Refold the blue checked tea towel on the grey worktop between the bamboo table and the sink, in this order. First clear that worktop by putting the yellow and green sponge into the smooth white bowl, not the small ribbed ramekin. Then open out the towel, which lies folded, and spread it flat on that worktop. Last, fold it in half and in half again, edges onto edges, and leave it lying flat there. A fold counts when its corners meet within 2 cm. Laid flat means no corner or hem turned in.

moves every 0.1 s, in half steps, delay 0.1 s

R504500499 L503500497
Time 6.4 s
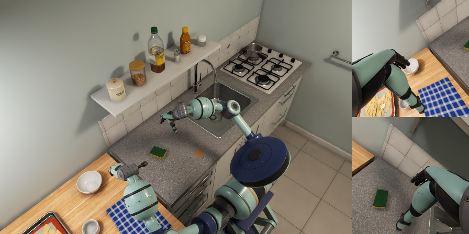C547 R478791504500600500429500570096t515488623i521606624m504606625r487607622e571770512 L426776411499600500571501430096t515512623i521394624m504394625r487393622e481769330

hold
R502500495498500501500
R502502493494498502500
R501506491491496503500
R500510489484496503500e493518509
R501512485480496505500e495518510
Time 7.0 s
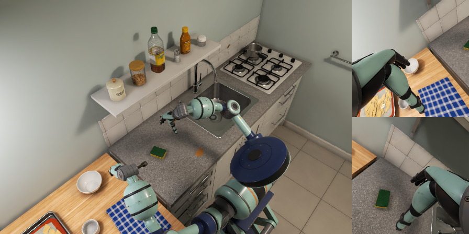C547 R478792503498600495428502569096t515488623i521606624m504606625r487607622e572771514 L426776411499600500571501430096t515512623i521394624m504394625r487393622e481769330

R500512481477494506500e496522514
R500514477473494507500e498528518
R502512476469494509500e501528521
R503512473463494509500e502532523
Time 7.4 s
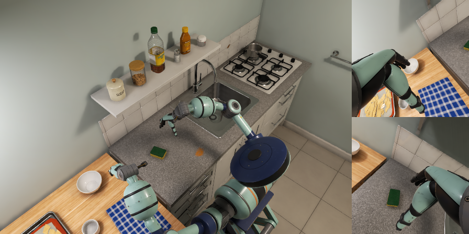C547 R477795498495597477425511565096t515488623i521606624m504606625r487607622e575774518 L426776411499600500571501430096t515512623i521394624m504394625r487393622e481769330

R505508471459494510500e502534525 L504498499
R505502466455496511500e505536526
R506496468449496512500e509538526
R508488469445498511500e512542528
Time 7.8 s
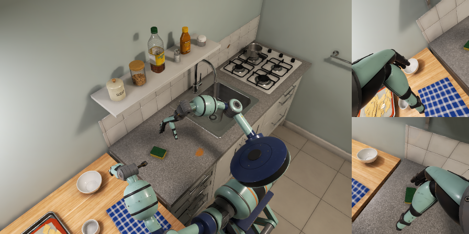C547 R477796491489585449421524557096t515488623i521606624m504606625r487607622e579779524 L426776411499600500571501430096t515512623i521394624m504394625r487393622e481769330

R512482473441500512500e513546530
R515470476439502513500e517546530
R517464483434504512500e521548531
R520454491430506512500e523550530
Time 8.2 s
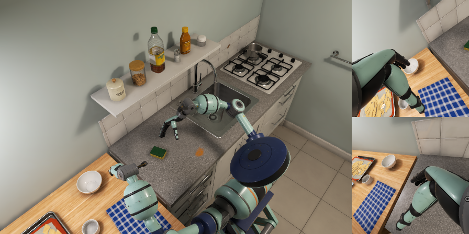C547 R479790485483555418418538543096t515488623i521606624m504606625r487607622e586787531 L426776411499600500571501430096t515512623i521394624m504394625r487393622e481769331

R522448503427508511500e527550529
R523440517422512508500e526554527
R525436534420514507500e530556525
R526438550419516505500e531556523
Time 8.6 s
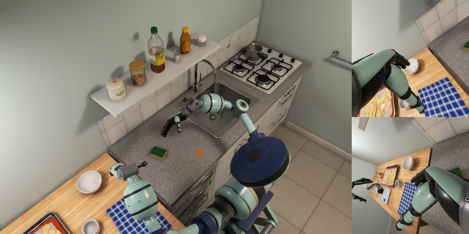C547 R483777486474504403418551524096t515488623i521606624m504606625r487607622e595795537 L426776411499600500571501430096t515512623i521394624m504394625r487393622e481769331

R528438568417518504500e535556522
R530446585413520501500e536558519
R533454601413522499500e539554516
R535470617411524495500e543552513
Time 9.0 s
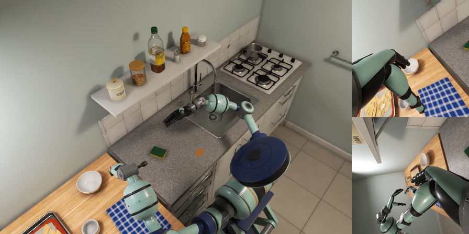C547 R488763503462448423418558501096t515488623i521606624m504606625r487607622e607805541 L426776411499600500571501430096t515512623i521394624m504394625r487393622e481769330

R539484628411526493500e546548509
R541504636410526491500e549548506
R545524641409526488500
R547546638410526485500
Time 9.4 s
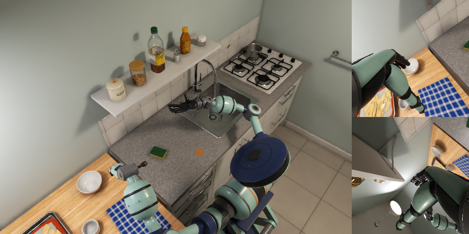C547 R495760533448417477420556479096t515488623i521606624m504606625r487607622e621813543 L426776411499600500571501430096t515512623i521394624m504394625r487393622e481769331

R554566636411528482500
R559586626413528482500
R565604613412528480500e548530492
R569616594415526477500e547524490
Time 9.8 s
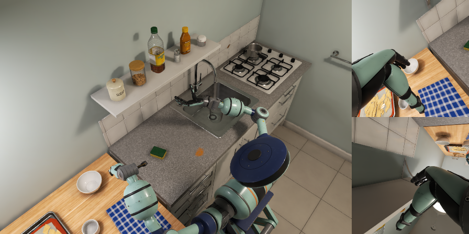C547 R506776564440431540421546461096t515488623i521606624m504606625r487607622e636820541 L426776411499600500571501430096t515512623i521394624m504394625r487393622e481769331

R576626577417526474500e547516488
R584628564417526476500e546510486
R589618549420526477500e540504486
R596600543423528480500
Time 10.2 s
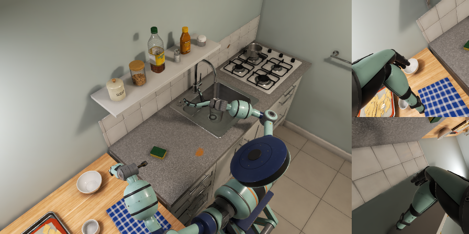C547 R522804582443479580419533451096t515488623i521606624m504606625r487607622e650822537 L426776411499600500571501430096t515512623i521394624m504394625r487393622e481768330

R599584535426528484500
R602568530428528489500
R599550522430528493500
R598538514433528496500
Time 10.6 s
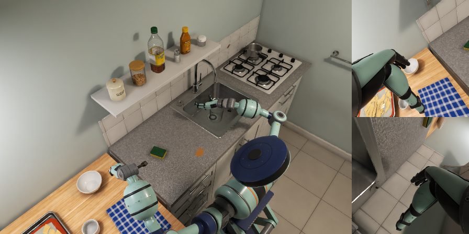C547 R543824590460530587412516454096t515488623i521606624m504606625r487607622e661818532 L426776411499600500571501430096t515512623i521394624m504394625r487393622e481768330

R592526504436526499500
R587520495439524500500
R581512484441522502500
R577506479446520502500
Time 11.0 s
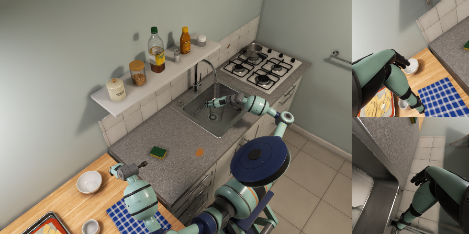C547 R562831589475567570405499468096t515488623i521606624m504606625r487607622e669815526 L426776411499600500571501430096t515512623i521394624m504394625r487393622e481768330

R571500473448516503500
R563496469453514504500
R559492469455512503500
R552488467459510504500
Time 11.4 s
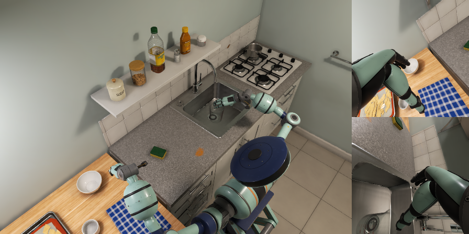C547 R576832583480588544403487482096t515488623i521606624m504606625r487607622e676813521 L426776411499600500571501430096t515512623i521394624m504394625r487393622e481768330

R546484469461510505500e498506501
R542482468466508506500e497508503
R538482470470506506500
R534480471474504505500
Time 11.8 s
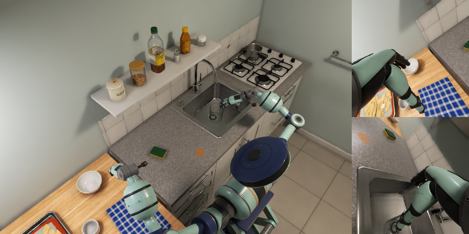C547 R585829576478595521402480492096t515488623i521606624m504606625r487607622e680812517 L426776411499600500571501430096t515512623i521394624m504394625r487393622e481769331

R531482474476502504500
R526484478480502505500
R521486482484502503500
R516488484486502503500
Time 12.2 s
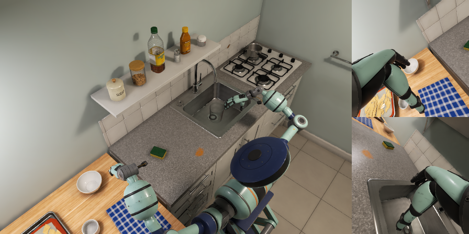C547 R591826570475597506403475498096t515488623i521606624m504606625r487607622e682811515 L426776411499600500571501430096t515512623i521394624m504394625r487393622e481769331

R512490487491500503500
R510494492494500502500
hold
hold
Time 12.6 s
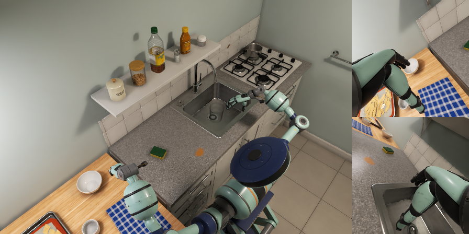C547 R593824568474597500403474500096t515488623i521606624m504606625r487607622e683811514 L426776411499600500571501430096t515512623i521394624m504394625r487393622e481769331

hold
hold
R503498497
R505498496
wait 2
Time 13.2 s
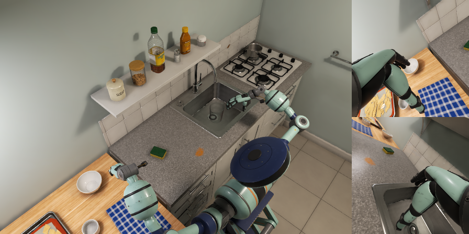C547 R593824568474597500403474500096t515488623i521606624m504606625r487607622e683811514 L426776411499600500571501430096t515512623i521394624m504394625r487393622e481769331

hold
L502500495
L501502491502500499500
L497506486504498499500
L495510479505496496500
L492516471506494494500e492508501
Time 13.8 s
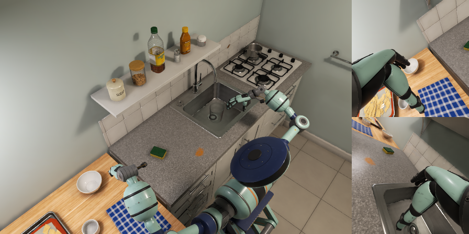C547 R593824568474597500403474500096t515488623i521606624m504606625r487607622e683811514 L425777410500600502572501430096t515512623i521394624m504394625r487393622e481771329

L487522464508494493500e494514494
L486528460510494492500e492522490
L485536458511494490500e489532487
L485544458513494489500e486538486
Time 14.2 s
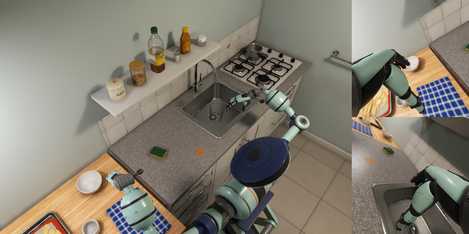C547 R593824568474597500403474500096t515488623i521606624m504606625r487607622e683810514 L422782403506599509575502434096t515512623i521394624m504394625r487393622e480778323

L486552460514494486500e486544486
L487560464517496483500e486552486
L493568473519498481500e485558488
L498576482519500481500e482566491
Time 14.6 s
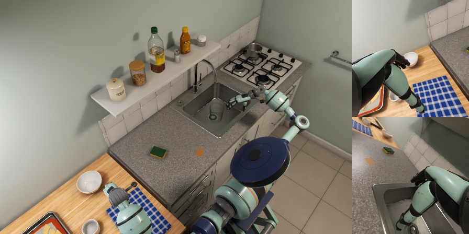C547 R593824568474597500403474500096t515488623i521606624m504606625r487607622e683811514 L419793397516597520577501436096t515512623i521394624m504394625r487393622e478793317

L504582494518502479500
L510584511520506478500
L519586529520510478500
L527586546520512478500e479578524
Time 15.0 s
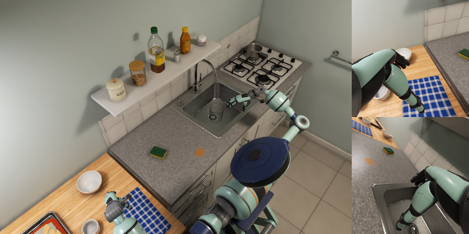C547 R593824568474597500403474500096t515488623i521606624m504606625r487607622e683810514 L419810399531589533575499434096t515512623i521394624m504394625r487393622e472817320

L535582564520516478500e481564530
L541572581521520480500e483538529
L546566596518524485500e476530540
L547554611518526490500e460550573
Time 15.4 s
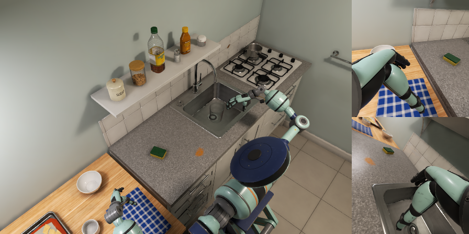C547 R593824568474597500403474500096t515488623i521606624m504606625r487607622e683810513 L424825415548578541566498425096t515512623i521394624m504394625r487393622e469827324

L549544621517530494500e452572604
L549534627515534499500e449570626
L547528628513536506500e455550630
L546524626509536514500e460530633
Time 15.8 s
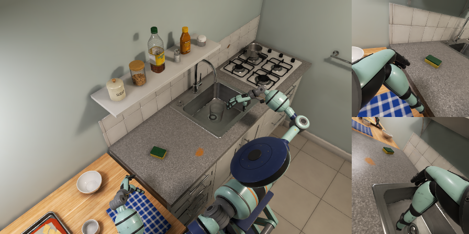C547 R593824568474597500403474500096t515488623i521606624m504606625r487607622e683810513 L434834441559572536548505412096t515512623i521394624m504394625r487393622e460838344

L544518618507534521500e465512631
L542514614505534526500e471498629
L541512611504536528500e477486629
L541508604502534531500e484476624
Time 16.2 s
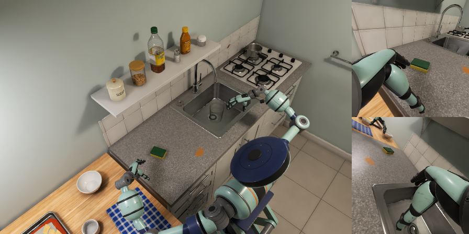C547 R593824568474597500403474500096t515488623i521606624m504606625r487607622e683810513 L442839466556579524522513403096t515512623i521394624m504394625r487393622e455838367

L542504595501532534500e492470615
L543498587501532534500e497462611
L540496577499530534500e501454606
L538492571499528534500e507454599
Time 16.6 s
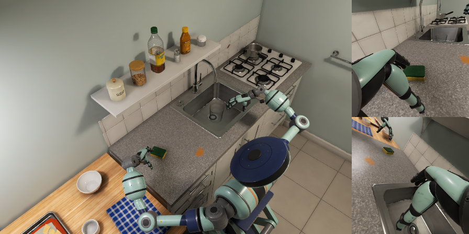C547 R593824568474597500403474500096t515488623i521606624m504606625r487607622e683810513 L450840485541590511494515401096t515512623i521394624m504394625r487393622e453830386

L535490564499526534500e512456589
L529490553498522530500e515454578
L526488544497520529500e517456572
Re482510521 L521488537497518527500e521462567
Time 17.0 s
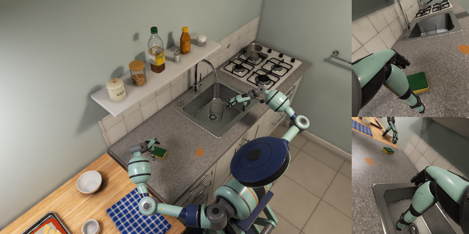C547 R593824568474597500403474500096t515488623i521606624m504606625r487607622e683810513 L455839499521598504473509404096t515512623i521394624m504394625r487393622e455820399

L519488529498516524500e519468559
L515490524498512520500e519472548
L510490518499510515500
L508494510500506513500
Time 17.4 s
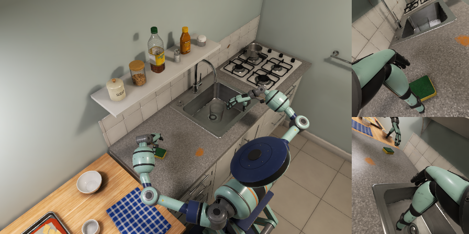C547 R593824568474597500403474500096t515488623i521606624m504606625r487607622e683811514 L458837505505600500462502408096t515512623i521394624m504394625r487393622e457814406

L506494504501504508500
L504496501
hold
hold
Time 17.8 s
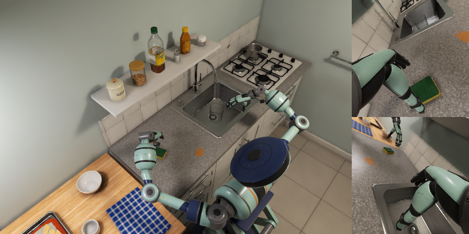C547 R593824568474597500403474500096t515488623i521606624m504606625r487607622e683811514 L458836507500600500459500409096t515512623i521394624m504394625r487393622e458813408

hold
hold
L505498496
L506498494
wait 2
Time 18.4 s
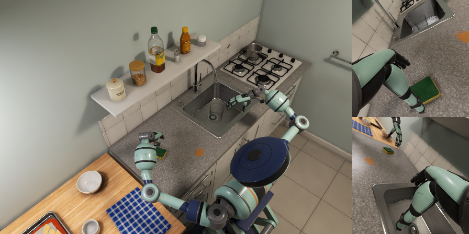C547 R593824568474597500403474500096t515488623i521606624m504606625r487607622e683811514 L459836506500600500459500409096t515512623i521394624m504394625r487393622e458813407

hold
L500518500t500497501i500503501m500503500r500504500
L499540503t500496501i500505501m500505500r500505500
L497554503t500495501m500505500r500505500
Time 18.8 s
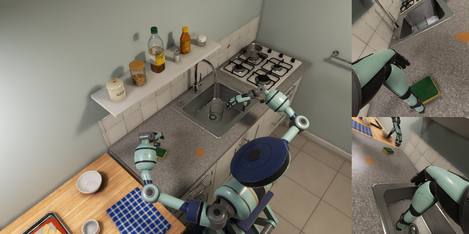C547 R593824568474597500403474500096t515488623i521606624m504606625r487607622e683811514 L458839506500600500459500409096t515511623i521396625m504395625r488395622e458815407

L495554504t500496501i500505500m500505500r500505500
L496554501i500501500m500501500r500504500e508528516
L500552500t500489502i500506501m500503500e507524514
L501548497t500499500i500501500
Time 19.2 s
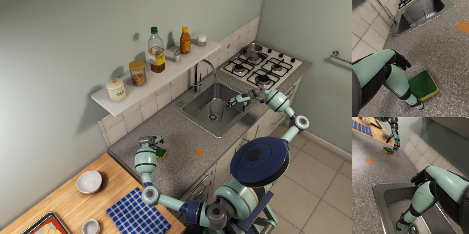C547 R593824568474597500403474500096t515488623i521606624m504606625r487607622e683811514 L457851508500600500459500409091t515506625i521401625m504400625r488401622e458820407

L501544497t500498500i500502500m500501500
L501538497t500490501i500506501m500504500
L503534497t500502499i500499500m500501500
L503520497t500494500i500504500m500503500
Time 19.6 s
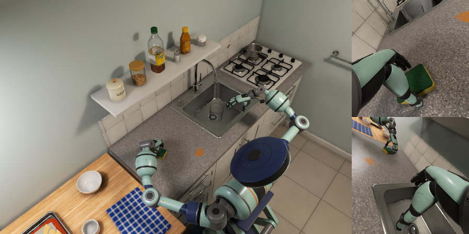C547 R593824568474597500403474500096t515488623i521606624m504606625r487607622e683811514 L457860508500600500459500409079t515498626i521406626m504403625r488402622e458825406

Lt500507498i500496499m500499500
Lt500504499
hold
Lt500499500i500501500m500502500r500502500
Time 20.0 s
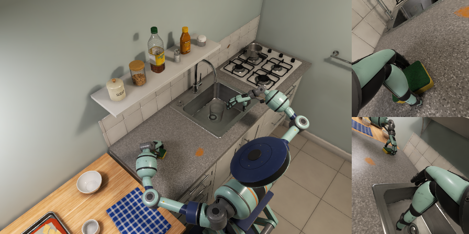C547 R593824568474597500403474500096t515488623i521606624m504606625r487607622e683811514 L457862508500600500459500409084t515502624i521403626m504403625r488402622e458826406

Lt500495500m500501500r500503500
Lt500488501i500506501m500503500r500503500
Lt500499500i500499500m500501500
Lt500500499i500500499m500502500r500502500
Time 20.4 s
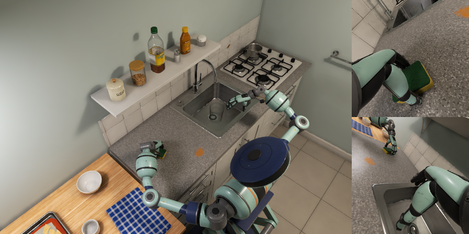C547 R593824568474597500403474500096t515488623i521606624m504606625r487607622e683811514 L457862508500600500459500409074t515495625i521407626m504405625r488405622e458826406

Lt500503499i500499499m500501500r500503500
Lt500494500i500503500m500502500r500503500
Lt500500501m500503500
Lt500498500i500503500m500502500r500502500
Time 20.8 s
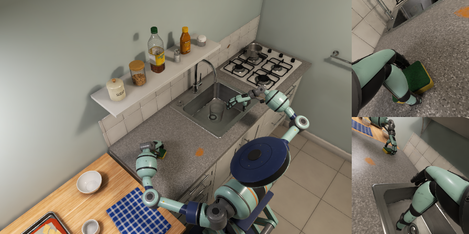C547 R593824568474597500403474500096t515488623i521606624m504606625r487607622e683811514 L457862508500600500459500409072t515495625i521408625m504407625r488408622e458826406

Li500504500m500504500r500503500
Lt500496500i500501500m500501500r500503500
Lt500484500i500507501m500505500
Lt500498500i500503500m500502500r500502500
Lt500501500i500504500m500504500r500503500
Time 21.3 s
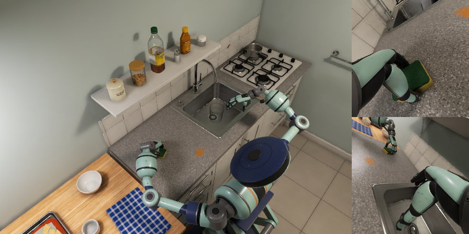C547 R593824568474597500403474500096t515488623i521606624m504606625r487607622e683811514 L457862508500600500459500409060t515487625i521413626m504412625r488411621e458826406

Lt500500499i500499500m500501500r500504500
Lt501488499i500504500m500503500r500504500
Lt501477498i500509500m500505500
Lt502467494i500517499m500510499r500503500
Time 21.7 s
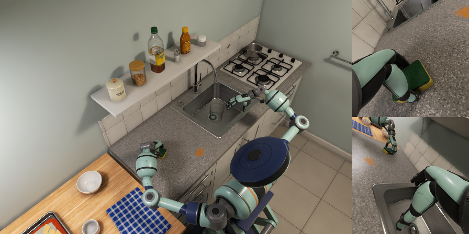C547 R593824568474597500403474500096t515488623i521606624m504606625r487607622e683811514 L457862508500600500459500409055t516484624i521415626m504414625r488414622e458826406

Lt502466490i500520497m500512498r500505500
Lt502474492i500518497m500512498r500509500
Lt500486496i500512498m500510499r500511500
Lt499496500i500507500m500507500r500511500
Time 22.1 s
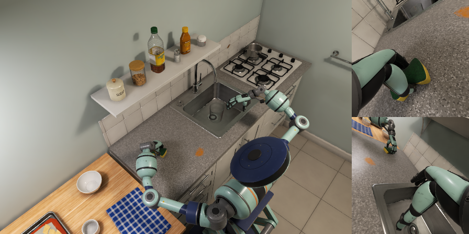C547 R593824568474597500403474500096t515488623i521606624m504606625r487607622e683811514 L457862508500600500459500409026t517466621i521426625m504424624r488420622e458826406

Lt499498501i500505500r500509500
Lt499499501i500504500m500503500r500507500
Lt500495499m500504499r500506500
Lt500491498i500506499
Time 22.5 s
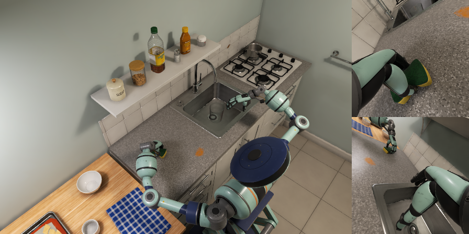C547 R593824568474597500403474500096t515488623i521606624m504606625r487607622e683811514 L457862508500600500459500409033t516474624i521426625m504426625r487426622e458826406

Lr500505499
Lt499490498
L503496497
L503482497i500505500m500503500
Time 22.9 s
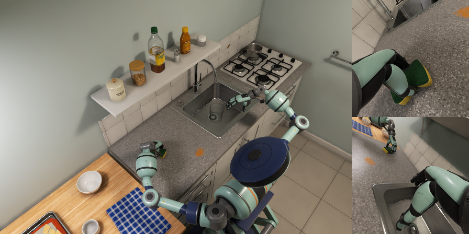C547 R593824568474597500403474500096t515488623i521606624m504606625r487607622e683811514 L457862508500600500459500409033t516474624i521426625m504427625r487428622e458826406

L503466497
L501452496
L495444493500498500500t499491498
L485438488502494499500t499493498i500504499
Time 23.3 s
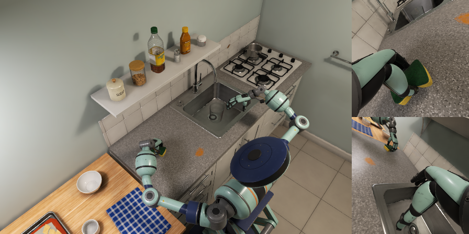C547 R593824568474597500403474500096t515488623i521606624m504606625r487607622e683811514 L456853507500600500460500408033t516474624i521426626m504427625r487428622e457822406

L474434481504488499500t499494499i500503499m500502499
L465430474506484498500t499495499i500502499e495470493
L462428471508484497500t499492499i500503500e497470491
L476452479t500487497i500506499m500504499
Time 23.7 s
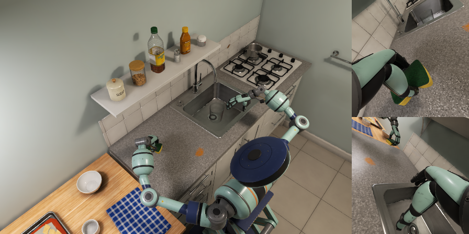C547 R593824568474597500403474500096t515488623i521606624m504606625r487607622e683811514 L449839503501600504469505405036t516477625i521425625m504426625r487428622e456815401

L492482490502496499500t500483496i500508499m500505499
hold
Lt500486497m500504499
L504498499t500489497i500505499m500503499
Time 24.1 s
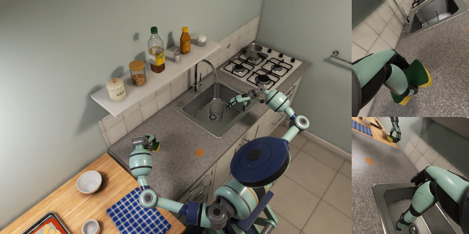C547 R593824568474597500403474500096t515488623i521606624m504606625r487607622e683811514 L448837502502600505471505404030t516473624i521427625m504428625r487428622e455814400

Lt499492498i500504499m500502499
L485496488500492500500t499495499i500503500m500501500
L454494472504478499500i500502500
L428492458506468500500t499493499i500504500m500502500
L420492452508464499500t500491498
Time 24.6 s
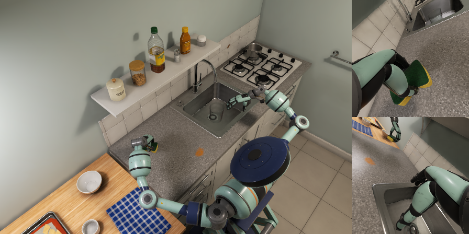C547 R593824568474597500403474500096t515488623i521606624m504606625r487607622e683811514 L442836499502600507481507402035t516475624i521425625m504427625r487428622e454815395

L420492452506464500500
L420492454506464500500e497498473
L420492454507462502500i500504499
L418490453507462502500
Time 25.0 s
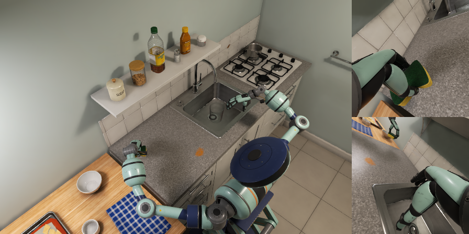C547 R593824568474597500403474500096t515488623i521606624m504606625r487607622e683811514 L424835490500599512507512401034t516475624i521426626m504427625r487428622e452814384

L420492452507462502500i500505499
L420492454507462502500t499489498
L420492454508462504500t499488497i500506499m500504499
L420492454506464504500
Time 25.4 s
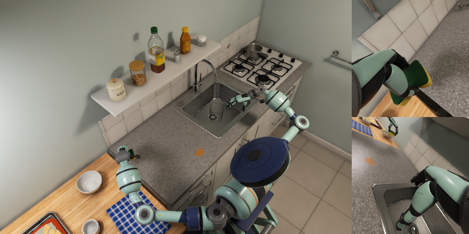C547 R593824568474597500403474500096t515488623i521606624m504606625r487607622e683811514 L406834481495599516533517407034t516475624i521426625m504427625r487428622e452814378

L420492454506464504500e500492511
L421492456506462504500
L421490456506462504500t500490498
R503500497 L423492455506464504500
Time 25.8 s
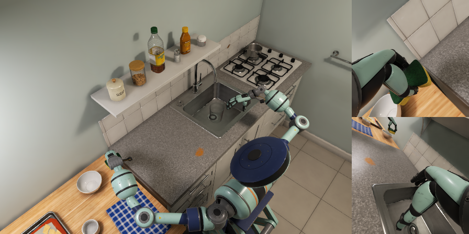C547 R593824568474597500403474500096t515488623i521606624m504606625r487607622e683811514 L389832472488598518557521420032t516474624i521426625m504427625r487428622e452813375

L423492455505464507500
L420496454505464507500
L420506454504466505500m501502499
L423522457504472505500t499491498
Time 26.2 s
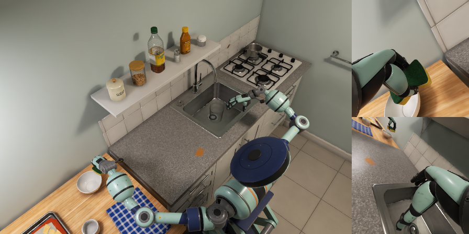C547 R593824568474597500403474500096t515488623i521606624m504606625r487607622e683811513 L371831462480597517574526438032t516474624i521426625m504428625r487428622e452812377

L434534464502478506500
L444544467501484504500t499490498
L460548476501490502500t499489498m500503500
L477554483501494502500
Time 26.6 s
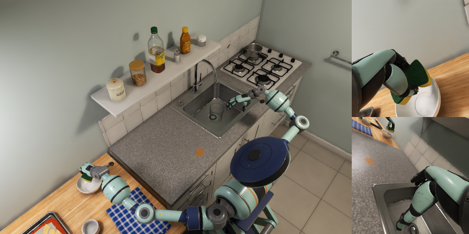C547 R593824568474597500403474500096t515488623i521606624m504606625r487607622e683811513 L356839455476596515582528450033t516474624i521426625m504427625r487428622e452815383

L492552490501496502500
L502550495t500490498m500503499
L506544498t499492498i500504500
L508540499t499493499i500503500m500502499e506510540
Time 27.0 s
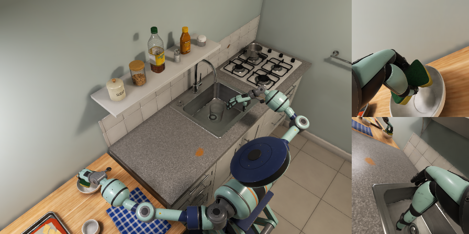C547 R593824568474597500403474500096t515488623i521606624m504606625r487607622e683811513 L352850454475596514583529452032t516474624i521426625m504427625r487428622e452820384

L509528497t499496499i500502500m500500499r500502500e503506539
L509508495t499505500i500496500m500494500r500494500
Lt499515500i500489500m500488500r500487500
Lt499516500i500488500m500487500r501485499
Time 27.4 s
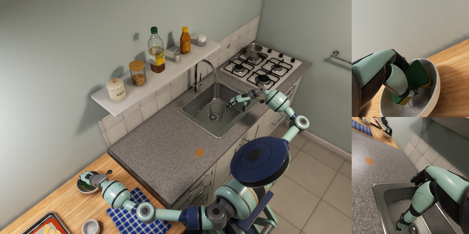C547 R593824568474597500403474500096t515488623i521606624m504606625r487607622e683811514 L352855454475596514583529452043t516481625i521422626m504423625r487424622e452820384

Lt499514500i500490500m500489500r501488499
Lt500510499m500494500
Lt500503500i500498500m500498500r500498500
Lt500499500i500501500m500501500
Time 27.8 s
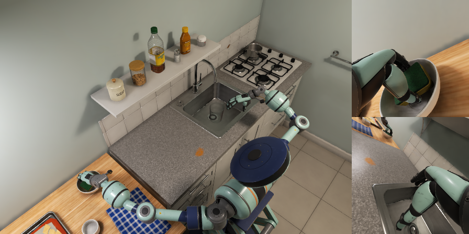C547 R593824568474597500403474500096t515488623i521606624m504606625r487607622e683811514 L352855454475596514583529452072t515497624i521411626m504410625r488410621e452820384

Lr500501500
Lt500498500
hold
hold
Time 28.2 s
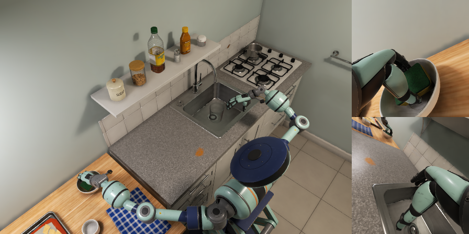C547 R593824568474597500403474500096t515488623i521606624m504606625r487607622e683811514 L352855454475596514583529452069t515495625i521412626m504411625r488411621e452820384

L513472493
L514444491
L516424490
L521424486
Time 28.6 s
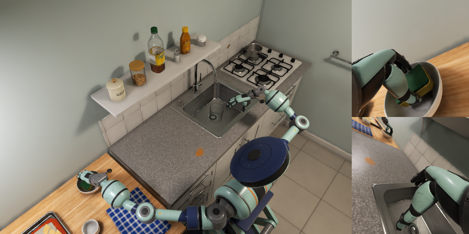C547 R593824568474597500403474500096t515488623i521606624m504606625r487607622e683811514 L353848454475596515583529452069t515495625i521412626m504411625r488411621e452816383

L529426475499502498500
L542436462
L555460447499504496500
L567482436496508495500t500499500i500501500m500502500r500502500
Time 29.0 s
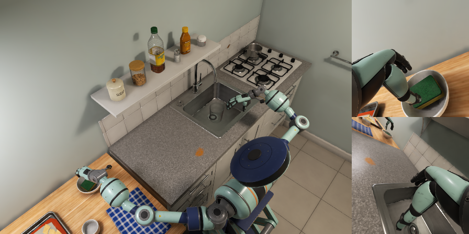C547 R593824568474597500403474500096t515488623i521606624m504606625r487607622e683811514 L359835448476596514583528451068t515495625i521412626m504411625r488411621e452813370

L574496432495508493500t500496500i500504500m500504500r500504500e506502428
L575502431495508491500t500491500m500503500
L575504431497508491500t500499500i501500500m500501500r500501500
L577506429497510491500t500499500i500501500m500501500r500501500
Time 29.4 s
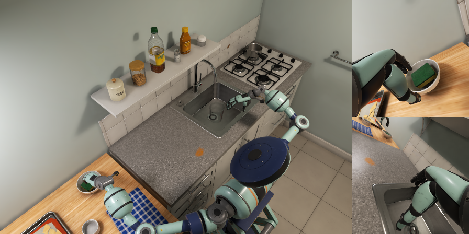C547 R593824568474597500403474500096t515488623i521606624m504606625r487607622e683811513 L373834435480597512581523446060t515490625i521415626m504415625r488414621e455814349

L577504429495510491500
L579504428495508491500
L580504427495508491500
L579504428495510493500
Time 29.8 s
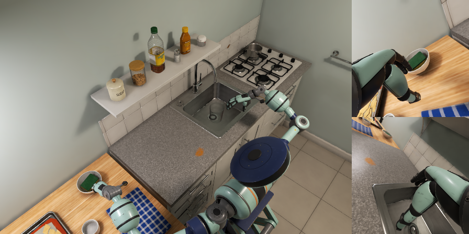C547 R593824568474597500403474500096t515488623i521606624m504606625r487607622e683811514 L389835420486598510578518441060t515490625i521416626m504415625r488415621e463814331

L580504425495510493500
L582504425495508491500
L582504425495508491500
L582504425495510491500
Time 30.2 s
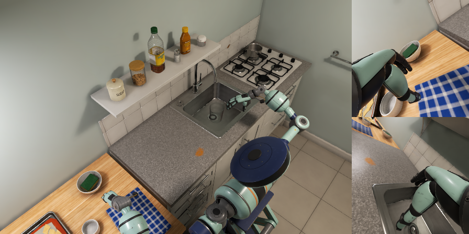C547 R593824568474597500403474500096t515488623i521606624m504606625r487607622e683811514 L406836405490599507575512435060t515490625i521416626m504415625r488415621e475814315

L581510423495510491500e549504451
L581520423495510491500e552506456
L577532429495508493500e554508460
L568540434495508493500
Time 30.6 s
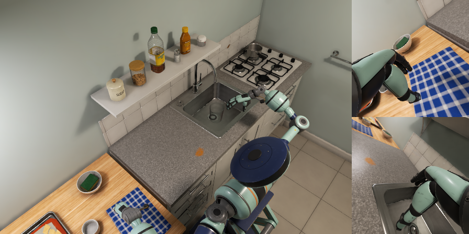C547 R593824568474597500403474500096t515488623i521606624m504606625r487607622e683811514 L423839390495600504571506430060t515490625i521416626m504415625r488415621e491814302

L560548441496508495500
L555552447496508495500
L551550452496506495500
L544544457497504497500
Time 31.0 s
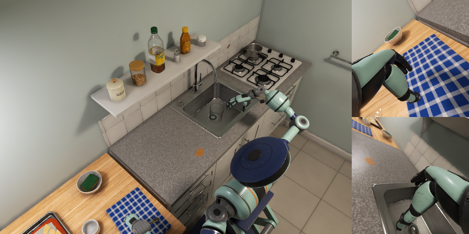C547 R593824568474597500403474500096t515488623i521606624m504606625r487607622e683811514 L435849378499600501567502426060t515490625i521416626m504415625r488415621e507814294

L527526474499504498500
L511510488
hold
hold
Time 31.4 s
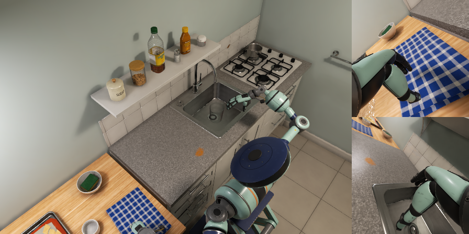C547 R593824568474597500403474500096t515488623i521606624m504606625r487607622e683811514 L440854374500600500566500425060t515490625i521416626m504415625r488415621e512814293

hold
hold
L503516497
L505534496e475506509
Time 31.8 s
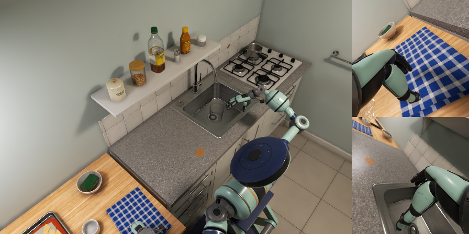C547 R593824568474597500403474500096t515488623i521606624m504606625r487607622e683811514 L440854374500600500566500425060t515490625i521416626m504415625r488415621e512814293

L504540494
L504536494
L504532494
L505524496
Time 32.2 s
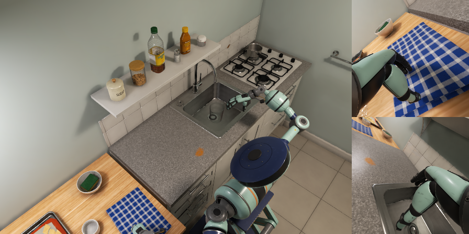C547 R593824568474597500403474500096t515488623i521606624m504606625r487607622e683811514 L440863373500600500566500425060t515490625i521416626m504415625r488415621e513815292

L503514497
hold
hold
hold
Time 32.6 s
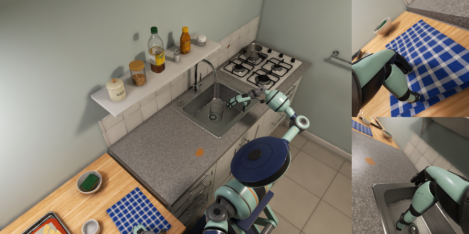C547 R593824568474597500403474500096t515488623i521606624m504606625r487607622e683811514 L440864373499600500566500425060t514491624i521416626m504415625r488415621e513815292

L501504496r500503500
L501502496t501490500i500505500m500503500r500506500
L501500497t502476497i500513499m500507499
Lt503463492i500520497m500511498
L501502497t503468491i500519496m500513498r500505500
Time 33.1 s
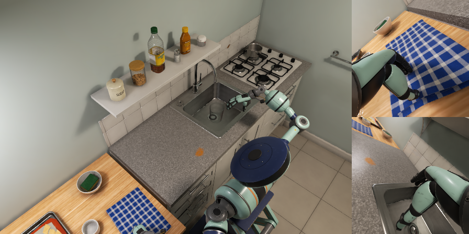C547 R593824568474597500403474500096t515488623i521606624m504606625r487607622e683811514 L440864373500600500566500425032t516471622i521427625m504422624r488420621e513815292

Lt501482494i500513497m500510499r500505500
Lt500501501i500502500m500504500r500504500
Lt498520506i500490502m500496501r500499500
Lt498529507i500484503m500492502r500497500
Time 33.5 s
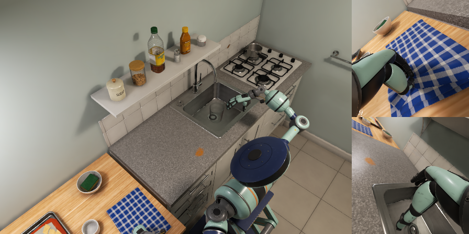C547 R593824568474597500403474500096t515488623i521606624m504606625r487607622e683811514 L440865373500600500566500425013t517460619i521435623m504429624r488425621e513815292

Lt498525505i500486502m500492502r500496500
Lt499516502i500491501m500494501
Lt499510501i500494501m500496501
Li500498500
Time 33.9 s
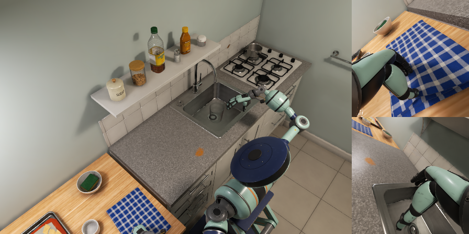C547 R593824568474597500403474500096t515488623i521606624m504606625r487607622e683811514 L440864373500600500566500425047t515483624i521421625m504421625r488421621e513815292

Lt500504500i500502500m500500501r500502500
Lt500499500i500501500m500499500r500501500
Lt501491499i500504500m500502499r500505500
Lt501483498i500507500m500504499
Lt502476495i500511498m500507498
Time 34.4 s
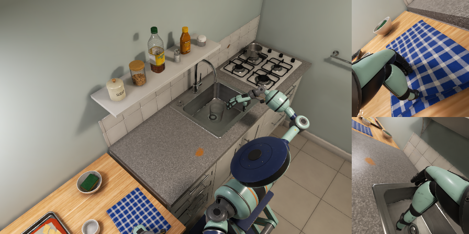C547 R593824568474597500403474500096t515488623i521606624m504606625r487607622e683811514 L440864373500600500566500425040t515479624i521424625m504423625r488425622e513815292

Lt503472492i500515497m500509498r500503500
Lt502482495m500508499r500505500
Lt500496499i500505499r500506500
Lt499505503i500500501r500506500
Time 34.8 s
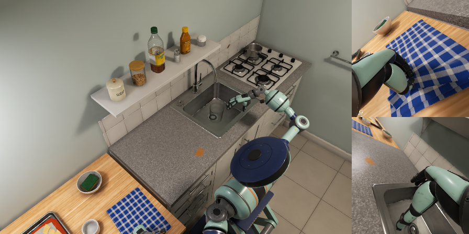C547 R593824568474597500403474500096t515488623i521606624m504606625r487607622e683811514 L440865373500600500566500425005t517454618i521438623m504432623r488430621e513815292

Lt498509504i500497502m500501501r500503500
Lt498513504i500496502m500500501r499500500
Lt499515504i500495502m500499502
Lt499510503i500497501m500501501r500501500
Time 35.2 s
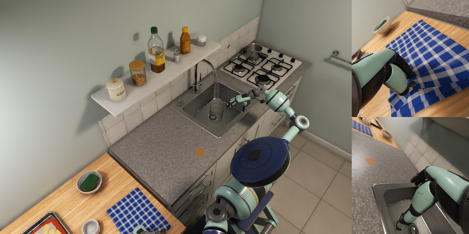C547 R593824568474597500403474500096t515488623i521606624m504606625r487607622e683811514 L440865373500600500566500425019t515468623i521435625m504432625r487432622e513815292

Lr500501500
Lt500500501i500500501
Lt500499500i500499500r500503500
Lt501490498i500505499m500503499r500506500
Lt502482494i500509497m500506498
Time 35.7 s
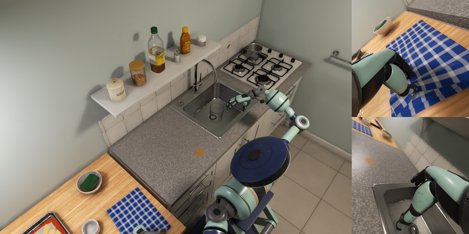C547 R593824568474597500403474500096t515488623i521606624m504606625r487607622e683811514 L440864373500600500566500425022t515471624i521434625m504433625r487434622e513815292

Lt502477492i500512496m500507498
Lt502478491i500513496m500507498r500502500
Lt502483492i500511496m500506498
Lt502481490i499513495m500506498r500502500
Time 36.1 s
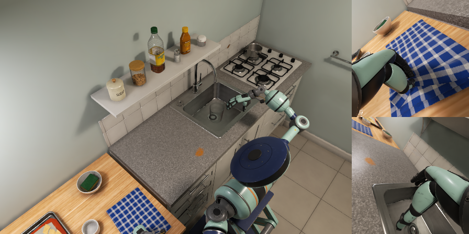C547 R593824568474597500403474500096t515488623i521606624m504606625r487607622e683811514 L440865373500600500566500425000t517455620i521441623m504440623r487440622e513815292

Lt502480490i499515495m500506498r500502500
Lt502479489i499516494m500507498r500503500
Lt503478489i499517494
Lt502477488i499518493m501508497r500503500
hold
Lt503476487m501508497r500502500
Li498519492
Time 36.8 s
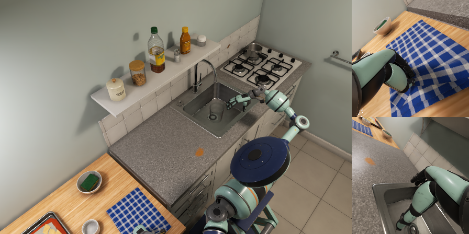C547 R593824568474597500403474500096t515488623i521606624m504606625r487607622e683811514 L440864373500600500566500425000t517455621i523441625m504442624r487445622e513815292

hold
L501498497t502476487m500509497r500501500
L501488497t502476487
L500474500m500509496
L498466501t502475487i495520492r500501500
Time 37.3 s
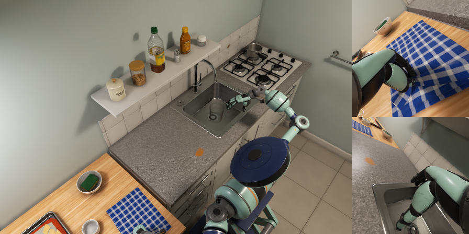C547 R593824568474597500403474500096t515488623i521606624m504606625r487607622e683811514 L440862373500600500566500425000t516453620i525442625m504443625r487446622e513815292

L496462501m501509496
L496458501r500501500
L497454503i498522491m501509496r500501500
L497450503r500501500e458500515
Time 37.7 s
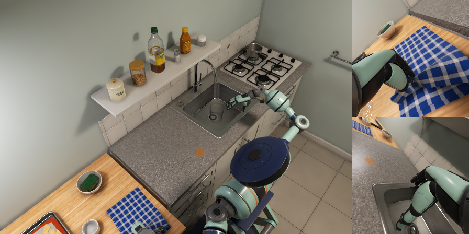C547 R593824568474597500403474500096t515488623i521606624m504606625r487607622e683811514 L439854374500600500566500425000t514452620i520440626m504443625r487447622e511814293

L497450503t505476487e457504515
L498468501m501510496r500501500
hold
Li502523490
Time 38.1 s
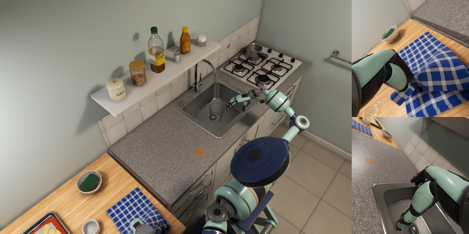C547 R593824568474597500403474500096t515488623i521606624m504606625r487607622e683811514 L439847375500600500566500425000t512452621i518440626m504443625r487448622e509815294

Lr500501500
Lt507475486
Lm501512494
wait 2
L501498497
hold
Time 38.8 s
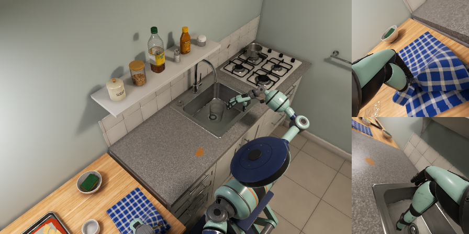C547 R593824568474597500403474500096t515488623i521606624m504606625r487607622e683811514 L439847375500600500566500425000t511453621i517440626m505442626r487448622e509815294

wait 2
R501496497 L501496497
R501484497e480494522 L501486497e472482510
R504470499e482478521 L501470497e472466510
R504456499e481460519 L501456497e472450510
R503446497e480454522 L501446497e472446512
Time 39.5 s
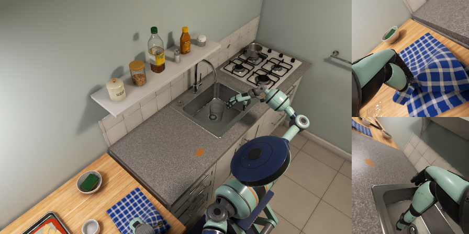C547 R593820568474597500403474500096t515488623i521606624m504606625r487607622e683806514 L438843375500600500566500425000t511453621i517440626m505442626r487448622e508810294

R503440497e479456524 L501438497e470448513
R501446497e478458522 L501444497e470448513
R501452497e480460522 L501452497e472450512
R504458499e480462522 L503458497e472454512
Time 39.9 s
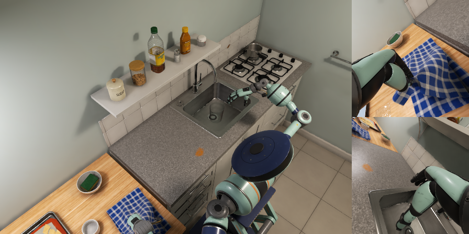C547 R593808568474597500403474500096t515488623i521606624m504606625r487607622e683796514 L438831375500600500566500425000t511453621i517440626m505442626r487448622e508800294

R504456499e480462522 L503456497e472454512
R503458497e482460521 L503458497e472452512
R503456497e482458521 L501456497e472450512
R503458497e481458519 L501458497e472448512
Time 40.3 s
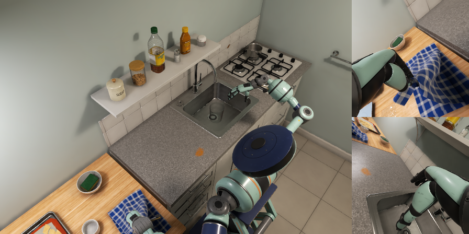C547 R593799568474597500403474500096t515488623i521606624m504606625r487607622e683787514 L439822375500600500566500425000t511453621i517440626m505442626r487448622e508791294

R501470497e483462519 L501468497e474452509
R501486497e481480519 L503484497
hold
hold
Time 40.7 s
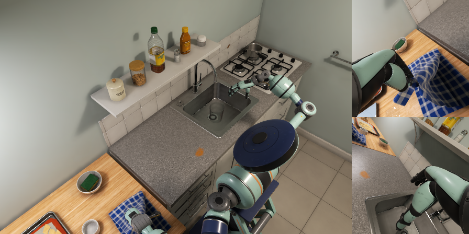C547 R593794568474597500403474500096t515488623i521606624m504606625r487607622e683780513 L439817375500600500566500425000t511453621i517440626m505442626r487448622e509785294

R504496499
hold
hold
hold
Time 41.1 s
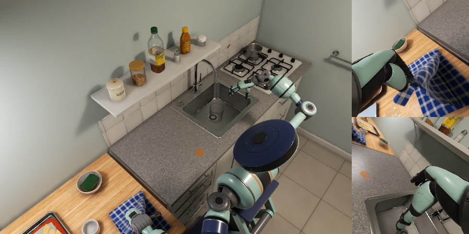C547 R593794568474597500403474500096t515488623i521606624m504606625r487607622e683781513 L438817375500600500566500425000t511453621i517440626m505442626r487448622e509785294

R497502492497502499500t500501500r500499500 L506480511503502501500
R492508490492502496500t500506502i500497501m500498500r500498500 L511462524505502502500
R488512489489502498500t500501500i500499500m500499500r500499500 L512452534508504504500
R488512491489502498500t500505501i500498500m500499500r500497500 L513450536508506504500
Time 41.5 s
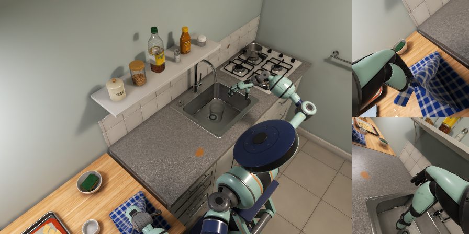C547 R592795567476597496403476501096t515491624i521604625m504605625r488605622e682781514 L440812379499600502565503424000t511453621i517440626m505442626r487448622e506785295

R490510489488504496500t500499500i500499500m500497500r500498500 L513448538508506504500
R489510487488504496500t500501501i500498501m500498500r500499500 L513446536508504506500
R488512485487504498500t500501500i500497501m500499500r500498500 L515444537510506505500
R489512487487504498500m500499500 L515444537510506505500
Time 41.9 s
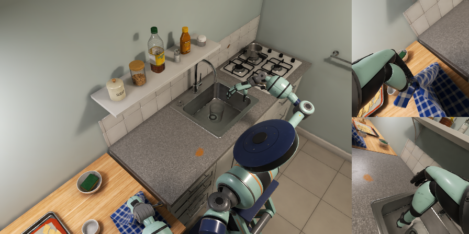C547 R589798564478597488403478506096t515491624i521603625m504603625r488603622e681781516 L442801387495600508562509422000t511453621i517440626m505442626r487448622e501785297

R487512488487504498500t500501500i500499500r500497500 L514444540510506505500
R487512488487504498500t500507502i500497501m500497500r500497500 L515442542510506503500
R486514486484504497500t500500501i500499500m500499500r500499500 L515440543510506503500
R485514486484504497500t500502500i500496500m500496500r500497500 L515438543510506505500
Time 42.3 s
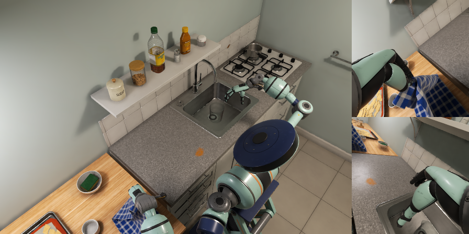C547 R586801562479595479403481511090t515496625i521599626m504602625r488600622e679782518 L444790397493599515558516420000t511453621i517440626m505442626r487448622e492784302

R485516486484504497500m500495500 L516436545510506505500
R486516486485504499500i500497499m500495500r500496500 L517432547512508504500
R486516484485506499500m500496500 L515432550512508504500
R484516484483506500500t500501499i500497500m500496500r500496500 L516430552513508506500
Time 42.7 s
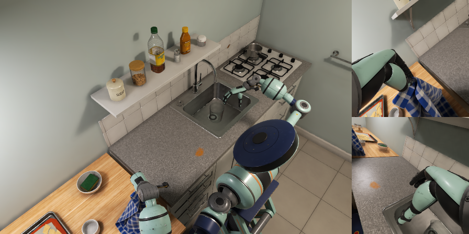C547 R582804559480593469403484516085t515497625i521595625m504597625r488597622e678783519 L447776407491597523553524419000t511453621i517440626m505442626r487448622e481782310

R481518483480506498500t500503499 L519428553513506506500
R482518485482506498500i500497500m500497500r500497500 L520426552512506504500
R483516483483506500500t500504500m500498500 L521424554514508504500e437476581
R483516483481508500500t500508501i500495500m500497500r500498500 L522422556515508505500e445470579
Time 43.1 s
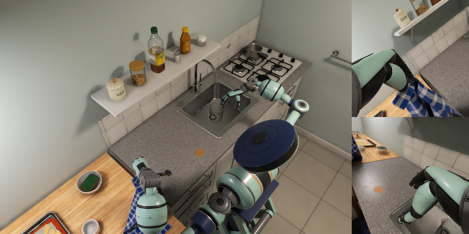C547 R578808556479588458403488522078t515500624i521592625m504593625r488593622e676784521 L451761419489594532548533419000t511453621i517440626m505442626r487448622e470779323

R483516481481508500500t500502500i500499500m500499500 L524420555515506507500
R483514481482508502500t500504500i500497500m500499500r500498500 L526420556515506505500
R481516481482506502500t500509500i500495500m500497500 L527418558517506505500
R479516482482506502500t499500500i500499500m500499500r500498500 L527418558517506505500
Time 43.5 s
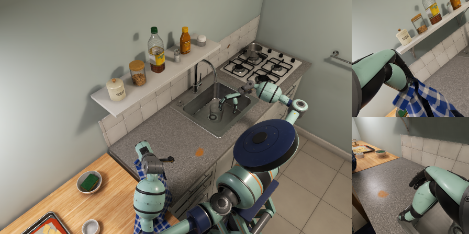C547 R573811552476581447405491529071t515504625i521589625m504591625r488591622e675784522 L455745432488590542543543421000t511453621i517440626m505442626r487448622e461771338

R478514480482508504500i500501500m500499500 L529416558517506507500
R480512479482508504500 L531416557517506507500
R482510479482508504500t500498500 L534416556519504506500
R479510478484508503500i500501500 L537416557519504506500e493458577
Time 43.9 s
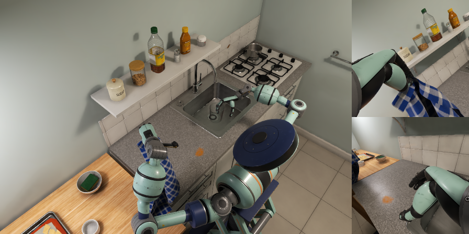C547 R568814548472573438407493535070t515504625i521589625m504590625r488590622e674785522 L461727445486584553538554424000t511453621i517440626m505442626r487448622e458762353

R479510478484508503500 L535416558519504506500e500456572
R478510478483508506500 L533416558519504506500
R478510480483508506500 L533416558519504506500
R480510479483508506500 L534416556519504506500
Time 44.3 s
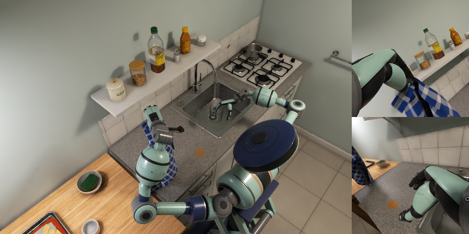C547 R563816543466564431409495541071t515504625i521589625m504590625r488590622e674787523 L467710458485576563533564431000t511453621i517441626m505442626r487448622e459752366

R479510478483508506500 L534414556519504506500
R479510478485508505500 L534416556519504506500
R479512478485508505500 L535416558519504506500
R479510478484508508500 L533418556519504506500
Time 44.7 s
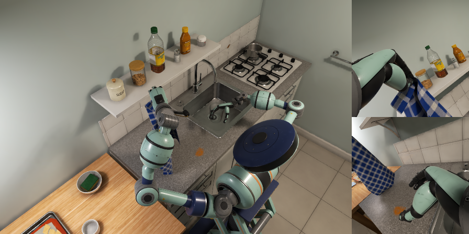C547 R557818539460554426411497546071t515504625i521589625m504590625r488590622e673788524 L474692471484567573529574439000t511453621i517441626m505442626r487448622e464743380

R479510478484508508500 L535416558519504506500e530464568
R479512478486508507500 L535418558519504506500e533466565
R479510478486508507500 L534416556519504506500e538468567
R479512478484508508500 L534418554519504506500e544470569
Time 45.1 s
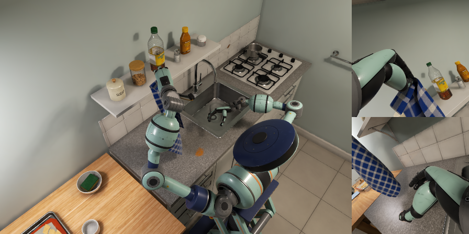C547 R552820535453543423414498552071t515504625i521589625m504590625r488590622e672789524 L480674484484556581524582448000t511453621i517441626m505442626r487448622e472733392

R479510478484508508500 L533418556519504506500
R482510479486508507500 L531424553517504507500
R489506487491506505500 L522450533512502504500
L512480509
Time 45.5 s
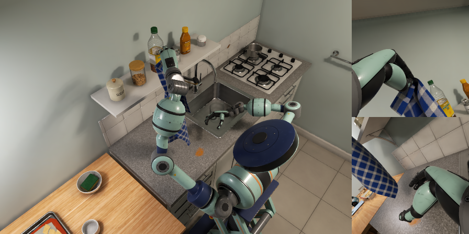C547 R547822531447532422417500556071t515504625i521589625m504590625r488590622e670791525 L486658496485546587519588456000t511453621i517441626m505442626r487448622e482726402

R502498495 L502496495
hold
hold
hold
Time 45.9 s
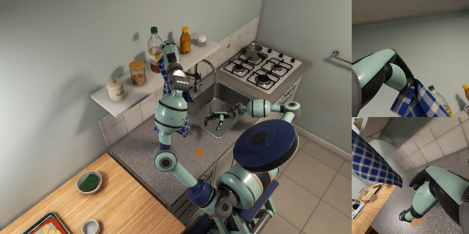C547 R547822530446531422418500557071t515504625i521589625m504590625r488590622e670791525 L486657496484545588519589458000t511453621i517441626m505442626r487448622e482726402

L506500500
R506498500 L508500497
hold
hold
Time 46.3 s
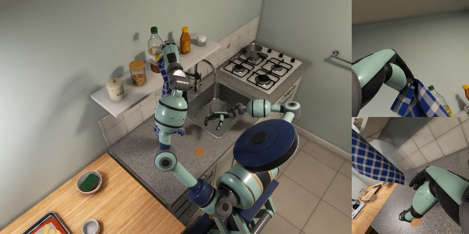C547 R547822530446531422418500557071t515504625i521589625m504590625r488590622e671791525 L487657497484545588519589458000t511453621i517441626m505442626r487448622e482726402

L503498497
hold
hold
hold
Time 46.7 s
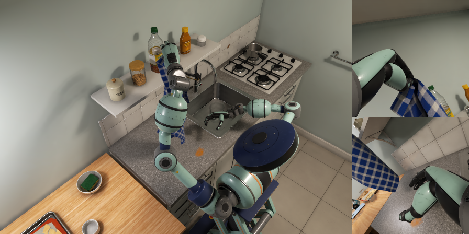C547 R547822530446531422418500557071t515504625i521589625m504590625r488590622e671791525 L487657497484545588519589458000t511453621i517441626m505442626r487448622e482726402

hold
hold
hold
hold
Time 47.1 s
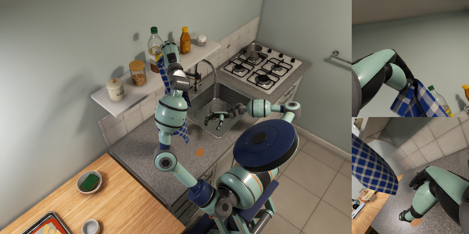C547 R547822530446531422418500557071t515504625i521589625m504590625r488590622e671791525 L487657497484545588519589458000t511453621i517441626m505442626r487448622e482726402

hold
hold
hold
hold
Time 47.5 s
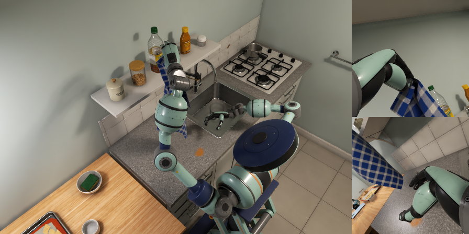C547 R547822530446531422418500557071t515504625i521589625m504590625r488590622e671791525 L487657497484545588519589458000t511453621i517441626m505442626r487448622e482726402

hold
hold
hold
hold
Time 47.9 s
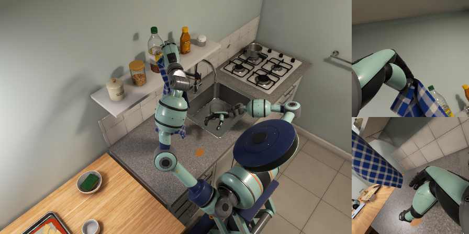C547 R547822530446531422418500557071t515504625i521589625m504590625r488590622e671791525 L487657497484545588519589458000t511453621i517441626m505442626r487448622e482726402

hold
hold
hold
hold
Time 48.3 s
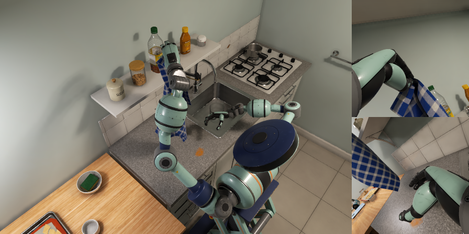C547 R547822530446531422418500557071t515504625i521589625m504590625r488590622e671791525 L487657497484545588519589458000t511453621i517441626m505442626r487448622e482726402

hold
hold
hold
hold
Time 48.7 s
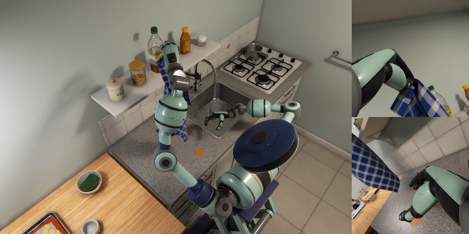C547 R547822530446531422418500557071t515504625i521589625m504590625r488590622e671791525 L487657497484545588519589458000t511453621i517441626m505442626r487448622e482726402

hold
hold
hold
hold
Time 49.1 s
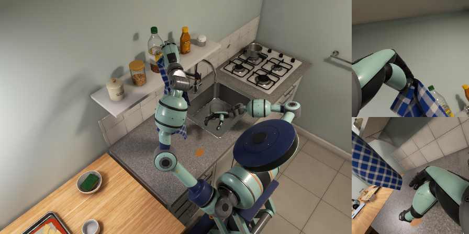C547 R547822530446531422418500557071t515504625i521589625m504590625r488590622e671791525 L487657497484545588519589458000t511453621i517441626m505442626r487448622e482726402

hold
hold
hold
hold
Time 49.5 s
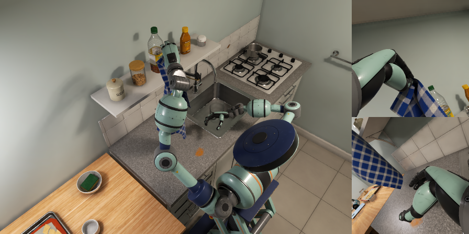C547 R547822530446531422418500557071t515504625i521589625m504590625r488590622e671791525 L487657497484545588519589458000t511453621i517441626m505442626r487448622e482726402

hold
hold
hold
hold
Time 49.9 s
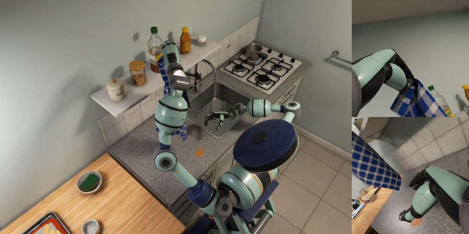C547 R547822530446531422418500557071t515504625i521589625m504590625r488590622e671791525 L487657497484545588519589458000t511453621i517441626m505442626r487448622e482726402

hold
hold
hold
hold
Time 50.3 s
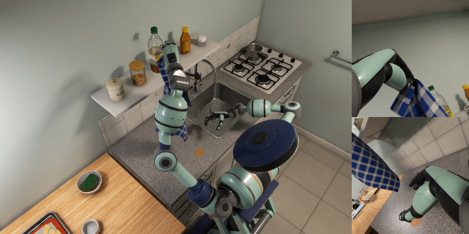C547 R547822530446531422418500557071t515504625i521589625m504590625r488590622e671791525 L487657497484545588519589458000t511453621i517441626m505442626r487448622e482726402

hold
hold
hold
hold
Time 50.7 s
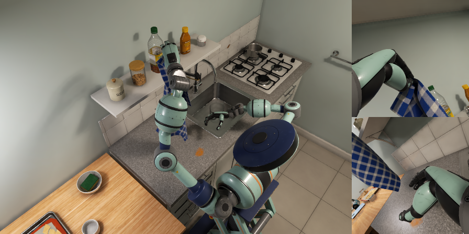C547 R547822530446531422418500557071t515504625i521589625m504590625r488590622e671791525 L487657497484545588519589458000t511453621i517441626m505442626r487448622e482726402

hold
hold
hold
hold
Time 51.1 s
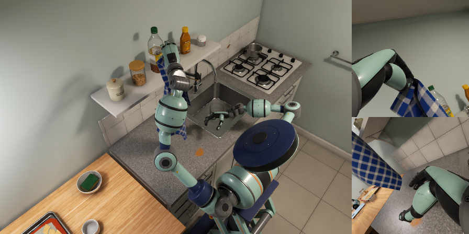C547 R547822530446531422418500557071t515504625i521589625m504590625r488590622e671791525 L487657497484545588519589458000t511453621i517441626m505442626r487448622e482726402

hold
hold
hold
hold
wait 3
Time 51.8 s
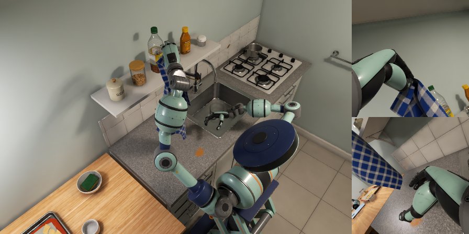C547 R547822530446531422418500557071t515504625i521589625m504590625r488590622e671791525 L487657497484545588519589458000t511453621i517441626m505442626r487448622e482726402

hold
hold
hold
hold
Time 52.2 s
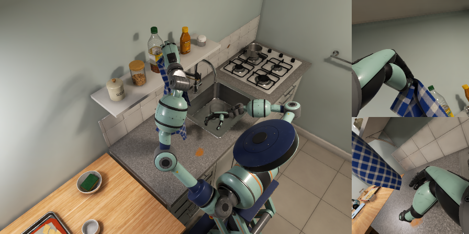C547 R547822530446531422418500557071t515504625i521589625m504590625r488590622e671791525 L487657497484545588519589458000t511453621i517441626m505442626r487448622e482726402

hold
hold
R485496501500498500500 L504504486500510500500
R470492504498496501500 L505508477500520500500
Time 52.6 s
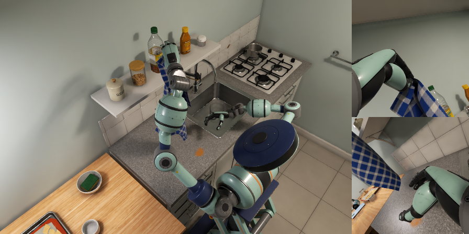C547 R546822531446531422417500556071t515504625i521589625m504590625r488590622e670792526 L487657496486545588517589457000t511453621i517441626m505442626r487448622e481727402

R457488505 L501510472502526499500
R455488505498496501500 L499512473500528500500
R458488506499494503500 L501512472500528500500
R460488508 L505510473500528500500
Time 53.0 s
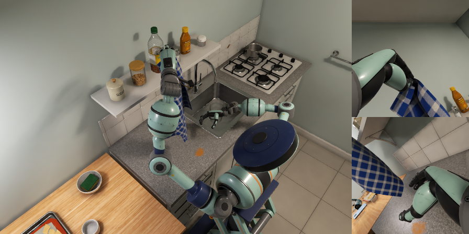C547 R537820532449530419415500553071t515504625i521589625m504590625r488590622e661797531 L487660491503545589509589455000t511453621i517441626m505442626r487448622e476732401

R460488506499496503500e435536527 L507510472500528500500
R457488505498496501500e432542524 L505510473500528500500
R457490505498496501500e431540522 L503510473500526500500
R458488506498496501500 L501512474500526500500
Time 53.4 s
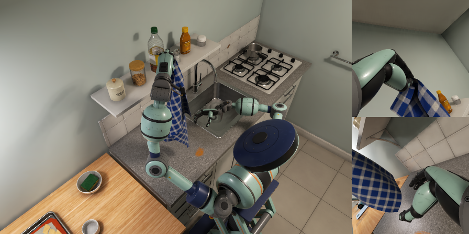C547 R527817534452528417414500551071t515504625i521589625m504590625r488590622e652802534 L488662486520545587500589454000t511453621i517441626m505442626r487448622e472737401

R458490508498496501500 L503512473500528500500
R458486508499496503500 L505510473500528500500
R460488506501496502500 L506510475500528500500
R457486505499496503500 L506510475500526500500
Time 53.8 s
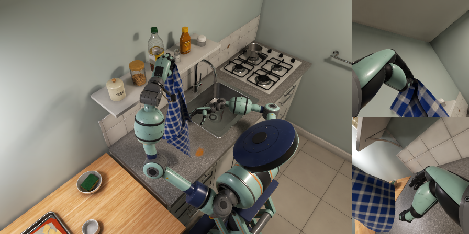C547 R518815536454527415412500547071t515504625i521589625m504590625r488590622e642805537 L489665481537545581491589455000t511453621i517441626m505442626r487448622e470741403

R457488505498496501500 L504510475500526500500
R458488506498496501500 L503510473500528500500
R460488506500496500500 L504512475500528500500
R458488506498496501500 L506512475500526500500
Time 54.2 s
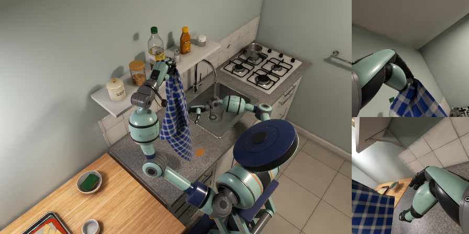C547 R509813537457526413410500544071t515504625i521589625m504590625r488590622e631807539 L490667476552544573483589458000t511453621i517441626m505442626r487448622e469744406

R458488506498496501500 L506510475500526500500
R461488505499496503500 L504510475500526500500
R477492502 L505506483500516500500
L506502492
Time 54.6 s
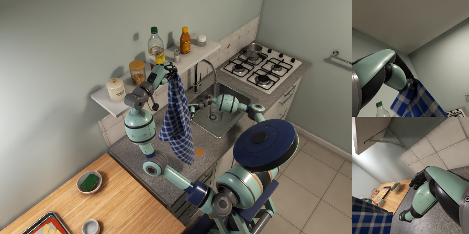C547 R501811539460524412409500541071t515504625i521589625m504590625r488590622e621808540 L490670472564544563476589462000t511453621i517441626m505442626r487448622e470745409

hold
hold
hold
R501498497
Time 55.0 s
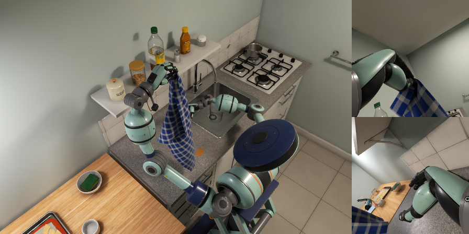C547 R501811539459524412409500542071t515504625i521589625m504590625r488590622e621808540 L491669472564544563476589462000t511453621i517441626m505442626r487448622e470745409

R499498498 L499500496
R499496496
hold
hold
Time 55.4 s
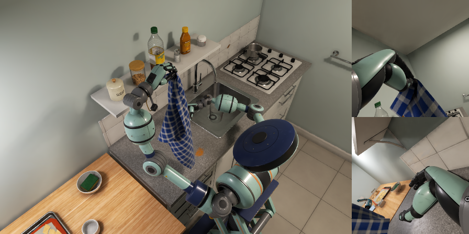C547 R501811539459524412409500542071t515504625i521589625m504590625r488590622e621808540 L490670472564544563476589461000t511453621i517441626m505442626r487448622e470745409

hold
hold
hold
hold
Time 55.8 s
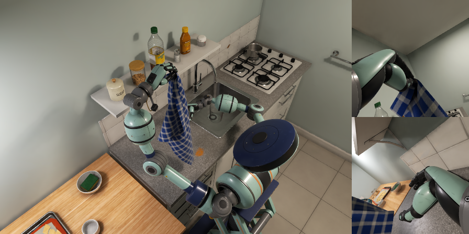C547 R501811539459524412409500542071t515504625i521589625m504590625r488590622e621808540 L490669472564544563476589461000t511453621i517441626m505442626r487448622e470745409

hold
hold
hold
hold
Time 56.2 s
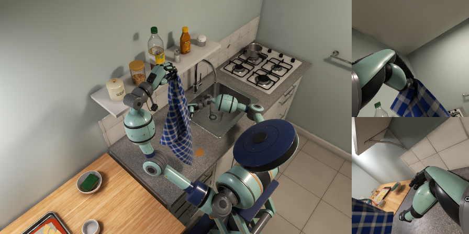C547 R501811539459524412409500542071t515504625i521589625m504590625r488590622e621808540 L490669472564544563476589462000t511453621i517441626m505442626r487448622e470745409

hold
hold
hold
hold
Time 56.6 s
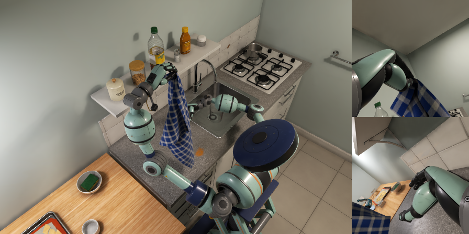C547 R501811539459524412409500542071t515504625i521589625m504590625r488590622e621808540 L490669472564544563476589461000t511453621i517441626m505442626r487448622e470745409

hold
hold
hold
hold
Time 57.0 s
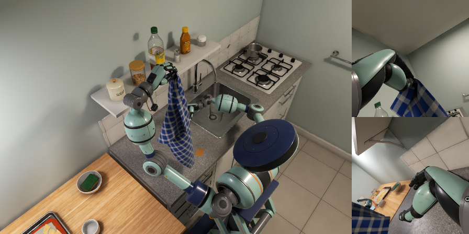C547 R501811539459524412409500542071t515504625i521589625m504590625r488590622e621808540 L490669472564544563476589461000t511453621i517441626m505442626r487448622e470745409

hold
hold
hold
hold
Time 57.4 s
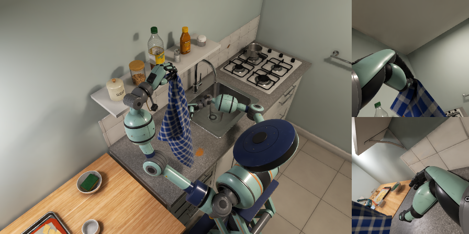C547 R501811539459524412409500542071t515504625i521589625m504590625r488590622e621808540 L490669472564544563476589461000t511453621i517441626m505442626r487448622e470745409

hold
hold
hold
hold
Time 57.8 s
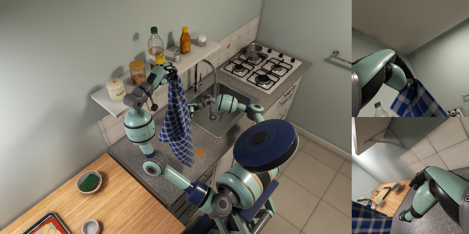C547 R501811539459524412409500542071t515504625i521589625m504590625r488590622e621808540 L490669472564544563476589461000t511453621i517441626m505442626r487448622e470745409

hold
hold
hold
hold
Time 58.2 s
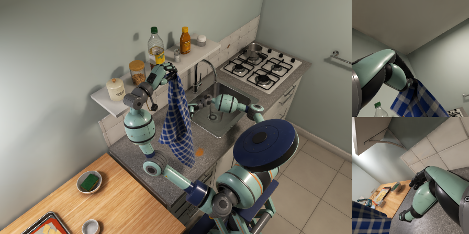C547 R501811539459524412409500542071t515504625i521589625m504590625r488590622e621808540 L490669472564544563476589461000t511453621i517441626m505442626r487448622e470745409

hold
hold
hold
hold
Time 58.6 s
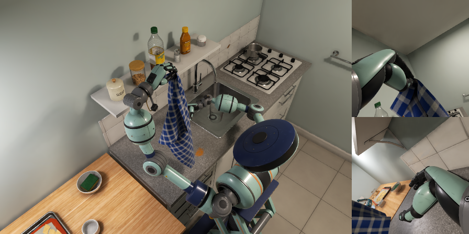C547 R501811539459524412409500542071t515504625i521589625m504590625r488590622e621808540 L490669472564544563476589461000t511453621i517441626m505442626r487448622e470745409

hold
hold
hold
hold
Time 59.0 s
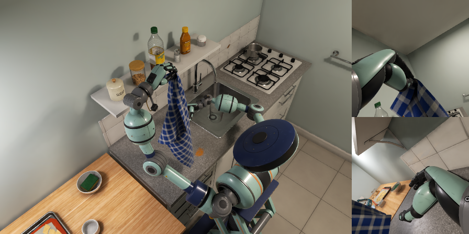C547 R501811539459524412409500542071t515504625i521589625m504590625r488590622e621808540 L490669472564544563476589461000t511453621i517441626m505442626r487448622e470745409

hold
hold
R511512483500498500500
R520526467498496501500
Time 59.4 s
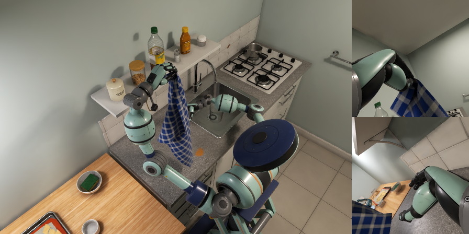C547 R501812538460524412409500541071t515504625i521589625m504590625r488590622e622808540 L490669472564544563476589461000t511453621i517441626m505442626r487448622e470745409

R525536457496496501500
R525534457496496501500
R525536457496494501500
R525536457496494501500
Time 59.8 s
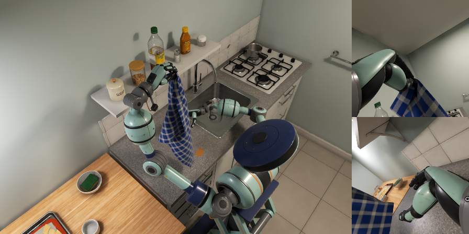C547 R506819529463522410408500538071t515504625i521589625m504590625r488590622e627813538 L490669472564544563476589461000t511453621i517441626m505442626r487448622e470745409

R526538455496494501500
R528538454496494501500e500544483
R528540454497494503500e499552479
R528542452496494501500
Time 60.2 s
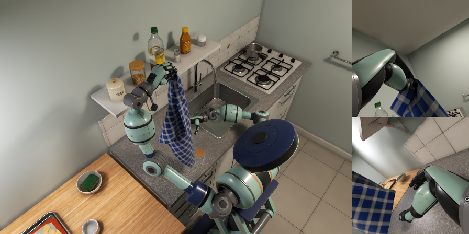C547 R511828520466519408406500534071t515504625i521589625m504590625r488590622e632820535 L490669472564544563476589461000t511453621i517441626m505442626r487448622e470745409

R527542450494494502500
R529542450494494502500
R531544449496494501500
R530542451496494501500
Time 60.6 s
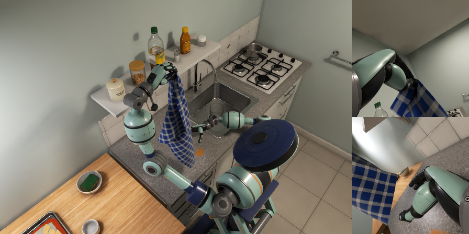C547 R517837510470515406405500531071t515504625i521589625m504590625r488590622e637826531 L490669472564544563476589461000t511453621i517441626m505442626r487448622e470745409

R520526467
hold
hold
hold
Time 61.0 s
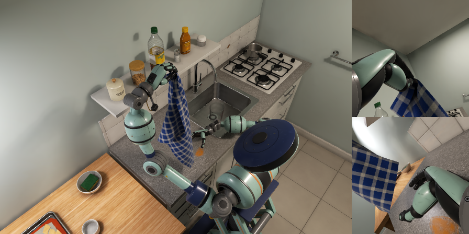C547 R519840506471514405404500529071t515504625i521589625m504590625r488590622e639828529 L490669472564544563476589461000t511453621i517441626m505442626r487448622e470745409

hold
hold
hold
hold
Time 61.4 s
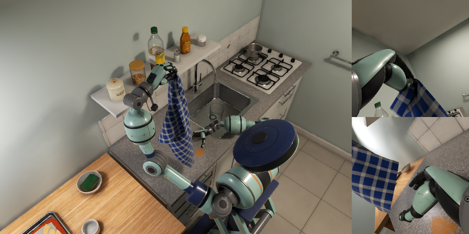C547 R519840506471514405404500529071t515504625i521589625m504590625r488590622e639828529 L490669472564544563476589461000t511453621i517441626m505442626r487448622e470745409

hold
hold
hold
hold
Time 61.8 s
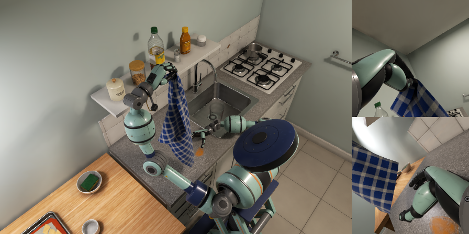C547 R519840506471514405404500529071t515504625i521589625m504590625r488590622e639828529 L490669472564544563476589461000t511453621i517441626m505442626r487448622e470745409

hold
hold
hold
hold
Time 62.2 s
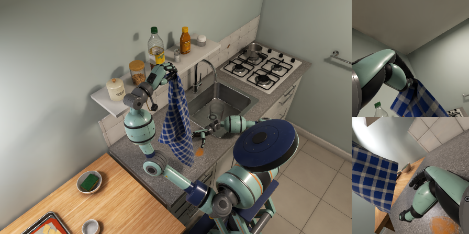C547 R519840506471514405404500529071t515504625i521589625m504590625r488590622e639828529 L490669472564544563476589461000t511453621i517441626m505442626r487448622e470745409

hold
hold
hold
hold
hold
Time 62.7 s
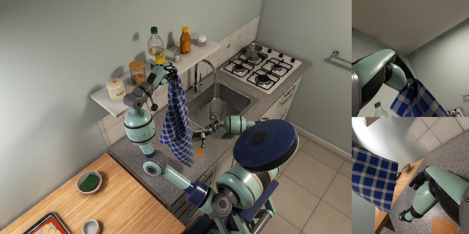C547 R519840506471514405404500529071t515504625i521589625m504590625r488590622e639828529 L490669472564544563476589461000t511453621i517441626m505442626r487448622e470745409

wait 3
R497498473
R490496448498500501500
R487496433
R487496433498500501500e470512500
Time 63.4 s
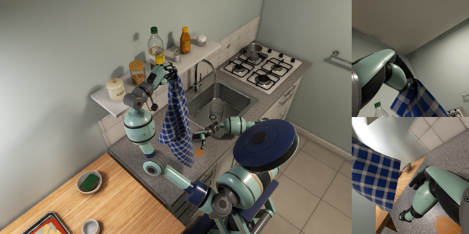C547 R518840500471513405404500529071t515504625i521589625m504590625r488590622e638830529 L490669472564544563476589461000t511453621i517441626m505442626r487448622e470745409

R487494428498500501500e468512501
R485494427496500501500e466514499
R484496425
R485496427i500498500m500498500r500498500
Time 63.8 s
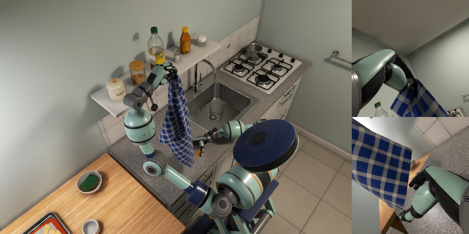C547 R514839485471511405404500529071t515504625i521589625m504590625r488590622e634831529 L490669472563544563476589461000t511453621i517441626m505442626r487448622e470745409

R488498434t500503500i500495500m500495500r500495500
R488498443
R494498466t500503500i500495500m500495500r500495500
R499496485t500503500i500496500m500496500
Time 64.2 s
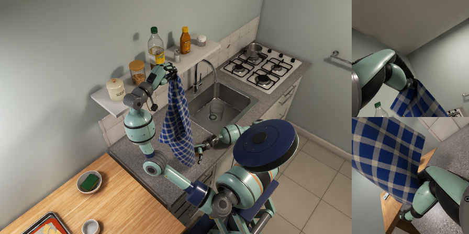C547 R511839473471511405404500529064t515506625i521585625m504585625r488585622e629831529 L490669472564544563476589462000t511453621i517441626m505442626r487448622e470745409

Rt500503500
Rt500503500i500497500m500497500r500497500
Rt500503500i500495500m500495500r500495500
Rt500504500i500495500m500495500
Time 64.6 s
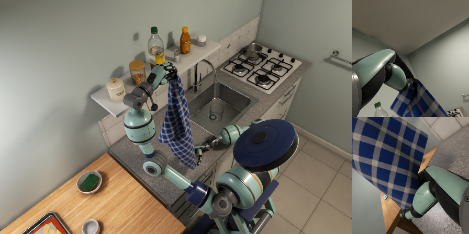C547 R511839472471511405404500529057t515509625i521581625m504581625r488582622e629831530 L490669472564544563476589461000t511453621i517441626m505442626r487448622e470745409

Rt500504500i500495500m500495500r500495500
Rt500504500i500495500m500495500r500495500
Rt500504500i500495500m500495500r500495500
Rt500504500i500495500m500495500r500495500
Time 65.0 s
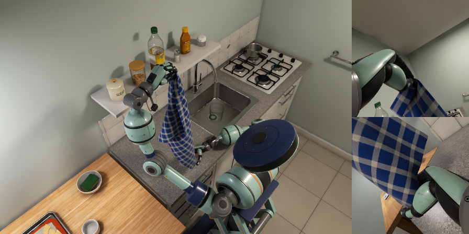C547 R511839472471511405404500529046t515514625i521574625m504575625r488576622e629831530 L490669472564544563476589461000t511453621i517441626m505442626r487448622e470745409

Rt500505500i500495500m500495500r500495500
Rt500505500i500495500m500495500r500495500
Rt500505500i500495500m500495500r500495500
Rt500505500i500495500m500495500r500495500
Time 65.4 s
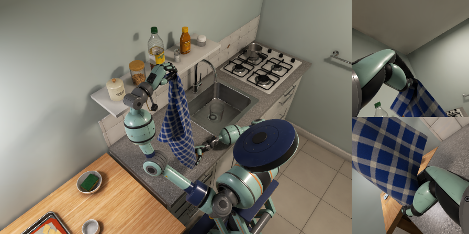C547 R511839472471511405404500529035t515519625i521568625m504569625r488570622e629831530 L490669472564544563476589461000t511453621i517441626m505442626r487448622e470745409

Rt500506500i500495500m500495500r500495500
Rt500506500i500495500m500495500r500495500
Rt500506500i500495500m500495500r500495500
Rt500506500i500495500m500495500r500495500
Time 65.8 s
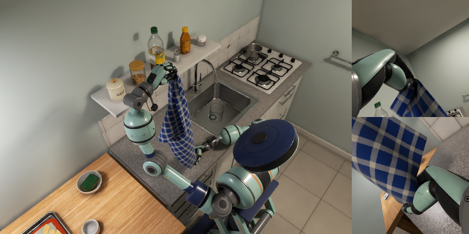C547 R511839472471511405404500529022t515526625i521562625m504562625r488564622e629831530 L490669472564544563476589461000t511453621i517441626m505442626r487448622e470745409

Rt500506500i500495500m500495500r500495500
Rt500506500i500495500m500495500r500495500
Rt500506500i500494500m500495500r500495500
Rt500506500i500494500m500495500r500495500
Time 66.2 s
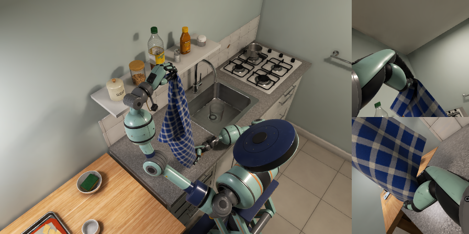C547 R511839472471511405404500529009t515533625i521556626m504556625r488557622e629831530 L490669472564544563476589461000t511453621i517441626m505442626r487448622e470745409

Rt500506500i500494500m500495500r500495500
Rt500506500i500494499m500495500r500495500
Rt500506500i500494499m500495500r500495500
Rt500508499m500495499r500495500
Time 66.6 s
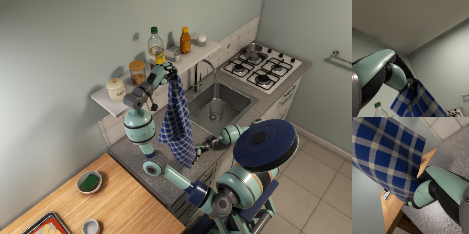C547 R511839472471511405404500529000t515537626i521552626m504551626r488551622e629831530 L490669472564544563476589461000t511453621i517441626m505442626r487448622e470745409

Ri500497499m500498499
Rt502518493i499490496m500495497
Rt503531486i498482492m501491495
Rt505540478i497476488m501488493
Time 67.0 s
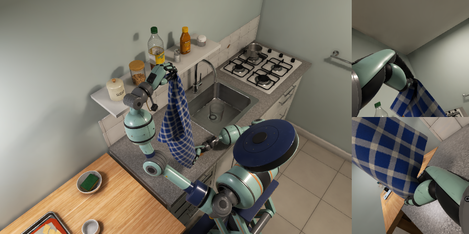C547 R511839472471511405404500529000t515539626i521551626m504550626r488547622e629831530 L490669472564544563476589461000t511453621i517441626m505442626r487448622e470745409

Rt505539479
hold
hold
hold
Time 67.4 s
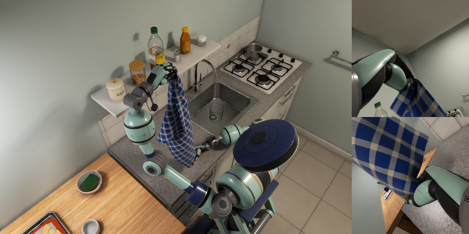C547 R511839472471511405404500529000t514541625i521549625m503549625r488547622e629831530 L490669472564544563476589461000t511453621i517441626m505442626r487448622e470745409

hold
hold
hold
R510490518504502501500 L493506492499498503500
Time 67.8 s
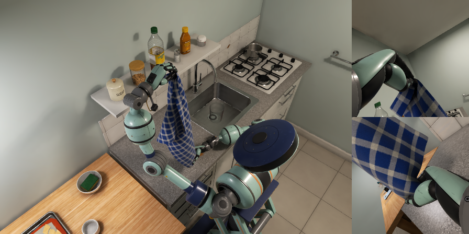C547 R511839472471511405404500529000t514541625i521549625m503549625r488547622e629831530 L490669472564544563476589461000t511453621i517441626m505442626r487448622e470745409

R520480538506502500500 L481512490497496503500
R526476550508504499500 L477514489497494503500e497500491
R526474550508504499500 L477516489495494504500e497500491
R527474552508504499500 L474516488495494504500
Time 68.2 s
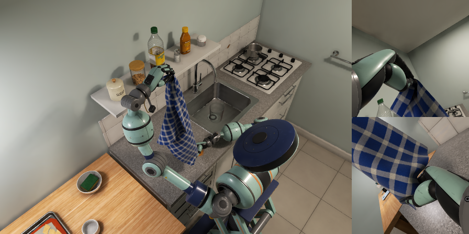C547 R515836481469515406405499531000t514541625i521549625m503549625r488547622e636825532 L486672471561547564475588459000t511453621i517441626m505442626r487448622e468745405

R527470552508504499500 L474516488496494506500
R528474556509504497500e519466510 L473518488496494506500
R529472558509504497500e517464511 L474518488496494506500
R529470560510504499500 L473518488495494504500
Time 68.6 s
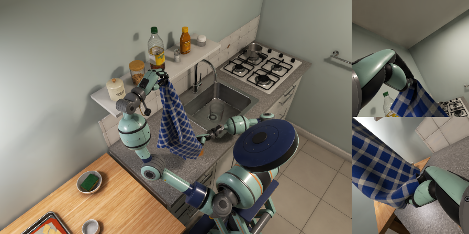C547 R520830492467522408406499534000t514541625i521549625m503549625r488547622e643817533 L479676469556551565474585455000t511453621i517441626m505442626r487448622e467746403

R532470561510504499500 L471520489495492504500
R533468565510506499500 L470520487494492506500
R534468566510506499500 L470522487494492506500
R533466569512506498500 L468522486494492506500
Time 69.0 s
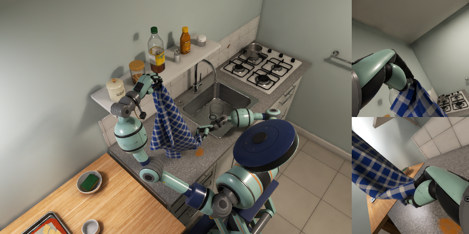C547 R526824506464529411407497537000t514541625i521549625m503549625r488547622e651810533 L472680467551556565474582450000t511453621i517441626m505442626r487448622e465746399

R533462569511506496500 L466526487494492506500
R532458573514506497500 L461530486494492506500
R530454574514506497500 L459534487492490507500
R528452575516508497500 L457540487490490508500
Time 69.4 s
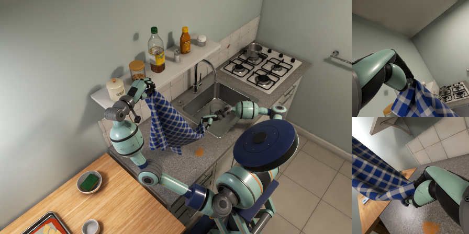C547 R533817522461538416409496541000t514541625i521549625m503549625r488547622e656803532 L463687465544561566473579444000t511453621i517441626m505442626r487448622e464747396

R527446575518508498500e487478511 L456546488491490510500
R522440575520508497500e479480514 L453554487489488510500
R518434574520510497500e472484516 L449560488488486513500
R511430573522512496500 L445568488488486513500
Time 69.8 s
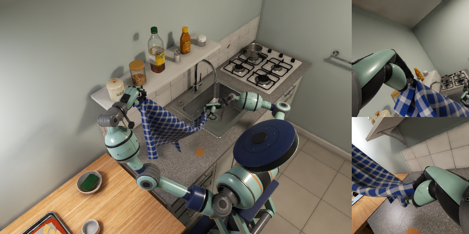C547 R537806538457549424411492545000t514541625i521549625m503549625r488547622e657796533 L452697463534569564473572436000t511453621i517441626m505442626r487448622e461751392

R507426569525512498500 L445574490486488514500
R502422565525512498500 L444578490484486514500
R498420560525512498500 L444580492484486514500e491524493
R491420554525512498500 L447584493484488514500e491528493
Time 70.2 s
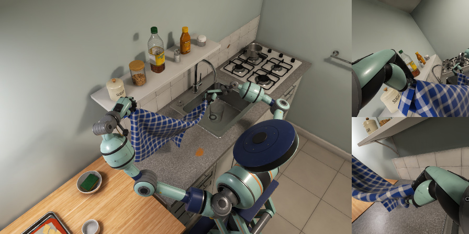C547 R538791554452562438415486551000t514541625i521550625m503549625r488547622e652792536 L439713462521578558473562426000t511453621i517441626m505442626r487448622e457758388

R489420548527514497500 L449584493486488515500e490528495
R487418547526514495500 L447586493484488516500
R486420545524514496500 L447588493484488514500
R484420546525514498500 L449586495484488514500
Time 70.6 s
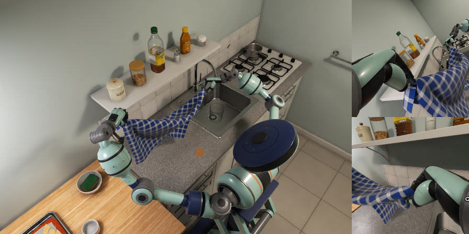C547 R535775565449573454420479555000t515542625i521550625m503549625r488547622e643786539 L426732461507586550474550418000t511453621i517441626m505442626r487448622e454765383

R487422547525516498500e431456514 L447588495484488514500
R486420545526516495500e429450510 L447586495484490514500
R487424541523516494500e426452507 L451580494484490514500
R492448524516510497500e441464506 L473548495491494510500
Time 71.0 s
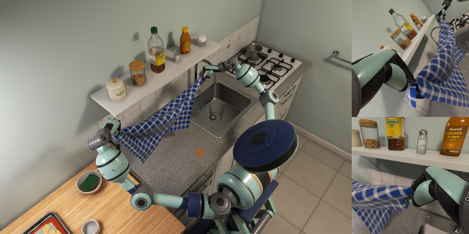C547 R531759577448581473425471560000t515542625i521550625m503549625r488547622e632776541 L414751460495592540477538410000t511453621i517441626m505442626r487448622e453772380

R500484506 L492520496
L505498496
hold
hold
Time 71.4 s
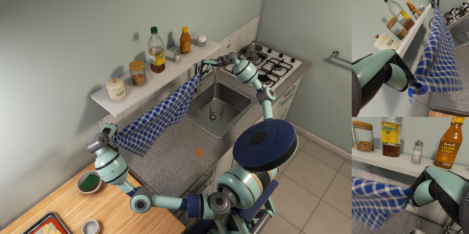C547 R530755579448583479426469560000t515542625i521550625m503549625r488547622e631774541 L411755460491593537477534409000t511453621i517441626m505442626r487448622e453773380

hold
R500498494
hold
L506498498
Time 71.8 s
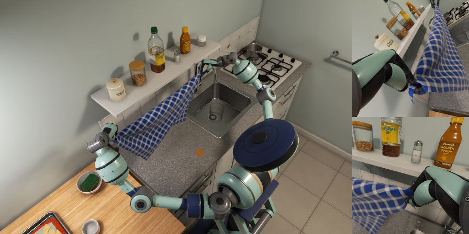C547 R530755579448583479426469560000t515542625i521550625m503549625r488547622e631774541 L411755459491593537477534409000t511453621i517441626m505442626r487448622e453773380

hold
hold
hold
hold
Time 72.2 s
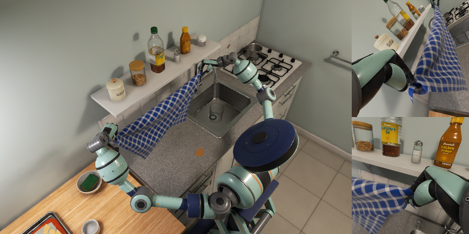C547 R530755579448583479427469560000t515542625i521550625m503549625r488547622e631774541 L411755460491593537477534409000t511453621i517441626m505442626r487448622e453773380

hold
hold
hold
R507522491499496503500 L512522492498500501500
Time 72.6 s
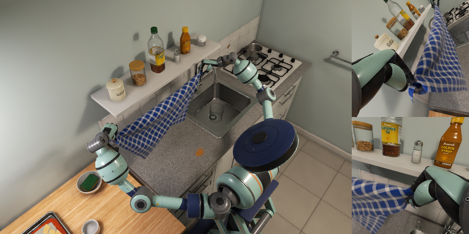C547 R530755579448583479427469560000t515542625i521550625m503549625r488547622e631774541 L411755460491593537477534409000t511453621i517441626m505442626r487448622e453773380

R514546486495492504500 L518546485494498502500
R522558479494490502500 L526558476494498500500
R531552472496492499500 L534554469494500500500
R540550463495496498500 L541554460493502498500
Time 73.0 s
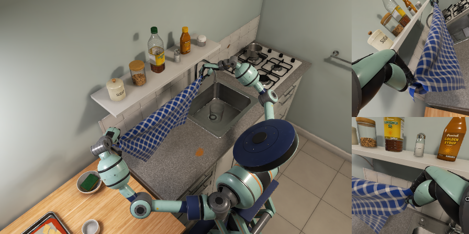C547 R533764576448582474424470557000t515542625i521550625m503549625r488547622e639781540 L415764457490594533478531407000t511453621i517441626m505442626r487448622e452782371

R546550456494500496500 L546552456493502498500
R547552454496500495500 L547552454493502498500e506530456
R547556454495500493500 L547556454490502497500
R548562456494500494500 L545562454490502495500
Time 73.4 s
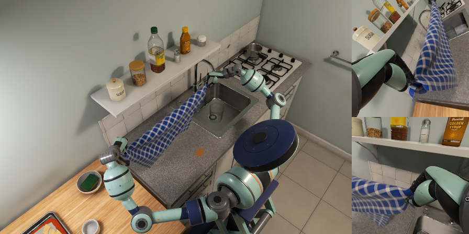C547 R542776567451582471423474558000t515542625i521550625m503549625r488547622e653785536 L424776448491596528477525406000t511453621i517441626m505442626r487448622e453789357

R546566456494500494500 L545568454490502495500
R546572456493498492500 L545572454488500496500
R546572456492498490500 L545572454488500496500
R548576456492500490500 L545576454488502496500
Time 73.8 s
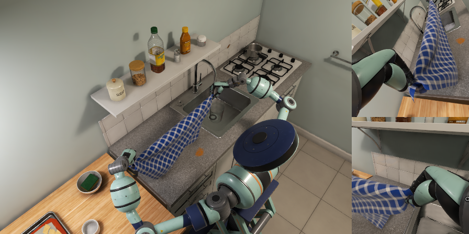C547 R551790558456583467421481559000t515542625i521550625m503549625r488547622e667786528 L433791439493598520477518404000t511453621i517441626m505442626r487448622e458793342

R548578456493500492500 L547578454488502496500
R547578454493500492500 L547578454488502496500
R549580453492500490500 L547580452488500496500
R549580453492500490500 L547582452487500494500
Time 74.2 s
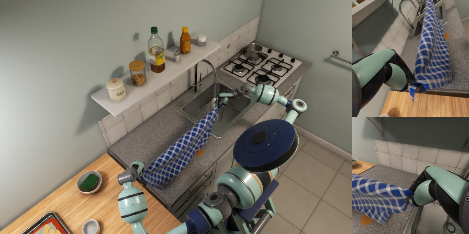C547 R560807549461584463421490560000t515542625i521550626m503549625r488547622e678783519 L442807430496599511476510403000t511453621i517441626m505442626r487448622e466791328

R548582456494498489500 L547586452488500496500
R543586459495498491500 L544588457488500496500
R539588465495500493500e504510499 L538590463490500497500
R531590472496500495500e498512505 L528596471
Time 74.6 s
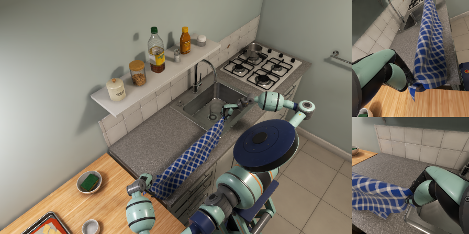C547 R570825540467585459420498560000t515542625i521550626m503549625r488547622e684780512 L452826421499600502477502403000t511453621i517441626m505442626r487448622e473783318

R521582480e485516518 L520594478497500499500
R518582485 L515590482
R513576489 L512586487
R512572492 L511580488
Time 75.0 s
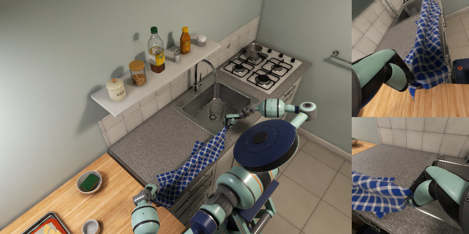C547 R574843536468585458420499560000t515542625i521550626m503549625r488547622e684780512 L455846417500600500477500403000t511453621i517441626m505442626r487448622e475782316

R510562492 L509570490
R507536495 L506542494
R505512496
R504500499
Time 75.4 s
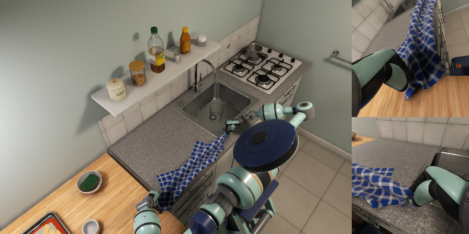C547 R574854535468585458420499560000t515542625i521550626m503549625r488547622e683782514 L456858416500600500477500403000t511453621i517441626m505442626r487448622e474785317

hold
hold
hold
R504498501
hold
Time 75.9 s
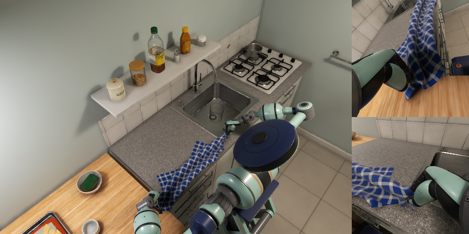C547 R575854535468585458420499560000t515542625i521550626m503549625r488547622e683782514 L456858416500600500477500403000t511452621i517441626m505442626r487448622e474785317

R504498501
hold
hold
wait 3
R501508497 L516512490
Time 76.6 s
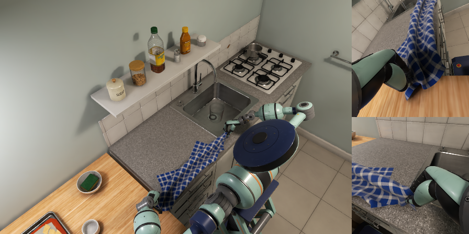C547 R575854535468585458420499560000t515542625i521550626m503549625r488547622e683782514 L456858416500600500477500403000t511452621i517441626m505442626r487448622e474785317

R501518497 L529524486
R503520497 L533528484
R503516497t505536480i497478489m502490494 L529524486t508476486m500511494
Rt503523489i498489495m501499498r499507501 L518514490t506487494i503515494m500504497r500494501
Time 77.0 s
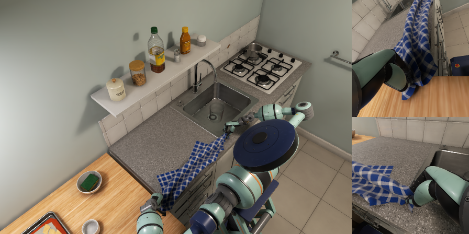C547 R575857535468585458420499560000t515542625i522550626m503549625r488547622e682783515 L462863414500600500477500403000t511452621i517441626m504442626r487448622e475783316

R502502499t501496498i500510500m500515501r498520502 Lt504511502i504497499m500491500r500485501
R502500499t500476501i500522501m500526502r499530501 Lt503529504i503484500m500484500r500480500
Rt501472500i500526499m501522500r500521500 L501500496t502533504i502481500m500482500r500480499
Rm501515499r502509498 Li501484500
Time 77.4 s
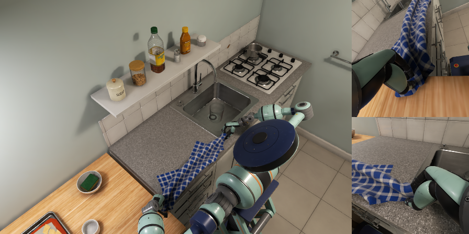C547 R574858535468585458420499560030t515525625i521568626m503571626r487573623e682783515 L462864413500600500477500403031t515474624i520429626m504428626r487429622e475783316

Rt500491499i500509499m501506499r501504498 Lt500509500i501494500
Ri500502500 Lm500499500
Rt500501500 Li500501500
hold
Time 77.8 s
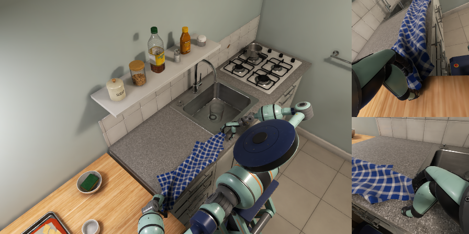C547 R574858535468585458420499560046t515516624i521577625m504577625r488577621e682783515 L462864413500600500477500403046t515484624i521423625m504423625r487423621e475783316

R504496499 L503496497
R504476501501500497500 L503480497500498500500
R504452501505500496500 L501464497500494500500
R502438499507500495500 L501454496500490500500
R495438498509498495500 L500452494500488500500
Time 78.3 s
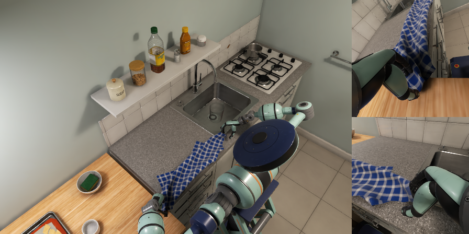C547 R575852535470586460420500560046t515516624i521577625m504577625r488577621e684780513 L462859413500600500480500402046t515484624i521423625m504423625r487423621e476779315

R473452495512494492500 L494458494500480500500
R449468495513492489500t500502500i500498500m500498500r500499500 L489470493500470500500t500498500i500501500m500502500r500502500e501506497
R433488492515492488500t500505500i500495500m500495500r500495500 L483484493500464500500t500495500i500505500m500505500r500505500
R426502490518490490500 L483494493500462500500
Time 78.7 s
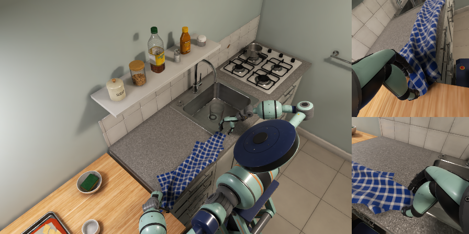C547 R568843535477591466417500556044t515517624i521576625m504576625r488577621e678784519 L461851412500600500497500400044t515483624i521424625m504424625r487424621e480774312

R426508488518490490500t501508499i500496499m500498499 L483498489500462500500t500495500i500502500m500501500r500503500
R428508487516490490500t500500501i500499500m500499500r500499500 L483498489500462500500t501485497i500507499m500504499
R427510485516490492500t500501500i500499500m500499500 L483498489500462500500t500501500i500500501m500501500
R427510485518490491500t501510498i500494499m500496499 L484498491500462500500t500502500i500500501
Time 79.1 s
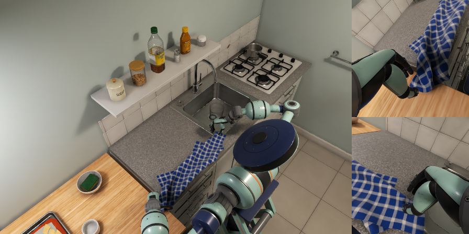C547 R552845533486596476414501550035t515522624i521572625m504572625r488573621e663794530 L457851411500600500524500403028t516472623i521430625m504429625r487428621e481772311

R425510486518490491500t500500499i500500501m499500500 L484498491500462500500i500497500
R425510486518488491500t500498500i500501500m500501500e389536541 L484500491500462500500m500499500
R427512485518488491500 L484500491501462502500
R427510485518490491500i500501500 L484498491499462503500
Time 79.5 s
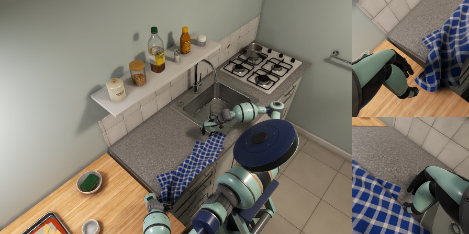C547 R536848531494599488410500543033t515523624i521571625m504571625r488573621e643801538 L453851410500600500550500413035t515478624i521428625m504428625r487428621e482772311

R429510485518490491500 L484498491498462501500
R434508487517490494500 L484498491500464500500
R459506491511494496500 L491498493503478501500
hold
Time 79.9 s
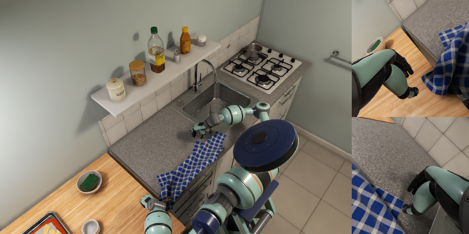C547 R522850530500600499407500537035t515522624i521572625m504572625r488573621e626805540 L449850408500600500570500429035t515478624i521428625m504428625r487428621e481774311

hold
hold
hold
hold
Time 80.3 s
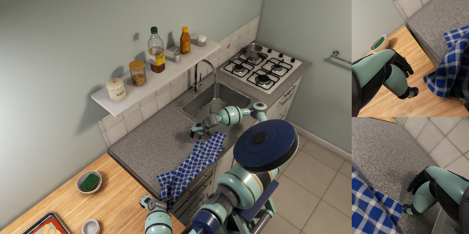C547 R522850530500600500407500537035t515522624i521572625m504572625r488573621e626805541 L449850408499600501571501430035t515478624i521428625m504428625r487428621e481774311

R499500496
L501500497
hold
hold
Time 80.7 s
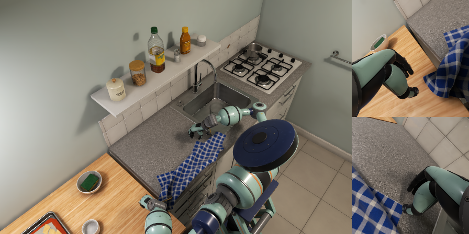C547 R521850529500600500407500537035t515522624i521572625m504572625r488573621e626805541 L449850408500600501571501430035t515478624i521428625m504428625r487428621e481774311

R503512497501500502500t500501500i500499500r500499500 L503516508i500499500r500501500
R504526494t500506499i500496499m500499500 L505532520t500496500i500501500m500501500
R504532492501500502500t500501500i500499500m500500501 L504540524t500499500i500500501
R502528493t500505500i500497500m500498500 L504536522501500502500t500498500i500501500
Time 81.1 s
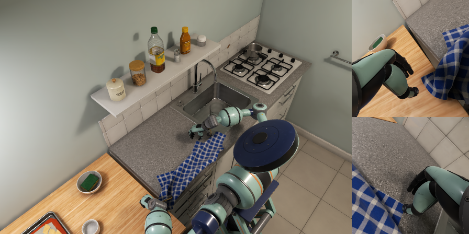C547 R522854529500600500407499537031t515525624i521569625m504571625r488572621e627807540 L449855411500600501571501430033t515476624i521428625m504428625r487429621e477780314

R504528492t500497501i500502501m500499500 L505532520t500502500i500501500
R504524492501500502500i500501500 L504530518
R504522494 L503526516
R504520494501500502500 L503524514501500502500
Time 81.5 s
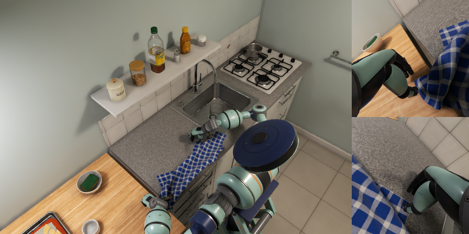C547 R522860528499600501407498537032t515523624i521570626m504570625r488572621e627810539 L449862416499600501571501430033t515477624i521429625m504429625r487429621e473787318

R502520495 L503524514
R502516495 L504522511503500501500
R505514496 L505514507
Rt501500500
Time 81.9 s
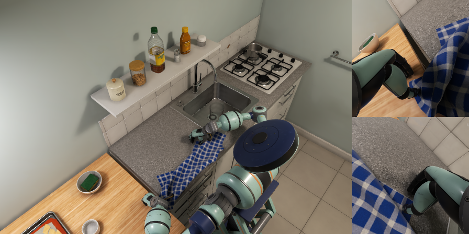C547 R522862527498600501407497537033t514523624i521571625m504570625r488572621e627811539 L450865419498600502571503429035t512479624i521429625m504429625r487429621e472791320

R502512499500500500500 Lt504498501
hold
Rt501500501i500499500m500499500r500499500 Lt504499501i500501500m500501500r500501500
R502508499t501501500r500496500 L501510497i500499500m499500500r500502500
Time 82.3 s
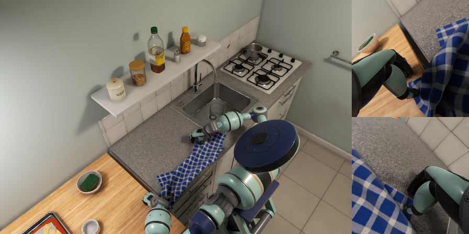C547 R522862527498600501407497537032t514524624i521571625m504570625r488572621e628811539 L450865419498600501571502429035t512479624i521429625m504429625r487429621e472792320

R502504499t501509499i500495499m500497499r500494500 L499508498t504492499i500503500m500502500r500505500
Rt501501500i500498500m500497500r500498500 Lt504481496i500510498m500505499r500505500
Rt501503500i500498500m500499500r500498500 Lt506469490i499517495m501509497
Rt501512497i500493498m500496499r500496500 L501506497t505467487i499519494m500511496r500503500
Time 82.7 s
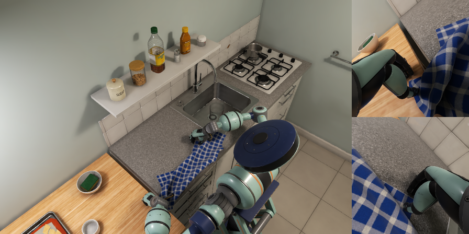C547 R522862527498600501407498537025t515528623i521567625m504567625r488567621e628811539 L450865419499600501571502429020t514469622i521435624m504432625r487434621e472792320

Rt500498501i500501500m500501500r500499500 Lt503482493i499511497m500508498r500504500
Rt501507498i500496499m500497499r500497500 Lt501496500i500504500m500503501r500504500
Rt500493502i500503501m500501501r500503500 Lt500503503i500501501m500500502r500505500
Rt500492502i500501501 Lt499508504i501498502r500504500
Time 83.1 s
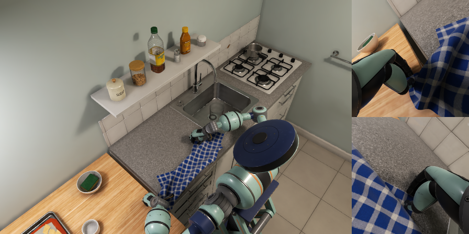C547 R522862527498600501407497537018t515533622i521565624m504566624r488565621e628811539 L450866419498600502571503430000t516455619i520442623m504439623r487438621e472792320

Rt500494502m500500501r500501500 Lt499508503i500499501m500500501r500504500
Rt500499501i500500501m500499500r500497500 Lt499508502i500497501m500499501r500501500
Rt501510498i500493499m500496499r500494500 Lt500509502i500495501m500497501r500496500
Rt500498501i500498500m500499500r500499500 Lt500510502i500494501m500496501r500493500
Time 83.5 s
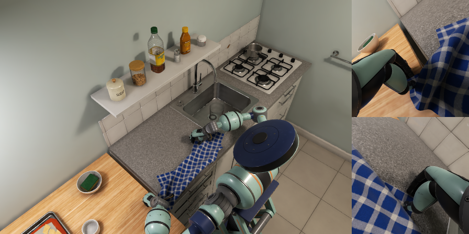C547 R522862527497600501407497537021t515531624i521566626m504566625r488565621e628811539 L450865419498600502571503430006t515462622i520441624m504440624r487441621e472791320

Lt500510502i501494501m500496501
Rt499493502r500503500 Lt500510503i501495501m500496501
Rt499496501i500499500m500499500r500499500 Lt500505502i500499501m500500501r500501500
Rt499500500i500497499r500496500 Lt500501501r500504500
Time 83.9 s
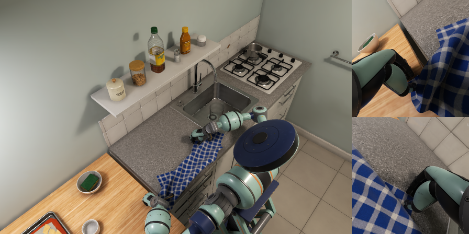C547 R522862527497600501407497537017t515533623i521564625m504565625r488565621e628811539 L450865420498600502571503430017t515467623i521435625m504435625r487435621e472791320

Rt500507498i500493498m500497499r500494500 Lt500494499i499505499m500503499r500505500
Rt501513496i500491497m500496498r500495500 Lt501487496i500509497m500505498r500505500
Rt501514495i500492497m500495498 Lt501487496i500509497m500505498
Rt502520492i499489496m500494498r500498500 Lt502484494i500510497m500506498
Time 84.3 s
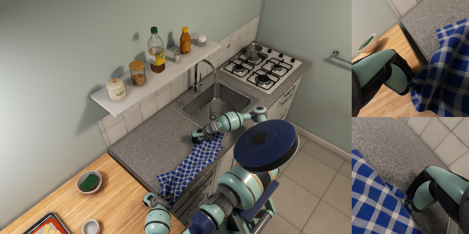C547 R522862527498600501407497537005t516539622i521557623m504561624r488559621e628811539 L450866419498600502571503430004t516459621i521441624m504439624r487440622e472792320

Rt502515494m500495499 Lr500501500
Rt503518492i499489496m500495499r500499500 Lt502485494i499508497m500505499r500501500
Rt503520490i500485495m500495499r500498500 Lt503480490i499512495m500507498r500502500
Rt503521489i500484494m500495498r500497500 Lt503478489i499514494m500508497
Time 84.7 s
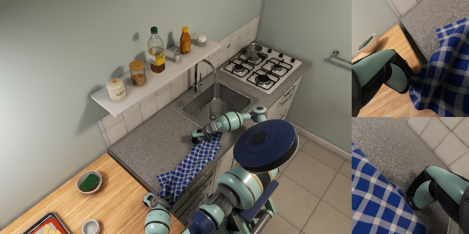C547 R522863527498600501407497537000t515544621i520557624m504557623r488558621e628811539 L450866419498600502571503430000t516456621i520443624m504441624r487442621e472792320

Rt503522489i499483494m500494498r500497500 Lt503477488i500515494m501508497r500502500
Rt503522489i498482493m501494498r500497500 Lt503477488i500516494m501508497
Rm501493498 Lt503476488m501509497r500502500
Rt503517491i498484493r500498500 Lt503476487i499517493
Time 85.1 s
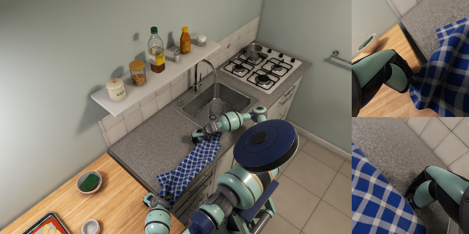C547 R522862527498600501407497537000t516551618i523553624m504556623r488554622e628811539 L450866419498600502571503430000t516455621i521443624m504442624r487444621e472791320

Rt503518490m500491497r500498500 Lt503475487m500510496r500502500
Rr500498500 Li498518493
Ri494492496r500498500
Rt503510495m501494497r500498500 Lt503475486i498519492m501510496r500501500
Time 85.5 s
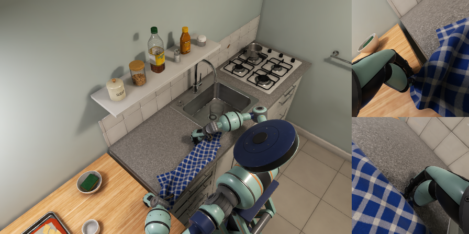C547 R522863527498600501407497537000t516561614i524544620m504550622r488552622e628811539 L450865419498600502571503430000t516455621i521442625m504443624r487446621e472791320

R497492499i496493497m501496498r500498500 L499500498r500501500
R492484503t502479510i500509504m500504503 L494490502
R489476506t503482510i501505504m500500503r500496500 L491480505r500501500
R490474508t503483510m501498502r500497500 L490474508m500510495
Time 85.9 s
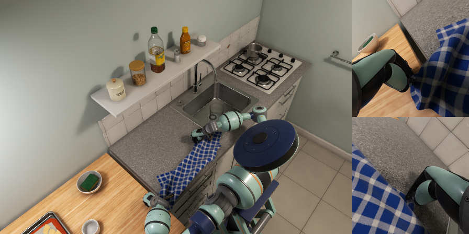C547 R521861528498600501407497537000t512560615i520547622m503552624r488550622e627810539 L449864420499600502571502430000t517455621i521442625m505443625r487447621e471792320

R490472508i501501502m501496501e472486506 L491472510i498520491
R488470508t502487508i500497500m501496500 L489470510
R486468507t502487507m501496499 L488468508t503476487m500511495
R491478503t502488506 L491480505
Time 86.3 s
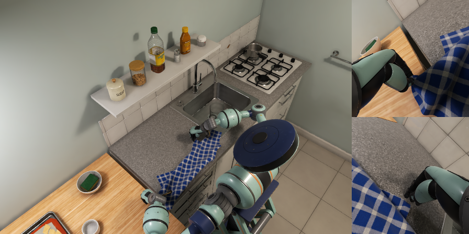C547 R518855530498600501407497537000t514559619i523553626m503550627r488547622e624807540 L446858423499600502571502430000t515453620i516440625m504443625r487448622e471792321

Rt502495501i498489496m501493496
Rt501485504i498497499m501501498r500504500
L503498497
Rt501485506i499499498 L503498497
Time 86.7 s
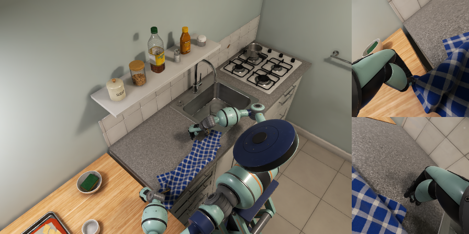C547 R517853531498600501407497537000t514557619i523552626m503549626r488549621e624807540 L446857423499600502571502430000t517452620i516440625m504444625r487448622e470792321

R498492501t501487507i500498498m501500500 L500492500
R493480505t500488506i500498498m500499500 L495480504
R491478503i500498499m500499500 L493478505
Rt499483505i500500501m500499500
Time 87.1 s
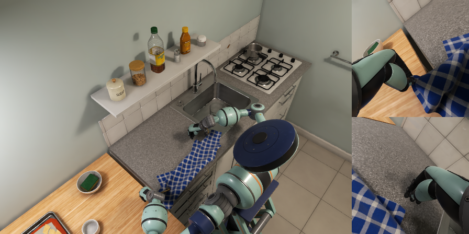C547 R516851532498600501407497537000t514559619i523551625m503551626r488551622e622806541 L445854424498600502571503430000t517452620i516440625m504444625r487448622e470792322

Rt499486504i500499500 L501496497
R504498499t498486504i501500500 L503498497
Ri501500500
Rt498488504i501500501
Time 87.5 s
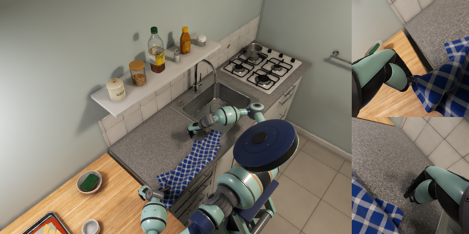C547 R516850532498600501407497537000t514557619i524549625m503550626r488551622e622806541 L445853424499600502571502430000t517452620i516440625m504444625r487448622e470792322

Rt497488504
Rt497488504i501501501m500501500
Rt496486504i500501500
Rt496487504i500501500
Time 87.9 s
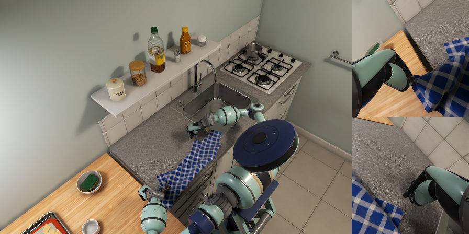C547 R516850532498600501407497537000t514555618i525550626m503549626r488551622e622806541 L445853424499600502571502430000t517452620i516440625m504444625r487448622e470792322

Rt496489504i500501500
Rt496491504i501501500
Rm499502501
Rt496490505
Rt496489505i501502499
Ri502503500m499502501
Rt496484505i501506500m500506501r500504501
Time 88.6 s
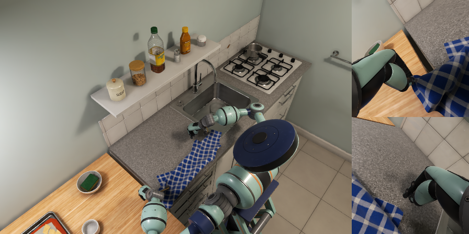C547 R516850532498600501407497537000t514554619i525549625m503548626r488551622e622806541 L445853424499600502571502430000t517452620i516440625m504444625r487448622e470792322

Rt495473506i502516502m499516503r499514501
Rt496466505i501525501m498526502r498526502
Rt498470502i500521500m499524501r500518500
Rt501483499i498515499m501514498r501509499
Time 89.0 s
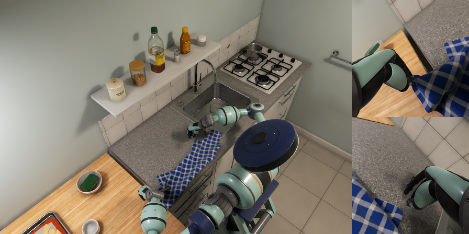C547 R516850532498600501407497537027t510527625i527568626m501567628r486569623e622806541 L445853424499600502571502430000t517452620i516440625m504444625r487448622e470792322

Rt502492499m502507498r501505498
Ri497503500
Rt502500500i497500500
Rm501500500r500502500
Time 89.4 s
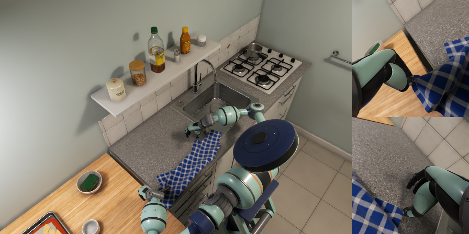C547 R516850532498600501407497537049t512515624i525579626m503578626r487577622e622806541 L445853424499600502571502430000t517452620i516440625m504444625r487448622e470792322

Rt502501500i498499500
R503512490503498508500
R505530483505496515500
R506542481505494515500
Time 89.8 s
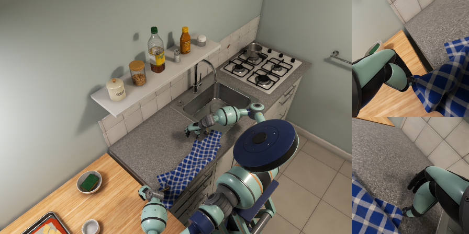C547 R516852531494600502407494536048t514516624i522578626m504578626r487578622e625808540 L445853424499600502571502430000t517452620i516440625m504444625r487448622e470792322

R505540485504496511500t501501500i499500500m500500499
R509530488503498508500
R518518490
R524508489
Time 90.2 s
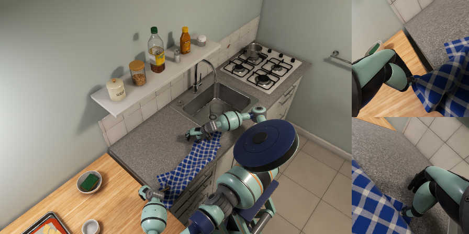C547 R516859528487599505407486533047t514516624i521578626m504577625r487578622e629812538 L445853424499600502571502430000t517452620i516440625m504444625r487448622e470792322

R528502490
R528498490
R528498490
R526502491499500496500
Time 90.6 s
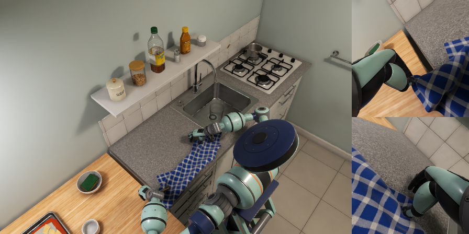C547 R522860527486599505407486533047t514516624i521578626m504578625r487578622e634812538 L445853424499600502571502430000t517452620i516440625m504444625r487448622e470792322

R525504491498500494500
R513508493496500489500
R501514497493500481500
R497512499494500483500
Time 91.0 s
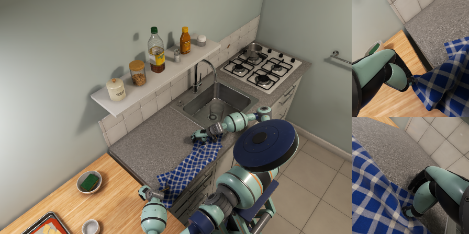C547 R526861526492600503406492534046t514517624i521578626m504578625r487578622e633811538 L445853424499600502571503430000t517452620i516440625m504444625r487448622e470792322

R499508498
Rt501500500
hold
Ri500499500r500499500
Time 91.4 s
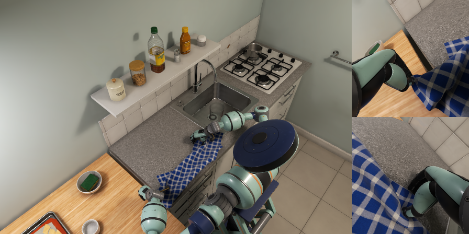C547 R525862526499600500406499534047t514516624i521578626m504578625r487578622e631810538 L445853424499600502571503430000t517452620i516440625m504444625r487448622e470792322

Rt501501500r500497500
Rt501508499i500495499m500498500r500495500
Rt501502500i500498500r500499500
Rt501505500i500497500m500499500r500498500
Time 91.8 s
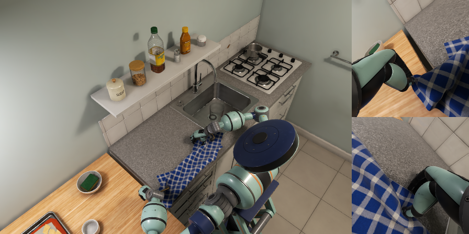C547 R525862526499600500406499534043t515519624i521575625m504577625r487574622e631810538 L445853424499600502571502430000t517452620i516440625m504444625r487448622e470792322

Rt501514498i500492499m500496499r500496500
Rt502525494i499485497m500493499
Rt503533489i499481495m501489498r500496500
Rt502523492m501490498r500495500
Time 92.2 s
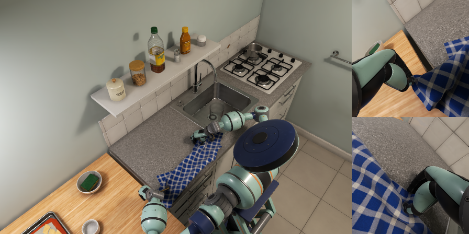C547 R525863526499600500406499534018t516535621i521564623m504571624r487571622e631811538 L445853424499600502571502430000t517452620i516440625m504444625r487448622e470792322

Rt501506499i500494499m500493499r500494500
Rt500497503i500498501m500498501r500493500
Rt499494503i500499501
Rt499493503i500501501m500501501r500498500
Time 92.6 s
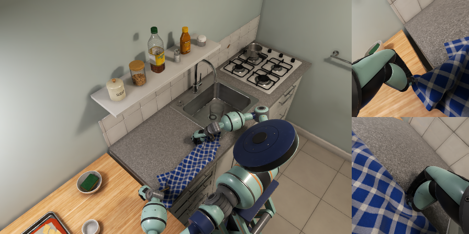C547 R525863526498600501406498534004t517543620i520559623m504564624r487564622e631811538 L445853424499600502571502430000t517452620i516440625m504444625r487448622e470792322

Rt499489503i501506501m500503501r500503500
Rt499485503i501510502m500505501r500507500
Rt499486503i501510502m500505501
Rt499486503i500508502
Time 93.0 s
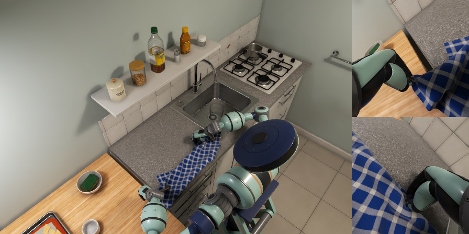C547 R525862526498600501406498534019t515533622i521565625m504567625r487567622e631811538 L445853424499600502571502430000t517452620i516440625m504444625r487448622e470792322

Rt500491503i500503501m500499501r500499500
Rt500492502i500499500r500499500
hold
Rt500497501i500497500r500499500
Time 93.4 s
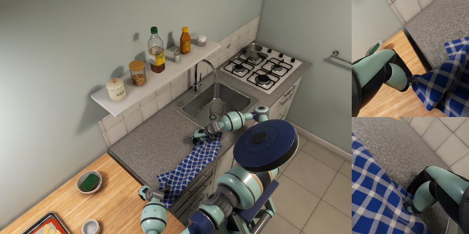C547 R525862526498600501406498534027t515526625i521568626m504567626r487568622e631810538 L445853424499600502571502430000t517452620i516440625m504444625r487448622e470792322

Rt500502499i500498499m500499499r500496500
Rt501509498i500495499m500497499r500494500
Rt501515496i499492498m500495498r500494500
Rt502517496i499491498m500495499
Rt503522492i499488496m500493498
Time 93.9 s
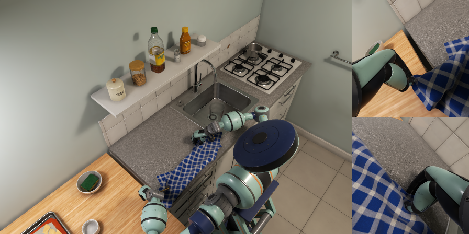C547 R525862526498600501406498534012t515536622i521562624m504564624r487562622e631811538 L445853424499600502571503430000t517452620i516440625m504444625r487448622e470792322

Rt502518493i500490496m500494498r500498500
Rt501511496i500493498m500495499r500498500
Rt501509496r500497500
Rt500508497i500493498
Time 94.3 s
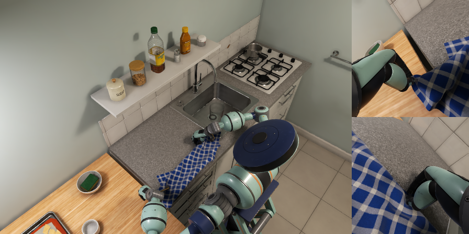C547 R525863526498600501406498534002t517543621i521559624m504560624r487560622e631811538 L445853424499600502571502430000t517452620i516440625m504444625r487448622e470792322

Rt501512495i500490497m500495499r500497500
hold
Rt502519491i499487495m500493497
Rt502523489i499484494m500492497r500499500
Rt503524487i499483493m500492496
Rt503525487m501492497r500499500
Ri499482493m501491497r500498500
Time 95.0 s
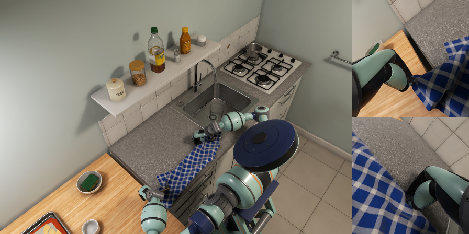C547 R525862526498600501406498534000t516543621i519559624m504558625r487555622e631811538 L445853424499600502571503430000t517452620i516440625m504444625r487448622e470792322

Rt503525487
Rt503526486i500481492m500491496
Ri501480492m500491496r500499500
R500500500r500499500
R496492501t503527486
R492482503m501490496r500499500
R489474504e473488507
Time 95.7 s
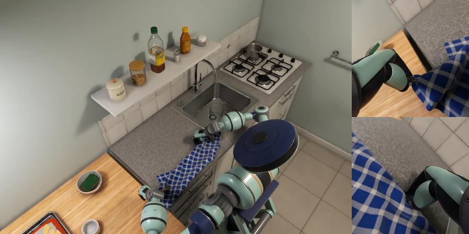C547 R525862526498600501406498534000t516543622i519558625m504557625r487553622e630810539 L445853424499600502571502430000t517452620i516440625m504444625r487448622e470792322

R489470504i501479491r500499500
R489468504t503528485
R487466505t503528485
R483462506i492482492m500488494r500499500
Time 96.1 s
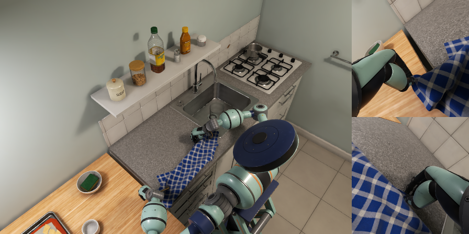C547 R522856527498600501406498534000t519542622i529555624m505558626r487552622e627807540 L445853424499600502571502430000t517452620i516440625m504444625r487448622e470792322

R484466503t501530484i491484493
R492478501m500487494
Ri496480491
Rr500499500
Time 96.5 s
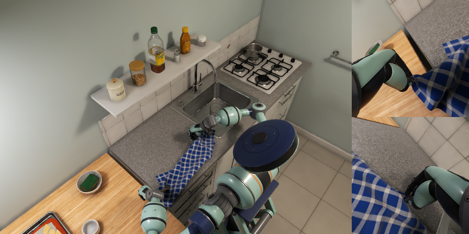C547 R519850528498600501406498534000t516543622i523557625m504557625r487552622e625805540 L445853424499600502571502430000t517452620i516440625m504444625r487448622e470792322

hold
Rt503530484
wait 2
R506488506500504500500 L497486503
R515470518501508502500 L492466513503502501500
R521456529499512504500 L486452522
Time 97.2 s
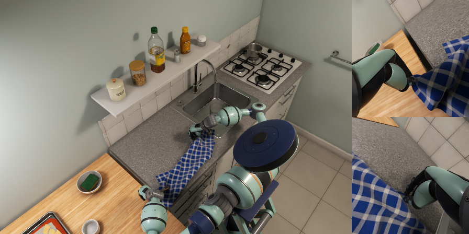C547 R520849529498600501407498536000t517542623i524556625m504557626r487551622e626804541 L444852425499600502571502429000t517452620i516440625m504444625r487448622e470792322

R524452532499512504500 L483448525503502501500
R524450532499514503500 L483446525503502501500
R524448532499514503500 L483442525504502501500
R524444532501514502500 L483440525504502501500
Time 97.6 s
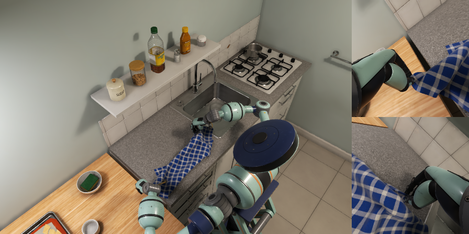C547 R524839537496600500411496544000t516543623i524556625m504558626r487551622e632800541 L441841431498600504570504428000t517452620i516440625m504444625r487448622e467795327

R526442531501514504500 L485438524504502501500
R528436526499514504500e507472502 L486432522505502502500
R529432524499512504500 L491428518505502502500
R529426517500512506500 L494424513505502502500
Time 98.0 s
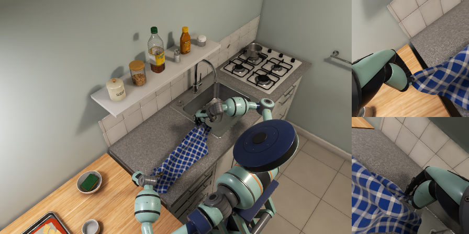C547 R529827543493600501415493553000t516543623i524556625m504558626r487551622e637794540 L437827437497600507568507427000t517452620i516440625m504444625r487448622e464796332

R529424511500510506500m501487494 L498422507505502502500
R529422503502508506500 L503418501507502502500
R528418496502506506500 L508416497507504502500
R528414490501504508500 L510414492507504502500
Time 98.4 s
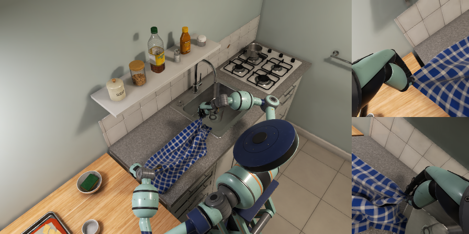C547 R535811545489599502420489558000t516543623i524556625m504557626r487551622e642789540 L437811439497599512567511427000t517452620i516440625m504444625r487448622e462794335

R528412488501504508500 L513412489507502502500
R531410485501504508500 L514410486510502503500
R532408482501504508500 L516408486510504503500
R535406479503502508500 L519408483510504503500i504522491e484484533
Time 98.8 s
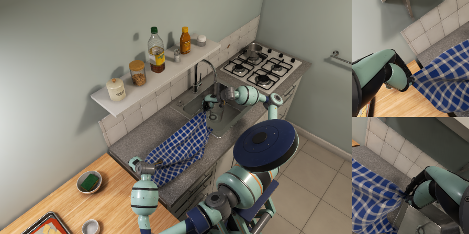C547 R540793543483598503422484561000t516543623i524556625m504558626r487551622e644783539 L439793437495598517565516426000t517452620i516440625m504444625r487448622e460790337

R538406476503502508500e497470499 L526408476510504503500e489480529
R544410470503500509500 L532412470510504503500e489482523
R551410463504500511500 L538410463510504503500r500501500e490484519
R552414456504498511500 L545414454510504505500i501523490
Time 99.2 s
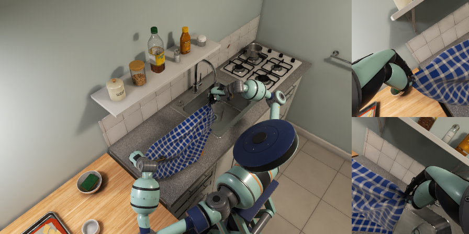C547 R548774538476597506424477561000t516543623i524556625m504558626r487551622e649776537 L445774432494597524563522425000t519452621i519440626m504445625r487448622e460785338

R555416451504498511500 L550418449510504505500
R559422445506496511500 L555424445510504505500
R561424445506496511500 L556424442512504504500t499476486
R560426443505496509500 L557426440512504504500m501508496
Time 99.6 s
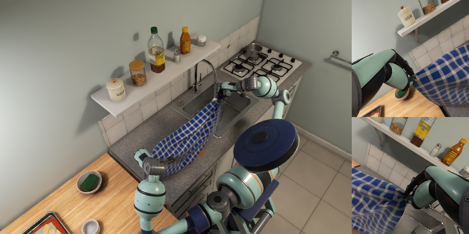C547 R559757528468594510425469558000t516543623i524556625m504558626r487551622e653771534 L455757422491595531559531426000t522452621i522441626m504446624r487448621e462780335

R560426443503496509500 L557428440510506505500
R546442456503496508500 L544446455508504506500
R522472479 L522474478
hold
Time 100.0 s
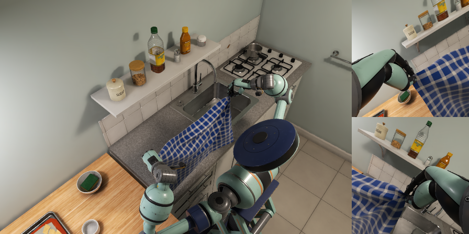C547 R570744518462592512426462556000t516543623i524556625m504558626r487551622e654767533 L465745412488591538556538427000t523452621i522441626m505451622r487449621e462777334

hold
Lr500501500
R503498497501500502500
hold
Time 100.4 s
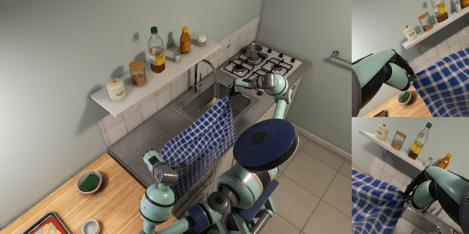C547 R569745519463592511426463556000t516543623i524556625m504558626r487551622e654767533 L464745413488592538556538426000t523452621i522441626m505452621r487449622e462777334

L506494494
hold
L502498499
hold
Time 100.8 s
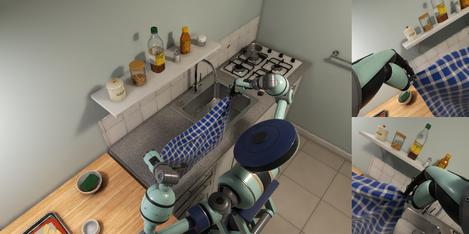C547 R570745519462592511426462556000t516543623i524556625m504558626r487551622e654768533 L465744412488592538556538426000t523452621i522441626m505452621r487449621e462777334

hold
hold
hold
hold
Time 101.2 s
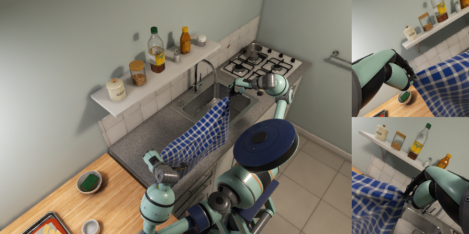C547 R570745519462592511426462556000t516543623i524556625m504558626r487551622e654768533 L465744412488592538556538426000t523452621i522441626m505452621r487449621e462777334

hold
hold
hold
hold
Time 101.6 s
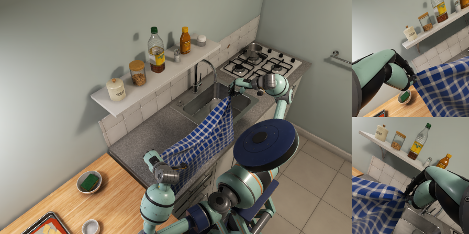C547 R569745519462592511426462556000t516543623i524556625m504558626r487551622e654768533 L465744412488592538556538426000t523452621i522441626m505452621r487449621e462777334

hold
hold
hold
hold
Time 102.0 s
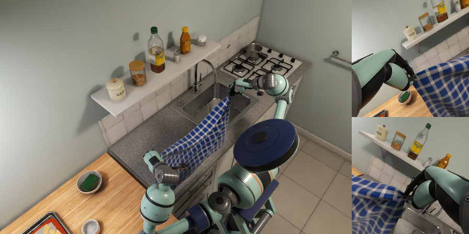C547 R570745519462592511426462556000t516543623i524556625m504558626r487551622e654768533 L465744412488592538556538426000t523452621i522441626m505452621r487449621e462777334

hold
hold
hold
hold
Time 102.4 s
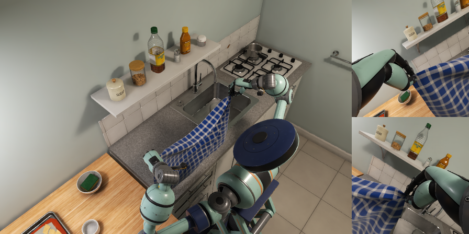C547 R569745519462592511426462556000t516543623i524556625m504558626r487551622e654768533 L465744412488592538556538426000t523452621i522441626m505452621r487449621e462777334

hold
hold
hold
hold
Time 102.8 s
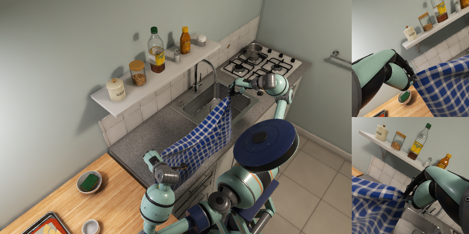C547 R569745519462592511426462556000t516543623i524556625m504558626r487551622e654768533 L465744412488592538556538426000t523452621i522441626m505452621r487449621e462777334

hold
hold
hold
hold
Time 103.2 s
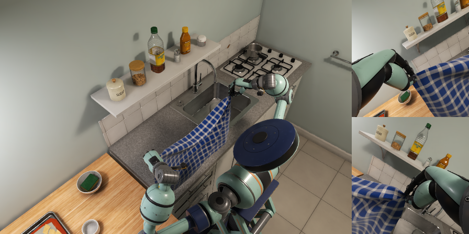C547 R569745519462592511426462556000t516543623i524556625m504558626r487551622e654768533 L465744412488592538556538426000t523452621i522441626m505452621r487449621e462777334

hold
hold
hold
hold
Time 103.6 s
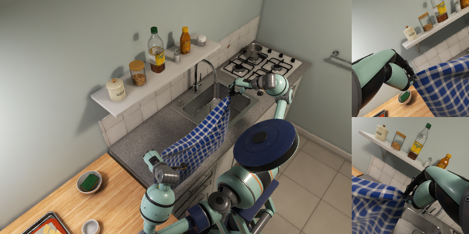C547 R569745519462592511426462556000t516543623i524556625m504558626r487551622e654768533 L465744412488592538556538426000t523452621i522441626m505452621r487449621e462777334

hold
hold
hold
hold
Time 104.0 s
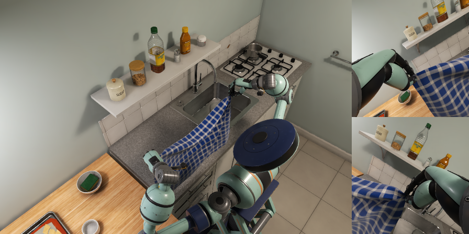C547 R569745519462592511426462556000t516543623i524556625m504558626r487551622e654768533 L465744412488592538556538426000t523452621i522441626m505452621r487449621e462777334

hold
hold
hold
hold
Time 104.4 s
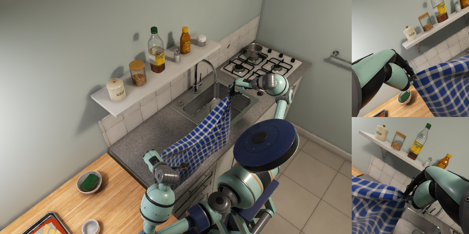C547 R569745519462592511426462556000t516543623i524556625m504558626r487551622e654768533 L465744412488592538556538426000t523452621i522441626m505452621r487449621e462777334

hold
hold
hold
hold
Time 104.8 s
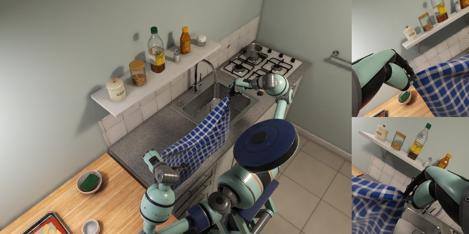C547 R569745519462592511426462556000t516543623i524556625m504558626r487551622e654768533 L465744412488592538556538426000t523452621i522441626m505452621r487449621e462777334

hold
hold
hold
R508520493499500498500 L503520490499500498500
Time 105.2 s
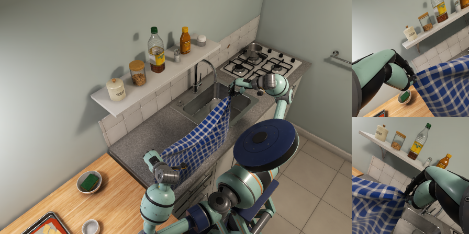C547 R569745519462592511426462556000t516543623i524556625m504558626r487551622e654768533 L465744412488592538556538426000t523452621i522441626m505452621r487449621e462777334

R511542490497500497500 L504542486497500497500
R511552490 L503554484497500497500
R506550494497498499500 L498552488497502497500
R494544508497498497500 L485548501497502497500e526508465
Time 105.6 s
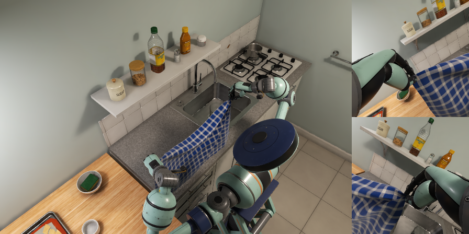C547 R571753518463593510425464556000t516543623i524556625m504558626r487551622e662773530 L465753411490593536557535426000t523452621i522441626m505452621r487449621e472779320

R479540524497500497500 L472542516497500497500e502512499
R464536536 L460538531
R458532542499500498500 L456532539499500498500
R458532542499500496500 L455534541497500499500
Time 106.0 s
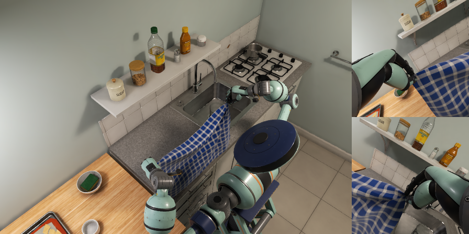C547 R565762523465593508424467556000t516543623i524556625m504558626r487551622e661776531 L458762415492594534557532425000t523452621i522441626m505453621r487449621e473780318

R459532540 L458534538
R459534540e470512517 L456536539
R456538545500502500500e466514518 L455540541500498500500
R455542548e462518520 L452544544
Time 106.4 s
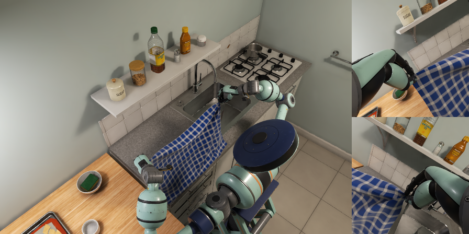C547 R556769533467594508424469557000t516543623i524556625m504558626r487551622e658779533 L449769424492594533558531424000t523452621i522441626m505453621r487449621e468784325

R451546549502502499500e460518520 L450546545499498503500
R451548549502504499500 L451548547499498503500e465528557
R451550549502504499500 L451550547
R450552550 L449552548501498502500
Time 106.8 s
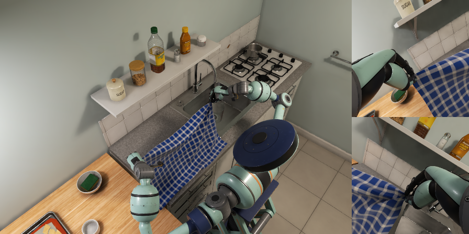C547 R545780543468594508425470558000t516543623i524556625m504558626r487551622e652782536 L438780435492595531558530425000t523452621i522441626m505453621r487449621e463788332

R446556553504502499500 L446556551501496502500
R445558553504504499500 L445558553499496504500
R445562553 L443562554499496504500
R446566553503504501500 L445566553501496504500
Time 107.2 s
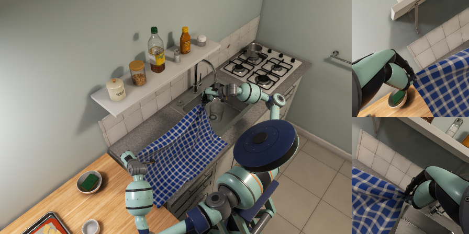C547 R533792555470595510425470559000t516543623i524556625m504558626r487551622e644787539 L425792446489595530559530426000t523452621i522441626m505453621r487449621e459795342

R448568552505504502500 L446568553501496504500
R451570549505504502500 L450570550502496506500
R451572549505504502500e442532510 L450572550502496506500
R451574547505504502500 L450574550502496506500
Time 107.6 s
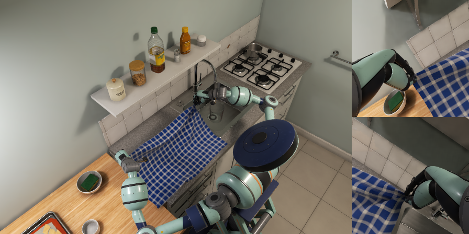C547 R522807567469594513427468560000t516543623i524556625m504558626r487551622e636793541 L414807458486594530560532427000t523452621i522441626m505453621r487449621e456803351

R453574546507504502500 L451574549502496506500
R453576546507504502500 L451574549502494506500
R454572544505506502500 L453572546502494506500
R456572543505506502500 L455574546503494508500
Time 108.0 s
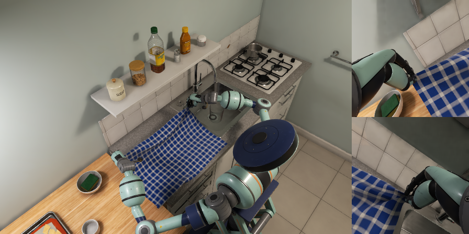C547 R511823577469593518429465561000t516543623i524556625m504558626r487551622e626800541 L402823469483594530562534429000t523452621i522441626m505453621r487449621e456810362

R459572540507506502500 L458574542e503532575
R463572534507506502500 L464574536502494506500e506530570
R468570530507506502500 L467570533503494508500
R473564526507506502500 L476570528503494508500
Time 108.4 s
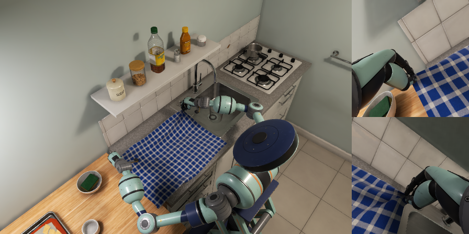C547 R502838586469593522431462562000t516543623i524556625m504558626r487551622e616808540 L393839478478593530563537432000t523452621i522441626m505453621r487449621e457817372

R478560522507506502500 L478564522503494508500
R481554517505506502500e442526486 L483558519502494506500
R484550514505504502500 L484554516501494504500
R485544512504504501500 L488548515499496504500
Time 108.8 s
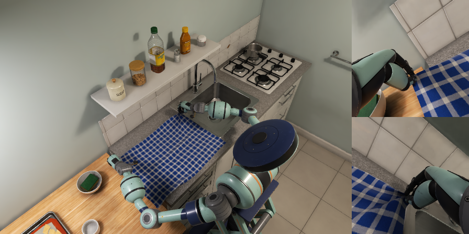C547 R497851591469591527434459563000t516543623i524556625m504558626r487551622e609814538 L388853483473591530564541434000t523452621i522441626m505453621r487449621e459822380

R487540511504504501500 L492542513499496504500
R494522506 L496524508
Rt504531484
hold
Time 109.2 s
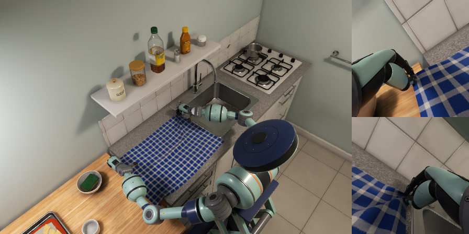C547 R494858594470591530436458564000t516543623i524556625m504558626r487551622e606817536 L385861486471591529564541435000t523452621i522441626m505453621r487449621e461825384

Ri495480491
R502498495t504531483r500499500
hold
L504500499
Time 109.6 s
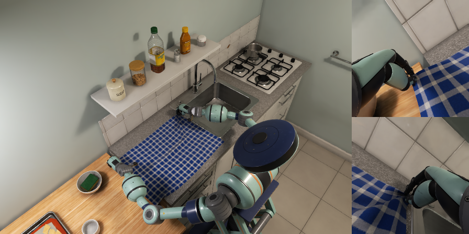C547 R494858594470590530436457564000t517543623i527556625m504558627r487550622e606817536 L385860486471591529564542436000t523452621i522441626m505453621r487449621e461825384

L502498499
hold
L506498498
hold
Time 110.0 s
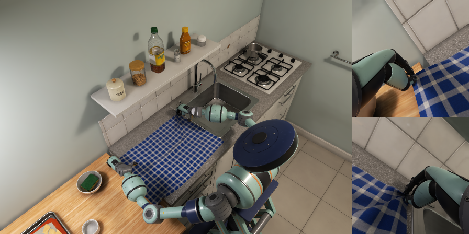C547 R494858594470590530436457564000t517543623i527556625m504558627r487550622e606817536 L385860486471591530564542436000t523452621i522441626m505453621r487449621e461825384

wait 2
Rm501486493
Rt502525487i493485493m500490494r500503500 Lt496482491i498518493m500497501r500497501
Rt499504496i494497497m500501497r500508500 Lt494502499i498504497m499487503r500488501
Rt498484501i497510500m499511499r500520501 Lt492521503i499491499m499482503r500484500
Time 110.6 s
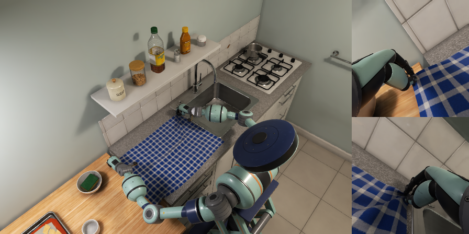C547 R494858594470590530436457564000t516543623i524557626m504558626r487551622e606817536 L385860486471591529564542436000t523452621i523440626m505452621r487448622e461825384

Rt500479502i499515500m500514500r500516500 Lt492526504i499488500m499479504r500482499
Rt500477502i499517501m500513500 Lt495527503i499486500m500481502
Rt500489501i499509500m500506500r500507499 Lt499512501i500493500m500491501r500493500
Ri500502500m500501500 Li500499500
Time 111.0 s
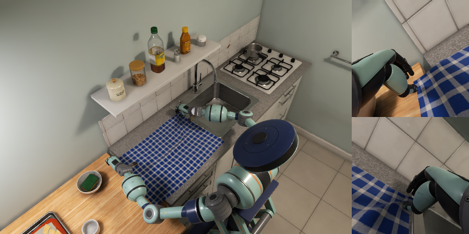C547 R494858594470590530436457564035t515522624i521572625m504572625r487568622e606817536 L385860486471591529564542436035t514478624i521428625m504428625r487429621e461825384

Rt500501500m500499500r500503500 Lt501499500m500501500
R503482497499500498500t500498500i500502500m500502500r500504500 L503482497t500502500i500498500m500498500r500496500
R503460497497500497500t500496500i500504500m500505500r500505500 L503458497497500497500t500504500i500495500m500496500r500495500
R505442496496500495500 L507440495496500495500
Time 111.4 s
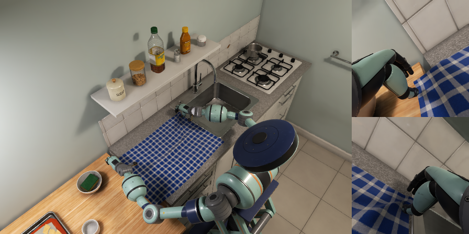C547 R494856594470591530435458564038t515521624i521573625m504573625r487574621e606815537 L385858486471591529564541436038t515480624i521427625m504427625r487426622e460823384

R508438493494500494500t500499500i500501500m500501500r501500500 L512438492496500495500t500501500i500499500m500499500r500499500
R519446483494500494500t500497500i500502500m500502500r500502500 L521446482494500494500t500503500i500498500m500497500r500498500
R532454470494500494500t500494500i500505500m500505500r500505500 L532450472494500494500t500506500i500495500m500494500r500494500e490474495
R544464461493500492500t500491500i500508500m500508500r500509500 L545460459493500492500t500508500i500492500m500492500r500492500
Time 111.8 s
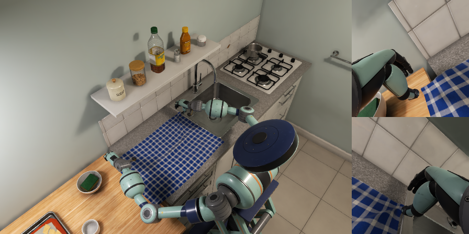C547 R497845592474593526434463565045t515517624i521576625m504577625r488577621e609809539 L387847484474593525566536434045t515483624i521423625m504423625r487423622e458818380

R551470457491500493500 L551466452491500493500
R555474451491500493500t500496500e530480506 L557470446490500491500
R559472450490500491500e532478506 L561470445492500490500
R562470446490500491500 L562468442490500491500
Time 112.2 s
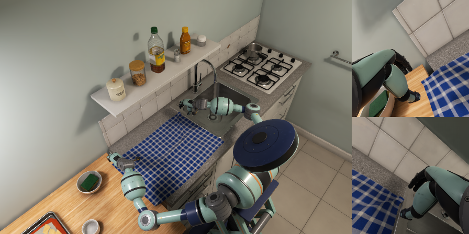C547 R507839583479596521432471567060t515509624i521584625m504584625r488585621e620804541 L398840474480596520568529432059t515490624i521416625m504416625r487415622e457815368

R563470444490500489500 L564466439490500491500
R549476457493500492500 L549474453493500492500
L524488477
R505498496497500499500
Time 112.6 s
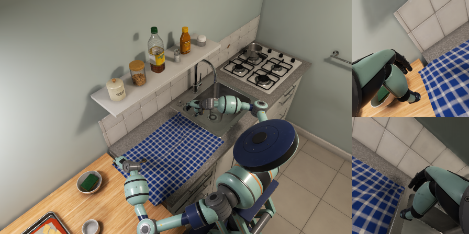C547 R518834573485598516431478569060t515509624i521584625m504584625r488585621e627801541 L409834464484598515569522431060t515490624i521416625m504416625r487415622e457812360

hold
hold
hold
L506496494
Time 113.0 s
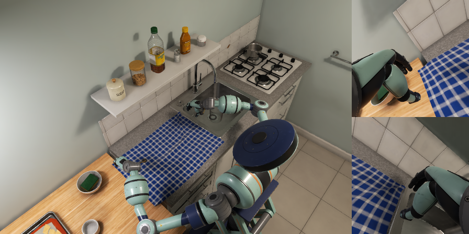C547 R518834574485598515430479569060t515509624i521584625m504584625r488585621e627801541 L409835464485598515569521431060t515490624i521416625m504416625r487415622e457812360

R505494496 L506494494
hold
hold
hold
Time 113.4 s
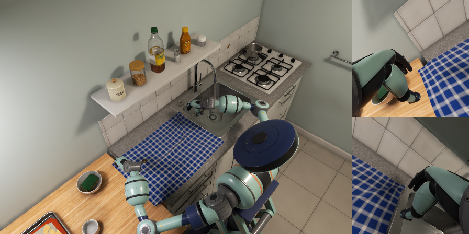C547 R518834573485598515430479569060t515509624i521584625m504584625r488585621e627801541 L409834464485598515569521431060t515490624i521416625m504416625r487415622e457812360

hold
R518504479497492499500t500503500i500497500m500498500r500498500 L517506483497500499500t500496500i500503500m500502500r500502500
R533512461497486497500t500507500i500494500m500494500r500494500 L534514471496500495500t500493500i500506500m500506500r500506500
R544514451496482495500t500510500i500491500m500491500r500491500 L544518461496500495500t500490500i500509500m500509500r500509500
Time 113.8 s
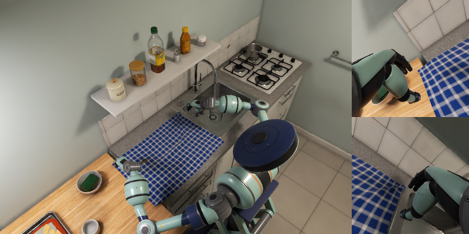C547 R520835571486598513428481566058t515510624i521583625m504583625r488584621e631801541 L411835462486598513569519431057t515489624i521417625m504417625r487416622e457812357

R545514448496480495500t500511500i500489500m500489500r500489500 L546516461496500495500t500490500i500511500m500511500r500511500
R545516448494480496500t500504500i500497500m500499500r500494500 L545518459494500494500t500496500i500502500m500501500r500505500
R547520445494480494500t501515497i500491499m500496499r500495500 L547522458494500494500t501485498i500508499m500503500r500505500e504496482
R548520445493478492500t500499500i500499500m500498500r500499500 L549524457494500494500t500501500i500502500r500502500
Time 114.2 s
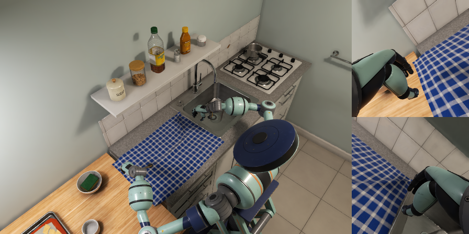C547 R529838561487599509419485556039t515520624i521573625m504575625r488574622e642800539 L420839454490599510570514430039t515479624i521426625m504425625r487426622e459810349

R552520442495476491500t500501500i500498500m500495500r500498500 L552524454494500494500t500499500i500503500m500505500
R554520436495476493500t501507499i500495499m500497500e531488491 L555522451494500494500t501493498i500506499m500504499r500501500
R557522433495474491500t500500501i500501500m500499500e530492489 L558524448493500492500t500501500i500500501m500501500
R561522432495472491500i500501500e530494487 L560526447493500492500t500498500i500502500m500501500
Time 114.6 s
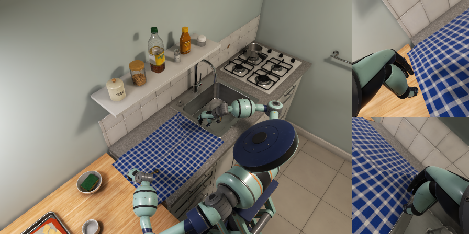C547 R540843548492600504410491542028t515527624i521568625m504571625r488572621e652797535 L431845445494600506571508430027t515472623i521432625m504429625r487428622e462807339

R562528429495472491500t499495501e533494486 L560530447493500492500t499506502i500497501m500500501
R559536433497474491500 L560540447494500494500
R554544436497476492500 L554548449495500493500i500498500
R539552454498482494500 L540558463t500501500
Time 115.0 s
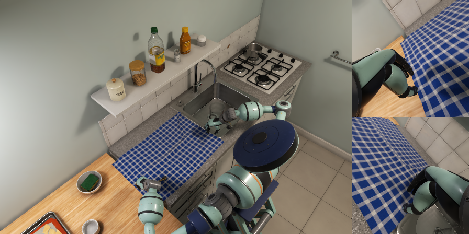C547 R552850534498600501403498523033t515523625i521570625m504571625r488571621e662795531 L444852434499600501571502429032t515477625i521430626m504429625r487429622e466802330

R523556475499490498500 L522560478
R509552490 L509554490
R503540497 L503540497
R502522499 L501520497
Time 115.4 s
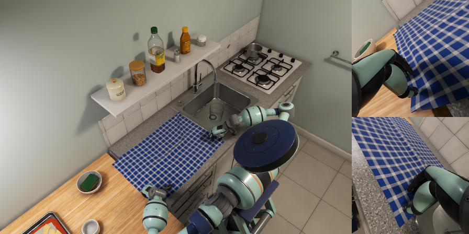C547 R556861529500600500401500517033t515523624i521570625m504571625r488571621e663797530 L448864430500600500571500429033t515477625i521429625m504429625r487429622e468804328

hold
R503504497 Lm500499500
Rt500499500 L501504497
L501504497
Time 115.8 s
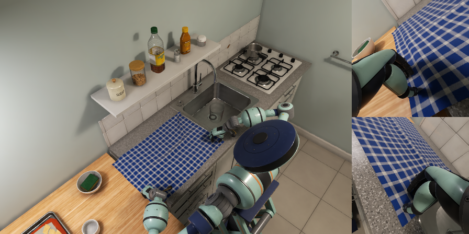C547 R557862529500600500401500517032t514524624i521570625m504571625r488571621e663797530 L448865430500600501571501429033t515477624i521429625m504430625r487429622e468804328

R504504494t501498500 L504504492
R507504489 L506502487t501500500m500499501
R508504487 L509502484
R509504484 L509502484
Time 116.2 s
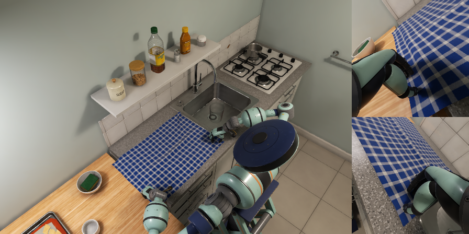C547 R557862528500600500401500517032t514524624i521571625m504571625r488571621e664797529 L449865429500600501571501429033t515477624i521429625m504429625r487429622e468803327

R511504483t502498501 L509502484
R511504483i500500501m500500501 L509502484
R510504486t502497501 L509502484
R509504484 L509502484
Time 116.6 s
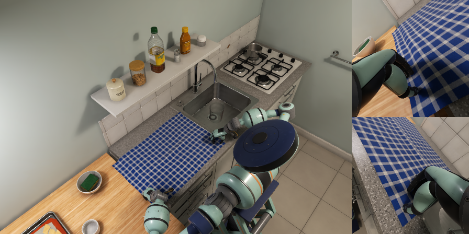C547 R559862525500600500401499517033t515523624i521571626m504571626r488571621e665796529 L450865426500600501571501429033t516477624i521429625m504429625r487429622e469800325

R511504483 L510502481t499500500
R513504483 L510502481
R511504483 L510502481
R511504483 L509502482
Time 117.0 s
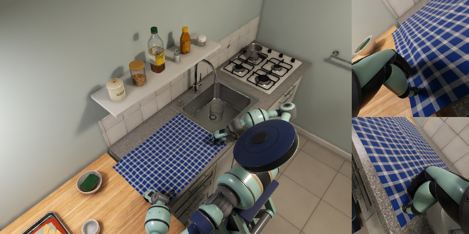C547 R560862523499600500401499517034t516523624i521571626m504571626r488571621e666796528 L452865424500600501571501429033t515477624i521429625m504429625r487429622e470797323

R509504488i500501500 L506502487
R504502494i500501499 L504500492m500501500
R501492497m501500500 L501488497
R498478501t500499500 L498474501
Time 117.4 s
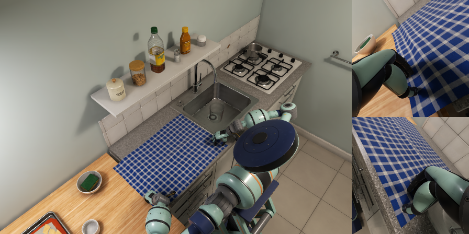C547 R561862521500600500401500517035t516522625i521571625m504571626r488571621e667795528 L452864422500600500571500429033t515477624i521429625m504429625r487429622e471795322

R494464506500502500500 L492462507
R488458513500506500500t499501500 L488458508
R477462525501510502500i500499501m499500500 L481462517
R468470537501514502500t499501500 L473468526501500502500
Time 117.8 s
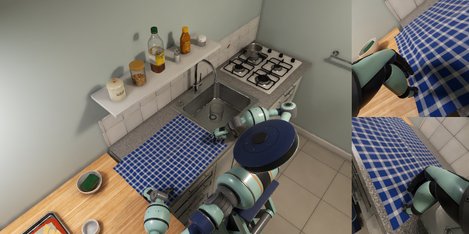C547 R558854525499600500402499521035t515522625i521571625m505571626r488571621e665795529 L449856425500600500571500429033t515477624i521429625m504430625r487429622e470795323

R463474545501518502500 L468470535
R459474546501520502500 L462468537501500502500
R456472549501522504500 L460468537503500503500
R455470552501522504500e436514529 L461466539
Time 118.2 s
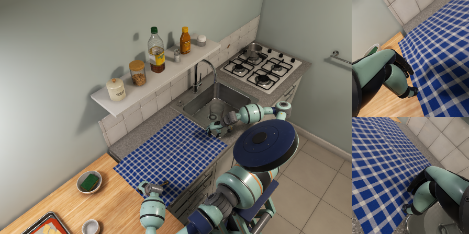C547 R549849535498600500406498534034t515522625i521570626m504571626r488571621e658797533 L442850433499600501571502429033t515477624i521429625m504430625r487429622e466802329

R452468557503524503500 L459464540503500503500
R447464561503526503500 L455460546e471534574
R444464564503526503500 L450458550501500504500
R447466561503526503500 L453460548501500504500
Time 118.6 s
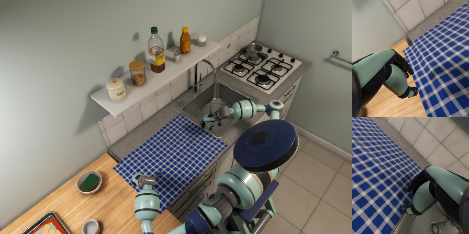C547 R538842548496600502414496551034t515522625i521570626m504571626r488571621e646798537 L432842443498600503571504429033t515477624i521429625m504430625r487429622e461806340

R467478539 L472474529
R489490512501506502500 L490488508
hold
hold
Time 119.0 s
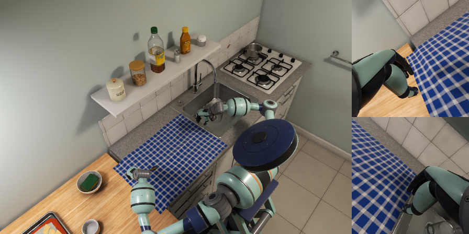C547 R533839553495600502418495557034t515522625i521570626m504571626r488571621e641799539 L428839447497600503570504429033t515477624i521429625m504430625r487429622e460808345

hold
hold
R500502500 L500502500
R500502500 L500502500
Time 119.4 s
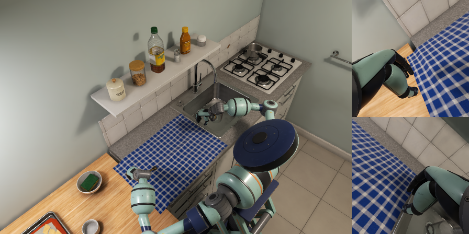C547 R533839553495600503418495557034t515522625i521570626m504571626r488571621e641799539 L427839447497600503570504429033t515477624i521429625m504430625r487429622e460808345

L499502498
hold
hold
R502500499
R499500503 L500498500
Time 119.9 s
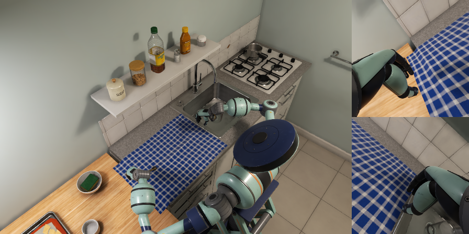C547 R533840553495600503418494557034t515522625i521570626m504571626r488571621e640799539 L427840447497600503570504429033t515477624i521429625m504430625r487429622e460808345

R488504513500502500500 L488504513
R473508526500504500500 L473510526
R462512537499506498500 L466514535
R459512540499506498500 L463514539
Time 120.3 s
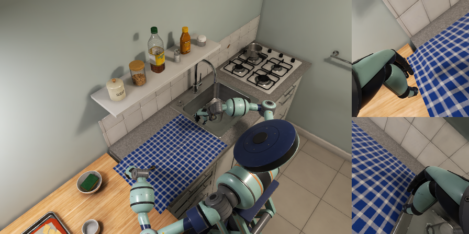C547 R529841558495600503419495558034t515522625i521570626m504571626r488571621e635801540 L423841451497600503570504429033t515477624i521429625m504430625r487429622e458811351

R459512540502506499500 L461512539
R461512541503506501500 L461512539503498501500
R461512541500508500500 L461514541
R458512542500508500500e422508502 L458516542
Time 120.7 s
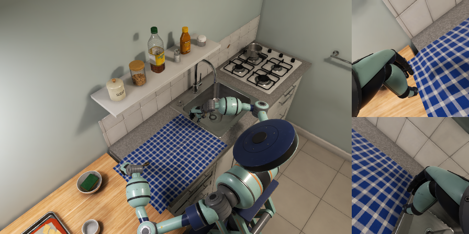C547 R520844567496600503422496562034t515522625i521570626m504571626r488571621e624803541 L415844460497600503571504430033t515477624i521429625m504430625r487429622e457814362

R454514544500506500500e422504500 L456516543
R453514546501506502500 L455516546
R451514549500508500500 L453516548
R451514549502508499500 L452516551
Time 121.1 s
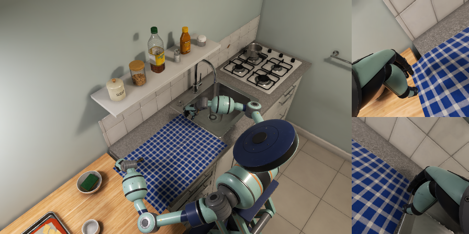C547 R510847577497600502425496566034t515522625i521570626m504571626r488571621e611804541 L405848470497600503571504430033t515477624i521429625m504430625r487429622e456815375

R450514551502508499500 L452518551
R451514549503508501500 L455518548
R468508530501506502500 L472508529
L492500507
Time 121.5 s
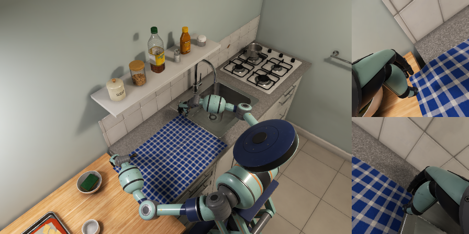C547 R499851588498600502429497570034t515522625i521570626m504571626r488571621e597804538 L395853480498600503571504430033t515477624i521429625m504430625r487429622e457814390

L502496495
hold
L505496496500500500500
hold
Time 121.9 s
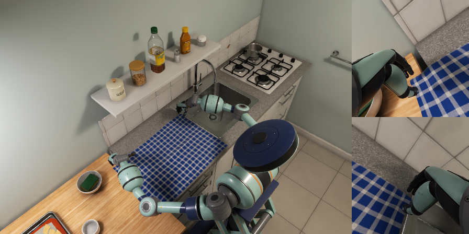C547 R499851588497600502429496570034t515522625i521570626m504571626r488571621e597804538 L394852480497600504571505430033t515477624i521429625m504430625r487429622e457814390

hold
hold
hold
R506494494
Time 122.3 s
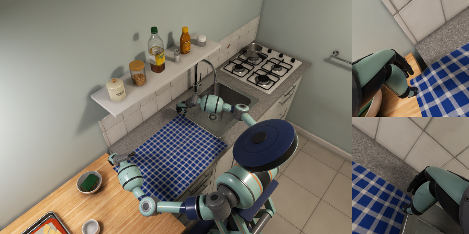C547 R498851588497600502429497570034t515522625i521570626m504571626r488571621e597804538 L394853481497600503571504430033t515477624i521429625m504430625r487429622e457814390

R506494494 L507494495
L507494495
hold
hold
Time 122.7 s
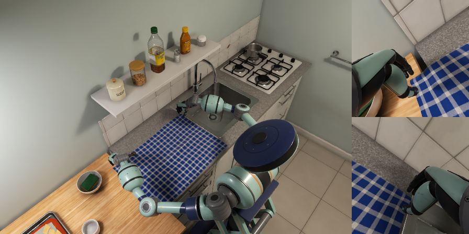C547 R499851588497600502429496570034t515522625i521570626m504571626r488571621e598804538 L394852480497600503571504430033t515477624i521429625m504430625r487429622e457814389

R502514495499500498500 L499520498497498499500
R502532495497500497500 L494542502496498495500
R502546495496500495500 L495552504496500495500
R503544497497500497500 L498546501497500497500
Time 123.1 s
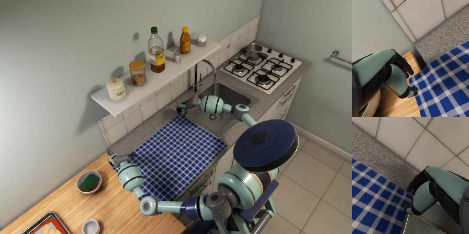C547 R499855588499600501429499570034t515522625i521570626m504571626r488571621e596806537 L393858481500600501572501430033t515477624i521429625m504430625r487429622e458815393

R502536495 L503540497
R504526494 L504530494e510498539
R504514494 L505514496
Lm500499500
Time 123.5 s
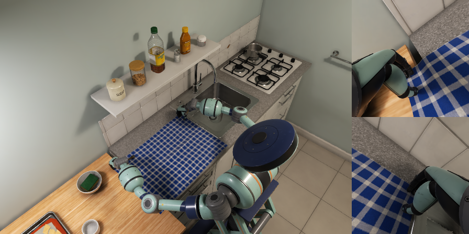C547 R499862588499600500429500570034t515522625i521570626m504571626r488571621e595809536 L393865481500600500571500430032t515477624i521429625m504430625r487429622e459816395

hold
Ri500500499 Lt500501500
R505504496 L505502496
R503492497t500501500m500501500 L503490497t501501500
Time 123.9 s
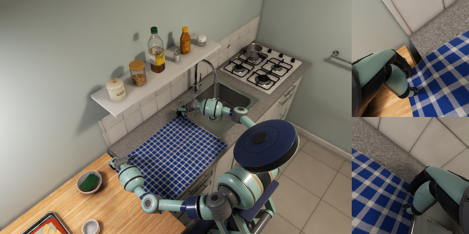C547 R499862588499600500429499570034t515522625i521570625m504570625r488571621e595809536 L393865481500600500571500430033t515477624i521429625m504430625r487429622e459816395

R502478499 L502476499
R494460506501500502500 L494460506503500501500
R489454510503500503500 L491454512503500503500
R491468505 L496468508t500499500
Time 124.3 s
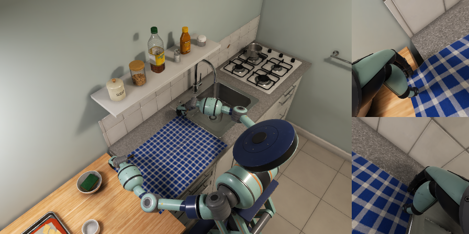C547 R498857589499600500429499570033t515523625i521571625m504571625r488571621e593806537 L391860483500600501571501430034t515478624i521429625m504429625r487429622e459813397

L502486499
hold
hold
hold
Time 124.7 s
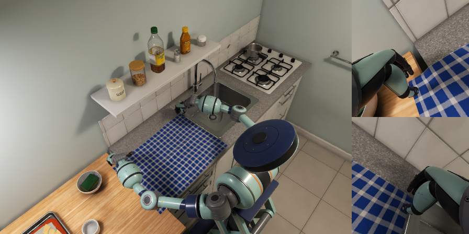C547 R496855590499600501429498570033t515523625i521571625m504571625r488571621e592805537 L390858484499600501571501430033t516477624i521429625m504429625r487429622e459812397

hold
R503498497 L505498496
R501498497 L503500497
R501498497
hold
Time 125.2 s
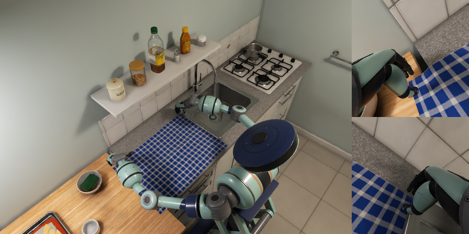C547 R496855591499600501429498570033t515523625i521571625m504571625r488571621e592805536 L390858484499600501571501430033t516477624i521429625m504429625r487429622e459812398

hold
hold
R498510501t500498500i500502501m500501500r500502500 L501508502t499502500i500498500m500498500r500498500
R492522507501500502500 L494520506501500502500
R491528505t500498500i500502500 L496528508
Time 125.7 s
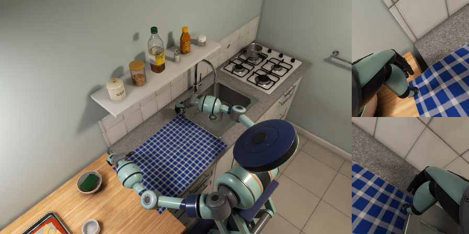C547 R495856591499600501429498570035t515522625i521572625m504572625r488572622e589806535 L389859484499600501571501430034t515478624i521428625m504428625r487428622e460812401

R499524503m500501500 L500526500t500501500
R502520495 L508522497
R506514494 L508514493
R506508492 L510506492
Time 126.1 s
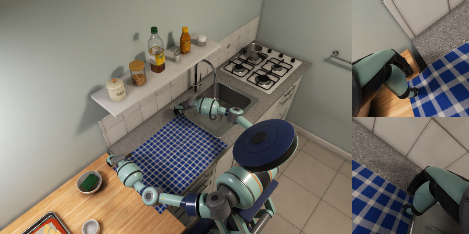C547 R494862593498600501429498570037t515521624i521573625m504573626r488573622e587808534 L388865486499600501571502430037t515479624i521427625m504427625r487427622e461813403

L508504493
R504506494t500498500
Lt500502500
hold
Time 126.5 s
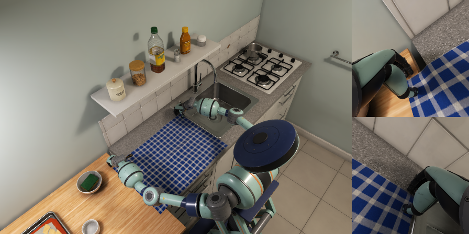C547 R494862593498600501429498570036t515522624i521573625m504573626r488573622e587808534 L388865486498600501571502430036t515478624i521427625m504427625r487427622e461813404

Rt500501500i500498500m500498500r500498500 Lt501500500i500501500r500503500
Rt501505500r500495500 Lt501494500i500504500m500501500r500506500
Rt500500501i500499500r500499500 Lt501486497i500508498m500504499
Rt500502500i500499500m500499500r500499500 Lt502478494i499512497m500506498
Rt501509498i500494499m500496499r500497500 Lt502479494i499512497m500507498r500503500
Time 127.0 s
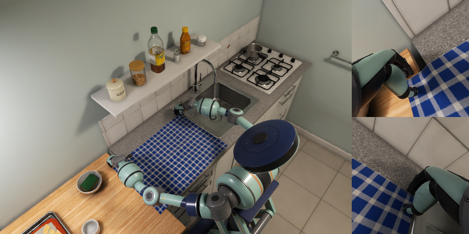C547 R494862593498600501429498570033t515523624i521571625m504571625r488570622e587808534 L388865486498600501571502430025t515471623i521433624m504429625r487432622e461814404

Rt500501500i500498500m500498500r500498500 Lt501488497i500507499m500505499
Rt501506499i500498500m500498499r500496500 Lt500498500i500502500r500504500
Rt501510498i500496499m500497499r500496500 Lt499504503i500499501m500502501r500504500
Rt502517496i500491498m500495499 Lt499506503m500501501
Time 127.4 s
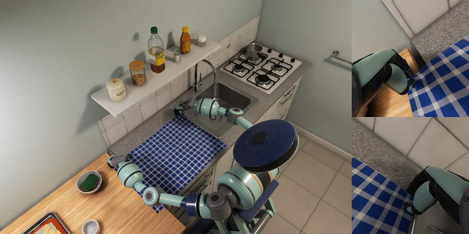C547 R494862593498600501429498570026t515528623i521568625m504568625r488568622e587808534 L388866486498600501571502430004t517457619i521441623m504435623r487436622e461814403

Rt502523492i499487496m501493498 Lt499507503i500497501m500500501r500501500
Rt501516494m501494498r500498500 Lt499510503i500495502m500498501r500497500
Rt500504499i500497500m500496500r500497500 Lt499513503i501493502m500497501r500495500
Rt500497502i500500501m500499501r500496500 Lt499513503
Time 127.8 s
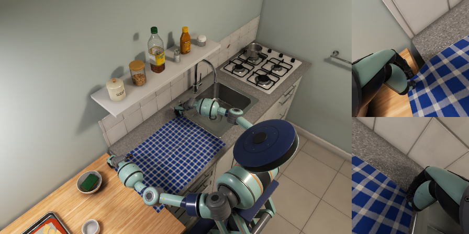C547 R494863593498600501429498570000t517545619i520559622m505562623r488564622e587809534 L388866486498600501571502430011t516463622i520438624m504435624r487436622e461814403

Rt499494503i500502501m500500501 Lt499512503i501495501
Rt499494503i500501501m500500501r500497500 Lt500506502i500500501m500501501r500501500
Rt499494502i500502501m500501501r499500500 Lt500500501i500502499m500500501r500504500
Rt499490503i501505502m500502501r500503500 Lt501492498i499506498m500502499r500506500
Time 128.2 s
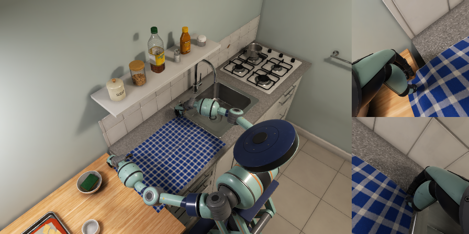C547 R494863593498600501429497570005t516541621i520560624m504561624r488560622e587809534 L388865486498600501571502430022t515470624i521433626m504434625r487434622e461813403

Rt499490503i501503502m500502501 Lt500499501i500503500m500503500r500502500
Rt499489503i501503502 Lt501496499i500502500m500502499r500503500
Rt499490503i500501501 Lt501490497i500505499m500503499r500502500
Rt500496502i500499500m500499500r500498500 Lt502480493i499512496m500507498r500504500
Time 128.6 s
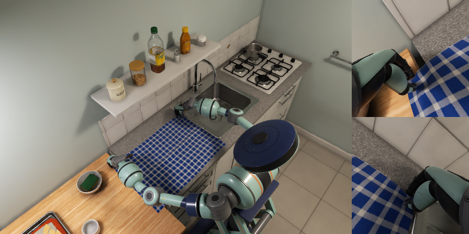C547 R494862593498600502429497570014t515534623i521563626m504563625r488563622e587808534 L388865486498600501571502430014t515466624i521437625m504436625r487438622e461814403

Rt500501500i499496499r500496500 Lt502479492i499512496m500507498
Rt501509497i499493498m500497499r500494500
Rt502514495i499491497m500496498r500495500 Lt501488495r500502500
Rt502514495i500492497 Lt502487494i500509497m500504499r500502500
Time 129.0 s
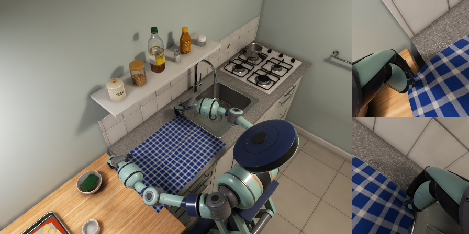C547 R494862593498600501429498570008t515537623i521558625m504561625r488559622e587808534 L388866486498600501571502430000t516457621i520442624m504441624r487441622e461814403

Rt502518493i500490496m500495498 Lt502486494i500510497
Rt503522490i500487495m500494498 Lt502482492i500513496m501506498
Rt503524488i499486494m500493498 Lt503477488i499516494m501508497r500501500
Rt503525487i499484493m500492497r500499500 Lt503475487i499517493r500502500
Ri499483493m500491497r500498500 Lm500509497
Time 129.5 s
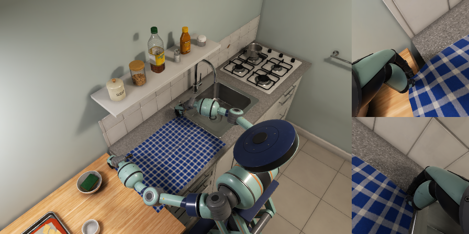C547 R494862593498600501429497570000t516543621i521556624m504559624r488556622e587809534 L388866486498600501571502430000t516456621i520442624m504442624r487444622e461814403

Rt503526487 Lt504474486i500518492r500502500
Rt503526486m501490496r500498500 Lm500509496
Rt502527486i496482492r500498500 Lt504474486i499519492r500501500
Rm501490496 Lm501509496r500501500
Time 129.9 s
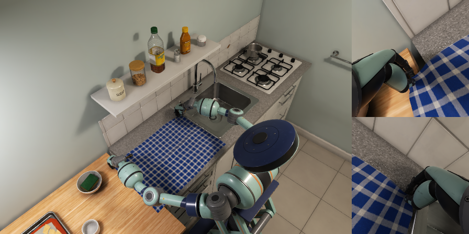C547 R494862593498600502429497570000t519543622i525556624m504558624r488554622e587808534 L388866486498600501571502430000t517456621i522442624m504443624r487446622e461814403

R504500492 L509500495t502474486
R507494489r500499500e473492490 L511494490r500501500
R512488485t500527485i493482492r500499500 L516486486t504473486i500520492
R517480481 L519480483
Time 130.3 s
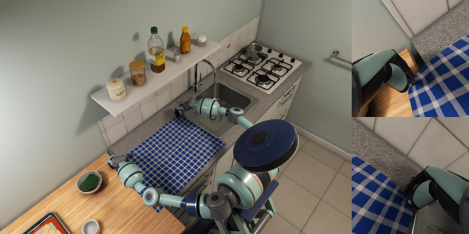C547 R495862592498600501429498570000t519544622i525556625m504556624r488553622e589807535 L389865485498600501571502430000t516455621i519441625m504445624r487447622e460814401

R518472479t501527485i495481492 L521474482
R521470480i501479491 L522470479i501522491m500508496r500501500
R521470480m501492496 L522468479
R520470478r500499500 L521468480
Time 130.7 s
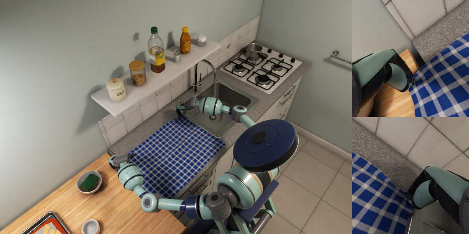C547 R498857588498600502429497570000t517544622i519557625m504556624r488552622e596806537 L392859482498600501571502430000t516455622i517441625m504445624r487447622e458815393

R518470479t503527485 L521472482t504473485
R514478485 L516480486
Lm501508497
hold
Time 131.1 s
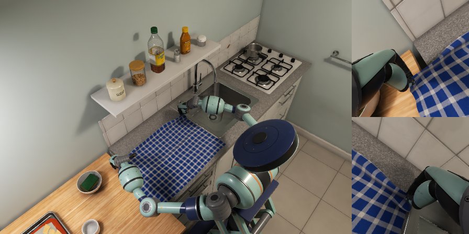C547 R500852586498600502429497570000t517545622i519557625m505556624r488551622e599805539 L395856479498600501571502430000t516455622i516441625m504445624r487448622e458815389

hold
R503498497 Li503522491m501508496r500501500
hold
Li501523490
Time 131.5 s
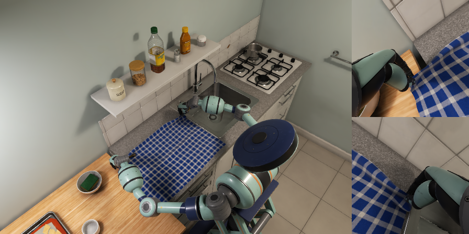C547 R500853586498600501429498570000t517545622i519557625m505556624r488551622e599805539 L395856480498600501571502430000t520453621i525441626m505449622r487448622e458815389

L505496496t500474485m500505498r500501500
hold
Li494522490
hold
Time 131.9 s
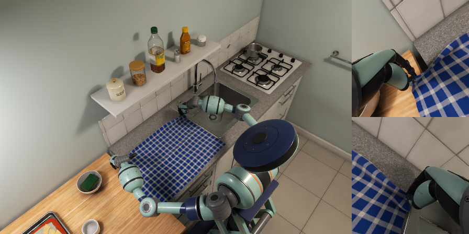C547 R500853586498600501429498570000t517545622i519557625m505556624r488551622e599805539 L395856479498600501571502430000t518452621i524442626m504450622r487449622e458815389

hold
Li499524490
hold
hold
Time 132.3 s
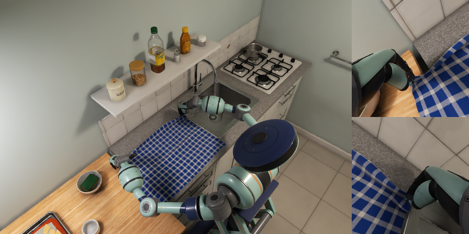C547 R500853586498600501429498570000t517545622i519557625m505556624r488551622e599805539 L395856479498600501571502430000t519452621i522442626m504450622r487449622e458815389

Lt501475486m501505498r500501500
hold
R511484488 L511484490502500499500t501474485
R522468479497498503500 L522466478
R532452472495496504500 L528450465501500497500e492484484
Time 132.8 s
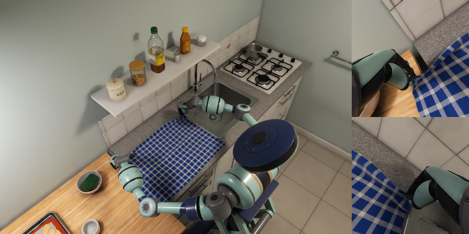C547 R501851585498600501429498570000t517545622i519557625m505556624r488551622e602804539 L396854479499600502571502430000t520452621i523442626m505450623r487450622e457815386

R536450468493496505500 L533444461502502495500
R537446466493498505500 L533440461502502495500
R539446465493498505500e522478507 L535442460502502495500
R541444465493496505500e525478506 L536440458503502497500
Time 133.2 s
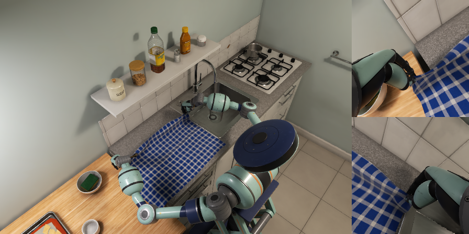C547 R508841579494600497427498569000t517545622i519557625m505556624r488551622e612801541 L402843471501600503571502429000t520452621i523442626m505450623r487450622e455811376

R546440461492494507500 L541438454503502497500
R550436455493494509500 L544434451506502498500
R553436452494496508500 L549432447508502497500
R554436449495496510500 L552436443508502499500
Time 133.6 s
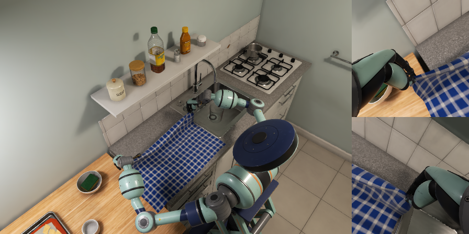C547 R517828570489599492425497566000t517545622i519557625m505556624r488551622e625797542 L410830462502600507570503428000t520452621i523442626m505450623r487450622e455808364

R557438446496494514500 L555440440509502501500
R564458439497494516500 L560460434511502502500
R570484433498494518500 L566482428513502502500
R572512434498492518500 L568512427513502502500
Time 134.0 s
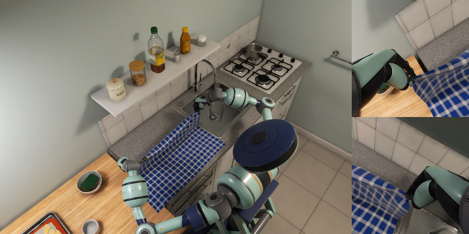C547 R529818559480597490423490563000t517545622i519557625m505556624r488551622e643795539 L422820450500599514569510428000t519452621i523442626m505450623r487450622e459804345

R567534438497492516500 L563536433514502504500e538472408
R562552442497494516500 L558552437512502504500
R557558446499494515500 L553556441511502502500
R553562452498494513500 L551560446511502502500
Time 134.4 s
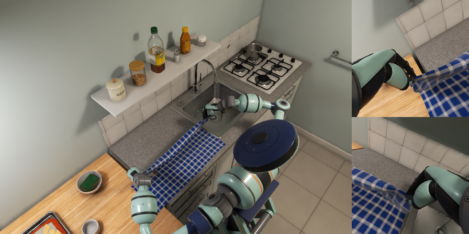C547 R542826546469594488422481560000t517545622i519557625m505556624r488551622e663793530 L435827437498597523567519428000t519452621i523442626m505450623r487450622e469791323

R550562455500496511500 L548562449510502503500
R545562459501498510500 L544564455508502504500
R540562463501498508500 L539562459507500502500
R535560467500496506500 L534560465507500502500
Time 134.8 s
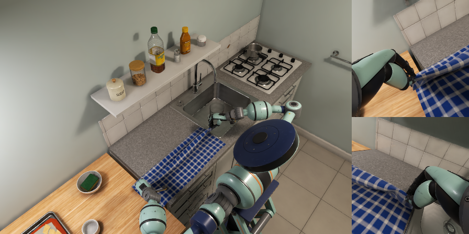C547 R551839537461591488422475557000t517545622i519557625m505556624r488551622e673788523 L444840428496596529565525428000t519452621i524442626m505450623r487450622e476778315

R533560467499498504500 L532558465
R530554470 L529552469503500501500
R527548474501500502500 L528546471
R525542474 L525542474
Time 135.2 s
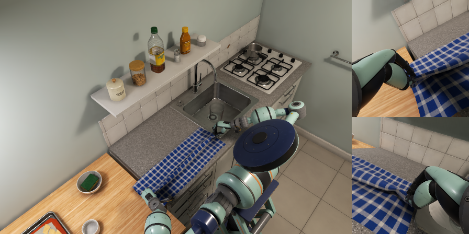C547 R557851531459590487422473557000t517545622i519557625m505556624r488551622e676787521 L450852422495595532565527429000t519452621i524442626m505450623r487450622e478777313

R522538478 L522538478
R517526483 L515526482
R510512492 L509512488
hold
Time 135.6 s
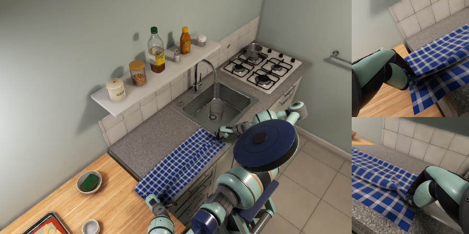C547 R560857528459590487422473556000t517545622i519557625m505556624r488551622e677787520 L453859419495595532565527429000t519452621i524442626m505450623r487450622e478778313

hold
hold
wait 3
L502500495501500502500
hold
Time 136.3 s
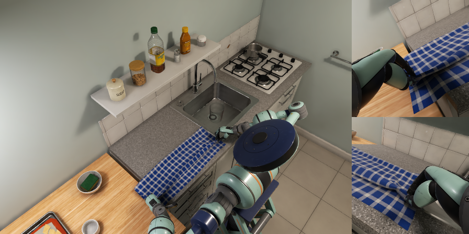C547 R560857528459590487422473556000t517545622i519557625m505556624r488551622e677787520 L453859419495595531565527429000t519452621i524442626m505450623r487450622e478778313

hold
hold
hold
R506504494499496498500t503526486m500492496 L506504492499504498500t500475486i496523490
R508506493499490496500t501514493i501488495m500498498r499506501 L507506489497508497500t499488493i497514494m499498500r500494501
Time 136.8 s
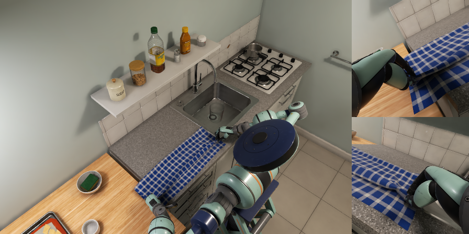C547 R560857528459590487422473556000t517545622i519557625m505556624r488551622e677787520 L453859419495595532565527429000t519452621i524442626m505450623r487450622e478778313

R510506492498488494500t499492501i502503499m500509500r500510500 L507506489495510498500t497510501i498498498m499486502r500486501
R509504490498490494500t498479503i501513500m500514501r500519500 L509506488495510498500t496525503i499488499m499480502r500481501
R507504491500490494500t497476503i500515500m500515501 L509506488495510498500t496528503i498487499m500480502r501487499
R507504491500488494500 L509506488494510496500m500488501r500492499
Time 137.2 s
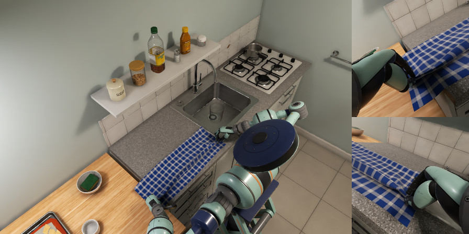C547 R561858527464592482417477550017t516534623i521564625m504566625r488565622e677787520 L454860418499596528560523424015t516465623i521436625m504435625r487435623e478776313

R507504491498488494500t500493500i500504500m500504500r500504500 L511506490496510495500t500508500i500496500m500496500r500495499
R507504491498488494500 L511506490497512497500t500501500
R506504492500488494500m500499500 L511506490495512498500
R505504490500488494500 L511506488494510496500
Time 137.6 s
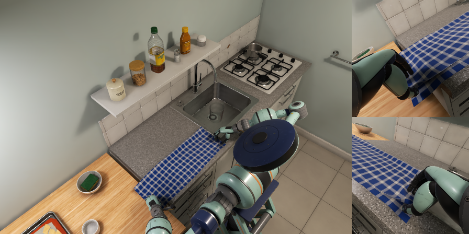C547 R563859526470593479412481543035t515522624i521572625m504572625r488572622e676787521 L456861417504597525554519418036t515479624i521428625m504428625r487429622e478775314

R506504492498488494500 L511506488494510496500e487512511
R507504491498488494500 L512506487495512498500t500499500
R510500486499482492500 L520502484495518498500
R513496483499478492500 L522496479493522498500
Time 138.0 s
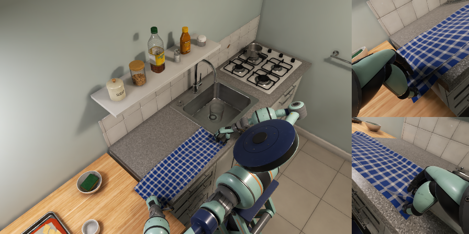C547 R564860524476594475407486535035t515522624i521572625m504571625r488572622e676787521 L457862416509598520548513413035t515478624i521428625m504428625r487428622e477772315

R513488483500474494500 L519486481493524498500
R511480488500474494500 L514478486496524499500
R506470492502478495500 L511470496496522499500
R501464496502482495500 L510466503496518501500
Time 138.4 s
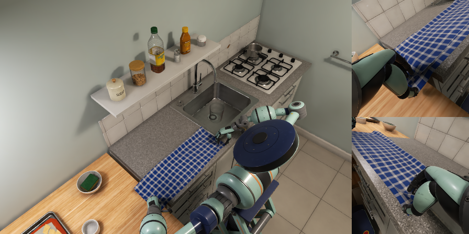C547 R566857522486595472402491517035t515522624i521572625m504571625r488572622e676787521 L459859413513598514532509406034t515478624i521428625m504428625r487428622e474754327

R497458499505484496500 L506458506496516501500
R493452498507484495500 L503452508497516503500
R482448496509482497500 L504448518495522504500
R466450493511478496500 L508450533494526506500
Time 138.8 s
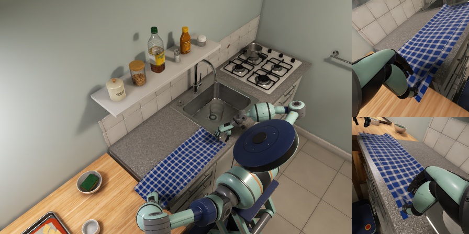C547 R565848521493597475400494505035t515522624i521572625m504571625r488572622e674788523 L460850415513599510520507402034t515478624i521428625m504428625r487428622e475735345

R449456488516476497500e425550552 L512456551494530508500e501452610
R435462485518478498500 L514462563495532510500e498474590
R428462481520476497500 L514464565497534510500e496482586
R426462477521476499500 L517464566498536511500e494488580
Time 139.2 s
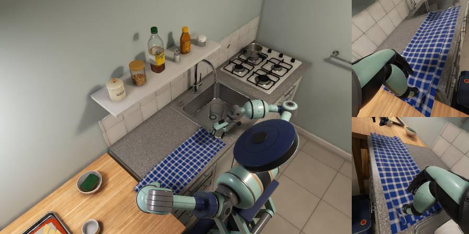C547 R553839520498599486401497488035t515522624i521572625m504571625r488572622e659796532 L462841427508600503497503400034t515478624i521428625m504428625r487428622e478726361

R429464478520476502500 L518464568498536511500e490498563
R436468480518478502500 L516466564500532511500e485508548
R459478487511486500500 L510478539501520508500e484512533
L504490511e485512524
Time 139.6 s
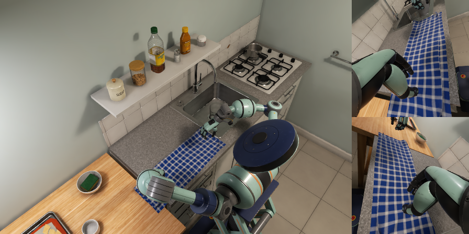C547 R539832516500600499404499471035t515522624i521572625m504571625r488572622e641800539 L465835441500600500472500404034t515478624i521428625m504428625r487428622e478725367

hold
hold
hold
hold
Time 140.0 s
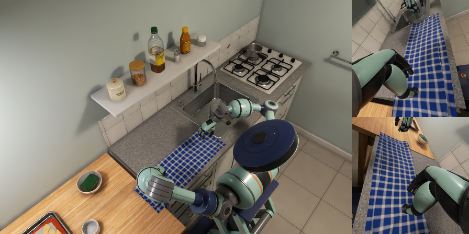C547 R539832516500600500404500471035t515522624i521572625m504571625r488572622e641800539 L465834442500600500471500404034t515478624i521428625m504428625r487428622e478725366

R500500500
hold
hold
hold
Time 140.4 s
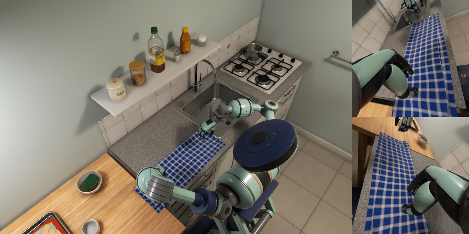C547 R538832516500600499404500471035t515522624i521572625m504571625r488572622e641800539 L465834442500600500471500404034t515478624i521428625m504428625r487428622e478725366

hold
R502500499 L495498493500496500500
L487498488500490500500
L478496480499484498500
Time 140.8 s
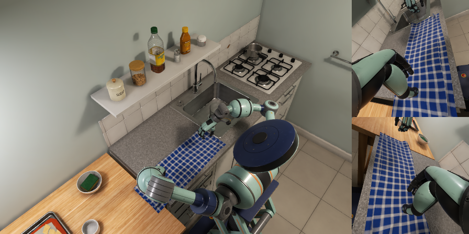C547 R538832517500600499404500471035t515522624i521572625m504571625r488572622e641800539 L464834441500600500473500404034t515478624i521428625m504428625r487428622e478725365

L471496472501480497500
L462494465504472499500
L457496456504466499500
L450496448503462497500
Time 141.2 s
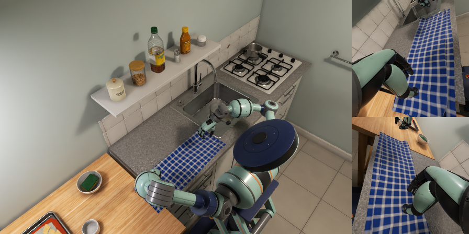C547 R538832517500600499404500471035t515522624i521572625m504571625r488572622e641800539 L457834436501600502490502401034t515478624i521428625m504428625r487428622e479726358

L443496440505456496500
L441496434508452497500
L441496429510450499500
L444496431511452500500
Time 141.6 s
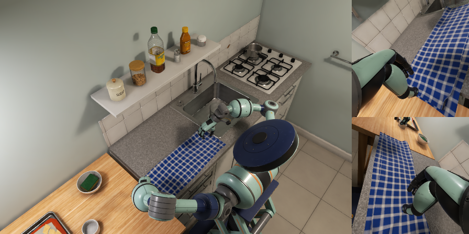C547 R538832517500600499404500471035t515522624i521572625m504571625r488572622e641800539 L445833424503600508523507403034t515478624i521428625m504428625r487428622e481729343

L448496436510458505500
L453498440511462507500
L461498448510466509500
L467502454508470510500
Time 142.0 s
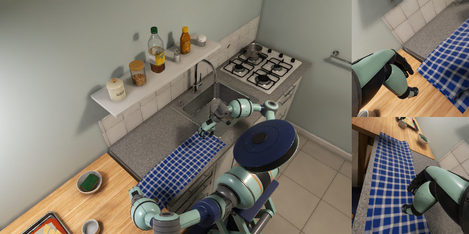C547 R538832517500600499404500471035t515522624i521572625m504571625r488572622e641800539 L434833411497598517550516415034t515478624i521428625m504428625r487428622e485738327

L473504461505474509500e490554461
L481510469503478508500e487562464
L490514478502482506500e483566470
L497520486501484502500e479572476
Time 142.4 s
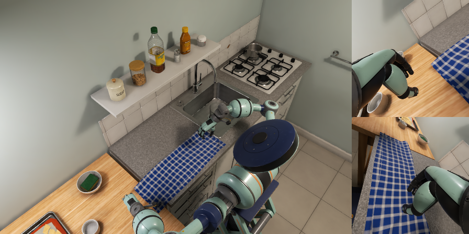C547 R538832516500600499404500471035t515522624i521572625m504571625r488572622e641800539 L427834405488597520564523426034t515478624i521428625m504428625r487428622e487750315

L505522496499488498500e473576484
L513528506497492497500e469580490
L520528514496496495500e465584497
L524526521494500496500e463586503
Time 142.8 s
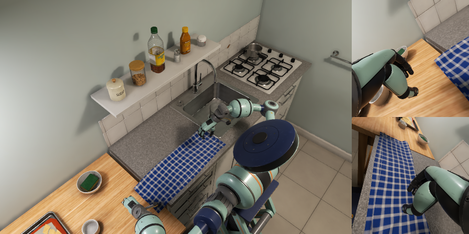C547 R538832516500600499404500471035t515522624i521572625m504571625r488572622e641800539 L428839405488598518570521432034t515478624i521428625m504428625r487428622e486763310

L530524530494504494500e459586510
L533520533494508494500e458584519
L534516537492510494500e457580522
L537512538492512494500e456576530
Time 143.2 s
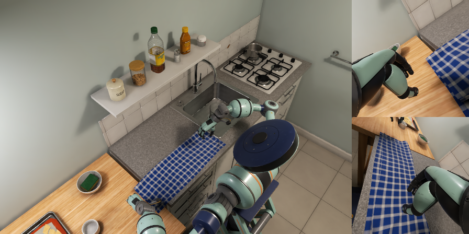C547 R538832516500600499404500471035t515522624i521572625m504571625r488572622e641800539 L434845411493599514569515429034t515478624i521428625m504428625r487428622e481775311

L537508538492514494500e455564535
R503500497 L537508534490516495500e458558538
L534502530490516497500
L531500527493514498500
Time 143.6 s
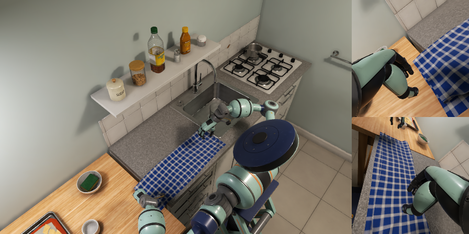C547 R538832516500600499404500471035t515522624i521572625m504571625r488572622e641800539 L441847419498600507561507421034t515478624i521428625m504428625r487428622e476783315

L527498522493514498500
L526498519493512498500
L522498514494510500500
L517498511496508499500
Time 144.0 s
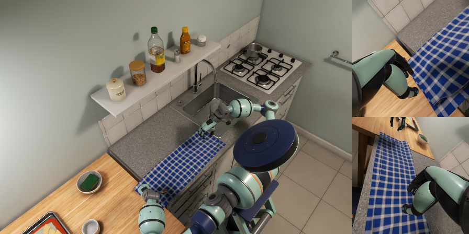C547 R538832516500600499404500471035t515522624i521572625m504571625r488572622e641800539 L446847424500600502554502416034t515478624i521428625m504428625r487428622e472787319

L511498507498506501500e476520528
L507498502
L504496499500502500500
hold
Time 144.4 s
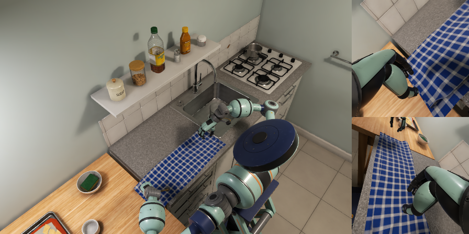C547 R538832516500600499404500471035t515522624i521572625m504571625r488572622e642800539 L448846425500600500551500414034t515478624i521428625m504428625r487428622e471788320

hold
R503500501
R512510509502512499500 L501500497
R523524517502526499500
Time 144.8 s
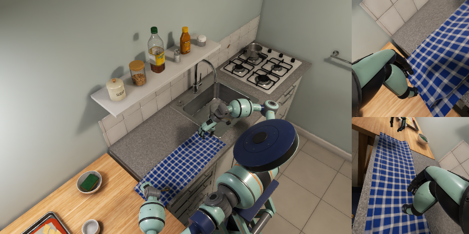C547 R539833517500600499404500471035t515522624i521572625m504571625r488572622e643800538 L448846425500600500550500413034t515478624i521428625m504428625r487428622e471788320

R531530521501532502500
R532532525501532502500
R530532525500532500500
R530534525500534500500
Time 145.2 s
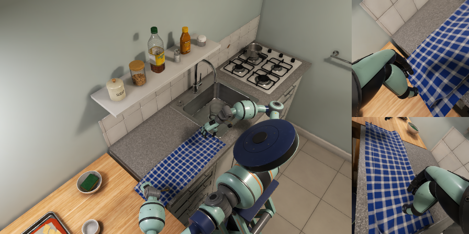C547 R544839522499600500400499494035t515522624i521572625m504571625r488572622e652799535 L448846425500600500550500413034t515478624i521428625m504428625r487428622e471788320

R529532524500532500500
R529532524500532500500
R529532524500532500500
R529530522502530499500
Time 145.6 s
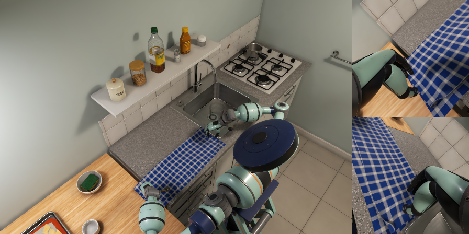C547 R550846528500600499402500518035t515522624i521572625m504571625r488572622e659798532 L448847425500600500550500413034t515478624i521428625m504428625r487428622e471788320

R519518512502520499500
hold
hold
hold
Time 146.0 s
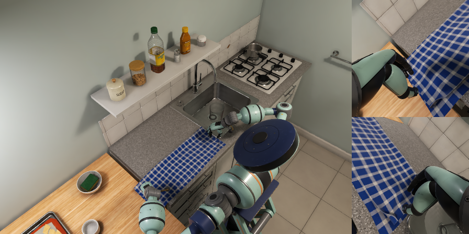C547 R553850530500600500404500529035t515522624i521572625m504571625r488572622e661798531 L448847425500600500550500413034t515478624i521428625m504428625r487428622e471788320

hold
hold
hold
hold
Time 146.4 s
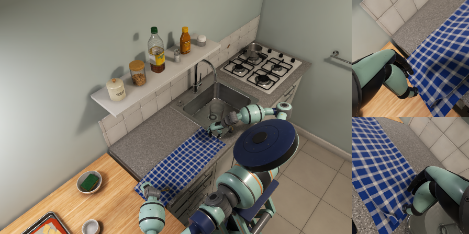C547 R553850530500600500404500529035t515522624i521572625m504571625r488572622e661798531 L448847425500600500550500413034t515478624i521428625m504428625r487428622e471788320

R502512499 L503520497
R501528502501498502500 L504540499501500502500
R499534503501496502500 L504548501503500501500
R499534503501496502500 L504548501
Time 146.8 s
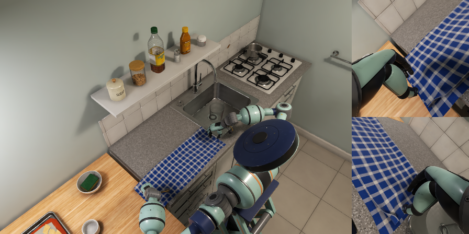C547 R553853531499600500404499528035t515522624i521572625m504571625r488572622e660799531 L448852425500600500550500413034t515478624i521428625m504428625r487428622e471789321

R499532503501498504500 L506546498503500501500
R501530502501498504500 L507544495
R509522495501498502500 L511534490503498501500
R518516485 L517522483
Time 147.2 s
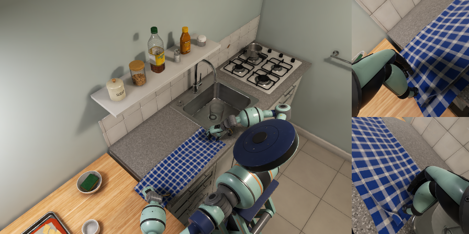C547 R552860531497600501403497526035t515522624i521572625m504571625r488572622e661801530 L449862425499600502550502413034t515478624i521428625m504428625r487428622e470792321

R526506476 L522510478501500502500
R527500474 L526502476
R527498474 L526500476
R524500477 L520500478
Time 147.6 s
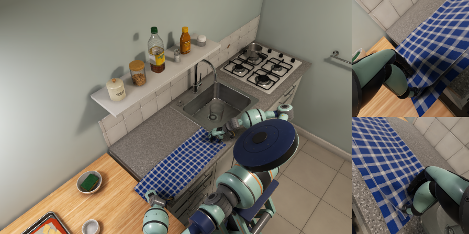C547 R556861527497600501403497526035t515522624i521572625m504571625r488572622e665799528 L454864421499600502550503414034t515478624i521428625m504428625r487428622e473789318

R517504483 L514504485
R511508490 L509508490
R506508494 L507506495
L505502496
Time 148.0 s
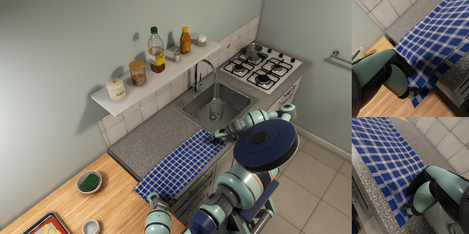C547 R559862524497600501403497525033t514524624i521572625m504571625r488572622e667797527 L456865419499600502550503414034t515477624i521428625m504428625r487428622e474787317

Rt501498501 L503502497
hold
Lt501502501
Rt502496501
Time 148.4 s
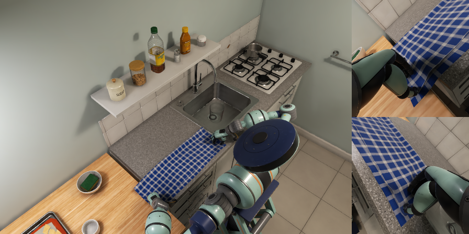C547 R559862524497600501403497525032t514524624i521572625m504571625r488572622e666798527 L456865419499600502550502414033t514476624i521428625m504428625r487428622e474787317

R502504499 L501500497t501503501
R504502499t502495501
R508502497 L502500495
R509504495t502495501 L506500492
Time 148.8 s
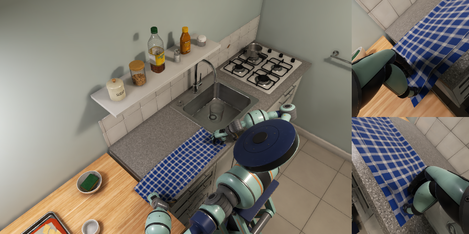C547 R559862524498600501403497525034t515523624i521572625m504571625r488572622e667797527 L456865419499600502550502414034t515477624i521428625m504428625r487428622e474787317

R511504496t502496501 L507500489
R513504495 L505500490t501503500
R513504495t501496501 L505500490
R511504496t500496501 L505500490
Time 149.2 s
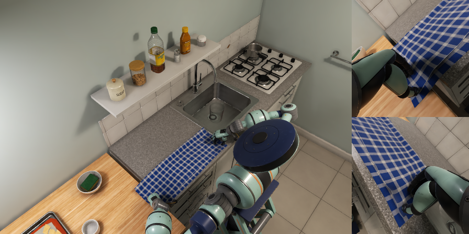C547 R561862524497600501403497525034t517523624i521572625m504571625r488572622e668796526 L457865417499600502550502414035t516478624i521428625m504428625r487428622e475786316

R511504496t499496501 L505500490t500502500
R511504496 L506500492
L504500494t499499500r500502500
Rt498496500 Lt499493499i500503500m500501500r500505500
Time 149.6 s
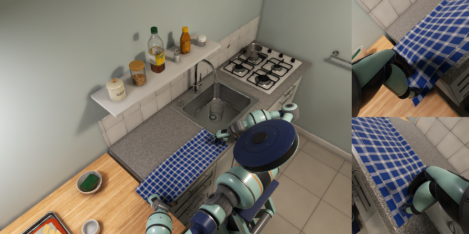C547 R562862523497600501403497526034t517522625i521572625m504571625r488572622e669795526 L457865416499600502550502414036t516479624i521428625m504428625r487428622e475785315

Lt500489498i500505499m500502500
L501500497t500489498i500505499m500503500
Rt498496500 Lt500495499r500503500
Lt499500500i500501500
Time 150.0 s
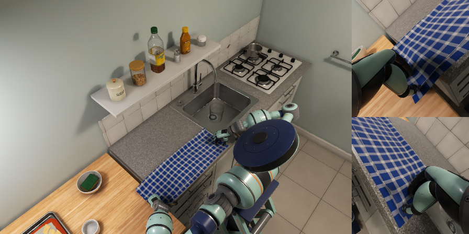C547 R562862523497600501403497526035t516521625i521572625m504571625r488572622e669795526 L457865416499600502550502414022t516469623i521433624m504431625r487433622e476784315

Rt497497500 Lt499502501m500501500r500503500
Lt499502501
Rt499500500r500499500 Lt500502501
Rt500506499i500498500m500499500r500495500 Lr500501500
Rt501511498i500495499m500498499 Lt500502500r500501500
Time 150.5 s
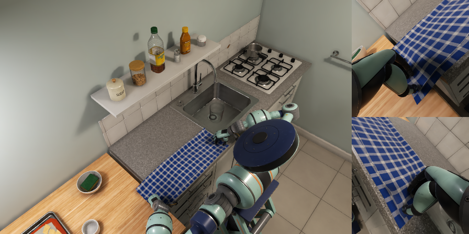C547 R562862523497600501403497526036t515521624i521572625m504571625r488571622e669795526 L457865416499600502550502414023t515471624i521434624m504432625r487436622e476784315

Rt501511498m500497499
Rt501507499r500498500 Li500499501
Rt500501500i500499500m500499500r500498500
Rt499498501i500500501r500498500 Lt500501501
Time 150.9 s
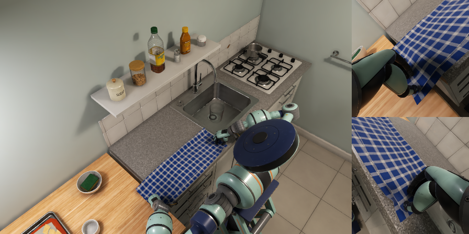C547 R563862523497600501403497526022t516531623i521567624m504568624r488566622e669795526 L457865416499600502550502414025t515472624i521433625m504432625r487437622e476784315

R504498499t499496501i500501501m500500501r500498500 L503498497
R504488499r500498500e486502507 L503488497e488506513
R502472499m500499501e484486510 L501470497m500501500r500501500e488488513
R501454497t500496501i500501500m500501500r500501500e484470510 L501452497t500501500r500498500e488474513
R501446497t500495501i500504500m500503500r500508500e486468509 L503448497t500504500i500496500m500497501r500491500e489470512
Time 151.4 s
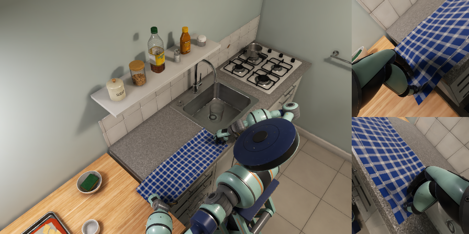C547 R563858524497600501403497526026t515527624i521568625m504568625r488564622e670789526 L457860416499600502550502414026t515473625i521433625m504432625r487438622e476779315

R503448497e486470509 L501450497e488472513
R504456499e484474510 L501458497m500496500e486476514
R502468499e484480510 L503468497t500502500e486486514
R502482499e482488510 L503482497e484496516
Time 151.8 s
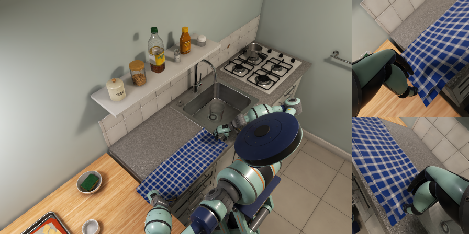C547 R563848523497600501403497526034t515523625i521571625m504571625r488572622e670780526 L457850416499600502550502414033t515477625i521429625m504429625r487429622e476770315

hold
hold
L503502497
hold
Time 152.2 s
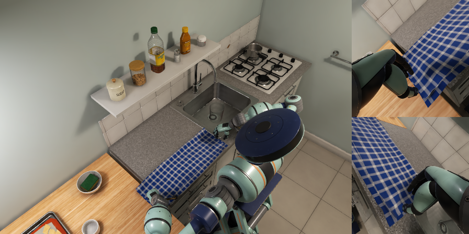C547 R563847524497600500403497526034t515523625i521571625m504571625r488572622e669779526 L457849416499600502550502414034t515478625i521429625m504428625r487428622e476768315

hold
R509508495 L505508496
R515522488501502502500i500499500 L510526492503500501500m500501500
R520534484501504504500 L515540488
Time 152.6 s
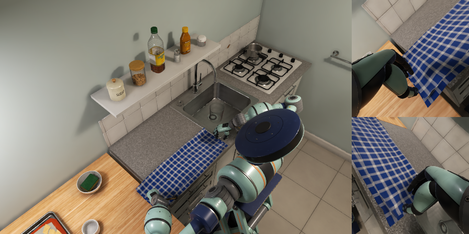C547 R563848523497600501403497526034t515523625i521571625m504571625r488572622e670779525 L457850416499600502550503414034t515478625i521429625m504428625r487428622e475769315

R523540486501504504500 L514542486503500503500
R519540489501504502500 L511540490t500499500
R514538493 L508540493503498501500
R508534493 L507536495
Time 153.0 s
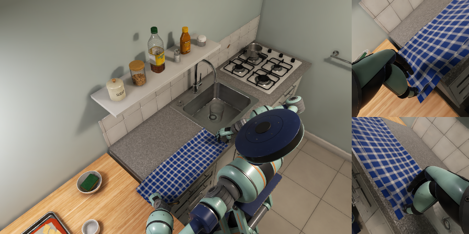C547 R567856521495600501404495528034t515522625i521571625m504571625r488572622e671780524 L460859414497600504550505414034t515478625i521429625m504429625r487428622e474772316

R505530496503500501500 L504530499
R503522497 L503520497
hold
hold
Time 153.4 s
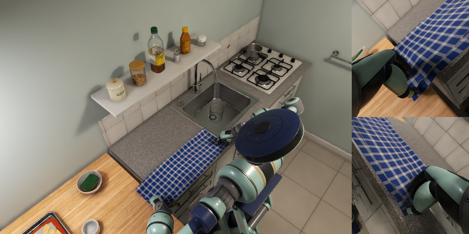C547 R567861521495600502404494528034t515522625i521570625m504571625r488572622e670782524 L460864414498600505551505414033t515477625i521429625m504429625r487428622e474774318

hold
L504500494t500504500i500497500m500496500r500497500
L506502492
hold
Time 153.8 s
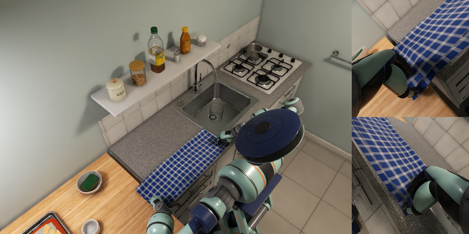C547 R567861521495600502404494528034t515522625i521570625m504571625r488572622e670782524 L460864414497600505551505414036t515478625i521427625m504428625r487427622e474774317

hold
hold
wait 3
L502502495
hold
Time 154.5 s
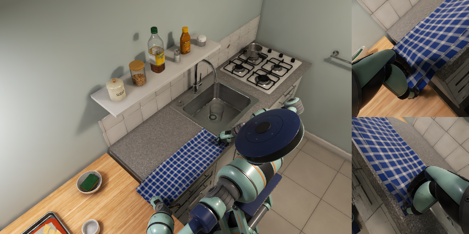C547 R567861521495600502404494528034t515522625i521570625m504571625r488572622e670782524 L460864413497600505551505414040t515481625i521426625m504425625r487425622e474774317

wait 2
Lt500497500i500502500m500503500r500502500
Lt501493499i500503500m500501500r500505500
Rt500503500i500498500m500497500r500497500 Lt500498500i500501500r500501500
Rt501507499i500497500m500498500r500494500 Lt500497500i500504500m500503500r500503500
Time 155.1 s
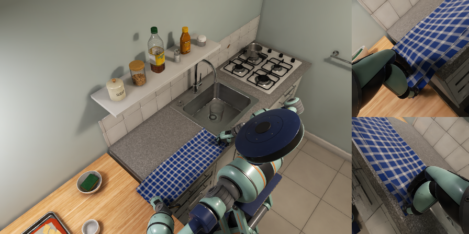C547 R567861521495600502404494528033t515523625i521570625m504571625r488571622e670782524 L460865413497600505551505414034t515476624i521428625m504427625r487429622e474774317

Rt500502500i500499500m500499500r500498500 Lt500493499i500505499m500502500r500504500
Rt500503499i500499500m500499500r500498500 Lt502479494i499512497m500506498
Rt500498500r500501500 Lt500501500i500501500m500501500r500501500
Rt500499500 Lt500498500i500502500m500502500r500501500
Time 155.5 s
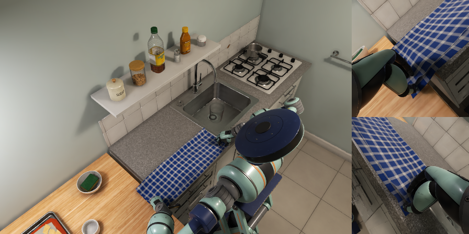C547 R567861521495600502404494528027t515527624i521568625m504569625r488568622e670782524 L460865413497600505551505414015t516464621i521436624m504431624r487432622e474774317

Rt500501500i500498500m500497500r500498500 Lt500493499i500505500m500503500r500504500
Rt500505499m500499499r500495500 Lt500504502i500499501m500500501r500501500
Rt501517496i500491498m500495499 Lt500505502
Rt502527491i500485496m500493498r500496500 Lt499510502m500501501
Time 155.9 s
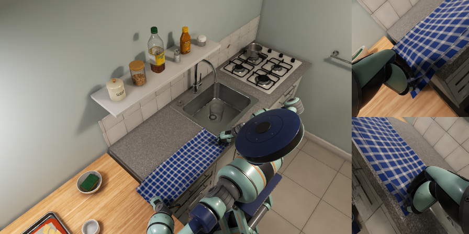C547 R567861521495600502404494528020t515531623i521565625m504566624r488564622e670782524 L460864413497600505551505414021t516469624i521435625m504431625r487433622e474774317

Rt503529488i499483494m500491497 Lt499502500i500501500m500503500r500502500
Rt503521490i499487495m500492497r500497500 Lt500496499m500501499r500504500
Rt502510496i499491497m500495499r500496500 Lt501490498i500505499m500501499r500505500
Rt501503500i500494499m500498501 Lt500499500i500501500r500501500
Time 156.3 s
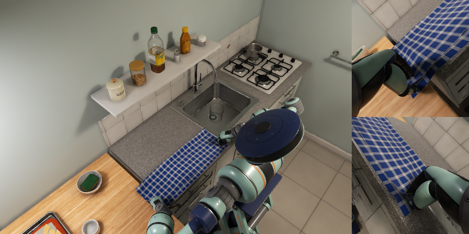C547 R567861521495600502404494528000t516548618i520558623m504558622r488561622e670782524 L460864413497600505551505414019t515468624i521436625m504433625r487436622e474774317

Rt501505499i500492498r500497500 Lt501493498i500505499m500504500r500503500
Rt501504499i500492498m500498500r500497500 Lt499504501i500500501m500500501r500501500
Rt501501500i500494498m500498500r500496500 Lt500502501i500501500m500503501r500501500
Rt500497502i500496499m500499500 Lt500499500i500502500m500501500r500501500
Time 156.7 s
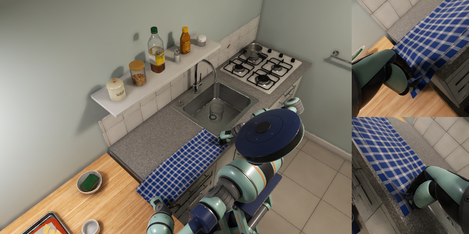C547 R567861521495600502404494528000t516548619i521558624m504557624r488557622e670782524 L460864413497600505551505414016t515467624i521438625m504435625r487438622e474774317

Rt500495503i500497500m500500501 Lt501484495i500510497m500505498r500504500
Rt500493503i500498500m500501501 Lt502475491i499514495m500507497
Rt500500501i500496499m500499500r500499500 Lt503475489i499514494m500508497
Rr500498500 Lt502481491r500502500
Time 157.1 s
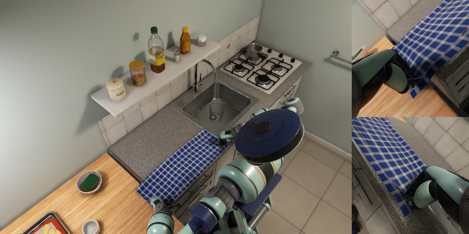C547 R567861521495600502404494528000t516542622i521556624m504558625r488555622e670782524 L460864413497600505551505414000t516457621i520443624m504441623r487442622e474774317

Rt501509497i500494498m500496499 Lt503477488i500516493m501506498r500502500
Rt502517492i499489496m501494498 Lt504476487
Rt503525487i499484493m501492497 Li499518493m501506498r500502500
Rt504526486i499483493m501492497r500499500 Lt503476487m500506498r500502500
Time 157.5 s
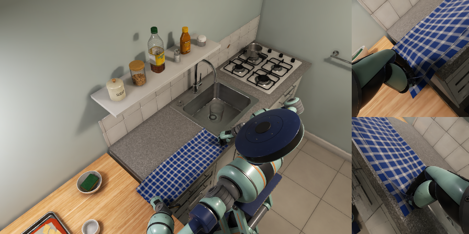C547 R567861521495600502404494528000t516545622i521555624m504554624r488553622e670782524 L460864413497600505551505414000t517456621i523443624m505443623r487444622e474774317

Ri499483492 Lt502476487
Rt503525485i498482492r500499500 Lt503475487i498520492m500506498r500502500
R502494499t503525486m500493497r500498500 L503496497
R501486502 L501486497t504476487m500507497r500502500
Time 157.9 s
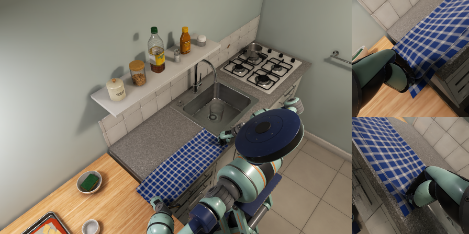C547 R567861521495600502404494528000t517548620i526553624m505552624r488552622e670782524 L460864413497600505551505414000t515451619i525448624m504444623r487446622e474774317

R499480503i494484493m500493497 L498480501r500502500
R498478505t502523487r500499500 L494478502m500508497
R494476508m500494497 L491476505t504480489
R493474511t501523487m500494497r500499500 L490474508
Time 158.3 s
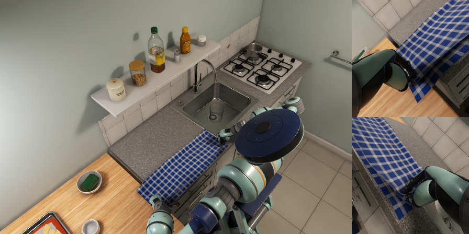C547 R566856522495600502404494528000t518550620i529552624m504549623r488550622e671780525 L459860414497600505551505414000t515449619i526450623m504444624r487448622e474772317

R489472512 L487472511i494513494r500501500
R488468515i491484492r500499500 L485468512t505480489m501509496
R489472512t501522487 L488474508m501510496
Ri492482492 L494486502r500501500
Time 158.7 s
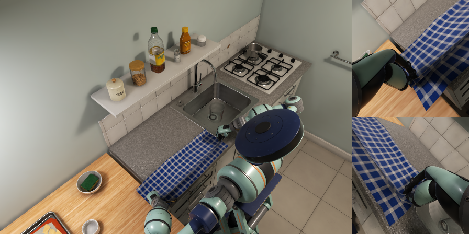C547 R563850526495600502404494528000t516552620i525554625m504547621r488549622e670779525 L455854417497600505551505414000t514448619i527452623m503443625r487449622e474771317

Ri495480491 Lt505480488i493512494
Lm501511495r500501500
hold
Ri499476489r500499500 Li495514493
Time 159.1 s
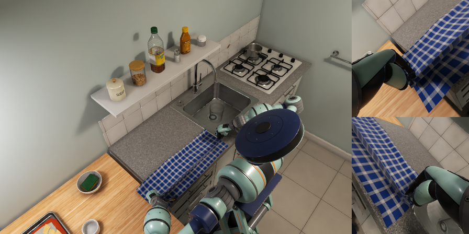C547 R563850526495600502404494528000t514553619i521557626m504547622r488549622e670779525 L455853417497600505551505414000t513447619i524451624m503443625r487450622e474771317

hold
Li496515492
Li498516492
Rm501496498
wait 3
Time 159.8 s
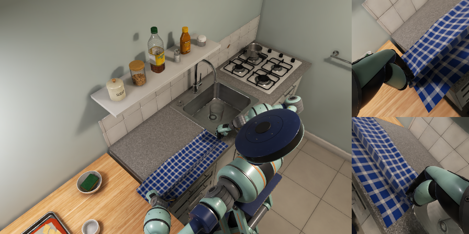C547 R563850526495600502404494528000t515554619i521557626m504548622r488548622e670779525 L455853417497600505551505414000t511447619i520449624m503442626r487450622e474771317

hold
hold
hold
hold
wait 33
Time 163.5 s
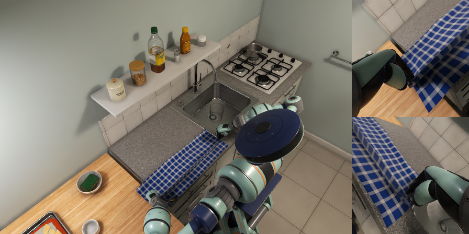C547 R563850526495600502404494528000t515554619i521557626m504548622r488548622e670779525 L455853417497600505551505414000t511447619i520449624m503442626r487450622e474771317

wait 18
R506500498 L506500492
R509500495 L510502486
R513504493 L511504483
R513506493 L511508483
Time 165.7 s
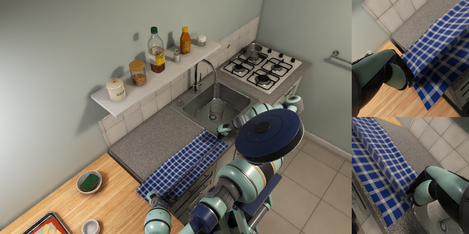C547 R564850525495600502404494528000t515554619i521557626m504548622r488548622e671779525 L456854416498600505551505414000t511447619i520449624m503442626r487450622e475770316

R512510492 L510510486
R512512492 L510512486
hold
hold
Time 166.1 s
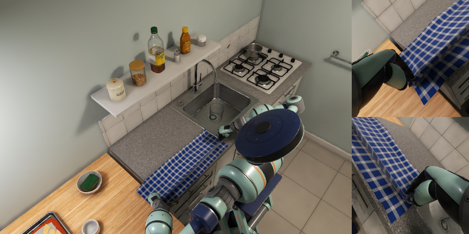C547 R565852524495600502404494528000t515554619i521557626m504548622r488548622e671778524 L458856414497600505550505414000t511447619i520449624m503442626r487450622e475769315

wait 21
R509508495500500500500 L504506492
R512514492 L509512488
R515516488500498500500 L511516488
R515516488 L511516488
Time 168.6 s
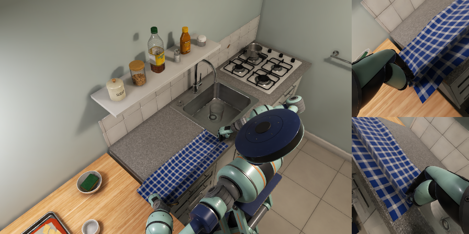C547 R566854523494600501404494528000t515553619i521557626m504548622r488548622e672778524 L459857413497600505550505414000t511447619i520449624m503442626r487450622e476769315

R515518488 L510518486
R515520488500498500500 L510518486
R515520488 L510518486
R515518488502496499500i499476489 L512518485t508481489
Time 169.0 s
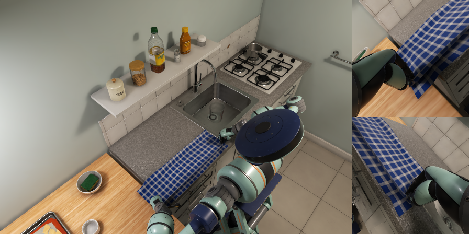C547 R568857521494600501404494526000t515554619i521557626m504548622r488548622e672778523 L460861411497600505551505414000t511447619i520449624m503442626r487450622e476770315

R512512492t503508495i499485493m500503500r499506500 L509512488t507492496i500508496m502506497r500494500
Rt501485503i500502498m500514502r499517501 Lt505514503i501490501m501494499r500489500
R506502498t500470505i500514499m500519502r499524500 Lt504528505i500482501m501487499r500480500
Rt501468506i500516499m500525503r500520500 Lt504534505i500481501m500486499r500485500
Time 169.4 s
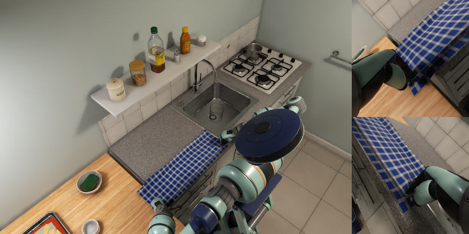C547 R570859520494600501403494525000t516553618i522560626m504550621r487558622e673778523 L461862410497600505551505414000t512451619i521445625m504438625r487443622e476770315

Rt499466504i499514499m501522502r501511499 Lt503528503i500482500
Rt500487501i500506500m500510501 Lt501511501i500492500r500493500
Rt499496500i500500501m500502500
Rt499502500 Lt499498500
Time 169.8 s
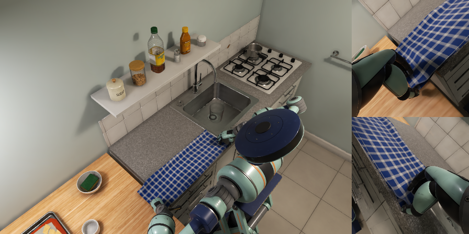C547 R570860520495600502403494525043t516517624i521575625m504575625r487573622e673778523 L461863410497600504551505414042t516482624i521426625m504426625r487428622e476770315

Rm500498500 Lt499498500i500501500m500501500
hold
Rt500501500
hold
R503498497 L503498497
R502484499499498498500 L503486497
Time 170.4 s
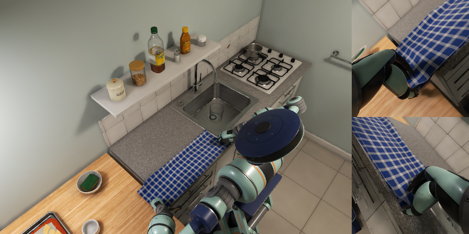C547 R570859520495600501403494525038t515520624i521573626m504573625r487574622e673778523 L461862410497600505551505414038t515480624i521427625m504427625r487426622e476770315

R498470501499496498500 L500470500497500499500
R491464505499496498500 L494464506
R482464510499500498500 L486464515
R472466516499504498500 L480466522498500501500
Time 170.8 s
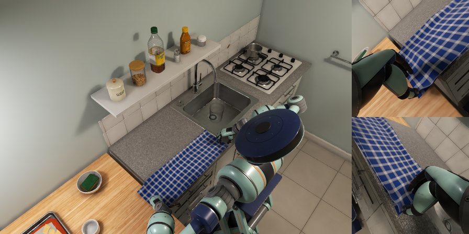C547 R568853522496600501403496523038t515520624i521573626m504573625r487574622e672777524 L460856412498600503551504414038t515480624i521427625m504427625r487426622e476768315

R471468519 L479470524
R481480511499502498500 L486482515499500498500
R495492504
hold
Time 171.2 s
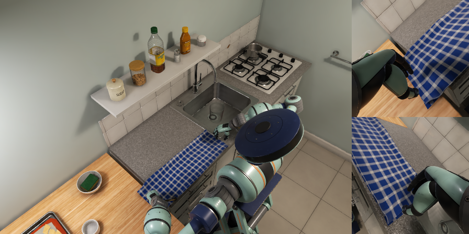C547 R563848524498600500403498525038t515520624i521573626m504573625r487574622e670779525 L456851416499600502551502414038t515480624i521427625m504427625r487426622e475769316

hold
hold
hold
R502502499
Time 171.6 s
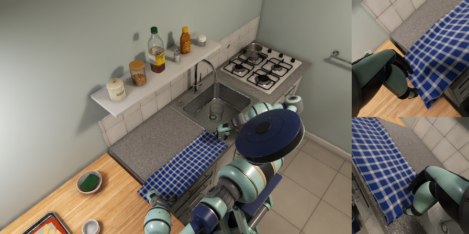C547 R563848524497600500403498525038t515520624i521573626m504573625r487574622e670779525 L456851415499600503551503414038t515480624i521427625m504427625r487426622e475769316

R502502499 L501502497
hold
hold
hold
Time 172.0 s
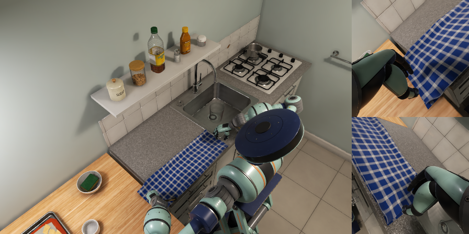C547 R563849525498600500403498525038t515520624i521573626m504573625r487574622e670779525 L456852415499600503551503414038t515480624i521427625m504427625r487426622e475769316

R481494490502490499500 L503522497509500507500
R462486482502478499500 L506544494517500511500
R450482477500472500500 L511552490514500510500
R447480476500470500500 L514542486508500506500
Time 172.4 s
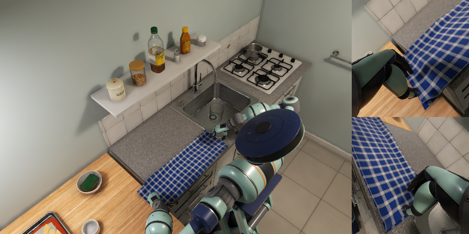C547 R557847522498600501401498512038t515520624i521573626m504573625r487574622e664784528 L457858415494599510550512414038t515480624i521427625m504427625r487426622e475771316

R444478473499468498500 L517532483
R443478471499468498500 L519522481
R442480467500468500500e413532531 L516516484
R441482464500466500500 L512516487
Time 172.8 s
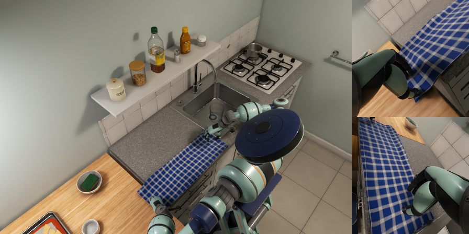C547 R544843516499600500401499489038t515520624i521573626m504573625r487574622e651790534 L460864413493599512550514414038t515480624i521427625m504427625r487426622e475772316

R436482457500466500500
R433484447500468500500
R433488441502472499500
R433492435502476499500 L502504495t502503501
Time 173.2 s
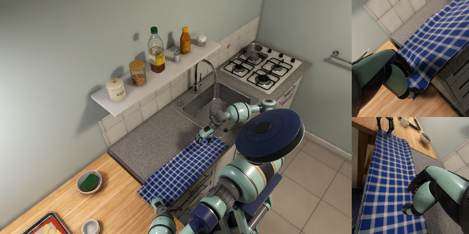C547 R531839506500600500406500466038t515520624i521573626m504573625r487574622e633796538 L460864412493599512550514414036t514478624i521427625m504427625r487426622e475772316

R434496428500478500500 L501494496
R437496424500480500500 L499480496t502504501
R442498425500482500500 L496468499502502499500
R442498425500482500500 L494462502500506500500t499500500
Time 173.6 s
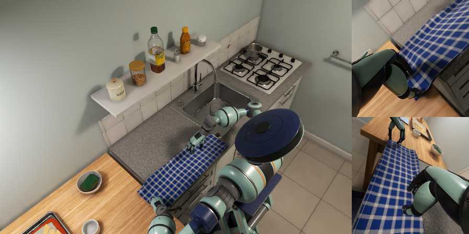C547 R517839492500600500412500452038t515520624i521573626m504573625r487574622e612801537 L459861412493599512549514414039t516481625i521427625m504427625r487426622e476770315

R444498424501480502500e400508480 L490464508497514499500t499499500
R442498425501480502500 L482466515495522498500
R443498429500482500500 L477468519495526498500
R446500432500484500500 L477468519495528498500
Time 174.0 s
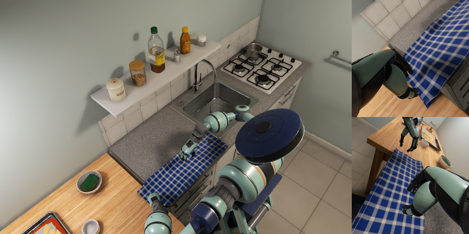C547 R504839477500600500420500441038t515520624i521573626m504573625r487574622e593802532 L455853416496600509538510408038t515480625i521427625m504427625r487426622e476767315

R446498432500484500500 L476468521494528500500
R446498430501482502500 L478466522494530500500
R460498446499486503500 L486474515496524499500
L496486506
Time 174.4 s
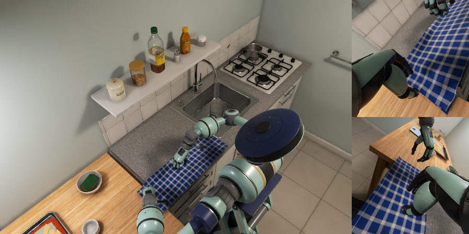C547 R493839463500600500427500431038t515520624i521573626m504573625r487574622e577803525 L450847420498600506519506402038t515480625i521427625m504427625r487426622e474770317

R500498494
R506498498 L506498498500500500500
hold
hold
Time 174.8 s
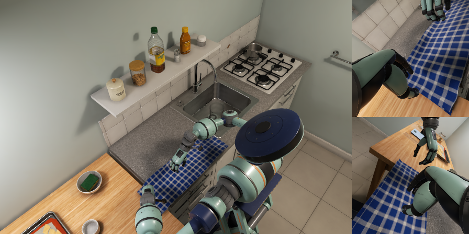C547 R493839463499600500427499431038t515520624i521573626m504573625r487574622e577803524 L451846420499600505518505402038t515480625i521427625m504427625r487426622e474770317

hold
hold
hold
R503496497
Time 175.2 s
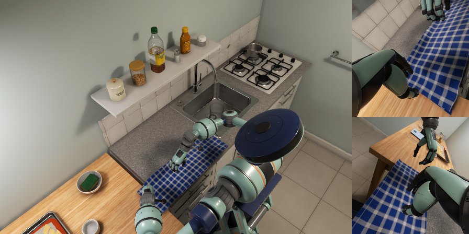C547 R493839463499600500427499431038t515520624i521573626m504573625r487574622e577803525 L450847420499600505518505402038t515480625i521427625m504427625r487426622e474770317

hold
hold
hold
R489502476 L494500506500512500500
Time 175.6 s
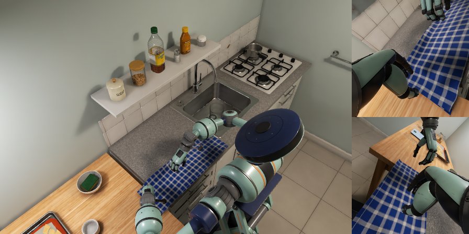C547 R493839463499600500427499431038t515520624i521573626m504573625r487574622e577803524 L450847420499600505518505402038t515480625i521427625m504427625r487426622e474770317

R477506457 L486502514498526501500
R467508444502498499500 L481502519498534501500
R465510442 L479502518498536501500
R464508439500498500500 L479502520498538501500e466556554
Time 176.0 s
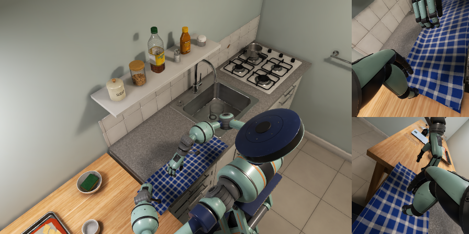C547 R486840453500600501428500431038t515520624i521573626m504573625r487574622e568804518 L447847424500600504496504400038t515480625i521427625m504427625r487426622e470777322

R466508440 L479502520498538501500m500499501
R466508440 L480500522499538503500
R466510440501498502500 L480502522498538501500
R464510441e454488455 L479502520498538501500
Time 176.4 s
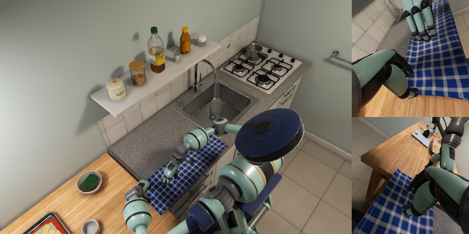C547 R478843441500600500429500430038t515520624i521573626m504573625r487574622e559805508 L442848429501600502469502405039t515480625i521427625m504426626r487426622e465784331

R464508439m500501500r500501500e449468458 L479502520498538501500
R464506441e450456460 L479502520499536503500
R464508441500498500500e456468452 L480504522499536503500
R463516437e458490436 L479508520499536503500
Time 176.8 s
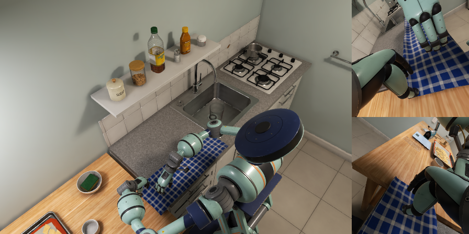C547 R470845429500600500429500429039t515520624i521573626m504574625r487574622e548797499 L437849434501600501444501417039t515480625i521427625m504426626r487426622e461791342

R462528433 L481516519499534503500
R463542437 L488530513499524503500
R468556445 L494544506498512501500
R479560459 L498550501500504500500
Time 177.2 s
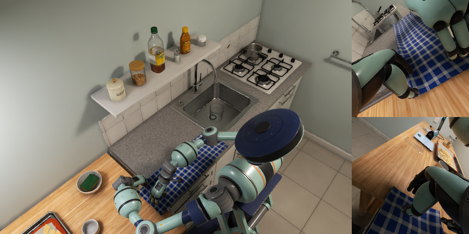C547 R462854416501600500430501429039t515520624i521573626m504574625r487574622e542800483 L434855437500600500430500428039t515480625i521427625m504426626r487426622e459797352

R488556472 L502550499
R497550484 L504546499501500502500
R502538495 L504536499
R504520501501500502500 L504520499
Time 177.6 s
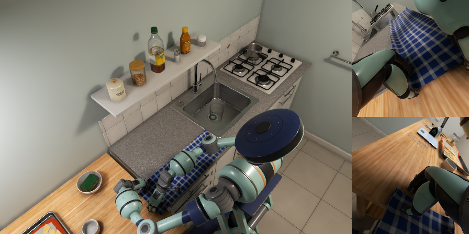C547 R459864412501600500430500429039t515520624i521573626m504574625r487574622e542805476 L434865437500600500430500429039t515480625i521427625m504426626r487426622e460801354

R504506501
L501504497
Ri500501499
Li500499501
hold
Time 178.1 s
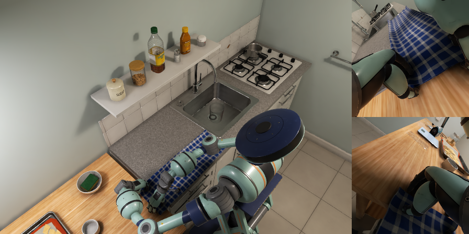C547 R459865412500600500430500429039t515520624i521573625m504574625r487574622e542805476 L434865437500600501430501429038t515480625i521427625m504427625r487426622e460801355

L501504496499500498500i500498501r500499500
R504504501502500499500t501499500 L499506496502500495500
Rt501499501 L499506496506500494500
R504504501501500497500 Lm501500500
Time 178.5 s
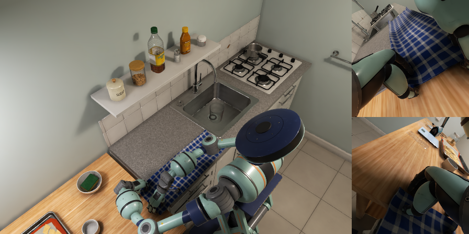C547 R460865412500600501430501429039t515521624i521574625m504574625r487574622e542805475 L434865437502600502430503429039t515480625i521426626m504426626r487426622e460802355

Rr500499500 L503508497t499499500i500502500m500501500
Rt501500500i500501500r500498500 Lt499499500m500502500r500502500
Rt501506499i500497500m500498500r500495500 Li500503500r500501500
Rt500502500i500499500r500498500 Li500503500r500504500
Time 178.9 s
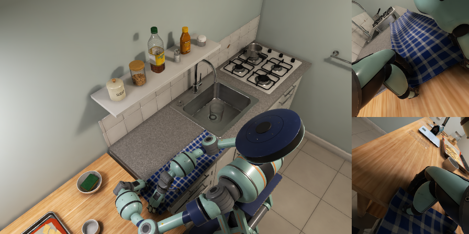C547 R460865412501600502430502429038t515521624i521574625m504574625r487573622e542805475 L434865437503600503430504429038t515480625i521427626m504427626r487426622e460802355

Rt500502500i500496500m500496500r500498500 L501508497t500492499i500506499m500502499r500507500
Rt501506499m500499500r500498500 Lt501484497i500510498m500504499r500508500
Rt502518496i500491499m500496499r500497500 Lt501480495i500511497m500506498
Rt503529491i499486497m500493498r500497500 Lt500499500i500497500m500501500r500501500
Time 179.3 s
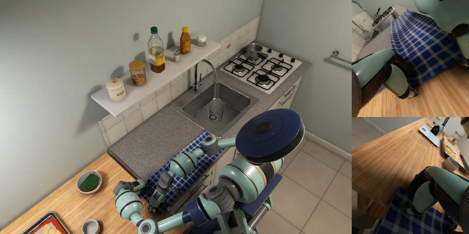C547 R460865412501600501430502429033t515524624i521571625m504571625r487570622e542805475 L434865437503600503429504429025t515473623i521435625m504430625r487433622e460802355

Rt502523493r500497500 Lt499508502i500492501r500495500
Rt500506499i500494499m500496500r500496500 Lt499512503i500490502m500497502r500494500
Rt499492504i500502501m500499501r500495500 Lt499508502i500495501r500497500
Rt499490504i500503501m500501501r500497500 Lt499504501i500499500r500502500
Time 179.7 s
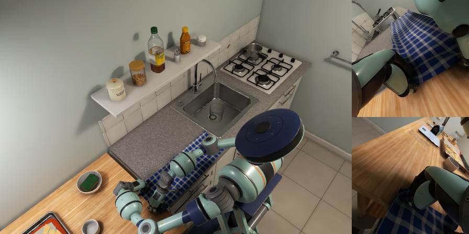C547 R460865412501600501430502429003t516545619i521560623m504565624r487566622e542805475 L434865438503600504429505429025t516470623i521430625m504430625r488430621e460802355

Rt499487504i500505502m500502501r500501500 Lt500497500i500505499m500502499r500505500
Rt499487503i500506502m500503501r500504500 Lt500492499i500507499m500503499
Rt500487503m500503501r500505500 Lt500491498i500507499r500503500
Rt500488502i501506501r500503500 Lt500493498m500503499r500502500
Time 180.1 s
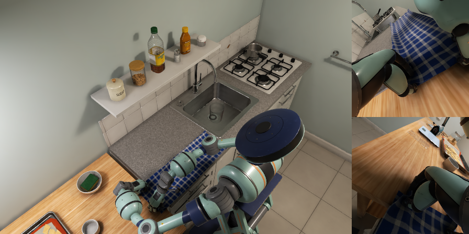C547 R460865412501600501430501429017t515534623i521564625m504567625r487566622e542805475 L434865437503600504430505429020t515468623i521435625m504432625r488435621e460802355

Rt500489502 Lt500498500i500501500m500502500r500502500
Rt500493502i501502501r500499500 Lt500501500r500502500
Rt500500501i500499500r500496500 Lt500499500i500501500
Rt501507499i499496499m500498500r500494500 Lt500499500m500501500r500502500
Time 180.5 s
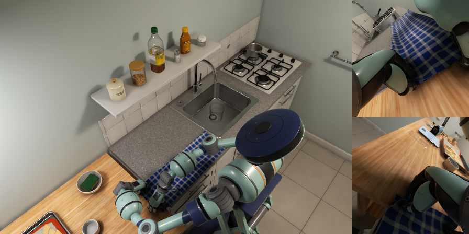C547 R460865412501600501430501429026t515527624i521568626m504568625r487568622e542805475 L434865437503600504429505429014t516464622i521437624m504434624r488437621e460802355

Rt501514497i499492498m500496499 L501504497500498500500t500501500
Rt501515496i500492498m500496499 Lt500502501i500499501
Rt500496501i500503501m500501500r500501500 Lt500499500i500501500m500501500
Rt499492502i500504501m500502501 L501504496t501493498i500504499m500503499
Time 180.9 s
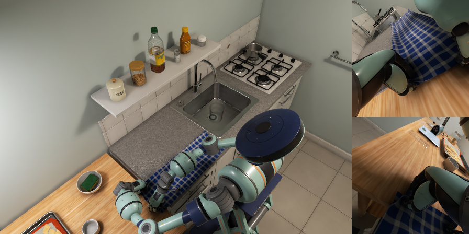C547 R460865412501600501430502429008t516539622i521560624m504564624r487562622e542805475 L434865438504600504430505429014t516465623i521438624m504434624r488439621e460802355

Rt500497501i500502500m500500501r500498500 Lt501489496i500506498m500504499
Rt501506498i500496499m500497499 Lt501491497
Rt501514496i500491498m500495499 Lt501489496i500507498m500504499
Rt502522491i500487496m500493497 Lt501484494i499509497m500506499r500501500
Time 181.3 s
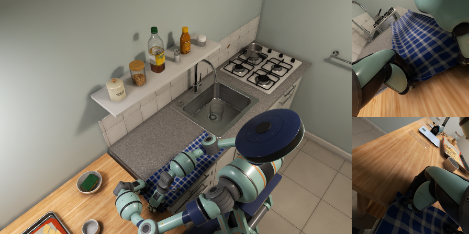C547 R460865412501600501430502429010t516538622i521561624m504564624r487561622e542805475 L434865438504600504430506429005t516458621i521441623m504437624r488439621e460802355

Rt503524489i499486495m500492497r500499500 Lt502480491i499512496m500507498
Ri499487495m500493498r500498500 Lt502479489i499514495m500508498
Rt503521489i499486494m501493498 Lt503479489i500516494m501508497r500502501
Rt504522488i500485494r500498500 Li500517494m501507498
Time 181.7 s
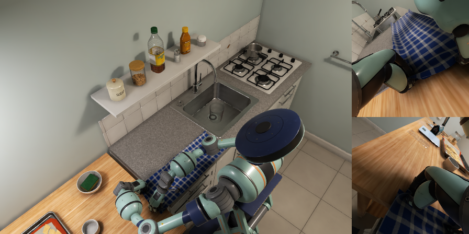C547 R460865412501600501430502429000t515545620i520558623m504559623r487559622e542805475 L434865438504600504430506429000t517454620i520440624m504440623r488440621e460802355

Ri500484494m501493498r500498500 Lt502479489m501507498r500502500
Rt504522488i499483494r500498500 Li498518493m500508497r500502500
Rt503523488r500498500 Lt502478488i498519493r500502500
Ri498482493m500494498r500498500
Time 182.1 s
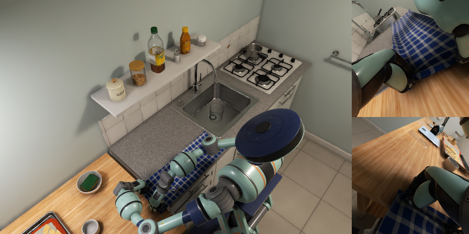C547 R460865412501600501430502429000t516545620i521558624m505556623r487557622e542805475 L434865438504600504430506429000t517454620i520440624m504441624r488443622e460802355

Rt504524488r500498500
R502502499t504525487i499481493m500494498r500498500 Lt503477488m501508497r500501500
R502500499i499481492m500494497r500498500 L501502496i499519492
R502490499 L502492495
R505480502t504526485i500480491m500493497r500498500 L503482497i499520492m500509497r500501500e492494524
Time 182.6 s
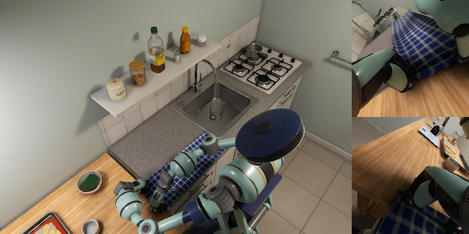C547 R460864412501600501430502429000t515546621i521558625m504554622r487554622e542805475 L434865437503600504430505429000t517454621i521440625m505441624r488444622e460802354

R508470504t504526486m500495498 L505472502t502476487
R513468508 L511468507499500503500m500508497r500501500
R519466510i493483493m501496499r500499500 L517466511t501476487i496521491r500502500
R521466512499500503500 L518466515499500503500m500506497
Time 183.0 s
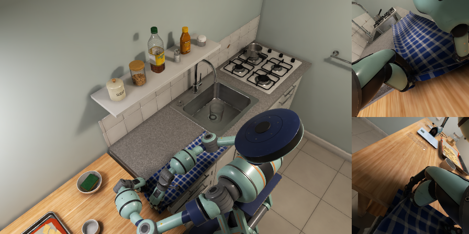C547 R461858414501600501430502429000t515554618i527553624m504553623r487553622e542803480 L436859439503600503430504429000t518453620i522440625m504446623r488446622e459799353

R522464515t504518490m501494498r500499500 L519464517497500503500
R523462517i494483492r500499500 L521462518i502523491m501505498
R526460519 L524460521497500503500
R525462517t505519489m501493497 L522462520497500503500
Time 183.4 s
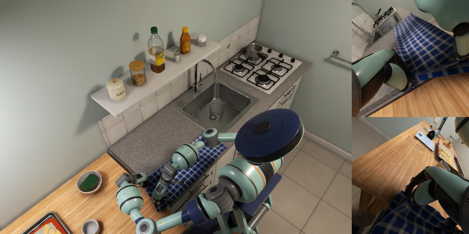C547 R465851418500600501430500429000t515554619i528553624m504553623r487552622e544800488 L439851443501600501430501429000t517452621i515439625m504447623r488447622e458796354

R516476509i491485493m500493497r500499500 L515476512m501505498
Lt502476487i504523491
hold
Ri498481491 Lr500501500
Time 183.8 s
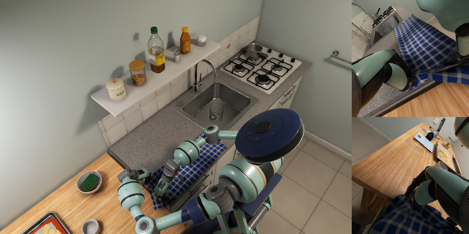C547 R467848420500600501430500429000t510554619i520555625m502556624r487551622e545799490 L441848445500600500430500429000t520452621i521439626m504449622r488447622e458796355

Lt500476486i499525489m500504498
Rt509518489 Li497525490
L504496499r500501500
hold
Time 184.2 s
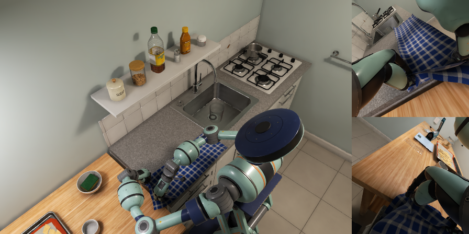C547 R467848420500600501430500429000t511554619i521554625m502556624r487551622e545799490 L441848445500600500430500429000t521451621i525439626m504451621r488448622e458796355

Lt499476486r500501500
Lm500502500
hold
Lr500501500
Li491524490m501504498
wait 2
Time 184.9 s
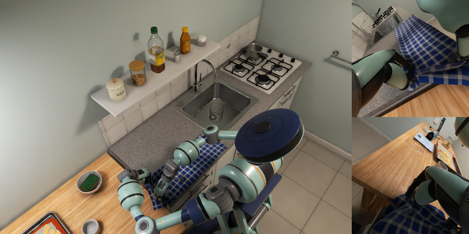C547 R467848420500600501430500429000t511554619i521554625m502556624r487551622e545799490 L441848445500600500430500429000t520450620i528441627m504450622r488450622e458796355

Lt500476486
hold
R503500497 L503500497
R497510491 L496512489
R488524483 L487524481
R484530478 L481532477502500499500
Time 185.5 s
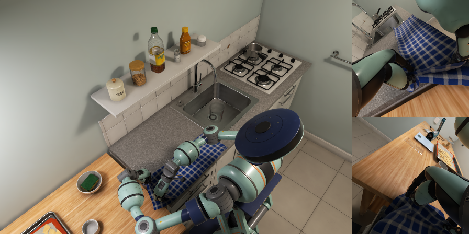C547 R466850419500600501430500429000t511554619i521554625m502556624r487551622e544800488 L440850444500600500430500429000t520450621i528440627m505450622r488450622e458796355

R483532476 L481534475
R483532476 L481536475502500499500
R484534478 L483536476502500499500
R488532483 L487536481501500497500
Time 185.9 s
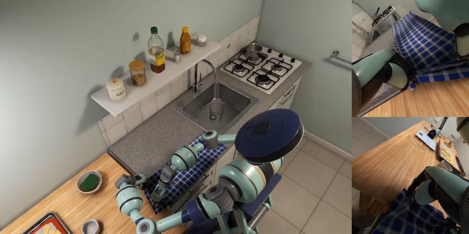C547 R462857414500600501430501429000t511554619i521554625m502556624r487551622e542803480 L436858439501600501430501429000t520450621i528440627m505450623r488450622e459799354

R492530488 L493532486503500497500
R498518494 L497520491
Li492525489
R504498499
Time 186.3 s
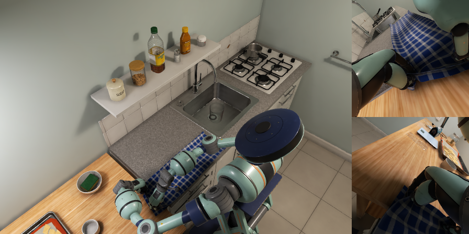C547 R460862412500600501430501429000t511554619i521554625m502556624r487551622e542805476 L434863437503600503430504429000t519449620i528440627m505449623r488450622e460801354

hold
Li497527488
Li498528488
hold
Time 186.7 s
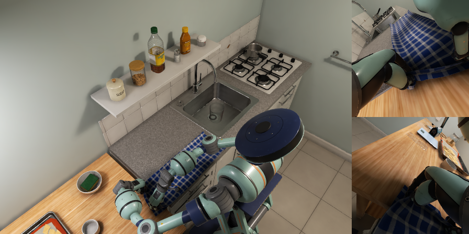C547 R460862412500600501430500429000t511554619i521554625m502556624r487551622e542805476 L434863437503600503430504429000t518449620i522438627m504449623r488450622e460801354

hold
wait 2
Rt507510494i499487494m502493498r500503500
Rt505490502i500501498m501503500r500508500
Rt504474505i500513500m501511501r500519501
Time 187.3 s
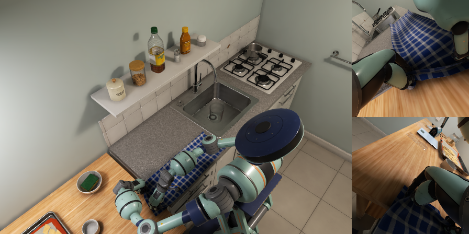C547 R460862412500600501430500429000t511554619i521554625m502556624r487552622e542805476 L434863437503600503430504429000t519449620i523438627m504449623r488450622e460801354

Rt503470506i499517501m501512502r500514500
Rt504465507i499518501m500511502
Rt502484502i499508500m502508501r500505499
Rt501496500i500501500
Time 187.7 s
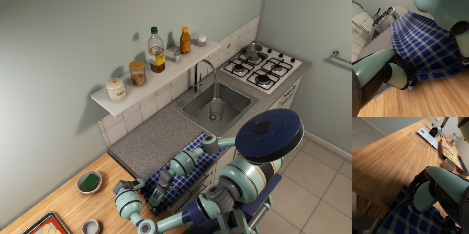C547 R460862412500600501430500429032t514523624i521572625m503568625r487567622e542805476 L434863437503600503430504429000t519449620i523438627m504449623r488450622e460801354

Rm501502500
Rt500503500
Ri500499500
R499498498498510501500
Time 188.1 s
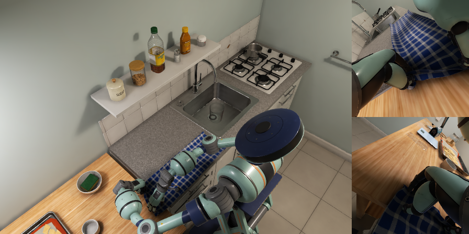C547 R460862412500600501430501429033t515523624i521571625m504571625r487571621e542805476 L434863437503600503430504429000t519449620i523438627m504449623r488450622e460801354

R497498499498522501500
R498504501500522500500
R500510500502516499500
R500514500
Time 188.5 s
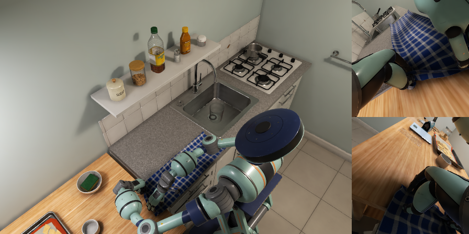C547 R458863413500600500421500439033t515523624i521571625m504571625r487571621e542806476 L434863437503600503430504429000t519449620i523438627m504449623r488450622e460801354

R502514499501504502500
R504510499
hold
hold
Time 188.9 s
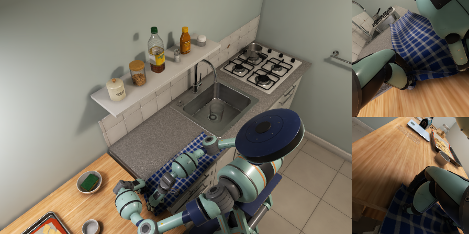C547 R458864413499600500419499441032t515523624i521570625m504570625r487571621e543807476 L434863437502600503430504429000t519449620i523438627m504449623r488450622e460801354

R504506501m500500501r500499500
R507506502t500504500i500497500m500496500r500496500
R508506504
R510508503t500505500i500496500m500495500r500496500
R510508503t500504500i500496500r500497500
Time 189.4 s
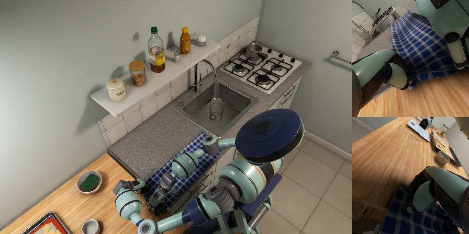C547 R459864413499600500419499441027t515526624i521568625m504567625r487567621e543807477 L434863437502600503430504429000t519449620i523438627m504449623r488450622e460801354

R510508503t500505500m500496500r500496500
R508508504i500496500
R508508504t501505500i500496500m500495500r500496500
R508508506i500496500
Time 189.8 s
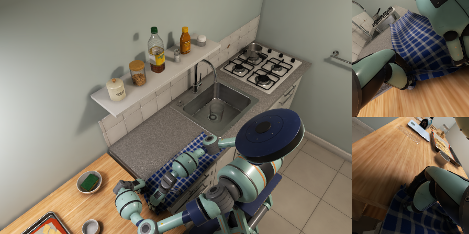C547 R459864413499600500420499441020t515530625i521564625m504563625r487563621e543807478 L434863437502600503430504429000t519449620i523438627m504449623r488450622e460801354

R510508505t500505500i500496500m500495500r500496500
Rt500505500i500495500
R510508503501500497500t501506498i500497499m500498499r500496500
R510508503t502519493i500490497m500495498r500495500
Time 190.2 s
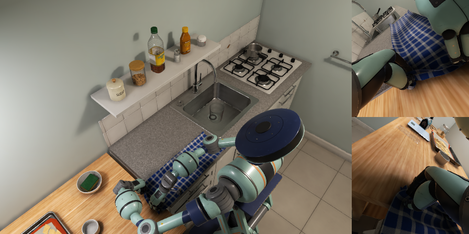C547 R460864414499600500419499441011t515534625i521560625m504559625r487559622e544807479 L434863437502600503430504429000t519449620i523438627m504449623r488450622e460801354

R508508504t504531486i499483493m501491496
R508506504t504531484i499482492m501490496
R510506503
Rt504527486i500483493
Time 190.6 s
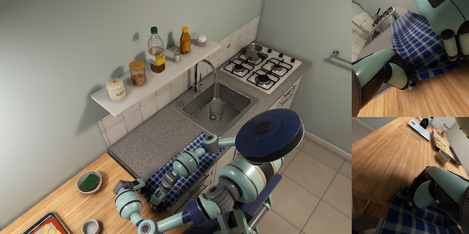C547 R461865415499600500419499441000t515542622i520557624m505556624r487555622e544808480 L434863437503600503430504429000t519449620i523438627m504449623r488450622e460801354

R507504502r500499500 L504500499
R507496502t504527486i500482493 L504492501499500503500
R509486501502498499500t504528485i499481492m500491496r500498500 L506480500
R510478503500496500500 L508472504499498503500
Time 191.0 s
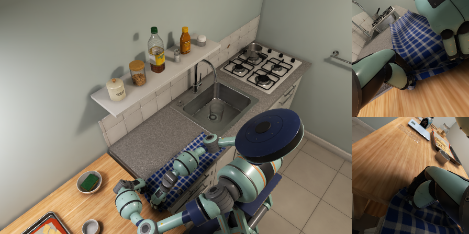C547 R462864415500600500420500440000t516544622i522558625m505556624r487554622e544807481 L434862438502600502429503429000t519449620i524438627m505449623r488450622e460800354

R512472504500496500500m500491496r500498500 L511470507e490492527
R515470507500494500500 L515470512498500501500
R518470509500494500500m500490496 L518470515
R519472512500494500500 L521470516
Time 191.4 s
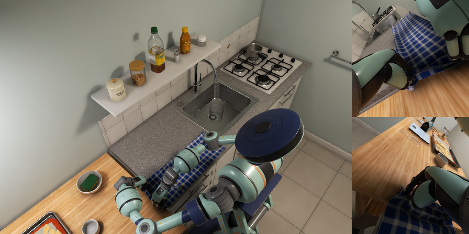C547 R464858417499600500422500437000t516544622i525556625m504555624r487552622e545805485 L437856440501600501430502429000t519449620i524438627m505449623r488450622e459797354

R519470512499494498500 L521468516
R522466514499494498500t504527485i495482492e504482528 L523466517499500503500
R524464513500494500500r500499500 L526464519
R525462517502492499500i496481492 L526462520
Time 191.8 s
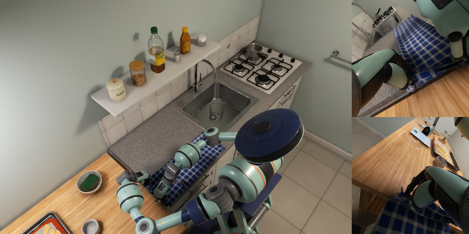C547 R468851420499600500425499434000t514545621i521557625m503555624r487552622e546802491 L441849444500600500430500429000t519449620i524438627m505449623r488450622e458796355

R525462517502492499500 L524460521
R516474509 L517474513
R509490501t506527485i501479491m502491496
hold
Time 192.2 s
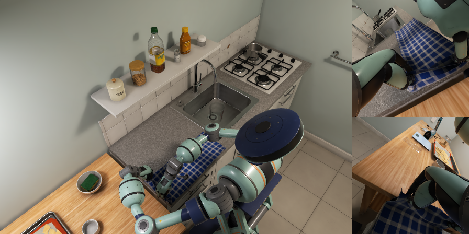C547 R471846423499600501427500432000t513545621i518558625m503554624r487551622e547799495 L444844448500600500430500429000t519449620i524438627m505449623r488450622e457795356

hold
Rt507528485
Rm500490495
hold
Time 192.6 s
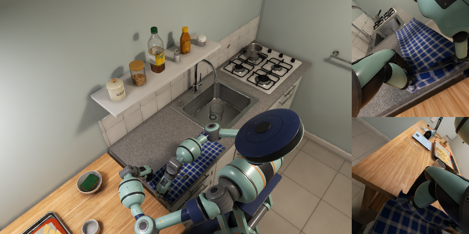C547 R471846423500600501427500432000t513544622i517558625m504555625r487551622e547799495 L444844447500600500430500429000t519449620i524438627m505449623r488450622e457795356

R510488505 L510488505
R521470516500498500500r500499500 L521472518
R531458527e515472543 L531458527
R534454530e513452548 L534452530
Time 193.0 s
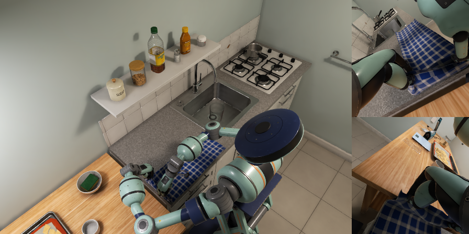C547 R474841426499600500428500431000t513545622i517558625m503555625r487550622e549796500 L447839451500600500430500429000t519449620i524438627m505449623r488450622e457794358

R534454530e515460543 L534452530
R533452529e521472541 L536452530
R535452528 L536450530
R536450530499498498500 L537450532
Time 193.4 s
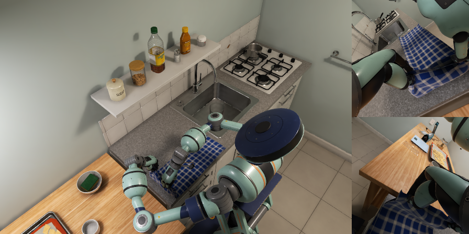C547 R481832433499600500428500431000t513545622i517558625m503555625r487550622e553789509 L454829458500600500430500429000t519449620i524438627m505449623r488450622e455792363

R537450532 L537450532
R537450534 L537448534e492486560
R539448533 L537446534e492480560
R537446532 L539446533500500500500e494484561
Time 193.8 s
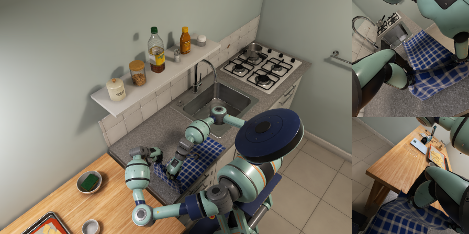C547 R488821440499600500428500430000t513545622i517558625m503555625r487550622e558783517 L461819465500600500430500429000t519449620i524438627m505449623r488450622e454788370

R539446533 L539446533
R539444533500498500500 L540444537
R540444535e533492529 L541442539
R540442537 L541442539
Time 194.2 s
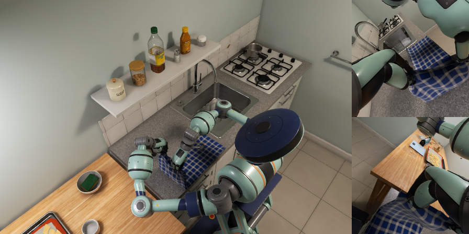C547 R496810447499600500429499430000t513545622i517558625m503555625r487550622e565779524 L469807473500600500430500429000t519449620i524438627m505449623r488450622e453785380

R541442539 L543442538
R543442538 L543442538
R546448541501498497500 L549446542
R553458547 L553456547
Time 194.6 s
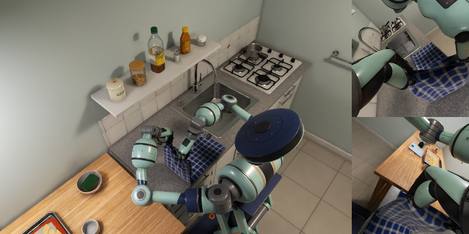C547 R504799456499600500429500429000t513545622i517558625m503554625r487550622e574774530 L478796482500600500430500429000t519449620i524438627m505449623r488450622e454779391

R557478552 L557478554
R558500556 L560502555e521496571
R557524552 L559524553
R553540547 L553538547
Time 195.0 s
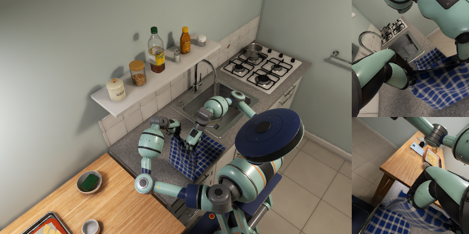C547 R516798468500600500429500429000t513545622i517558625m503555625r487550622e589775537 L490795494500600500430500429000t519449620i524438627m505449623r488450622e457777404

R549550542 L549548542
R544550542500500500500 L546548541
R544548540 L546548541
R544548540 L546550539
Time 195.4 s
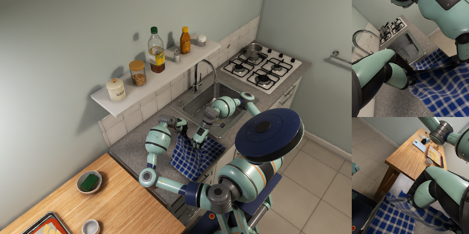C547 R525808477499600500429500429000t513545622i517558625m503555625r487550622e605783541 L499806503500600500430500429000t519449620i524438627m505449623r488450622e461782413

R543548538 L543548538
R540548535 L540548537
R537546532 L539546533e530522543
R537546532 L538548531e529518541
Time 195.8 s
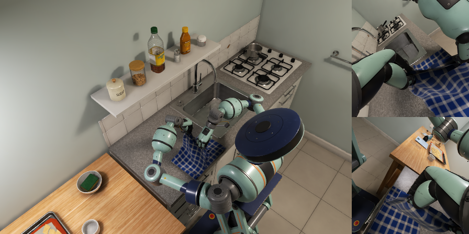C547 R533819486500600500429500429000t513545622i517558625m503555625r487550622e620787541 L507816512500600500430500429000t519449620i524438627m505449623r488450622e466787420

R536546530 L537548532
R534544530 L536544530
R531544529 L535544528
R531542527 L533544529
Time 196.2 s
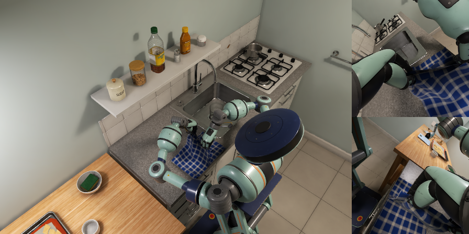C547 R540829492500600500430500429000t513545622i517558625m503555625r487550622e632790539 L514826519500600500430500429000t519449620i524438627m505449623r488450622e471791426

R530542525 L531544527
R527540522 L529538524
R524536519 L526536519
R521532518 L523534517
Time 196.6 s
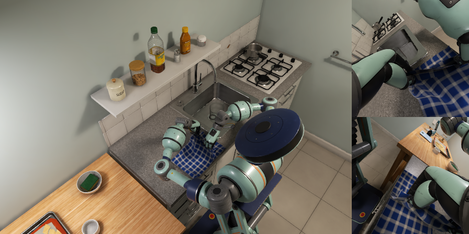C547 R545837498500600500430500429000t513545622i517558625m503555625r487550622e640791537 L520835524500600500430500429000t519449620i524438627m505449623r488450622e477795431

R515522512 L517522511
R508508504 L510508503
hold
hold
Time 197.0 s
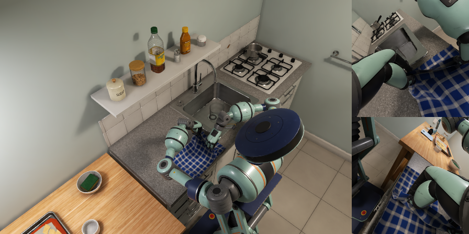C547 R547840500500600500430500429000t513545622i517558625m503555625r487550622e643791536 L522839526500600500430500429000t519449620i524438627m505449623r488450622e479797433

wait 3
L501498497
hold
hold
R504500499
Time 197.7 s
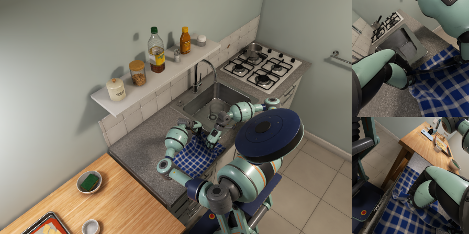C547 R547840500500600500429500429000t513545622i517558625m503555625r487550622e643791536 L522839526500600500430500429000t519449620i524438627m505449623r488450622e479797433

R508498506 L510496503
R515498514 L516496509
R521498518 L520498514
R523498517 L520500514
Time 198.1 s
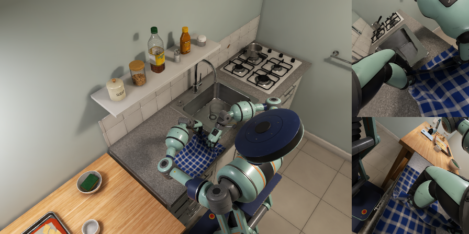C547 R549840502500600500429500429000t513545622i517558625m503555625r487550622e646790536 L524838529500600500430500429000t519449620i524438627m505449623r488450622e481796435

R521504518 L522504514
R518510515 L520510514
R515516512 L517518511
R514518510 L514522510e522496520
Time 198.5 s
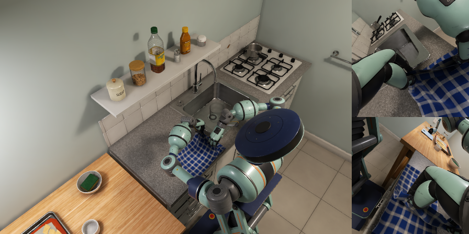C547 R553842506500600500430500429000t513545622i517558625m503555625r487550622e650789535 L527841532500600500430500429000t519449620i524438627m505450623r488450622e485797438

R512518509e491504503 L515522507e518486521
R512518509 L513518508e518484521
R508510506 L510510503
hold
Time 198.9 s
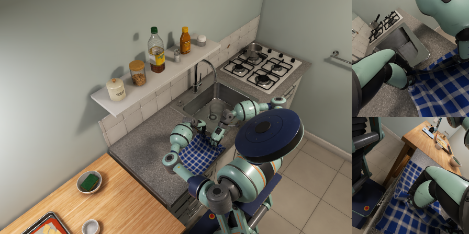C547 R555845508500600500430500429000t513545622i517558625m503555625r487550622e652788534 L529845534500600500430500429000t519449620i524438627m505450623r488450622e487794440

hold
hold
hold
L503498497
R504502499 L504502499
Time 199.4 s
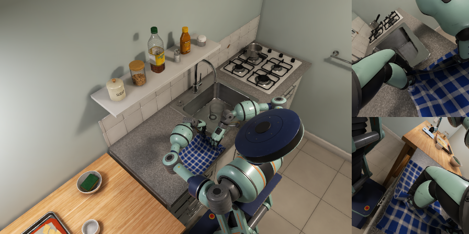C547 R555845508500600500430500429000t513545622i517558625m503555625r487550622e652788534 L529845534500600500430500429000t519449620i524438627m505450623r488450622e487794440

R507512502 L509510501
R511520507 L512518504e525504517
R514524510 L513522506502500499500e524498519
R514524510 L513522508e525502517
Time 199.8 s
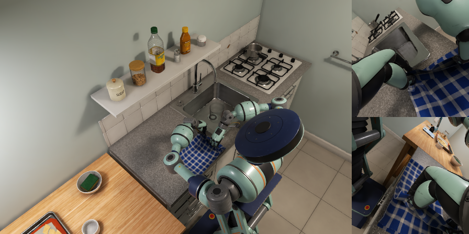C547 R556848509500600500429500429000t513545622i517558625m503555625r487550622e653788533 L531848535500600500430500429000t519449620i524438627m505450623r488450622e488794442

R514524510 L513522508
R514524510 L515522507502500499500
R514524510 L513522506
R513524508 L515524505502500499500
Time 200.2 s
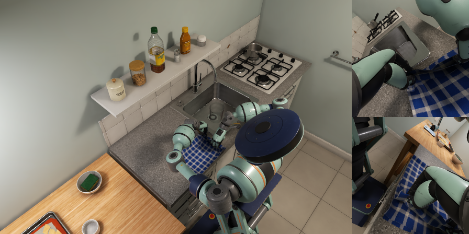C547 R558854512500600500430500429000t513545622i517558625m503555625r487550622e655789532 L533853538501600501429502429000t519449620i524438627m505450623r488450622e492796444

R513524508 L515524505
R512522509t506527486i503479491m501491495r500501500 L512520504502500499500t500479488i496526489m500504498
R508512504t504513494i503488495m501499498r500508501 L509510501t498493496i497516493m500496500r499493501
Rt502490501i504505499m501511500r500518501 Lt497516503i498499498m500486502r499483500
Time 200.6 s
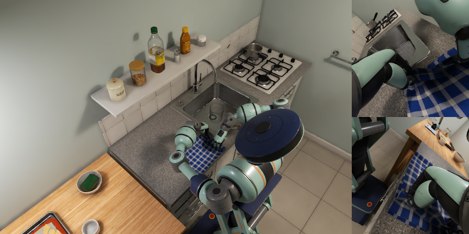C547 R560859514500600500429500429000t513545622i517558625m503555625r487551622e656790532 L536859540502600502429503429000t519449620i523438627m504450623r488450622e496799445

Rt501477503i503514500m501516501r500522501 L502496495t496529504i498490498m500483502r500479500
Rt501474503i502515500m500516501r500515499 Lt496533505i498490499m500483503
Rt500481502 Lm500486501
Rt500494500i500503500r500502499 Lt499508501m500493501
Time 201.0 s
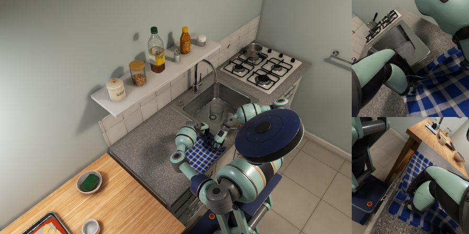C547 R560859514500600500430500429033t515524625i521571625m504571626r487572622e656790532 L536859540502600502429503429030t515476624i521429626m504432625r487429622e496799445

Rm500501500 Lt500501500m500497500
Lt500498500
hold
Li500501500
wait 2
R501498497t500498500i500503500m500502500r500503500 L500496494t500502500i500498500m500498500r500497499
R499498496i500502500r500502500 L499494492t500501500i500498500m500499500r500498499
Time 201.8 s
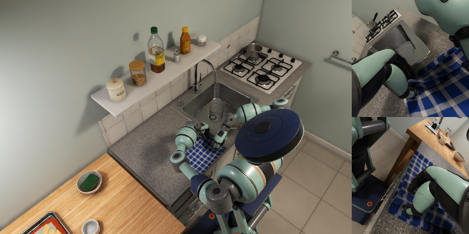C547 R560859514500600500429500429037t515521624i521572625m504573625r487573621e656790532 L536859540502600502429503429036t515479625i521428626m504427625r488428622e496799445

R498496494t500495500i500505500m500505500r500505500 L497494491t500504500i500495500m500496500r500495500
R498496494t500498500i500501500m500501500r500501500 L497494491t500501500i500499500m500499500r500499500
R498496494t500496500i500504500m500504500r500504500 L497494491t500504500i500497500m500496500r500496500
R498496494t500494500i500506500m500506500r500506500 L499494492t500506500i500494500m500494500r500494500
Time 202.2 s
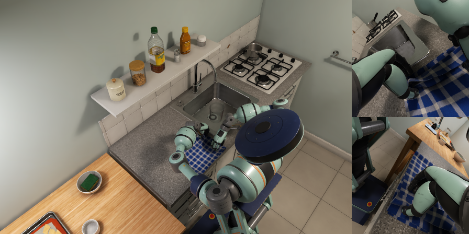C547 R560858513500600500429500429044t515517624i521576625m504576625r487577621e655790532 L535858539502600502429503429042t515481625i521425626m504425625r487424622e494799444

Rt500491500i500509500m500509500r500510500 Lt500510500i500491500m500491500r500491500
Rt500492500i500508500m500508500 L502496495t500509500i500491500m500491500r500491500
L502496495
Rm500502500
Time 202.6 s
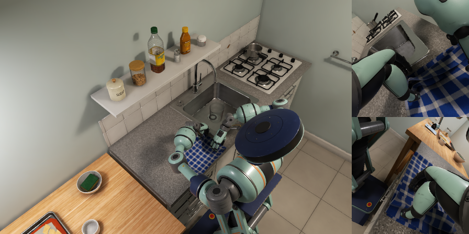C547 R559858513500600500429500429062t515509624i521585625m504585625r487586622e655790532 L534858539502600502429503429061t515491625i521415626m504415625r487415622e494799444

Lt500499500i500501500m500501500r500501500
L501506497m500502500r500502500
L500514500i500501500
L502512499t500497500i500503500m500504500r500504500
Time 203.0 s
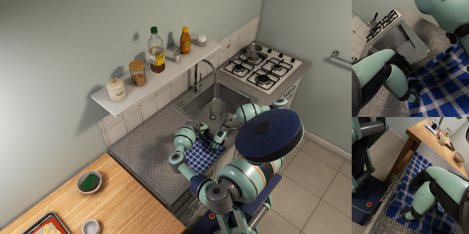C547 R559858513500600500430500429064t515508624i521586625m504586625r487587621e655790532 L534859539502600502429503429061t515491625i521415626m504415625r487415621e495800444

L504502499t501496500i500502500m500501500r500505500
L506496498t501484498i500508499m500504499r500505500
L506496498t500499500i500501500m500502500r500502500
Lt500499500i500503500m500505500r500503500
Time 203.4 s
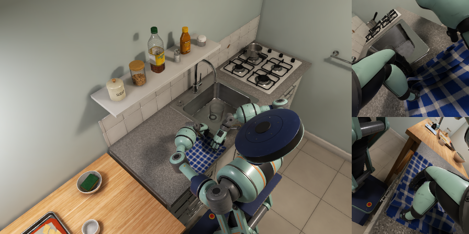C547 R559858513500600500430500429064t515508624i521586625m504586625r487587621e655790532 L535860540502600502429503429046t515481624i521421625m504419625r487420621e496800444

L504498499t500500501i500504500r500505500
L506498498m500505500
L506496498t500496500i500505500m500505500r500505500
L506496498t500495500i500505500m500505500r500505500
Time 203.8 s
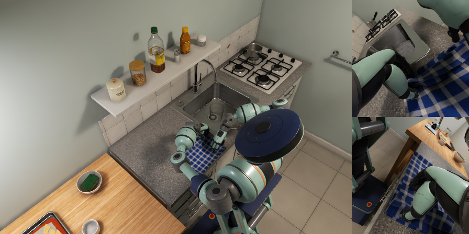C547 R559858513500600500429500429064t515508624i521586625m504586625r487587621e655790532 L535860541502600502429503429042t515481625i521425625m504424625r488425622e497800445

Li500505500m500505500r500505500
L505496496t500496500i500505500m500505500r500505500
L506496498t500495500i500505500m500505500r500505500
Lt500495500i500505500m500505500r500505500
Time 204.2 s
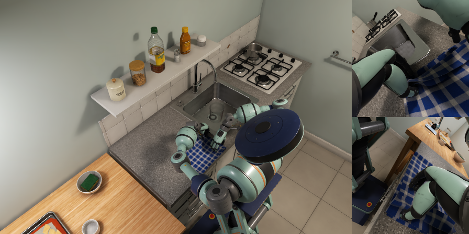C547 R559858513500600500429500429064t515508624i521586625m504586625r487587621e655790532 L536860541502600502429503429031t515477625i521431625m504430625r488431622e498800445

L506496498t500495500i500505500m500505500r500505500
Lt500495500i500505500m500505500r500505500
L506496498t500495500i500505500m500505500r500505500
Lt499495500i500505500m500505500r500505500
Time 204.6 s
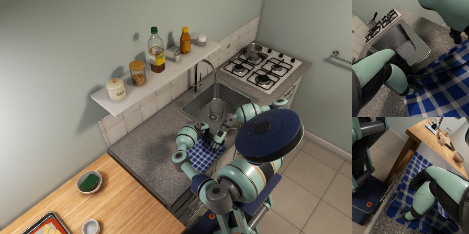C547 R559858513500600500429500429064t515508624i521586625m504586625r487587621e655790532 L536860542502600502429503429019t516471625i521437625m504436625r488437622e498800446

L506498498t499494500i500505500m500505500r500505500
Lt499494500i500505500m500505500r500505500
L506496498t500494500i500505500m500505500r500505500
Lt500493499i500506500m500505500r500505500
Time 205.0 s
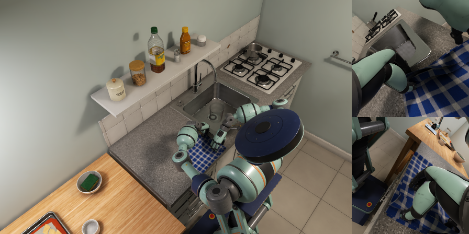C547 R559858513500600500429500429064t515508624i521586625m504586625r487587621e655790532 L537860542502600502429503429008t515465625i521443626m504442625r488443622e499800446

L502494495t500493499i500506500m500505500r500505500
L500488494t500494500i500506500m500505500r500505500
L499478492t500494500i500507499m500506500r500505500
L499474492t500492499i500507498m500506499r500505500
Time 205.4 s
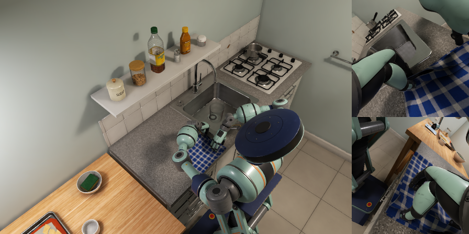C547 R559858513500600500429500429064t515508624i521586625m504586625r487587621e655790532 L537858542502600502429503429001t515462626i521446627m504446627r487449622e499799446

L500474494t500496499m500508499r500504500
L500482494t502482494i499510496m500506496
Lt503468487i498517493m501510494
Lt506455478i497523489m501513492
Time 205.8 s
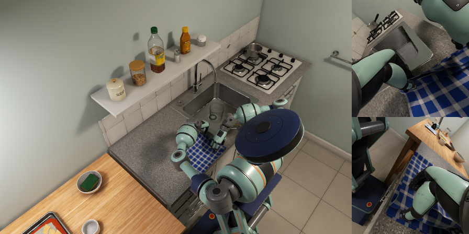C547 R559858513500600500430500429064t515508624i521586625m504586625r487587621e655790532 L536855542502600502429503429000t514464626i521450625m504447627r487453622e497798446

hold
Lt506456478
Li497523488
hold
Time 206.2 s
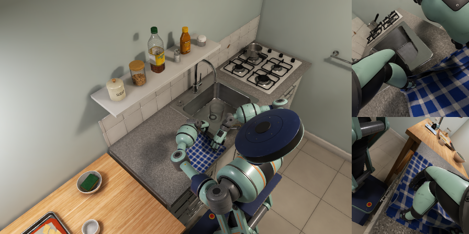C547 R559858513500600500429500429064t515508624i521586625m504586625r487587621e655790532 L536855542502600502429503429000t515462626i522449626m501449626r487453622e497798446

hold
hold
R494500506 L500492494
R486500514t500499500r500501500 L499486492
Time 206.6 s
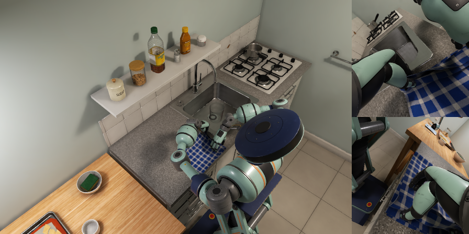C547 R559858513500600500430500429064t515508624i521586625m504586625r487587621e655790532 L536855542502600502429503429000t515461626i522448626m501449626r487453622e497797446

R481500519 L497484491
R481500519i500501500m500501500 L497484491
R481502519 L497484491e504492505
R481502519 L497486492e506490506
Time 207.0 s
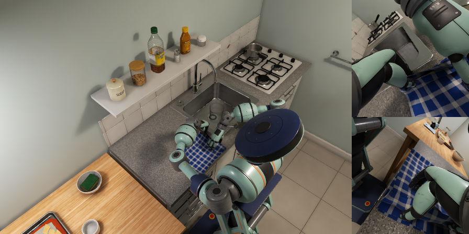C547 R555858518500600500430500429065t515507624i521587625m504587625r487587621e651792533 L535852541502600502429503429000t515461626i522448626m501449626r487453622e495796445

R481500519 L497484492
R483498519 L499486490
R491500510 L499490492
hold
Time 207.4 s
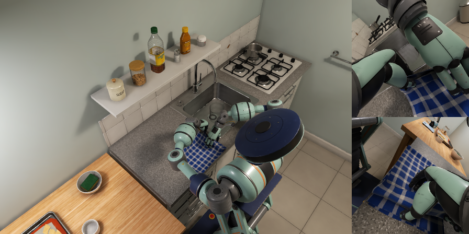C547 R551859521500600500430500429066t515507624i521587625m504587625r487587621e647794534 L534850540502600502429503429000t515461626i522448626m501449626r487453622e493794445

hold
R504498499
hold
hold
hold
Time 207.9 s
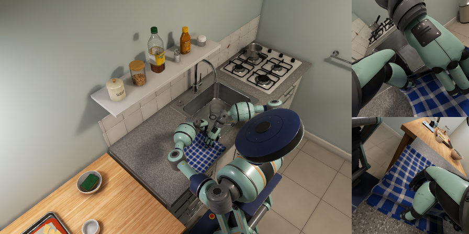C547 R551859522500600500430500429066t515507624i521587625m504587625r487587621e647794534 L534850540502600502429503429000t515461626i522448626m501449626r487453622e493794445

Ri500499500m500499500r500499500
R502504499
R502508499t500502500i500498500m500498500r500498500
R504506499t500503500m500499500r500497500
R504502501t501512500i500493500m500497500r500495500
R507500502t500502500i500497500m500497500r500497500
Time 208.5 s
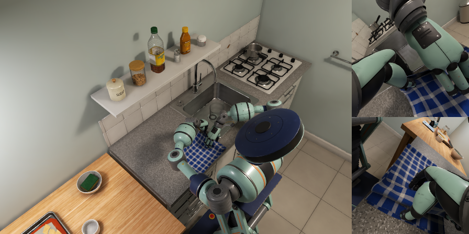C547 R551860522500600500429500429062t515509624i521585625m504586625r487585621e647794534 L535850540502600502429503429000t515461626i522448626m501449626r487453622e493794445

R507498502t500503500i500495500m500495500r500495500
R507498502t500502500i500496500m500495500r500496500
Ri500495500m500495500r500495500
R504500501t500504500i500495500m500495500r500495500
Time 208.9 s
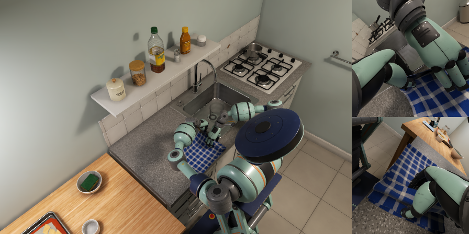C547 R552860523500600500429500429051t515514624i521579625m504580626r487579622e648794534 L535850540502600502429503429000t515461626i522448626m501449626r487453622e493794445

R505498502t500504500i500495500m500495500r500495500
R507498502t500504500i500495500m500495500r500495500
R507498502t500504500i500495500m500495500r500495500
R506500500t500504500i500496500m500495500r500496500
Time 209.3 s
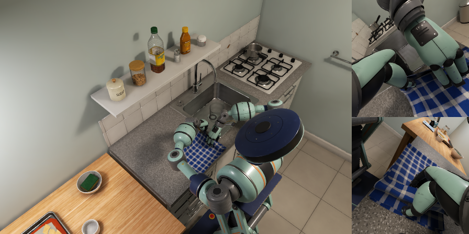C547 R553860524500600500430500429040t515519624i521573625m504574626r487574622e649793534 L534850540502600502429503429000t515461626i522448626m501449626r487453622e493794445

R505500502t500504500i500496500m500494500r500495500
R505500502t500504500i500496500m500495500r500496500
R505498502t500505500i500495500m500495500r500495500
R507498502t500505500i500495500m500496500r500496500
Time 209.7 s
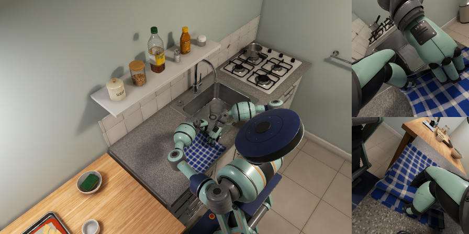C547 R553860524500600500429500429030t515523625i521568625m504568626r487568622e649793534 L534850540502600502429503429000t515461626i522448626m501449626r487453622e493794445

Rt500505500i500497500m500497500
Rt500503499m500498499r500497500
R504498499t500511497i500494498m500496498r500495500
R510500492t499500500i500499500m500499500r500499500
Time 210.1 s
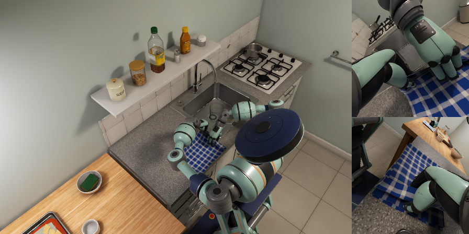C547 R554860525500600500430500429021t516529624i521564625m504564625r487564622e650793534 L535850540502600502429503429000t515461626i522448626m501449626r487453622e493794445

R518500485t500506499i500497499m500498500r500497500
R522500479t501508498i500496499m500498500r500497500
R522498479t501511497i500494498m500496499r500496500
R522500479t500505499i500497500m500498500r500497500
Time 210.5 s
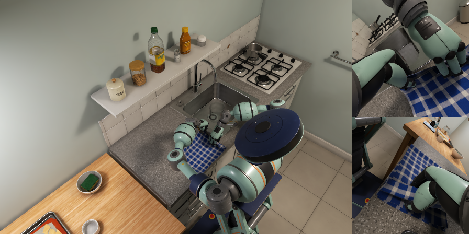C547 R557860522500600500429500429009t516537622i521559624m504561625r487560622e653792533 L535850540502600502429503429000t515461626i522448626m501449626r487453622e493794445

R521500480t500498501i500500501r500497500
R521500480t500496502i500501501
R520500484t500496502r500497500
R515500488t500497501m500499500
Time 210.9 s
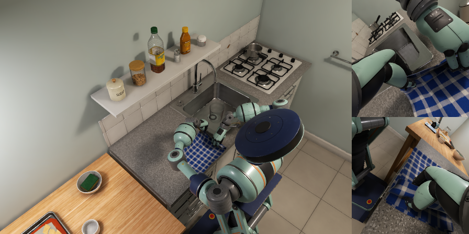C547 R561860518500600500429500429007t516537623i521558624m504560625r487557622e657790531 L534850540502600502429503429000t515461626i522448626m501449626r487453622e493794445

Rr500498500
Rt500498500
hold
Rt500501500
Rt500507498i500497499m500498499
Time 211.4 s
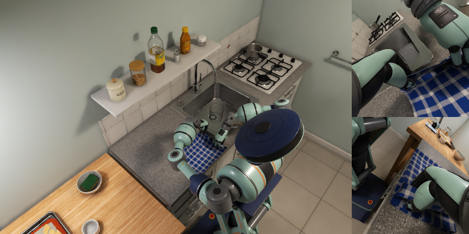C547 R562860518500600500430500429010t515534624i521558624m504559625r487555622e657790531 L534850540502600502429503429000t515461626i522448626m501449626r487453622e493794445

Rt501515496i500492498m500496499
Rt502518494i499490497m500494498
Rt502517493i499490496m500494498r500499500
Rt504525487i499484493m501492497r500498500
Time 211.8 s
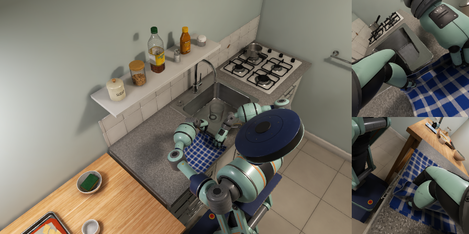C547 R562860518500600500430500429000t515542622i520555624m504556624r487554622e657790531 L535850540502600502429503429000t515461626i522448626m501449626r487453622e493794445

R504500499t504527486i499483493m501492497
Ri499482492r500498500
R503498497t504527485m500491496
R500486494t505528485i502481492r500498500 L499494492
R496474489 L494490489499500503500
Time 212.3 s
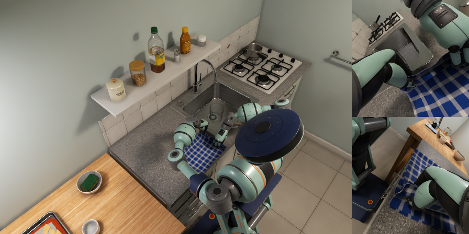C547 R562860517500600500429500429000t513542622i517555624m504555624r487552622e657789531 L535850540502600502429503429000t515461626i522448626m501449626r487453622e493794444

R490468484t505528485m501491496 L490486484
R487466481t504528485m501490496r500499500 L490484482499498503500
R483464476r500499500 L485482482
R482464472e465506514 L484480480498500501500
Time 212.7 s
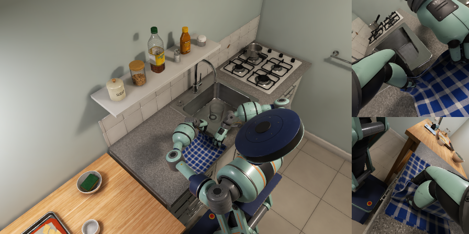C547 R560854515500600500430500429000t515544622i526553624m504555625r487551622e656789532 L532848538501600501430501429000t515461626i522448626m501449626r487453622e489792443

R479462471m500489495r500499500e461506516 L484480478
R477460470e459508516 L483478476
R476458468t504527486 L482476474499500503500
R477458470r500499499 L483476476
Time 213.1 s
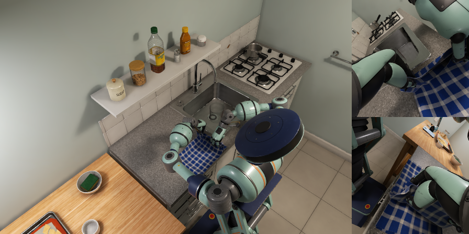C547 R555846509500600500430500429000t515544621i526553624m503554625r487550622e651788534 L528844533501600501430501429000t515461626i522448626m501449626r487453622e484791439

R486472479 L490484484
R497488491t505527485i493483492r500499500
Ri493482492 L501498497
Rm502489495
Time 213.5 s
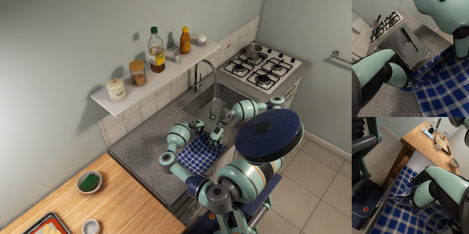C547 R552841506500600501430500429000t514545622i525553625m503554625r487550622e649788535 L526841531500600500430500429000t515461626i522448626m501449626r487453622e482790438

Rt506527485i496480491r501498499
hold
Rt507528485m501488494
Rm500487493
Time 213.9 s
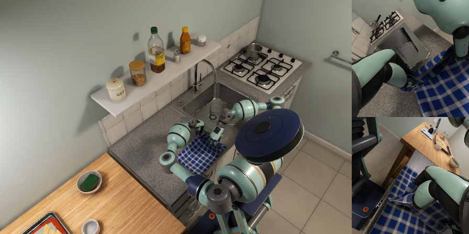C547 R552841506500600500430500429000t513545622i522553625m504555626r488550622e649788535 L526841531500600500430500429000t515461626i522448626m501449626r487453622e482790438

Ri497480490
hold
Rt507529484i497479490r500498500
hold
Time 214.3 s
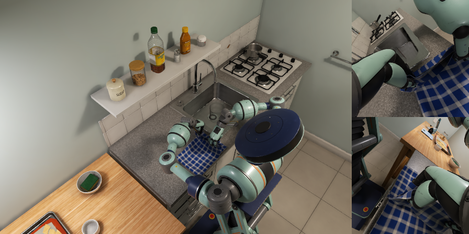C547 R552841506500600500430500429000t512545622i522553625m502554626r487549623e649788535 L526841531500600500430500429000t515461626i522448626m501449626r487453622e482790438

hold
Rr500498499
R502496495 L501496496
R491484486 L491482486
R478468474 L478466474
R471458466 L468456464
R468454463 L467454461
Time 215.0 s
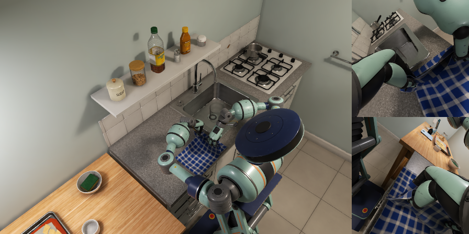C547 R549837503500600500430500429000t512545622i522553625m502554626r487549622e644789537 L523837528500600500430500429000t515461626i522448626m501449626r487453622e477787434

R467454461 L468452463e473478478
R468452463 L468452463
R468452463 L465450461
R466450459 L465448459
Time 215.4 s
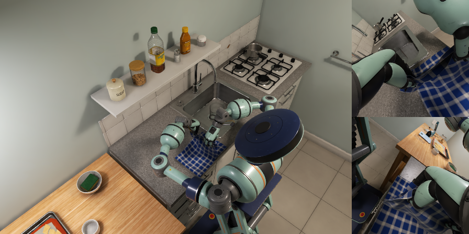C547 R542828495500600500429500429000t512545622i522553625m502554626r487549622e633789539 L516828521500600501430500429000t515461626i522448626m501449626r487453622e470782427

R464448458 L462446458
R464448458e422484508 L461446456
R463446456 L461444456
R463444454 L461442456
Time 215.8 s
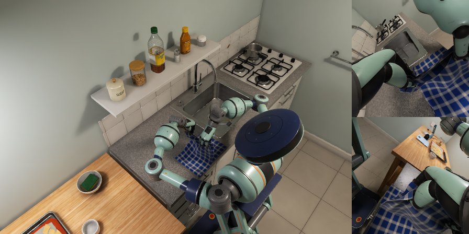C547 R534817487500600500430500429000t512545622i522553625m502554626r487549622e619785541 L508817513500600501430500429000t515461626i522448626m501449626r487453622e464778419

R460442453 L458440453
R458440453 L457438451
R457438451 L456438452e485474469
R455438450 L455436450
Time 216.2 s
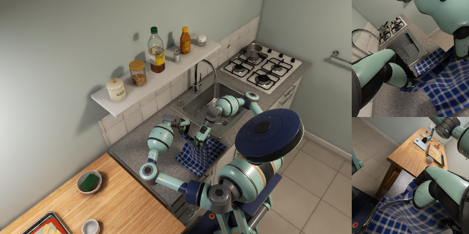C547 R525805478500600500430500429000t512545622i522553625m502554626r487549622e602779541 L499805503500600501430500429000t515461626i522448626m501449626r487453622e459773409

R454436448 L454432448
R453440444 L454438446498500501500
R451448445 L452446447
R456464452 L456462452
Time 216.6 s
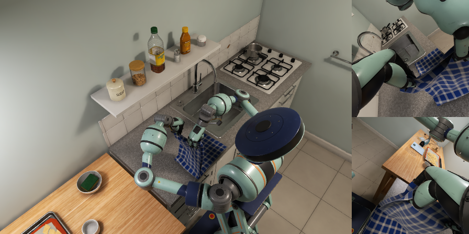C547 R515793467500600500430500429000t512545622i522553625m502554626r487549622e585771536 L489792493499600500430500429000t515461626i522448626m501449626r487453622e455767399

R487488481 L485488482
R521508518 L521506516
R544520542 L544520540
R551524548 L551526548e520508557
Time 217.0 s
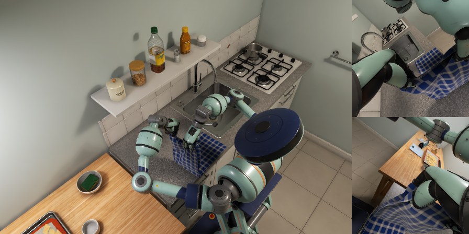C547 R513791466500600501430501429000t512545622i522553625m502554626r487549622e587772537 L487791491500600500430500429000t515461626i522448626m501449626r487453622e455768401

R549528542 L549528544
R543534538 L542532536
R540534535 L539534533
R542540536 L540540537
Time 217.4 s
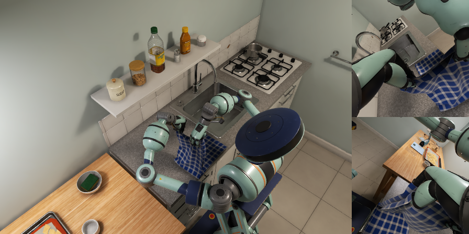C547 R523798476500600500429500429000t512545622i522553625m502554626r487549622e601778541 L497798501500600499430499429000t515461626i522448626m501449626r487453622e459769410

R543542538 L544542540
R544544540 L544544542
R543542538 L543544538
R542544536e563518499 L542544534e529522547
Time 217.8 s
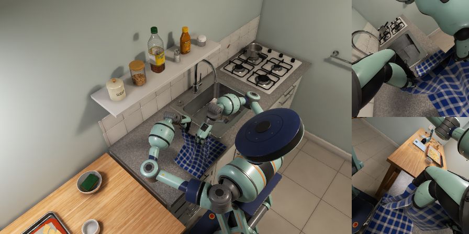C547 R531807484499600500430500429000t512545622i522553625m502554626r487549622e616783542 L505807510500600499430499429000t515460626i522448626m501449626r487453622e463774419

R540544535 L539544533
R540546535 L540546535
R539546533 L540546535
R537548534 L537548532
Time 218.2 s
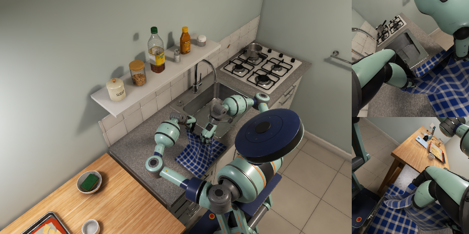C547 R539817492500600500430500429000t512545622i522553625m502554626r487549622e630786540 L513817518500600499430499429000t515460626i522448626m501449626r487453622e469778427

R535548532 L534546530
R534546530500500500500 L533546529
R535544528 L533544529
R533544527 L533544527
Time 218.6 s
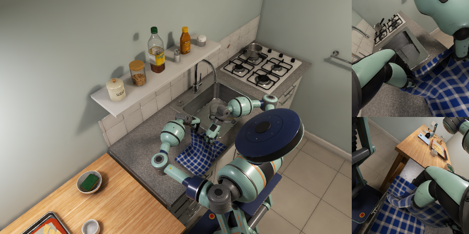C547 R546827499500600500430500429000t512545622i522553625m502554626r487549622e642787538 L520827525500600499430499429000t515460626i522448626m501449626r487453622e475783433

R533542527 L530540525
R529540524 L528538524e538520531
R524536521 L524536521
R521532518 L521530518
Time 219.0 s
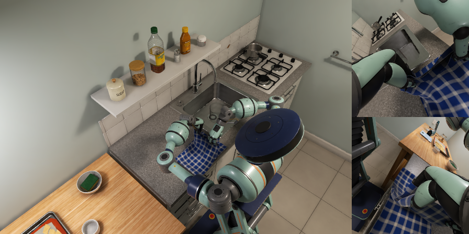C547 R552836505500600500430500429000t512545622i522553625m502554626r487549622e650788535 L526836531500600499430499429000t515460626i522448626m501449626r487453622e481787438

R514518510 L515518507
hold
R503498497 L503498497
hold
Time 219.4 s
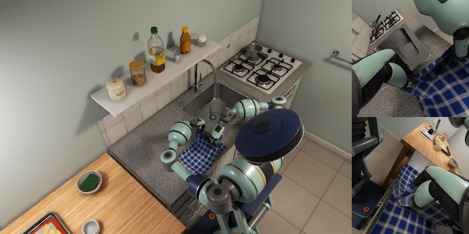C547 R554840507500600500430500429000t512545622i522553625m502554626r487549622e651788534 L528840533499600499430499429000t515460626i522448626m501449626r487453622e483788440

hold
hold
hold
R488482485 L488482485
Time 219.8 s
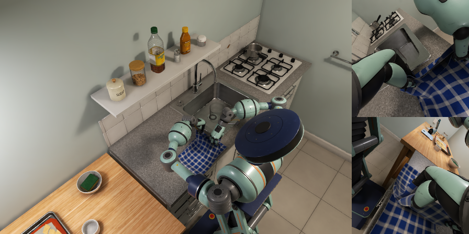C547 R554840507500600500430500429000t512545622i522553625m502554626r487549622e651788534 L528840533500600500430499429000t515460626i522448626m501449626r487453622e483788440

R475466471 L473464471
R467456465 L466454463
R466454463e439504519 L465454461
R466454463 L466454463
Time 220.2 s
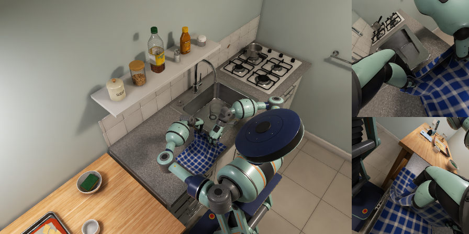C547 R548833502500600500430500429000t512545622i522553625m502554626r487549622e643788537 L523833528499600500430500429000t515460626i522448626m501449626r487453622e476785434

R467452465 L467452465
R466452463 L466450463
R465450461 L463448462e476478474
R462448458 L460448459
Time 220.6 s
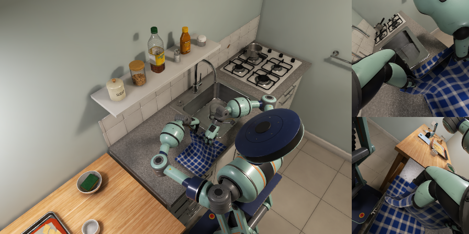C547 R541824495500600500430500429000t512545622i522553625m502554626r487549622e631788540 L515823521500600500430500429000t515460626i522448626m501449626r487453622e469780427

R460446459 L459446457
R459446457 L458444458
R459444457 L458442458
R459442455 L457442456
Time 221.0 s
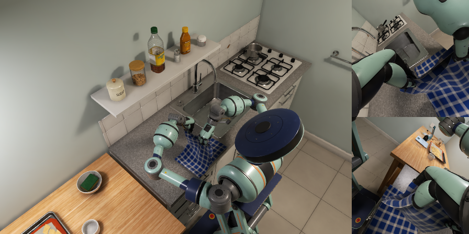C547 R532813487500600500430500429000t512545622i522553625m502554626r487549622e616785541 L506812513499600500430500429000t515460626i522448626m501449626r487453622e463775419

R458440453 L456440454
R456438452 L454438453e483474470
R453438451e415464487 L453438451
R452438449 L450436450
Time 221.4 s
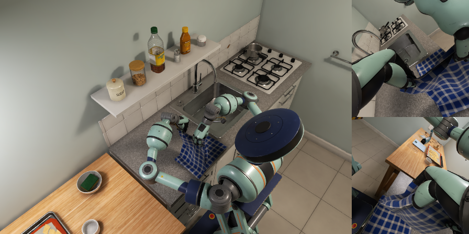C547 R523800478500600500430500429000t512545622i522553625m502554626r487549622e598778540 L497800504500600500430500429000t515460626i522448626m501449626r487453622e458769409

R450438448 L448436448
R444460443 L443458441
R440484438 L438482437
R441510440 L438508439
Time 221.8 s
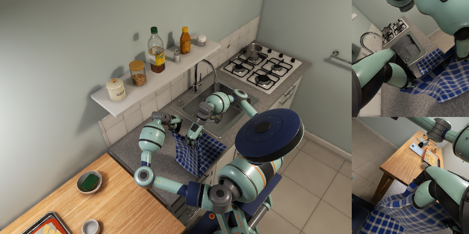C547 R511791467500600500430500429000t512545622i522553625m502554626r487549622e581771534 L486790493499600500430500429000t515460626i522448626m501449626r487453622e455767398

R448526448 L445524447
R472534474 L469534471
R500532500 L497532497
R529524528 L528524524e508508542
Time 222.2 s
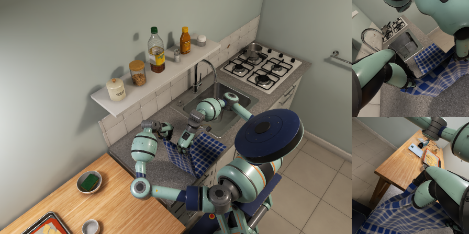C547 R502796459500600500430500429000t512545622i522553625m502554626r487549622e574774531 L476796484500600500430500429000t515460626i522448626m501449626r487453622e453771391

R548516545e557520529 L547514543e514502559
R556514550 L554512551e518504570
R554512551 L554512551
R552524545 L550524546
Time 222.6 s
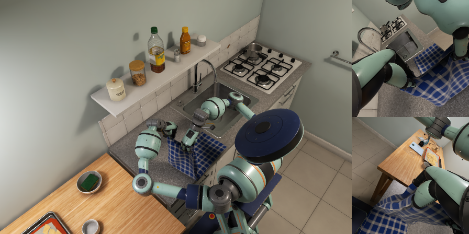C547 R511799468499600500430499429000t512545622i522553625m502554626r487549622e588776537 L485799494499600500430499429000t515460626i522448626m501449626r487453622e455771401

R549530544 L549530542
R547534543 L547534543
R548536545 L547538543
R549538542 L547536543
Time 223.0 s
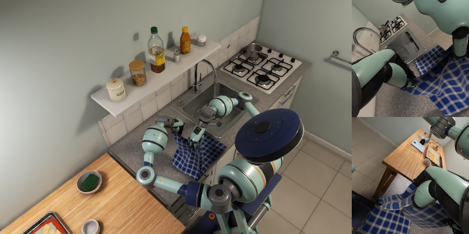C547 R521806478499600500430499429000t512545622i522553625m502554626r487549622e603782541 L494806503500600499430499429000t515460626i522448626m501449626r487453622e459774411

R548538540 L546538541e529520553
R546540539 L546542539e531522553
R543542538 L543542538e533524552
R540546537 L540546537e534528549
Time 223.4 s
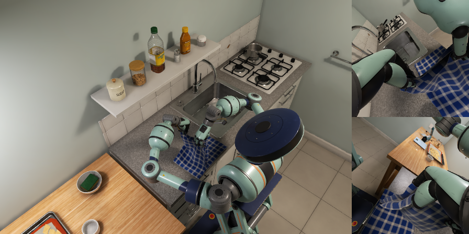C547 R530815487499600500430500429000t512545622i522553625m502554626r487549622e619786541 L504815512500600499430499429000t515460626i522448626m501449626r487453622e464777420

R538548535 L538546535e536530547
R537548534 L537548532e537532544
R537548532 L537546532e539530544
R537544532 L536544530e538524542
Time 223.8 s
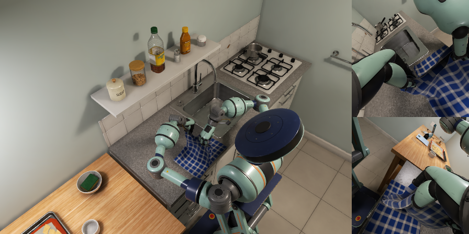C547 R537825495500600500430500429000t512545622i522553625m502554626r487549622e631789540 L511825520500600499430499429000t515460626i522448626m501449626r487453622e470782427

R536544530 L536544530
R536542530 L534540530
R533540529 L533538529
R533534527 L530534525
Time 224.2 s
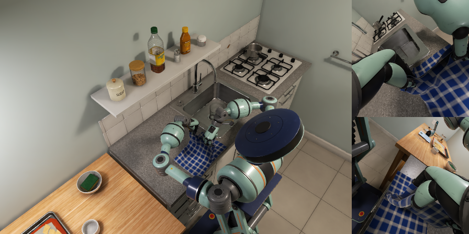C547 R544834502500600500430500429000t512545622i522553625m502554626r487549622e642790537 L518834527500600499430499429000t515460626i522448626m501449626r487453622e477786434

R529528524 L529528524
R529518524 L529518522
R526508520 L526508520
R517500513 L517500511
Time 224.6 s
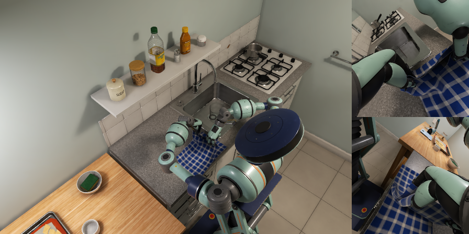C547 R550840508500600500430500429000t512545622i522553625m502554626r487549622e648789535 L524840533500600499430499429000t515460626i522448626m501449626r487453622e483789439

hold
R501498497
hold
hold
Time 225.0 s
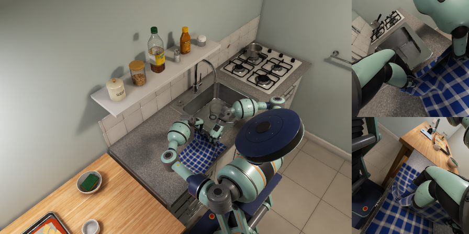C547 R551840509500600500430500429000t512545622i522553625m502554626r487549622e649788535 L525840534500600500430499429000t515460626i522448626m501449626r487453622e484789440

hold
hold
hold
hold
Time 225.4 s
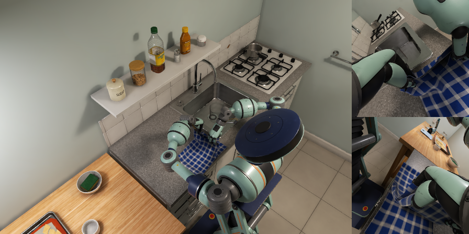C547 R551840509500600500430500429000t512545622i522553625m502554626r487549622e649788535 L525840534500600500430499429000t515460626i522448626m501449626r487453622e484789440

L501498497
hold
hold
hold
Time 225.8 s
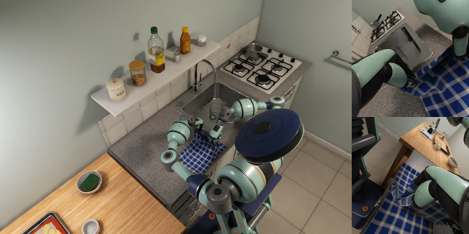C547 R551840509500600500430500429000t512545622i522553625m502554626r487549622e649788535 L525840534500600500430499429000t515460626i522448626m501449626r487453622e484789440

hold
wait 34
R490482484 L490482482
R477466470 L477464470
R470456462 L468454464
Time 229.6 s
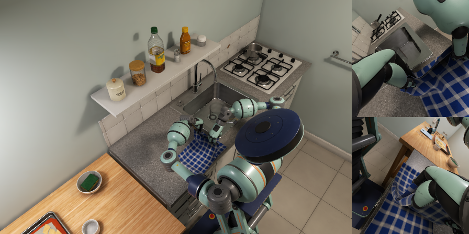C547 R550838508500600500430500429000t512545622i522553625m502554626r487549622e646789536 L524838533499600500430499429000t515460626i522448626m501449626r487453622e481787438

R469454460e438500517 L468454463
R470452462 L467452461
R470452462 L469450460e472478476
R466450459 L467448461
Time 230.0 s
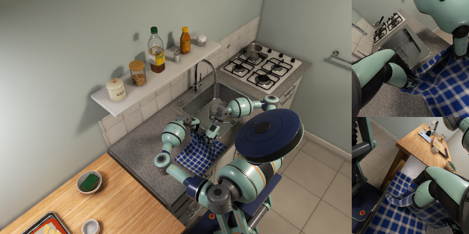C547 R543829500500600500430500429000t512545622i522553625m502554626r487549622e636788539 L517828525499600500430500429000t515460626i522448626m501449626r487453622e473783431

R464448458 L464448458
R463446456 L463448456
R463446456 L463446456
R463444454 L463442456
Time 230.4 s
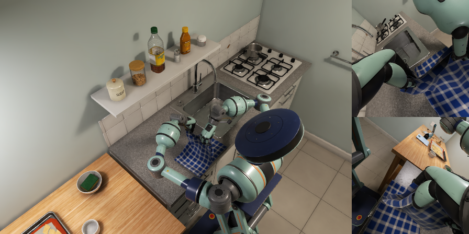C547 R535818492500600500430500429000t512545622i522553625m502554626r487549622e623786541 L509818517499600500430500429000t515460626i522448626m501449626r487453622e466778423

R462442452 L460440453
R459440451 L457438451e480478467
R457438449 L457438451e482476466
R454434446 L456434448e483472470
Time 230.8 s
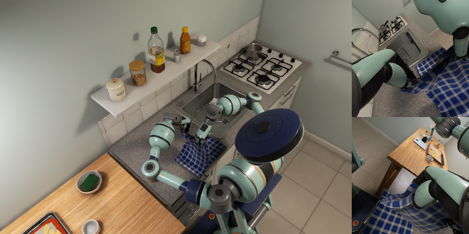C547 R526806483500600500430500429000t512545622i522553625m502554626r487549622e606780541 L500806508499600500430500429000t515460626i522448626m501449626r487453622e460772413

R455436444 L454436446
R452440443 L452438443
R448442442 L448440442
R444468437e414474467 L442466438
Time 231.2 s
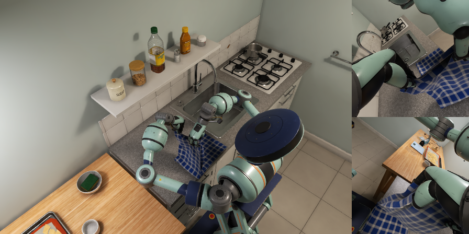C547 R516793472500600500430500429000t512545622i522553625m502554626r487549622e588772537 L490793497499600500430500429000t515460626i522448626m501449626r487453622e456767403

R443498433e419490463 L440498432e485512450
R443522435e430508463 L440522432e484522448
R452530447 L448528444e491522457
R481536477 L476534474
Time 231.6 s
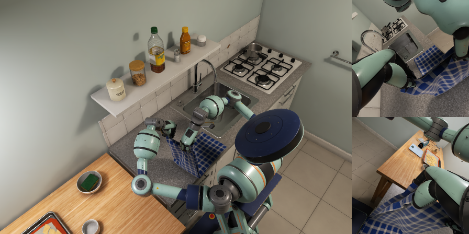C547 R504794459500600500430500429000t512545622i522553625m502554626r487549622e573770530 L478793484499600500430500429000t515460626i522448626m501449626r487453622e453770389

R513536508 L511536507
R540530535 L537530534
R553524549 L551524548
R554522551 L554520551
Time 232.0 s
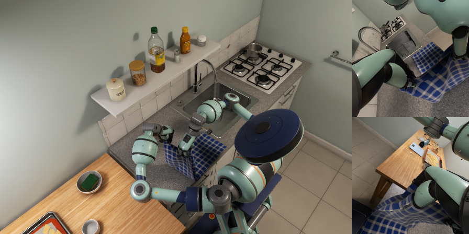C547 R506800461500600500430500429000t512545622i522553625m502554626r487549622e581776534 L480800486500600500430500429000t515460626i522448626m501449626r487453622e453773393

R551524548 L553524547
R547530543 L547530543e519514561
R546536541 L544536542e521514558
R544542542 L544540542
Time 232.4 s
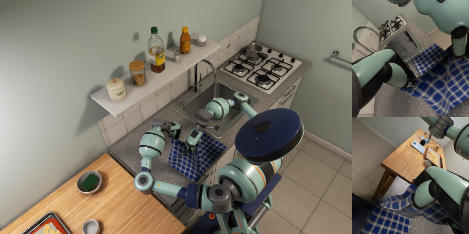C547 R516806472499600500430499429000t512545622i522553625m502554626r487549622e596781539 L490806497500600499430499429000t515460626i522448626m501449626r487453622e456774404

R545542544 L544542542
R542544540 L542546540
R540546537 L541546539
R540548535 L538548535
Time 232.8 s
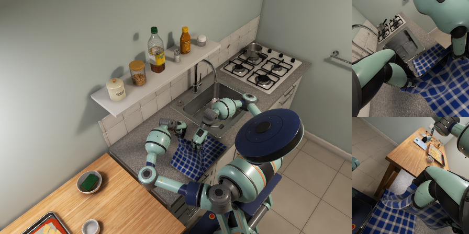C547 R525816481499600500430499429000t512545622i522553625m502554626r487549622e610786541 L498816506499600499430499429000t515460626i522448626m501449626r487453622e461779413

R540548535 L537546534
R537548534 L535546534
R537546534e545512495 L535546534
R535544532e543508495 L535544532
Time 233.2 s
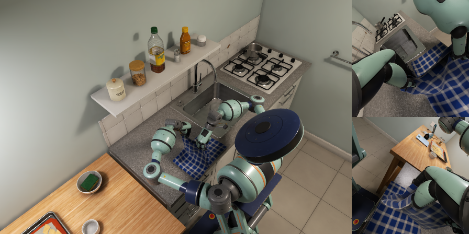C547 R532826489499600500430500429000t512545622i522553625m502554626r487549622e624790540 L506826514500600499430499429000t515460626i522448626m501449626r487453622e466784421

R537542532 L537540532
R537536532 L537536532
R537528532 L537528532e539516544
R534524530 L534524530e538510542
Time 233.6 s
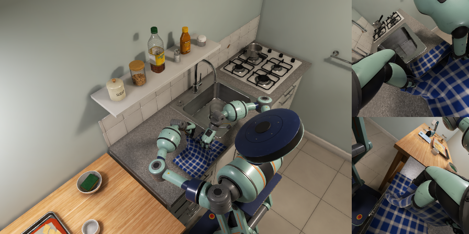C547 R539834496500600500430500429000t512545622i522553625m502554626r487549622e635790539 L513834521500600499430499429000t515460626i522448626m501449626r487453622e472788428

R531520527 L530518525
R521510516 L520510514
L508502504
hold
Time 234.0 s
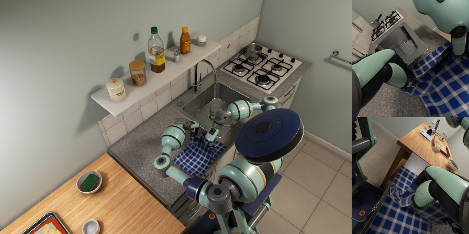C547 R544838502500600500430500429000t512545622i522553625m502554626r487549622e640790538 L518838526499600499430499429000t515460626i522448626m501449626r487453622e476788432

hold
hold
R510506505 L510504505
R519512512 L517510513
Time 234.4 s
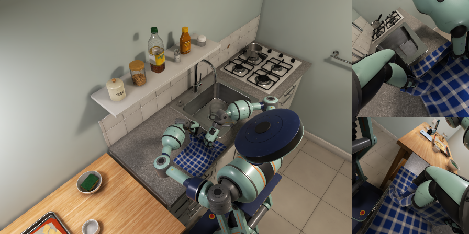C547 R544838501500600500430500429000t512545622i522553625m502554626r487549622e641790538 L518838526500600500430499429000t515460626i522448626m501449626r487453622e476788432

R523516517 L523514517
R522514520 L521514518
R521514518 L521514516
R521514518 L521514516
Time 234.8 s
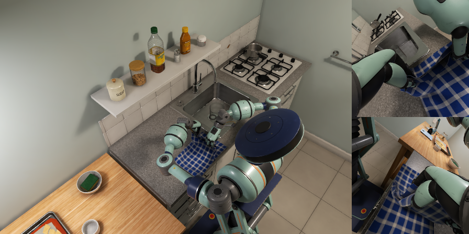C547 R548841506500600500430500429000t512545622i522553625m502554626r487549622e646789536 L522841530500600499430499429000t515460626i522448626m501449626r487453622e481790437

R523514517 L521514516
R521514516 L520512514
R514510510 L513508508
R507502502
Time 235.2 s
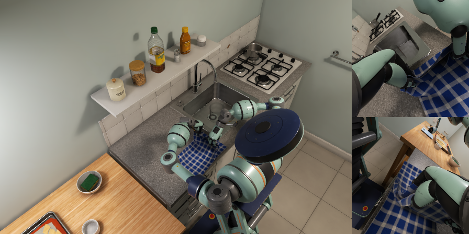C547 R552845510500600500430500429000t512545622i522553625m502554626r487549622e650788535 L525845534500600499430499429000t515460626i522448626m501449626r487453622e485792440

hold
hold
hold
hold
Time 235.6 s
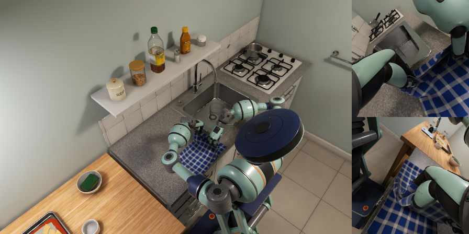C547 R552845510500600500430500429000t512545622i522553625m502554626r487549622e650788535 L525845534500600500430499429000t515460626i522448626m501449626r487453622e485792440

hold
hold
R507508502 L505506502
R513518506 L511516507
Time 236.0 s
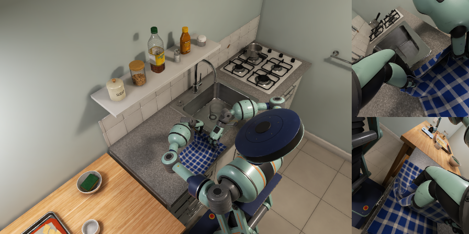C547 R552845510500600500430500429000t512545622i522553625m502554626r487549622e650788535 L526845534500600500430499429000t515460626i522448626m501449626r487453622e486792440

R517524511 L516522509
R517524511 L517524511502500499500
R517524511 L516522509
R517524511 L516522509
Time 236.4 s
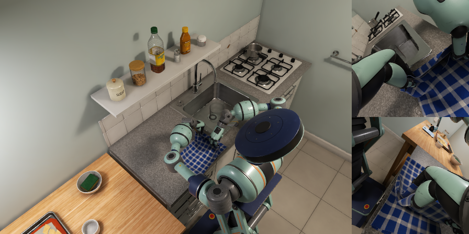C547 R555850513500600500430500429000t512545622i522553625m502554626r487549622e652789534 L528850537500600500430500429000t515460626i522448626m501449626r487453622e490795442

R517524511 L514522510
R517524511 L516522509
R517526513 L516522509
R517524511 L516522509t505459479m504511494
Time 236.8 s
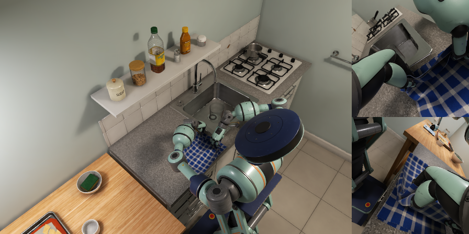C547 R557855515500600500430500429000t512545622i522553625m502554626r487549622e654790533 L531855540500600500430500429000t515460626i522448626m501449626r487453622e495797445

R513516506 L510514503t503473487i498514493m503504496r499493501
Lt501501497i499493499m502487499r499480502
Lt500520499i499480500m499474501r499470501
Lt500527500i499476499m500478500r500479500
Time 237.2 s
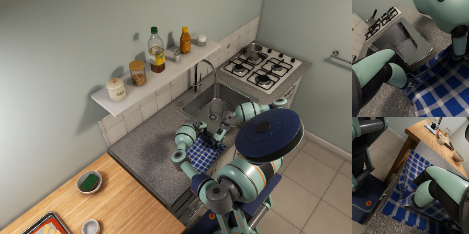C547 R559858517500600500430500429000t512545622i522553625m502554626r487549622e655790532 L533858542500600500430500429001t515459624i522444626m504442625r486441623e498798446

Lt500524500i499479499m500485499r501491498
Lt500510499i500491499r501496498
Lt500502500i500498500m500499500r501497499
hold
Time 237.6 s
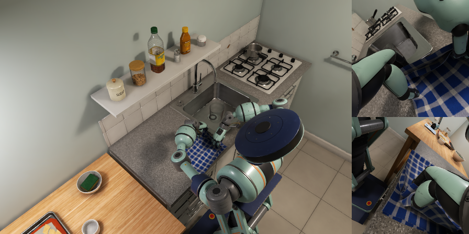C547 R559858517500600500430500429000t512545622i522553625m502554626r487548622e655790532 L532858542500600500430500429047t515484624i521422625m504422625r487425622e498798446

L502496495
Lt500499500i500501500
hold
hold
L502476493
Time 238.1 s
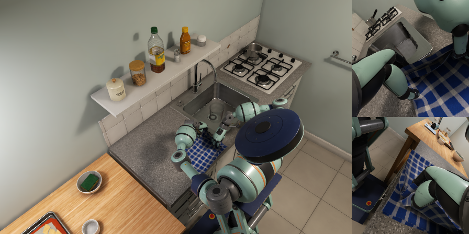C547 R559858517500600500430500429000t512545622i522553625m502554626r487548622e655790532 L532858542500600500430500429045t515483625i521423625m504423626r488423622e498798446

L499458492t500501500i500499500r500499500e501480508
L495446487500496500500e486472503
L493450479500490500500t500502500i500498500m500499500r500498500
L484460465500478500500t500503500i500497500m500497500r500497500
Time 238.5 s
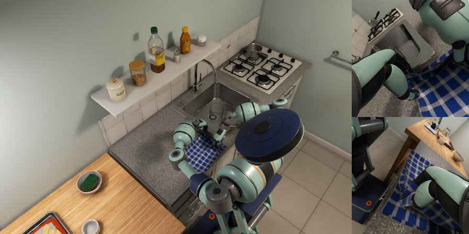C547 R559858517500600500430500429000t512545622i522553625m502554626r487548622e655790532 L531849540500600500432500427047t515484624i521422625m504423626r488422622e492793444

L479470452500468500500t500501500i500499500m500498500r500499500
L474478444500464500500t500504500i500496500m500496500r500496500
L475480441500464500500t500501500i500499500m500499500r500499500
L475484441498462501500t500505500i500496500m500496500r500496500
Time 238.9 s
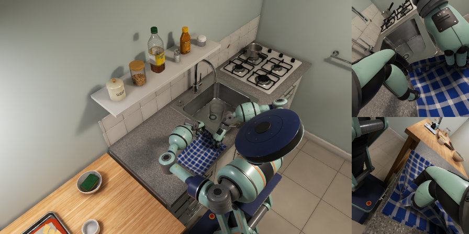C547 R559858517500600500430500429000t512545622i522553625m502554626r487547622e655790532 L526844530500600501452501412053t515487625i521419625m504419626r488418622e478789434

L476484443498462501500t500501500i500499500m500499500r500499500
L476484443499462498500t500504500i500496500m500496500r500496500
L475486441499462498500t500501500i500499500m500499500r500499500e470498462
L476492443497462499500t500504500i500496500m500496500r500496500e475498466
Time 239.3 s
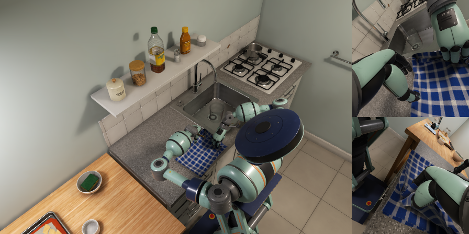C547 R559858517500600500430500429000t512545622i522553625m502554626r487547622e655790532 L520841518500600501478501402059t515490625i521416625m504416626r488416622e469788424

L476496445498462501500t500501500i500499500m500499500r500499500
L479502446498462501500t500505500i500496500m500496500r500496500
L480504448498462501500t500502500i500499500m500499500r500499500
L480508450498462501500t500505500i500496500m500495500r500495500
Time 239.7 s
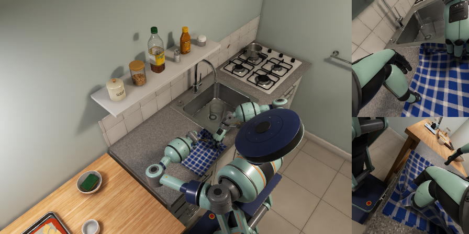C547 R559858517500600500430500429000t512545622i522553625m502554626r487547622e655790532 L515841507500600501506501400065t515493625i521413625m504413626r487413622e465789417

L480512450500462500500t500501500i500498500m500498500r500498500
L480516450500462500500t500505500i500495500m500495500r500495500
L480514450498462501500t500502500i500498500m500499500r500498500
L481514452498462501500t500505500i500495500m500495500r500495500e496514482
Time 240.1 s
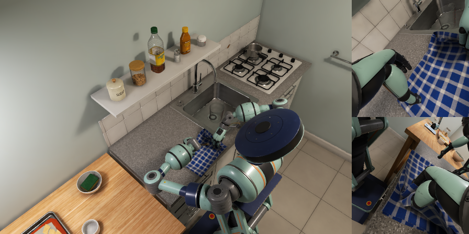C547 R559858517500600500430500429000t512545622i522553625m502554626r487547622e655790532 L510844497500600501533501406073t515497625i521409625m504409626r487408622e463794411

L481514452498462501500t500502500i500498500m500498500r500498500e496512482
L482516449498462501500t501505500i500495500m500495500r500495500e495516479
L482514449498462501500t501502500i500498500m500498500r500498500
L481514452500462500500t500505500i500495500m500495500r500495500
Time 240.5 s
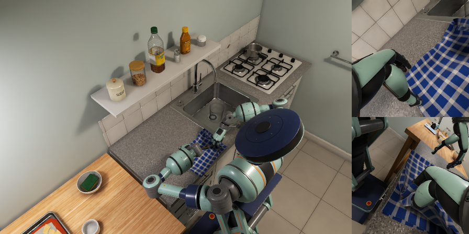C547 R559858517500600500430500429000t512545622i522553625m502554626r487547622e655790532 L505847487500600501558500419082t515501625i521405625m504405626r487404622e462797407

L482514453500466500500t500504500i500496500m500496500r500496500
L489508470498478501500
hold
hold
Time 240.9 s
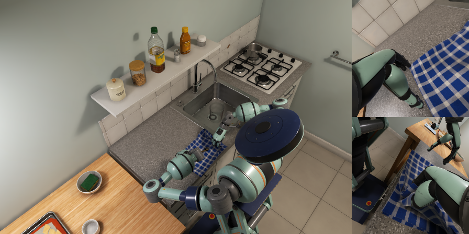C547 R559858517500600500430500429000t512545622i522553625m502554626r487547622e655790532 L502849481501600501571500430090t515505625i521401625m503401626r487400622e462800404

hold
hold
R496488489 L503500497501516502500t500499500i500502500m501501500r500501500
R489480481 L504502499500532500500t500497501m501500500r500504500
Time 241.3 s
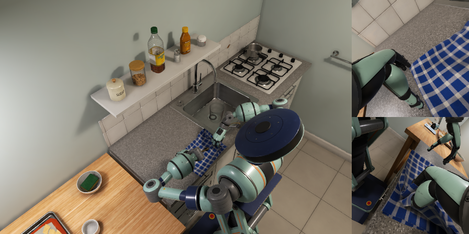C547 R559857516500600500430500429000t512545622i522553625m502554626r487547622e655790532 L503849481500600500568500427089t515505625i521401625m504401626r487400622e462800403

R485476476 L504504499500540500500t500485502i500508502m500504500r500505500e481478471
R486476477 L505504496502540499500t500498500i500502500m500502500r500502500
R484476478 L505504496502540499500t500500499i500503500m500504500r500503500
R486478479 L506504498500538500500t500503499i500501499m500504500r500504500
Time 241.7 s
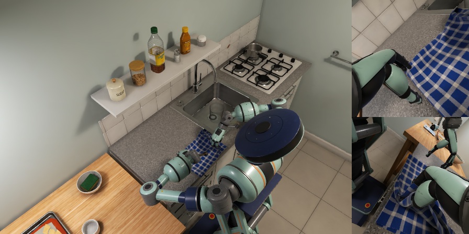C547 R555852512500600500430500429000t512545622i522553625m502554626r487547622e652790533 L503850481500600501545501410080t515499625i521406626m504404626r487404622e459796397

R493486486 L506504498500538500500t500500499i500502499
L506502498500538500500t500496500i500503500m500504500r500505500
L506502498500540500500i500504500m500505500r500505500
L504502499500540500500t500496500i500505500
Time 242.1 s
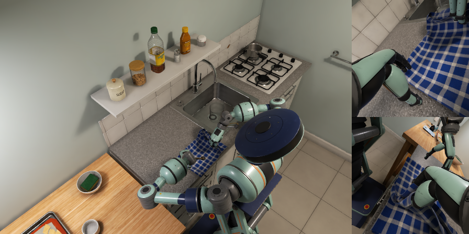C547 R554851510500600500430500429000t512545622i522553625m502554626r487547622e651790534 L504851481500600500517500402073t515498625i521409626m504409626r487411622e457793392

L504504499502538499500m500505500r500505500e490472491
L504504499502538499500t500496500i500504500m500505500r500505500
L506502498500538500500t500494500i500505500m500505500r500505500
L506504498500540500500t500496500i500505500m500505500r500505500
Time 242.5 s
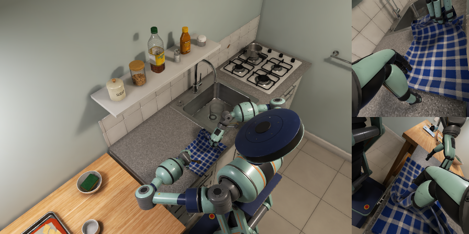C547 R554851510500600500430500429000t512545622i522553625m502554626r487547622e651790534 L504852482500600501489501401063t515493625i521415626m504415626r487416622e455788390

L505504496500540500500t500494500i500505500m500505500r500504500
L506504498500538500500t500497500i500505500m500505500r500505500
R501498497 L506504498499538498500t500497500i500505500m500506500r500504500
L506504498499538498500t500496500i500505500m500506500r500505500
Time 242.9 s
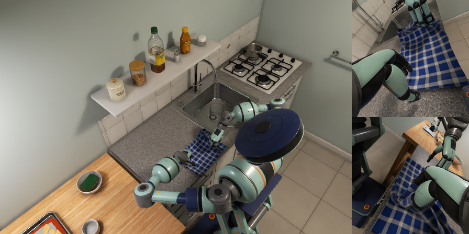C547 R554851510500600500430500429000t512545622i522553625m502554626r487547622e651790534 L505853482500600501461501408052t515488625i521421625m504422626r487422622e454783391

L506502498500538500500i500505500r500504500
L507506495500538500500t500496500i500505500m500504500r500504500
L507520495500532500500t500495500
L508532497501522502500t500495500
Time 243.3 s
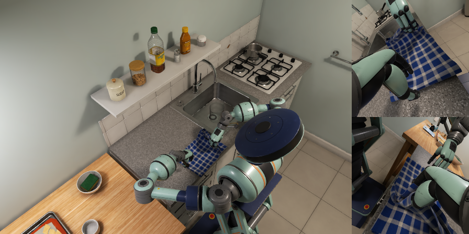C547 R554851510500600500430500429000t512545622i522553625m502554626r487547622e651790534 L505855482501600501439501421042t515484625i521427625m504427626r487427622e454780394

L505538496501512502500t500498500i500501500
L505534496t500493499i500504499m500502499
L505520496t500498500i500501500m500500499
L505506496i500499500
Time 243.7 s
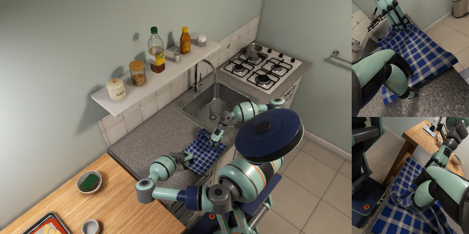C547 R554851510500600500430500429000t512545622i522553625m502554626r487547622e651790534 L505862482500600501435501424034t515478624i521430625m504429625r487427622e455784395

Lt500501500m500499500
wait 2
L503498497
L503494497t500498500i500501500m500501500r500502500
Lt500497499m500500501r500504500
L502496495t501490498i500505499m500502500r500506500
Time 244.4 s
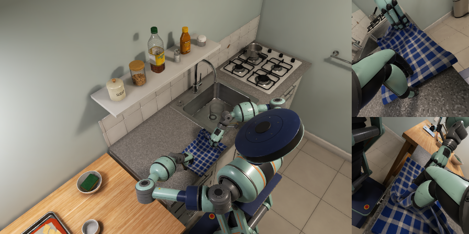C547 R554851510500600500430500429000t512545622i522553625m502554626r487547622e651790534 L505861482500600501435501424035t515478624i521428625m504428625r488428622e455784395

Lt500497500i500502500m500502500r500502500
L502500495t500498500r500502500
L502500495t500489498i500506499m500505499r500503500
L502500493t499500500i500501500m500502500
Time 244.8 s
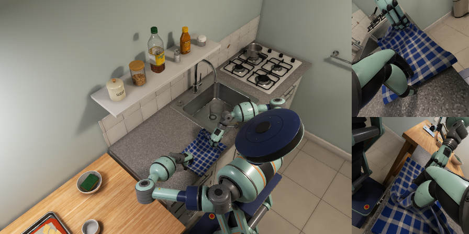C547 R554851510500600500430500429000t512545622i522553625m502554626r487547622e651790534 L505861481500600501435501424028t516473624i521431625m504430625r488432622e455784394

Lt499499501i500503500m500504500
L502498495t500499500m500501500r500503500
L502498495t502483495i500509498m500505499
L502498495t503477492i500513496m500506498r500503500
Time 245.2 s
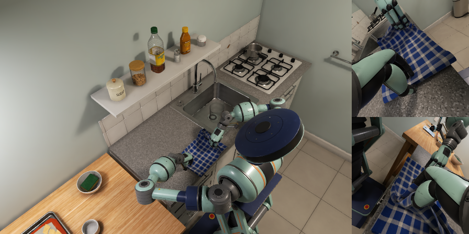C547 R554851510500600500430500429000t512545622i522553625m502554626r487547622e651790534 L504861481500600501435501424020t515469624i521435625m504434625r488436622e455784394

L502498495t500503502i500500501m500502501r500503500
L502500493t499508504i500499502m500503501r500504500
L500500494t498514504i500494502
Lm500505500r500504500
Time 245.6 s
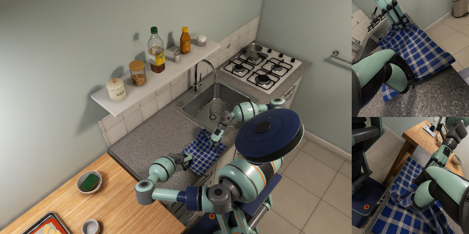C547 R554851510500600500430500429000t512545622i522553625m502554626r487547622e651790534 L504862480500600501435501424012t516464624i521438625m504438625r488440622e455784393

L502498495m500505500
L502498495t501494499i500504499m500500499
L502498495t502482495i499511497m500502498
L502498495t500498500i500503500m500502500r500503500
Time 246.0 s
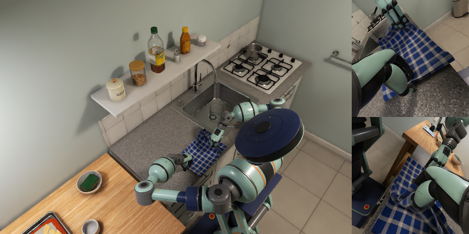C547 R554851510500600500430500429000t512545622i522553625m502554626r487547622e651790534 L504861480500600501435501424012t515467624i521438625m504442625r488443622e454783393

L502498495t499500501i500502501r500506500
Lt499504503i500500502
Li500503500m500504500r500506500
Lt500496500i500505500m500504500r500506500
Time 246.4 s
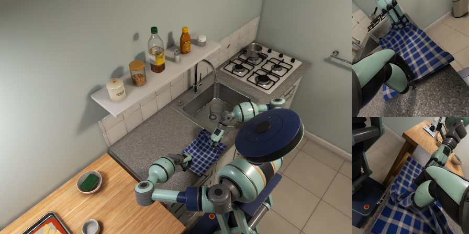C547 R554851510500600500430500429000t512545622i522553625m502554626r487547622e651790534 L503861479500600501435501424006t515463624i521442626m504444625r487448622e454783392

Lt500495500i500506500m500504500
Lt500495500m500504500
Lt500495500i500507499m500505500
L503500497t500493499i500508498m500505500
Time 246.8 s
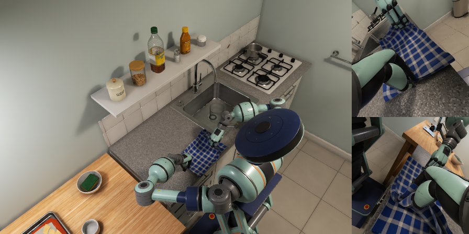C547 R554851510500600500430500429000t512545622i522553625m502554626r487547622e651790534 L503861480500600501435501424000t515461625i521446626m504448626r487453622e454783392

Lt500493499m500505499
Lt502482494i499511496m500505497
Lt504468486i498518492m501509495
Lt505459478i497524488m501512492
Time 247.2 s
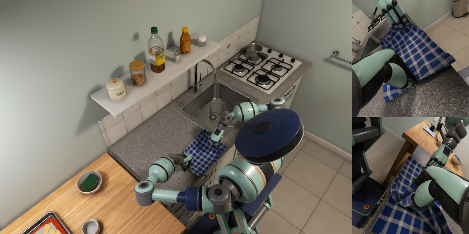C547 R554851510500600500430500429000t512545622i522553625m502554626r487547622e651790534 L503861480500600501435501424000t515460626i521448626m504450626r487454622e454783392

hold
hold
Lm497513493
Lt504461479
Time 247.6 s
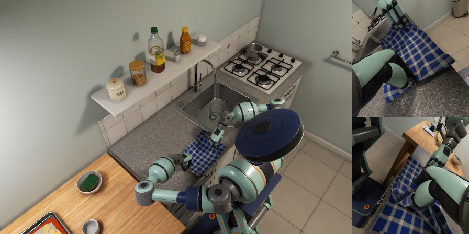C547 R554851510500600500430500429000t512545622i522553625m502554626r487547622e651790534 L503861480500600501435501424000t516459625i522448626m508449626r487453622e454783392

R501502497
R501508496 L500500494
R502514495 L499500490
R503516497 L496500489
R506518500 L496500489
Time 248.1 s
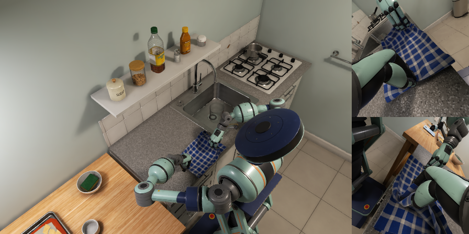C547 R554853510500600500430500429000t512545622i522553625m502554626r487547622e651791534 L502861478500600501435501424000t516459625i522448626m508449626r487453622e454783391

R509520501e482508504
R510522503
R508520506
R510520505t507528485i497480490m503488494
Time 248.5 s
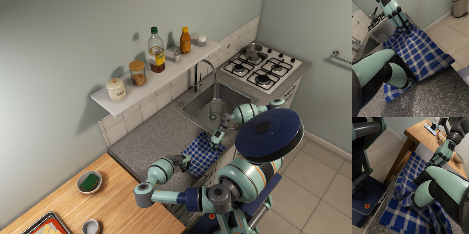C547 R555858511500600500430500429000t512545622i522553625m502554626r487547622e651791533 L502861478500600501435501424000t516459625i522448626m508449626r487453622e454783390

Rt506517492i498488494m502494496r500505501
Rt504497500i499503499m502504499r500513501
R501500497t503484502i499512500m501510499r499517500
Rt503481503i499512500m502511500r500513499
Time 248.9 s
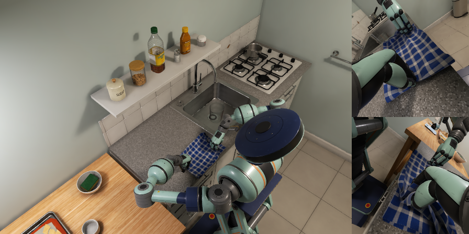C547 R556859512500600500430500429000t514542622i522557625m503558625r487558622e652791533 L502861478500600501435501424000t516459625i522448626m508449626r487453622e454783390

Rt502481502i499511500m501509500r500508499
Rt500493501i500504500m501503500
Rt500499500
R504498499i500499500m500499500
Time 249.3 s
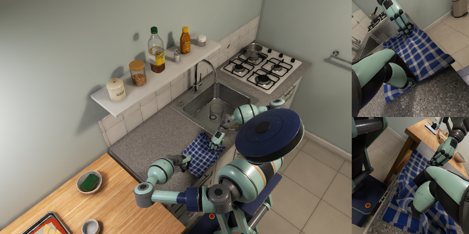C547 R556860512500600500430500429026t515526624i521567625m504566625r487566621e652792533 L502861478500600501435501424000t516459625i522448626m508449626r487453622e454783390

R510500505502500499500
R517502513503500497500
R521502516505500496500t500501500r500499500
R521502516503500497500t500506499i500498500m500499500r500495500
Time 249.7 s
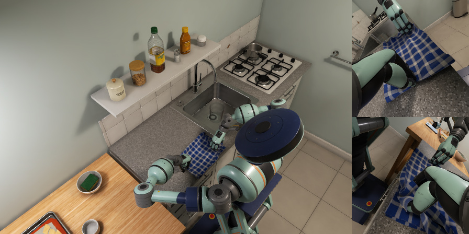C547 R559860514501600502430502429024t515527624i521566625m504566625r487566621e653790533 L502861478500600501435501424000t516459625i522448626m508449626r487453622e454783390

R522500515t500510498i500495499m500498499
R523500517501500497500m500497499
R524500519t500504499r500498500
R523500517502500499500t500499500i500500501m500499500r500498500
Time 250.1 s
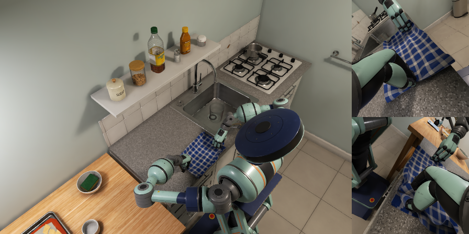C547 R563860518503600503430504429011t515536622i521562624m504563624r487561621e656788532 L502861478500600501435501424000t516459625i522448626m508449626r487453622e454783390

R523500517t500497501
R523500517t500496501i500501500
R523500517m500500501r500499500
R521500516502500499500t500498501
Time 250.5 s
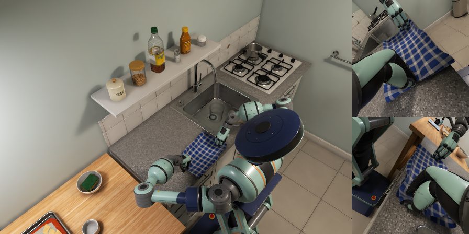C547 R567860522503600503430504429016t515533623i521563625m504563625r487559621e660786530 L502861478500600501435501424000t516459625i522448626m508449626r487453622e454783390

R512500511
Rt500499501i500501501
Rt500496501i500503501m500503500r500507500
R503498497t500496500
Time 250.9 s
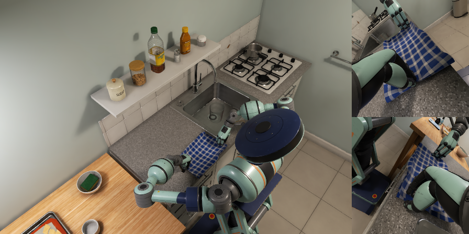C547 R569861524503600504430505429018t515531624i521564625m504563625r487560621e661786530 L502861478500600501435501424000t516459625i522448626m508449626r487453622e454783390

R503494497
R501484497
R497472499498500501500
R490466501
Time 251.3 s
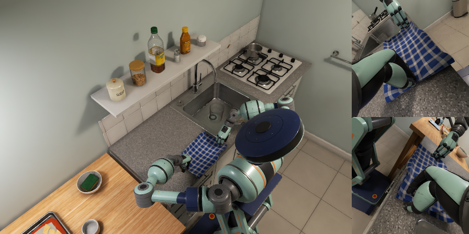C547 R569858524503600503430505429023t515528624i521566625m504566625r487566621e661785530 L502861478500600501435501424000t516459625i522448626m508449626r487453622e454783390

R482466504497500503500
R474470505
R469470509499500503500
R465470508
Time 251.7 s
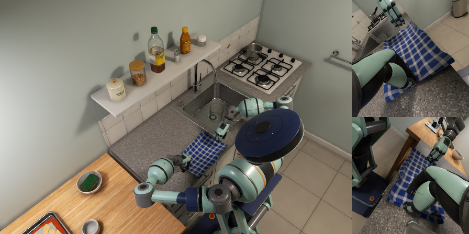C547 R563851525501600502430502429023t515528624i521566625m504566625r487566621e658785532 L502861478500600501435501424000t516459625i522448626m508449626r487453622e454783390

R461470510498500501500
R459468510499500503500
R463468509497500503500
R479480505
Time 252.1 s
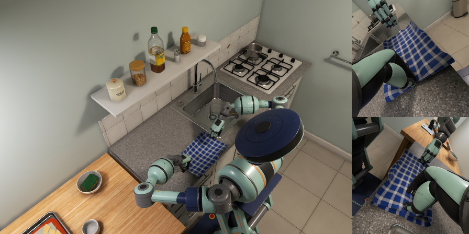C547 R555845527500600500430500429023t515528624i521566625m504566625r487566621e651787534 L502861478500600501435501424000t516459625i522448626m508449626r487453622e454783390

R494492500
hold
hold
R485508512503500497500e454512514
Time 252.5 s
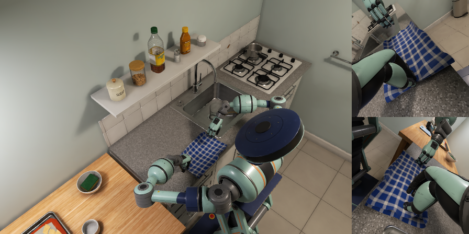C547 R554844528500600500430500429023t515528624i521566625m504566625r487566621e650787535 L502861478500600501435501424000t516459625i522448626m508449626r487453622e454783390

R466518525506500494500
R456522530508500493500
R456524530510500492500
R457524530510500492500
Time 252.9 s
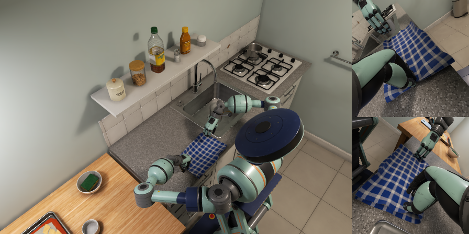C547 R546848534505600505430507429023t515528624i521566625m504566625r487566621e640790538 L502861478500600501435501424000t516459625i522448626m508449626r487453622e454783390

R459524529508500493500
R469530526507500495500
R479536520507500495500
R497534516
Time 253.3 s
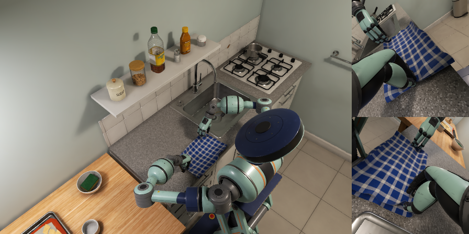C547 R539855540509599509431513429023t515528624i521566625m504566625r487566621e630794539 L502861478500600501435501424000t516459625i522448626m508449626r487453622e454783390

R512526515
R521514516
R522506515
R520504514
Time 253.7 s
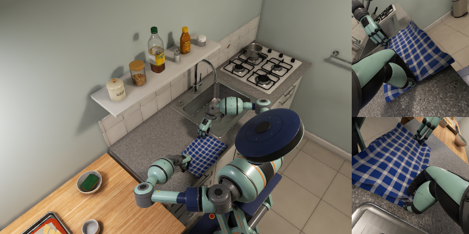C547 R541859544510599510431514429023t515528624i521566625m504566625r487566621e631795538 L502861478500600501435501424000t516459625i522448626m508449626r487453622e454783390

R517506511
R512508509
R508510506
hold
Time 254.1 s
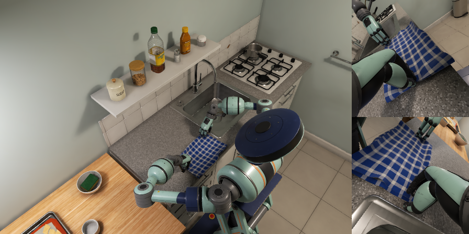C547 R544861546510599510431514429023t515528624i521566625m504566625r487566621e632795538 L502861478500600501435501424000t516459625i522448626m508449626r487453622e454783390

R504498499
R504486499e477494506
R502474499
R501476497
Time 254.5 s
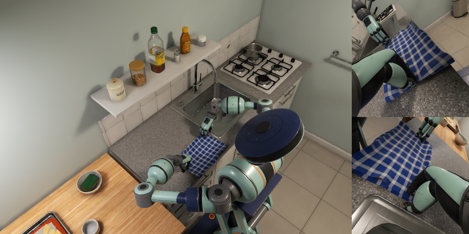C547 R544858546510599510431514429023t515528624i521566625m504566625r487566621e633793538 L502861478500600501435501424000t516459625i522448626m508449626r487453622e454783390

hold
R501498497
hold
hold
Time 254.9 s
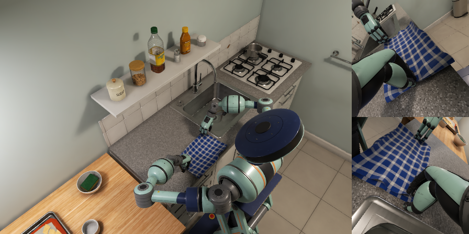C547 R544857546510599510431514429023t515528624i521566625m504566625r487566621e633793538 L502861478500600501435501424000t516459625i522448626m508449626r487453622e454783390

R508480493498502501500 L502500493
R516464484499504503500 L499500492t503467484i497520491m497512494r500499500
R526458476498508505500 L497500491t501484493i498509496m497504497r500494500e501502504
R534464469496510506500 L499500490t500496498i499502498m498501498r500495500e501504504
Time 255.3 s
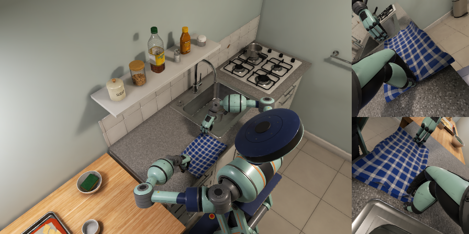C547 R546852544508599509428512431023t515528624i521566625m504566625r487566621e638790538 L501861477500600501435501424000t515459625i522447626m504449626r487452622e454783389

R539468465494510506500 L499500490t500503499i499497499m500495499r500492500e502504506
R540470463493510505500 L499500490t500499499i500501499m500498499r500498500
R539466461494510506500 L497498491t500503499i500498499m499495500r500496500
R541466460494510506500 L497498491t501506499i500494499m500494500r500494500
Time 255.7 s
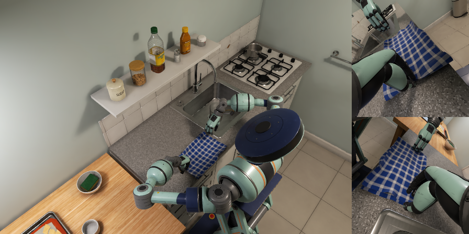C547 R554845536504600504423506436023t515528624i521566625m504566625r487566621e650786535 L500862476500600501435501424000t514461624i521445625m504446625r487446622e453782387

R545464459494512506500 L496498489t501511499i499490499m500491500r500492499
R543464459494512508500 L495498487t500512500i500488500m500490500r500489500
R531476472496508506500 L495500485t500511501i500490501m500490501r500491500
L495500487r500492500
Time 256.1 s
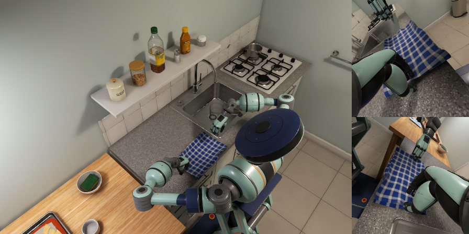C547 R562839529500600501418500442023t515528624i521566625m504566625r487566621e661780531 L498862473500600501435501424024t515473624i521433625m504434625r487435622e453782385

L496504489m500496500
L497508492t500501500
hold
L502500495
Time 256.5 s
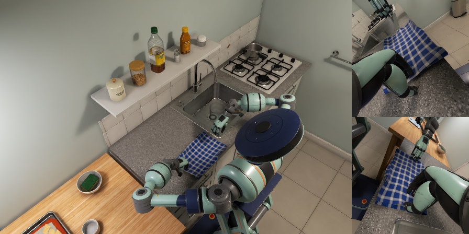C547 R561839529500600500418500442023t515528624i521566625m504566625r487566621e661780531 L497862472500600501435501424030t515476624i521431625m504431625r487431621e453783383

L502488495498500501500
L503474497r500499500
L509466497
L520466495t500501500i500499500m500499500r500499500
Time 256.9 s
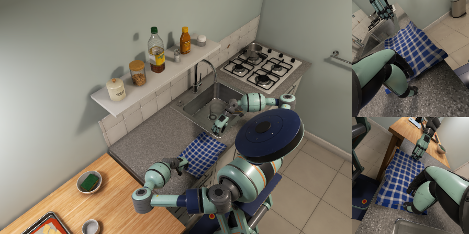C547 R561839529500600500418500442023t515528624i521566625m504566625r487566621e661780531 L497858472500600501435501424030t515476624i521431625m504430625r487430621e453781383

L531472491r500499500
R503498497 L541480490t500502500i500498500m500498500r500498500e501492521
L547488488e502496523
L549488489t500502500i500498500e502498523
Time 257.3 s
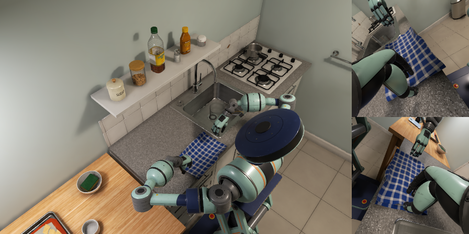C547 R562839528500600500418500442023t515528624i521566625m504566625r487566621e661780531 L504854470500600501435501424034t515477624i521429625m504429625r487428621e452778384

L551488488m500499500r500499500
L551488488
L533492491
L515496495
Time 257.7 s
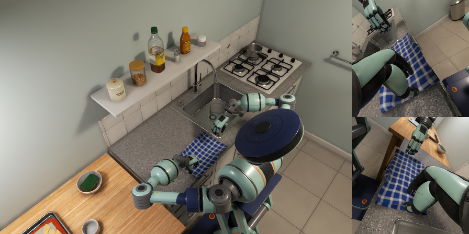C547 R562839529500600500418500442023t515528624i521566625m504566625r487566621e661780531 L513852469500600500435500424036t515478624i521428625m504428625r487427621e453778386

L505500496
hold
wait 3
L505500496
hold
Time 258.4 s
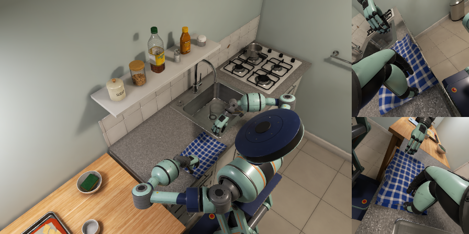C547 R562839529500600500418500442023t515528624i521566625m504566625r487566621e661780531 L513852469500600500435501424036t515478624i521428625m504428625r487427621e453779386

hold
R504512488498514505500 L506500498
R508524476496530508500
R510530469495536510500
R510528469496536512500
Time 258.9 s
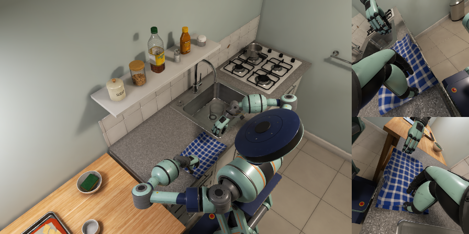C547 R562842526497600498411496454023t515528624i521566625m504566625r487566621e666779528 L513852469500600500435501424036t515478624i521428625m504428625r487427621e453779387

R510528469496536512500
R508530469498536511500 L503500497
R508528469498534511500
R509526471498532511500
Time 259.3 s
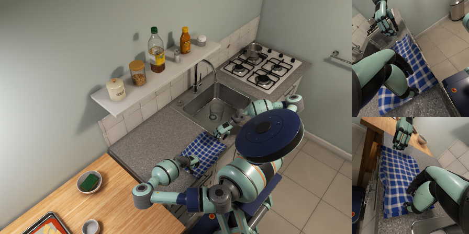C547 R563848520487599498403487478023t515528624i521566625m504566625r487566621e672776524 L513852469500600500435501424036t515478624i521428625m504428625r487427621e453779387

R507518476499522509500
hold
hold
hold
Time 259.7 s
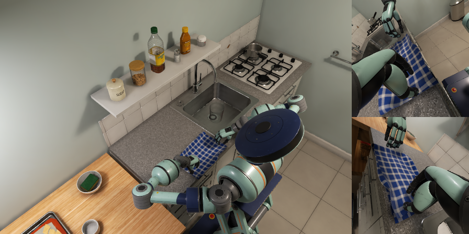C547 R564851516482598498402482490023t515528624i521566625m504566625r487566621e673776523 L513852469500600500435501424036t515478624i521428625m504428625r487427621e453779386

hold
Rt500499500i500501500r500501500 L504498501
R506502498499488498500t500497500i500503500m500503500r500503500 L509494518t500501500i500499500m500499500r500499500
R506504500501474497500t500499500i500501500m500501500r500502500 L511490538
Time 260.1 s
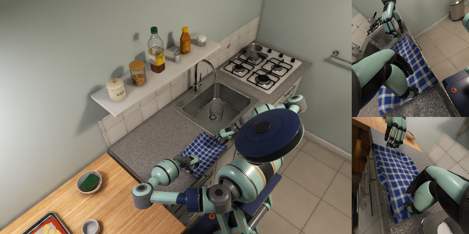C547 R564851517483598498402482490024t515528624i521566625m504566625r487566621e673776523 L513852469500600500435501424036t515478624i521428625m504428625r487427621e453779388

R506504504502466499500t500496500i500504500m500504500r500504500 L512488553500502500500t500502500m500498500r500498500
R504504505500462500500t500499500i500501500m500501500r500501500 L514488559m500499500r500499500
R506504504499462498500t500495500i500505500m500504500r500504500 L516486562500502500500t500502500i500498500m500498500r500498500
R505502502499462498500t500499500i500501500m500501500r500501500 L514484565i500499500m500499500r500499500
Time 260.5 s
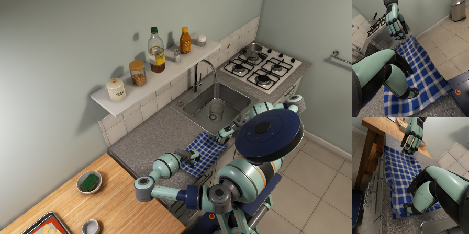C547 R565852518485599495407484466030t515525624i521569625m504569625r487570621e670778525 L515849481501600500434501425039t515480624i521427625m504426625r487426621e455778400

R507502502502462499500t500496500i500504500m500504500r500504500 L516482569501502502500t500502500i500498500m500498500r500498500e525496572
R507502502502462499500t500499500i500501500m500501500r500501500 L517484572t500501500m500499500r500499500e530500574
R508504504502462499500t500496500i500504500m500504500r500504500 L520486576501502502500t500502500i500498500m500498500r500499500e534508573
R506506506501464497500t500499500i500501500m500501500r500501500 L520490576t500501500i500499500m500499500e537516568
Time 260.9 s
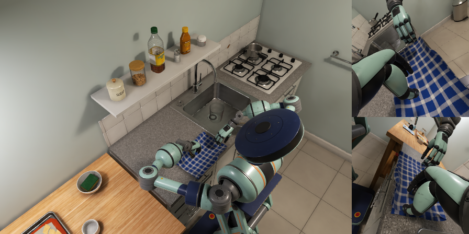C547 R566853518488599492420485442036t515522624i521572625m504572625r487573621e666781527 L518846497500600500433500426042t515482624i521425625m504424625r487424621e461776414

R505520502501474497500t500496500i500504500m500504500r500504500 L521492577502502499500t500502500i500499500r500499500e541516568
R502534499500486500500t500493500i500506500m500506500r500506500 L523492577e545520567
R503538497t500492500i500507500m500507500r500507500e467526514 L524496574
R503534497 L526498574
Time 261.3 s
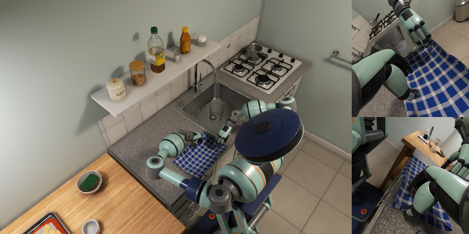C547 R566858519490599490431486429047t515517624i521578626m504578625r487578621e662786529 L522845513501600500432501427045t515483624i521424625m504423625r487423621e469778427

R502518499 L526496574
Rm500501500 L525502570
L523502566
Rt501499501 L522500562e569540552
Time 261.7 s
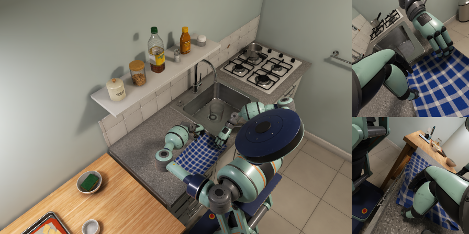C547 R566861519490599490431486429054t514513624i521581626m504581625r487581621e661786530 L526845529501600500432501427045t515483624i521424625m504423625r487423621e481781439

L516498541e553536536
Le527522518
L502498499
hold
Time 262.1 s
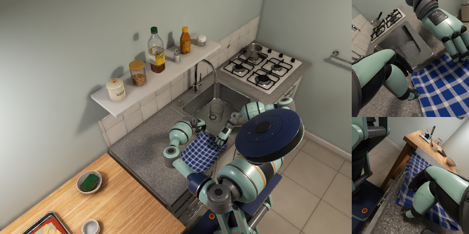C547 R566861519490599491430486429053t515513624i521581626m504581625r487581621e662786530 L529845536501600500432501427045t515483624i521424625m504423625r487423621e486784443

Rt501500500i500499500m500499500r501499500
R503504497t500503500r501498500
R501502496t501509499i500495499m500497499r500496500
R500500494497500503500t501520497i500489499m500494499
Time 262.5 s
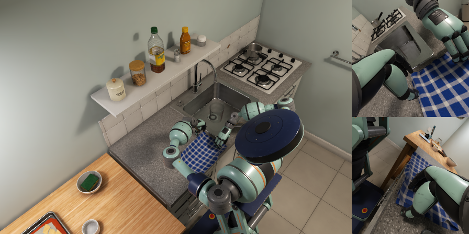C547 R566861519490599491430486429053t515513624i521580625m504580625r488580621e662786530 L529846537501600500432501427045t515483624i521424625m504423625r487423621e486784443

R497500491t502528494i500485498m500492498r500495500 L501496496
Rt502528492i499483497m500490498r500494500
R498498494499500503500t501516496m500491499r500491500
R498498494t500502500i500496499r500491500
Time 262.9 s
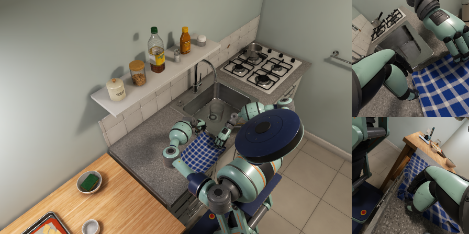C547 R565861518489599489431484430010t517542618i520563623m504571623r487574621e661787530 L529845537501600500432501427045t515483624i521424625m504423625r487423621e486784443

R498500494498500501500t499492504i500501501m500497501r500492500
R498500494498500501500t499490504i501502502m500498501r500494500
R500500494499500503500t499491504i500503502m500499501r500496500
R501498496499500503500t499494502r500497500
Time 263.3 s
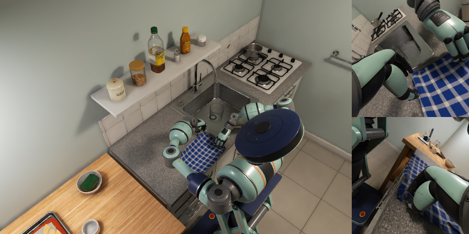C547 R564861517488598488431483430013t516537621i521562624m504566624r487564621e661787530 L529845537501600500432501427045t515483624i521424625m504423625r487423621e486784443

Rt500496502r500497500
Rm500499501
Rt500498501
Rr500499500
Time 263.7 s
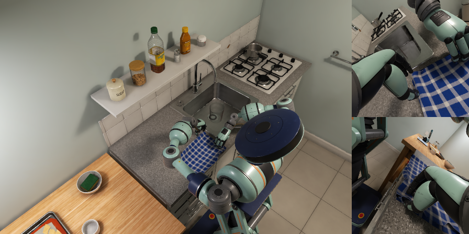C547 R564861517487598487431482430018t515531624i520564624m504565625r487561621e661787530 L529845537501600500432501427045t515483624i521424625m504423625r487423621e486784443

Rt500499500r500499500
R503498497t500499500
R502494495r500499500
R506492492
R506494487t500499500
R509496484i501501501
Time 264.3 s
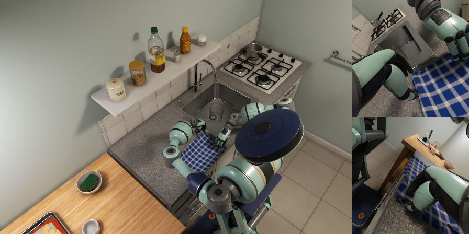C547 R565860516487598487431482430019t515530624i520564625m504565625r487560621e662786529 L529845537501600500432501427045t515483624i521424625m504423625r487423621e486784443

R511498483
R512500485
R512500487
R513500489
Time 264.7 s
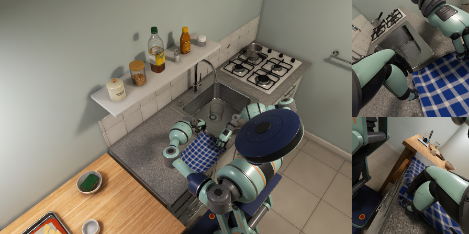C547 R566860513487598487431482430021t515530624i521565625m504565625r487560621e663785529 L529845537501600500432501427045t515483624i521424625m504423625r487423621e486784443

R511498490
R507498491
hold
R503500497
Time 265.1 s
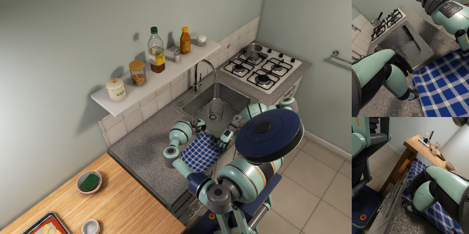C547 R568860512487598487431482430021t515530624i521565625m504565625r487560621e665785528 L529845537501600500432501427045t515483624i521424625m504423625r487423621e486784443

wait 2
R501498496
R499498492
R498498488
R500500487
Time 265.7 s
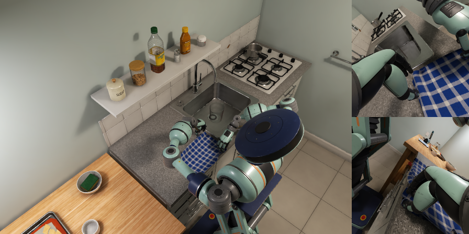C547 R568860511487598487431482430021t515529624i521565625m504565625r487560621e664785528 L529845537501600500432501427045t515483624i521424625m504423625r487423621e486784443

hold
R502498495
hold
hold
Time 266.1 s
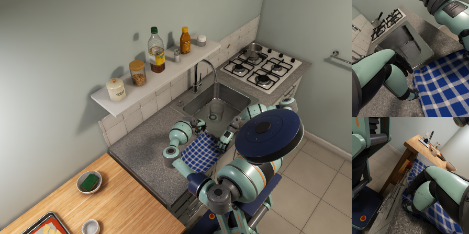C547 R567860510487598487431482430021t515529624i521565625m504565625r487560621e664785528 L529845537501600500432501427045t515483624i521424625m504423625r487423621e486784443

hold
R504500499t500503500i499498500m500499500
R504500501t501514497i499492498m500496499
R504500501t503526491i499485495m500492497
R504500501t504533485i499481492m500489496r500499500
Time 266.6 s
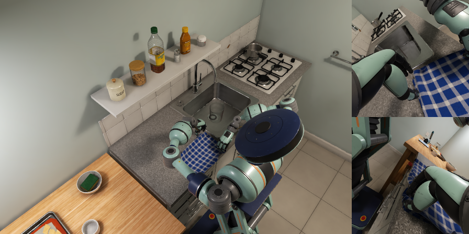C547 R568860510487598487431482430003t516541621i520557624m504561624r487560621e665785528 L529845537501600500432501427045t515483624i521424625m504423625r487423621e486784443

R504500501i500485494r500498500
R504500501m500493498r500497500
R504500501i500483494
Rt503523488m501493498r500497500
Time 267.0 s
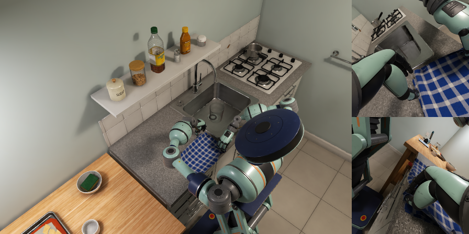C547 R568860511487598487431482430000t516545620i523558624m504557623r487557621e665785528 L529845537501600500432501427045t515483624i521424625m504423625r487423621e486784443

R504500499t503523488i497482493m501492497
Rt503523488r500497500
Rt503524488i497481492m500492497
Rm500492497
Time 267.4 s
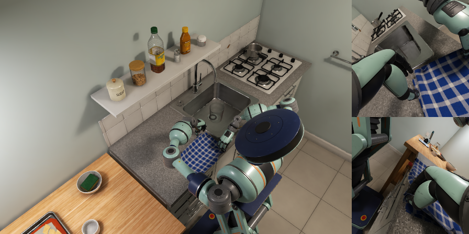C547 R568860511487598487431482430000t515546621i519558625m504556624r487554622e665785528 L529845537501600500432501427045t515483624i521424625m504423625r487423621e486784443

Rt504524487i500480491r500499500
Ri501478491m501491496r500499500
hold
Rt505524487r500499500
hold
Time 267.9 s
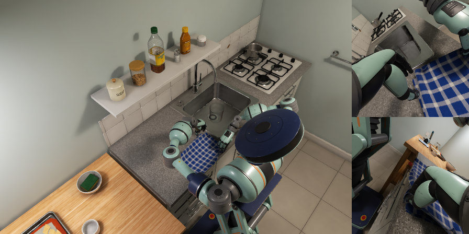C547 R568860511487598487431482430000t516547621i516559625m504555624r487552622e665785528 L529845537501600500432501427045t515483624i521424625m504423625r487423621e486784443

Rr500499500
Rm500492496
hold
L500498494t500499500
R500492500500502500500 L488496477
R496486501500504500500 L473494459t500498500i500501500m500501500r500501500
R494482502499504503500 L462492446t501496500i500503500
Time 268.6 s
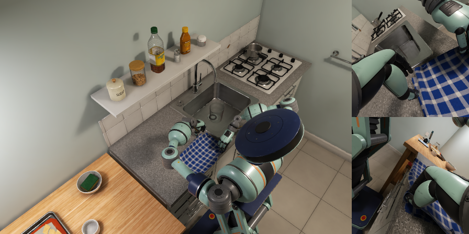C547 R568859511487598487430482431000t516547621i516559625m504555624r487552622e665784528 L526845533500600501432501427044t515482624i521424625m504424625r487423621e481784439

R492480501499504503500 L459492438500498500500t500499500i500502500
R492478503498506501500 L455492433t500497500i500502500m500501500r500502500
R491476505498506501500 L453492432t501492499i500504499m500503499r500502500
R489474506499508503500 L449496427498498501500t501500500i500501500m501500500e456502441
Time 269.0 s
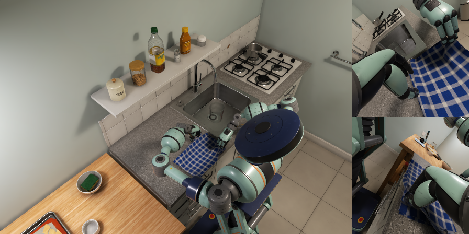C547 R566855512485598486428480434000t517547621i516559625m504554624r487552622e665783528 L516844520500600501433501426038t515479624i521427625m504425625r487425621e470783427

R485472505499508503500 L448500425t500501500m500501500e459502438
R480472503499510503500 L452504430e467508442
R477474502498510505500 L458508434500498500500e473512448
R476474504498510505500 L462512439
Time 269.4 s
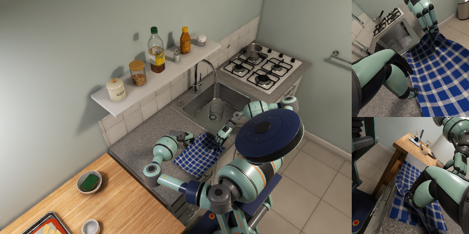C547 R561849513482597486424477439000t517547621i516559625m504554624r487552622e665782528 L505845506500600501434501425038t515479624i521427625m504426625r487426621e461782412

R479474505497510503500 L463512443
R476472504497512503500 L463512443
R476472504498512505500 L462512441
R476474504499512504500 L462512441498498501500
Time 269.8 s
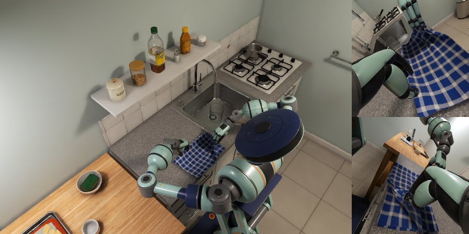C547 R556844514478597485420474446000t517547621i516559625m504554624r487552622e664782529 L497848494500600501434501425038t515479624i521427625m504426625r487426621e456784399

R480476503499510504500 L466512446
R487484500499506503500 L479508465e497508480
Le501502504
R502498499
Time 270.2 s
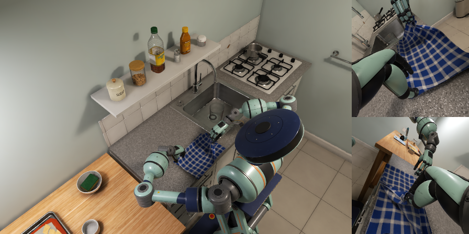C547 R552840515476596486418472450000t517547621i516559625m504554624r487552622e663782529 L491849487500600501435501424038t515479624i521427625m504426625r487426621e454784391

hold
hold
hold
hold
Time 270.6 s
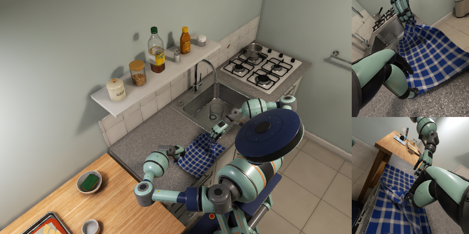C547 R552841515476596486418472450000t517547621i516559625m504554624r487552622e663782529 L492849487500600500435500424038t515479624i521427625m504426625r487426621e454784392

L503496497
hold
hold
hold
R504500499 L518498515t500501500i500499500
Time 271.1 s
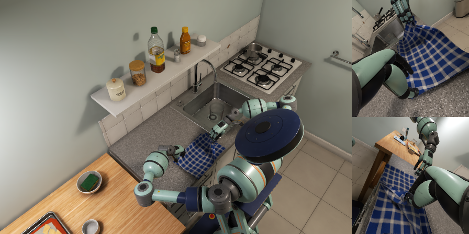C547 R552841515476596486418472450000t517547621i516559625m504554624r487552622e663782529 L492849487500600500435500424038t515479624i521427625m504426625r487426621e454784392

R506500498502498499500 L533496535t500502500m500499500r500499500
R508502497 L545494550499502503500
R508502499500496500500 L545494554i500498500
R508502499 L547494556499502503500i500499500m500499500r500499500
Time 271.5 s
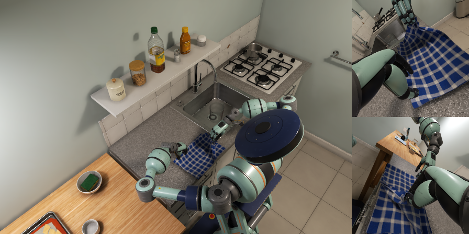C547 R553841515477596486419473449000t517547621i516559625m504554624r487552622e663782529 L498849495499600500434499425040t515481624i521426625m504425625r487425621e457784403

R508502497500496500500 L550494557499502503500t500502500i500498500m500499500r500499500e536502583
R507502495502496499500 L553492560497502503500
R507502495502496499500 L557490565i500498500m500498500r500498500
R509504497499496498500 L563492569499502503500
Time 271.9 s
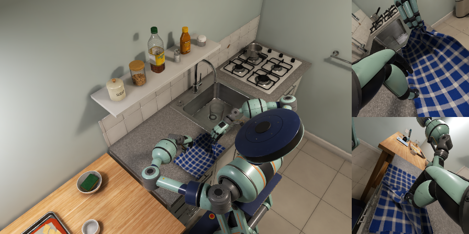C547 R554841515477596486420473446000t517547621i516559625m504554624r487552622e664782529 L508847508498600498433497426043t515482624i521424625m504424625r487424621e465783419

R510504499499496498500 L566494572499502503500t500501500
R510502499502494499500 L570496573499502503500e574508590
R509504497502494499500 L571500570499500503500e582508588
R511504496502494499500 L572500566499500504500e584512576
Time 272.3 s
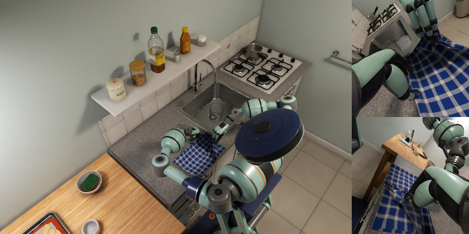C547 R556842515479597485422474443000t517547621i516559625m504554624r487552622e664782529 L521847524497600496432495427045t515483624i521423625m504423625r487422621e478783436

R511504496501492497500 L572502561499500504500e593534571
R509504497 L568506555499500504500
R508502497500494500500 L562512548499500503500
L549522536499500503500
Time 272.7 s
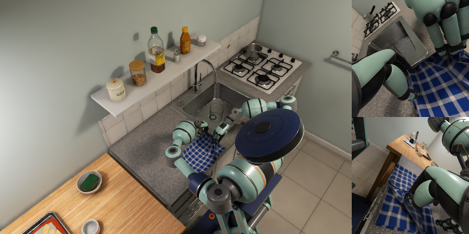C547 R557844514481597485424476440000t517547621i516559625m504554624r487552622e663782529 L535848537495600494432492427046t515483624i521423625m504423625r487422621e495787448

L536532519499500503500
R503498497 L521522505
L508506497
hold
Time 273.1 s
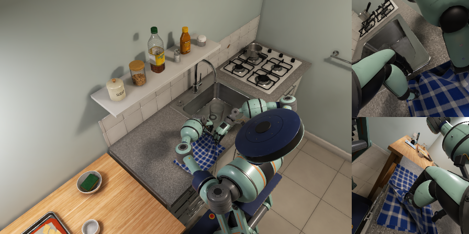C547 R558844514481597484425475438000t517547621i516559625m504554624r487552622e664782529 L542854542494600492432490427046t515483624i521423625m504423625r487422621e503789452

hold
hold
hold
L501498496
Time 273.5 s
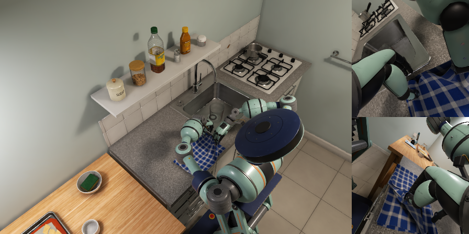C547 R558844514481597484425475439000t517547621i516559625m504554624r487552622e664782529 L541854542494600493432490427046t515483624i521423625m504423625r487422621e502789451

L499498496
hold
hold
hold
L506510494
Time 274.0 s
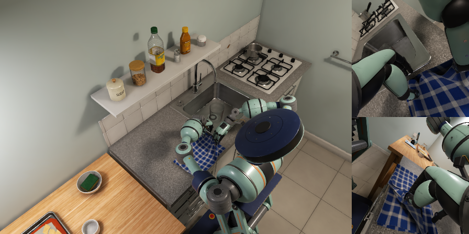C547 R558844514481597484425475439000t517547621i516559625m504554624r487552622e664782529 L541854542494600493432490427046t515483624i521423625m504423625r487422621e503789452

L508522493
L508526493
L504522494
L502518493
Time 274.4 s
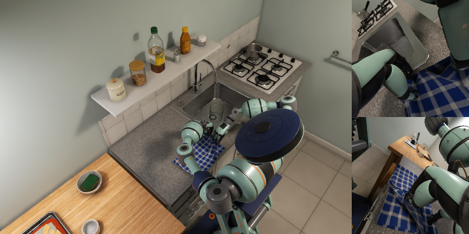C547 R558844514481597484425475439000t517547621i516559625m504554624r487552622e664782529 L542859542494600493432490427046t515483624i521423625m504423625r487422621e505793451

L504512492
L502504495
L502500495
hold
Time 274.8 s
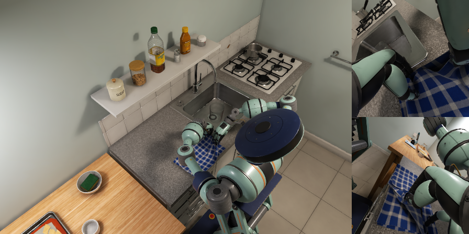C547 R558844514481597484425475439000t517547621i516559625m504554624r487552622e664782529 L542862542494600493432490427046t515483624i521423625m504423625r487422621e505794451

hold
L502496495499500503500t500498500i500502500m500501500r500502500
L505496496t500495500i500503500r500504500
L508496497499500503500t501484497i500509498m500504499r500504500
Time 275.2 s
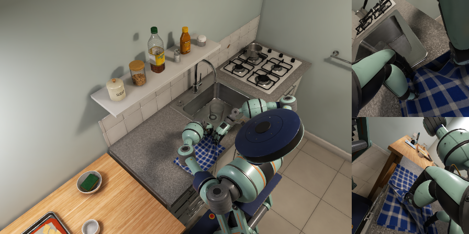C547 R558844514481597484425475439000t517547621i516559625m504554624r487552622e664782529 L542862542493599492432489427043t515482624i521424625m504423625r487424621e506794452

L506496498t500498500i500502500m500502500r500502500
L502496495t500499500i500504500m500504500r500504500
Lt499501502i500502501m500504501r500505500
L499496490t500499501i500504500m500504500
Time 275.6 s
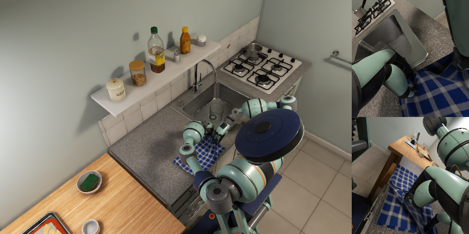C547 R558844514481597484425475439000t517547621i516559625m504554624r487552622e664782529 L543862542492599492432489427033t515477624i521430625m504428625r487429621e507794452

L499494490502500499500t500497500i500505500m500505500r500505500
L497494491505500496500t500495500i500505500m500505500r500505500
L497494491506500494500m500505500
L499496492505498496500t500499500i500501500m500501500r500503500
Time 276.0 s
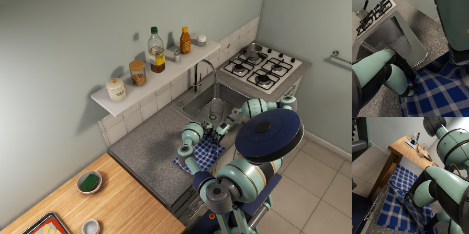C547 R558844514481597484425475439000t517547621i516559625m504554624r487552622e664782529 L542861541495600494432492427023t515472624i521435625m504433625r487435621e504794451

L502496493t501485496i499509498m500505499r500505500
Lt503474490i499516495m500508497r500505500
hold
Lt501490497i500507498m500505499r500504500
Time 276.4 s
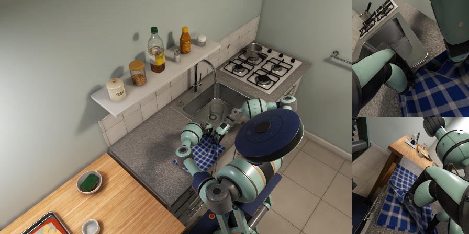C547 R558844514481597484425475439000t517547621i516559625m504554624r487552622e664782529 L542861541495600495433493427001t516458620i520443623m504440623r487440621e503795450

Lt500497500i500503500m500500501
Lt500501501i500502500r500503500
L502496493t500502501r500503500
Lt500503502i500502500m500500501r500503500
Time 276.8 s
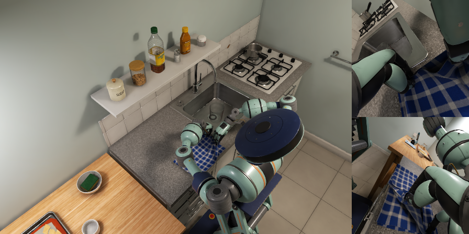C547 R558844514481597484425475439000t517547621i516559625m504554624r487552622e664782529 L542861541496600495432493427002t516459622i521443624m504441624r487443622e503795450

Lt499504502i500500501
hold
Lr500502500
Li500501500m500501500
Lt500501500
hold
Lr500501500
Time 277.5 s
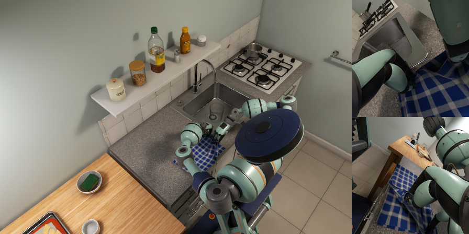C547 R558844514481597484425475439000t517547621i516559625m504554624r487552622e664782529 L542861541495600495432493427006t515463624i521444625m504441625r487447622e503795450

L502496495502500499500t501493498i500504498m500502499
L502498493t502481493i500511496m500506498
L501498491502500499500t504471486i499517492m501509496
L502498493502500499500t504470485i499518492m501508497
Lt504470484m501507497
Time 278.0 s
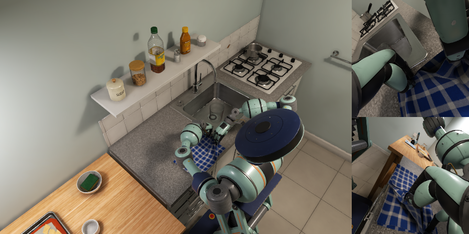C547 R558844514481597484425475439000t517547621i516559625m504554624r487552622e664782529 L542861541496600496432495427000t514459623i518445625m504446623r487448622e502795449

L501496496i501519491r500501500
Lt506470484i503520491m500507497
L500496494500500500500r500502500
Lm500508497
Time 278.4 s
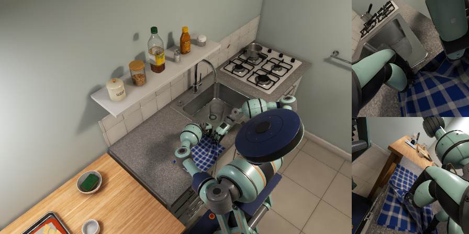C547 R558844514481597484425475439000t517547621i516559625m504554624r487552622e664782529 L542861541497600496432495427000t515458622i521445625m504445624r487449622e502795449

hold
Li500521490
R501498496502498499500 L500490494
R501494491501496497500 L494480489t506470484e499488504
R500490487501494497500 L487470488501498502500e489482500
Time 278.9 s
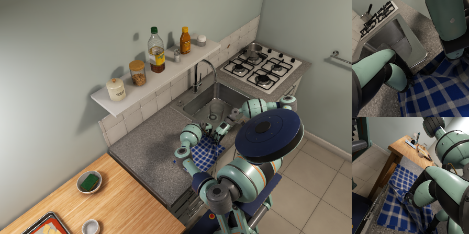C547 R558844514481597485426476438000t517547621i516559625m504554624r487552622e663783529 L541861541497600496432495427000t513458622i519444625m504446624r487450622e500794449

R499488485503494497500 L483464487499498503500
R499488485504494499500 L484464484
R499486485504494499500 L484462484498498501500m501508496
R497486486501494497500m501492497 L483462483
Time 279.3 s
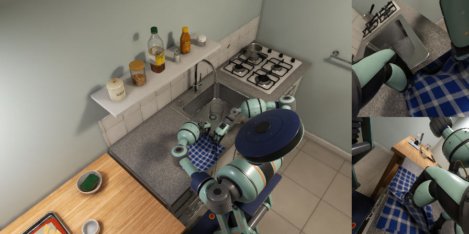C547 R557841511484598486428478434000t517548621i516559625m504554624r487552622e662783530 L538854539496600496433494426000t513458622i519444625m504446624r487450622e495789447

R497484484501494497500 L483462481
R496482482 L480462479500498500500
R494480483502496499500i503477490m501492496r500499500 L479460478
R494482483502494499500 L479460478
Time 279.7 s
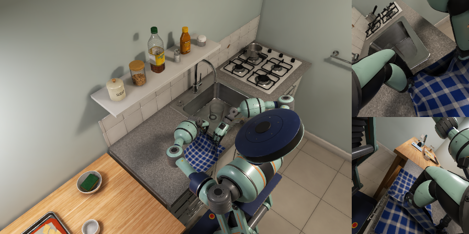C547 R556838509486598486430480431000t517547621i516559625m504554624r487552622e660783531 L533846535496600495434494425000t513458622i519444625m505446624r487450622e488785444

R496482482t501524487 L479460478
R493480481502496499500t499524486 L479458476
R493478481502496499500i493478491 L476456474e481482490
R493480479501494497500 L477458476500498500500e480478486
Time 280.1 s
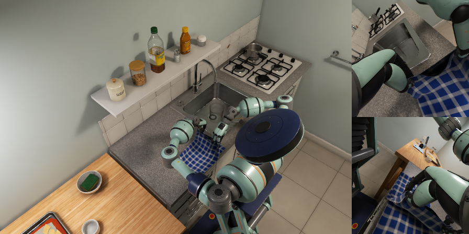C547 R555834505487598487432481429000t522548621i527558626m504550623r487551621e657783532 L528838531496600495434494425000t513458622i519444625m505446624r487450622e482780440

R495480480i495477490e465506516 L477456476e485482486
R497484484502496499500t501523487i502475489r500499500 L483466481
R501488491500498500500 L490480489
hold
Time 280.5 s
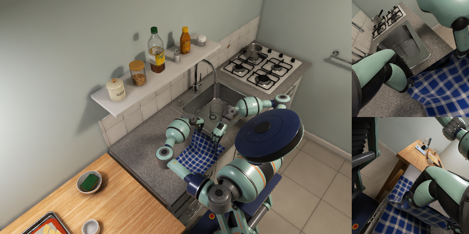C547 R553831502488599488435483426000t521549620i520560627m504549622r487550622e655783534 L524830527496600496435494425000t513458622i519444625m505446624r487450622e477776436

R505500496t498523487m500495498
Rm500495498 L500500500
hold
Ri496475489r500499500
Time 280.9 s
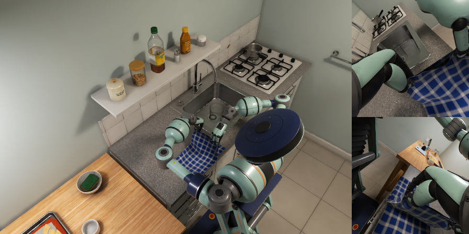C547 R553831502488598487435482426000t522549620i524559627m504550623r487550622e655783534 L524830527496600495434494425000t513458622i519444625m505446624r487450622e477776436

Rt498524486
hold
hold
Ri500474489
hold
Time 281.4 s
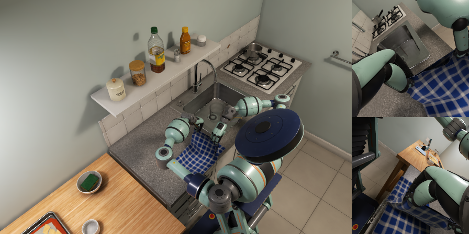C547 R553831502488598487435482426000t520550621i520560627m504549623r487550622e655783534 L524830527496600495434494425000t513458622i519444625m505446624r487450622e477776436

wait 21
R493486486 L489484487
R482470474502500499500 L479470476
R474458467 L472460468
R470456464501500497500 L470458464
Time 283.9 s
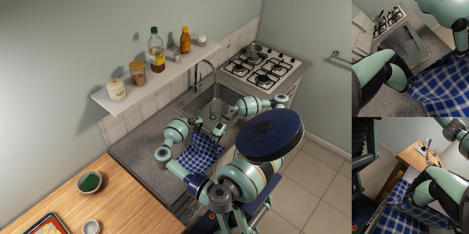C547 R550827499488599488435483426000t520550621i520560627m504549623r487549622e651783536 L521826524496600495435494425000t513458622i519444625m505446624r487450622e474774433

R470452462501500497500 L469452460502498499500
R467450461503500497500 L469450460
R464446458 L466446457502500499500
R461442454504500499500e412488520 L463444454e474482462
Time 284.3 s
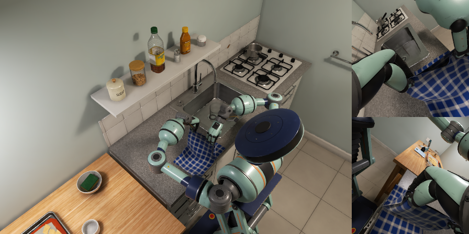C547 R543817492491599489434486426000t520550621i520560627m504549623r487549622e638783540 L515817516497600497435495424000t513458622i519444625m505446624r487450622e467770424

R460440453505500496500e409482519 L459442451501500497500e475482460
R459440451505500496500e406478516 L459440451503500497500e475486458
R459440451505500496500 L459440451503500497500
R459440449505500496500 L459442451503500497500
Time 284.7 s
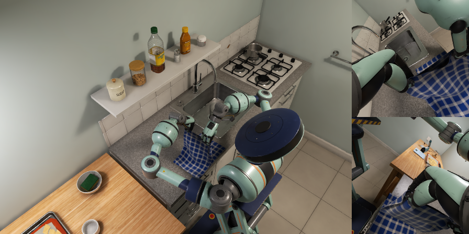C547 R535805483493599492434490425000t520550620i520560627m504549623r487549622e621777543 L506805507498600499435498424000t513458622i519444625m505446624r487450622e460765413

R457442449505500496500 L459444449
R456448448505500496500 L456448448501500497500
R455454446505500496500 L456452448503500497500
R455458444505502496500 L455458446503500497500e486496454
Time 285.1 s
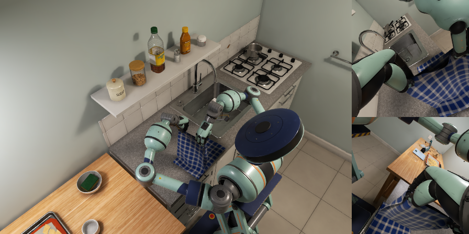C547 R525794473496600496434495425000t520550620i520560627m504549623r487549622e601768541 L497794496501600501435501424000t513458622i519444625m505446624r487450622e456763401

R455464444505500496500 L455466446
R455472446505500496500e417466468 L456472448501500497500
R458484447505500496500 L459484451503500497500
R461496450506500498500 L460498453
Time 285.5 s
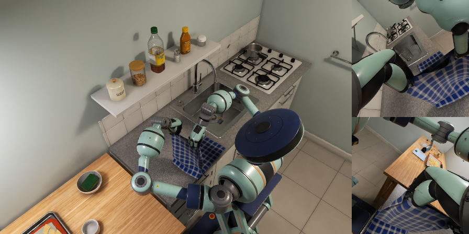C547 R516787462500600500434500425000t520550620i520560627m504549623r487549622e584760535 L487787486503600503435504424000t513458622i519444625m505446624r487450622e453762388

R465504455504500499500 L464504458502500499500
R470508464504500499500 L470508464
R484504478502500499500 L486506477
L497500491
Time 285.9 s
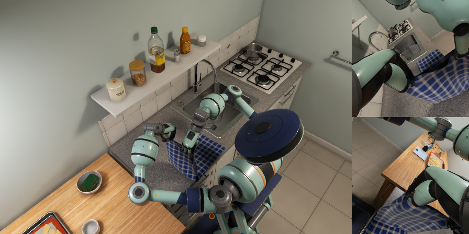C547 R508789454502600503434504425000t520550620i520560627m504549623r487549622e574758530 L479788477503600505435506424000t513458622i519444625m505446624r487450622e452765380

L504498499500500500500
R506498498i499473488
hold
L501498497
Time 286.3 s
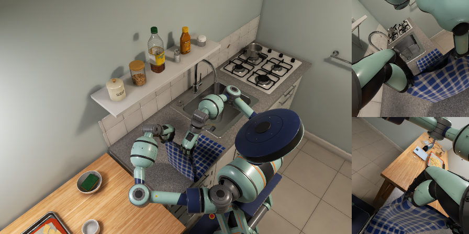C547 R508789454502600503434503425000t520550620i521560627m504549623r487549622e574758530 L480788477503600504435506424000t513458622i519444625m505446624r487450622e452765380

hold
hold
hold
hold
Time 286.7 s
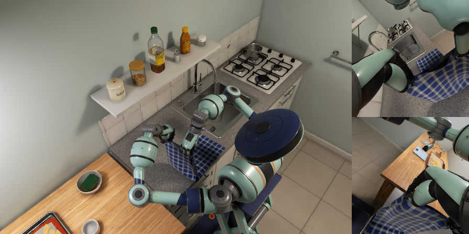C547 R508789453502600503434503425000t520550620i521560627m504549623r487549622e574758530 L479788477503600504435506424000t513458622i519444625m505446624r487450622e452765380

hold
hold
hold
hold
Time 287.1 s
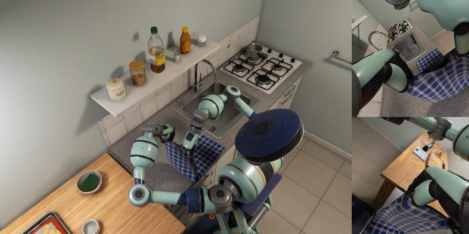C547 R508789453502600503434503425000t520550620i521560627m504549623r487549622e574758530 L479788477503600504435506424000t513458622i519444625m505446624r487450622e452765380

hold
hold
hold
hold
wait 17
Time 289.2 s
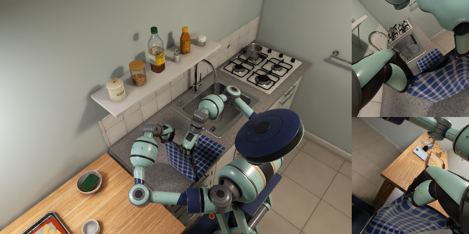C547 R508789453502600503434503425000t520550620i521560627m504549623r487549622e574758530 L479788477503600504435506424000t513458622i519444625m505446624r487450622e452765380

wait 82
R514500510498500501500 L514500510498500501500
R527502522497500503500 L528502524
R536504530495502504500 L535504534497500503500e507490557
R537504532495500504500 L538504535496500506500e509492562
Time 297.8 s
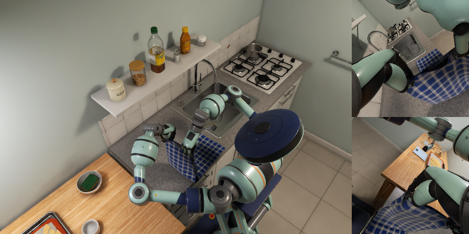C547 R511789456501600501434501425000t520550620i521560627m504549623r487549622e580761533 L482789480503600503435505424000t513458622i519444625m505446624r487450622e452764385

R537508534495500504500 L538506535e511498566
R539512533495500504500 L538510535497500503500e512502566
R539518533495500504500 L538520535497500503500e514504565
R539526533495500504500 L540526537497500503500e516510564
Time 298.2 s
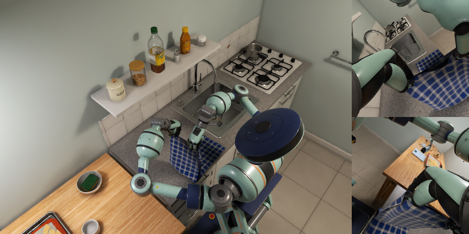C547 R518791464497600497434496425000t520550620i521560627m504549623r487549622e593766539 L490791488500600500435500424000t513458622i519444625m505446624r487450622e454762395

R540528537496500506500 L540528537497500503500e517510562
R540536537495500504500 L540534537497500503500e519512559
R540540537495500504500 L539538537497500503500
R540542535495500504500 L538540535498500505500
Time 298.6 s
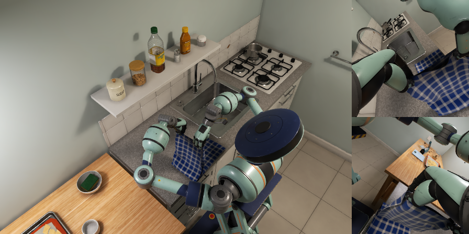C547 R526798472494600493434491425000t520550620i521560627m504549623r487549622e608774542 L498798497498600497435496424000t513458622i519444625m505446624r487450622e457763406

R540544535497500503500 L540544535498500505500
R540546535497500503500 L540546535497500503500
R540546535497500503500 L540548535
R540548535497500503500e565524492 L538548535499498503500
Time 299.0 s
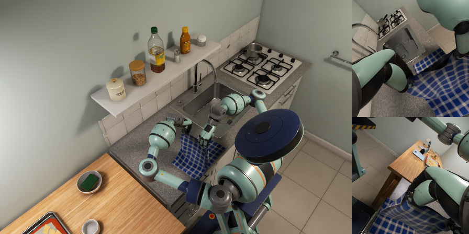C547 R534808480491599491434487426000t520550620i521560627m504549623r487549622e624781542 L505808505496600494435493425000t513458622i519444625m505446624r487450622e462766416

R537548534497500503500e562520491 L537548534499500503500
R537548534497500503500e557518488 L537546534499500503500
R537550534496500501500 L537548534497500503500
R537548534495500504500 L537546532
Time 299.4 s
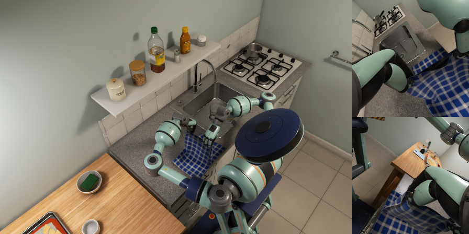C547 R541818488489599488435483426000t520550621i521560627m504549623r487549622e639784539 L513818512494600492435490425000t513458622i519444625m505446624r487450622e467770425

R537546534495502504500 L537544532499500504500
R535544532497502503500 L534544530499500504500
R534542530497500503500 L533540529499500503500
R531538529497500503500 L531538527499500503500
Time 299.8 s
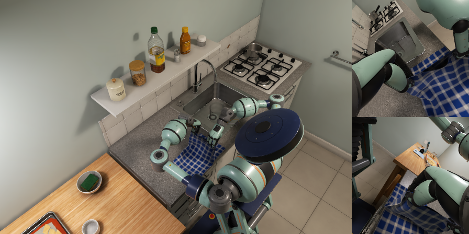C547 R548828495486598485435479427000t520550621i521560627m504549623r487549622e651785535 L520828520492599490435487425000t513458622i519444625m505446624r487450622e474775433

R531534527497500503500 L531534527499500503500e545522544
R531528527497500503500 L531528527499500503500e544514540
R528524526497500503500 L528520526499500503500e542514534
R524522521497500503500 L524518519
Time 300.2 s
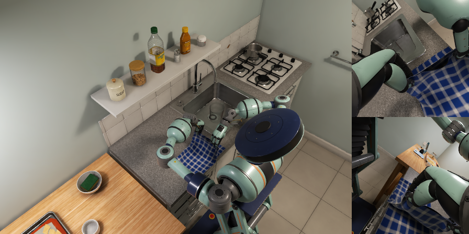C547 R554835501483597482436476427000t520550621i521560627m504549623r487549622e658784532 L526835526491599489435485425000t513458622i519444625m505446624r487450622e482777440

R515508512 L515506512
R507502502
hold
hold
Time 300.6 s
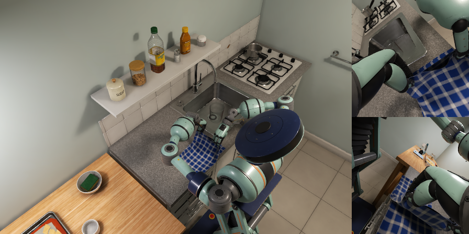C547 R556837504482597481436474428000t520550621i521560627m504549623r487549622e660784531 L528837529490599488435485425000t513458622i519444625m505446624r487450622e484777442

hold
R504498499 L503498497
hold
hold
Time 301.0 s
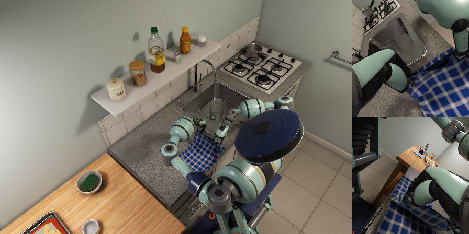C547 R556837504482597481436474428000t520550621i521560627m504549623r487549622e660784531 L528837528490599488435485425000t513458622i519444625m505446624r487450622e484777442

hold
hold
hold
hold
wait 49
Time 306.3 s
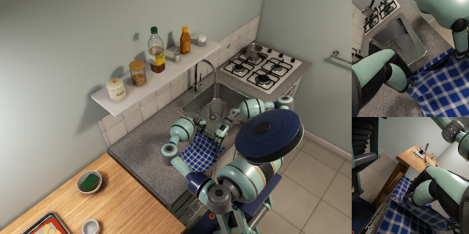C547 R556837504482597481436474428000t520550621i521560627m504549623r487549622e660784531 L528837528490599488435485425000t513458622i519444625m505446624r487450622e484777442

R507508502498500501500 L508508504
R511518507 L512518511499500503500
R515522512499500503500 L515524514
R515524512497500503500 L516524516
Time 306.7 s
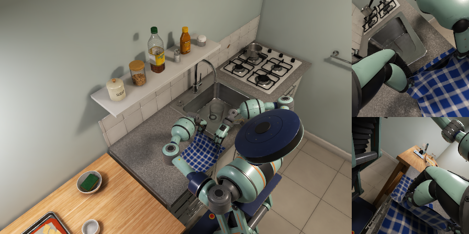C547 R557840505482596480436473428000t520550621i521560627m504549623r487549622e661784530 L530840531490599487435484425000t513458622i519444625m505446624r487450622e487779444

R515524512497500503500 L515524514499500503500
R514524510497500503500 L515524512
R515524512497500503500 L513526512
R515526512495500504500 L513526512499500503500
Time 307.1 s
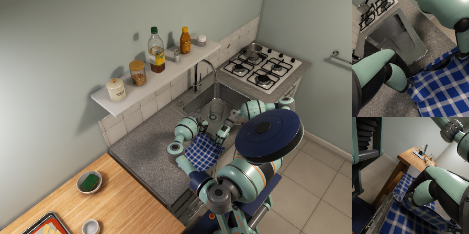C547 R560846508480595477437469429000t520550621i521560627m504549623r487549622e662785529 L532846534489598486435482426000t513458622i519444625m505446624r487450622e493783448

R513526512495500504500 L511524513
R513526512495502504500 L510522511
R510524511497500503500 L508520510499500503500
R508522510497500503500 L506518506
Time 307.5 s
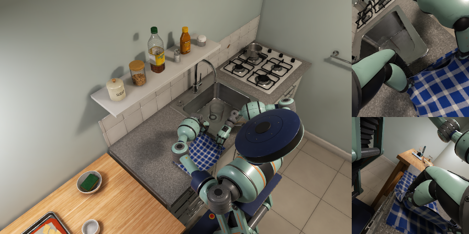C547 R562851511477594474438465430000t520550621i521560627m504549623r487549622e663787529 L534852537488598485436480426000t513458622i519444625m505446624r487450622e499786451

R507520508497500503500 L505516507
R507518508497500503500 L504516505499498503500
R506510504e477516508
Re478508510 L503500497501500502500
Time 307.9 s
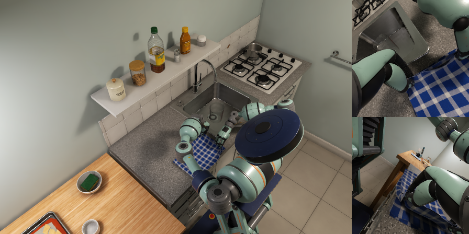C547 R562855513475593472439462431000t520550621i521560627m504549623r487549622e662789529 L535855539487598483436479426000t513458622i519444625m505446624r487450622e503788452

R503498497
hold
hold
hold
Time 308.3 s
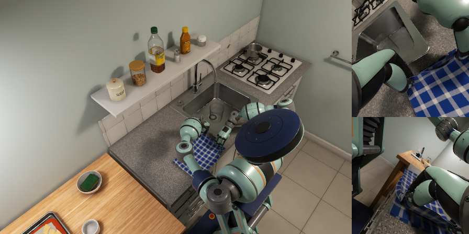C547 R562855513475593472438463431000t520550621i521560627m504549623r487549622e662788529 L535855539487598484436479426000t513458622i519444625m505446624r487450622e503788452

hold
hold
hold
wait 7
R502500493502500499500t499519489i499477490m501497498r500501500
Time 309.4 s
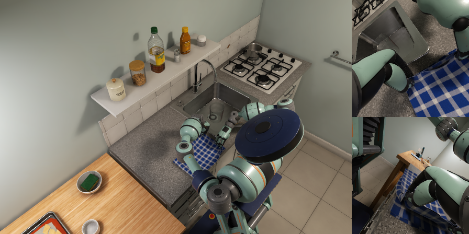C547 R562855513475593472438463431000t520550621i521560627m504549623r487549622e662788529 L535855539487598484436479426000t513458622i519444625m505446624r487450622e503788452

R501500491503500497500t497504498i500487495m500504501r500507500
R498500488505500496500t495487503i500499498m500511502r500511500
R497498486507500495500t495482504i500502499m500513503r500508500
R500498487507500495500t494480504i500502499m500512502r500508500
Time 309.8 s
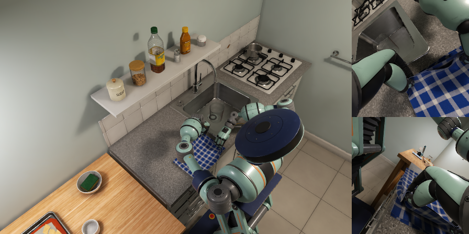C547 R562855512477594475438466429004t517540623i521559625m504558624r487558622e661788529 L535855539486598484436479426000t513458622i519444625m505446624r487450622e503788452

R501500491505500496500t497488502m500506501
Rt499497500m500501500
hold
hold
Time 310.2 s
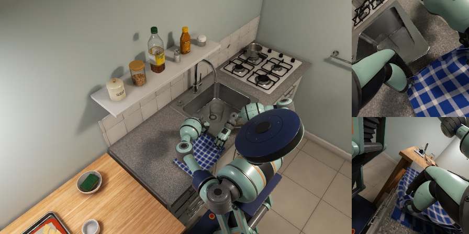C547 R562856511479595477437469429017t515530624i521562625m504563625r487563622e661788529 L535855539486598484436479426000t513458622i519444625m505446624r487450622e503788452

hold
R509502495
R514506491
R517508488
R518508490
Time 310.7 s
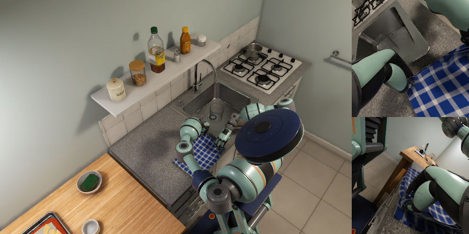C547 R563857510479595477437469429017t515530624i521562625m504562625r487563622e662787529 L535855539486598484436479426000t513458622i519444625m505446624r487450622e503788452

R518508491
R516508492
R513504493
hold
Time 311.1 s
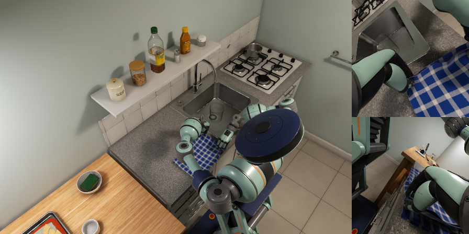C547 R566858509479595477437469429017t515530624i521562625m504562625r487563622e664786528 L535855539487598484436479426000t513458622i519444625m505446624r487450622e503788452

hold
hold
R508502504
R513504508
R517504511
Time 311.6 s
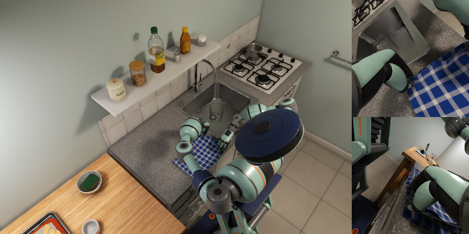C547 R567859510479595477437469429017t515530624i521562625m504563625r487563622e665786528 L535855539487598484436479426000t513458622i519444625m505446624r487450622e503788452

R516504509
R517504511
R517504511
R517502511
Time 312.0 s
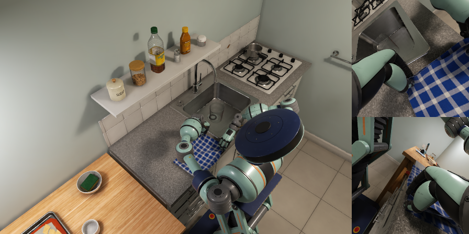C547 R570860512479595477437469429017t515531624i521562625m504563625r487563622e666785527 L535855539487598484436479426000t513458622i519444625m505446624r487450622e503788452

R516502509
R516502509
R513502508
R510500505
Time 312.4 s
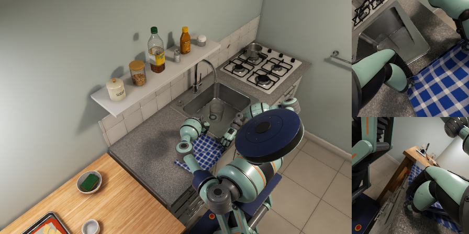C547 R573860514479595477437469429017t515531624i521562625m504563625r487563622e667784526 L535855539486598484436479426000t513458622i519444625m505446624r487450622e503788452

hold
hold
Rm499499500
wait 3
R501496497497502503500t500498500i500503500m501503500r500503500
R499492498495506504500t500499500i500502500m501502500r500502500
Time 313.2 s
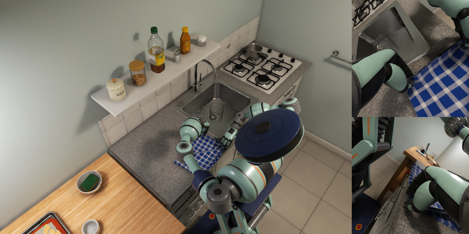C547 R573860515479595477437469429017t515531624i521562625m503562625r487563622e668784526 L535855539486598484436479426000t513458622i519444625m505446624r487450622e503788452

R500490500497516503500t500495500i500505500m501505500r500505500
R498488501499528503500t500499500i500501500m500501500r500501500
R497488499502534499500t500496500i500504500m500504500r500504500
R498488501503536497500t500499500i500501500m500501500r500501500
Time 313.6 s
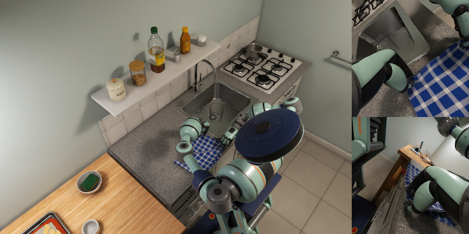C547 R572858515474594478428466439024t515528624i521566625m504566625r487567622e671780524 L535855539487598484436479426000t513458622i519444625m505446624r487450622e503788452

R496490501504536494500t500496500i500504500m500504500r500504500
R495494504504532494500t501495500i500505500m500505500r500505500
R498496501503520497500
R502498499
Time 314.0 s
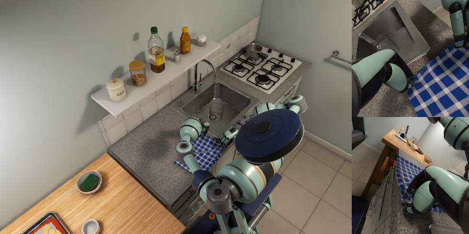C547 R571857516473596487414470458033t515523624i521571625m504571625r487571622e674776522 L535855539486598484436479426000t513458622i519444625m505446624r487450622e503788452

R504500499500502500500t500499500
hold
hold
R503504501498486505500t500501500i500499500m500499500r500499500
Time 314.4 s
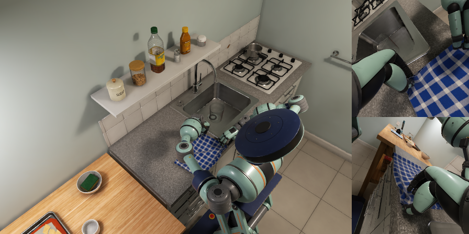C547 R571857516474596488413471459036t515522624i521573625m504572626r487573622e674775522 L535855539486598484436479426000t513458622i519444625m505446624r487450622e503788452

R501508504495472510500t500502500i500498500m500498500r500498500
R500510506493466511500t500504499i499497499
R499508504493466511500t500501500i500499500 L501498496
R496506501493468509500
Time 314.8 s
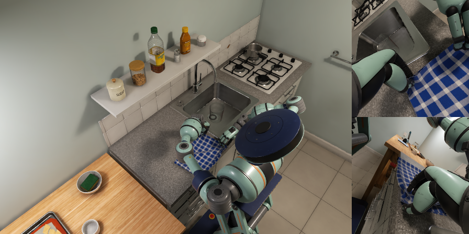C547 R571858517471593479425464445032t515524624i521570625m504571625r487571622e670782525 L535855539486598484436479426000t513458622i519444625m505446624r487450622e503788452

R494504496494472506500
R492502490497480503500
R493500486500486500500
R493498487
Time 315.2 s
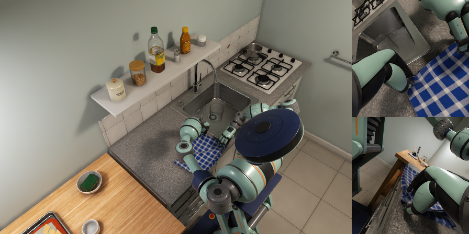C547 R569859516472591471437459434033t515523624i521571625m504571625r487571622e665787527 L535855539487598484436479426000t513458622i519444625m505446624r487450622e503788452

R492494488
R492494488
R493496487
R497498491
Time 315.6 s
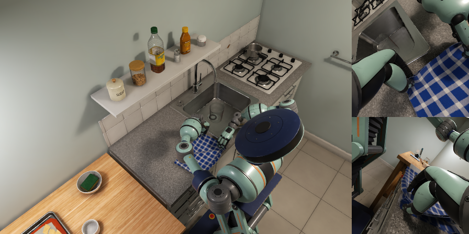C547 R567858514473592470438460433033t515523624i521571625m504571625r487571622e664788527 L535855539486598484436479426000t513458622i519444625m505446624r487450622e503788452

hold
hold
hold
R509500507491500510500t500503500i500497500m500497500r500497500
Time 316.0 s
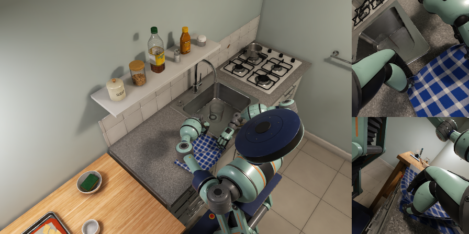C547 R566858513473592470438460433033t515523624i521571625m504571625r487571622e664788527 L535855539486598484436479426000t513458622i519444625m505446624r487450622e503788452

R516500516483500517500t500506499i499496499m500498499r500494500
R519502517483500517500t500501500i500499500m500499500r500499500e480524505
R516502516488500513500t500502500i500497500m500496500r500497500
R510502511t500502500i500497500r500497500
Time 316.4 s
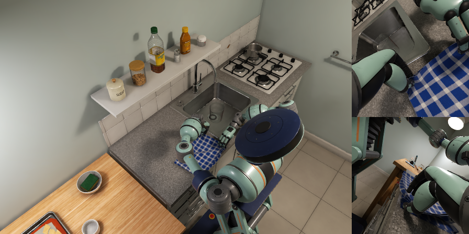C547 R569858517463584460443446438027t515526624i521568625m504568625r487568622e664789527 L535855539486598484436479426000t513458622i519444625m505446624r487450622e503787452

R506504506503500497500t500503500i500495500m500495500r500495500 L502498493
R504504501512500487500t500504500i500496500m500496500
R501502497519500483500i500496500m500497500r500497500
R500500494524500479500i500499500m500499500
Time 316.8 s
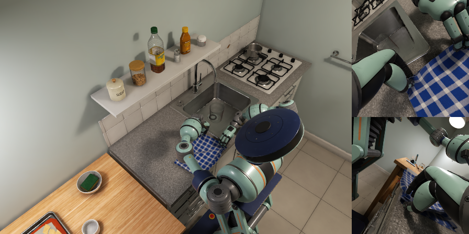C547 R570860518469589466440454434018t515530624i521563625m504563625r487563622e665788527 L535855539486598484436479426000t513458622i519444625m505446624r487450622e503788452

R500500494527500476500t501513496i500492498m500496498r500495500
R498500494527500476500t502525491i499486495m500492497r500495500
R496500495526500476500t503527489i499484494m500491497r500495500
R499500496516500486500t502516493i499490496
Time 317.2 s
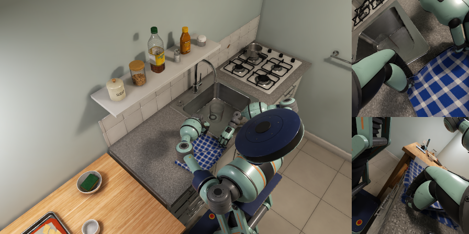C547 R569860518486598484434479428000t516542621i521557624m504557623r487558622e664785528 L535855539486598484436479426000t513458622i519444625m505446624r487450622e503788452

R501500497507500495500t501511495i500492497m500497499r500497500
Rt500507498i500494498m500498500
Rt500503499i500496499m500499500r500498500
Rt500500501i500497500m500500501
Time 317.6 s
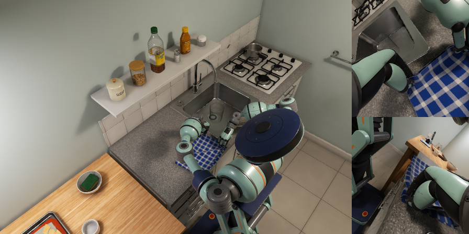C547 R569860518488598487434482427001t516541622i521557624m504557624r487555622e664785528 L535855539486598484436479426000t513458622i519444625m505446624r487450622e503788452

Rt499498501i500498500r500498500
R501496496t499497501i500499500
R497488492t499497501i500499500 L500492494502500499500
R492482490498498501500t500497501 L499488492
R490478489t500497501i500500501 L499486490502500499500
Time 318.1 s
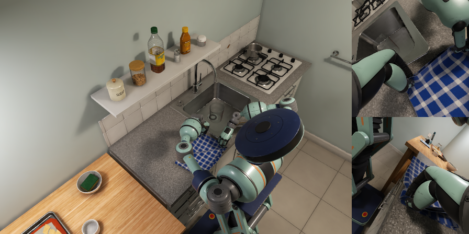C547 R569859517488598487434482427004t515538623i521556625m504557625r487553622e664785528 L534854539487598485436480426000t513458622i519444625m505446624r487450622e502787452

R489476487499498503500 L499486490
R491476486i500501500r500499500 L499486490501500497500
R491476486 L498484488
R489476487t500498501i500503500m500503501r500504500 L495480487502500499500
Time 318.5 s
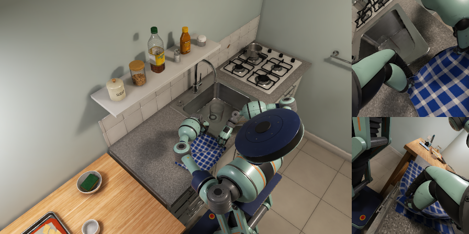C547 R566854514487598486435481427006t515536624i521557625m504557625r487552622e663784529 L534852538488598485436481426000t513458622i519444625m505446624r487450622e499786450

R488476485t500497501i500504501m500504501r500508500 L495478487504500499500
R488474483r500508500 L495478487
R488474483i500502500m500502500r500506500 L493478486
R485472482 L495476485502500499500
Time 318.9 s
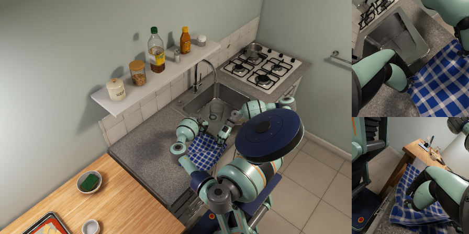C547 R563849511487598486435481427013t515533625i521560626m504560625r487560622e662784529 L532848536489599487435483426000t513458622i519444625m505446624r487450622e495785448

R488476485 L495480487
R494486489 L499488492
hold
hold
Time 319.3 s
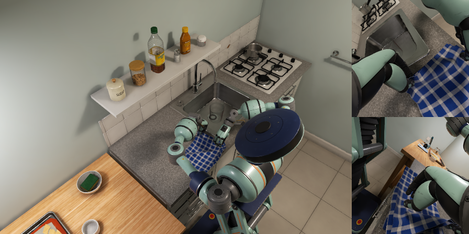C547 R561846509487598486435481427013t515533625i521561625m504561625r487562622e661784530 L531846535490599488435484425000t513458622i519444625m505446624r487450622e492784447

hold
hold
hold
hold
R509504518493494505500t500497500i500502500m500502500r500502500
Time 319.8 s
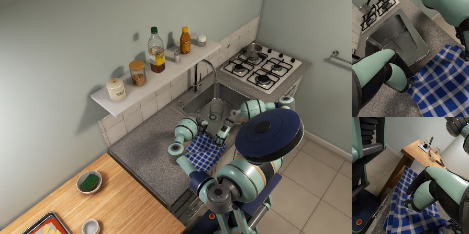C547 R561846509487598486435481427013t515533625i521561625m504561625r487562622e661784530 L531846535490599488435484425000t513458622i519444625m505446624r487450622e492784447

R513508538487490511500t500498500i500501500m500501500r500501500
R515510550484488514500t500495500i500504500m500504500r500504500e474518511
R513512550483486512500t500499500i500501500m500501500r500501500e465526514
R508520546483484512500t500496500i500504500m500504500r500504500
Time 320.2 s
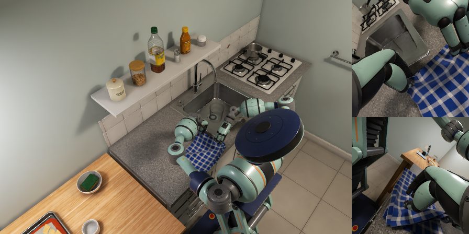C547 R563848519481595474443468424020t515529625i521564625m504564625r487565622e660785530 L531846535489599488435484425000t513458622i519444625m505446624r487450622e492784447

R504530537481486513500t500499500i500501500m500501500r500501500
R499536526483488512500t500496500i500504500m500505500r500504500
R495536515488490508500t500494500i500507500m500507500r500506500
R494530500493492505500t500491500i500510500m500510500r500509500
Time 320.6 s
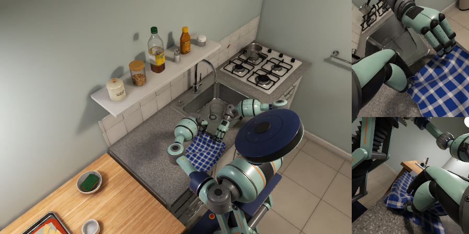C547 R562854524476589461454454424027t515526625i521568625m504568625r487568622e653794532 L531846535490599488435484425000t513458622i519444625m505446624r487450622e492784447

R492522490
R492510484t500495500i500504500
R493502481
R495500479
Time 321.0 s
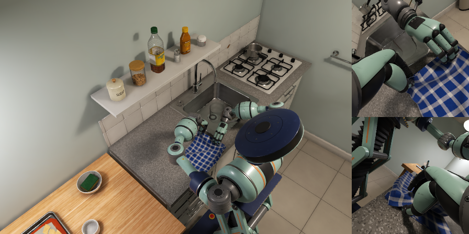C547 R560857522476588459455453424042t515519625i521575625m504575625r487575622e651796532 L531846535490599488435484425000t513458622i519444625m505446624r487450622e492784447

R495500479t500501500i500499500m500499500
R497500480502500499500t500501500
R499498479504502499500t500502500m500498500r500498500
R506498481t500505499i500498500m500499500r500496500
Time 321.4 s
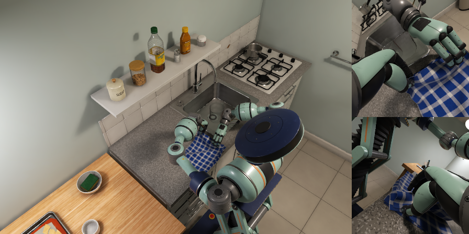C547 R559858518477589461455454423040t515519625i521574625m504574625r487575622e652796532 L531846535490599488435484425000t513458622i519444625m505446624r487450622e492784447

R513500483504504499500t501512498i500495499m500498499r500494500
R517502488502504499500t502519495i500490498m500495498
R518500490502504499500t502521494i500488497m500493498r500497500
R512500492t501513497i500492499r500497500
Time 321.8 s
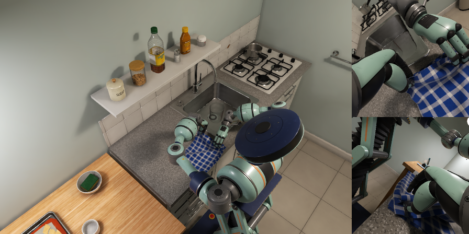C547 R562858516476590463452456424016t516537621i521565623m504570624r487569622e655794531 L531846535490599488435484425000t513458622i519444625m505446624r487450622e492784447

R505500496500502500500t500502500i500498500m500497500r500497500
Rt499494503i500502501m500499501r500496500
R502498499t499493503i500502501r500496500
R503498497t499493503i500502501m500500501
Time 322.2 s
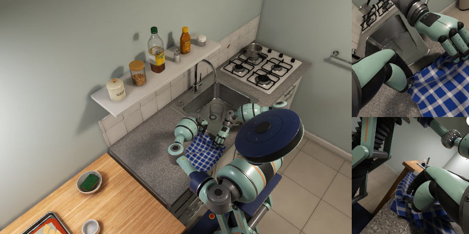C547 R562858516476590463452456424014t516537622i521564624m504567624r487565622e656794531 L531846535490599488435484425000t513458622i519444625m505446624r487450622e492784447

Rr500497500
Rt500496501i500501501
Rr500498500
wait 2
R501496504498498501500t500499501
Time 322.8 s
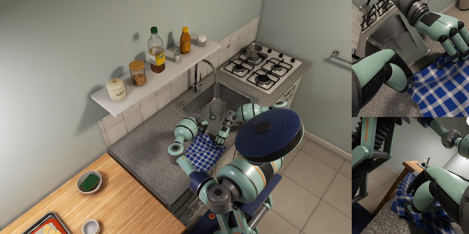C547 R562858515476590463452456424020t515532623i521565625m504567625r487562622e656794531 L531846535490599488435484425000t513458622i519444625m505446624r487450622e492784447

R501492510497496503500t500498501i500501500r500502500
R503490516497496503500t500494501i500504500m500503501r500507500
R506492517497496503500t500488500i500509500m500508500r500510500
R505494521i500509500m500508500r500510500
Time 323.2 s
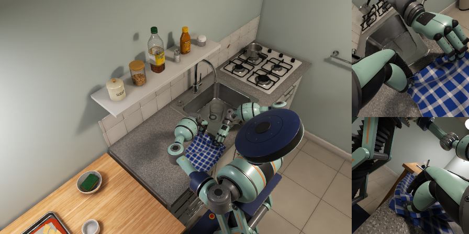C547 R563857519476588460455453424029t515526624i521569625m504570625r487567622e655795531 L531846535490599488435484425000t513458622i519444625m505446624r487450622e492784447

R506496523500498500500r500508500
R509498525
R508500523
R506502517
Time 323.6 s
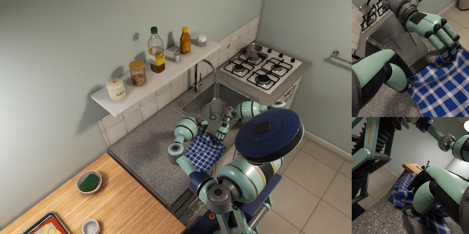C547 R564856524476588460455453424042t515519624i521575625m504575625r487575622e653795531 L531846535490599488435484425000t513458622i519444625m505446624r487450622e492784447

R505504509
R505504502
hold
hold
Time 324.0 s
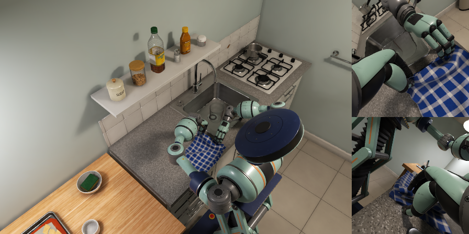C547 R564857525476588460455453424042t515519624i521575625m504575625r487575622e653795531 L531846535490599488435484425000t513458622i519444625m505446624r487450622e492784447

hold
R504498499 L505488496
R508498499500502500500 L509480497502500499500
R510498499 L509476497
R510498499500502500500 L509476495
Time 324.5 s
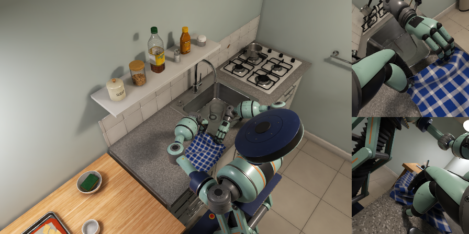C547 R565857526476588460455453424042t515519624i521575625m504575625r487575622e654795531 L532843535490599489435485425000t513458622i519444625m505446624r487450622e492782447

R510498499500504500500 L509476495
R511498500 L509476497501500497500
R513498500 L512476498
R513498500500502500500e485502505 L509478497
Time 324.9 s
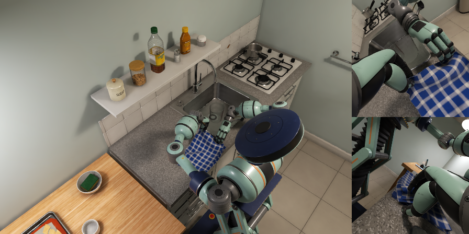C547 R567857526475588460453453425042t515519624i521575625m504575625r487575622e656794531 L534838535491599489435486425000t513458622i519444625m505446624r487450622e491781447

L507486495
hold
R503500497
hold
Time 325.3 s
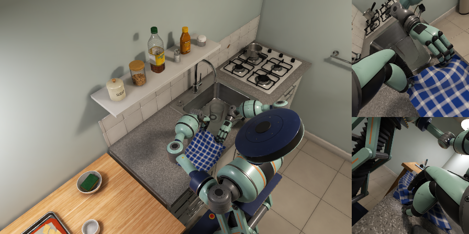C547 R568857526475588460453453425042t515519624i521575625m504575625r487575622e656793531 L534837535491599489435486425000t513458622i519444625m505446624r487450622e492780447

hold
R497498497t500498500i500502500m500502500r500502500
R492496494501496502500
R489496493t500495500i500505500m500505500r500505500
R489496493500496500500t500498500i500501500m500501500r500502500
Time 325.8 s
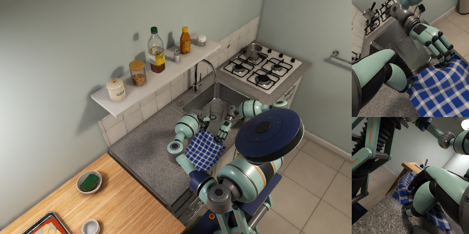C547 R567857526475588460454453425045t515517624i521577625m504577625r487577622e655793531 L534837535491599489435486425000t513458622i519444625m505446624r487450622e491780447

R488496496t500495500i500504500m500504500r500504500
R488496496t500498500i500501500m500501500r500501500
R488496496t500495500i500505500m500505500r500505500
R487496494t500493500i500507500m500507500r500507500
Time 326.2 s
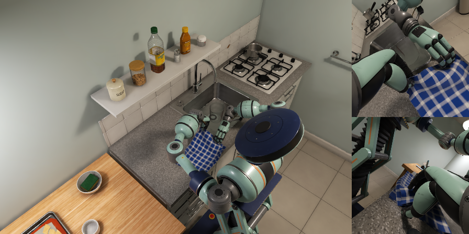C547 R564856525476588459455453424052t515513624i521580625m504580625r487580622e653795532 L534837535491599489435486425000t513458622i519444625m505446624r487450622e491780447

R490500495i500506500
R490502495
R491502493
R490500489
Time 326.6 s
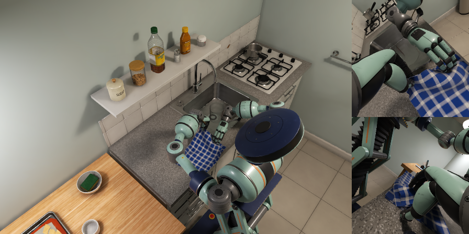C547 R561857525476588459455453424065t515507624i521586625m504587625r487587622e651796532 L534837535491599489435486425000t513458622i519444625m505446624r487450622e491780447

R490500484
R490500482
R491498482
R491496482
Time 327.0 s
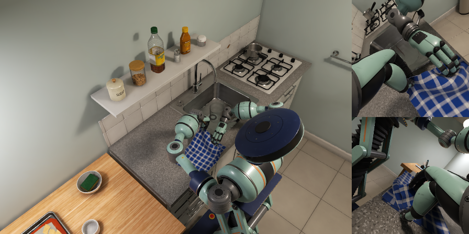C547 R558857522476588460455453424065t515507624i521586625m504587625r487587622e650797532 L534837535491599489435486425000t513458622i519444625m505446624r487450622e491780447

R493496479
R493496479
R495496480 L503496497
R496498482
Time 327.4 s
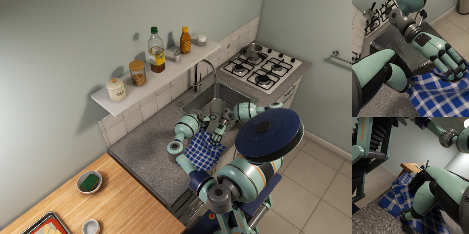C547 R556856518476588460455453424065t515507624i521587625m504587625r487587622e650797532 L534837535491599489435486425000t513458622i519444625m505446624r487450622e492780447

hold
R502500493
hold
hold
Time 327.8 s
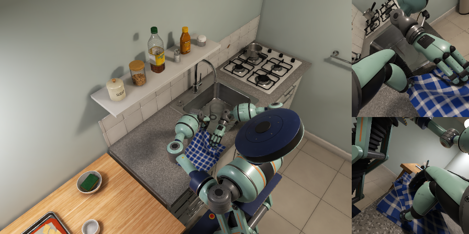C547 R556856516476588460455453424065t515507624i521587625m504587625r487587622e650797532 L535836535491599489435486425000t513458622i519444625m505446624r487450622e492780447

hold
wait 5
R508496506
R513496512
R519496519
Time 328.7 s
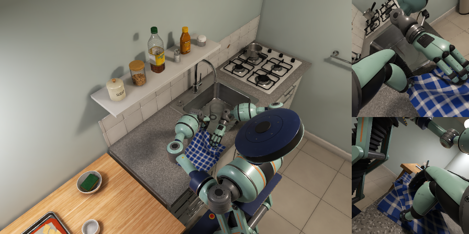C547 R557856518476588460455453424065t515507624i521587625m504587625r487587622e650797532 L534836535491599489435486425000t513458622i519444625m505446624r487450622e492780447

R524496519
R530494519502502499500
R532492518504504499500
R534492513507508495500
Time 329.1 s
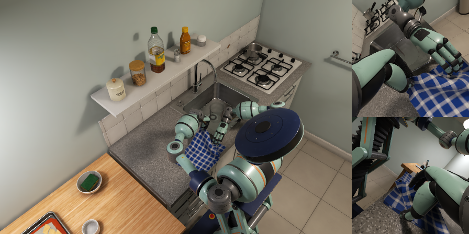C547 R562855523476589461454454424065t515507624i521587625m504587625r487587622e654794531 L534837535491599489435486425000t513458622i519444625m505446624r487450622e492780447

R534492507509512495500 L502498495
R532492501509516495500
R529492498508516493500
R518496498507512495500
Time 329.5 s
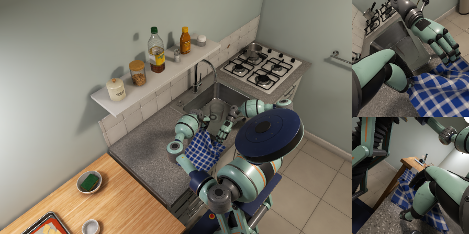C547 R569854524476592469444461427065t515507624i521587625m504587625r487587622e662788529 L535837535491599489435486425000t513458622i519444625m505446624r487450622e492780447

hold
hold
hold
R509498484495512504500t500501500i500499500m500499500r500499500
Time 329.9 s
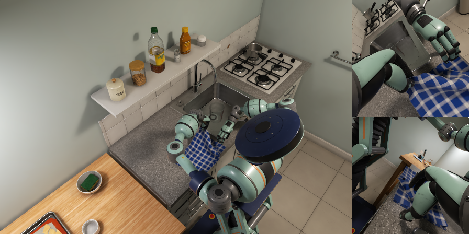C547 R569854524476593471442462428065t515507624i521587625m504587625r487587622e663787528 L534837535491599489435486425000t513458622i519444625m505446624r487450622e492780447

R517496469489524510500t500502500i500498500m500498500
R523496462488530513500t500505500m500499500r500498500
R522496465488530513500t500509500i500496500m500498500
R515498478493520509500t500501500i500499500
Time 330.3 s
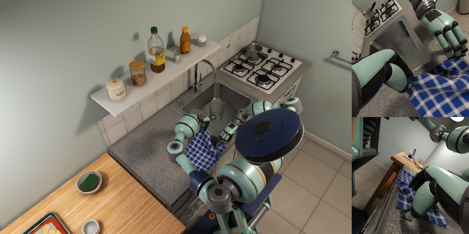C547 R572853518463588469433452443059t515511624i521584625m504586625r487586622e671781524 L535836535491599489435486425000t513458622i519444625m505446624r487450622e492780447

hold
R501500497e491526503
Re492534501
hold
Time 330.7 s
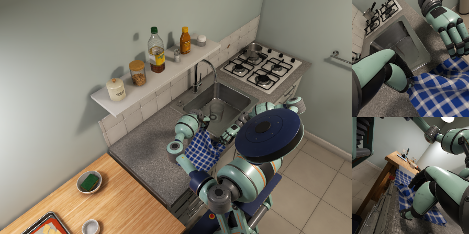C547 R572853517461587469432450446060t515510624i521584625m504585625r487585622e672780523 L534837535491599489435486425000t513458622i519444625m505446624r487450622e492780447

Re492530501
hold
R505498496e496540495
Re496540495
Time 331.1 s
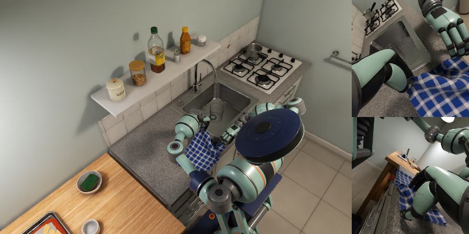C547 R572853517461587470432450446060t515510624i521584625m504585625r487585622e673782522 L535836535491599489435486425000t513458622i519444625m505446624r487450622e492780447

Re497542492
hold
R507498495e499546490
R507498495e498552488
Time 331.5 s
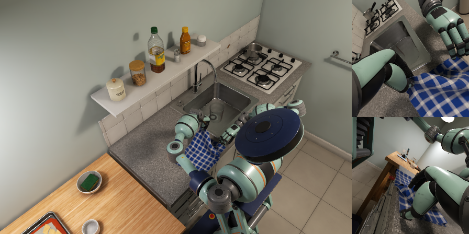C547 R572853517461587470432451446060t515510624i521584625m504585625r487585622e674784521 L534836535491599489435486425000t513458622i519444625m505446624r487450622e492780447

R509498495e502556482
Re500558481
Re500566477
Re497574473
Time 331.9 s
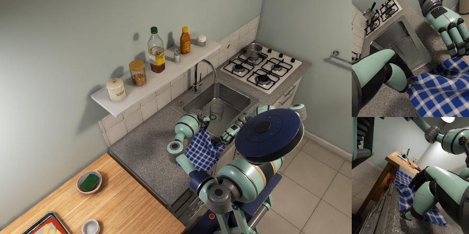C547 R572853517461587469432450446060t515510624i521584625m504585625r487585622e676791517 L534836535491599489435486425000t513458622i519444625m505446624r487450622e492780447

R507498495e493576473
R505498496e489574474
R503498497e483572476
Rt500501500i500499500m500499500r500499500e481572475
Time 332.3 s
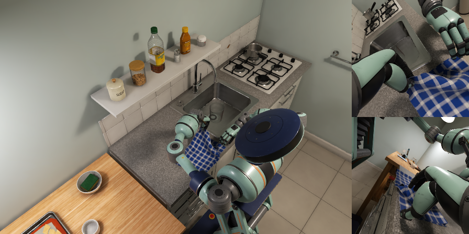C547 R573853517461587469432450446060t515510624i521584625m504585625r487585622e677803510 L535837535491599489435486425000t513458622i519444625m505446624r487450622e492780447

R505498485498510505500r500498500e492566460
R511498471493522511500r500499500e512550445
R512498462490530514500t500502500i500499500r500498500e522536437
R505500460491532516500t500507500i500496500m500498500r500498500e520532436
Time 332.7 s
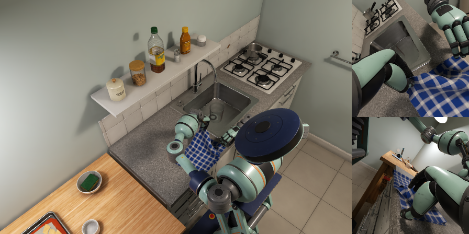C547 R573853512452583472429444458058t515511624i521583625m504584625r487584622e682812497 L534837535491599489435486425000t513458622i519444625m505446624r487450622e492780447

R497502461493532517500t500501500i500498500e512534437
R491504463495532517500t500504500i500497500r500498500
R487504464495534515500t500498500i499500500m500498500
R483506464495534515500t500499500i500499500m500499500
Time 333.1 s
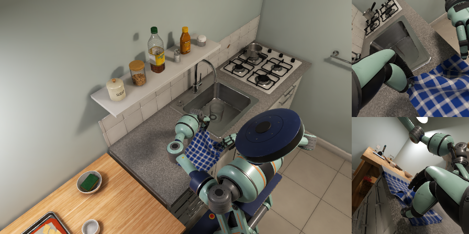C547 R571854506437576481428435478052t515515624i521580625m504582625r487582622e687818479 L534837535491599489435486425000t513458622i519444625m505446624r487450622e492780447

R480506460497532516500t500499500m500498500r500499500
R480506460497532516500t500501500m500499500
R478506461499532515500t500503500i500499500r500499500
R479508463499532515500t500501500m500499500e469540424
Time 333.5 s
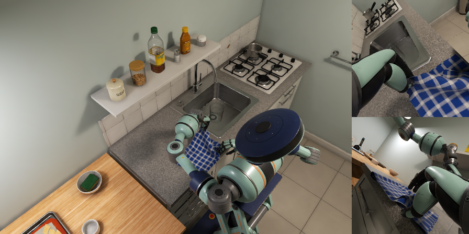C547 R566855499427568496432426496051t515514624i521580625m504580625r487581622e685825458 L535837535491599489435486425000t513458622i519444625m505446624r487450622e492780447

R485504476500522511500
R496502489
hold
hold
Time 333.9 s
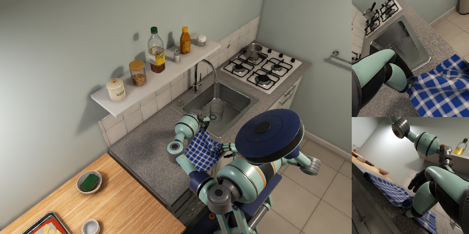C547 R563855496423564504436423503050t515515624i521579625m504580625r487580622e682827449 L534836535491599489435486425000t513458622i519444625m505446624r487450622e492780447

hold
hold
hold
R492502503499500498500
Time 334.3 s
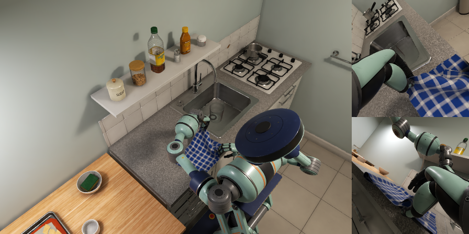C547 R563855496424564503436423503050t515515624i521579625m504580625r487580622e682827449 L534837535491599489435486425000t513458622i519444625m505446624r487450622e492780447

R484506510501500496500
R479506514
R481504511501500497500
R481500507499500498500
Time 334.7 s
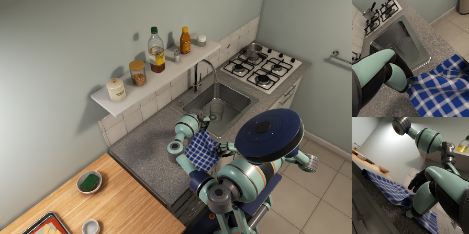C547 R559857499425566504434425503050t515515624i521579625m504580625r487580622e681829456 L534837535491599489435486425000t513458622i519444625m505446624r487450622e492780447

R485496501
R489492500
R492492501
R492492501
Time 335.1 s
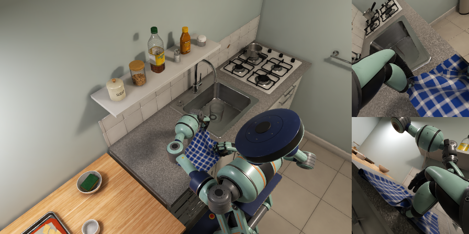C547 R556855499425567503433425503050t515515624i521579625m504580625r487580622e681830461 L535837535491599489435486425000t513458622i519444625m505446624r487450622e492780447

R492494501
R492496503
R491496503
R489498504
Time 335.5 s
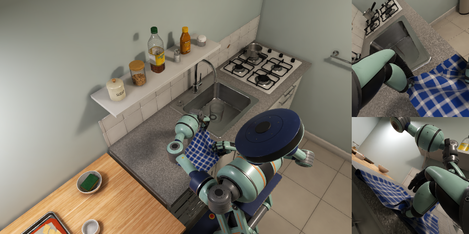C547 R553854500425567503433425503050t515515624i521579625m504580625r487580622e680830464 L534837535491599489435486425000t513458622i519444625m505446624r487450622e492780447

R489498506
R487500507e485504558
R487498507e483504559
Re484504544
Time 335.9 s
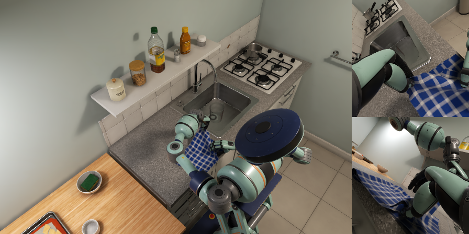C547 R550854502425567503434425503050t515515624i521579625m504580625r487580622e679830470 L534837535491599489435486425000t513458622i519444625m505446624r487450622e492780447

R500500500
hold
hold
hold
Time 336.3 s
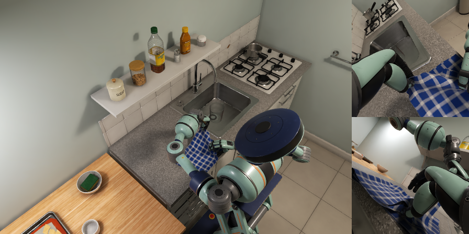C547 R549854502425567503434425503050t515515624i521579625m504580625r487580622e678830471 L535837535491599489435486425000t513458622i519444625m505446624r487450622e492780447

hold
R515500495
R526500491
R533498491
R535498490
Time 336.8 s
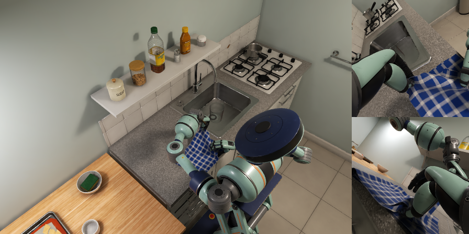C547 R552854501426567503433425503050t515515624i521579625m504580625r487580622e680829466 L534837535491599489435486425000t513458622i519444625m505446624r487450622e492780447

R535498492500498500500
R537498496500496500500
R542496498500494500500
R546494503500490500500t500499500i500501500m500501500 L501498496500498500500
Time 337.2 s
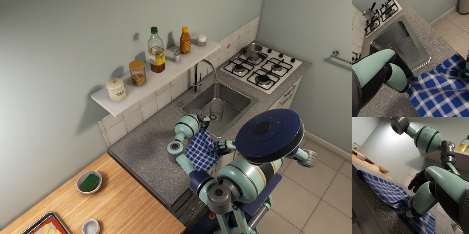C547 R560854500425567502433425502050t515515624i521579625m504580625r487580622e683827459 L534837535491599489435486425000t513458622i519444625m505446624r487450622e492780447

R538490516499478498500 L499496490500494500500
R529486534501468496500t500498500i500502500r500501500 L494494483502488499500
R522482545501464496500m500501500 L491494482502486499500
R518480547501464496500t500498500i500502500m500501500r500502500 L489496481500484500500
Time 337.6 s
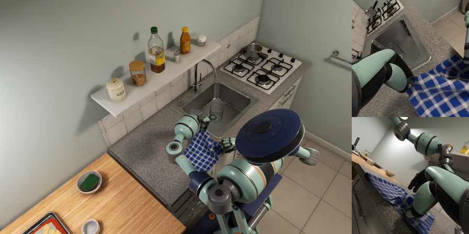C547 R567851505428568490433427490052t515514624i521580625m504580625r487581622e685824470 L534836533492599490439487421000t513458622i519444625m505446624r487450622e488779445

R513482542501464496500e472486620 L493496479500486500500
R510484541502462495500t500498500m500502500e462484621 L492494477502486499500
R503486539502462495500i500501500r500501500 L493494479502484499500e484510484
R496488537502464495500i500501500 L493494479502484499500
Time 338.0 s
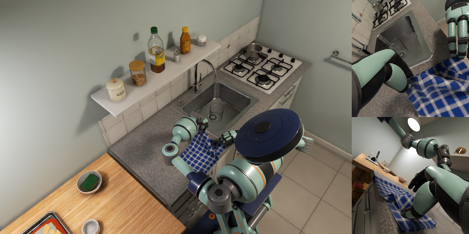C547 R569848513435571472436429471055t515512624i521582625m504582625r487582622e680820491 L531835530494599490448488415000t513458622i519444625m505446624r487450622e483778441

R487492534501464496500 L493496479500486500500
R478494533501462497500t500499500i500501500m500501500r500501500 L491494480500486500500
R471498531503464497500 L491494480500486500500
R466498531503464497500i500501500r500501500 L493494479502486499500
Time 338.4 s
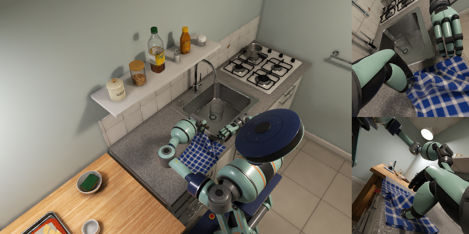C547 R565847521447573456444431454057t515511624i521583625m504583625r487583622e666821508 L529835526496599490458489410000t513457622i519444625m505446624r487450622e479777438

R464498530503464497500 L493494479502484499500
R461498528504462499500t500499500i500501500m500501500r500501500 L491494480502484499500
R461500528506464498500 L491494480500486500500
R461498528506464498500 L493496479500486500500
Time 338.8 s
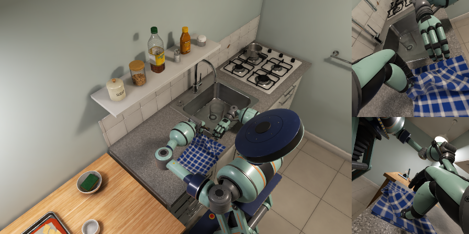C547 R558848527462574445458433439059t514510624i521584625m504584625r487584622e645824519 L527834523497600491468491406000t513457622i519444625m505446624r487450622e475776434

R461498528504464499500e360486547 L493496479500484500500
R464496525504464499500e365472543 L493494481502486499500
R479496514504478499500e404476529 L498494488502492499500
R494496502 L500498494
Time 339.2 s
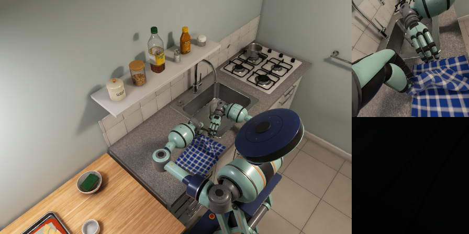C547 R551848533478576439474435428060t514510624i521584625m504584625r487584622e625820526 L525833519499600492477492403000t513457622i519444625m505446624r487450622e473776432

hold
L505498496499500503500
hold
hold
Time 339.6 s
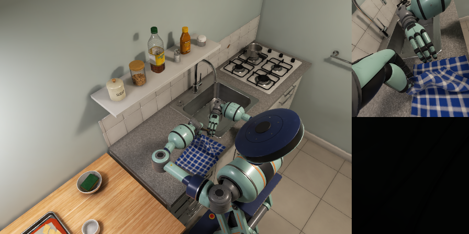C547 R551847533478577440474436428060t514510624i521584625m504584625r487584622e625820526 L525833519498600491478491403000t513457622i519444625m505446624r487450622e473775432

L501500497
hold
L505500496
hold
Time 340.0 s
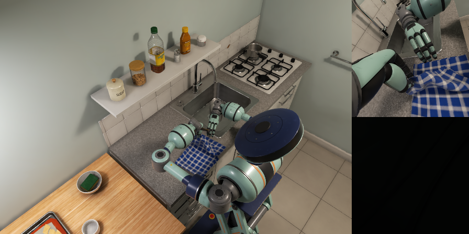C547 R550848533478577440474436428060t514510624i521584625m504584625r487584622e625820526 L525833519498600491478491403000t513457622i519444625m505446624r487450622e473775432

hold
hold
R501502496503510509500
R499504492504520518500t501500500i500499500m500499500
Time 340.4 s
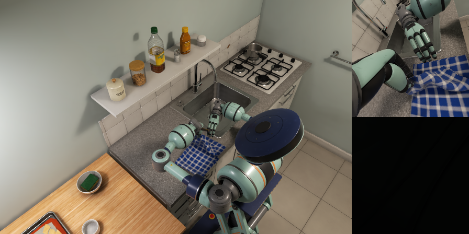C547 R550848533477577440474436428060t514510624i521584625m504584625r487584622e626820526 L525833519498600491478491403000t513457622i519444625m505446624r487450622e473776432

R500504489505526521500
R500504489505528521500t500501500r500499500 L505498496
R501504491507528521500t500501500
R499504492507526521500i500499500m500499500
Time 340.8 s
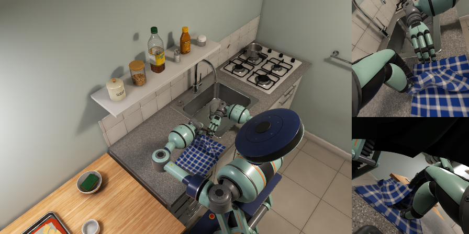C547 R549849532456574449470435430059t515510624i521583625m504583625r487584622e638824521 L525833519498600491478491403000t513457622i519444625m505446624r487450622e473776432

R497504491508526523500t500501500
R499506490507528521500t500501500r500499500
R500506489507528521500m500499500
R500504489507524521500
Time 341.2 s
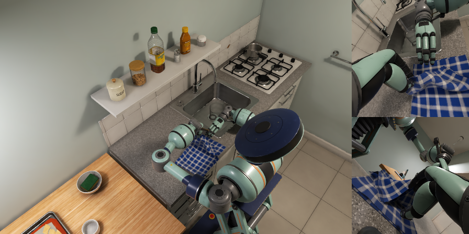C547 R547850532437569464467434433057t515511624i521582625m504583625r487583622e647828513 L525833519498600491478491403000t513457622i519444625m505446624r487450622e473776432

R499502492505516513500
Re486506503
hold
hold
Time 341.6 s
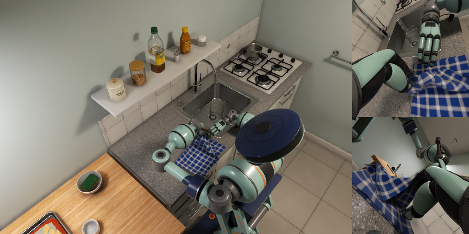C547 R546850531429564472466433434056t515511624i521582625m504582625r487583622e650829510 L525833519498600491478491403000t513457622i519445625m505446624r487450622e473776432

hold
R503494501502498487500m500501500 L505494496
R498490507505496471500t500499500i500501500r500501500 L506492494
R496486512506496462500 L506492494
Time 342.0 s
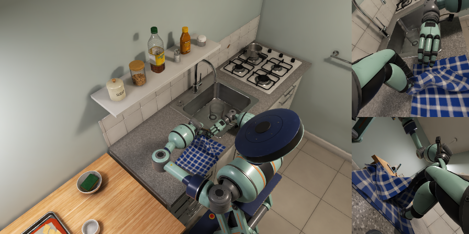C547 R546850532433569472462436433057t515511624i521582625m504582625r487583622e650826514 L525833519498600491478491403000t513457622i519445625m505446624r487450622e473775432

R496488514503498461500m500501500 L505492496
R498488513502500463500 L505490496
R498488511500502464500t500499500i500501500m500501500r500501500 L507490495
R499488509497504463500 L508490493
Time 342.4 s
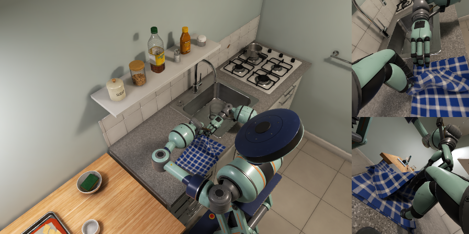C547 R546849535455585473447450431058t515510624i521583625m504583625r487584622e646819522 L526831519498600491478491403000t513457622i519445625m505446624r487450622e473774432

R499490509496504463500 L508490493
R496492506496504463500 L506492494
R495494504494506464500m500501500 L505492496
R497494503492506465500 L505492496
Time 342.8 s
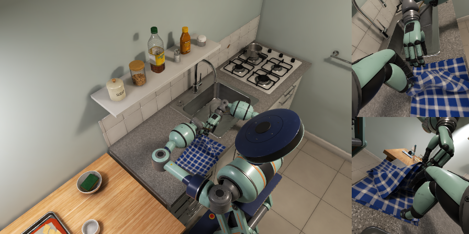C547 R546847537479593471433464435059t515510624i521584625m504584625r487584622e640815527 L527830518498600491478491403000t513457622i519445625m505446624r487450622e473774432

R496496501490508465500 L507490495
R496496499489508463500 L508490493
R497498499490510465500 L506490494
R497496499488510466500 L507492495
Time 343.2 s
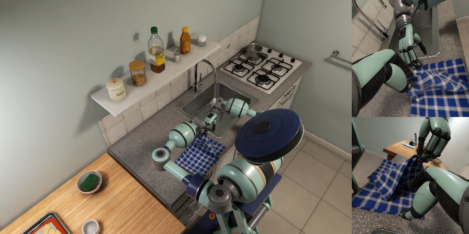C547 R545847537502593464422479441060t515510624i521584625m504584625r487584622e632813530 L528828517498600491478491403000t513457622i519444625m505446624r487450622e473773432

R498498501486512467500e441488514 L505492496
R497498499485512469500 L507492495
R500500500485514469500 L506490494
R499500498485514469500 L506490494
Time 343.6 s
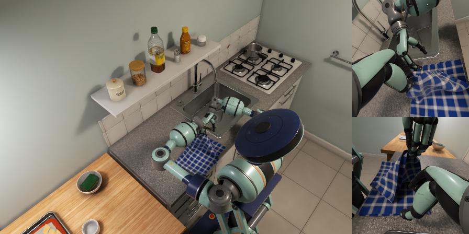C547 R545847537520586453414492449060t515510624i521584625m504584625r487584622e626811532 L528826517498600491478491403000t513457622i519444625m505446624r487450622e473772432

R497498499483516470500 L507490495
R500500500482516472500 L507492495
R500500500482516472500 L507492495
R502502499482518472500 L507492495
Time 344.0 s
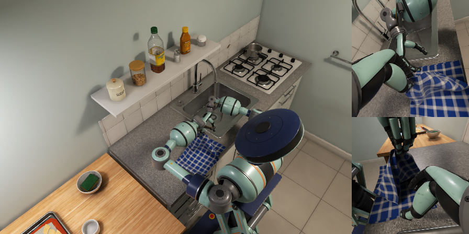C547 R545847537531574440409506460060t515510624i521584625m504584625r487584622e620810533 L529825516498600491478491403000t513457622i519444625m505446624r487450622e473771432

R502500499482518474500 L506490494
R502500499481518475500 L506490494
R502500499481520475500 L507490495e500496500
R502502499481520475500 L507490495
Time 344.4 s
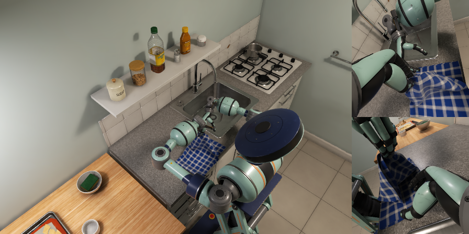C547 R545846537535557426407519470060t515510624i521584625m504584625r487584622e617811533 L530823516498600491478491403000t513457622i519444625m505446624r487450622e473770432

R504500499479520478500 L507490495
R503502497479522478500 L506494494
R505502496480522479500 L507492495
R503500497489514487500
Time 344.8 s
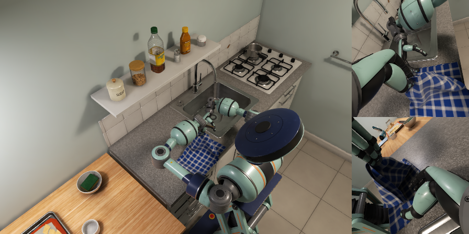C547 R544846537532539414407531480060t515510624i521584625m504584625r487584622e617812532 L531822515498600491478491403000t513457622i519444625m505446624r487450622e473768433

hold
R503496497
hold
hold
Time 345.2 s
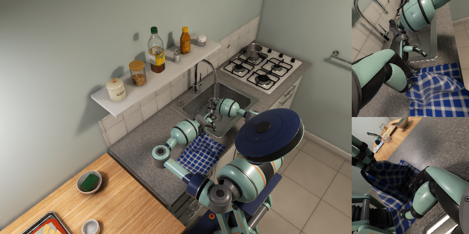C547 R544846537530535411408534483060t515510624i521584625m504584625r487584622e617812532 L531821515498600491478491403000t513457622i519444625m505446624r487450622e473768433

hold
hold
R502502480498502507500t500501500r500499500
R498506465496504514500t500506500i500497500m500499500r500497500
R498510458497504516500t500502500i500498500r500499500
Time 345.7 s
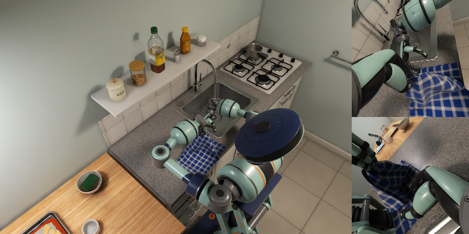C547 R544847534527536410406530484058t515511624i521583625m504584625r487583622e620814530 L531821515498600491478491403000t513457622i519444625m505446624r487450622e473768433

R499510460499504515500i500499500r500498500
R501510461498504511500t500506500i500496500m500497500
R504510463499502509500t500501500i500499500m500499500
R505508466t500501500i500499500
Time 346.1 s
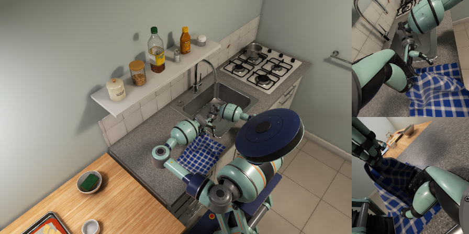C547 R543849527522537410403522485051t515516624i521580625m504582625r487582622e625818527 L531821515498600491478491403000t513457622i519445625m505446624r487450622e473768433

R506508470t500497500m500498500e492506496
R508508474t500498500e489504500
R508508476
hold
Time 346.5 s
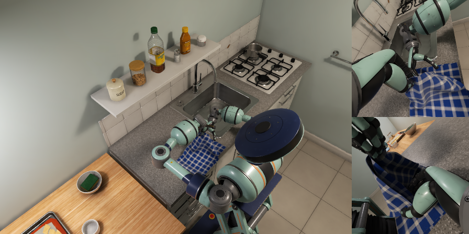C547 R544852521522537410403521485052t515513624i521580625m504580625r487582622e629819527 L531821515498600491478491403000t513457622i519445625m505446624r487450622e473768433

hold
R501498497
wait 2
R503498497
Rt500503500i500497500m500497500r500496500
Rt500505500m500499500
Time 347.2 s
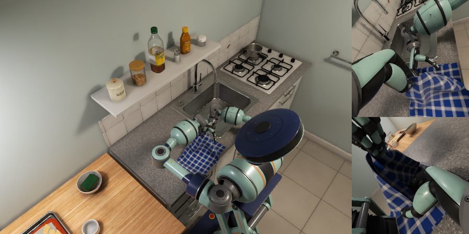C547 R544852521522537410403521485052t515513624i521580625m504580625r487582622e629819526 L531821515498600491478491403000t513457622i519445625m505446624r487450622e473768433

Rt500501500i500499500r500499500
Rt500503500i500498500m500499500r500499500
Rt501508499i500495500m500497500r500497500
Rt500502500i500497500
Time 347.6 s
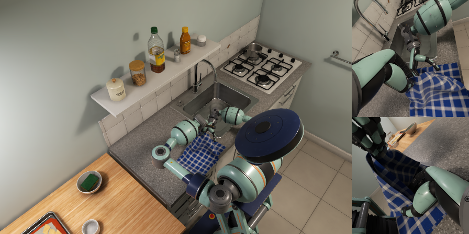C547 R544852521522537410403521485044t515518624i521577625m504578625r487578622e629819526 L531821515498600491478491403000t513457622i519445625m505446624r487450622e473768433

Rt500502500i500498500m500499500
Rt500508499i500495499m500497500
Rt500501500i500497500r500497500
Ri500499500m500499500r500496500
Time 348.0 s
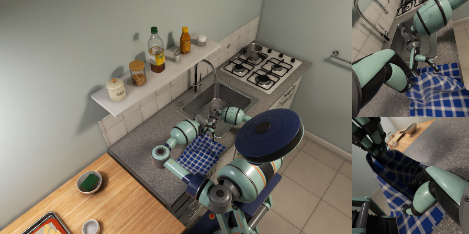C547 R544852521522537410403521485034t515525624i521571625m504574625r487575622e629819526 L531821515498600491478491403000t513457622i519445625m505446624r487450622e473768433

Rt500505500i500496500m500497500r500493500
Rt500499500i500500501m500498500r500499500
Rt500503500i500498500m500499500r500498500
Rt500498500m500499500
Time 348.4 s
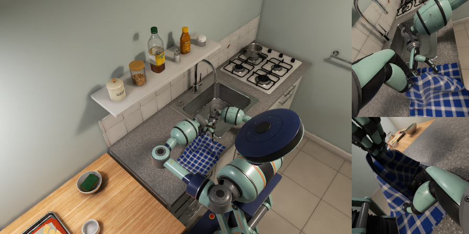C547 R544852521522537410403521485032t515525624i521570625m504572625r487571622e629819526 L531821515498600491478491403000t513457622i519445625m505446624r487450622e473768433

Rt500503501i500496500m500496501r500496500
Rm500496500
Rm500495500
Rt500505499i500496499m500498499r500496500
Rt500502500i500498500m500499500r500498500
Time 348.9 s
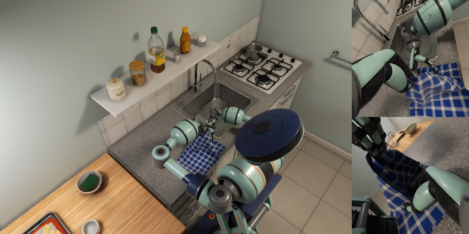C547 R544852521522537410403521485023t515529624i521565625m504567625r487566622e629819526 L531821515498600491478491403000t513457622i519445625m505446624r487450622e473768433

Rt500502500i500497500m500496500r500498500
Rt500505499i500498500m500499500r500496500
Rt500501500i500499500r500499500
Rt500502500i500497500m500498500r500497500
Ri500499500m500499500r500498500
Rt500507498i500496499m500498500r500496500
Rt500501500i500499500m500498500r500500499
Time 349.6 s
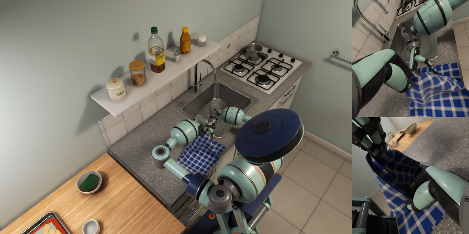C547 R544852521522537410403521485016t516533624i521562625m504564625r487561622e629819526 L531821515498600491478491403000t513457622i519445625m505446624r487450622e473768433

Rt499503500i500497500m500496500r500498500
Rm500496500
Rt500499500i500499500m501500500r500498500
Rt501508498i500495499m500498500r500495500
Rt502515495i500491497m500496498
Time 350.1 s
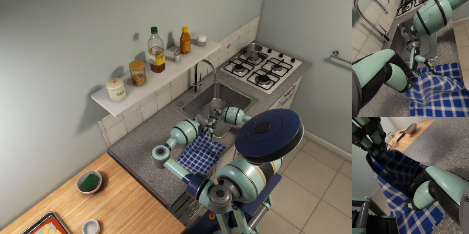C547 R544852521522537410403521485011t515535624i521559625m504561625r487559622e629819526 L531821515498600491478491403000t513457622i519445625m505446624r487450622e473768433

Rt502518493i499490496m500494498
Rt501514494i499492497
Rr500499500
Rm500497499
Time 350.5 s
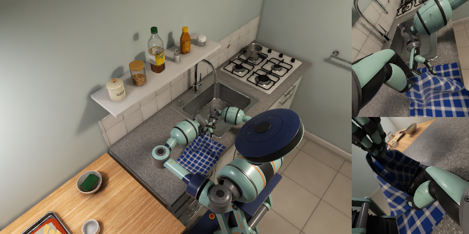C547 R544852521522537410403521485000t515541622i521556625m504557624r487554622e629819526 L531821515498600491478491403000t513457622i519445625m505446624r487450622e473768433

Ri500491497
Rt502514495
Rm500497499r500499500
hold
Ri499490496m500496499
Rt502514494i499489496r500499500
hold
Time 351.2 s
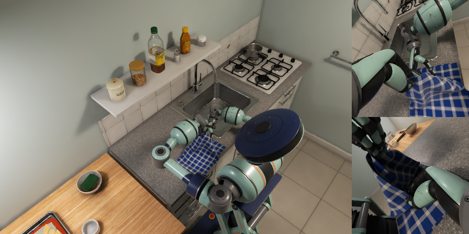C547 R544852521522537410403521485000t515542623i520556625m504557624r487553622e629819526 L531821515498600491478491403000t513457622i519445625m505446624r487450622e473768433

Rt502515494
R504494494503508497500 L501498497
R505486490512520492500 L497496499500504500500
R507480485517528488500r500499500 L495496498500506500500
R507478483518530485500 L495496498500508500500
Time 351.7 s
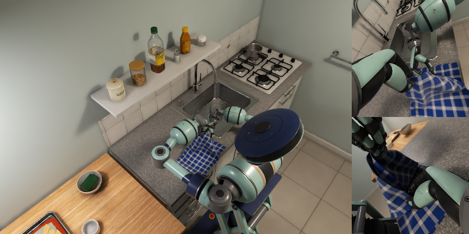C547 R544850519513542410404527498000t515542623i520556625m504557624r487553622e637817527 L530821516498600491476491403000t513457622i519444625m505446624r487450622e473768432

R506478481517530481500 L496496499498508501500
R504478482515530482500 L496498499498508501500
R504478482514530480500 L496498499500508500500
R507478483512530479500 L494498500500506500500
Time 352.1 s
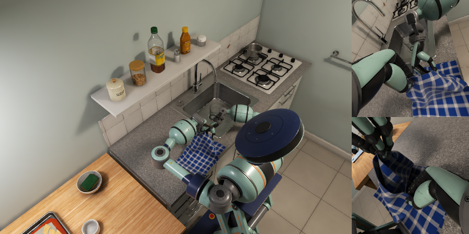C547 R544846516501551414410538522000t515542623i520556625m504557624r487552622e648809528 L529821516497600491470490405000t513457622i519444625m505446624r487450622e473769432

R506476481512528479500 L494496500498506501500
R505476479511528477500 L493496498498508501500
R503476480509530478500 L493496498500508500500
R503476478507530478500 L490496497500508500500
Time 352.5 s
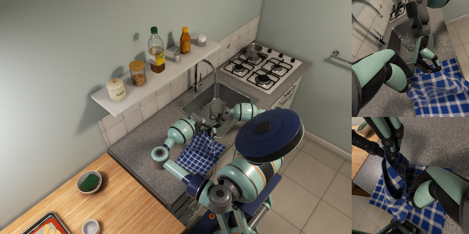C547 R545841512492559419424549543000t515542623i520556625m504557624r487552622e652802529 L527820516497599490465490407000t513457622i519444625m505446624r487450622e472769431

R503478478505530479500i500489496 L490494497498508501500
R502476476505530477500 L489494498498508501500
R502476476504530475500 L489494498498510501500
R500476475502530476500m500496498 L488494496499510503500
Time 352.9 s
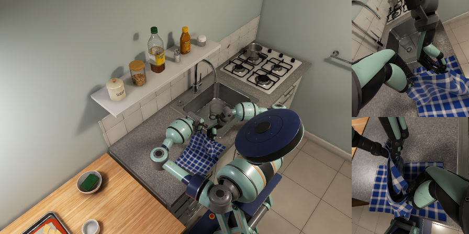C547 R545837508485563424445558560000t515542623i521556625m504557624r487552622e651799531 L524819516496599489459488410000t513457622i519444625m505446624r487450622e471769430

R500476475500532477500 L488494496499508503500
R501476474498530477500 L488494496498508501500
R501476474496530478500 L486494496498510501500
R499474473493530479500 L485492495498510501500
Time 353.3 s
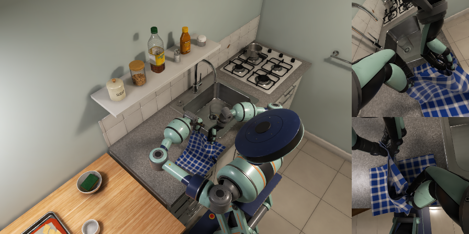C547 R544832503479566428469566569000t515542623i521556625m504557624r487552622e645800533 L520819516494599488453487413000t513457622i519444625m505446624r487450622e471769430

R498470469493532479500 L486490490498508501500
R494464466491532480500 L485486486500508500500
R491458463491532482500 L481482481501510502500
R490454459494532483500 L477478476500510500500
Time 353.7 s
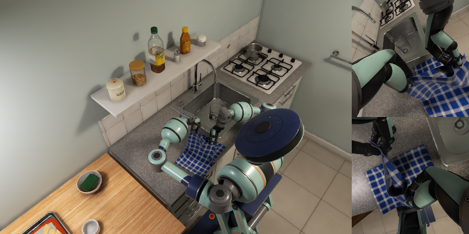C547 R542825497471565429496573568000t514542623i521556625m504557624r487552622e634801536 L516816514493599488448486416000t513457622i519444625m505446624r487450622e469769427

R489450455494532483500e418494514 L478476474500510500500e488496485
R487448452492534484500e418486514 L477474472500510500500
R485446450493532486500e419466516 L476472468500510500500
R480444448493528487500e417444517 L472466463500508500500
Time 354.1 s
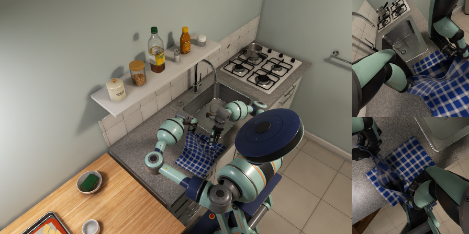C547 R539815488462565434520575563000t514542623i521556625m504557624r487552622e619796539 L511811508492599489442487420000t513457622i519444625m505446624r487450622e465767421

R475442447496522489500e419430516 L468462458500506500500
R471442447499514490500e413422505 L467456454
R475450454501508491500e429432502 L472462457502502499500
R482466466502504495500e450448496 L481470469502500499500
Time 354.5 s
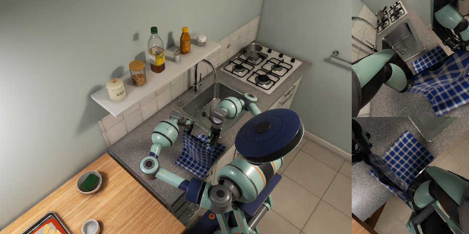C547 R533804478460568438533574559000t514542623i521556625m504557624r487552622e602780541 L504803500492599490439488422000t513457622i519444625m505446624r487450622e460764412

R489478474503500497500e477440502 L488480479
R493480479501500497500e496396499 L493480486500500500500
R494480483501502497500e505386496 L492484484
R492478484501504497500e501408491 L488482483
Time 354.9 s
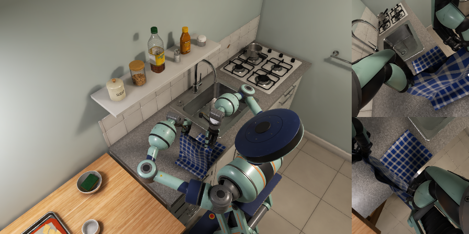C547 R531800474461570440535572561000t514542623i521556625m504557624r487552622e599760540 L502799496493599491439488422000t513457622i519444625m505446624r487450622e458762408

R484472474502502495500e484406478 L482478474501500497500
R476464462504502494500e467388461 L475468464503500497500
R469458454506502494500e456386448 L468462456503498497500
R466456451508502493500e449402439 L464460451506498498500
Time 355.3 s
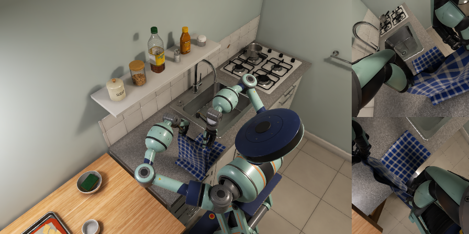C547 R526794467463573443539568562000t514542623i521556625m504557624r487552622e594736532 L497793490495600492439491421000t513457622i519444625m505446624r487450622e456761401

R465460449510502492500e444424437 L461464450505500496500
R465470449511500494500e442444438 L462472452505500496500
R464478451509500495500e443460441 L463480456505500496500
R467490454509500495500e445472445 L466490457505500496500
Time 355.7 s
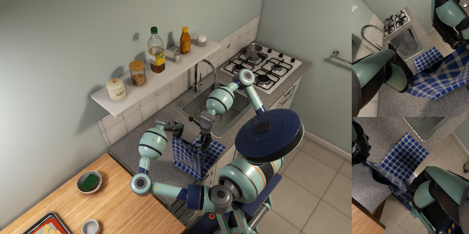C547 R518788458466579449543561566000t514542623i521556625m504557624r487552622e583720518 L489788480497600496439495421000t513457622i519444625m505446624r487450622e453761388

R468500456509500495500e446482449 L468500458505500496500
R470506457507500495500e449490452 L469506460505500496500
R476504462506500498500e457498462 L474508467503500497500
R488502479e474508486 L487504481
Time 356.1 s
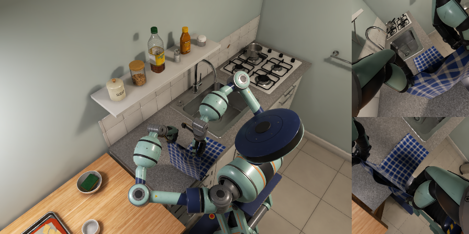C547 R512789450469583453545556570000t514542623i521556625m504557624r487552622e574714506 L482789472500600500438500421000t513457622i519444625m505446624r487450622e452765378

hold
hold
hold
hold
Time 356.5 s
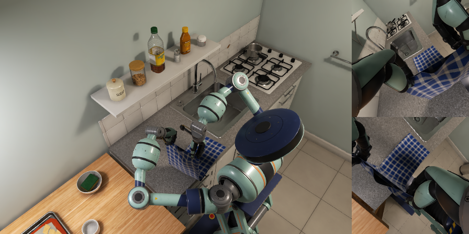C547 R511789450469583453545556570000t514542623i521556625m504557624r487552622e573714505 L482789472500600499438500421000t513457622i519444625m505446624r487450622e452765377

hold
hold
hold
hold
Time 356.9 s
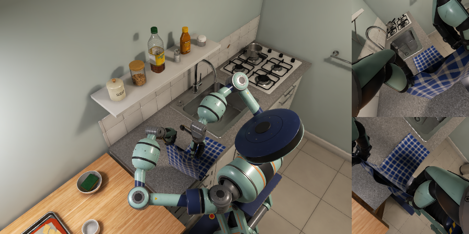C547 R511789449469583453544556570000t514542623i521556625m504557624r487552622e573714505 L481789471500600499439500421000t513457622i519444625m505446624r487450622e452765377

hold
hold
hold
hold
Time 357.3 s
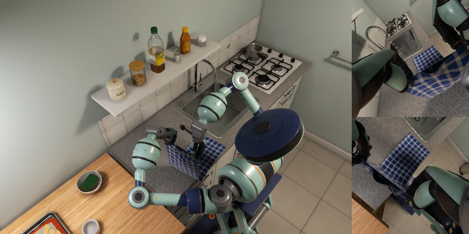C547 R511789449469583453544556570000t514542623i521556625m504557624r487552622e573714505 L482789472500600499439500421000t513457622i519444625m505446624r487450622e452765377

hold
hold
hold
hold
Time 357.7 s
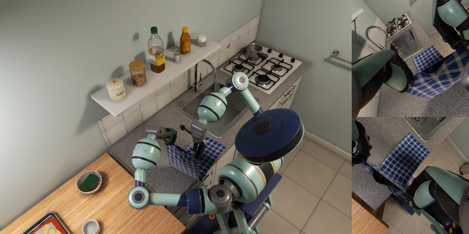C547 R511789449469583453544556570000t514542623i521556625m504557624r487552622e573714505 L482789472500600499439499421000t513457622i519444625m505446624r487450622e452765377

hold
hold
hold
hold
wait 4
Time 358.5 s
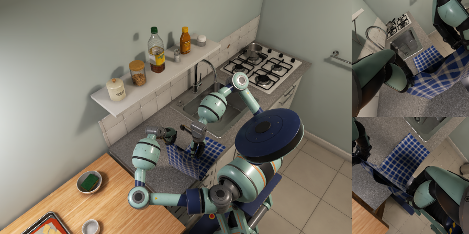C547 R511789449469583453544556570000t514542623i521556625m504557624r487552622e573714505 L482789472500600499439500421000t513457622i519444625m505446624r487450622e452765377

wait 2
R514500510496498501500 L515500512
R526502525494494502500 L526502525499500503500
R535504534493492505500 L533504535497500503500
R537506538491492505500 L537504538495500504500
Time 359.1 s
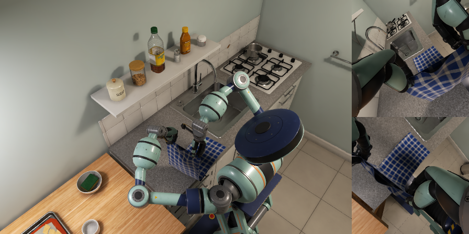C547 R514789452469581450542558569000t514542623i521556625m504557624r487552622e579716511 L484789475499600499439499421000t513457622i519444625m505446624r487450622e452764383

R537510538491494505500 L539508537
R536514536491494505500 L536512536497500503500
R533520535491496505500 L534518537497500503500
R534524537491496505500 L536522536497500503500
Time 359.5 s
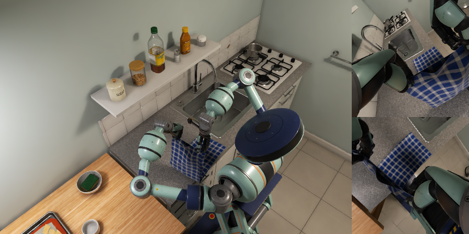C547 R521792461468576444537564567000t514542623i521556625m504557624r487552622e589721522 L492792483497600495439495421000t513457622i519444625m505446624r487450622e454763393

R535530539491496503500 L537530538497500503500e516508562
R535534539491498503500 L535534539497500503500e516508558
R532536537493500505500 L533534539497500503500
R533540535495500504500 L532540536497500503500
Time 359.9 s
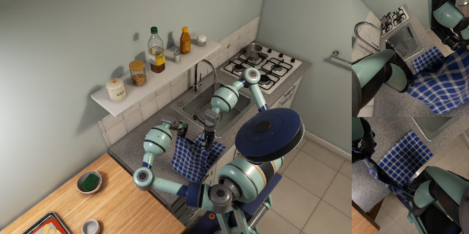C547 R527798469467571438534570563000t514542623i521556625m504557624r487552622e600729531 L498798492495600492439491421000t513457622i519444625m505446624r487450622e456764404

R533540535496500501500 L533538533499500503500
R533542533496500501500 L533540533499500503500
R531542534 L532540536
R531542534498500501500 L532542536499500503500
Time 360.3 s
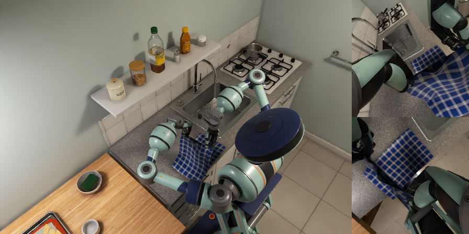C547 R534807477466569436532573561000t514542623i521556625m504557624r487552622e610737536 L504807499493599490439488422000t513457622i519444625m505446624r487450622e460767413

R531544534498502501500e537540515 L531544534
R533544533 L531542534e527524548
R532542531 L530542532499500503500e529520547
R530540532500502500500 L530536532
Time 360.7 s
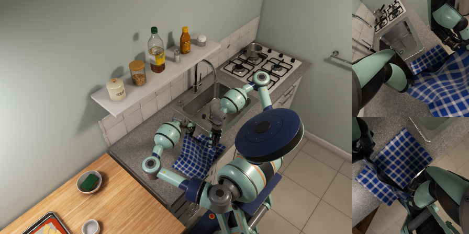C547 R540817485465568435532574559000t514542623i521556625m504557624r487552622e620744539 L510817507493599489439487422000t513457622i519444625m505446624r487450622e465771421

R530542532 L530542532499500503500
R530542530500502500500 L530542532
R527540529502504499500 L528538531499500503500
R526538527 L526536527499500503500
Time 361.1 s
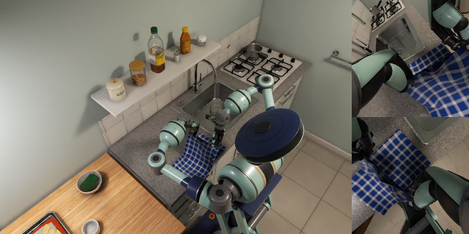C547 R545825492464567435533574559000t514542623i521556625m504557624r487552622e628751540 L516825514491599488439485422000t513457622i519444625m505446624r487450622e471775429

R526536527502504499500 L526534525499500503500
R523530524 L522530522499500503500
R515518514 L515518514
hold
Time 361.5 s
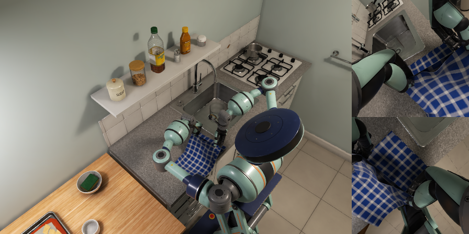C547 R550832498463568437534574558000t514542623i521556625m504557624r487552622e634755540 L521832520490598486440483422000t513457622i519444625m505446624r487450622e476778435

hold
hold
hold
hold
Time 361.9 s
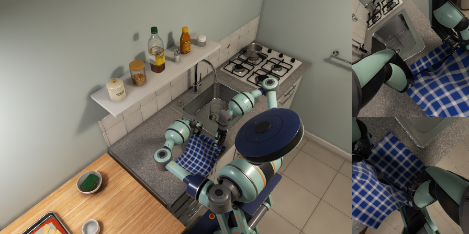C547 R550833498463568437534573559000t514542623i521556625m504557624r487552622e634755540 L521833520490599486440483422000t513457622i519444625m505446624r487450622e476778435

L502496499
hold
L501496497
hold
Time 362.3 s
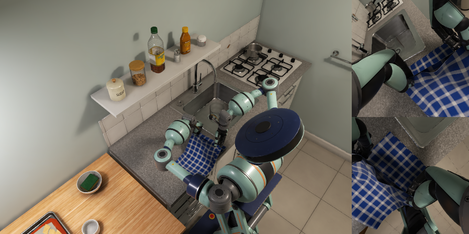C547 R550833498462568437534573559000t514542623i521556625m504557624r487552622e634755540 L521833520490599486440483422000t513457622i519444625m505446624r487450622e476778435

hold
R508502506500502500500 L508500506
R514502514 L513502512
R517504517500502500500 L515502518
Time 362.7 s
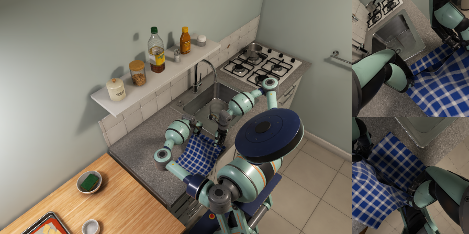C547 R550833499462568437535573558000t514542623i521556625m504557624r487552622e636756540 L521833521490599486440483422000t513457622i519444625m505446624r487450622e477778436

R517502517500502500500 L515502518
R515502518 L515502518
R515502518502502499500 L512502517
R514502516502504499500e500498500 L512500517
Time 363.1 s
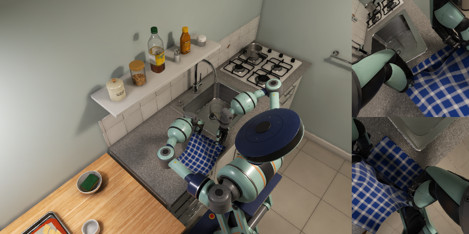C547 R553834503461568438535573558000t514542623i521556625m504557624r487552622e641758539 L524834526490598486440483422000t513457622i519444625m505446624r487450622e481779440

R514502514 L512500515e527502522
R510502509 L510500509
hold
hold
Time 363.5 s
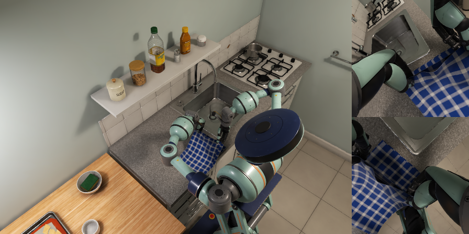C547 R555834506460568439536573558000t514542623i521556625m504557624r487552622e643758538 L526834529490598486440483422000t513457622i519444625m505446624r487450622e484778442

hold
R503498497
hold
hold
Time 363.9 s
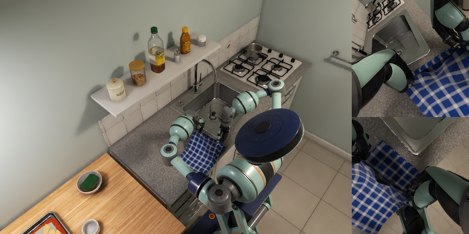C547 R555834506460568439536573558000t514542623i521556625m504557624r487552622e643758538 L526834529490599486440483422000t513457622i519444625m505446624r487450622e484778442

hold
R504500499 L501498497
R508504504500502500500 L506504504498500501500
R515510512500504500500e501520502 L513510512497500503500
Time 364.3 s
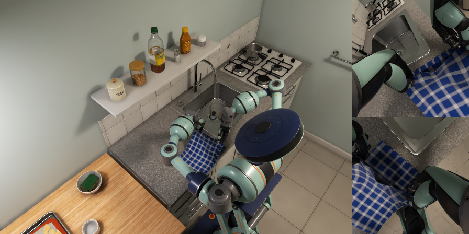C547 R555835507460568439537573558000t514542623i521556625m504557624r487552622e644758538 L526834529490598486440482422000t513457622i519444625m505446624r487450622e484778443

R519516517500504500500 L519514517497500503500
R521518516500504500500 L519514517497500503500
R518516515500504500500 L517516513497500503500
R517520511500504500500 L514518510
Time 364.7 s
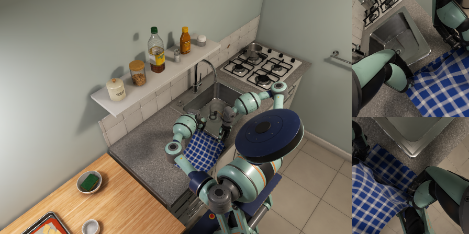C547 R558838511458568440538573556000t514542623i521556625m504557624r487552622e648762537 L529838533488598483440479423000t513457622i519444625m505446624r487450622e491779447

R514522510500504500500 L512520509499500503500
R514522510500504500500 L512522511497500503500
R514524510 L514522510497500503500
R516524509500502500500e491516505 L513522508499500503500
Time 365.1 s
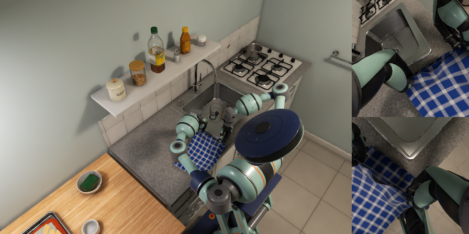C547 R560843514457568441540573555000t514542623i521556625m504557624r487552622e651764536 L531843536486597481440476423000t513457622i519444625m505446624r487450622e497782450

R513524508e489518506 L512522504499500503500
R512522504500502500500e489518506 L511520502497500503500
R509514501 L508512499499500503500
hold
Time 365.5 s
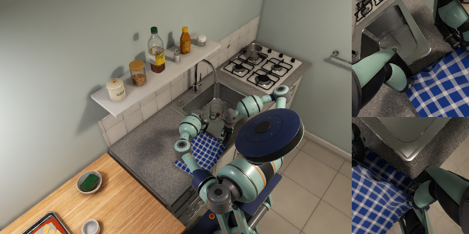C547 R562848515456568441540574555000t514542623i521556625m504557624r487552622e653768536 L533847537485597479441474424000t513457622i519444625m505446624r487450622e501784452

hold
hold
R506500504502502499500 L503498501502500499500
R510504511 L504502505504500499500
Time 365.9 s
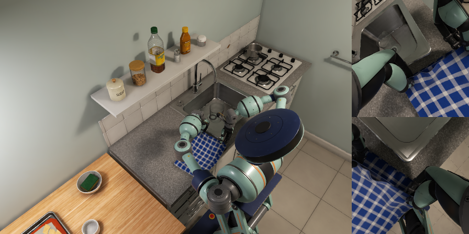C547 R562848516456568442540573555000t514542623i521556625m504557624r487552622e653768536 L533847538485597480441475424000t513457622i519444625m505446624r487450622e502784452

R511510513500502500500 L504508505504500499500
R509516507 L503512501504500499500
R507520502 L503516497503500497500
R507522502 L501518496505500496500
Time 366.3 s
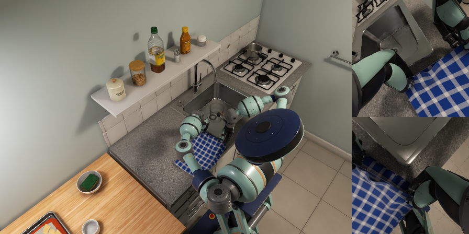C547 R564851518455568442541573554000t514542623i521556625m504557624r487552622e654769535 L534850540487597482440478423000t513457622i519444625m505446624r487450622e502786452

R507522502 L501518496506500498500
R508522499 L502518495506500498500
R508522499 L505518496
R508520499 L502516495503500497500
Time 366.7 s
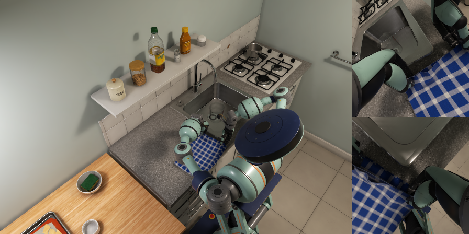C547 R564856519455568442541573554000t514542623i521556625m504557624r487552622e653771535 L534855540489598485440481423000t513457622i519444625m505446624r487450622e502790451

R506512498 L502508495
hold
hold
hold
Rt503515494
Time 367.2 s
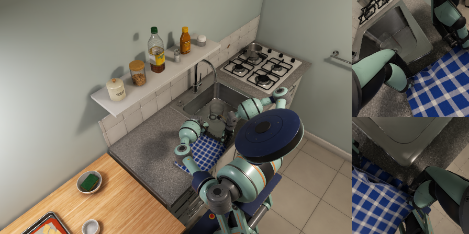C547 R564857519455568442541573554000t514542623i521556625m504557624r487552622e653771536 L534857540490598486439483422000t513457622i519444625m505446624r487450622e502791451

Rt503511496i499491497m501497499r500501500
Rt502503499i499497499m500499500r500504500
Rt501492501i500505500m500504501r500508499
Rt501490501i500506500m500505500r500508499
Rt500490501i500507500m500505500r500507500
Rt500495501i500503500m500502500
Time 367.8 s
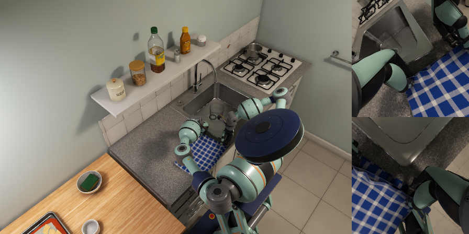C547 R565857519455568442541573554011t515534624i521560625m504561625r487559621e653771536 L534857540490598486439483422000t513457622i519444625m505446624r487450622e502791451

hold
Rt500499500i500501500m500501500r500503500
Rt500498500i500502500m500503500r500503500
R501496497r500503500
L502498495
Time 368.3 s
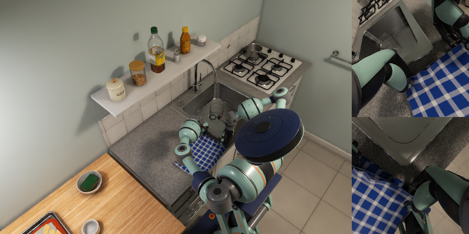C547 R565857519455568442541573554020t515530624i521564625m504564625r487565622e653771536 L534856540490598486439483422000t513457622i519444625m505446624r487450622e502791451

Rt500498500i500501500
Rt500498500i500502500m500502500r500502500
hold
R505498502m500501500
R509498507
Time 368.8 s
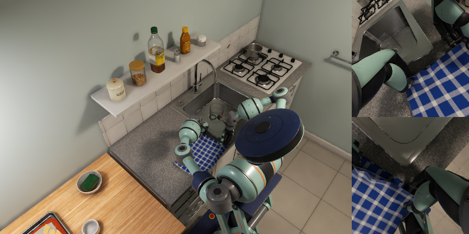C547 R565857519455568442541573554024t515528624i521566625m504567625r487567622e653771535 L534857540490598486439483422000t513457622i519444625m505446624r487450622e502791451

R510498511500502500500
R513498512
R513496512
R513496512
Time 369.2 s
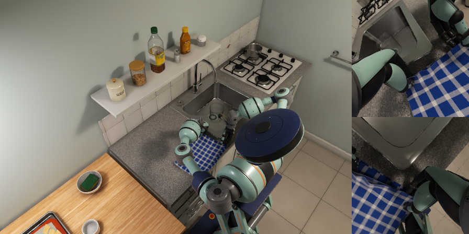C547 R567857522455568442541573554024t515528624i521566625m504566625r487567622e656771534 L534857540490598486439483422000t513457622i519444625m505446624r487450622e502791451

R511494513
R513492512
R515488512
R517486511
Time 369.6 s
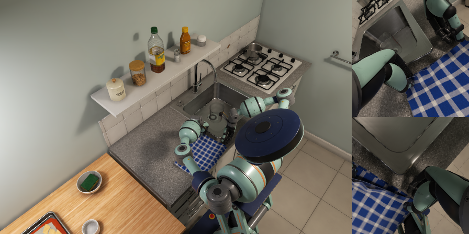C547 R569855525455568442542573554024t515528624i521566625m504566625r487567622e659771533 L534857540490598486439483422000t513457622i519444625m505446624r487450622e502791451

R512490509
hold
hold
hold
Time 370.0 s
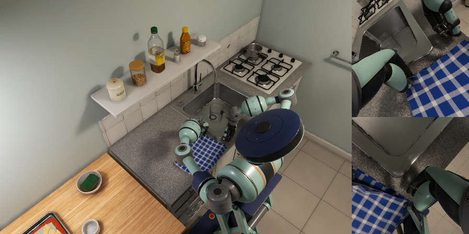C547 R570854527455568442541573554024t515528624i521566625m504566625r487567622e660771532 L534857540490598486439483422000t513457622i519444625m505446624r487450622e502791451

Lt506472485i501521491
Lt505483493i501513495m499504498r500497500
R503498497 Lt503499500i502502499m499498500r500493500
Lt502507502i501497500m499496501r500492500
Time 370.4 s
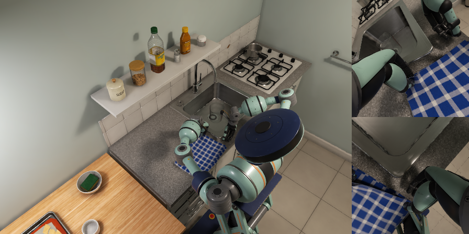C547 R570854527455568442541573554024t515528624i521566625m504566625r487567622e660771532 L534857540490598486439483422000t514458623i520444625m504445625r487447622e502791451

Lt502508502i501496500m500496501r500494500
Lt501508502
L502496495i500497500m500498500r500497500
L504496494502500499500t500503500i500497500m500497500r500496500
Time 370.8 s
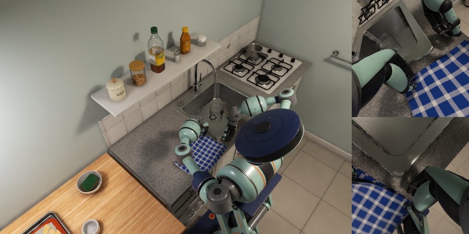C547 R570854527455568442541573554024t515528624i521566625m504566625r487567622e660771532 L534857540490598486439483422011t515466625i521440625m504441625r487441622e502791451

L505496496504500499500i500498500m500498500r500497500
L506496498504500499500t500504499i500496500m500496500r500496500
L506494500505500496500t500502500i500499500m500498500r500498500
L506494500505500496500t500505500i500496500m500495500r500496500
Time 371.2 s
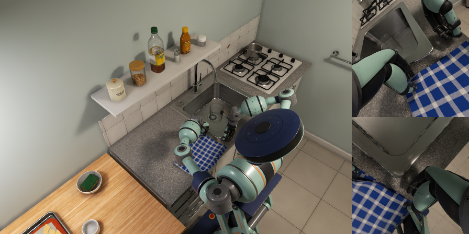C547 R570854527455568442541573554024t515528624i521566625m504566625r487567622e660771532 L535856541492599488439486422018t515469624i521437625m504437625r487436622e501791450

L506496498505498496500t500502500i500498500m500498500r500498500
L508496497505498496500t500505500i500495500m500495500r500495500
L506494498505500496500t500502500i500498500m500498500r500498500
L506494500505500496500t500505500i500495500m500495500r500495500
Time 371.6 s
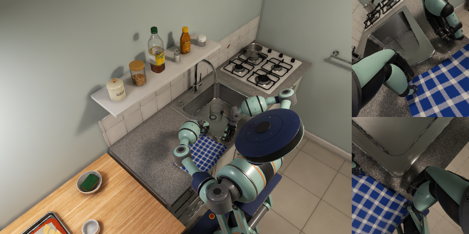C547 R570854527455568442541573554024t515528624i521566625m504566625r487567622e660771532 L536856542495600492439490421026t515474624i521433625m504433625r487432622e500792449

L508492499505500496500t500502500i500498500m500498500r500498500
L508484499507500495500t500505500i500495500m500495500r500495500
L506476498508500497500t500502500i500498500m500499500r500498500e501494502
L503470497507498495500t500503500i500497500m500497500r500497500
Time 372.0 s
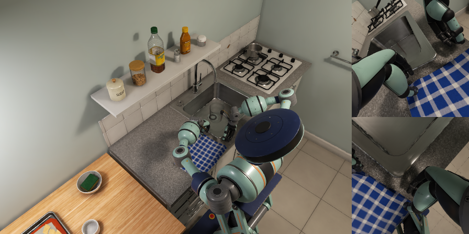C547 R570854527455568442541573554024t515528624i521566625m504566625r487567622e660771532 L537854543498600496439495421034t515477624i521429625m504429625r487428622e498792449

L500468494507496495500m500499500
L495470485505494496500
L487472475502490499500t500499500i500501500m500501500r500501500
L479472465500486500500t500499500
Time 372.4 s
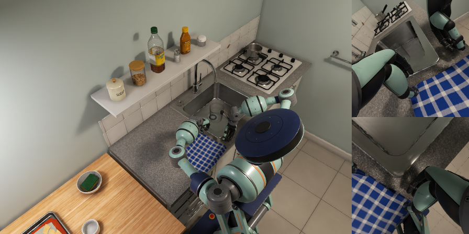C547 R570854527455568442541573554024t515528624i521566625m504566625r487567622e660771532 L536848541500600500442500418036t515479624i521428625m504428625r487427622e492789446

L475470458500484500500t500498500i500502500m500502500r500503500
L469468454500482500500t500496500
L464472447500480500500t500500501i500500501r500501500e451484464
L458476436500476500500t501500500i500500501r500502500e446484455
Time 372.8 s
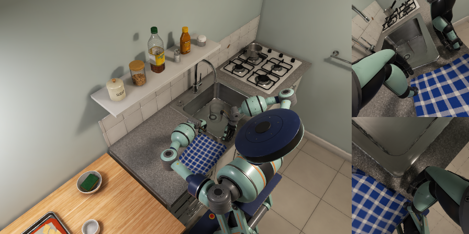C547 R570854527455568442541573554024t515528624i521566625m504566625r487567622e660771532 L529842532500600500454500411031t515476624i521429625m504430625r487429622e480785438

L456486429498474501500t501492498i500506499m500504499r500503500e445488447
L454498425498472501500t500498500i500503500m500501500r500501500e450500443
L454510423498472501500t499497500i500504499m500504500r500503500e452506436
L454514423498474501500t500497500i500503500m500501500
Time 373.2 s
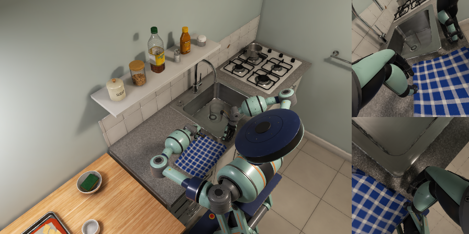C547 R570854527455568442541573554024t515528624i521566625m504566625r487567622e660771532 L519841517500600500472500404026t515473624i521433626m504432625r487432622e468783424

L454514425497474499500t500501500i500501500r500501500
L454514425497474499500t500498500i500502500m500503500r500502500
L460510436500478500500t500493498i500504499m500503499
L480504462500488500500t500501500i500501500m500500501r500501500
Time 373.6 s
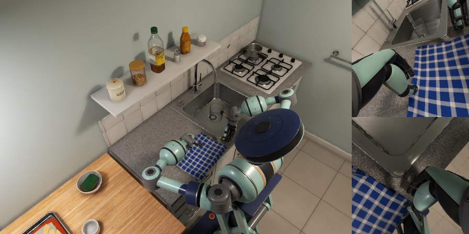C547 R570854527455568442541573554024t515528624i521566625m504566625r487567622e660771532 L509844503501600500490500400020t515470624i521436625m504435625r487434622e460785410

Lt500501500m500500501r500501500
Lt500494499i500503499m500502500
Lt500501501i500499500m500501500
hold
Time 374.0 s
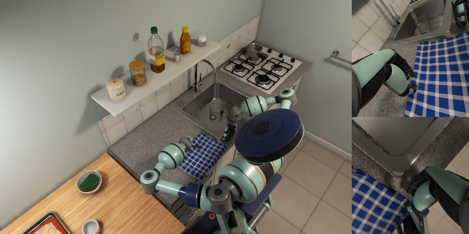C547 R570854527455568442541573554024t515528624i521566625m504566625r487567622e660771532 L508844502501600500492500400014t515466623i521438624m504436625r487435622e460786408

R501498497500498500500 Li500498501
R497488497505488496500 L502500495
R490476497510476492500 L502500493
R487470498514468491500e442478527 L502502493499500503500
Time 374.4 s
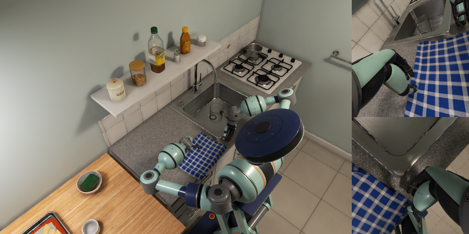C547 R569852527461571441539570560024t515528624i521566625m504566625r487567622e658770533 L508844501501600500492500400020t515471625i521436625m504435626r487435622e460786408

R484470497516466492500e437476526 L502502493
R483472495518466491500 L502502493
R483478495516466492500 L502504493
R479480495517466494500 L504500492
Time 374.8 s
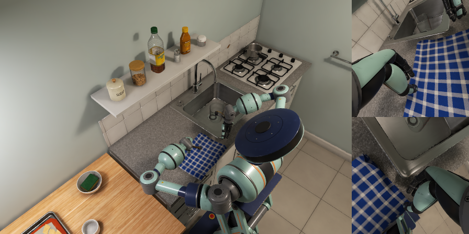C547 R566847527481580443526560576024t515528624i521566625m504566625r487567622e650766537 L507845500500600500492499400020t515471625i521436625m504435626r487435622e459786408

R475486494518466496500 L504502492
R472494493518466498500 L504506492
R469498492518466498500 L504508492
R468500492519468500500 L503506490
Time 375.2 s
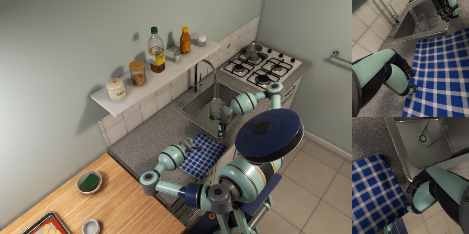C547 R560846526496587451507549587024t515528624i521566625m504566625r487567622e640763540 L508846499500600500492500400020t515471625i521436625m504435626r487435622e459787407

R468500492519468500500 L503506490
R469502492520468502500e434488511 L504506492
R471502489520466502500 L504506492
R469500490520466503500 L503506490
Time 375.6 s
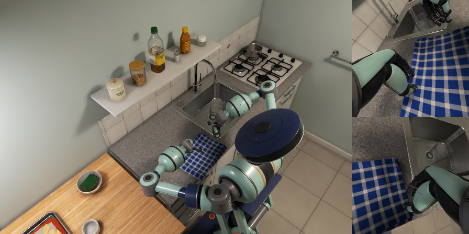C547 R554846525506593465485536592024t515528624i521566625m504566625r487567622e630761542 L508847498500600500492500400020t515471625i521436625m504435626r487435622e459788406

R471502491518468504500 L503506490
R471500491517468507500 L504506492
R471500491517468507500 L504506492
R471502491518466509500 L506506492
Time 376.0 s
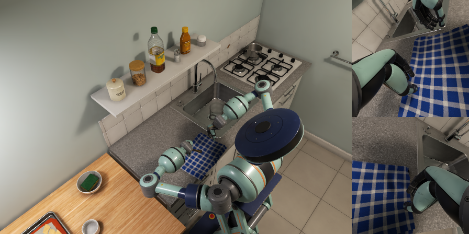C547 R547847524509597479462523590024t515528624i521566625m504566625r487567622e624761542 L508849497500600500492499400020t515471625i521436625m504435626r487435622e459789405

R471504491518466509500 L503508490
R471512491517466511500 L503514490
R469520490515468512500 L503520490
R471532491512472511500e475538502 L505526490e503510501
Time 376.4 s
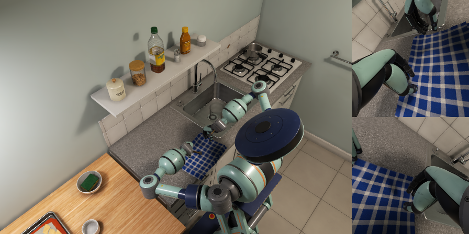C547 R540849523505600493440509579024t515528624i521566625m504566625r487567622e620764543 L508852495500600499492499400020t515471625i521436625m504435626r487435622e459791404

R474538492512478509500e473542503 L503530490
R481538494509484507500 L504530492
R485530495506488506500 L504528492
R492524496 L504522494
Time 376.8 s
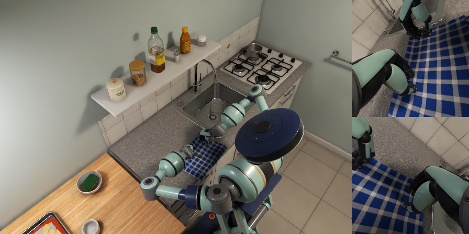C547 R535857523501600500430501571024t515528624i521566625m504566625r487567622e617771543 L508858494500600499492499400020t515471625i521436625m504435626r487435622e460794403

R499522496501498502500 L502520495
R501518496 L503516497
R501514497 L503514497
R502508499 L504508499
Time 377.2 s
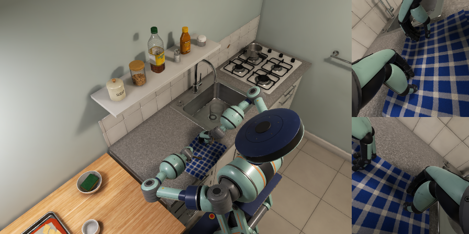C547 R534861522500600500429500570024t515528624i521566625m504566625r487567622e616773543 L508862494500600499492499400020t515471625i521436625m504436625r487435622e460796402

hold
Lt500499500i500499500
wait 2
R502500499 L501504497
R500502500 L500504500
R498502501 L498504501t500499499
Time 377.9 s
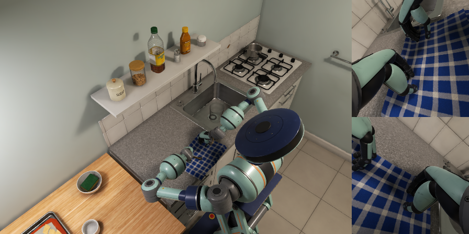C547 R534861523500600500429500570024t515528624i521566625m504566625r487567622e616774543 L508862494499600500492500400020t515471625i521436625m504436625r487435622e460796403

R497500503 L497504503
R496500506 L495504504500500500500i500498500
R494500506 L493504505t500499500i500498501
R494500506 L491504505
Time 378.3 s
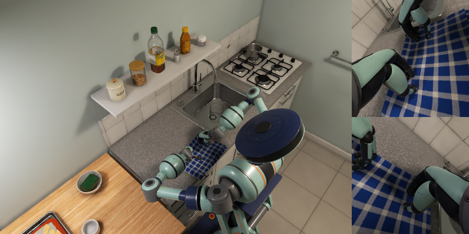C547 R533862524500600500429500570024t515527624i521566625m504566625r487567622e615774543 L507862495500600500492500400020t515471624i521436625m504436625r487435622e460796403

R494500506 L491504505
R495500504i500501501 L495504504m500498500
hold
hold
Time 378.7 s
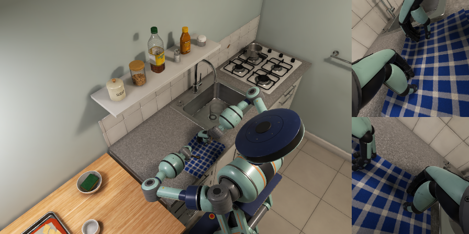C547 R532862525500600500429500570024t515527624i521566625m504566625r487567622e615774543 L506862496500600500492500400020t515470624i521437625m504436625r487435622e461796403

Li500497501m500499501
hold
Lt499500500i500497500
R502502499i499501500
hold
R502502499
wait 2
R498502505i501502500 L495504504
R491502510 L490504508m500500501
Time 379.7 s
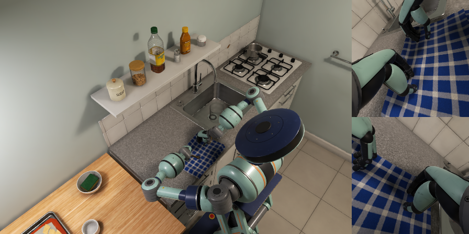C547 R531862525500600500429500570024t515527624i520566626m504566625r487567622e615774543 L506862497500600500492500400020t515470624i521435625m504435625r487435622e461796404

R488502513e474496499 L487504511
R488502513 L487504511i500498501
R488502513 L485504512
R489500512 L486504509
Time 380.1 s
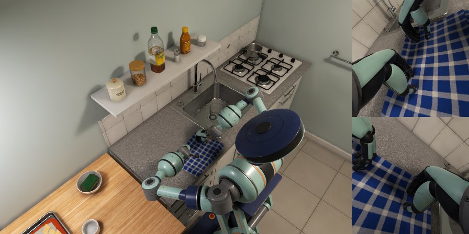C547 R529862528500600500429500570024t515527624i521566625m504566625r487567622e613773543 L503862499500600500492500400020t515471624i521435625m504436625r487435622e461795405

R494502506t501500500 Lt500500501i501499501m499499500
L498504501
Lm500498500
Li500498500
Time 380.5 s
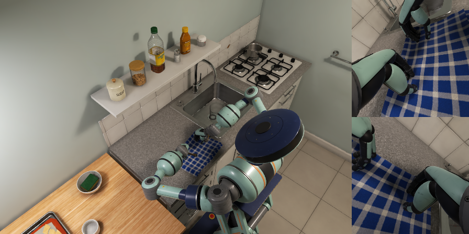C547 R527862529500600500429500570024t515527624i521566625m504566625r487567622e612773543 L501862501500600500492500400020t515471625i522436626m503436625r487435622e461795405

R502500499m500500501 L501504497
R502494499 L501498497t500500499e501490510
R501486497 L501490497
R501480497 L503482497
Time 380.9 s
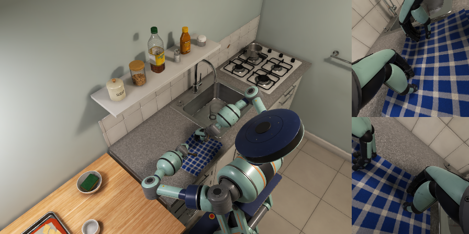C547 R527860529500600500429500570025t516527624i521568625m504566626r487567622e613772543 L501861501500600500492500400021t515470624i521434626m504435625r487435622e460793405

R501478497t500499500m500501500 L503480497t500501500r500499500
R504476499i500499500 L503476497i500501500
R506474498i500501500m500502499r500501500 L503474497t500502500i499500500r500498500
R506470498 L502468495
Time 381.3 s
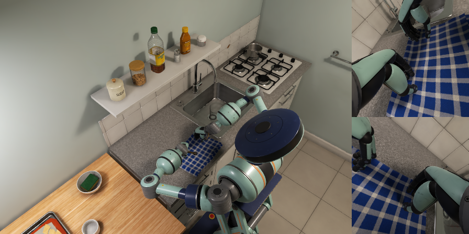C547 R528856529500600500429500570026t515526624i521567625m504567626r487567622e614769543 L501857501500600500492500400022t515471624i521435626m504434625r487434622e460791405

R508464499500498500500t500499500r500502500e497478499 L500462494m500499500
R515458501501494502500t500497500i500502500m500502500r500503500e510472499 L496454489t500502500i500498500m500498500r500498500
R527454505501490502500t500498500i500501500r500502500 L490448482t500501500r500499500
R548460509503480501500t500496500i500503500m500504500r500504500 L480454467500498500500t500504500i500496500m500496500r500496500
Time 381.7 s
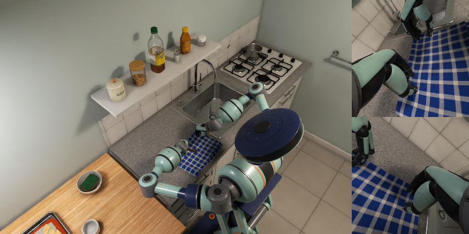C547 R530848530499600500426499568031t515524624i521569626m504569625r487570622e620764543 L500848499500600500492500400026t515473624i521433626m504433625r487432622e458786403

R563462516503472503500t500499500i500501500m500502500r500501500e592504491 L469456454500496500500t500501500i500499500m500499500r500499500
R572470519503466503500t500496500i500504500m500504500r500504500e611512484 L464464445t500504500i500496500m500496500r500496500
R577474520502464506500t500499500i500501500m500501500r500501500e612514473 L460464442498496501500t500501500i500499500m500499500r500499500
R578472521502462506500t500495500i500504500m500504500r500504500e613516465 L458464441t500504500i500496500m500496500r500496500
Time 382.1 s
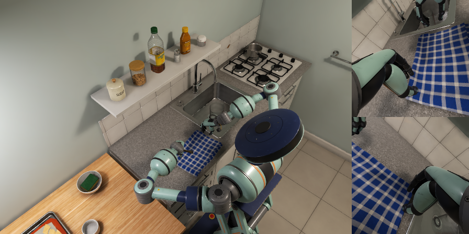C547 R544841534496600502413495549037t515521624i521573626m504573625r487573622e646765538 L492839489500600500494500400032t515476624i521430626m504429626r487429622e453780390

R579474521502460506500t500499500i500501500m500501500r500501500e601518456 L456466441500496500500t500501500i500499500m500499500r501500500
R575476520502462506500t500495500i500504500m500504500r500504500 L459468444500496500500t500504500i500496500m500496500r500496500
R569476520502466506500t500499500i500502500m500502500r500502500 L462468446t500502500r500498500
R564476520501468504500t500497500i500503500m500503500r500503500 L464468451500498500500t500503500r500497500
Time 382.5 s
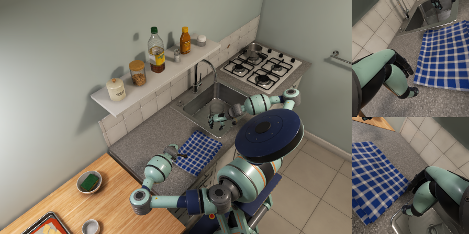C547 R559836539491600502403491524043t515518624i521576626m504576625r487576622e669770527 L483833477499600500497500400038t515479624i521426626m504426626r487426622e452775375

R564478518501468504500t500495500i500505500m500505500r500505500 L464470451500496500500t500505500i500496500m500496500r500495500e500482453
R565478517501466504500t500498500i500501500m500501500r500501500 L466472451t500502500i500499500m500499500r500499500e502478459
R570476518499464504500t500496500i500504500m500503500r500504500 L462470447498496501500t500504500i500497500m500497500r500497500
R568476518499466504500t500494500i500505500m500505500r500505500 L463470449t500506500i500494500m500494500r500495500
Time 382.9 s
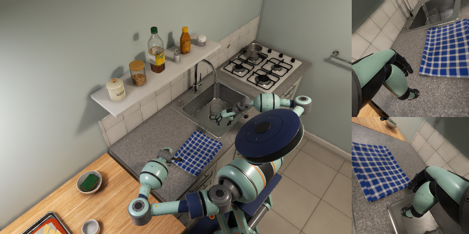C547 R572831543487599500401487501049t515515624i521579626m504579625r487579622e681775516 L475827467499600500499500400044t515482624i521424626m504424626r487423622e452771362

R544482510499478504500 L477478466500498500500t500508500i500492499m500492499r500492500
Rt500496500
Li500497500m500497500
R500500500499498498500
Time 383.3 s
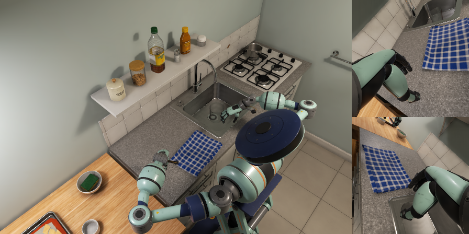C547 R577829545485599499401485491060t515509624i521584626m504584625r487584622e683777513 L472824463499600500500500400059t515490624i521416625m504416625r487416622e453770356

L502500499
hold
hold
hold
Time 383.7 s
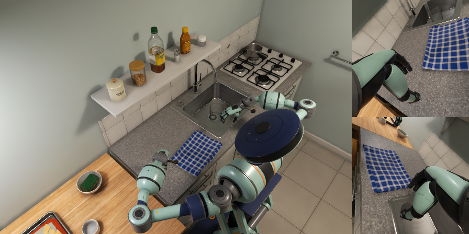C547 R577829545486599499401486491060t515509624i521584626m504584625r487584622e683777513 L471824463499600500500500400060t515490624i521416626m504416625r487415622e453770357

R502496495
R502496495
hold
hold
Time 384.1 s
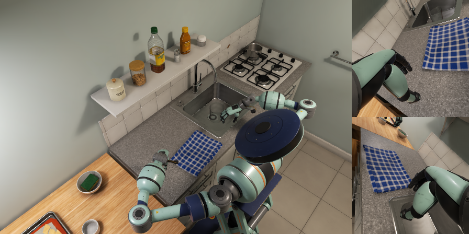C547 R577829545486599499401486491060t515509624i521584626m504584625r487584622e683777513 L471824463499600500500500400060t515490624i521416626m504416625r487415622e453770357

hold
hold
hold
hold
hold
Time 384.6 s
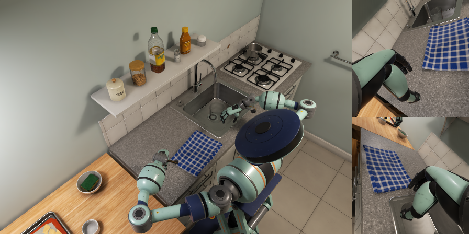C547 R578829545486599499401486491060t515509624i521584626m504584625r487584622e683777513 L471824463499600500500500400060t515490624i521416626m504416625r487415622e453770357

hold
hold
hold
hold
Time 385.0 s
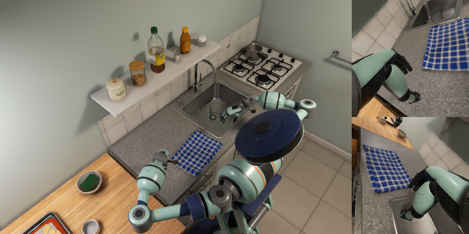C547 R578829545486599499401486491060t515509624i521584626m504584625r487584622e683777513 L471824463499600500500500400060t515490624i521416626m504416625r487415622e453770357

done
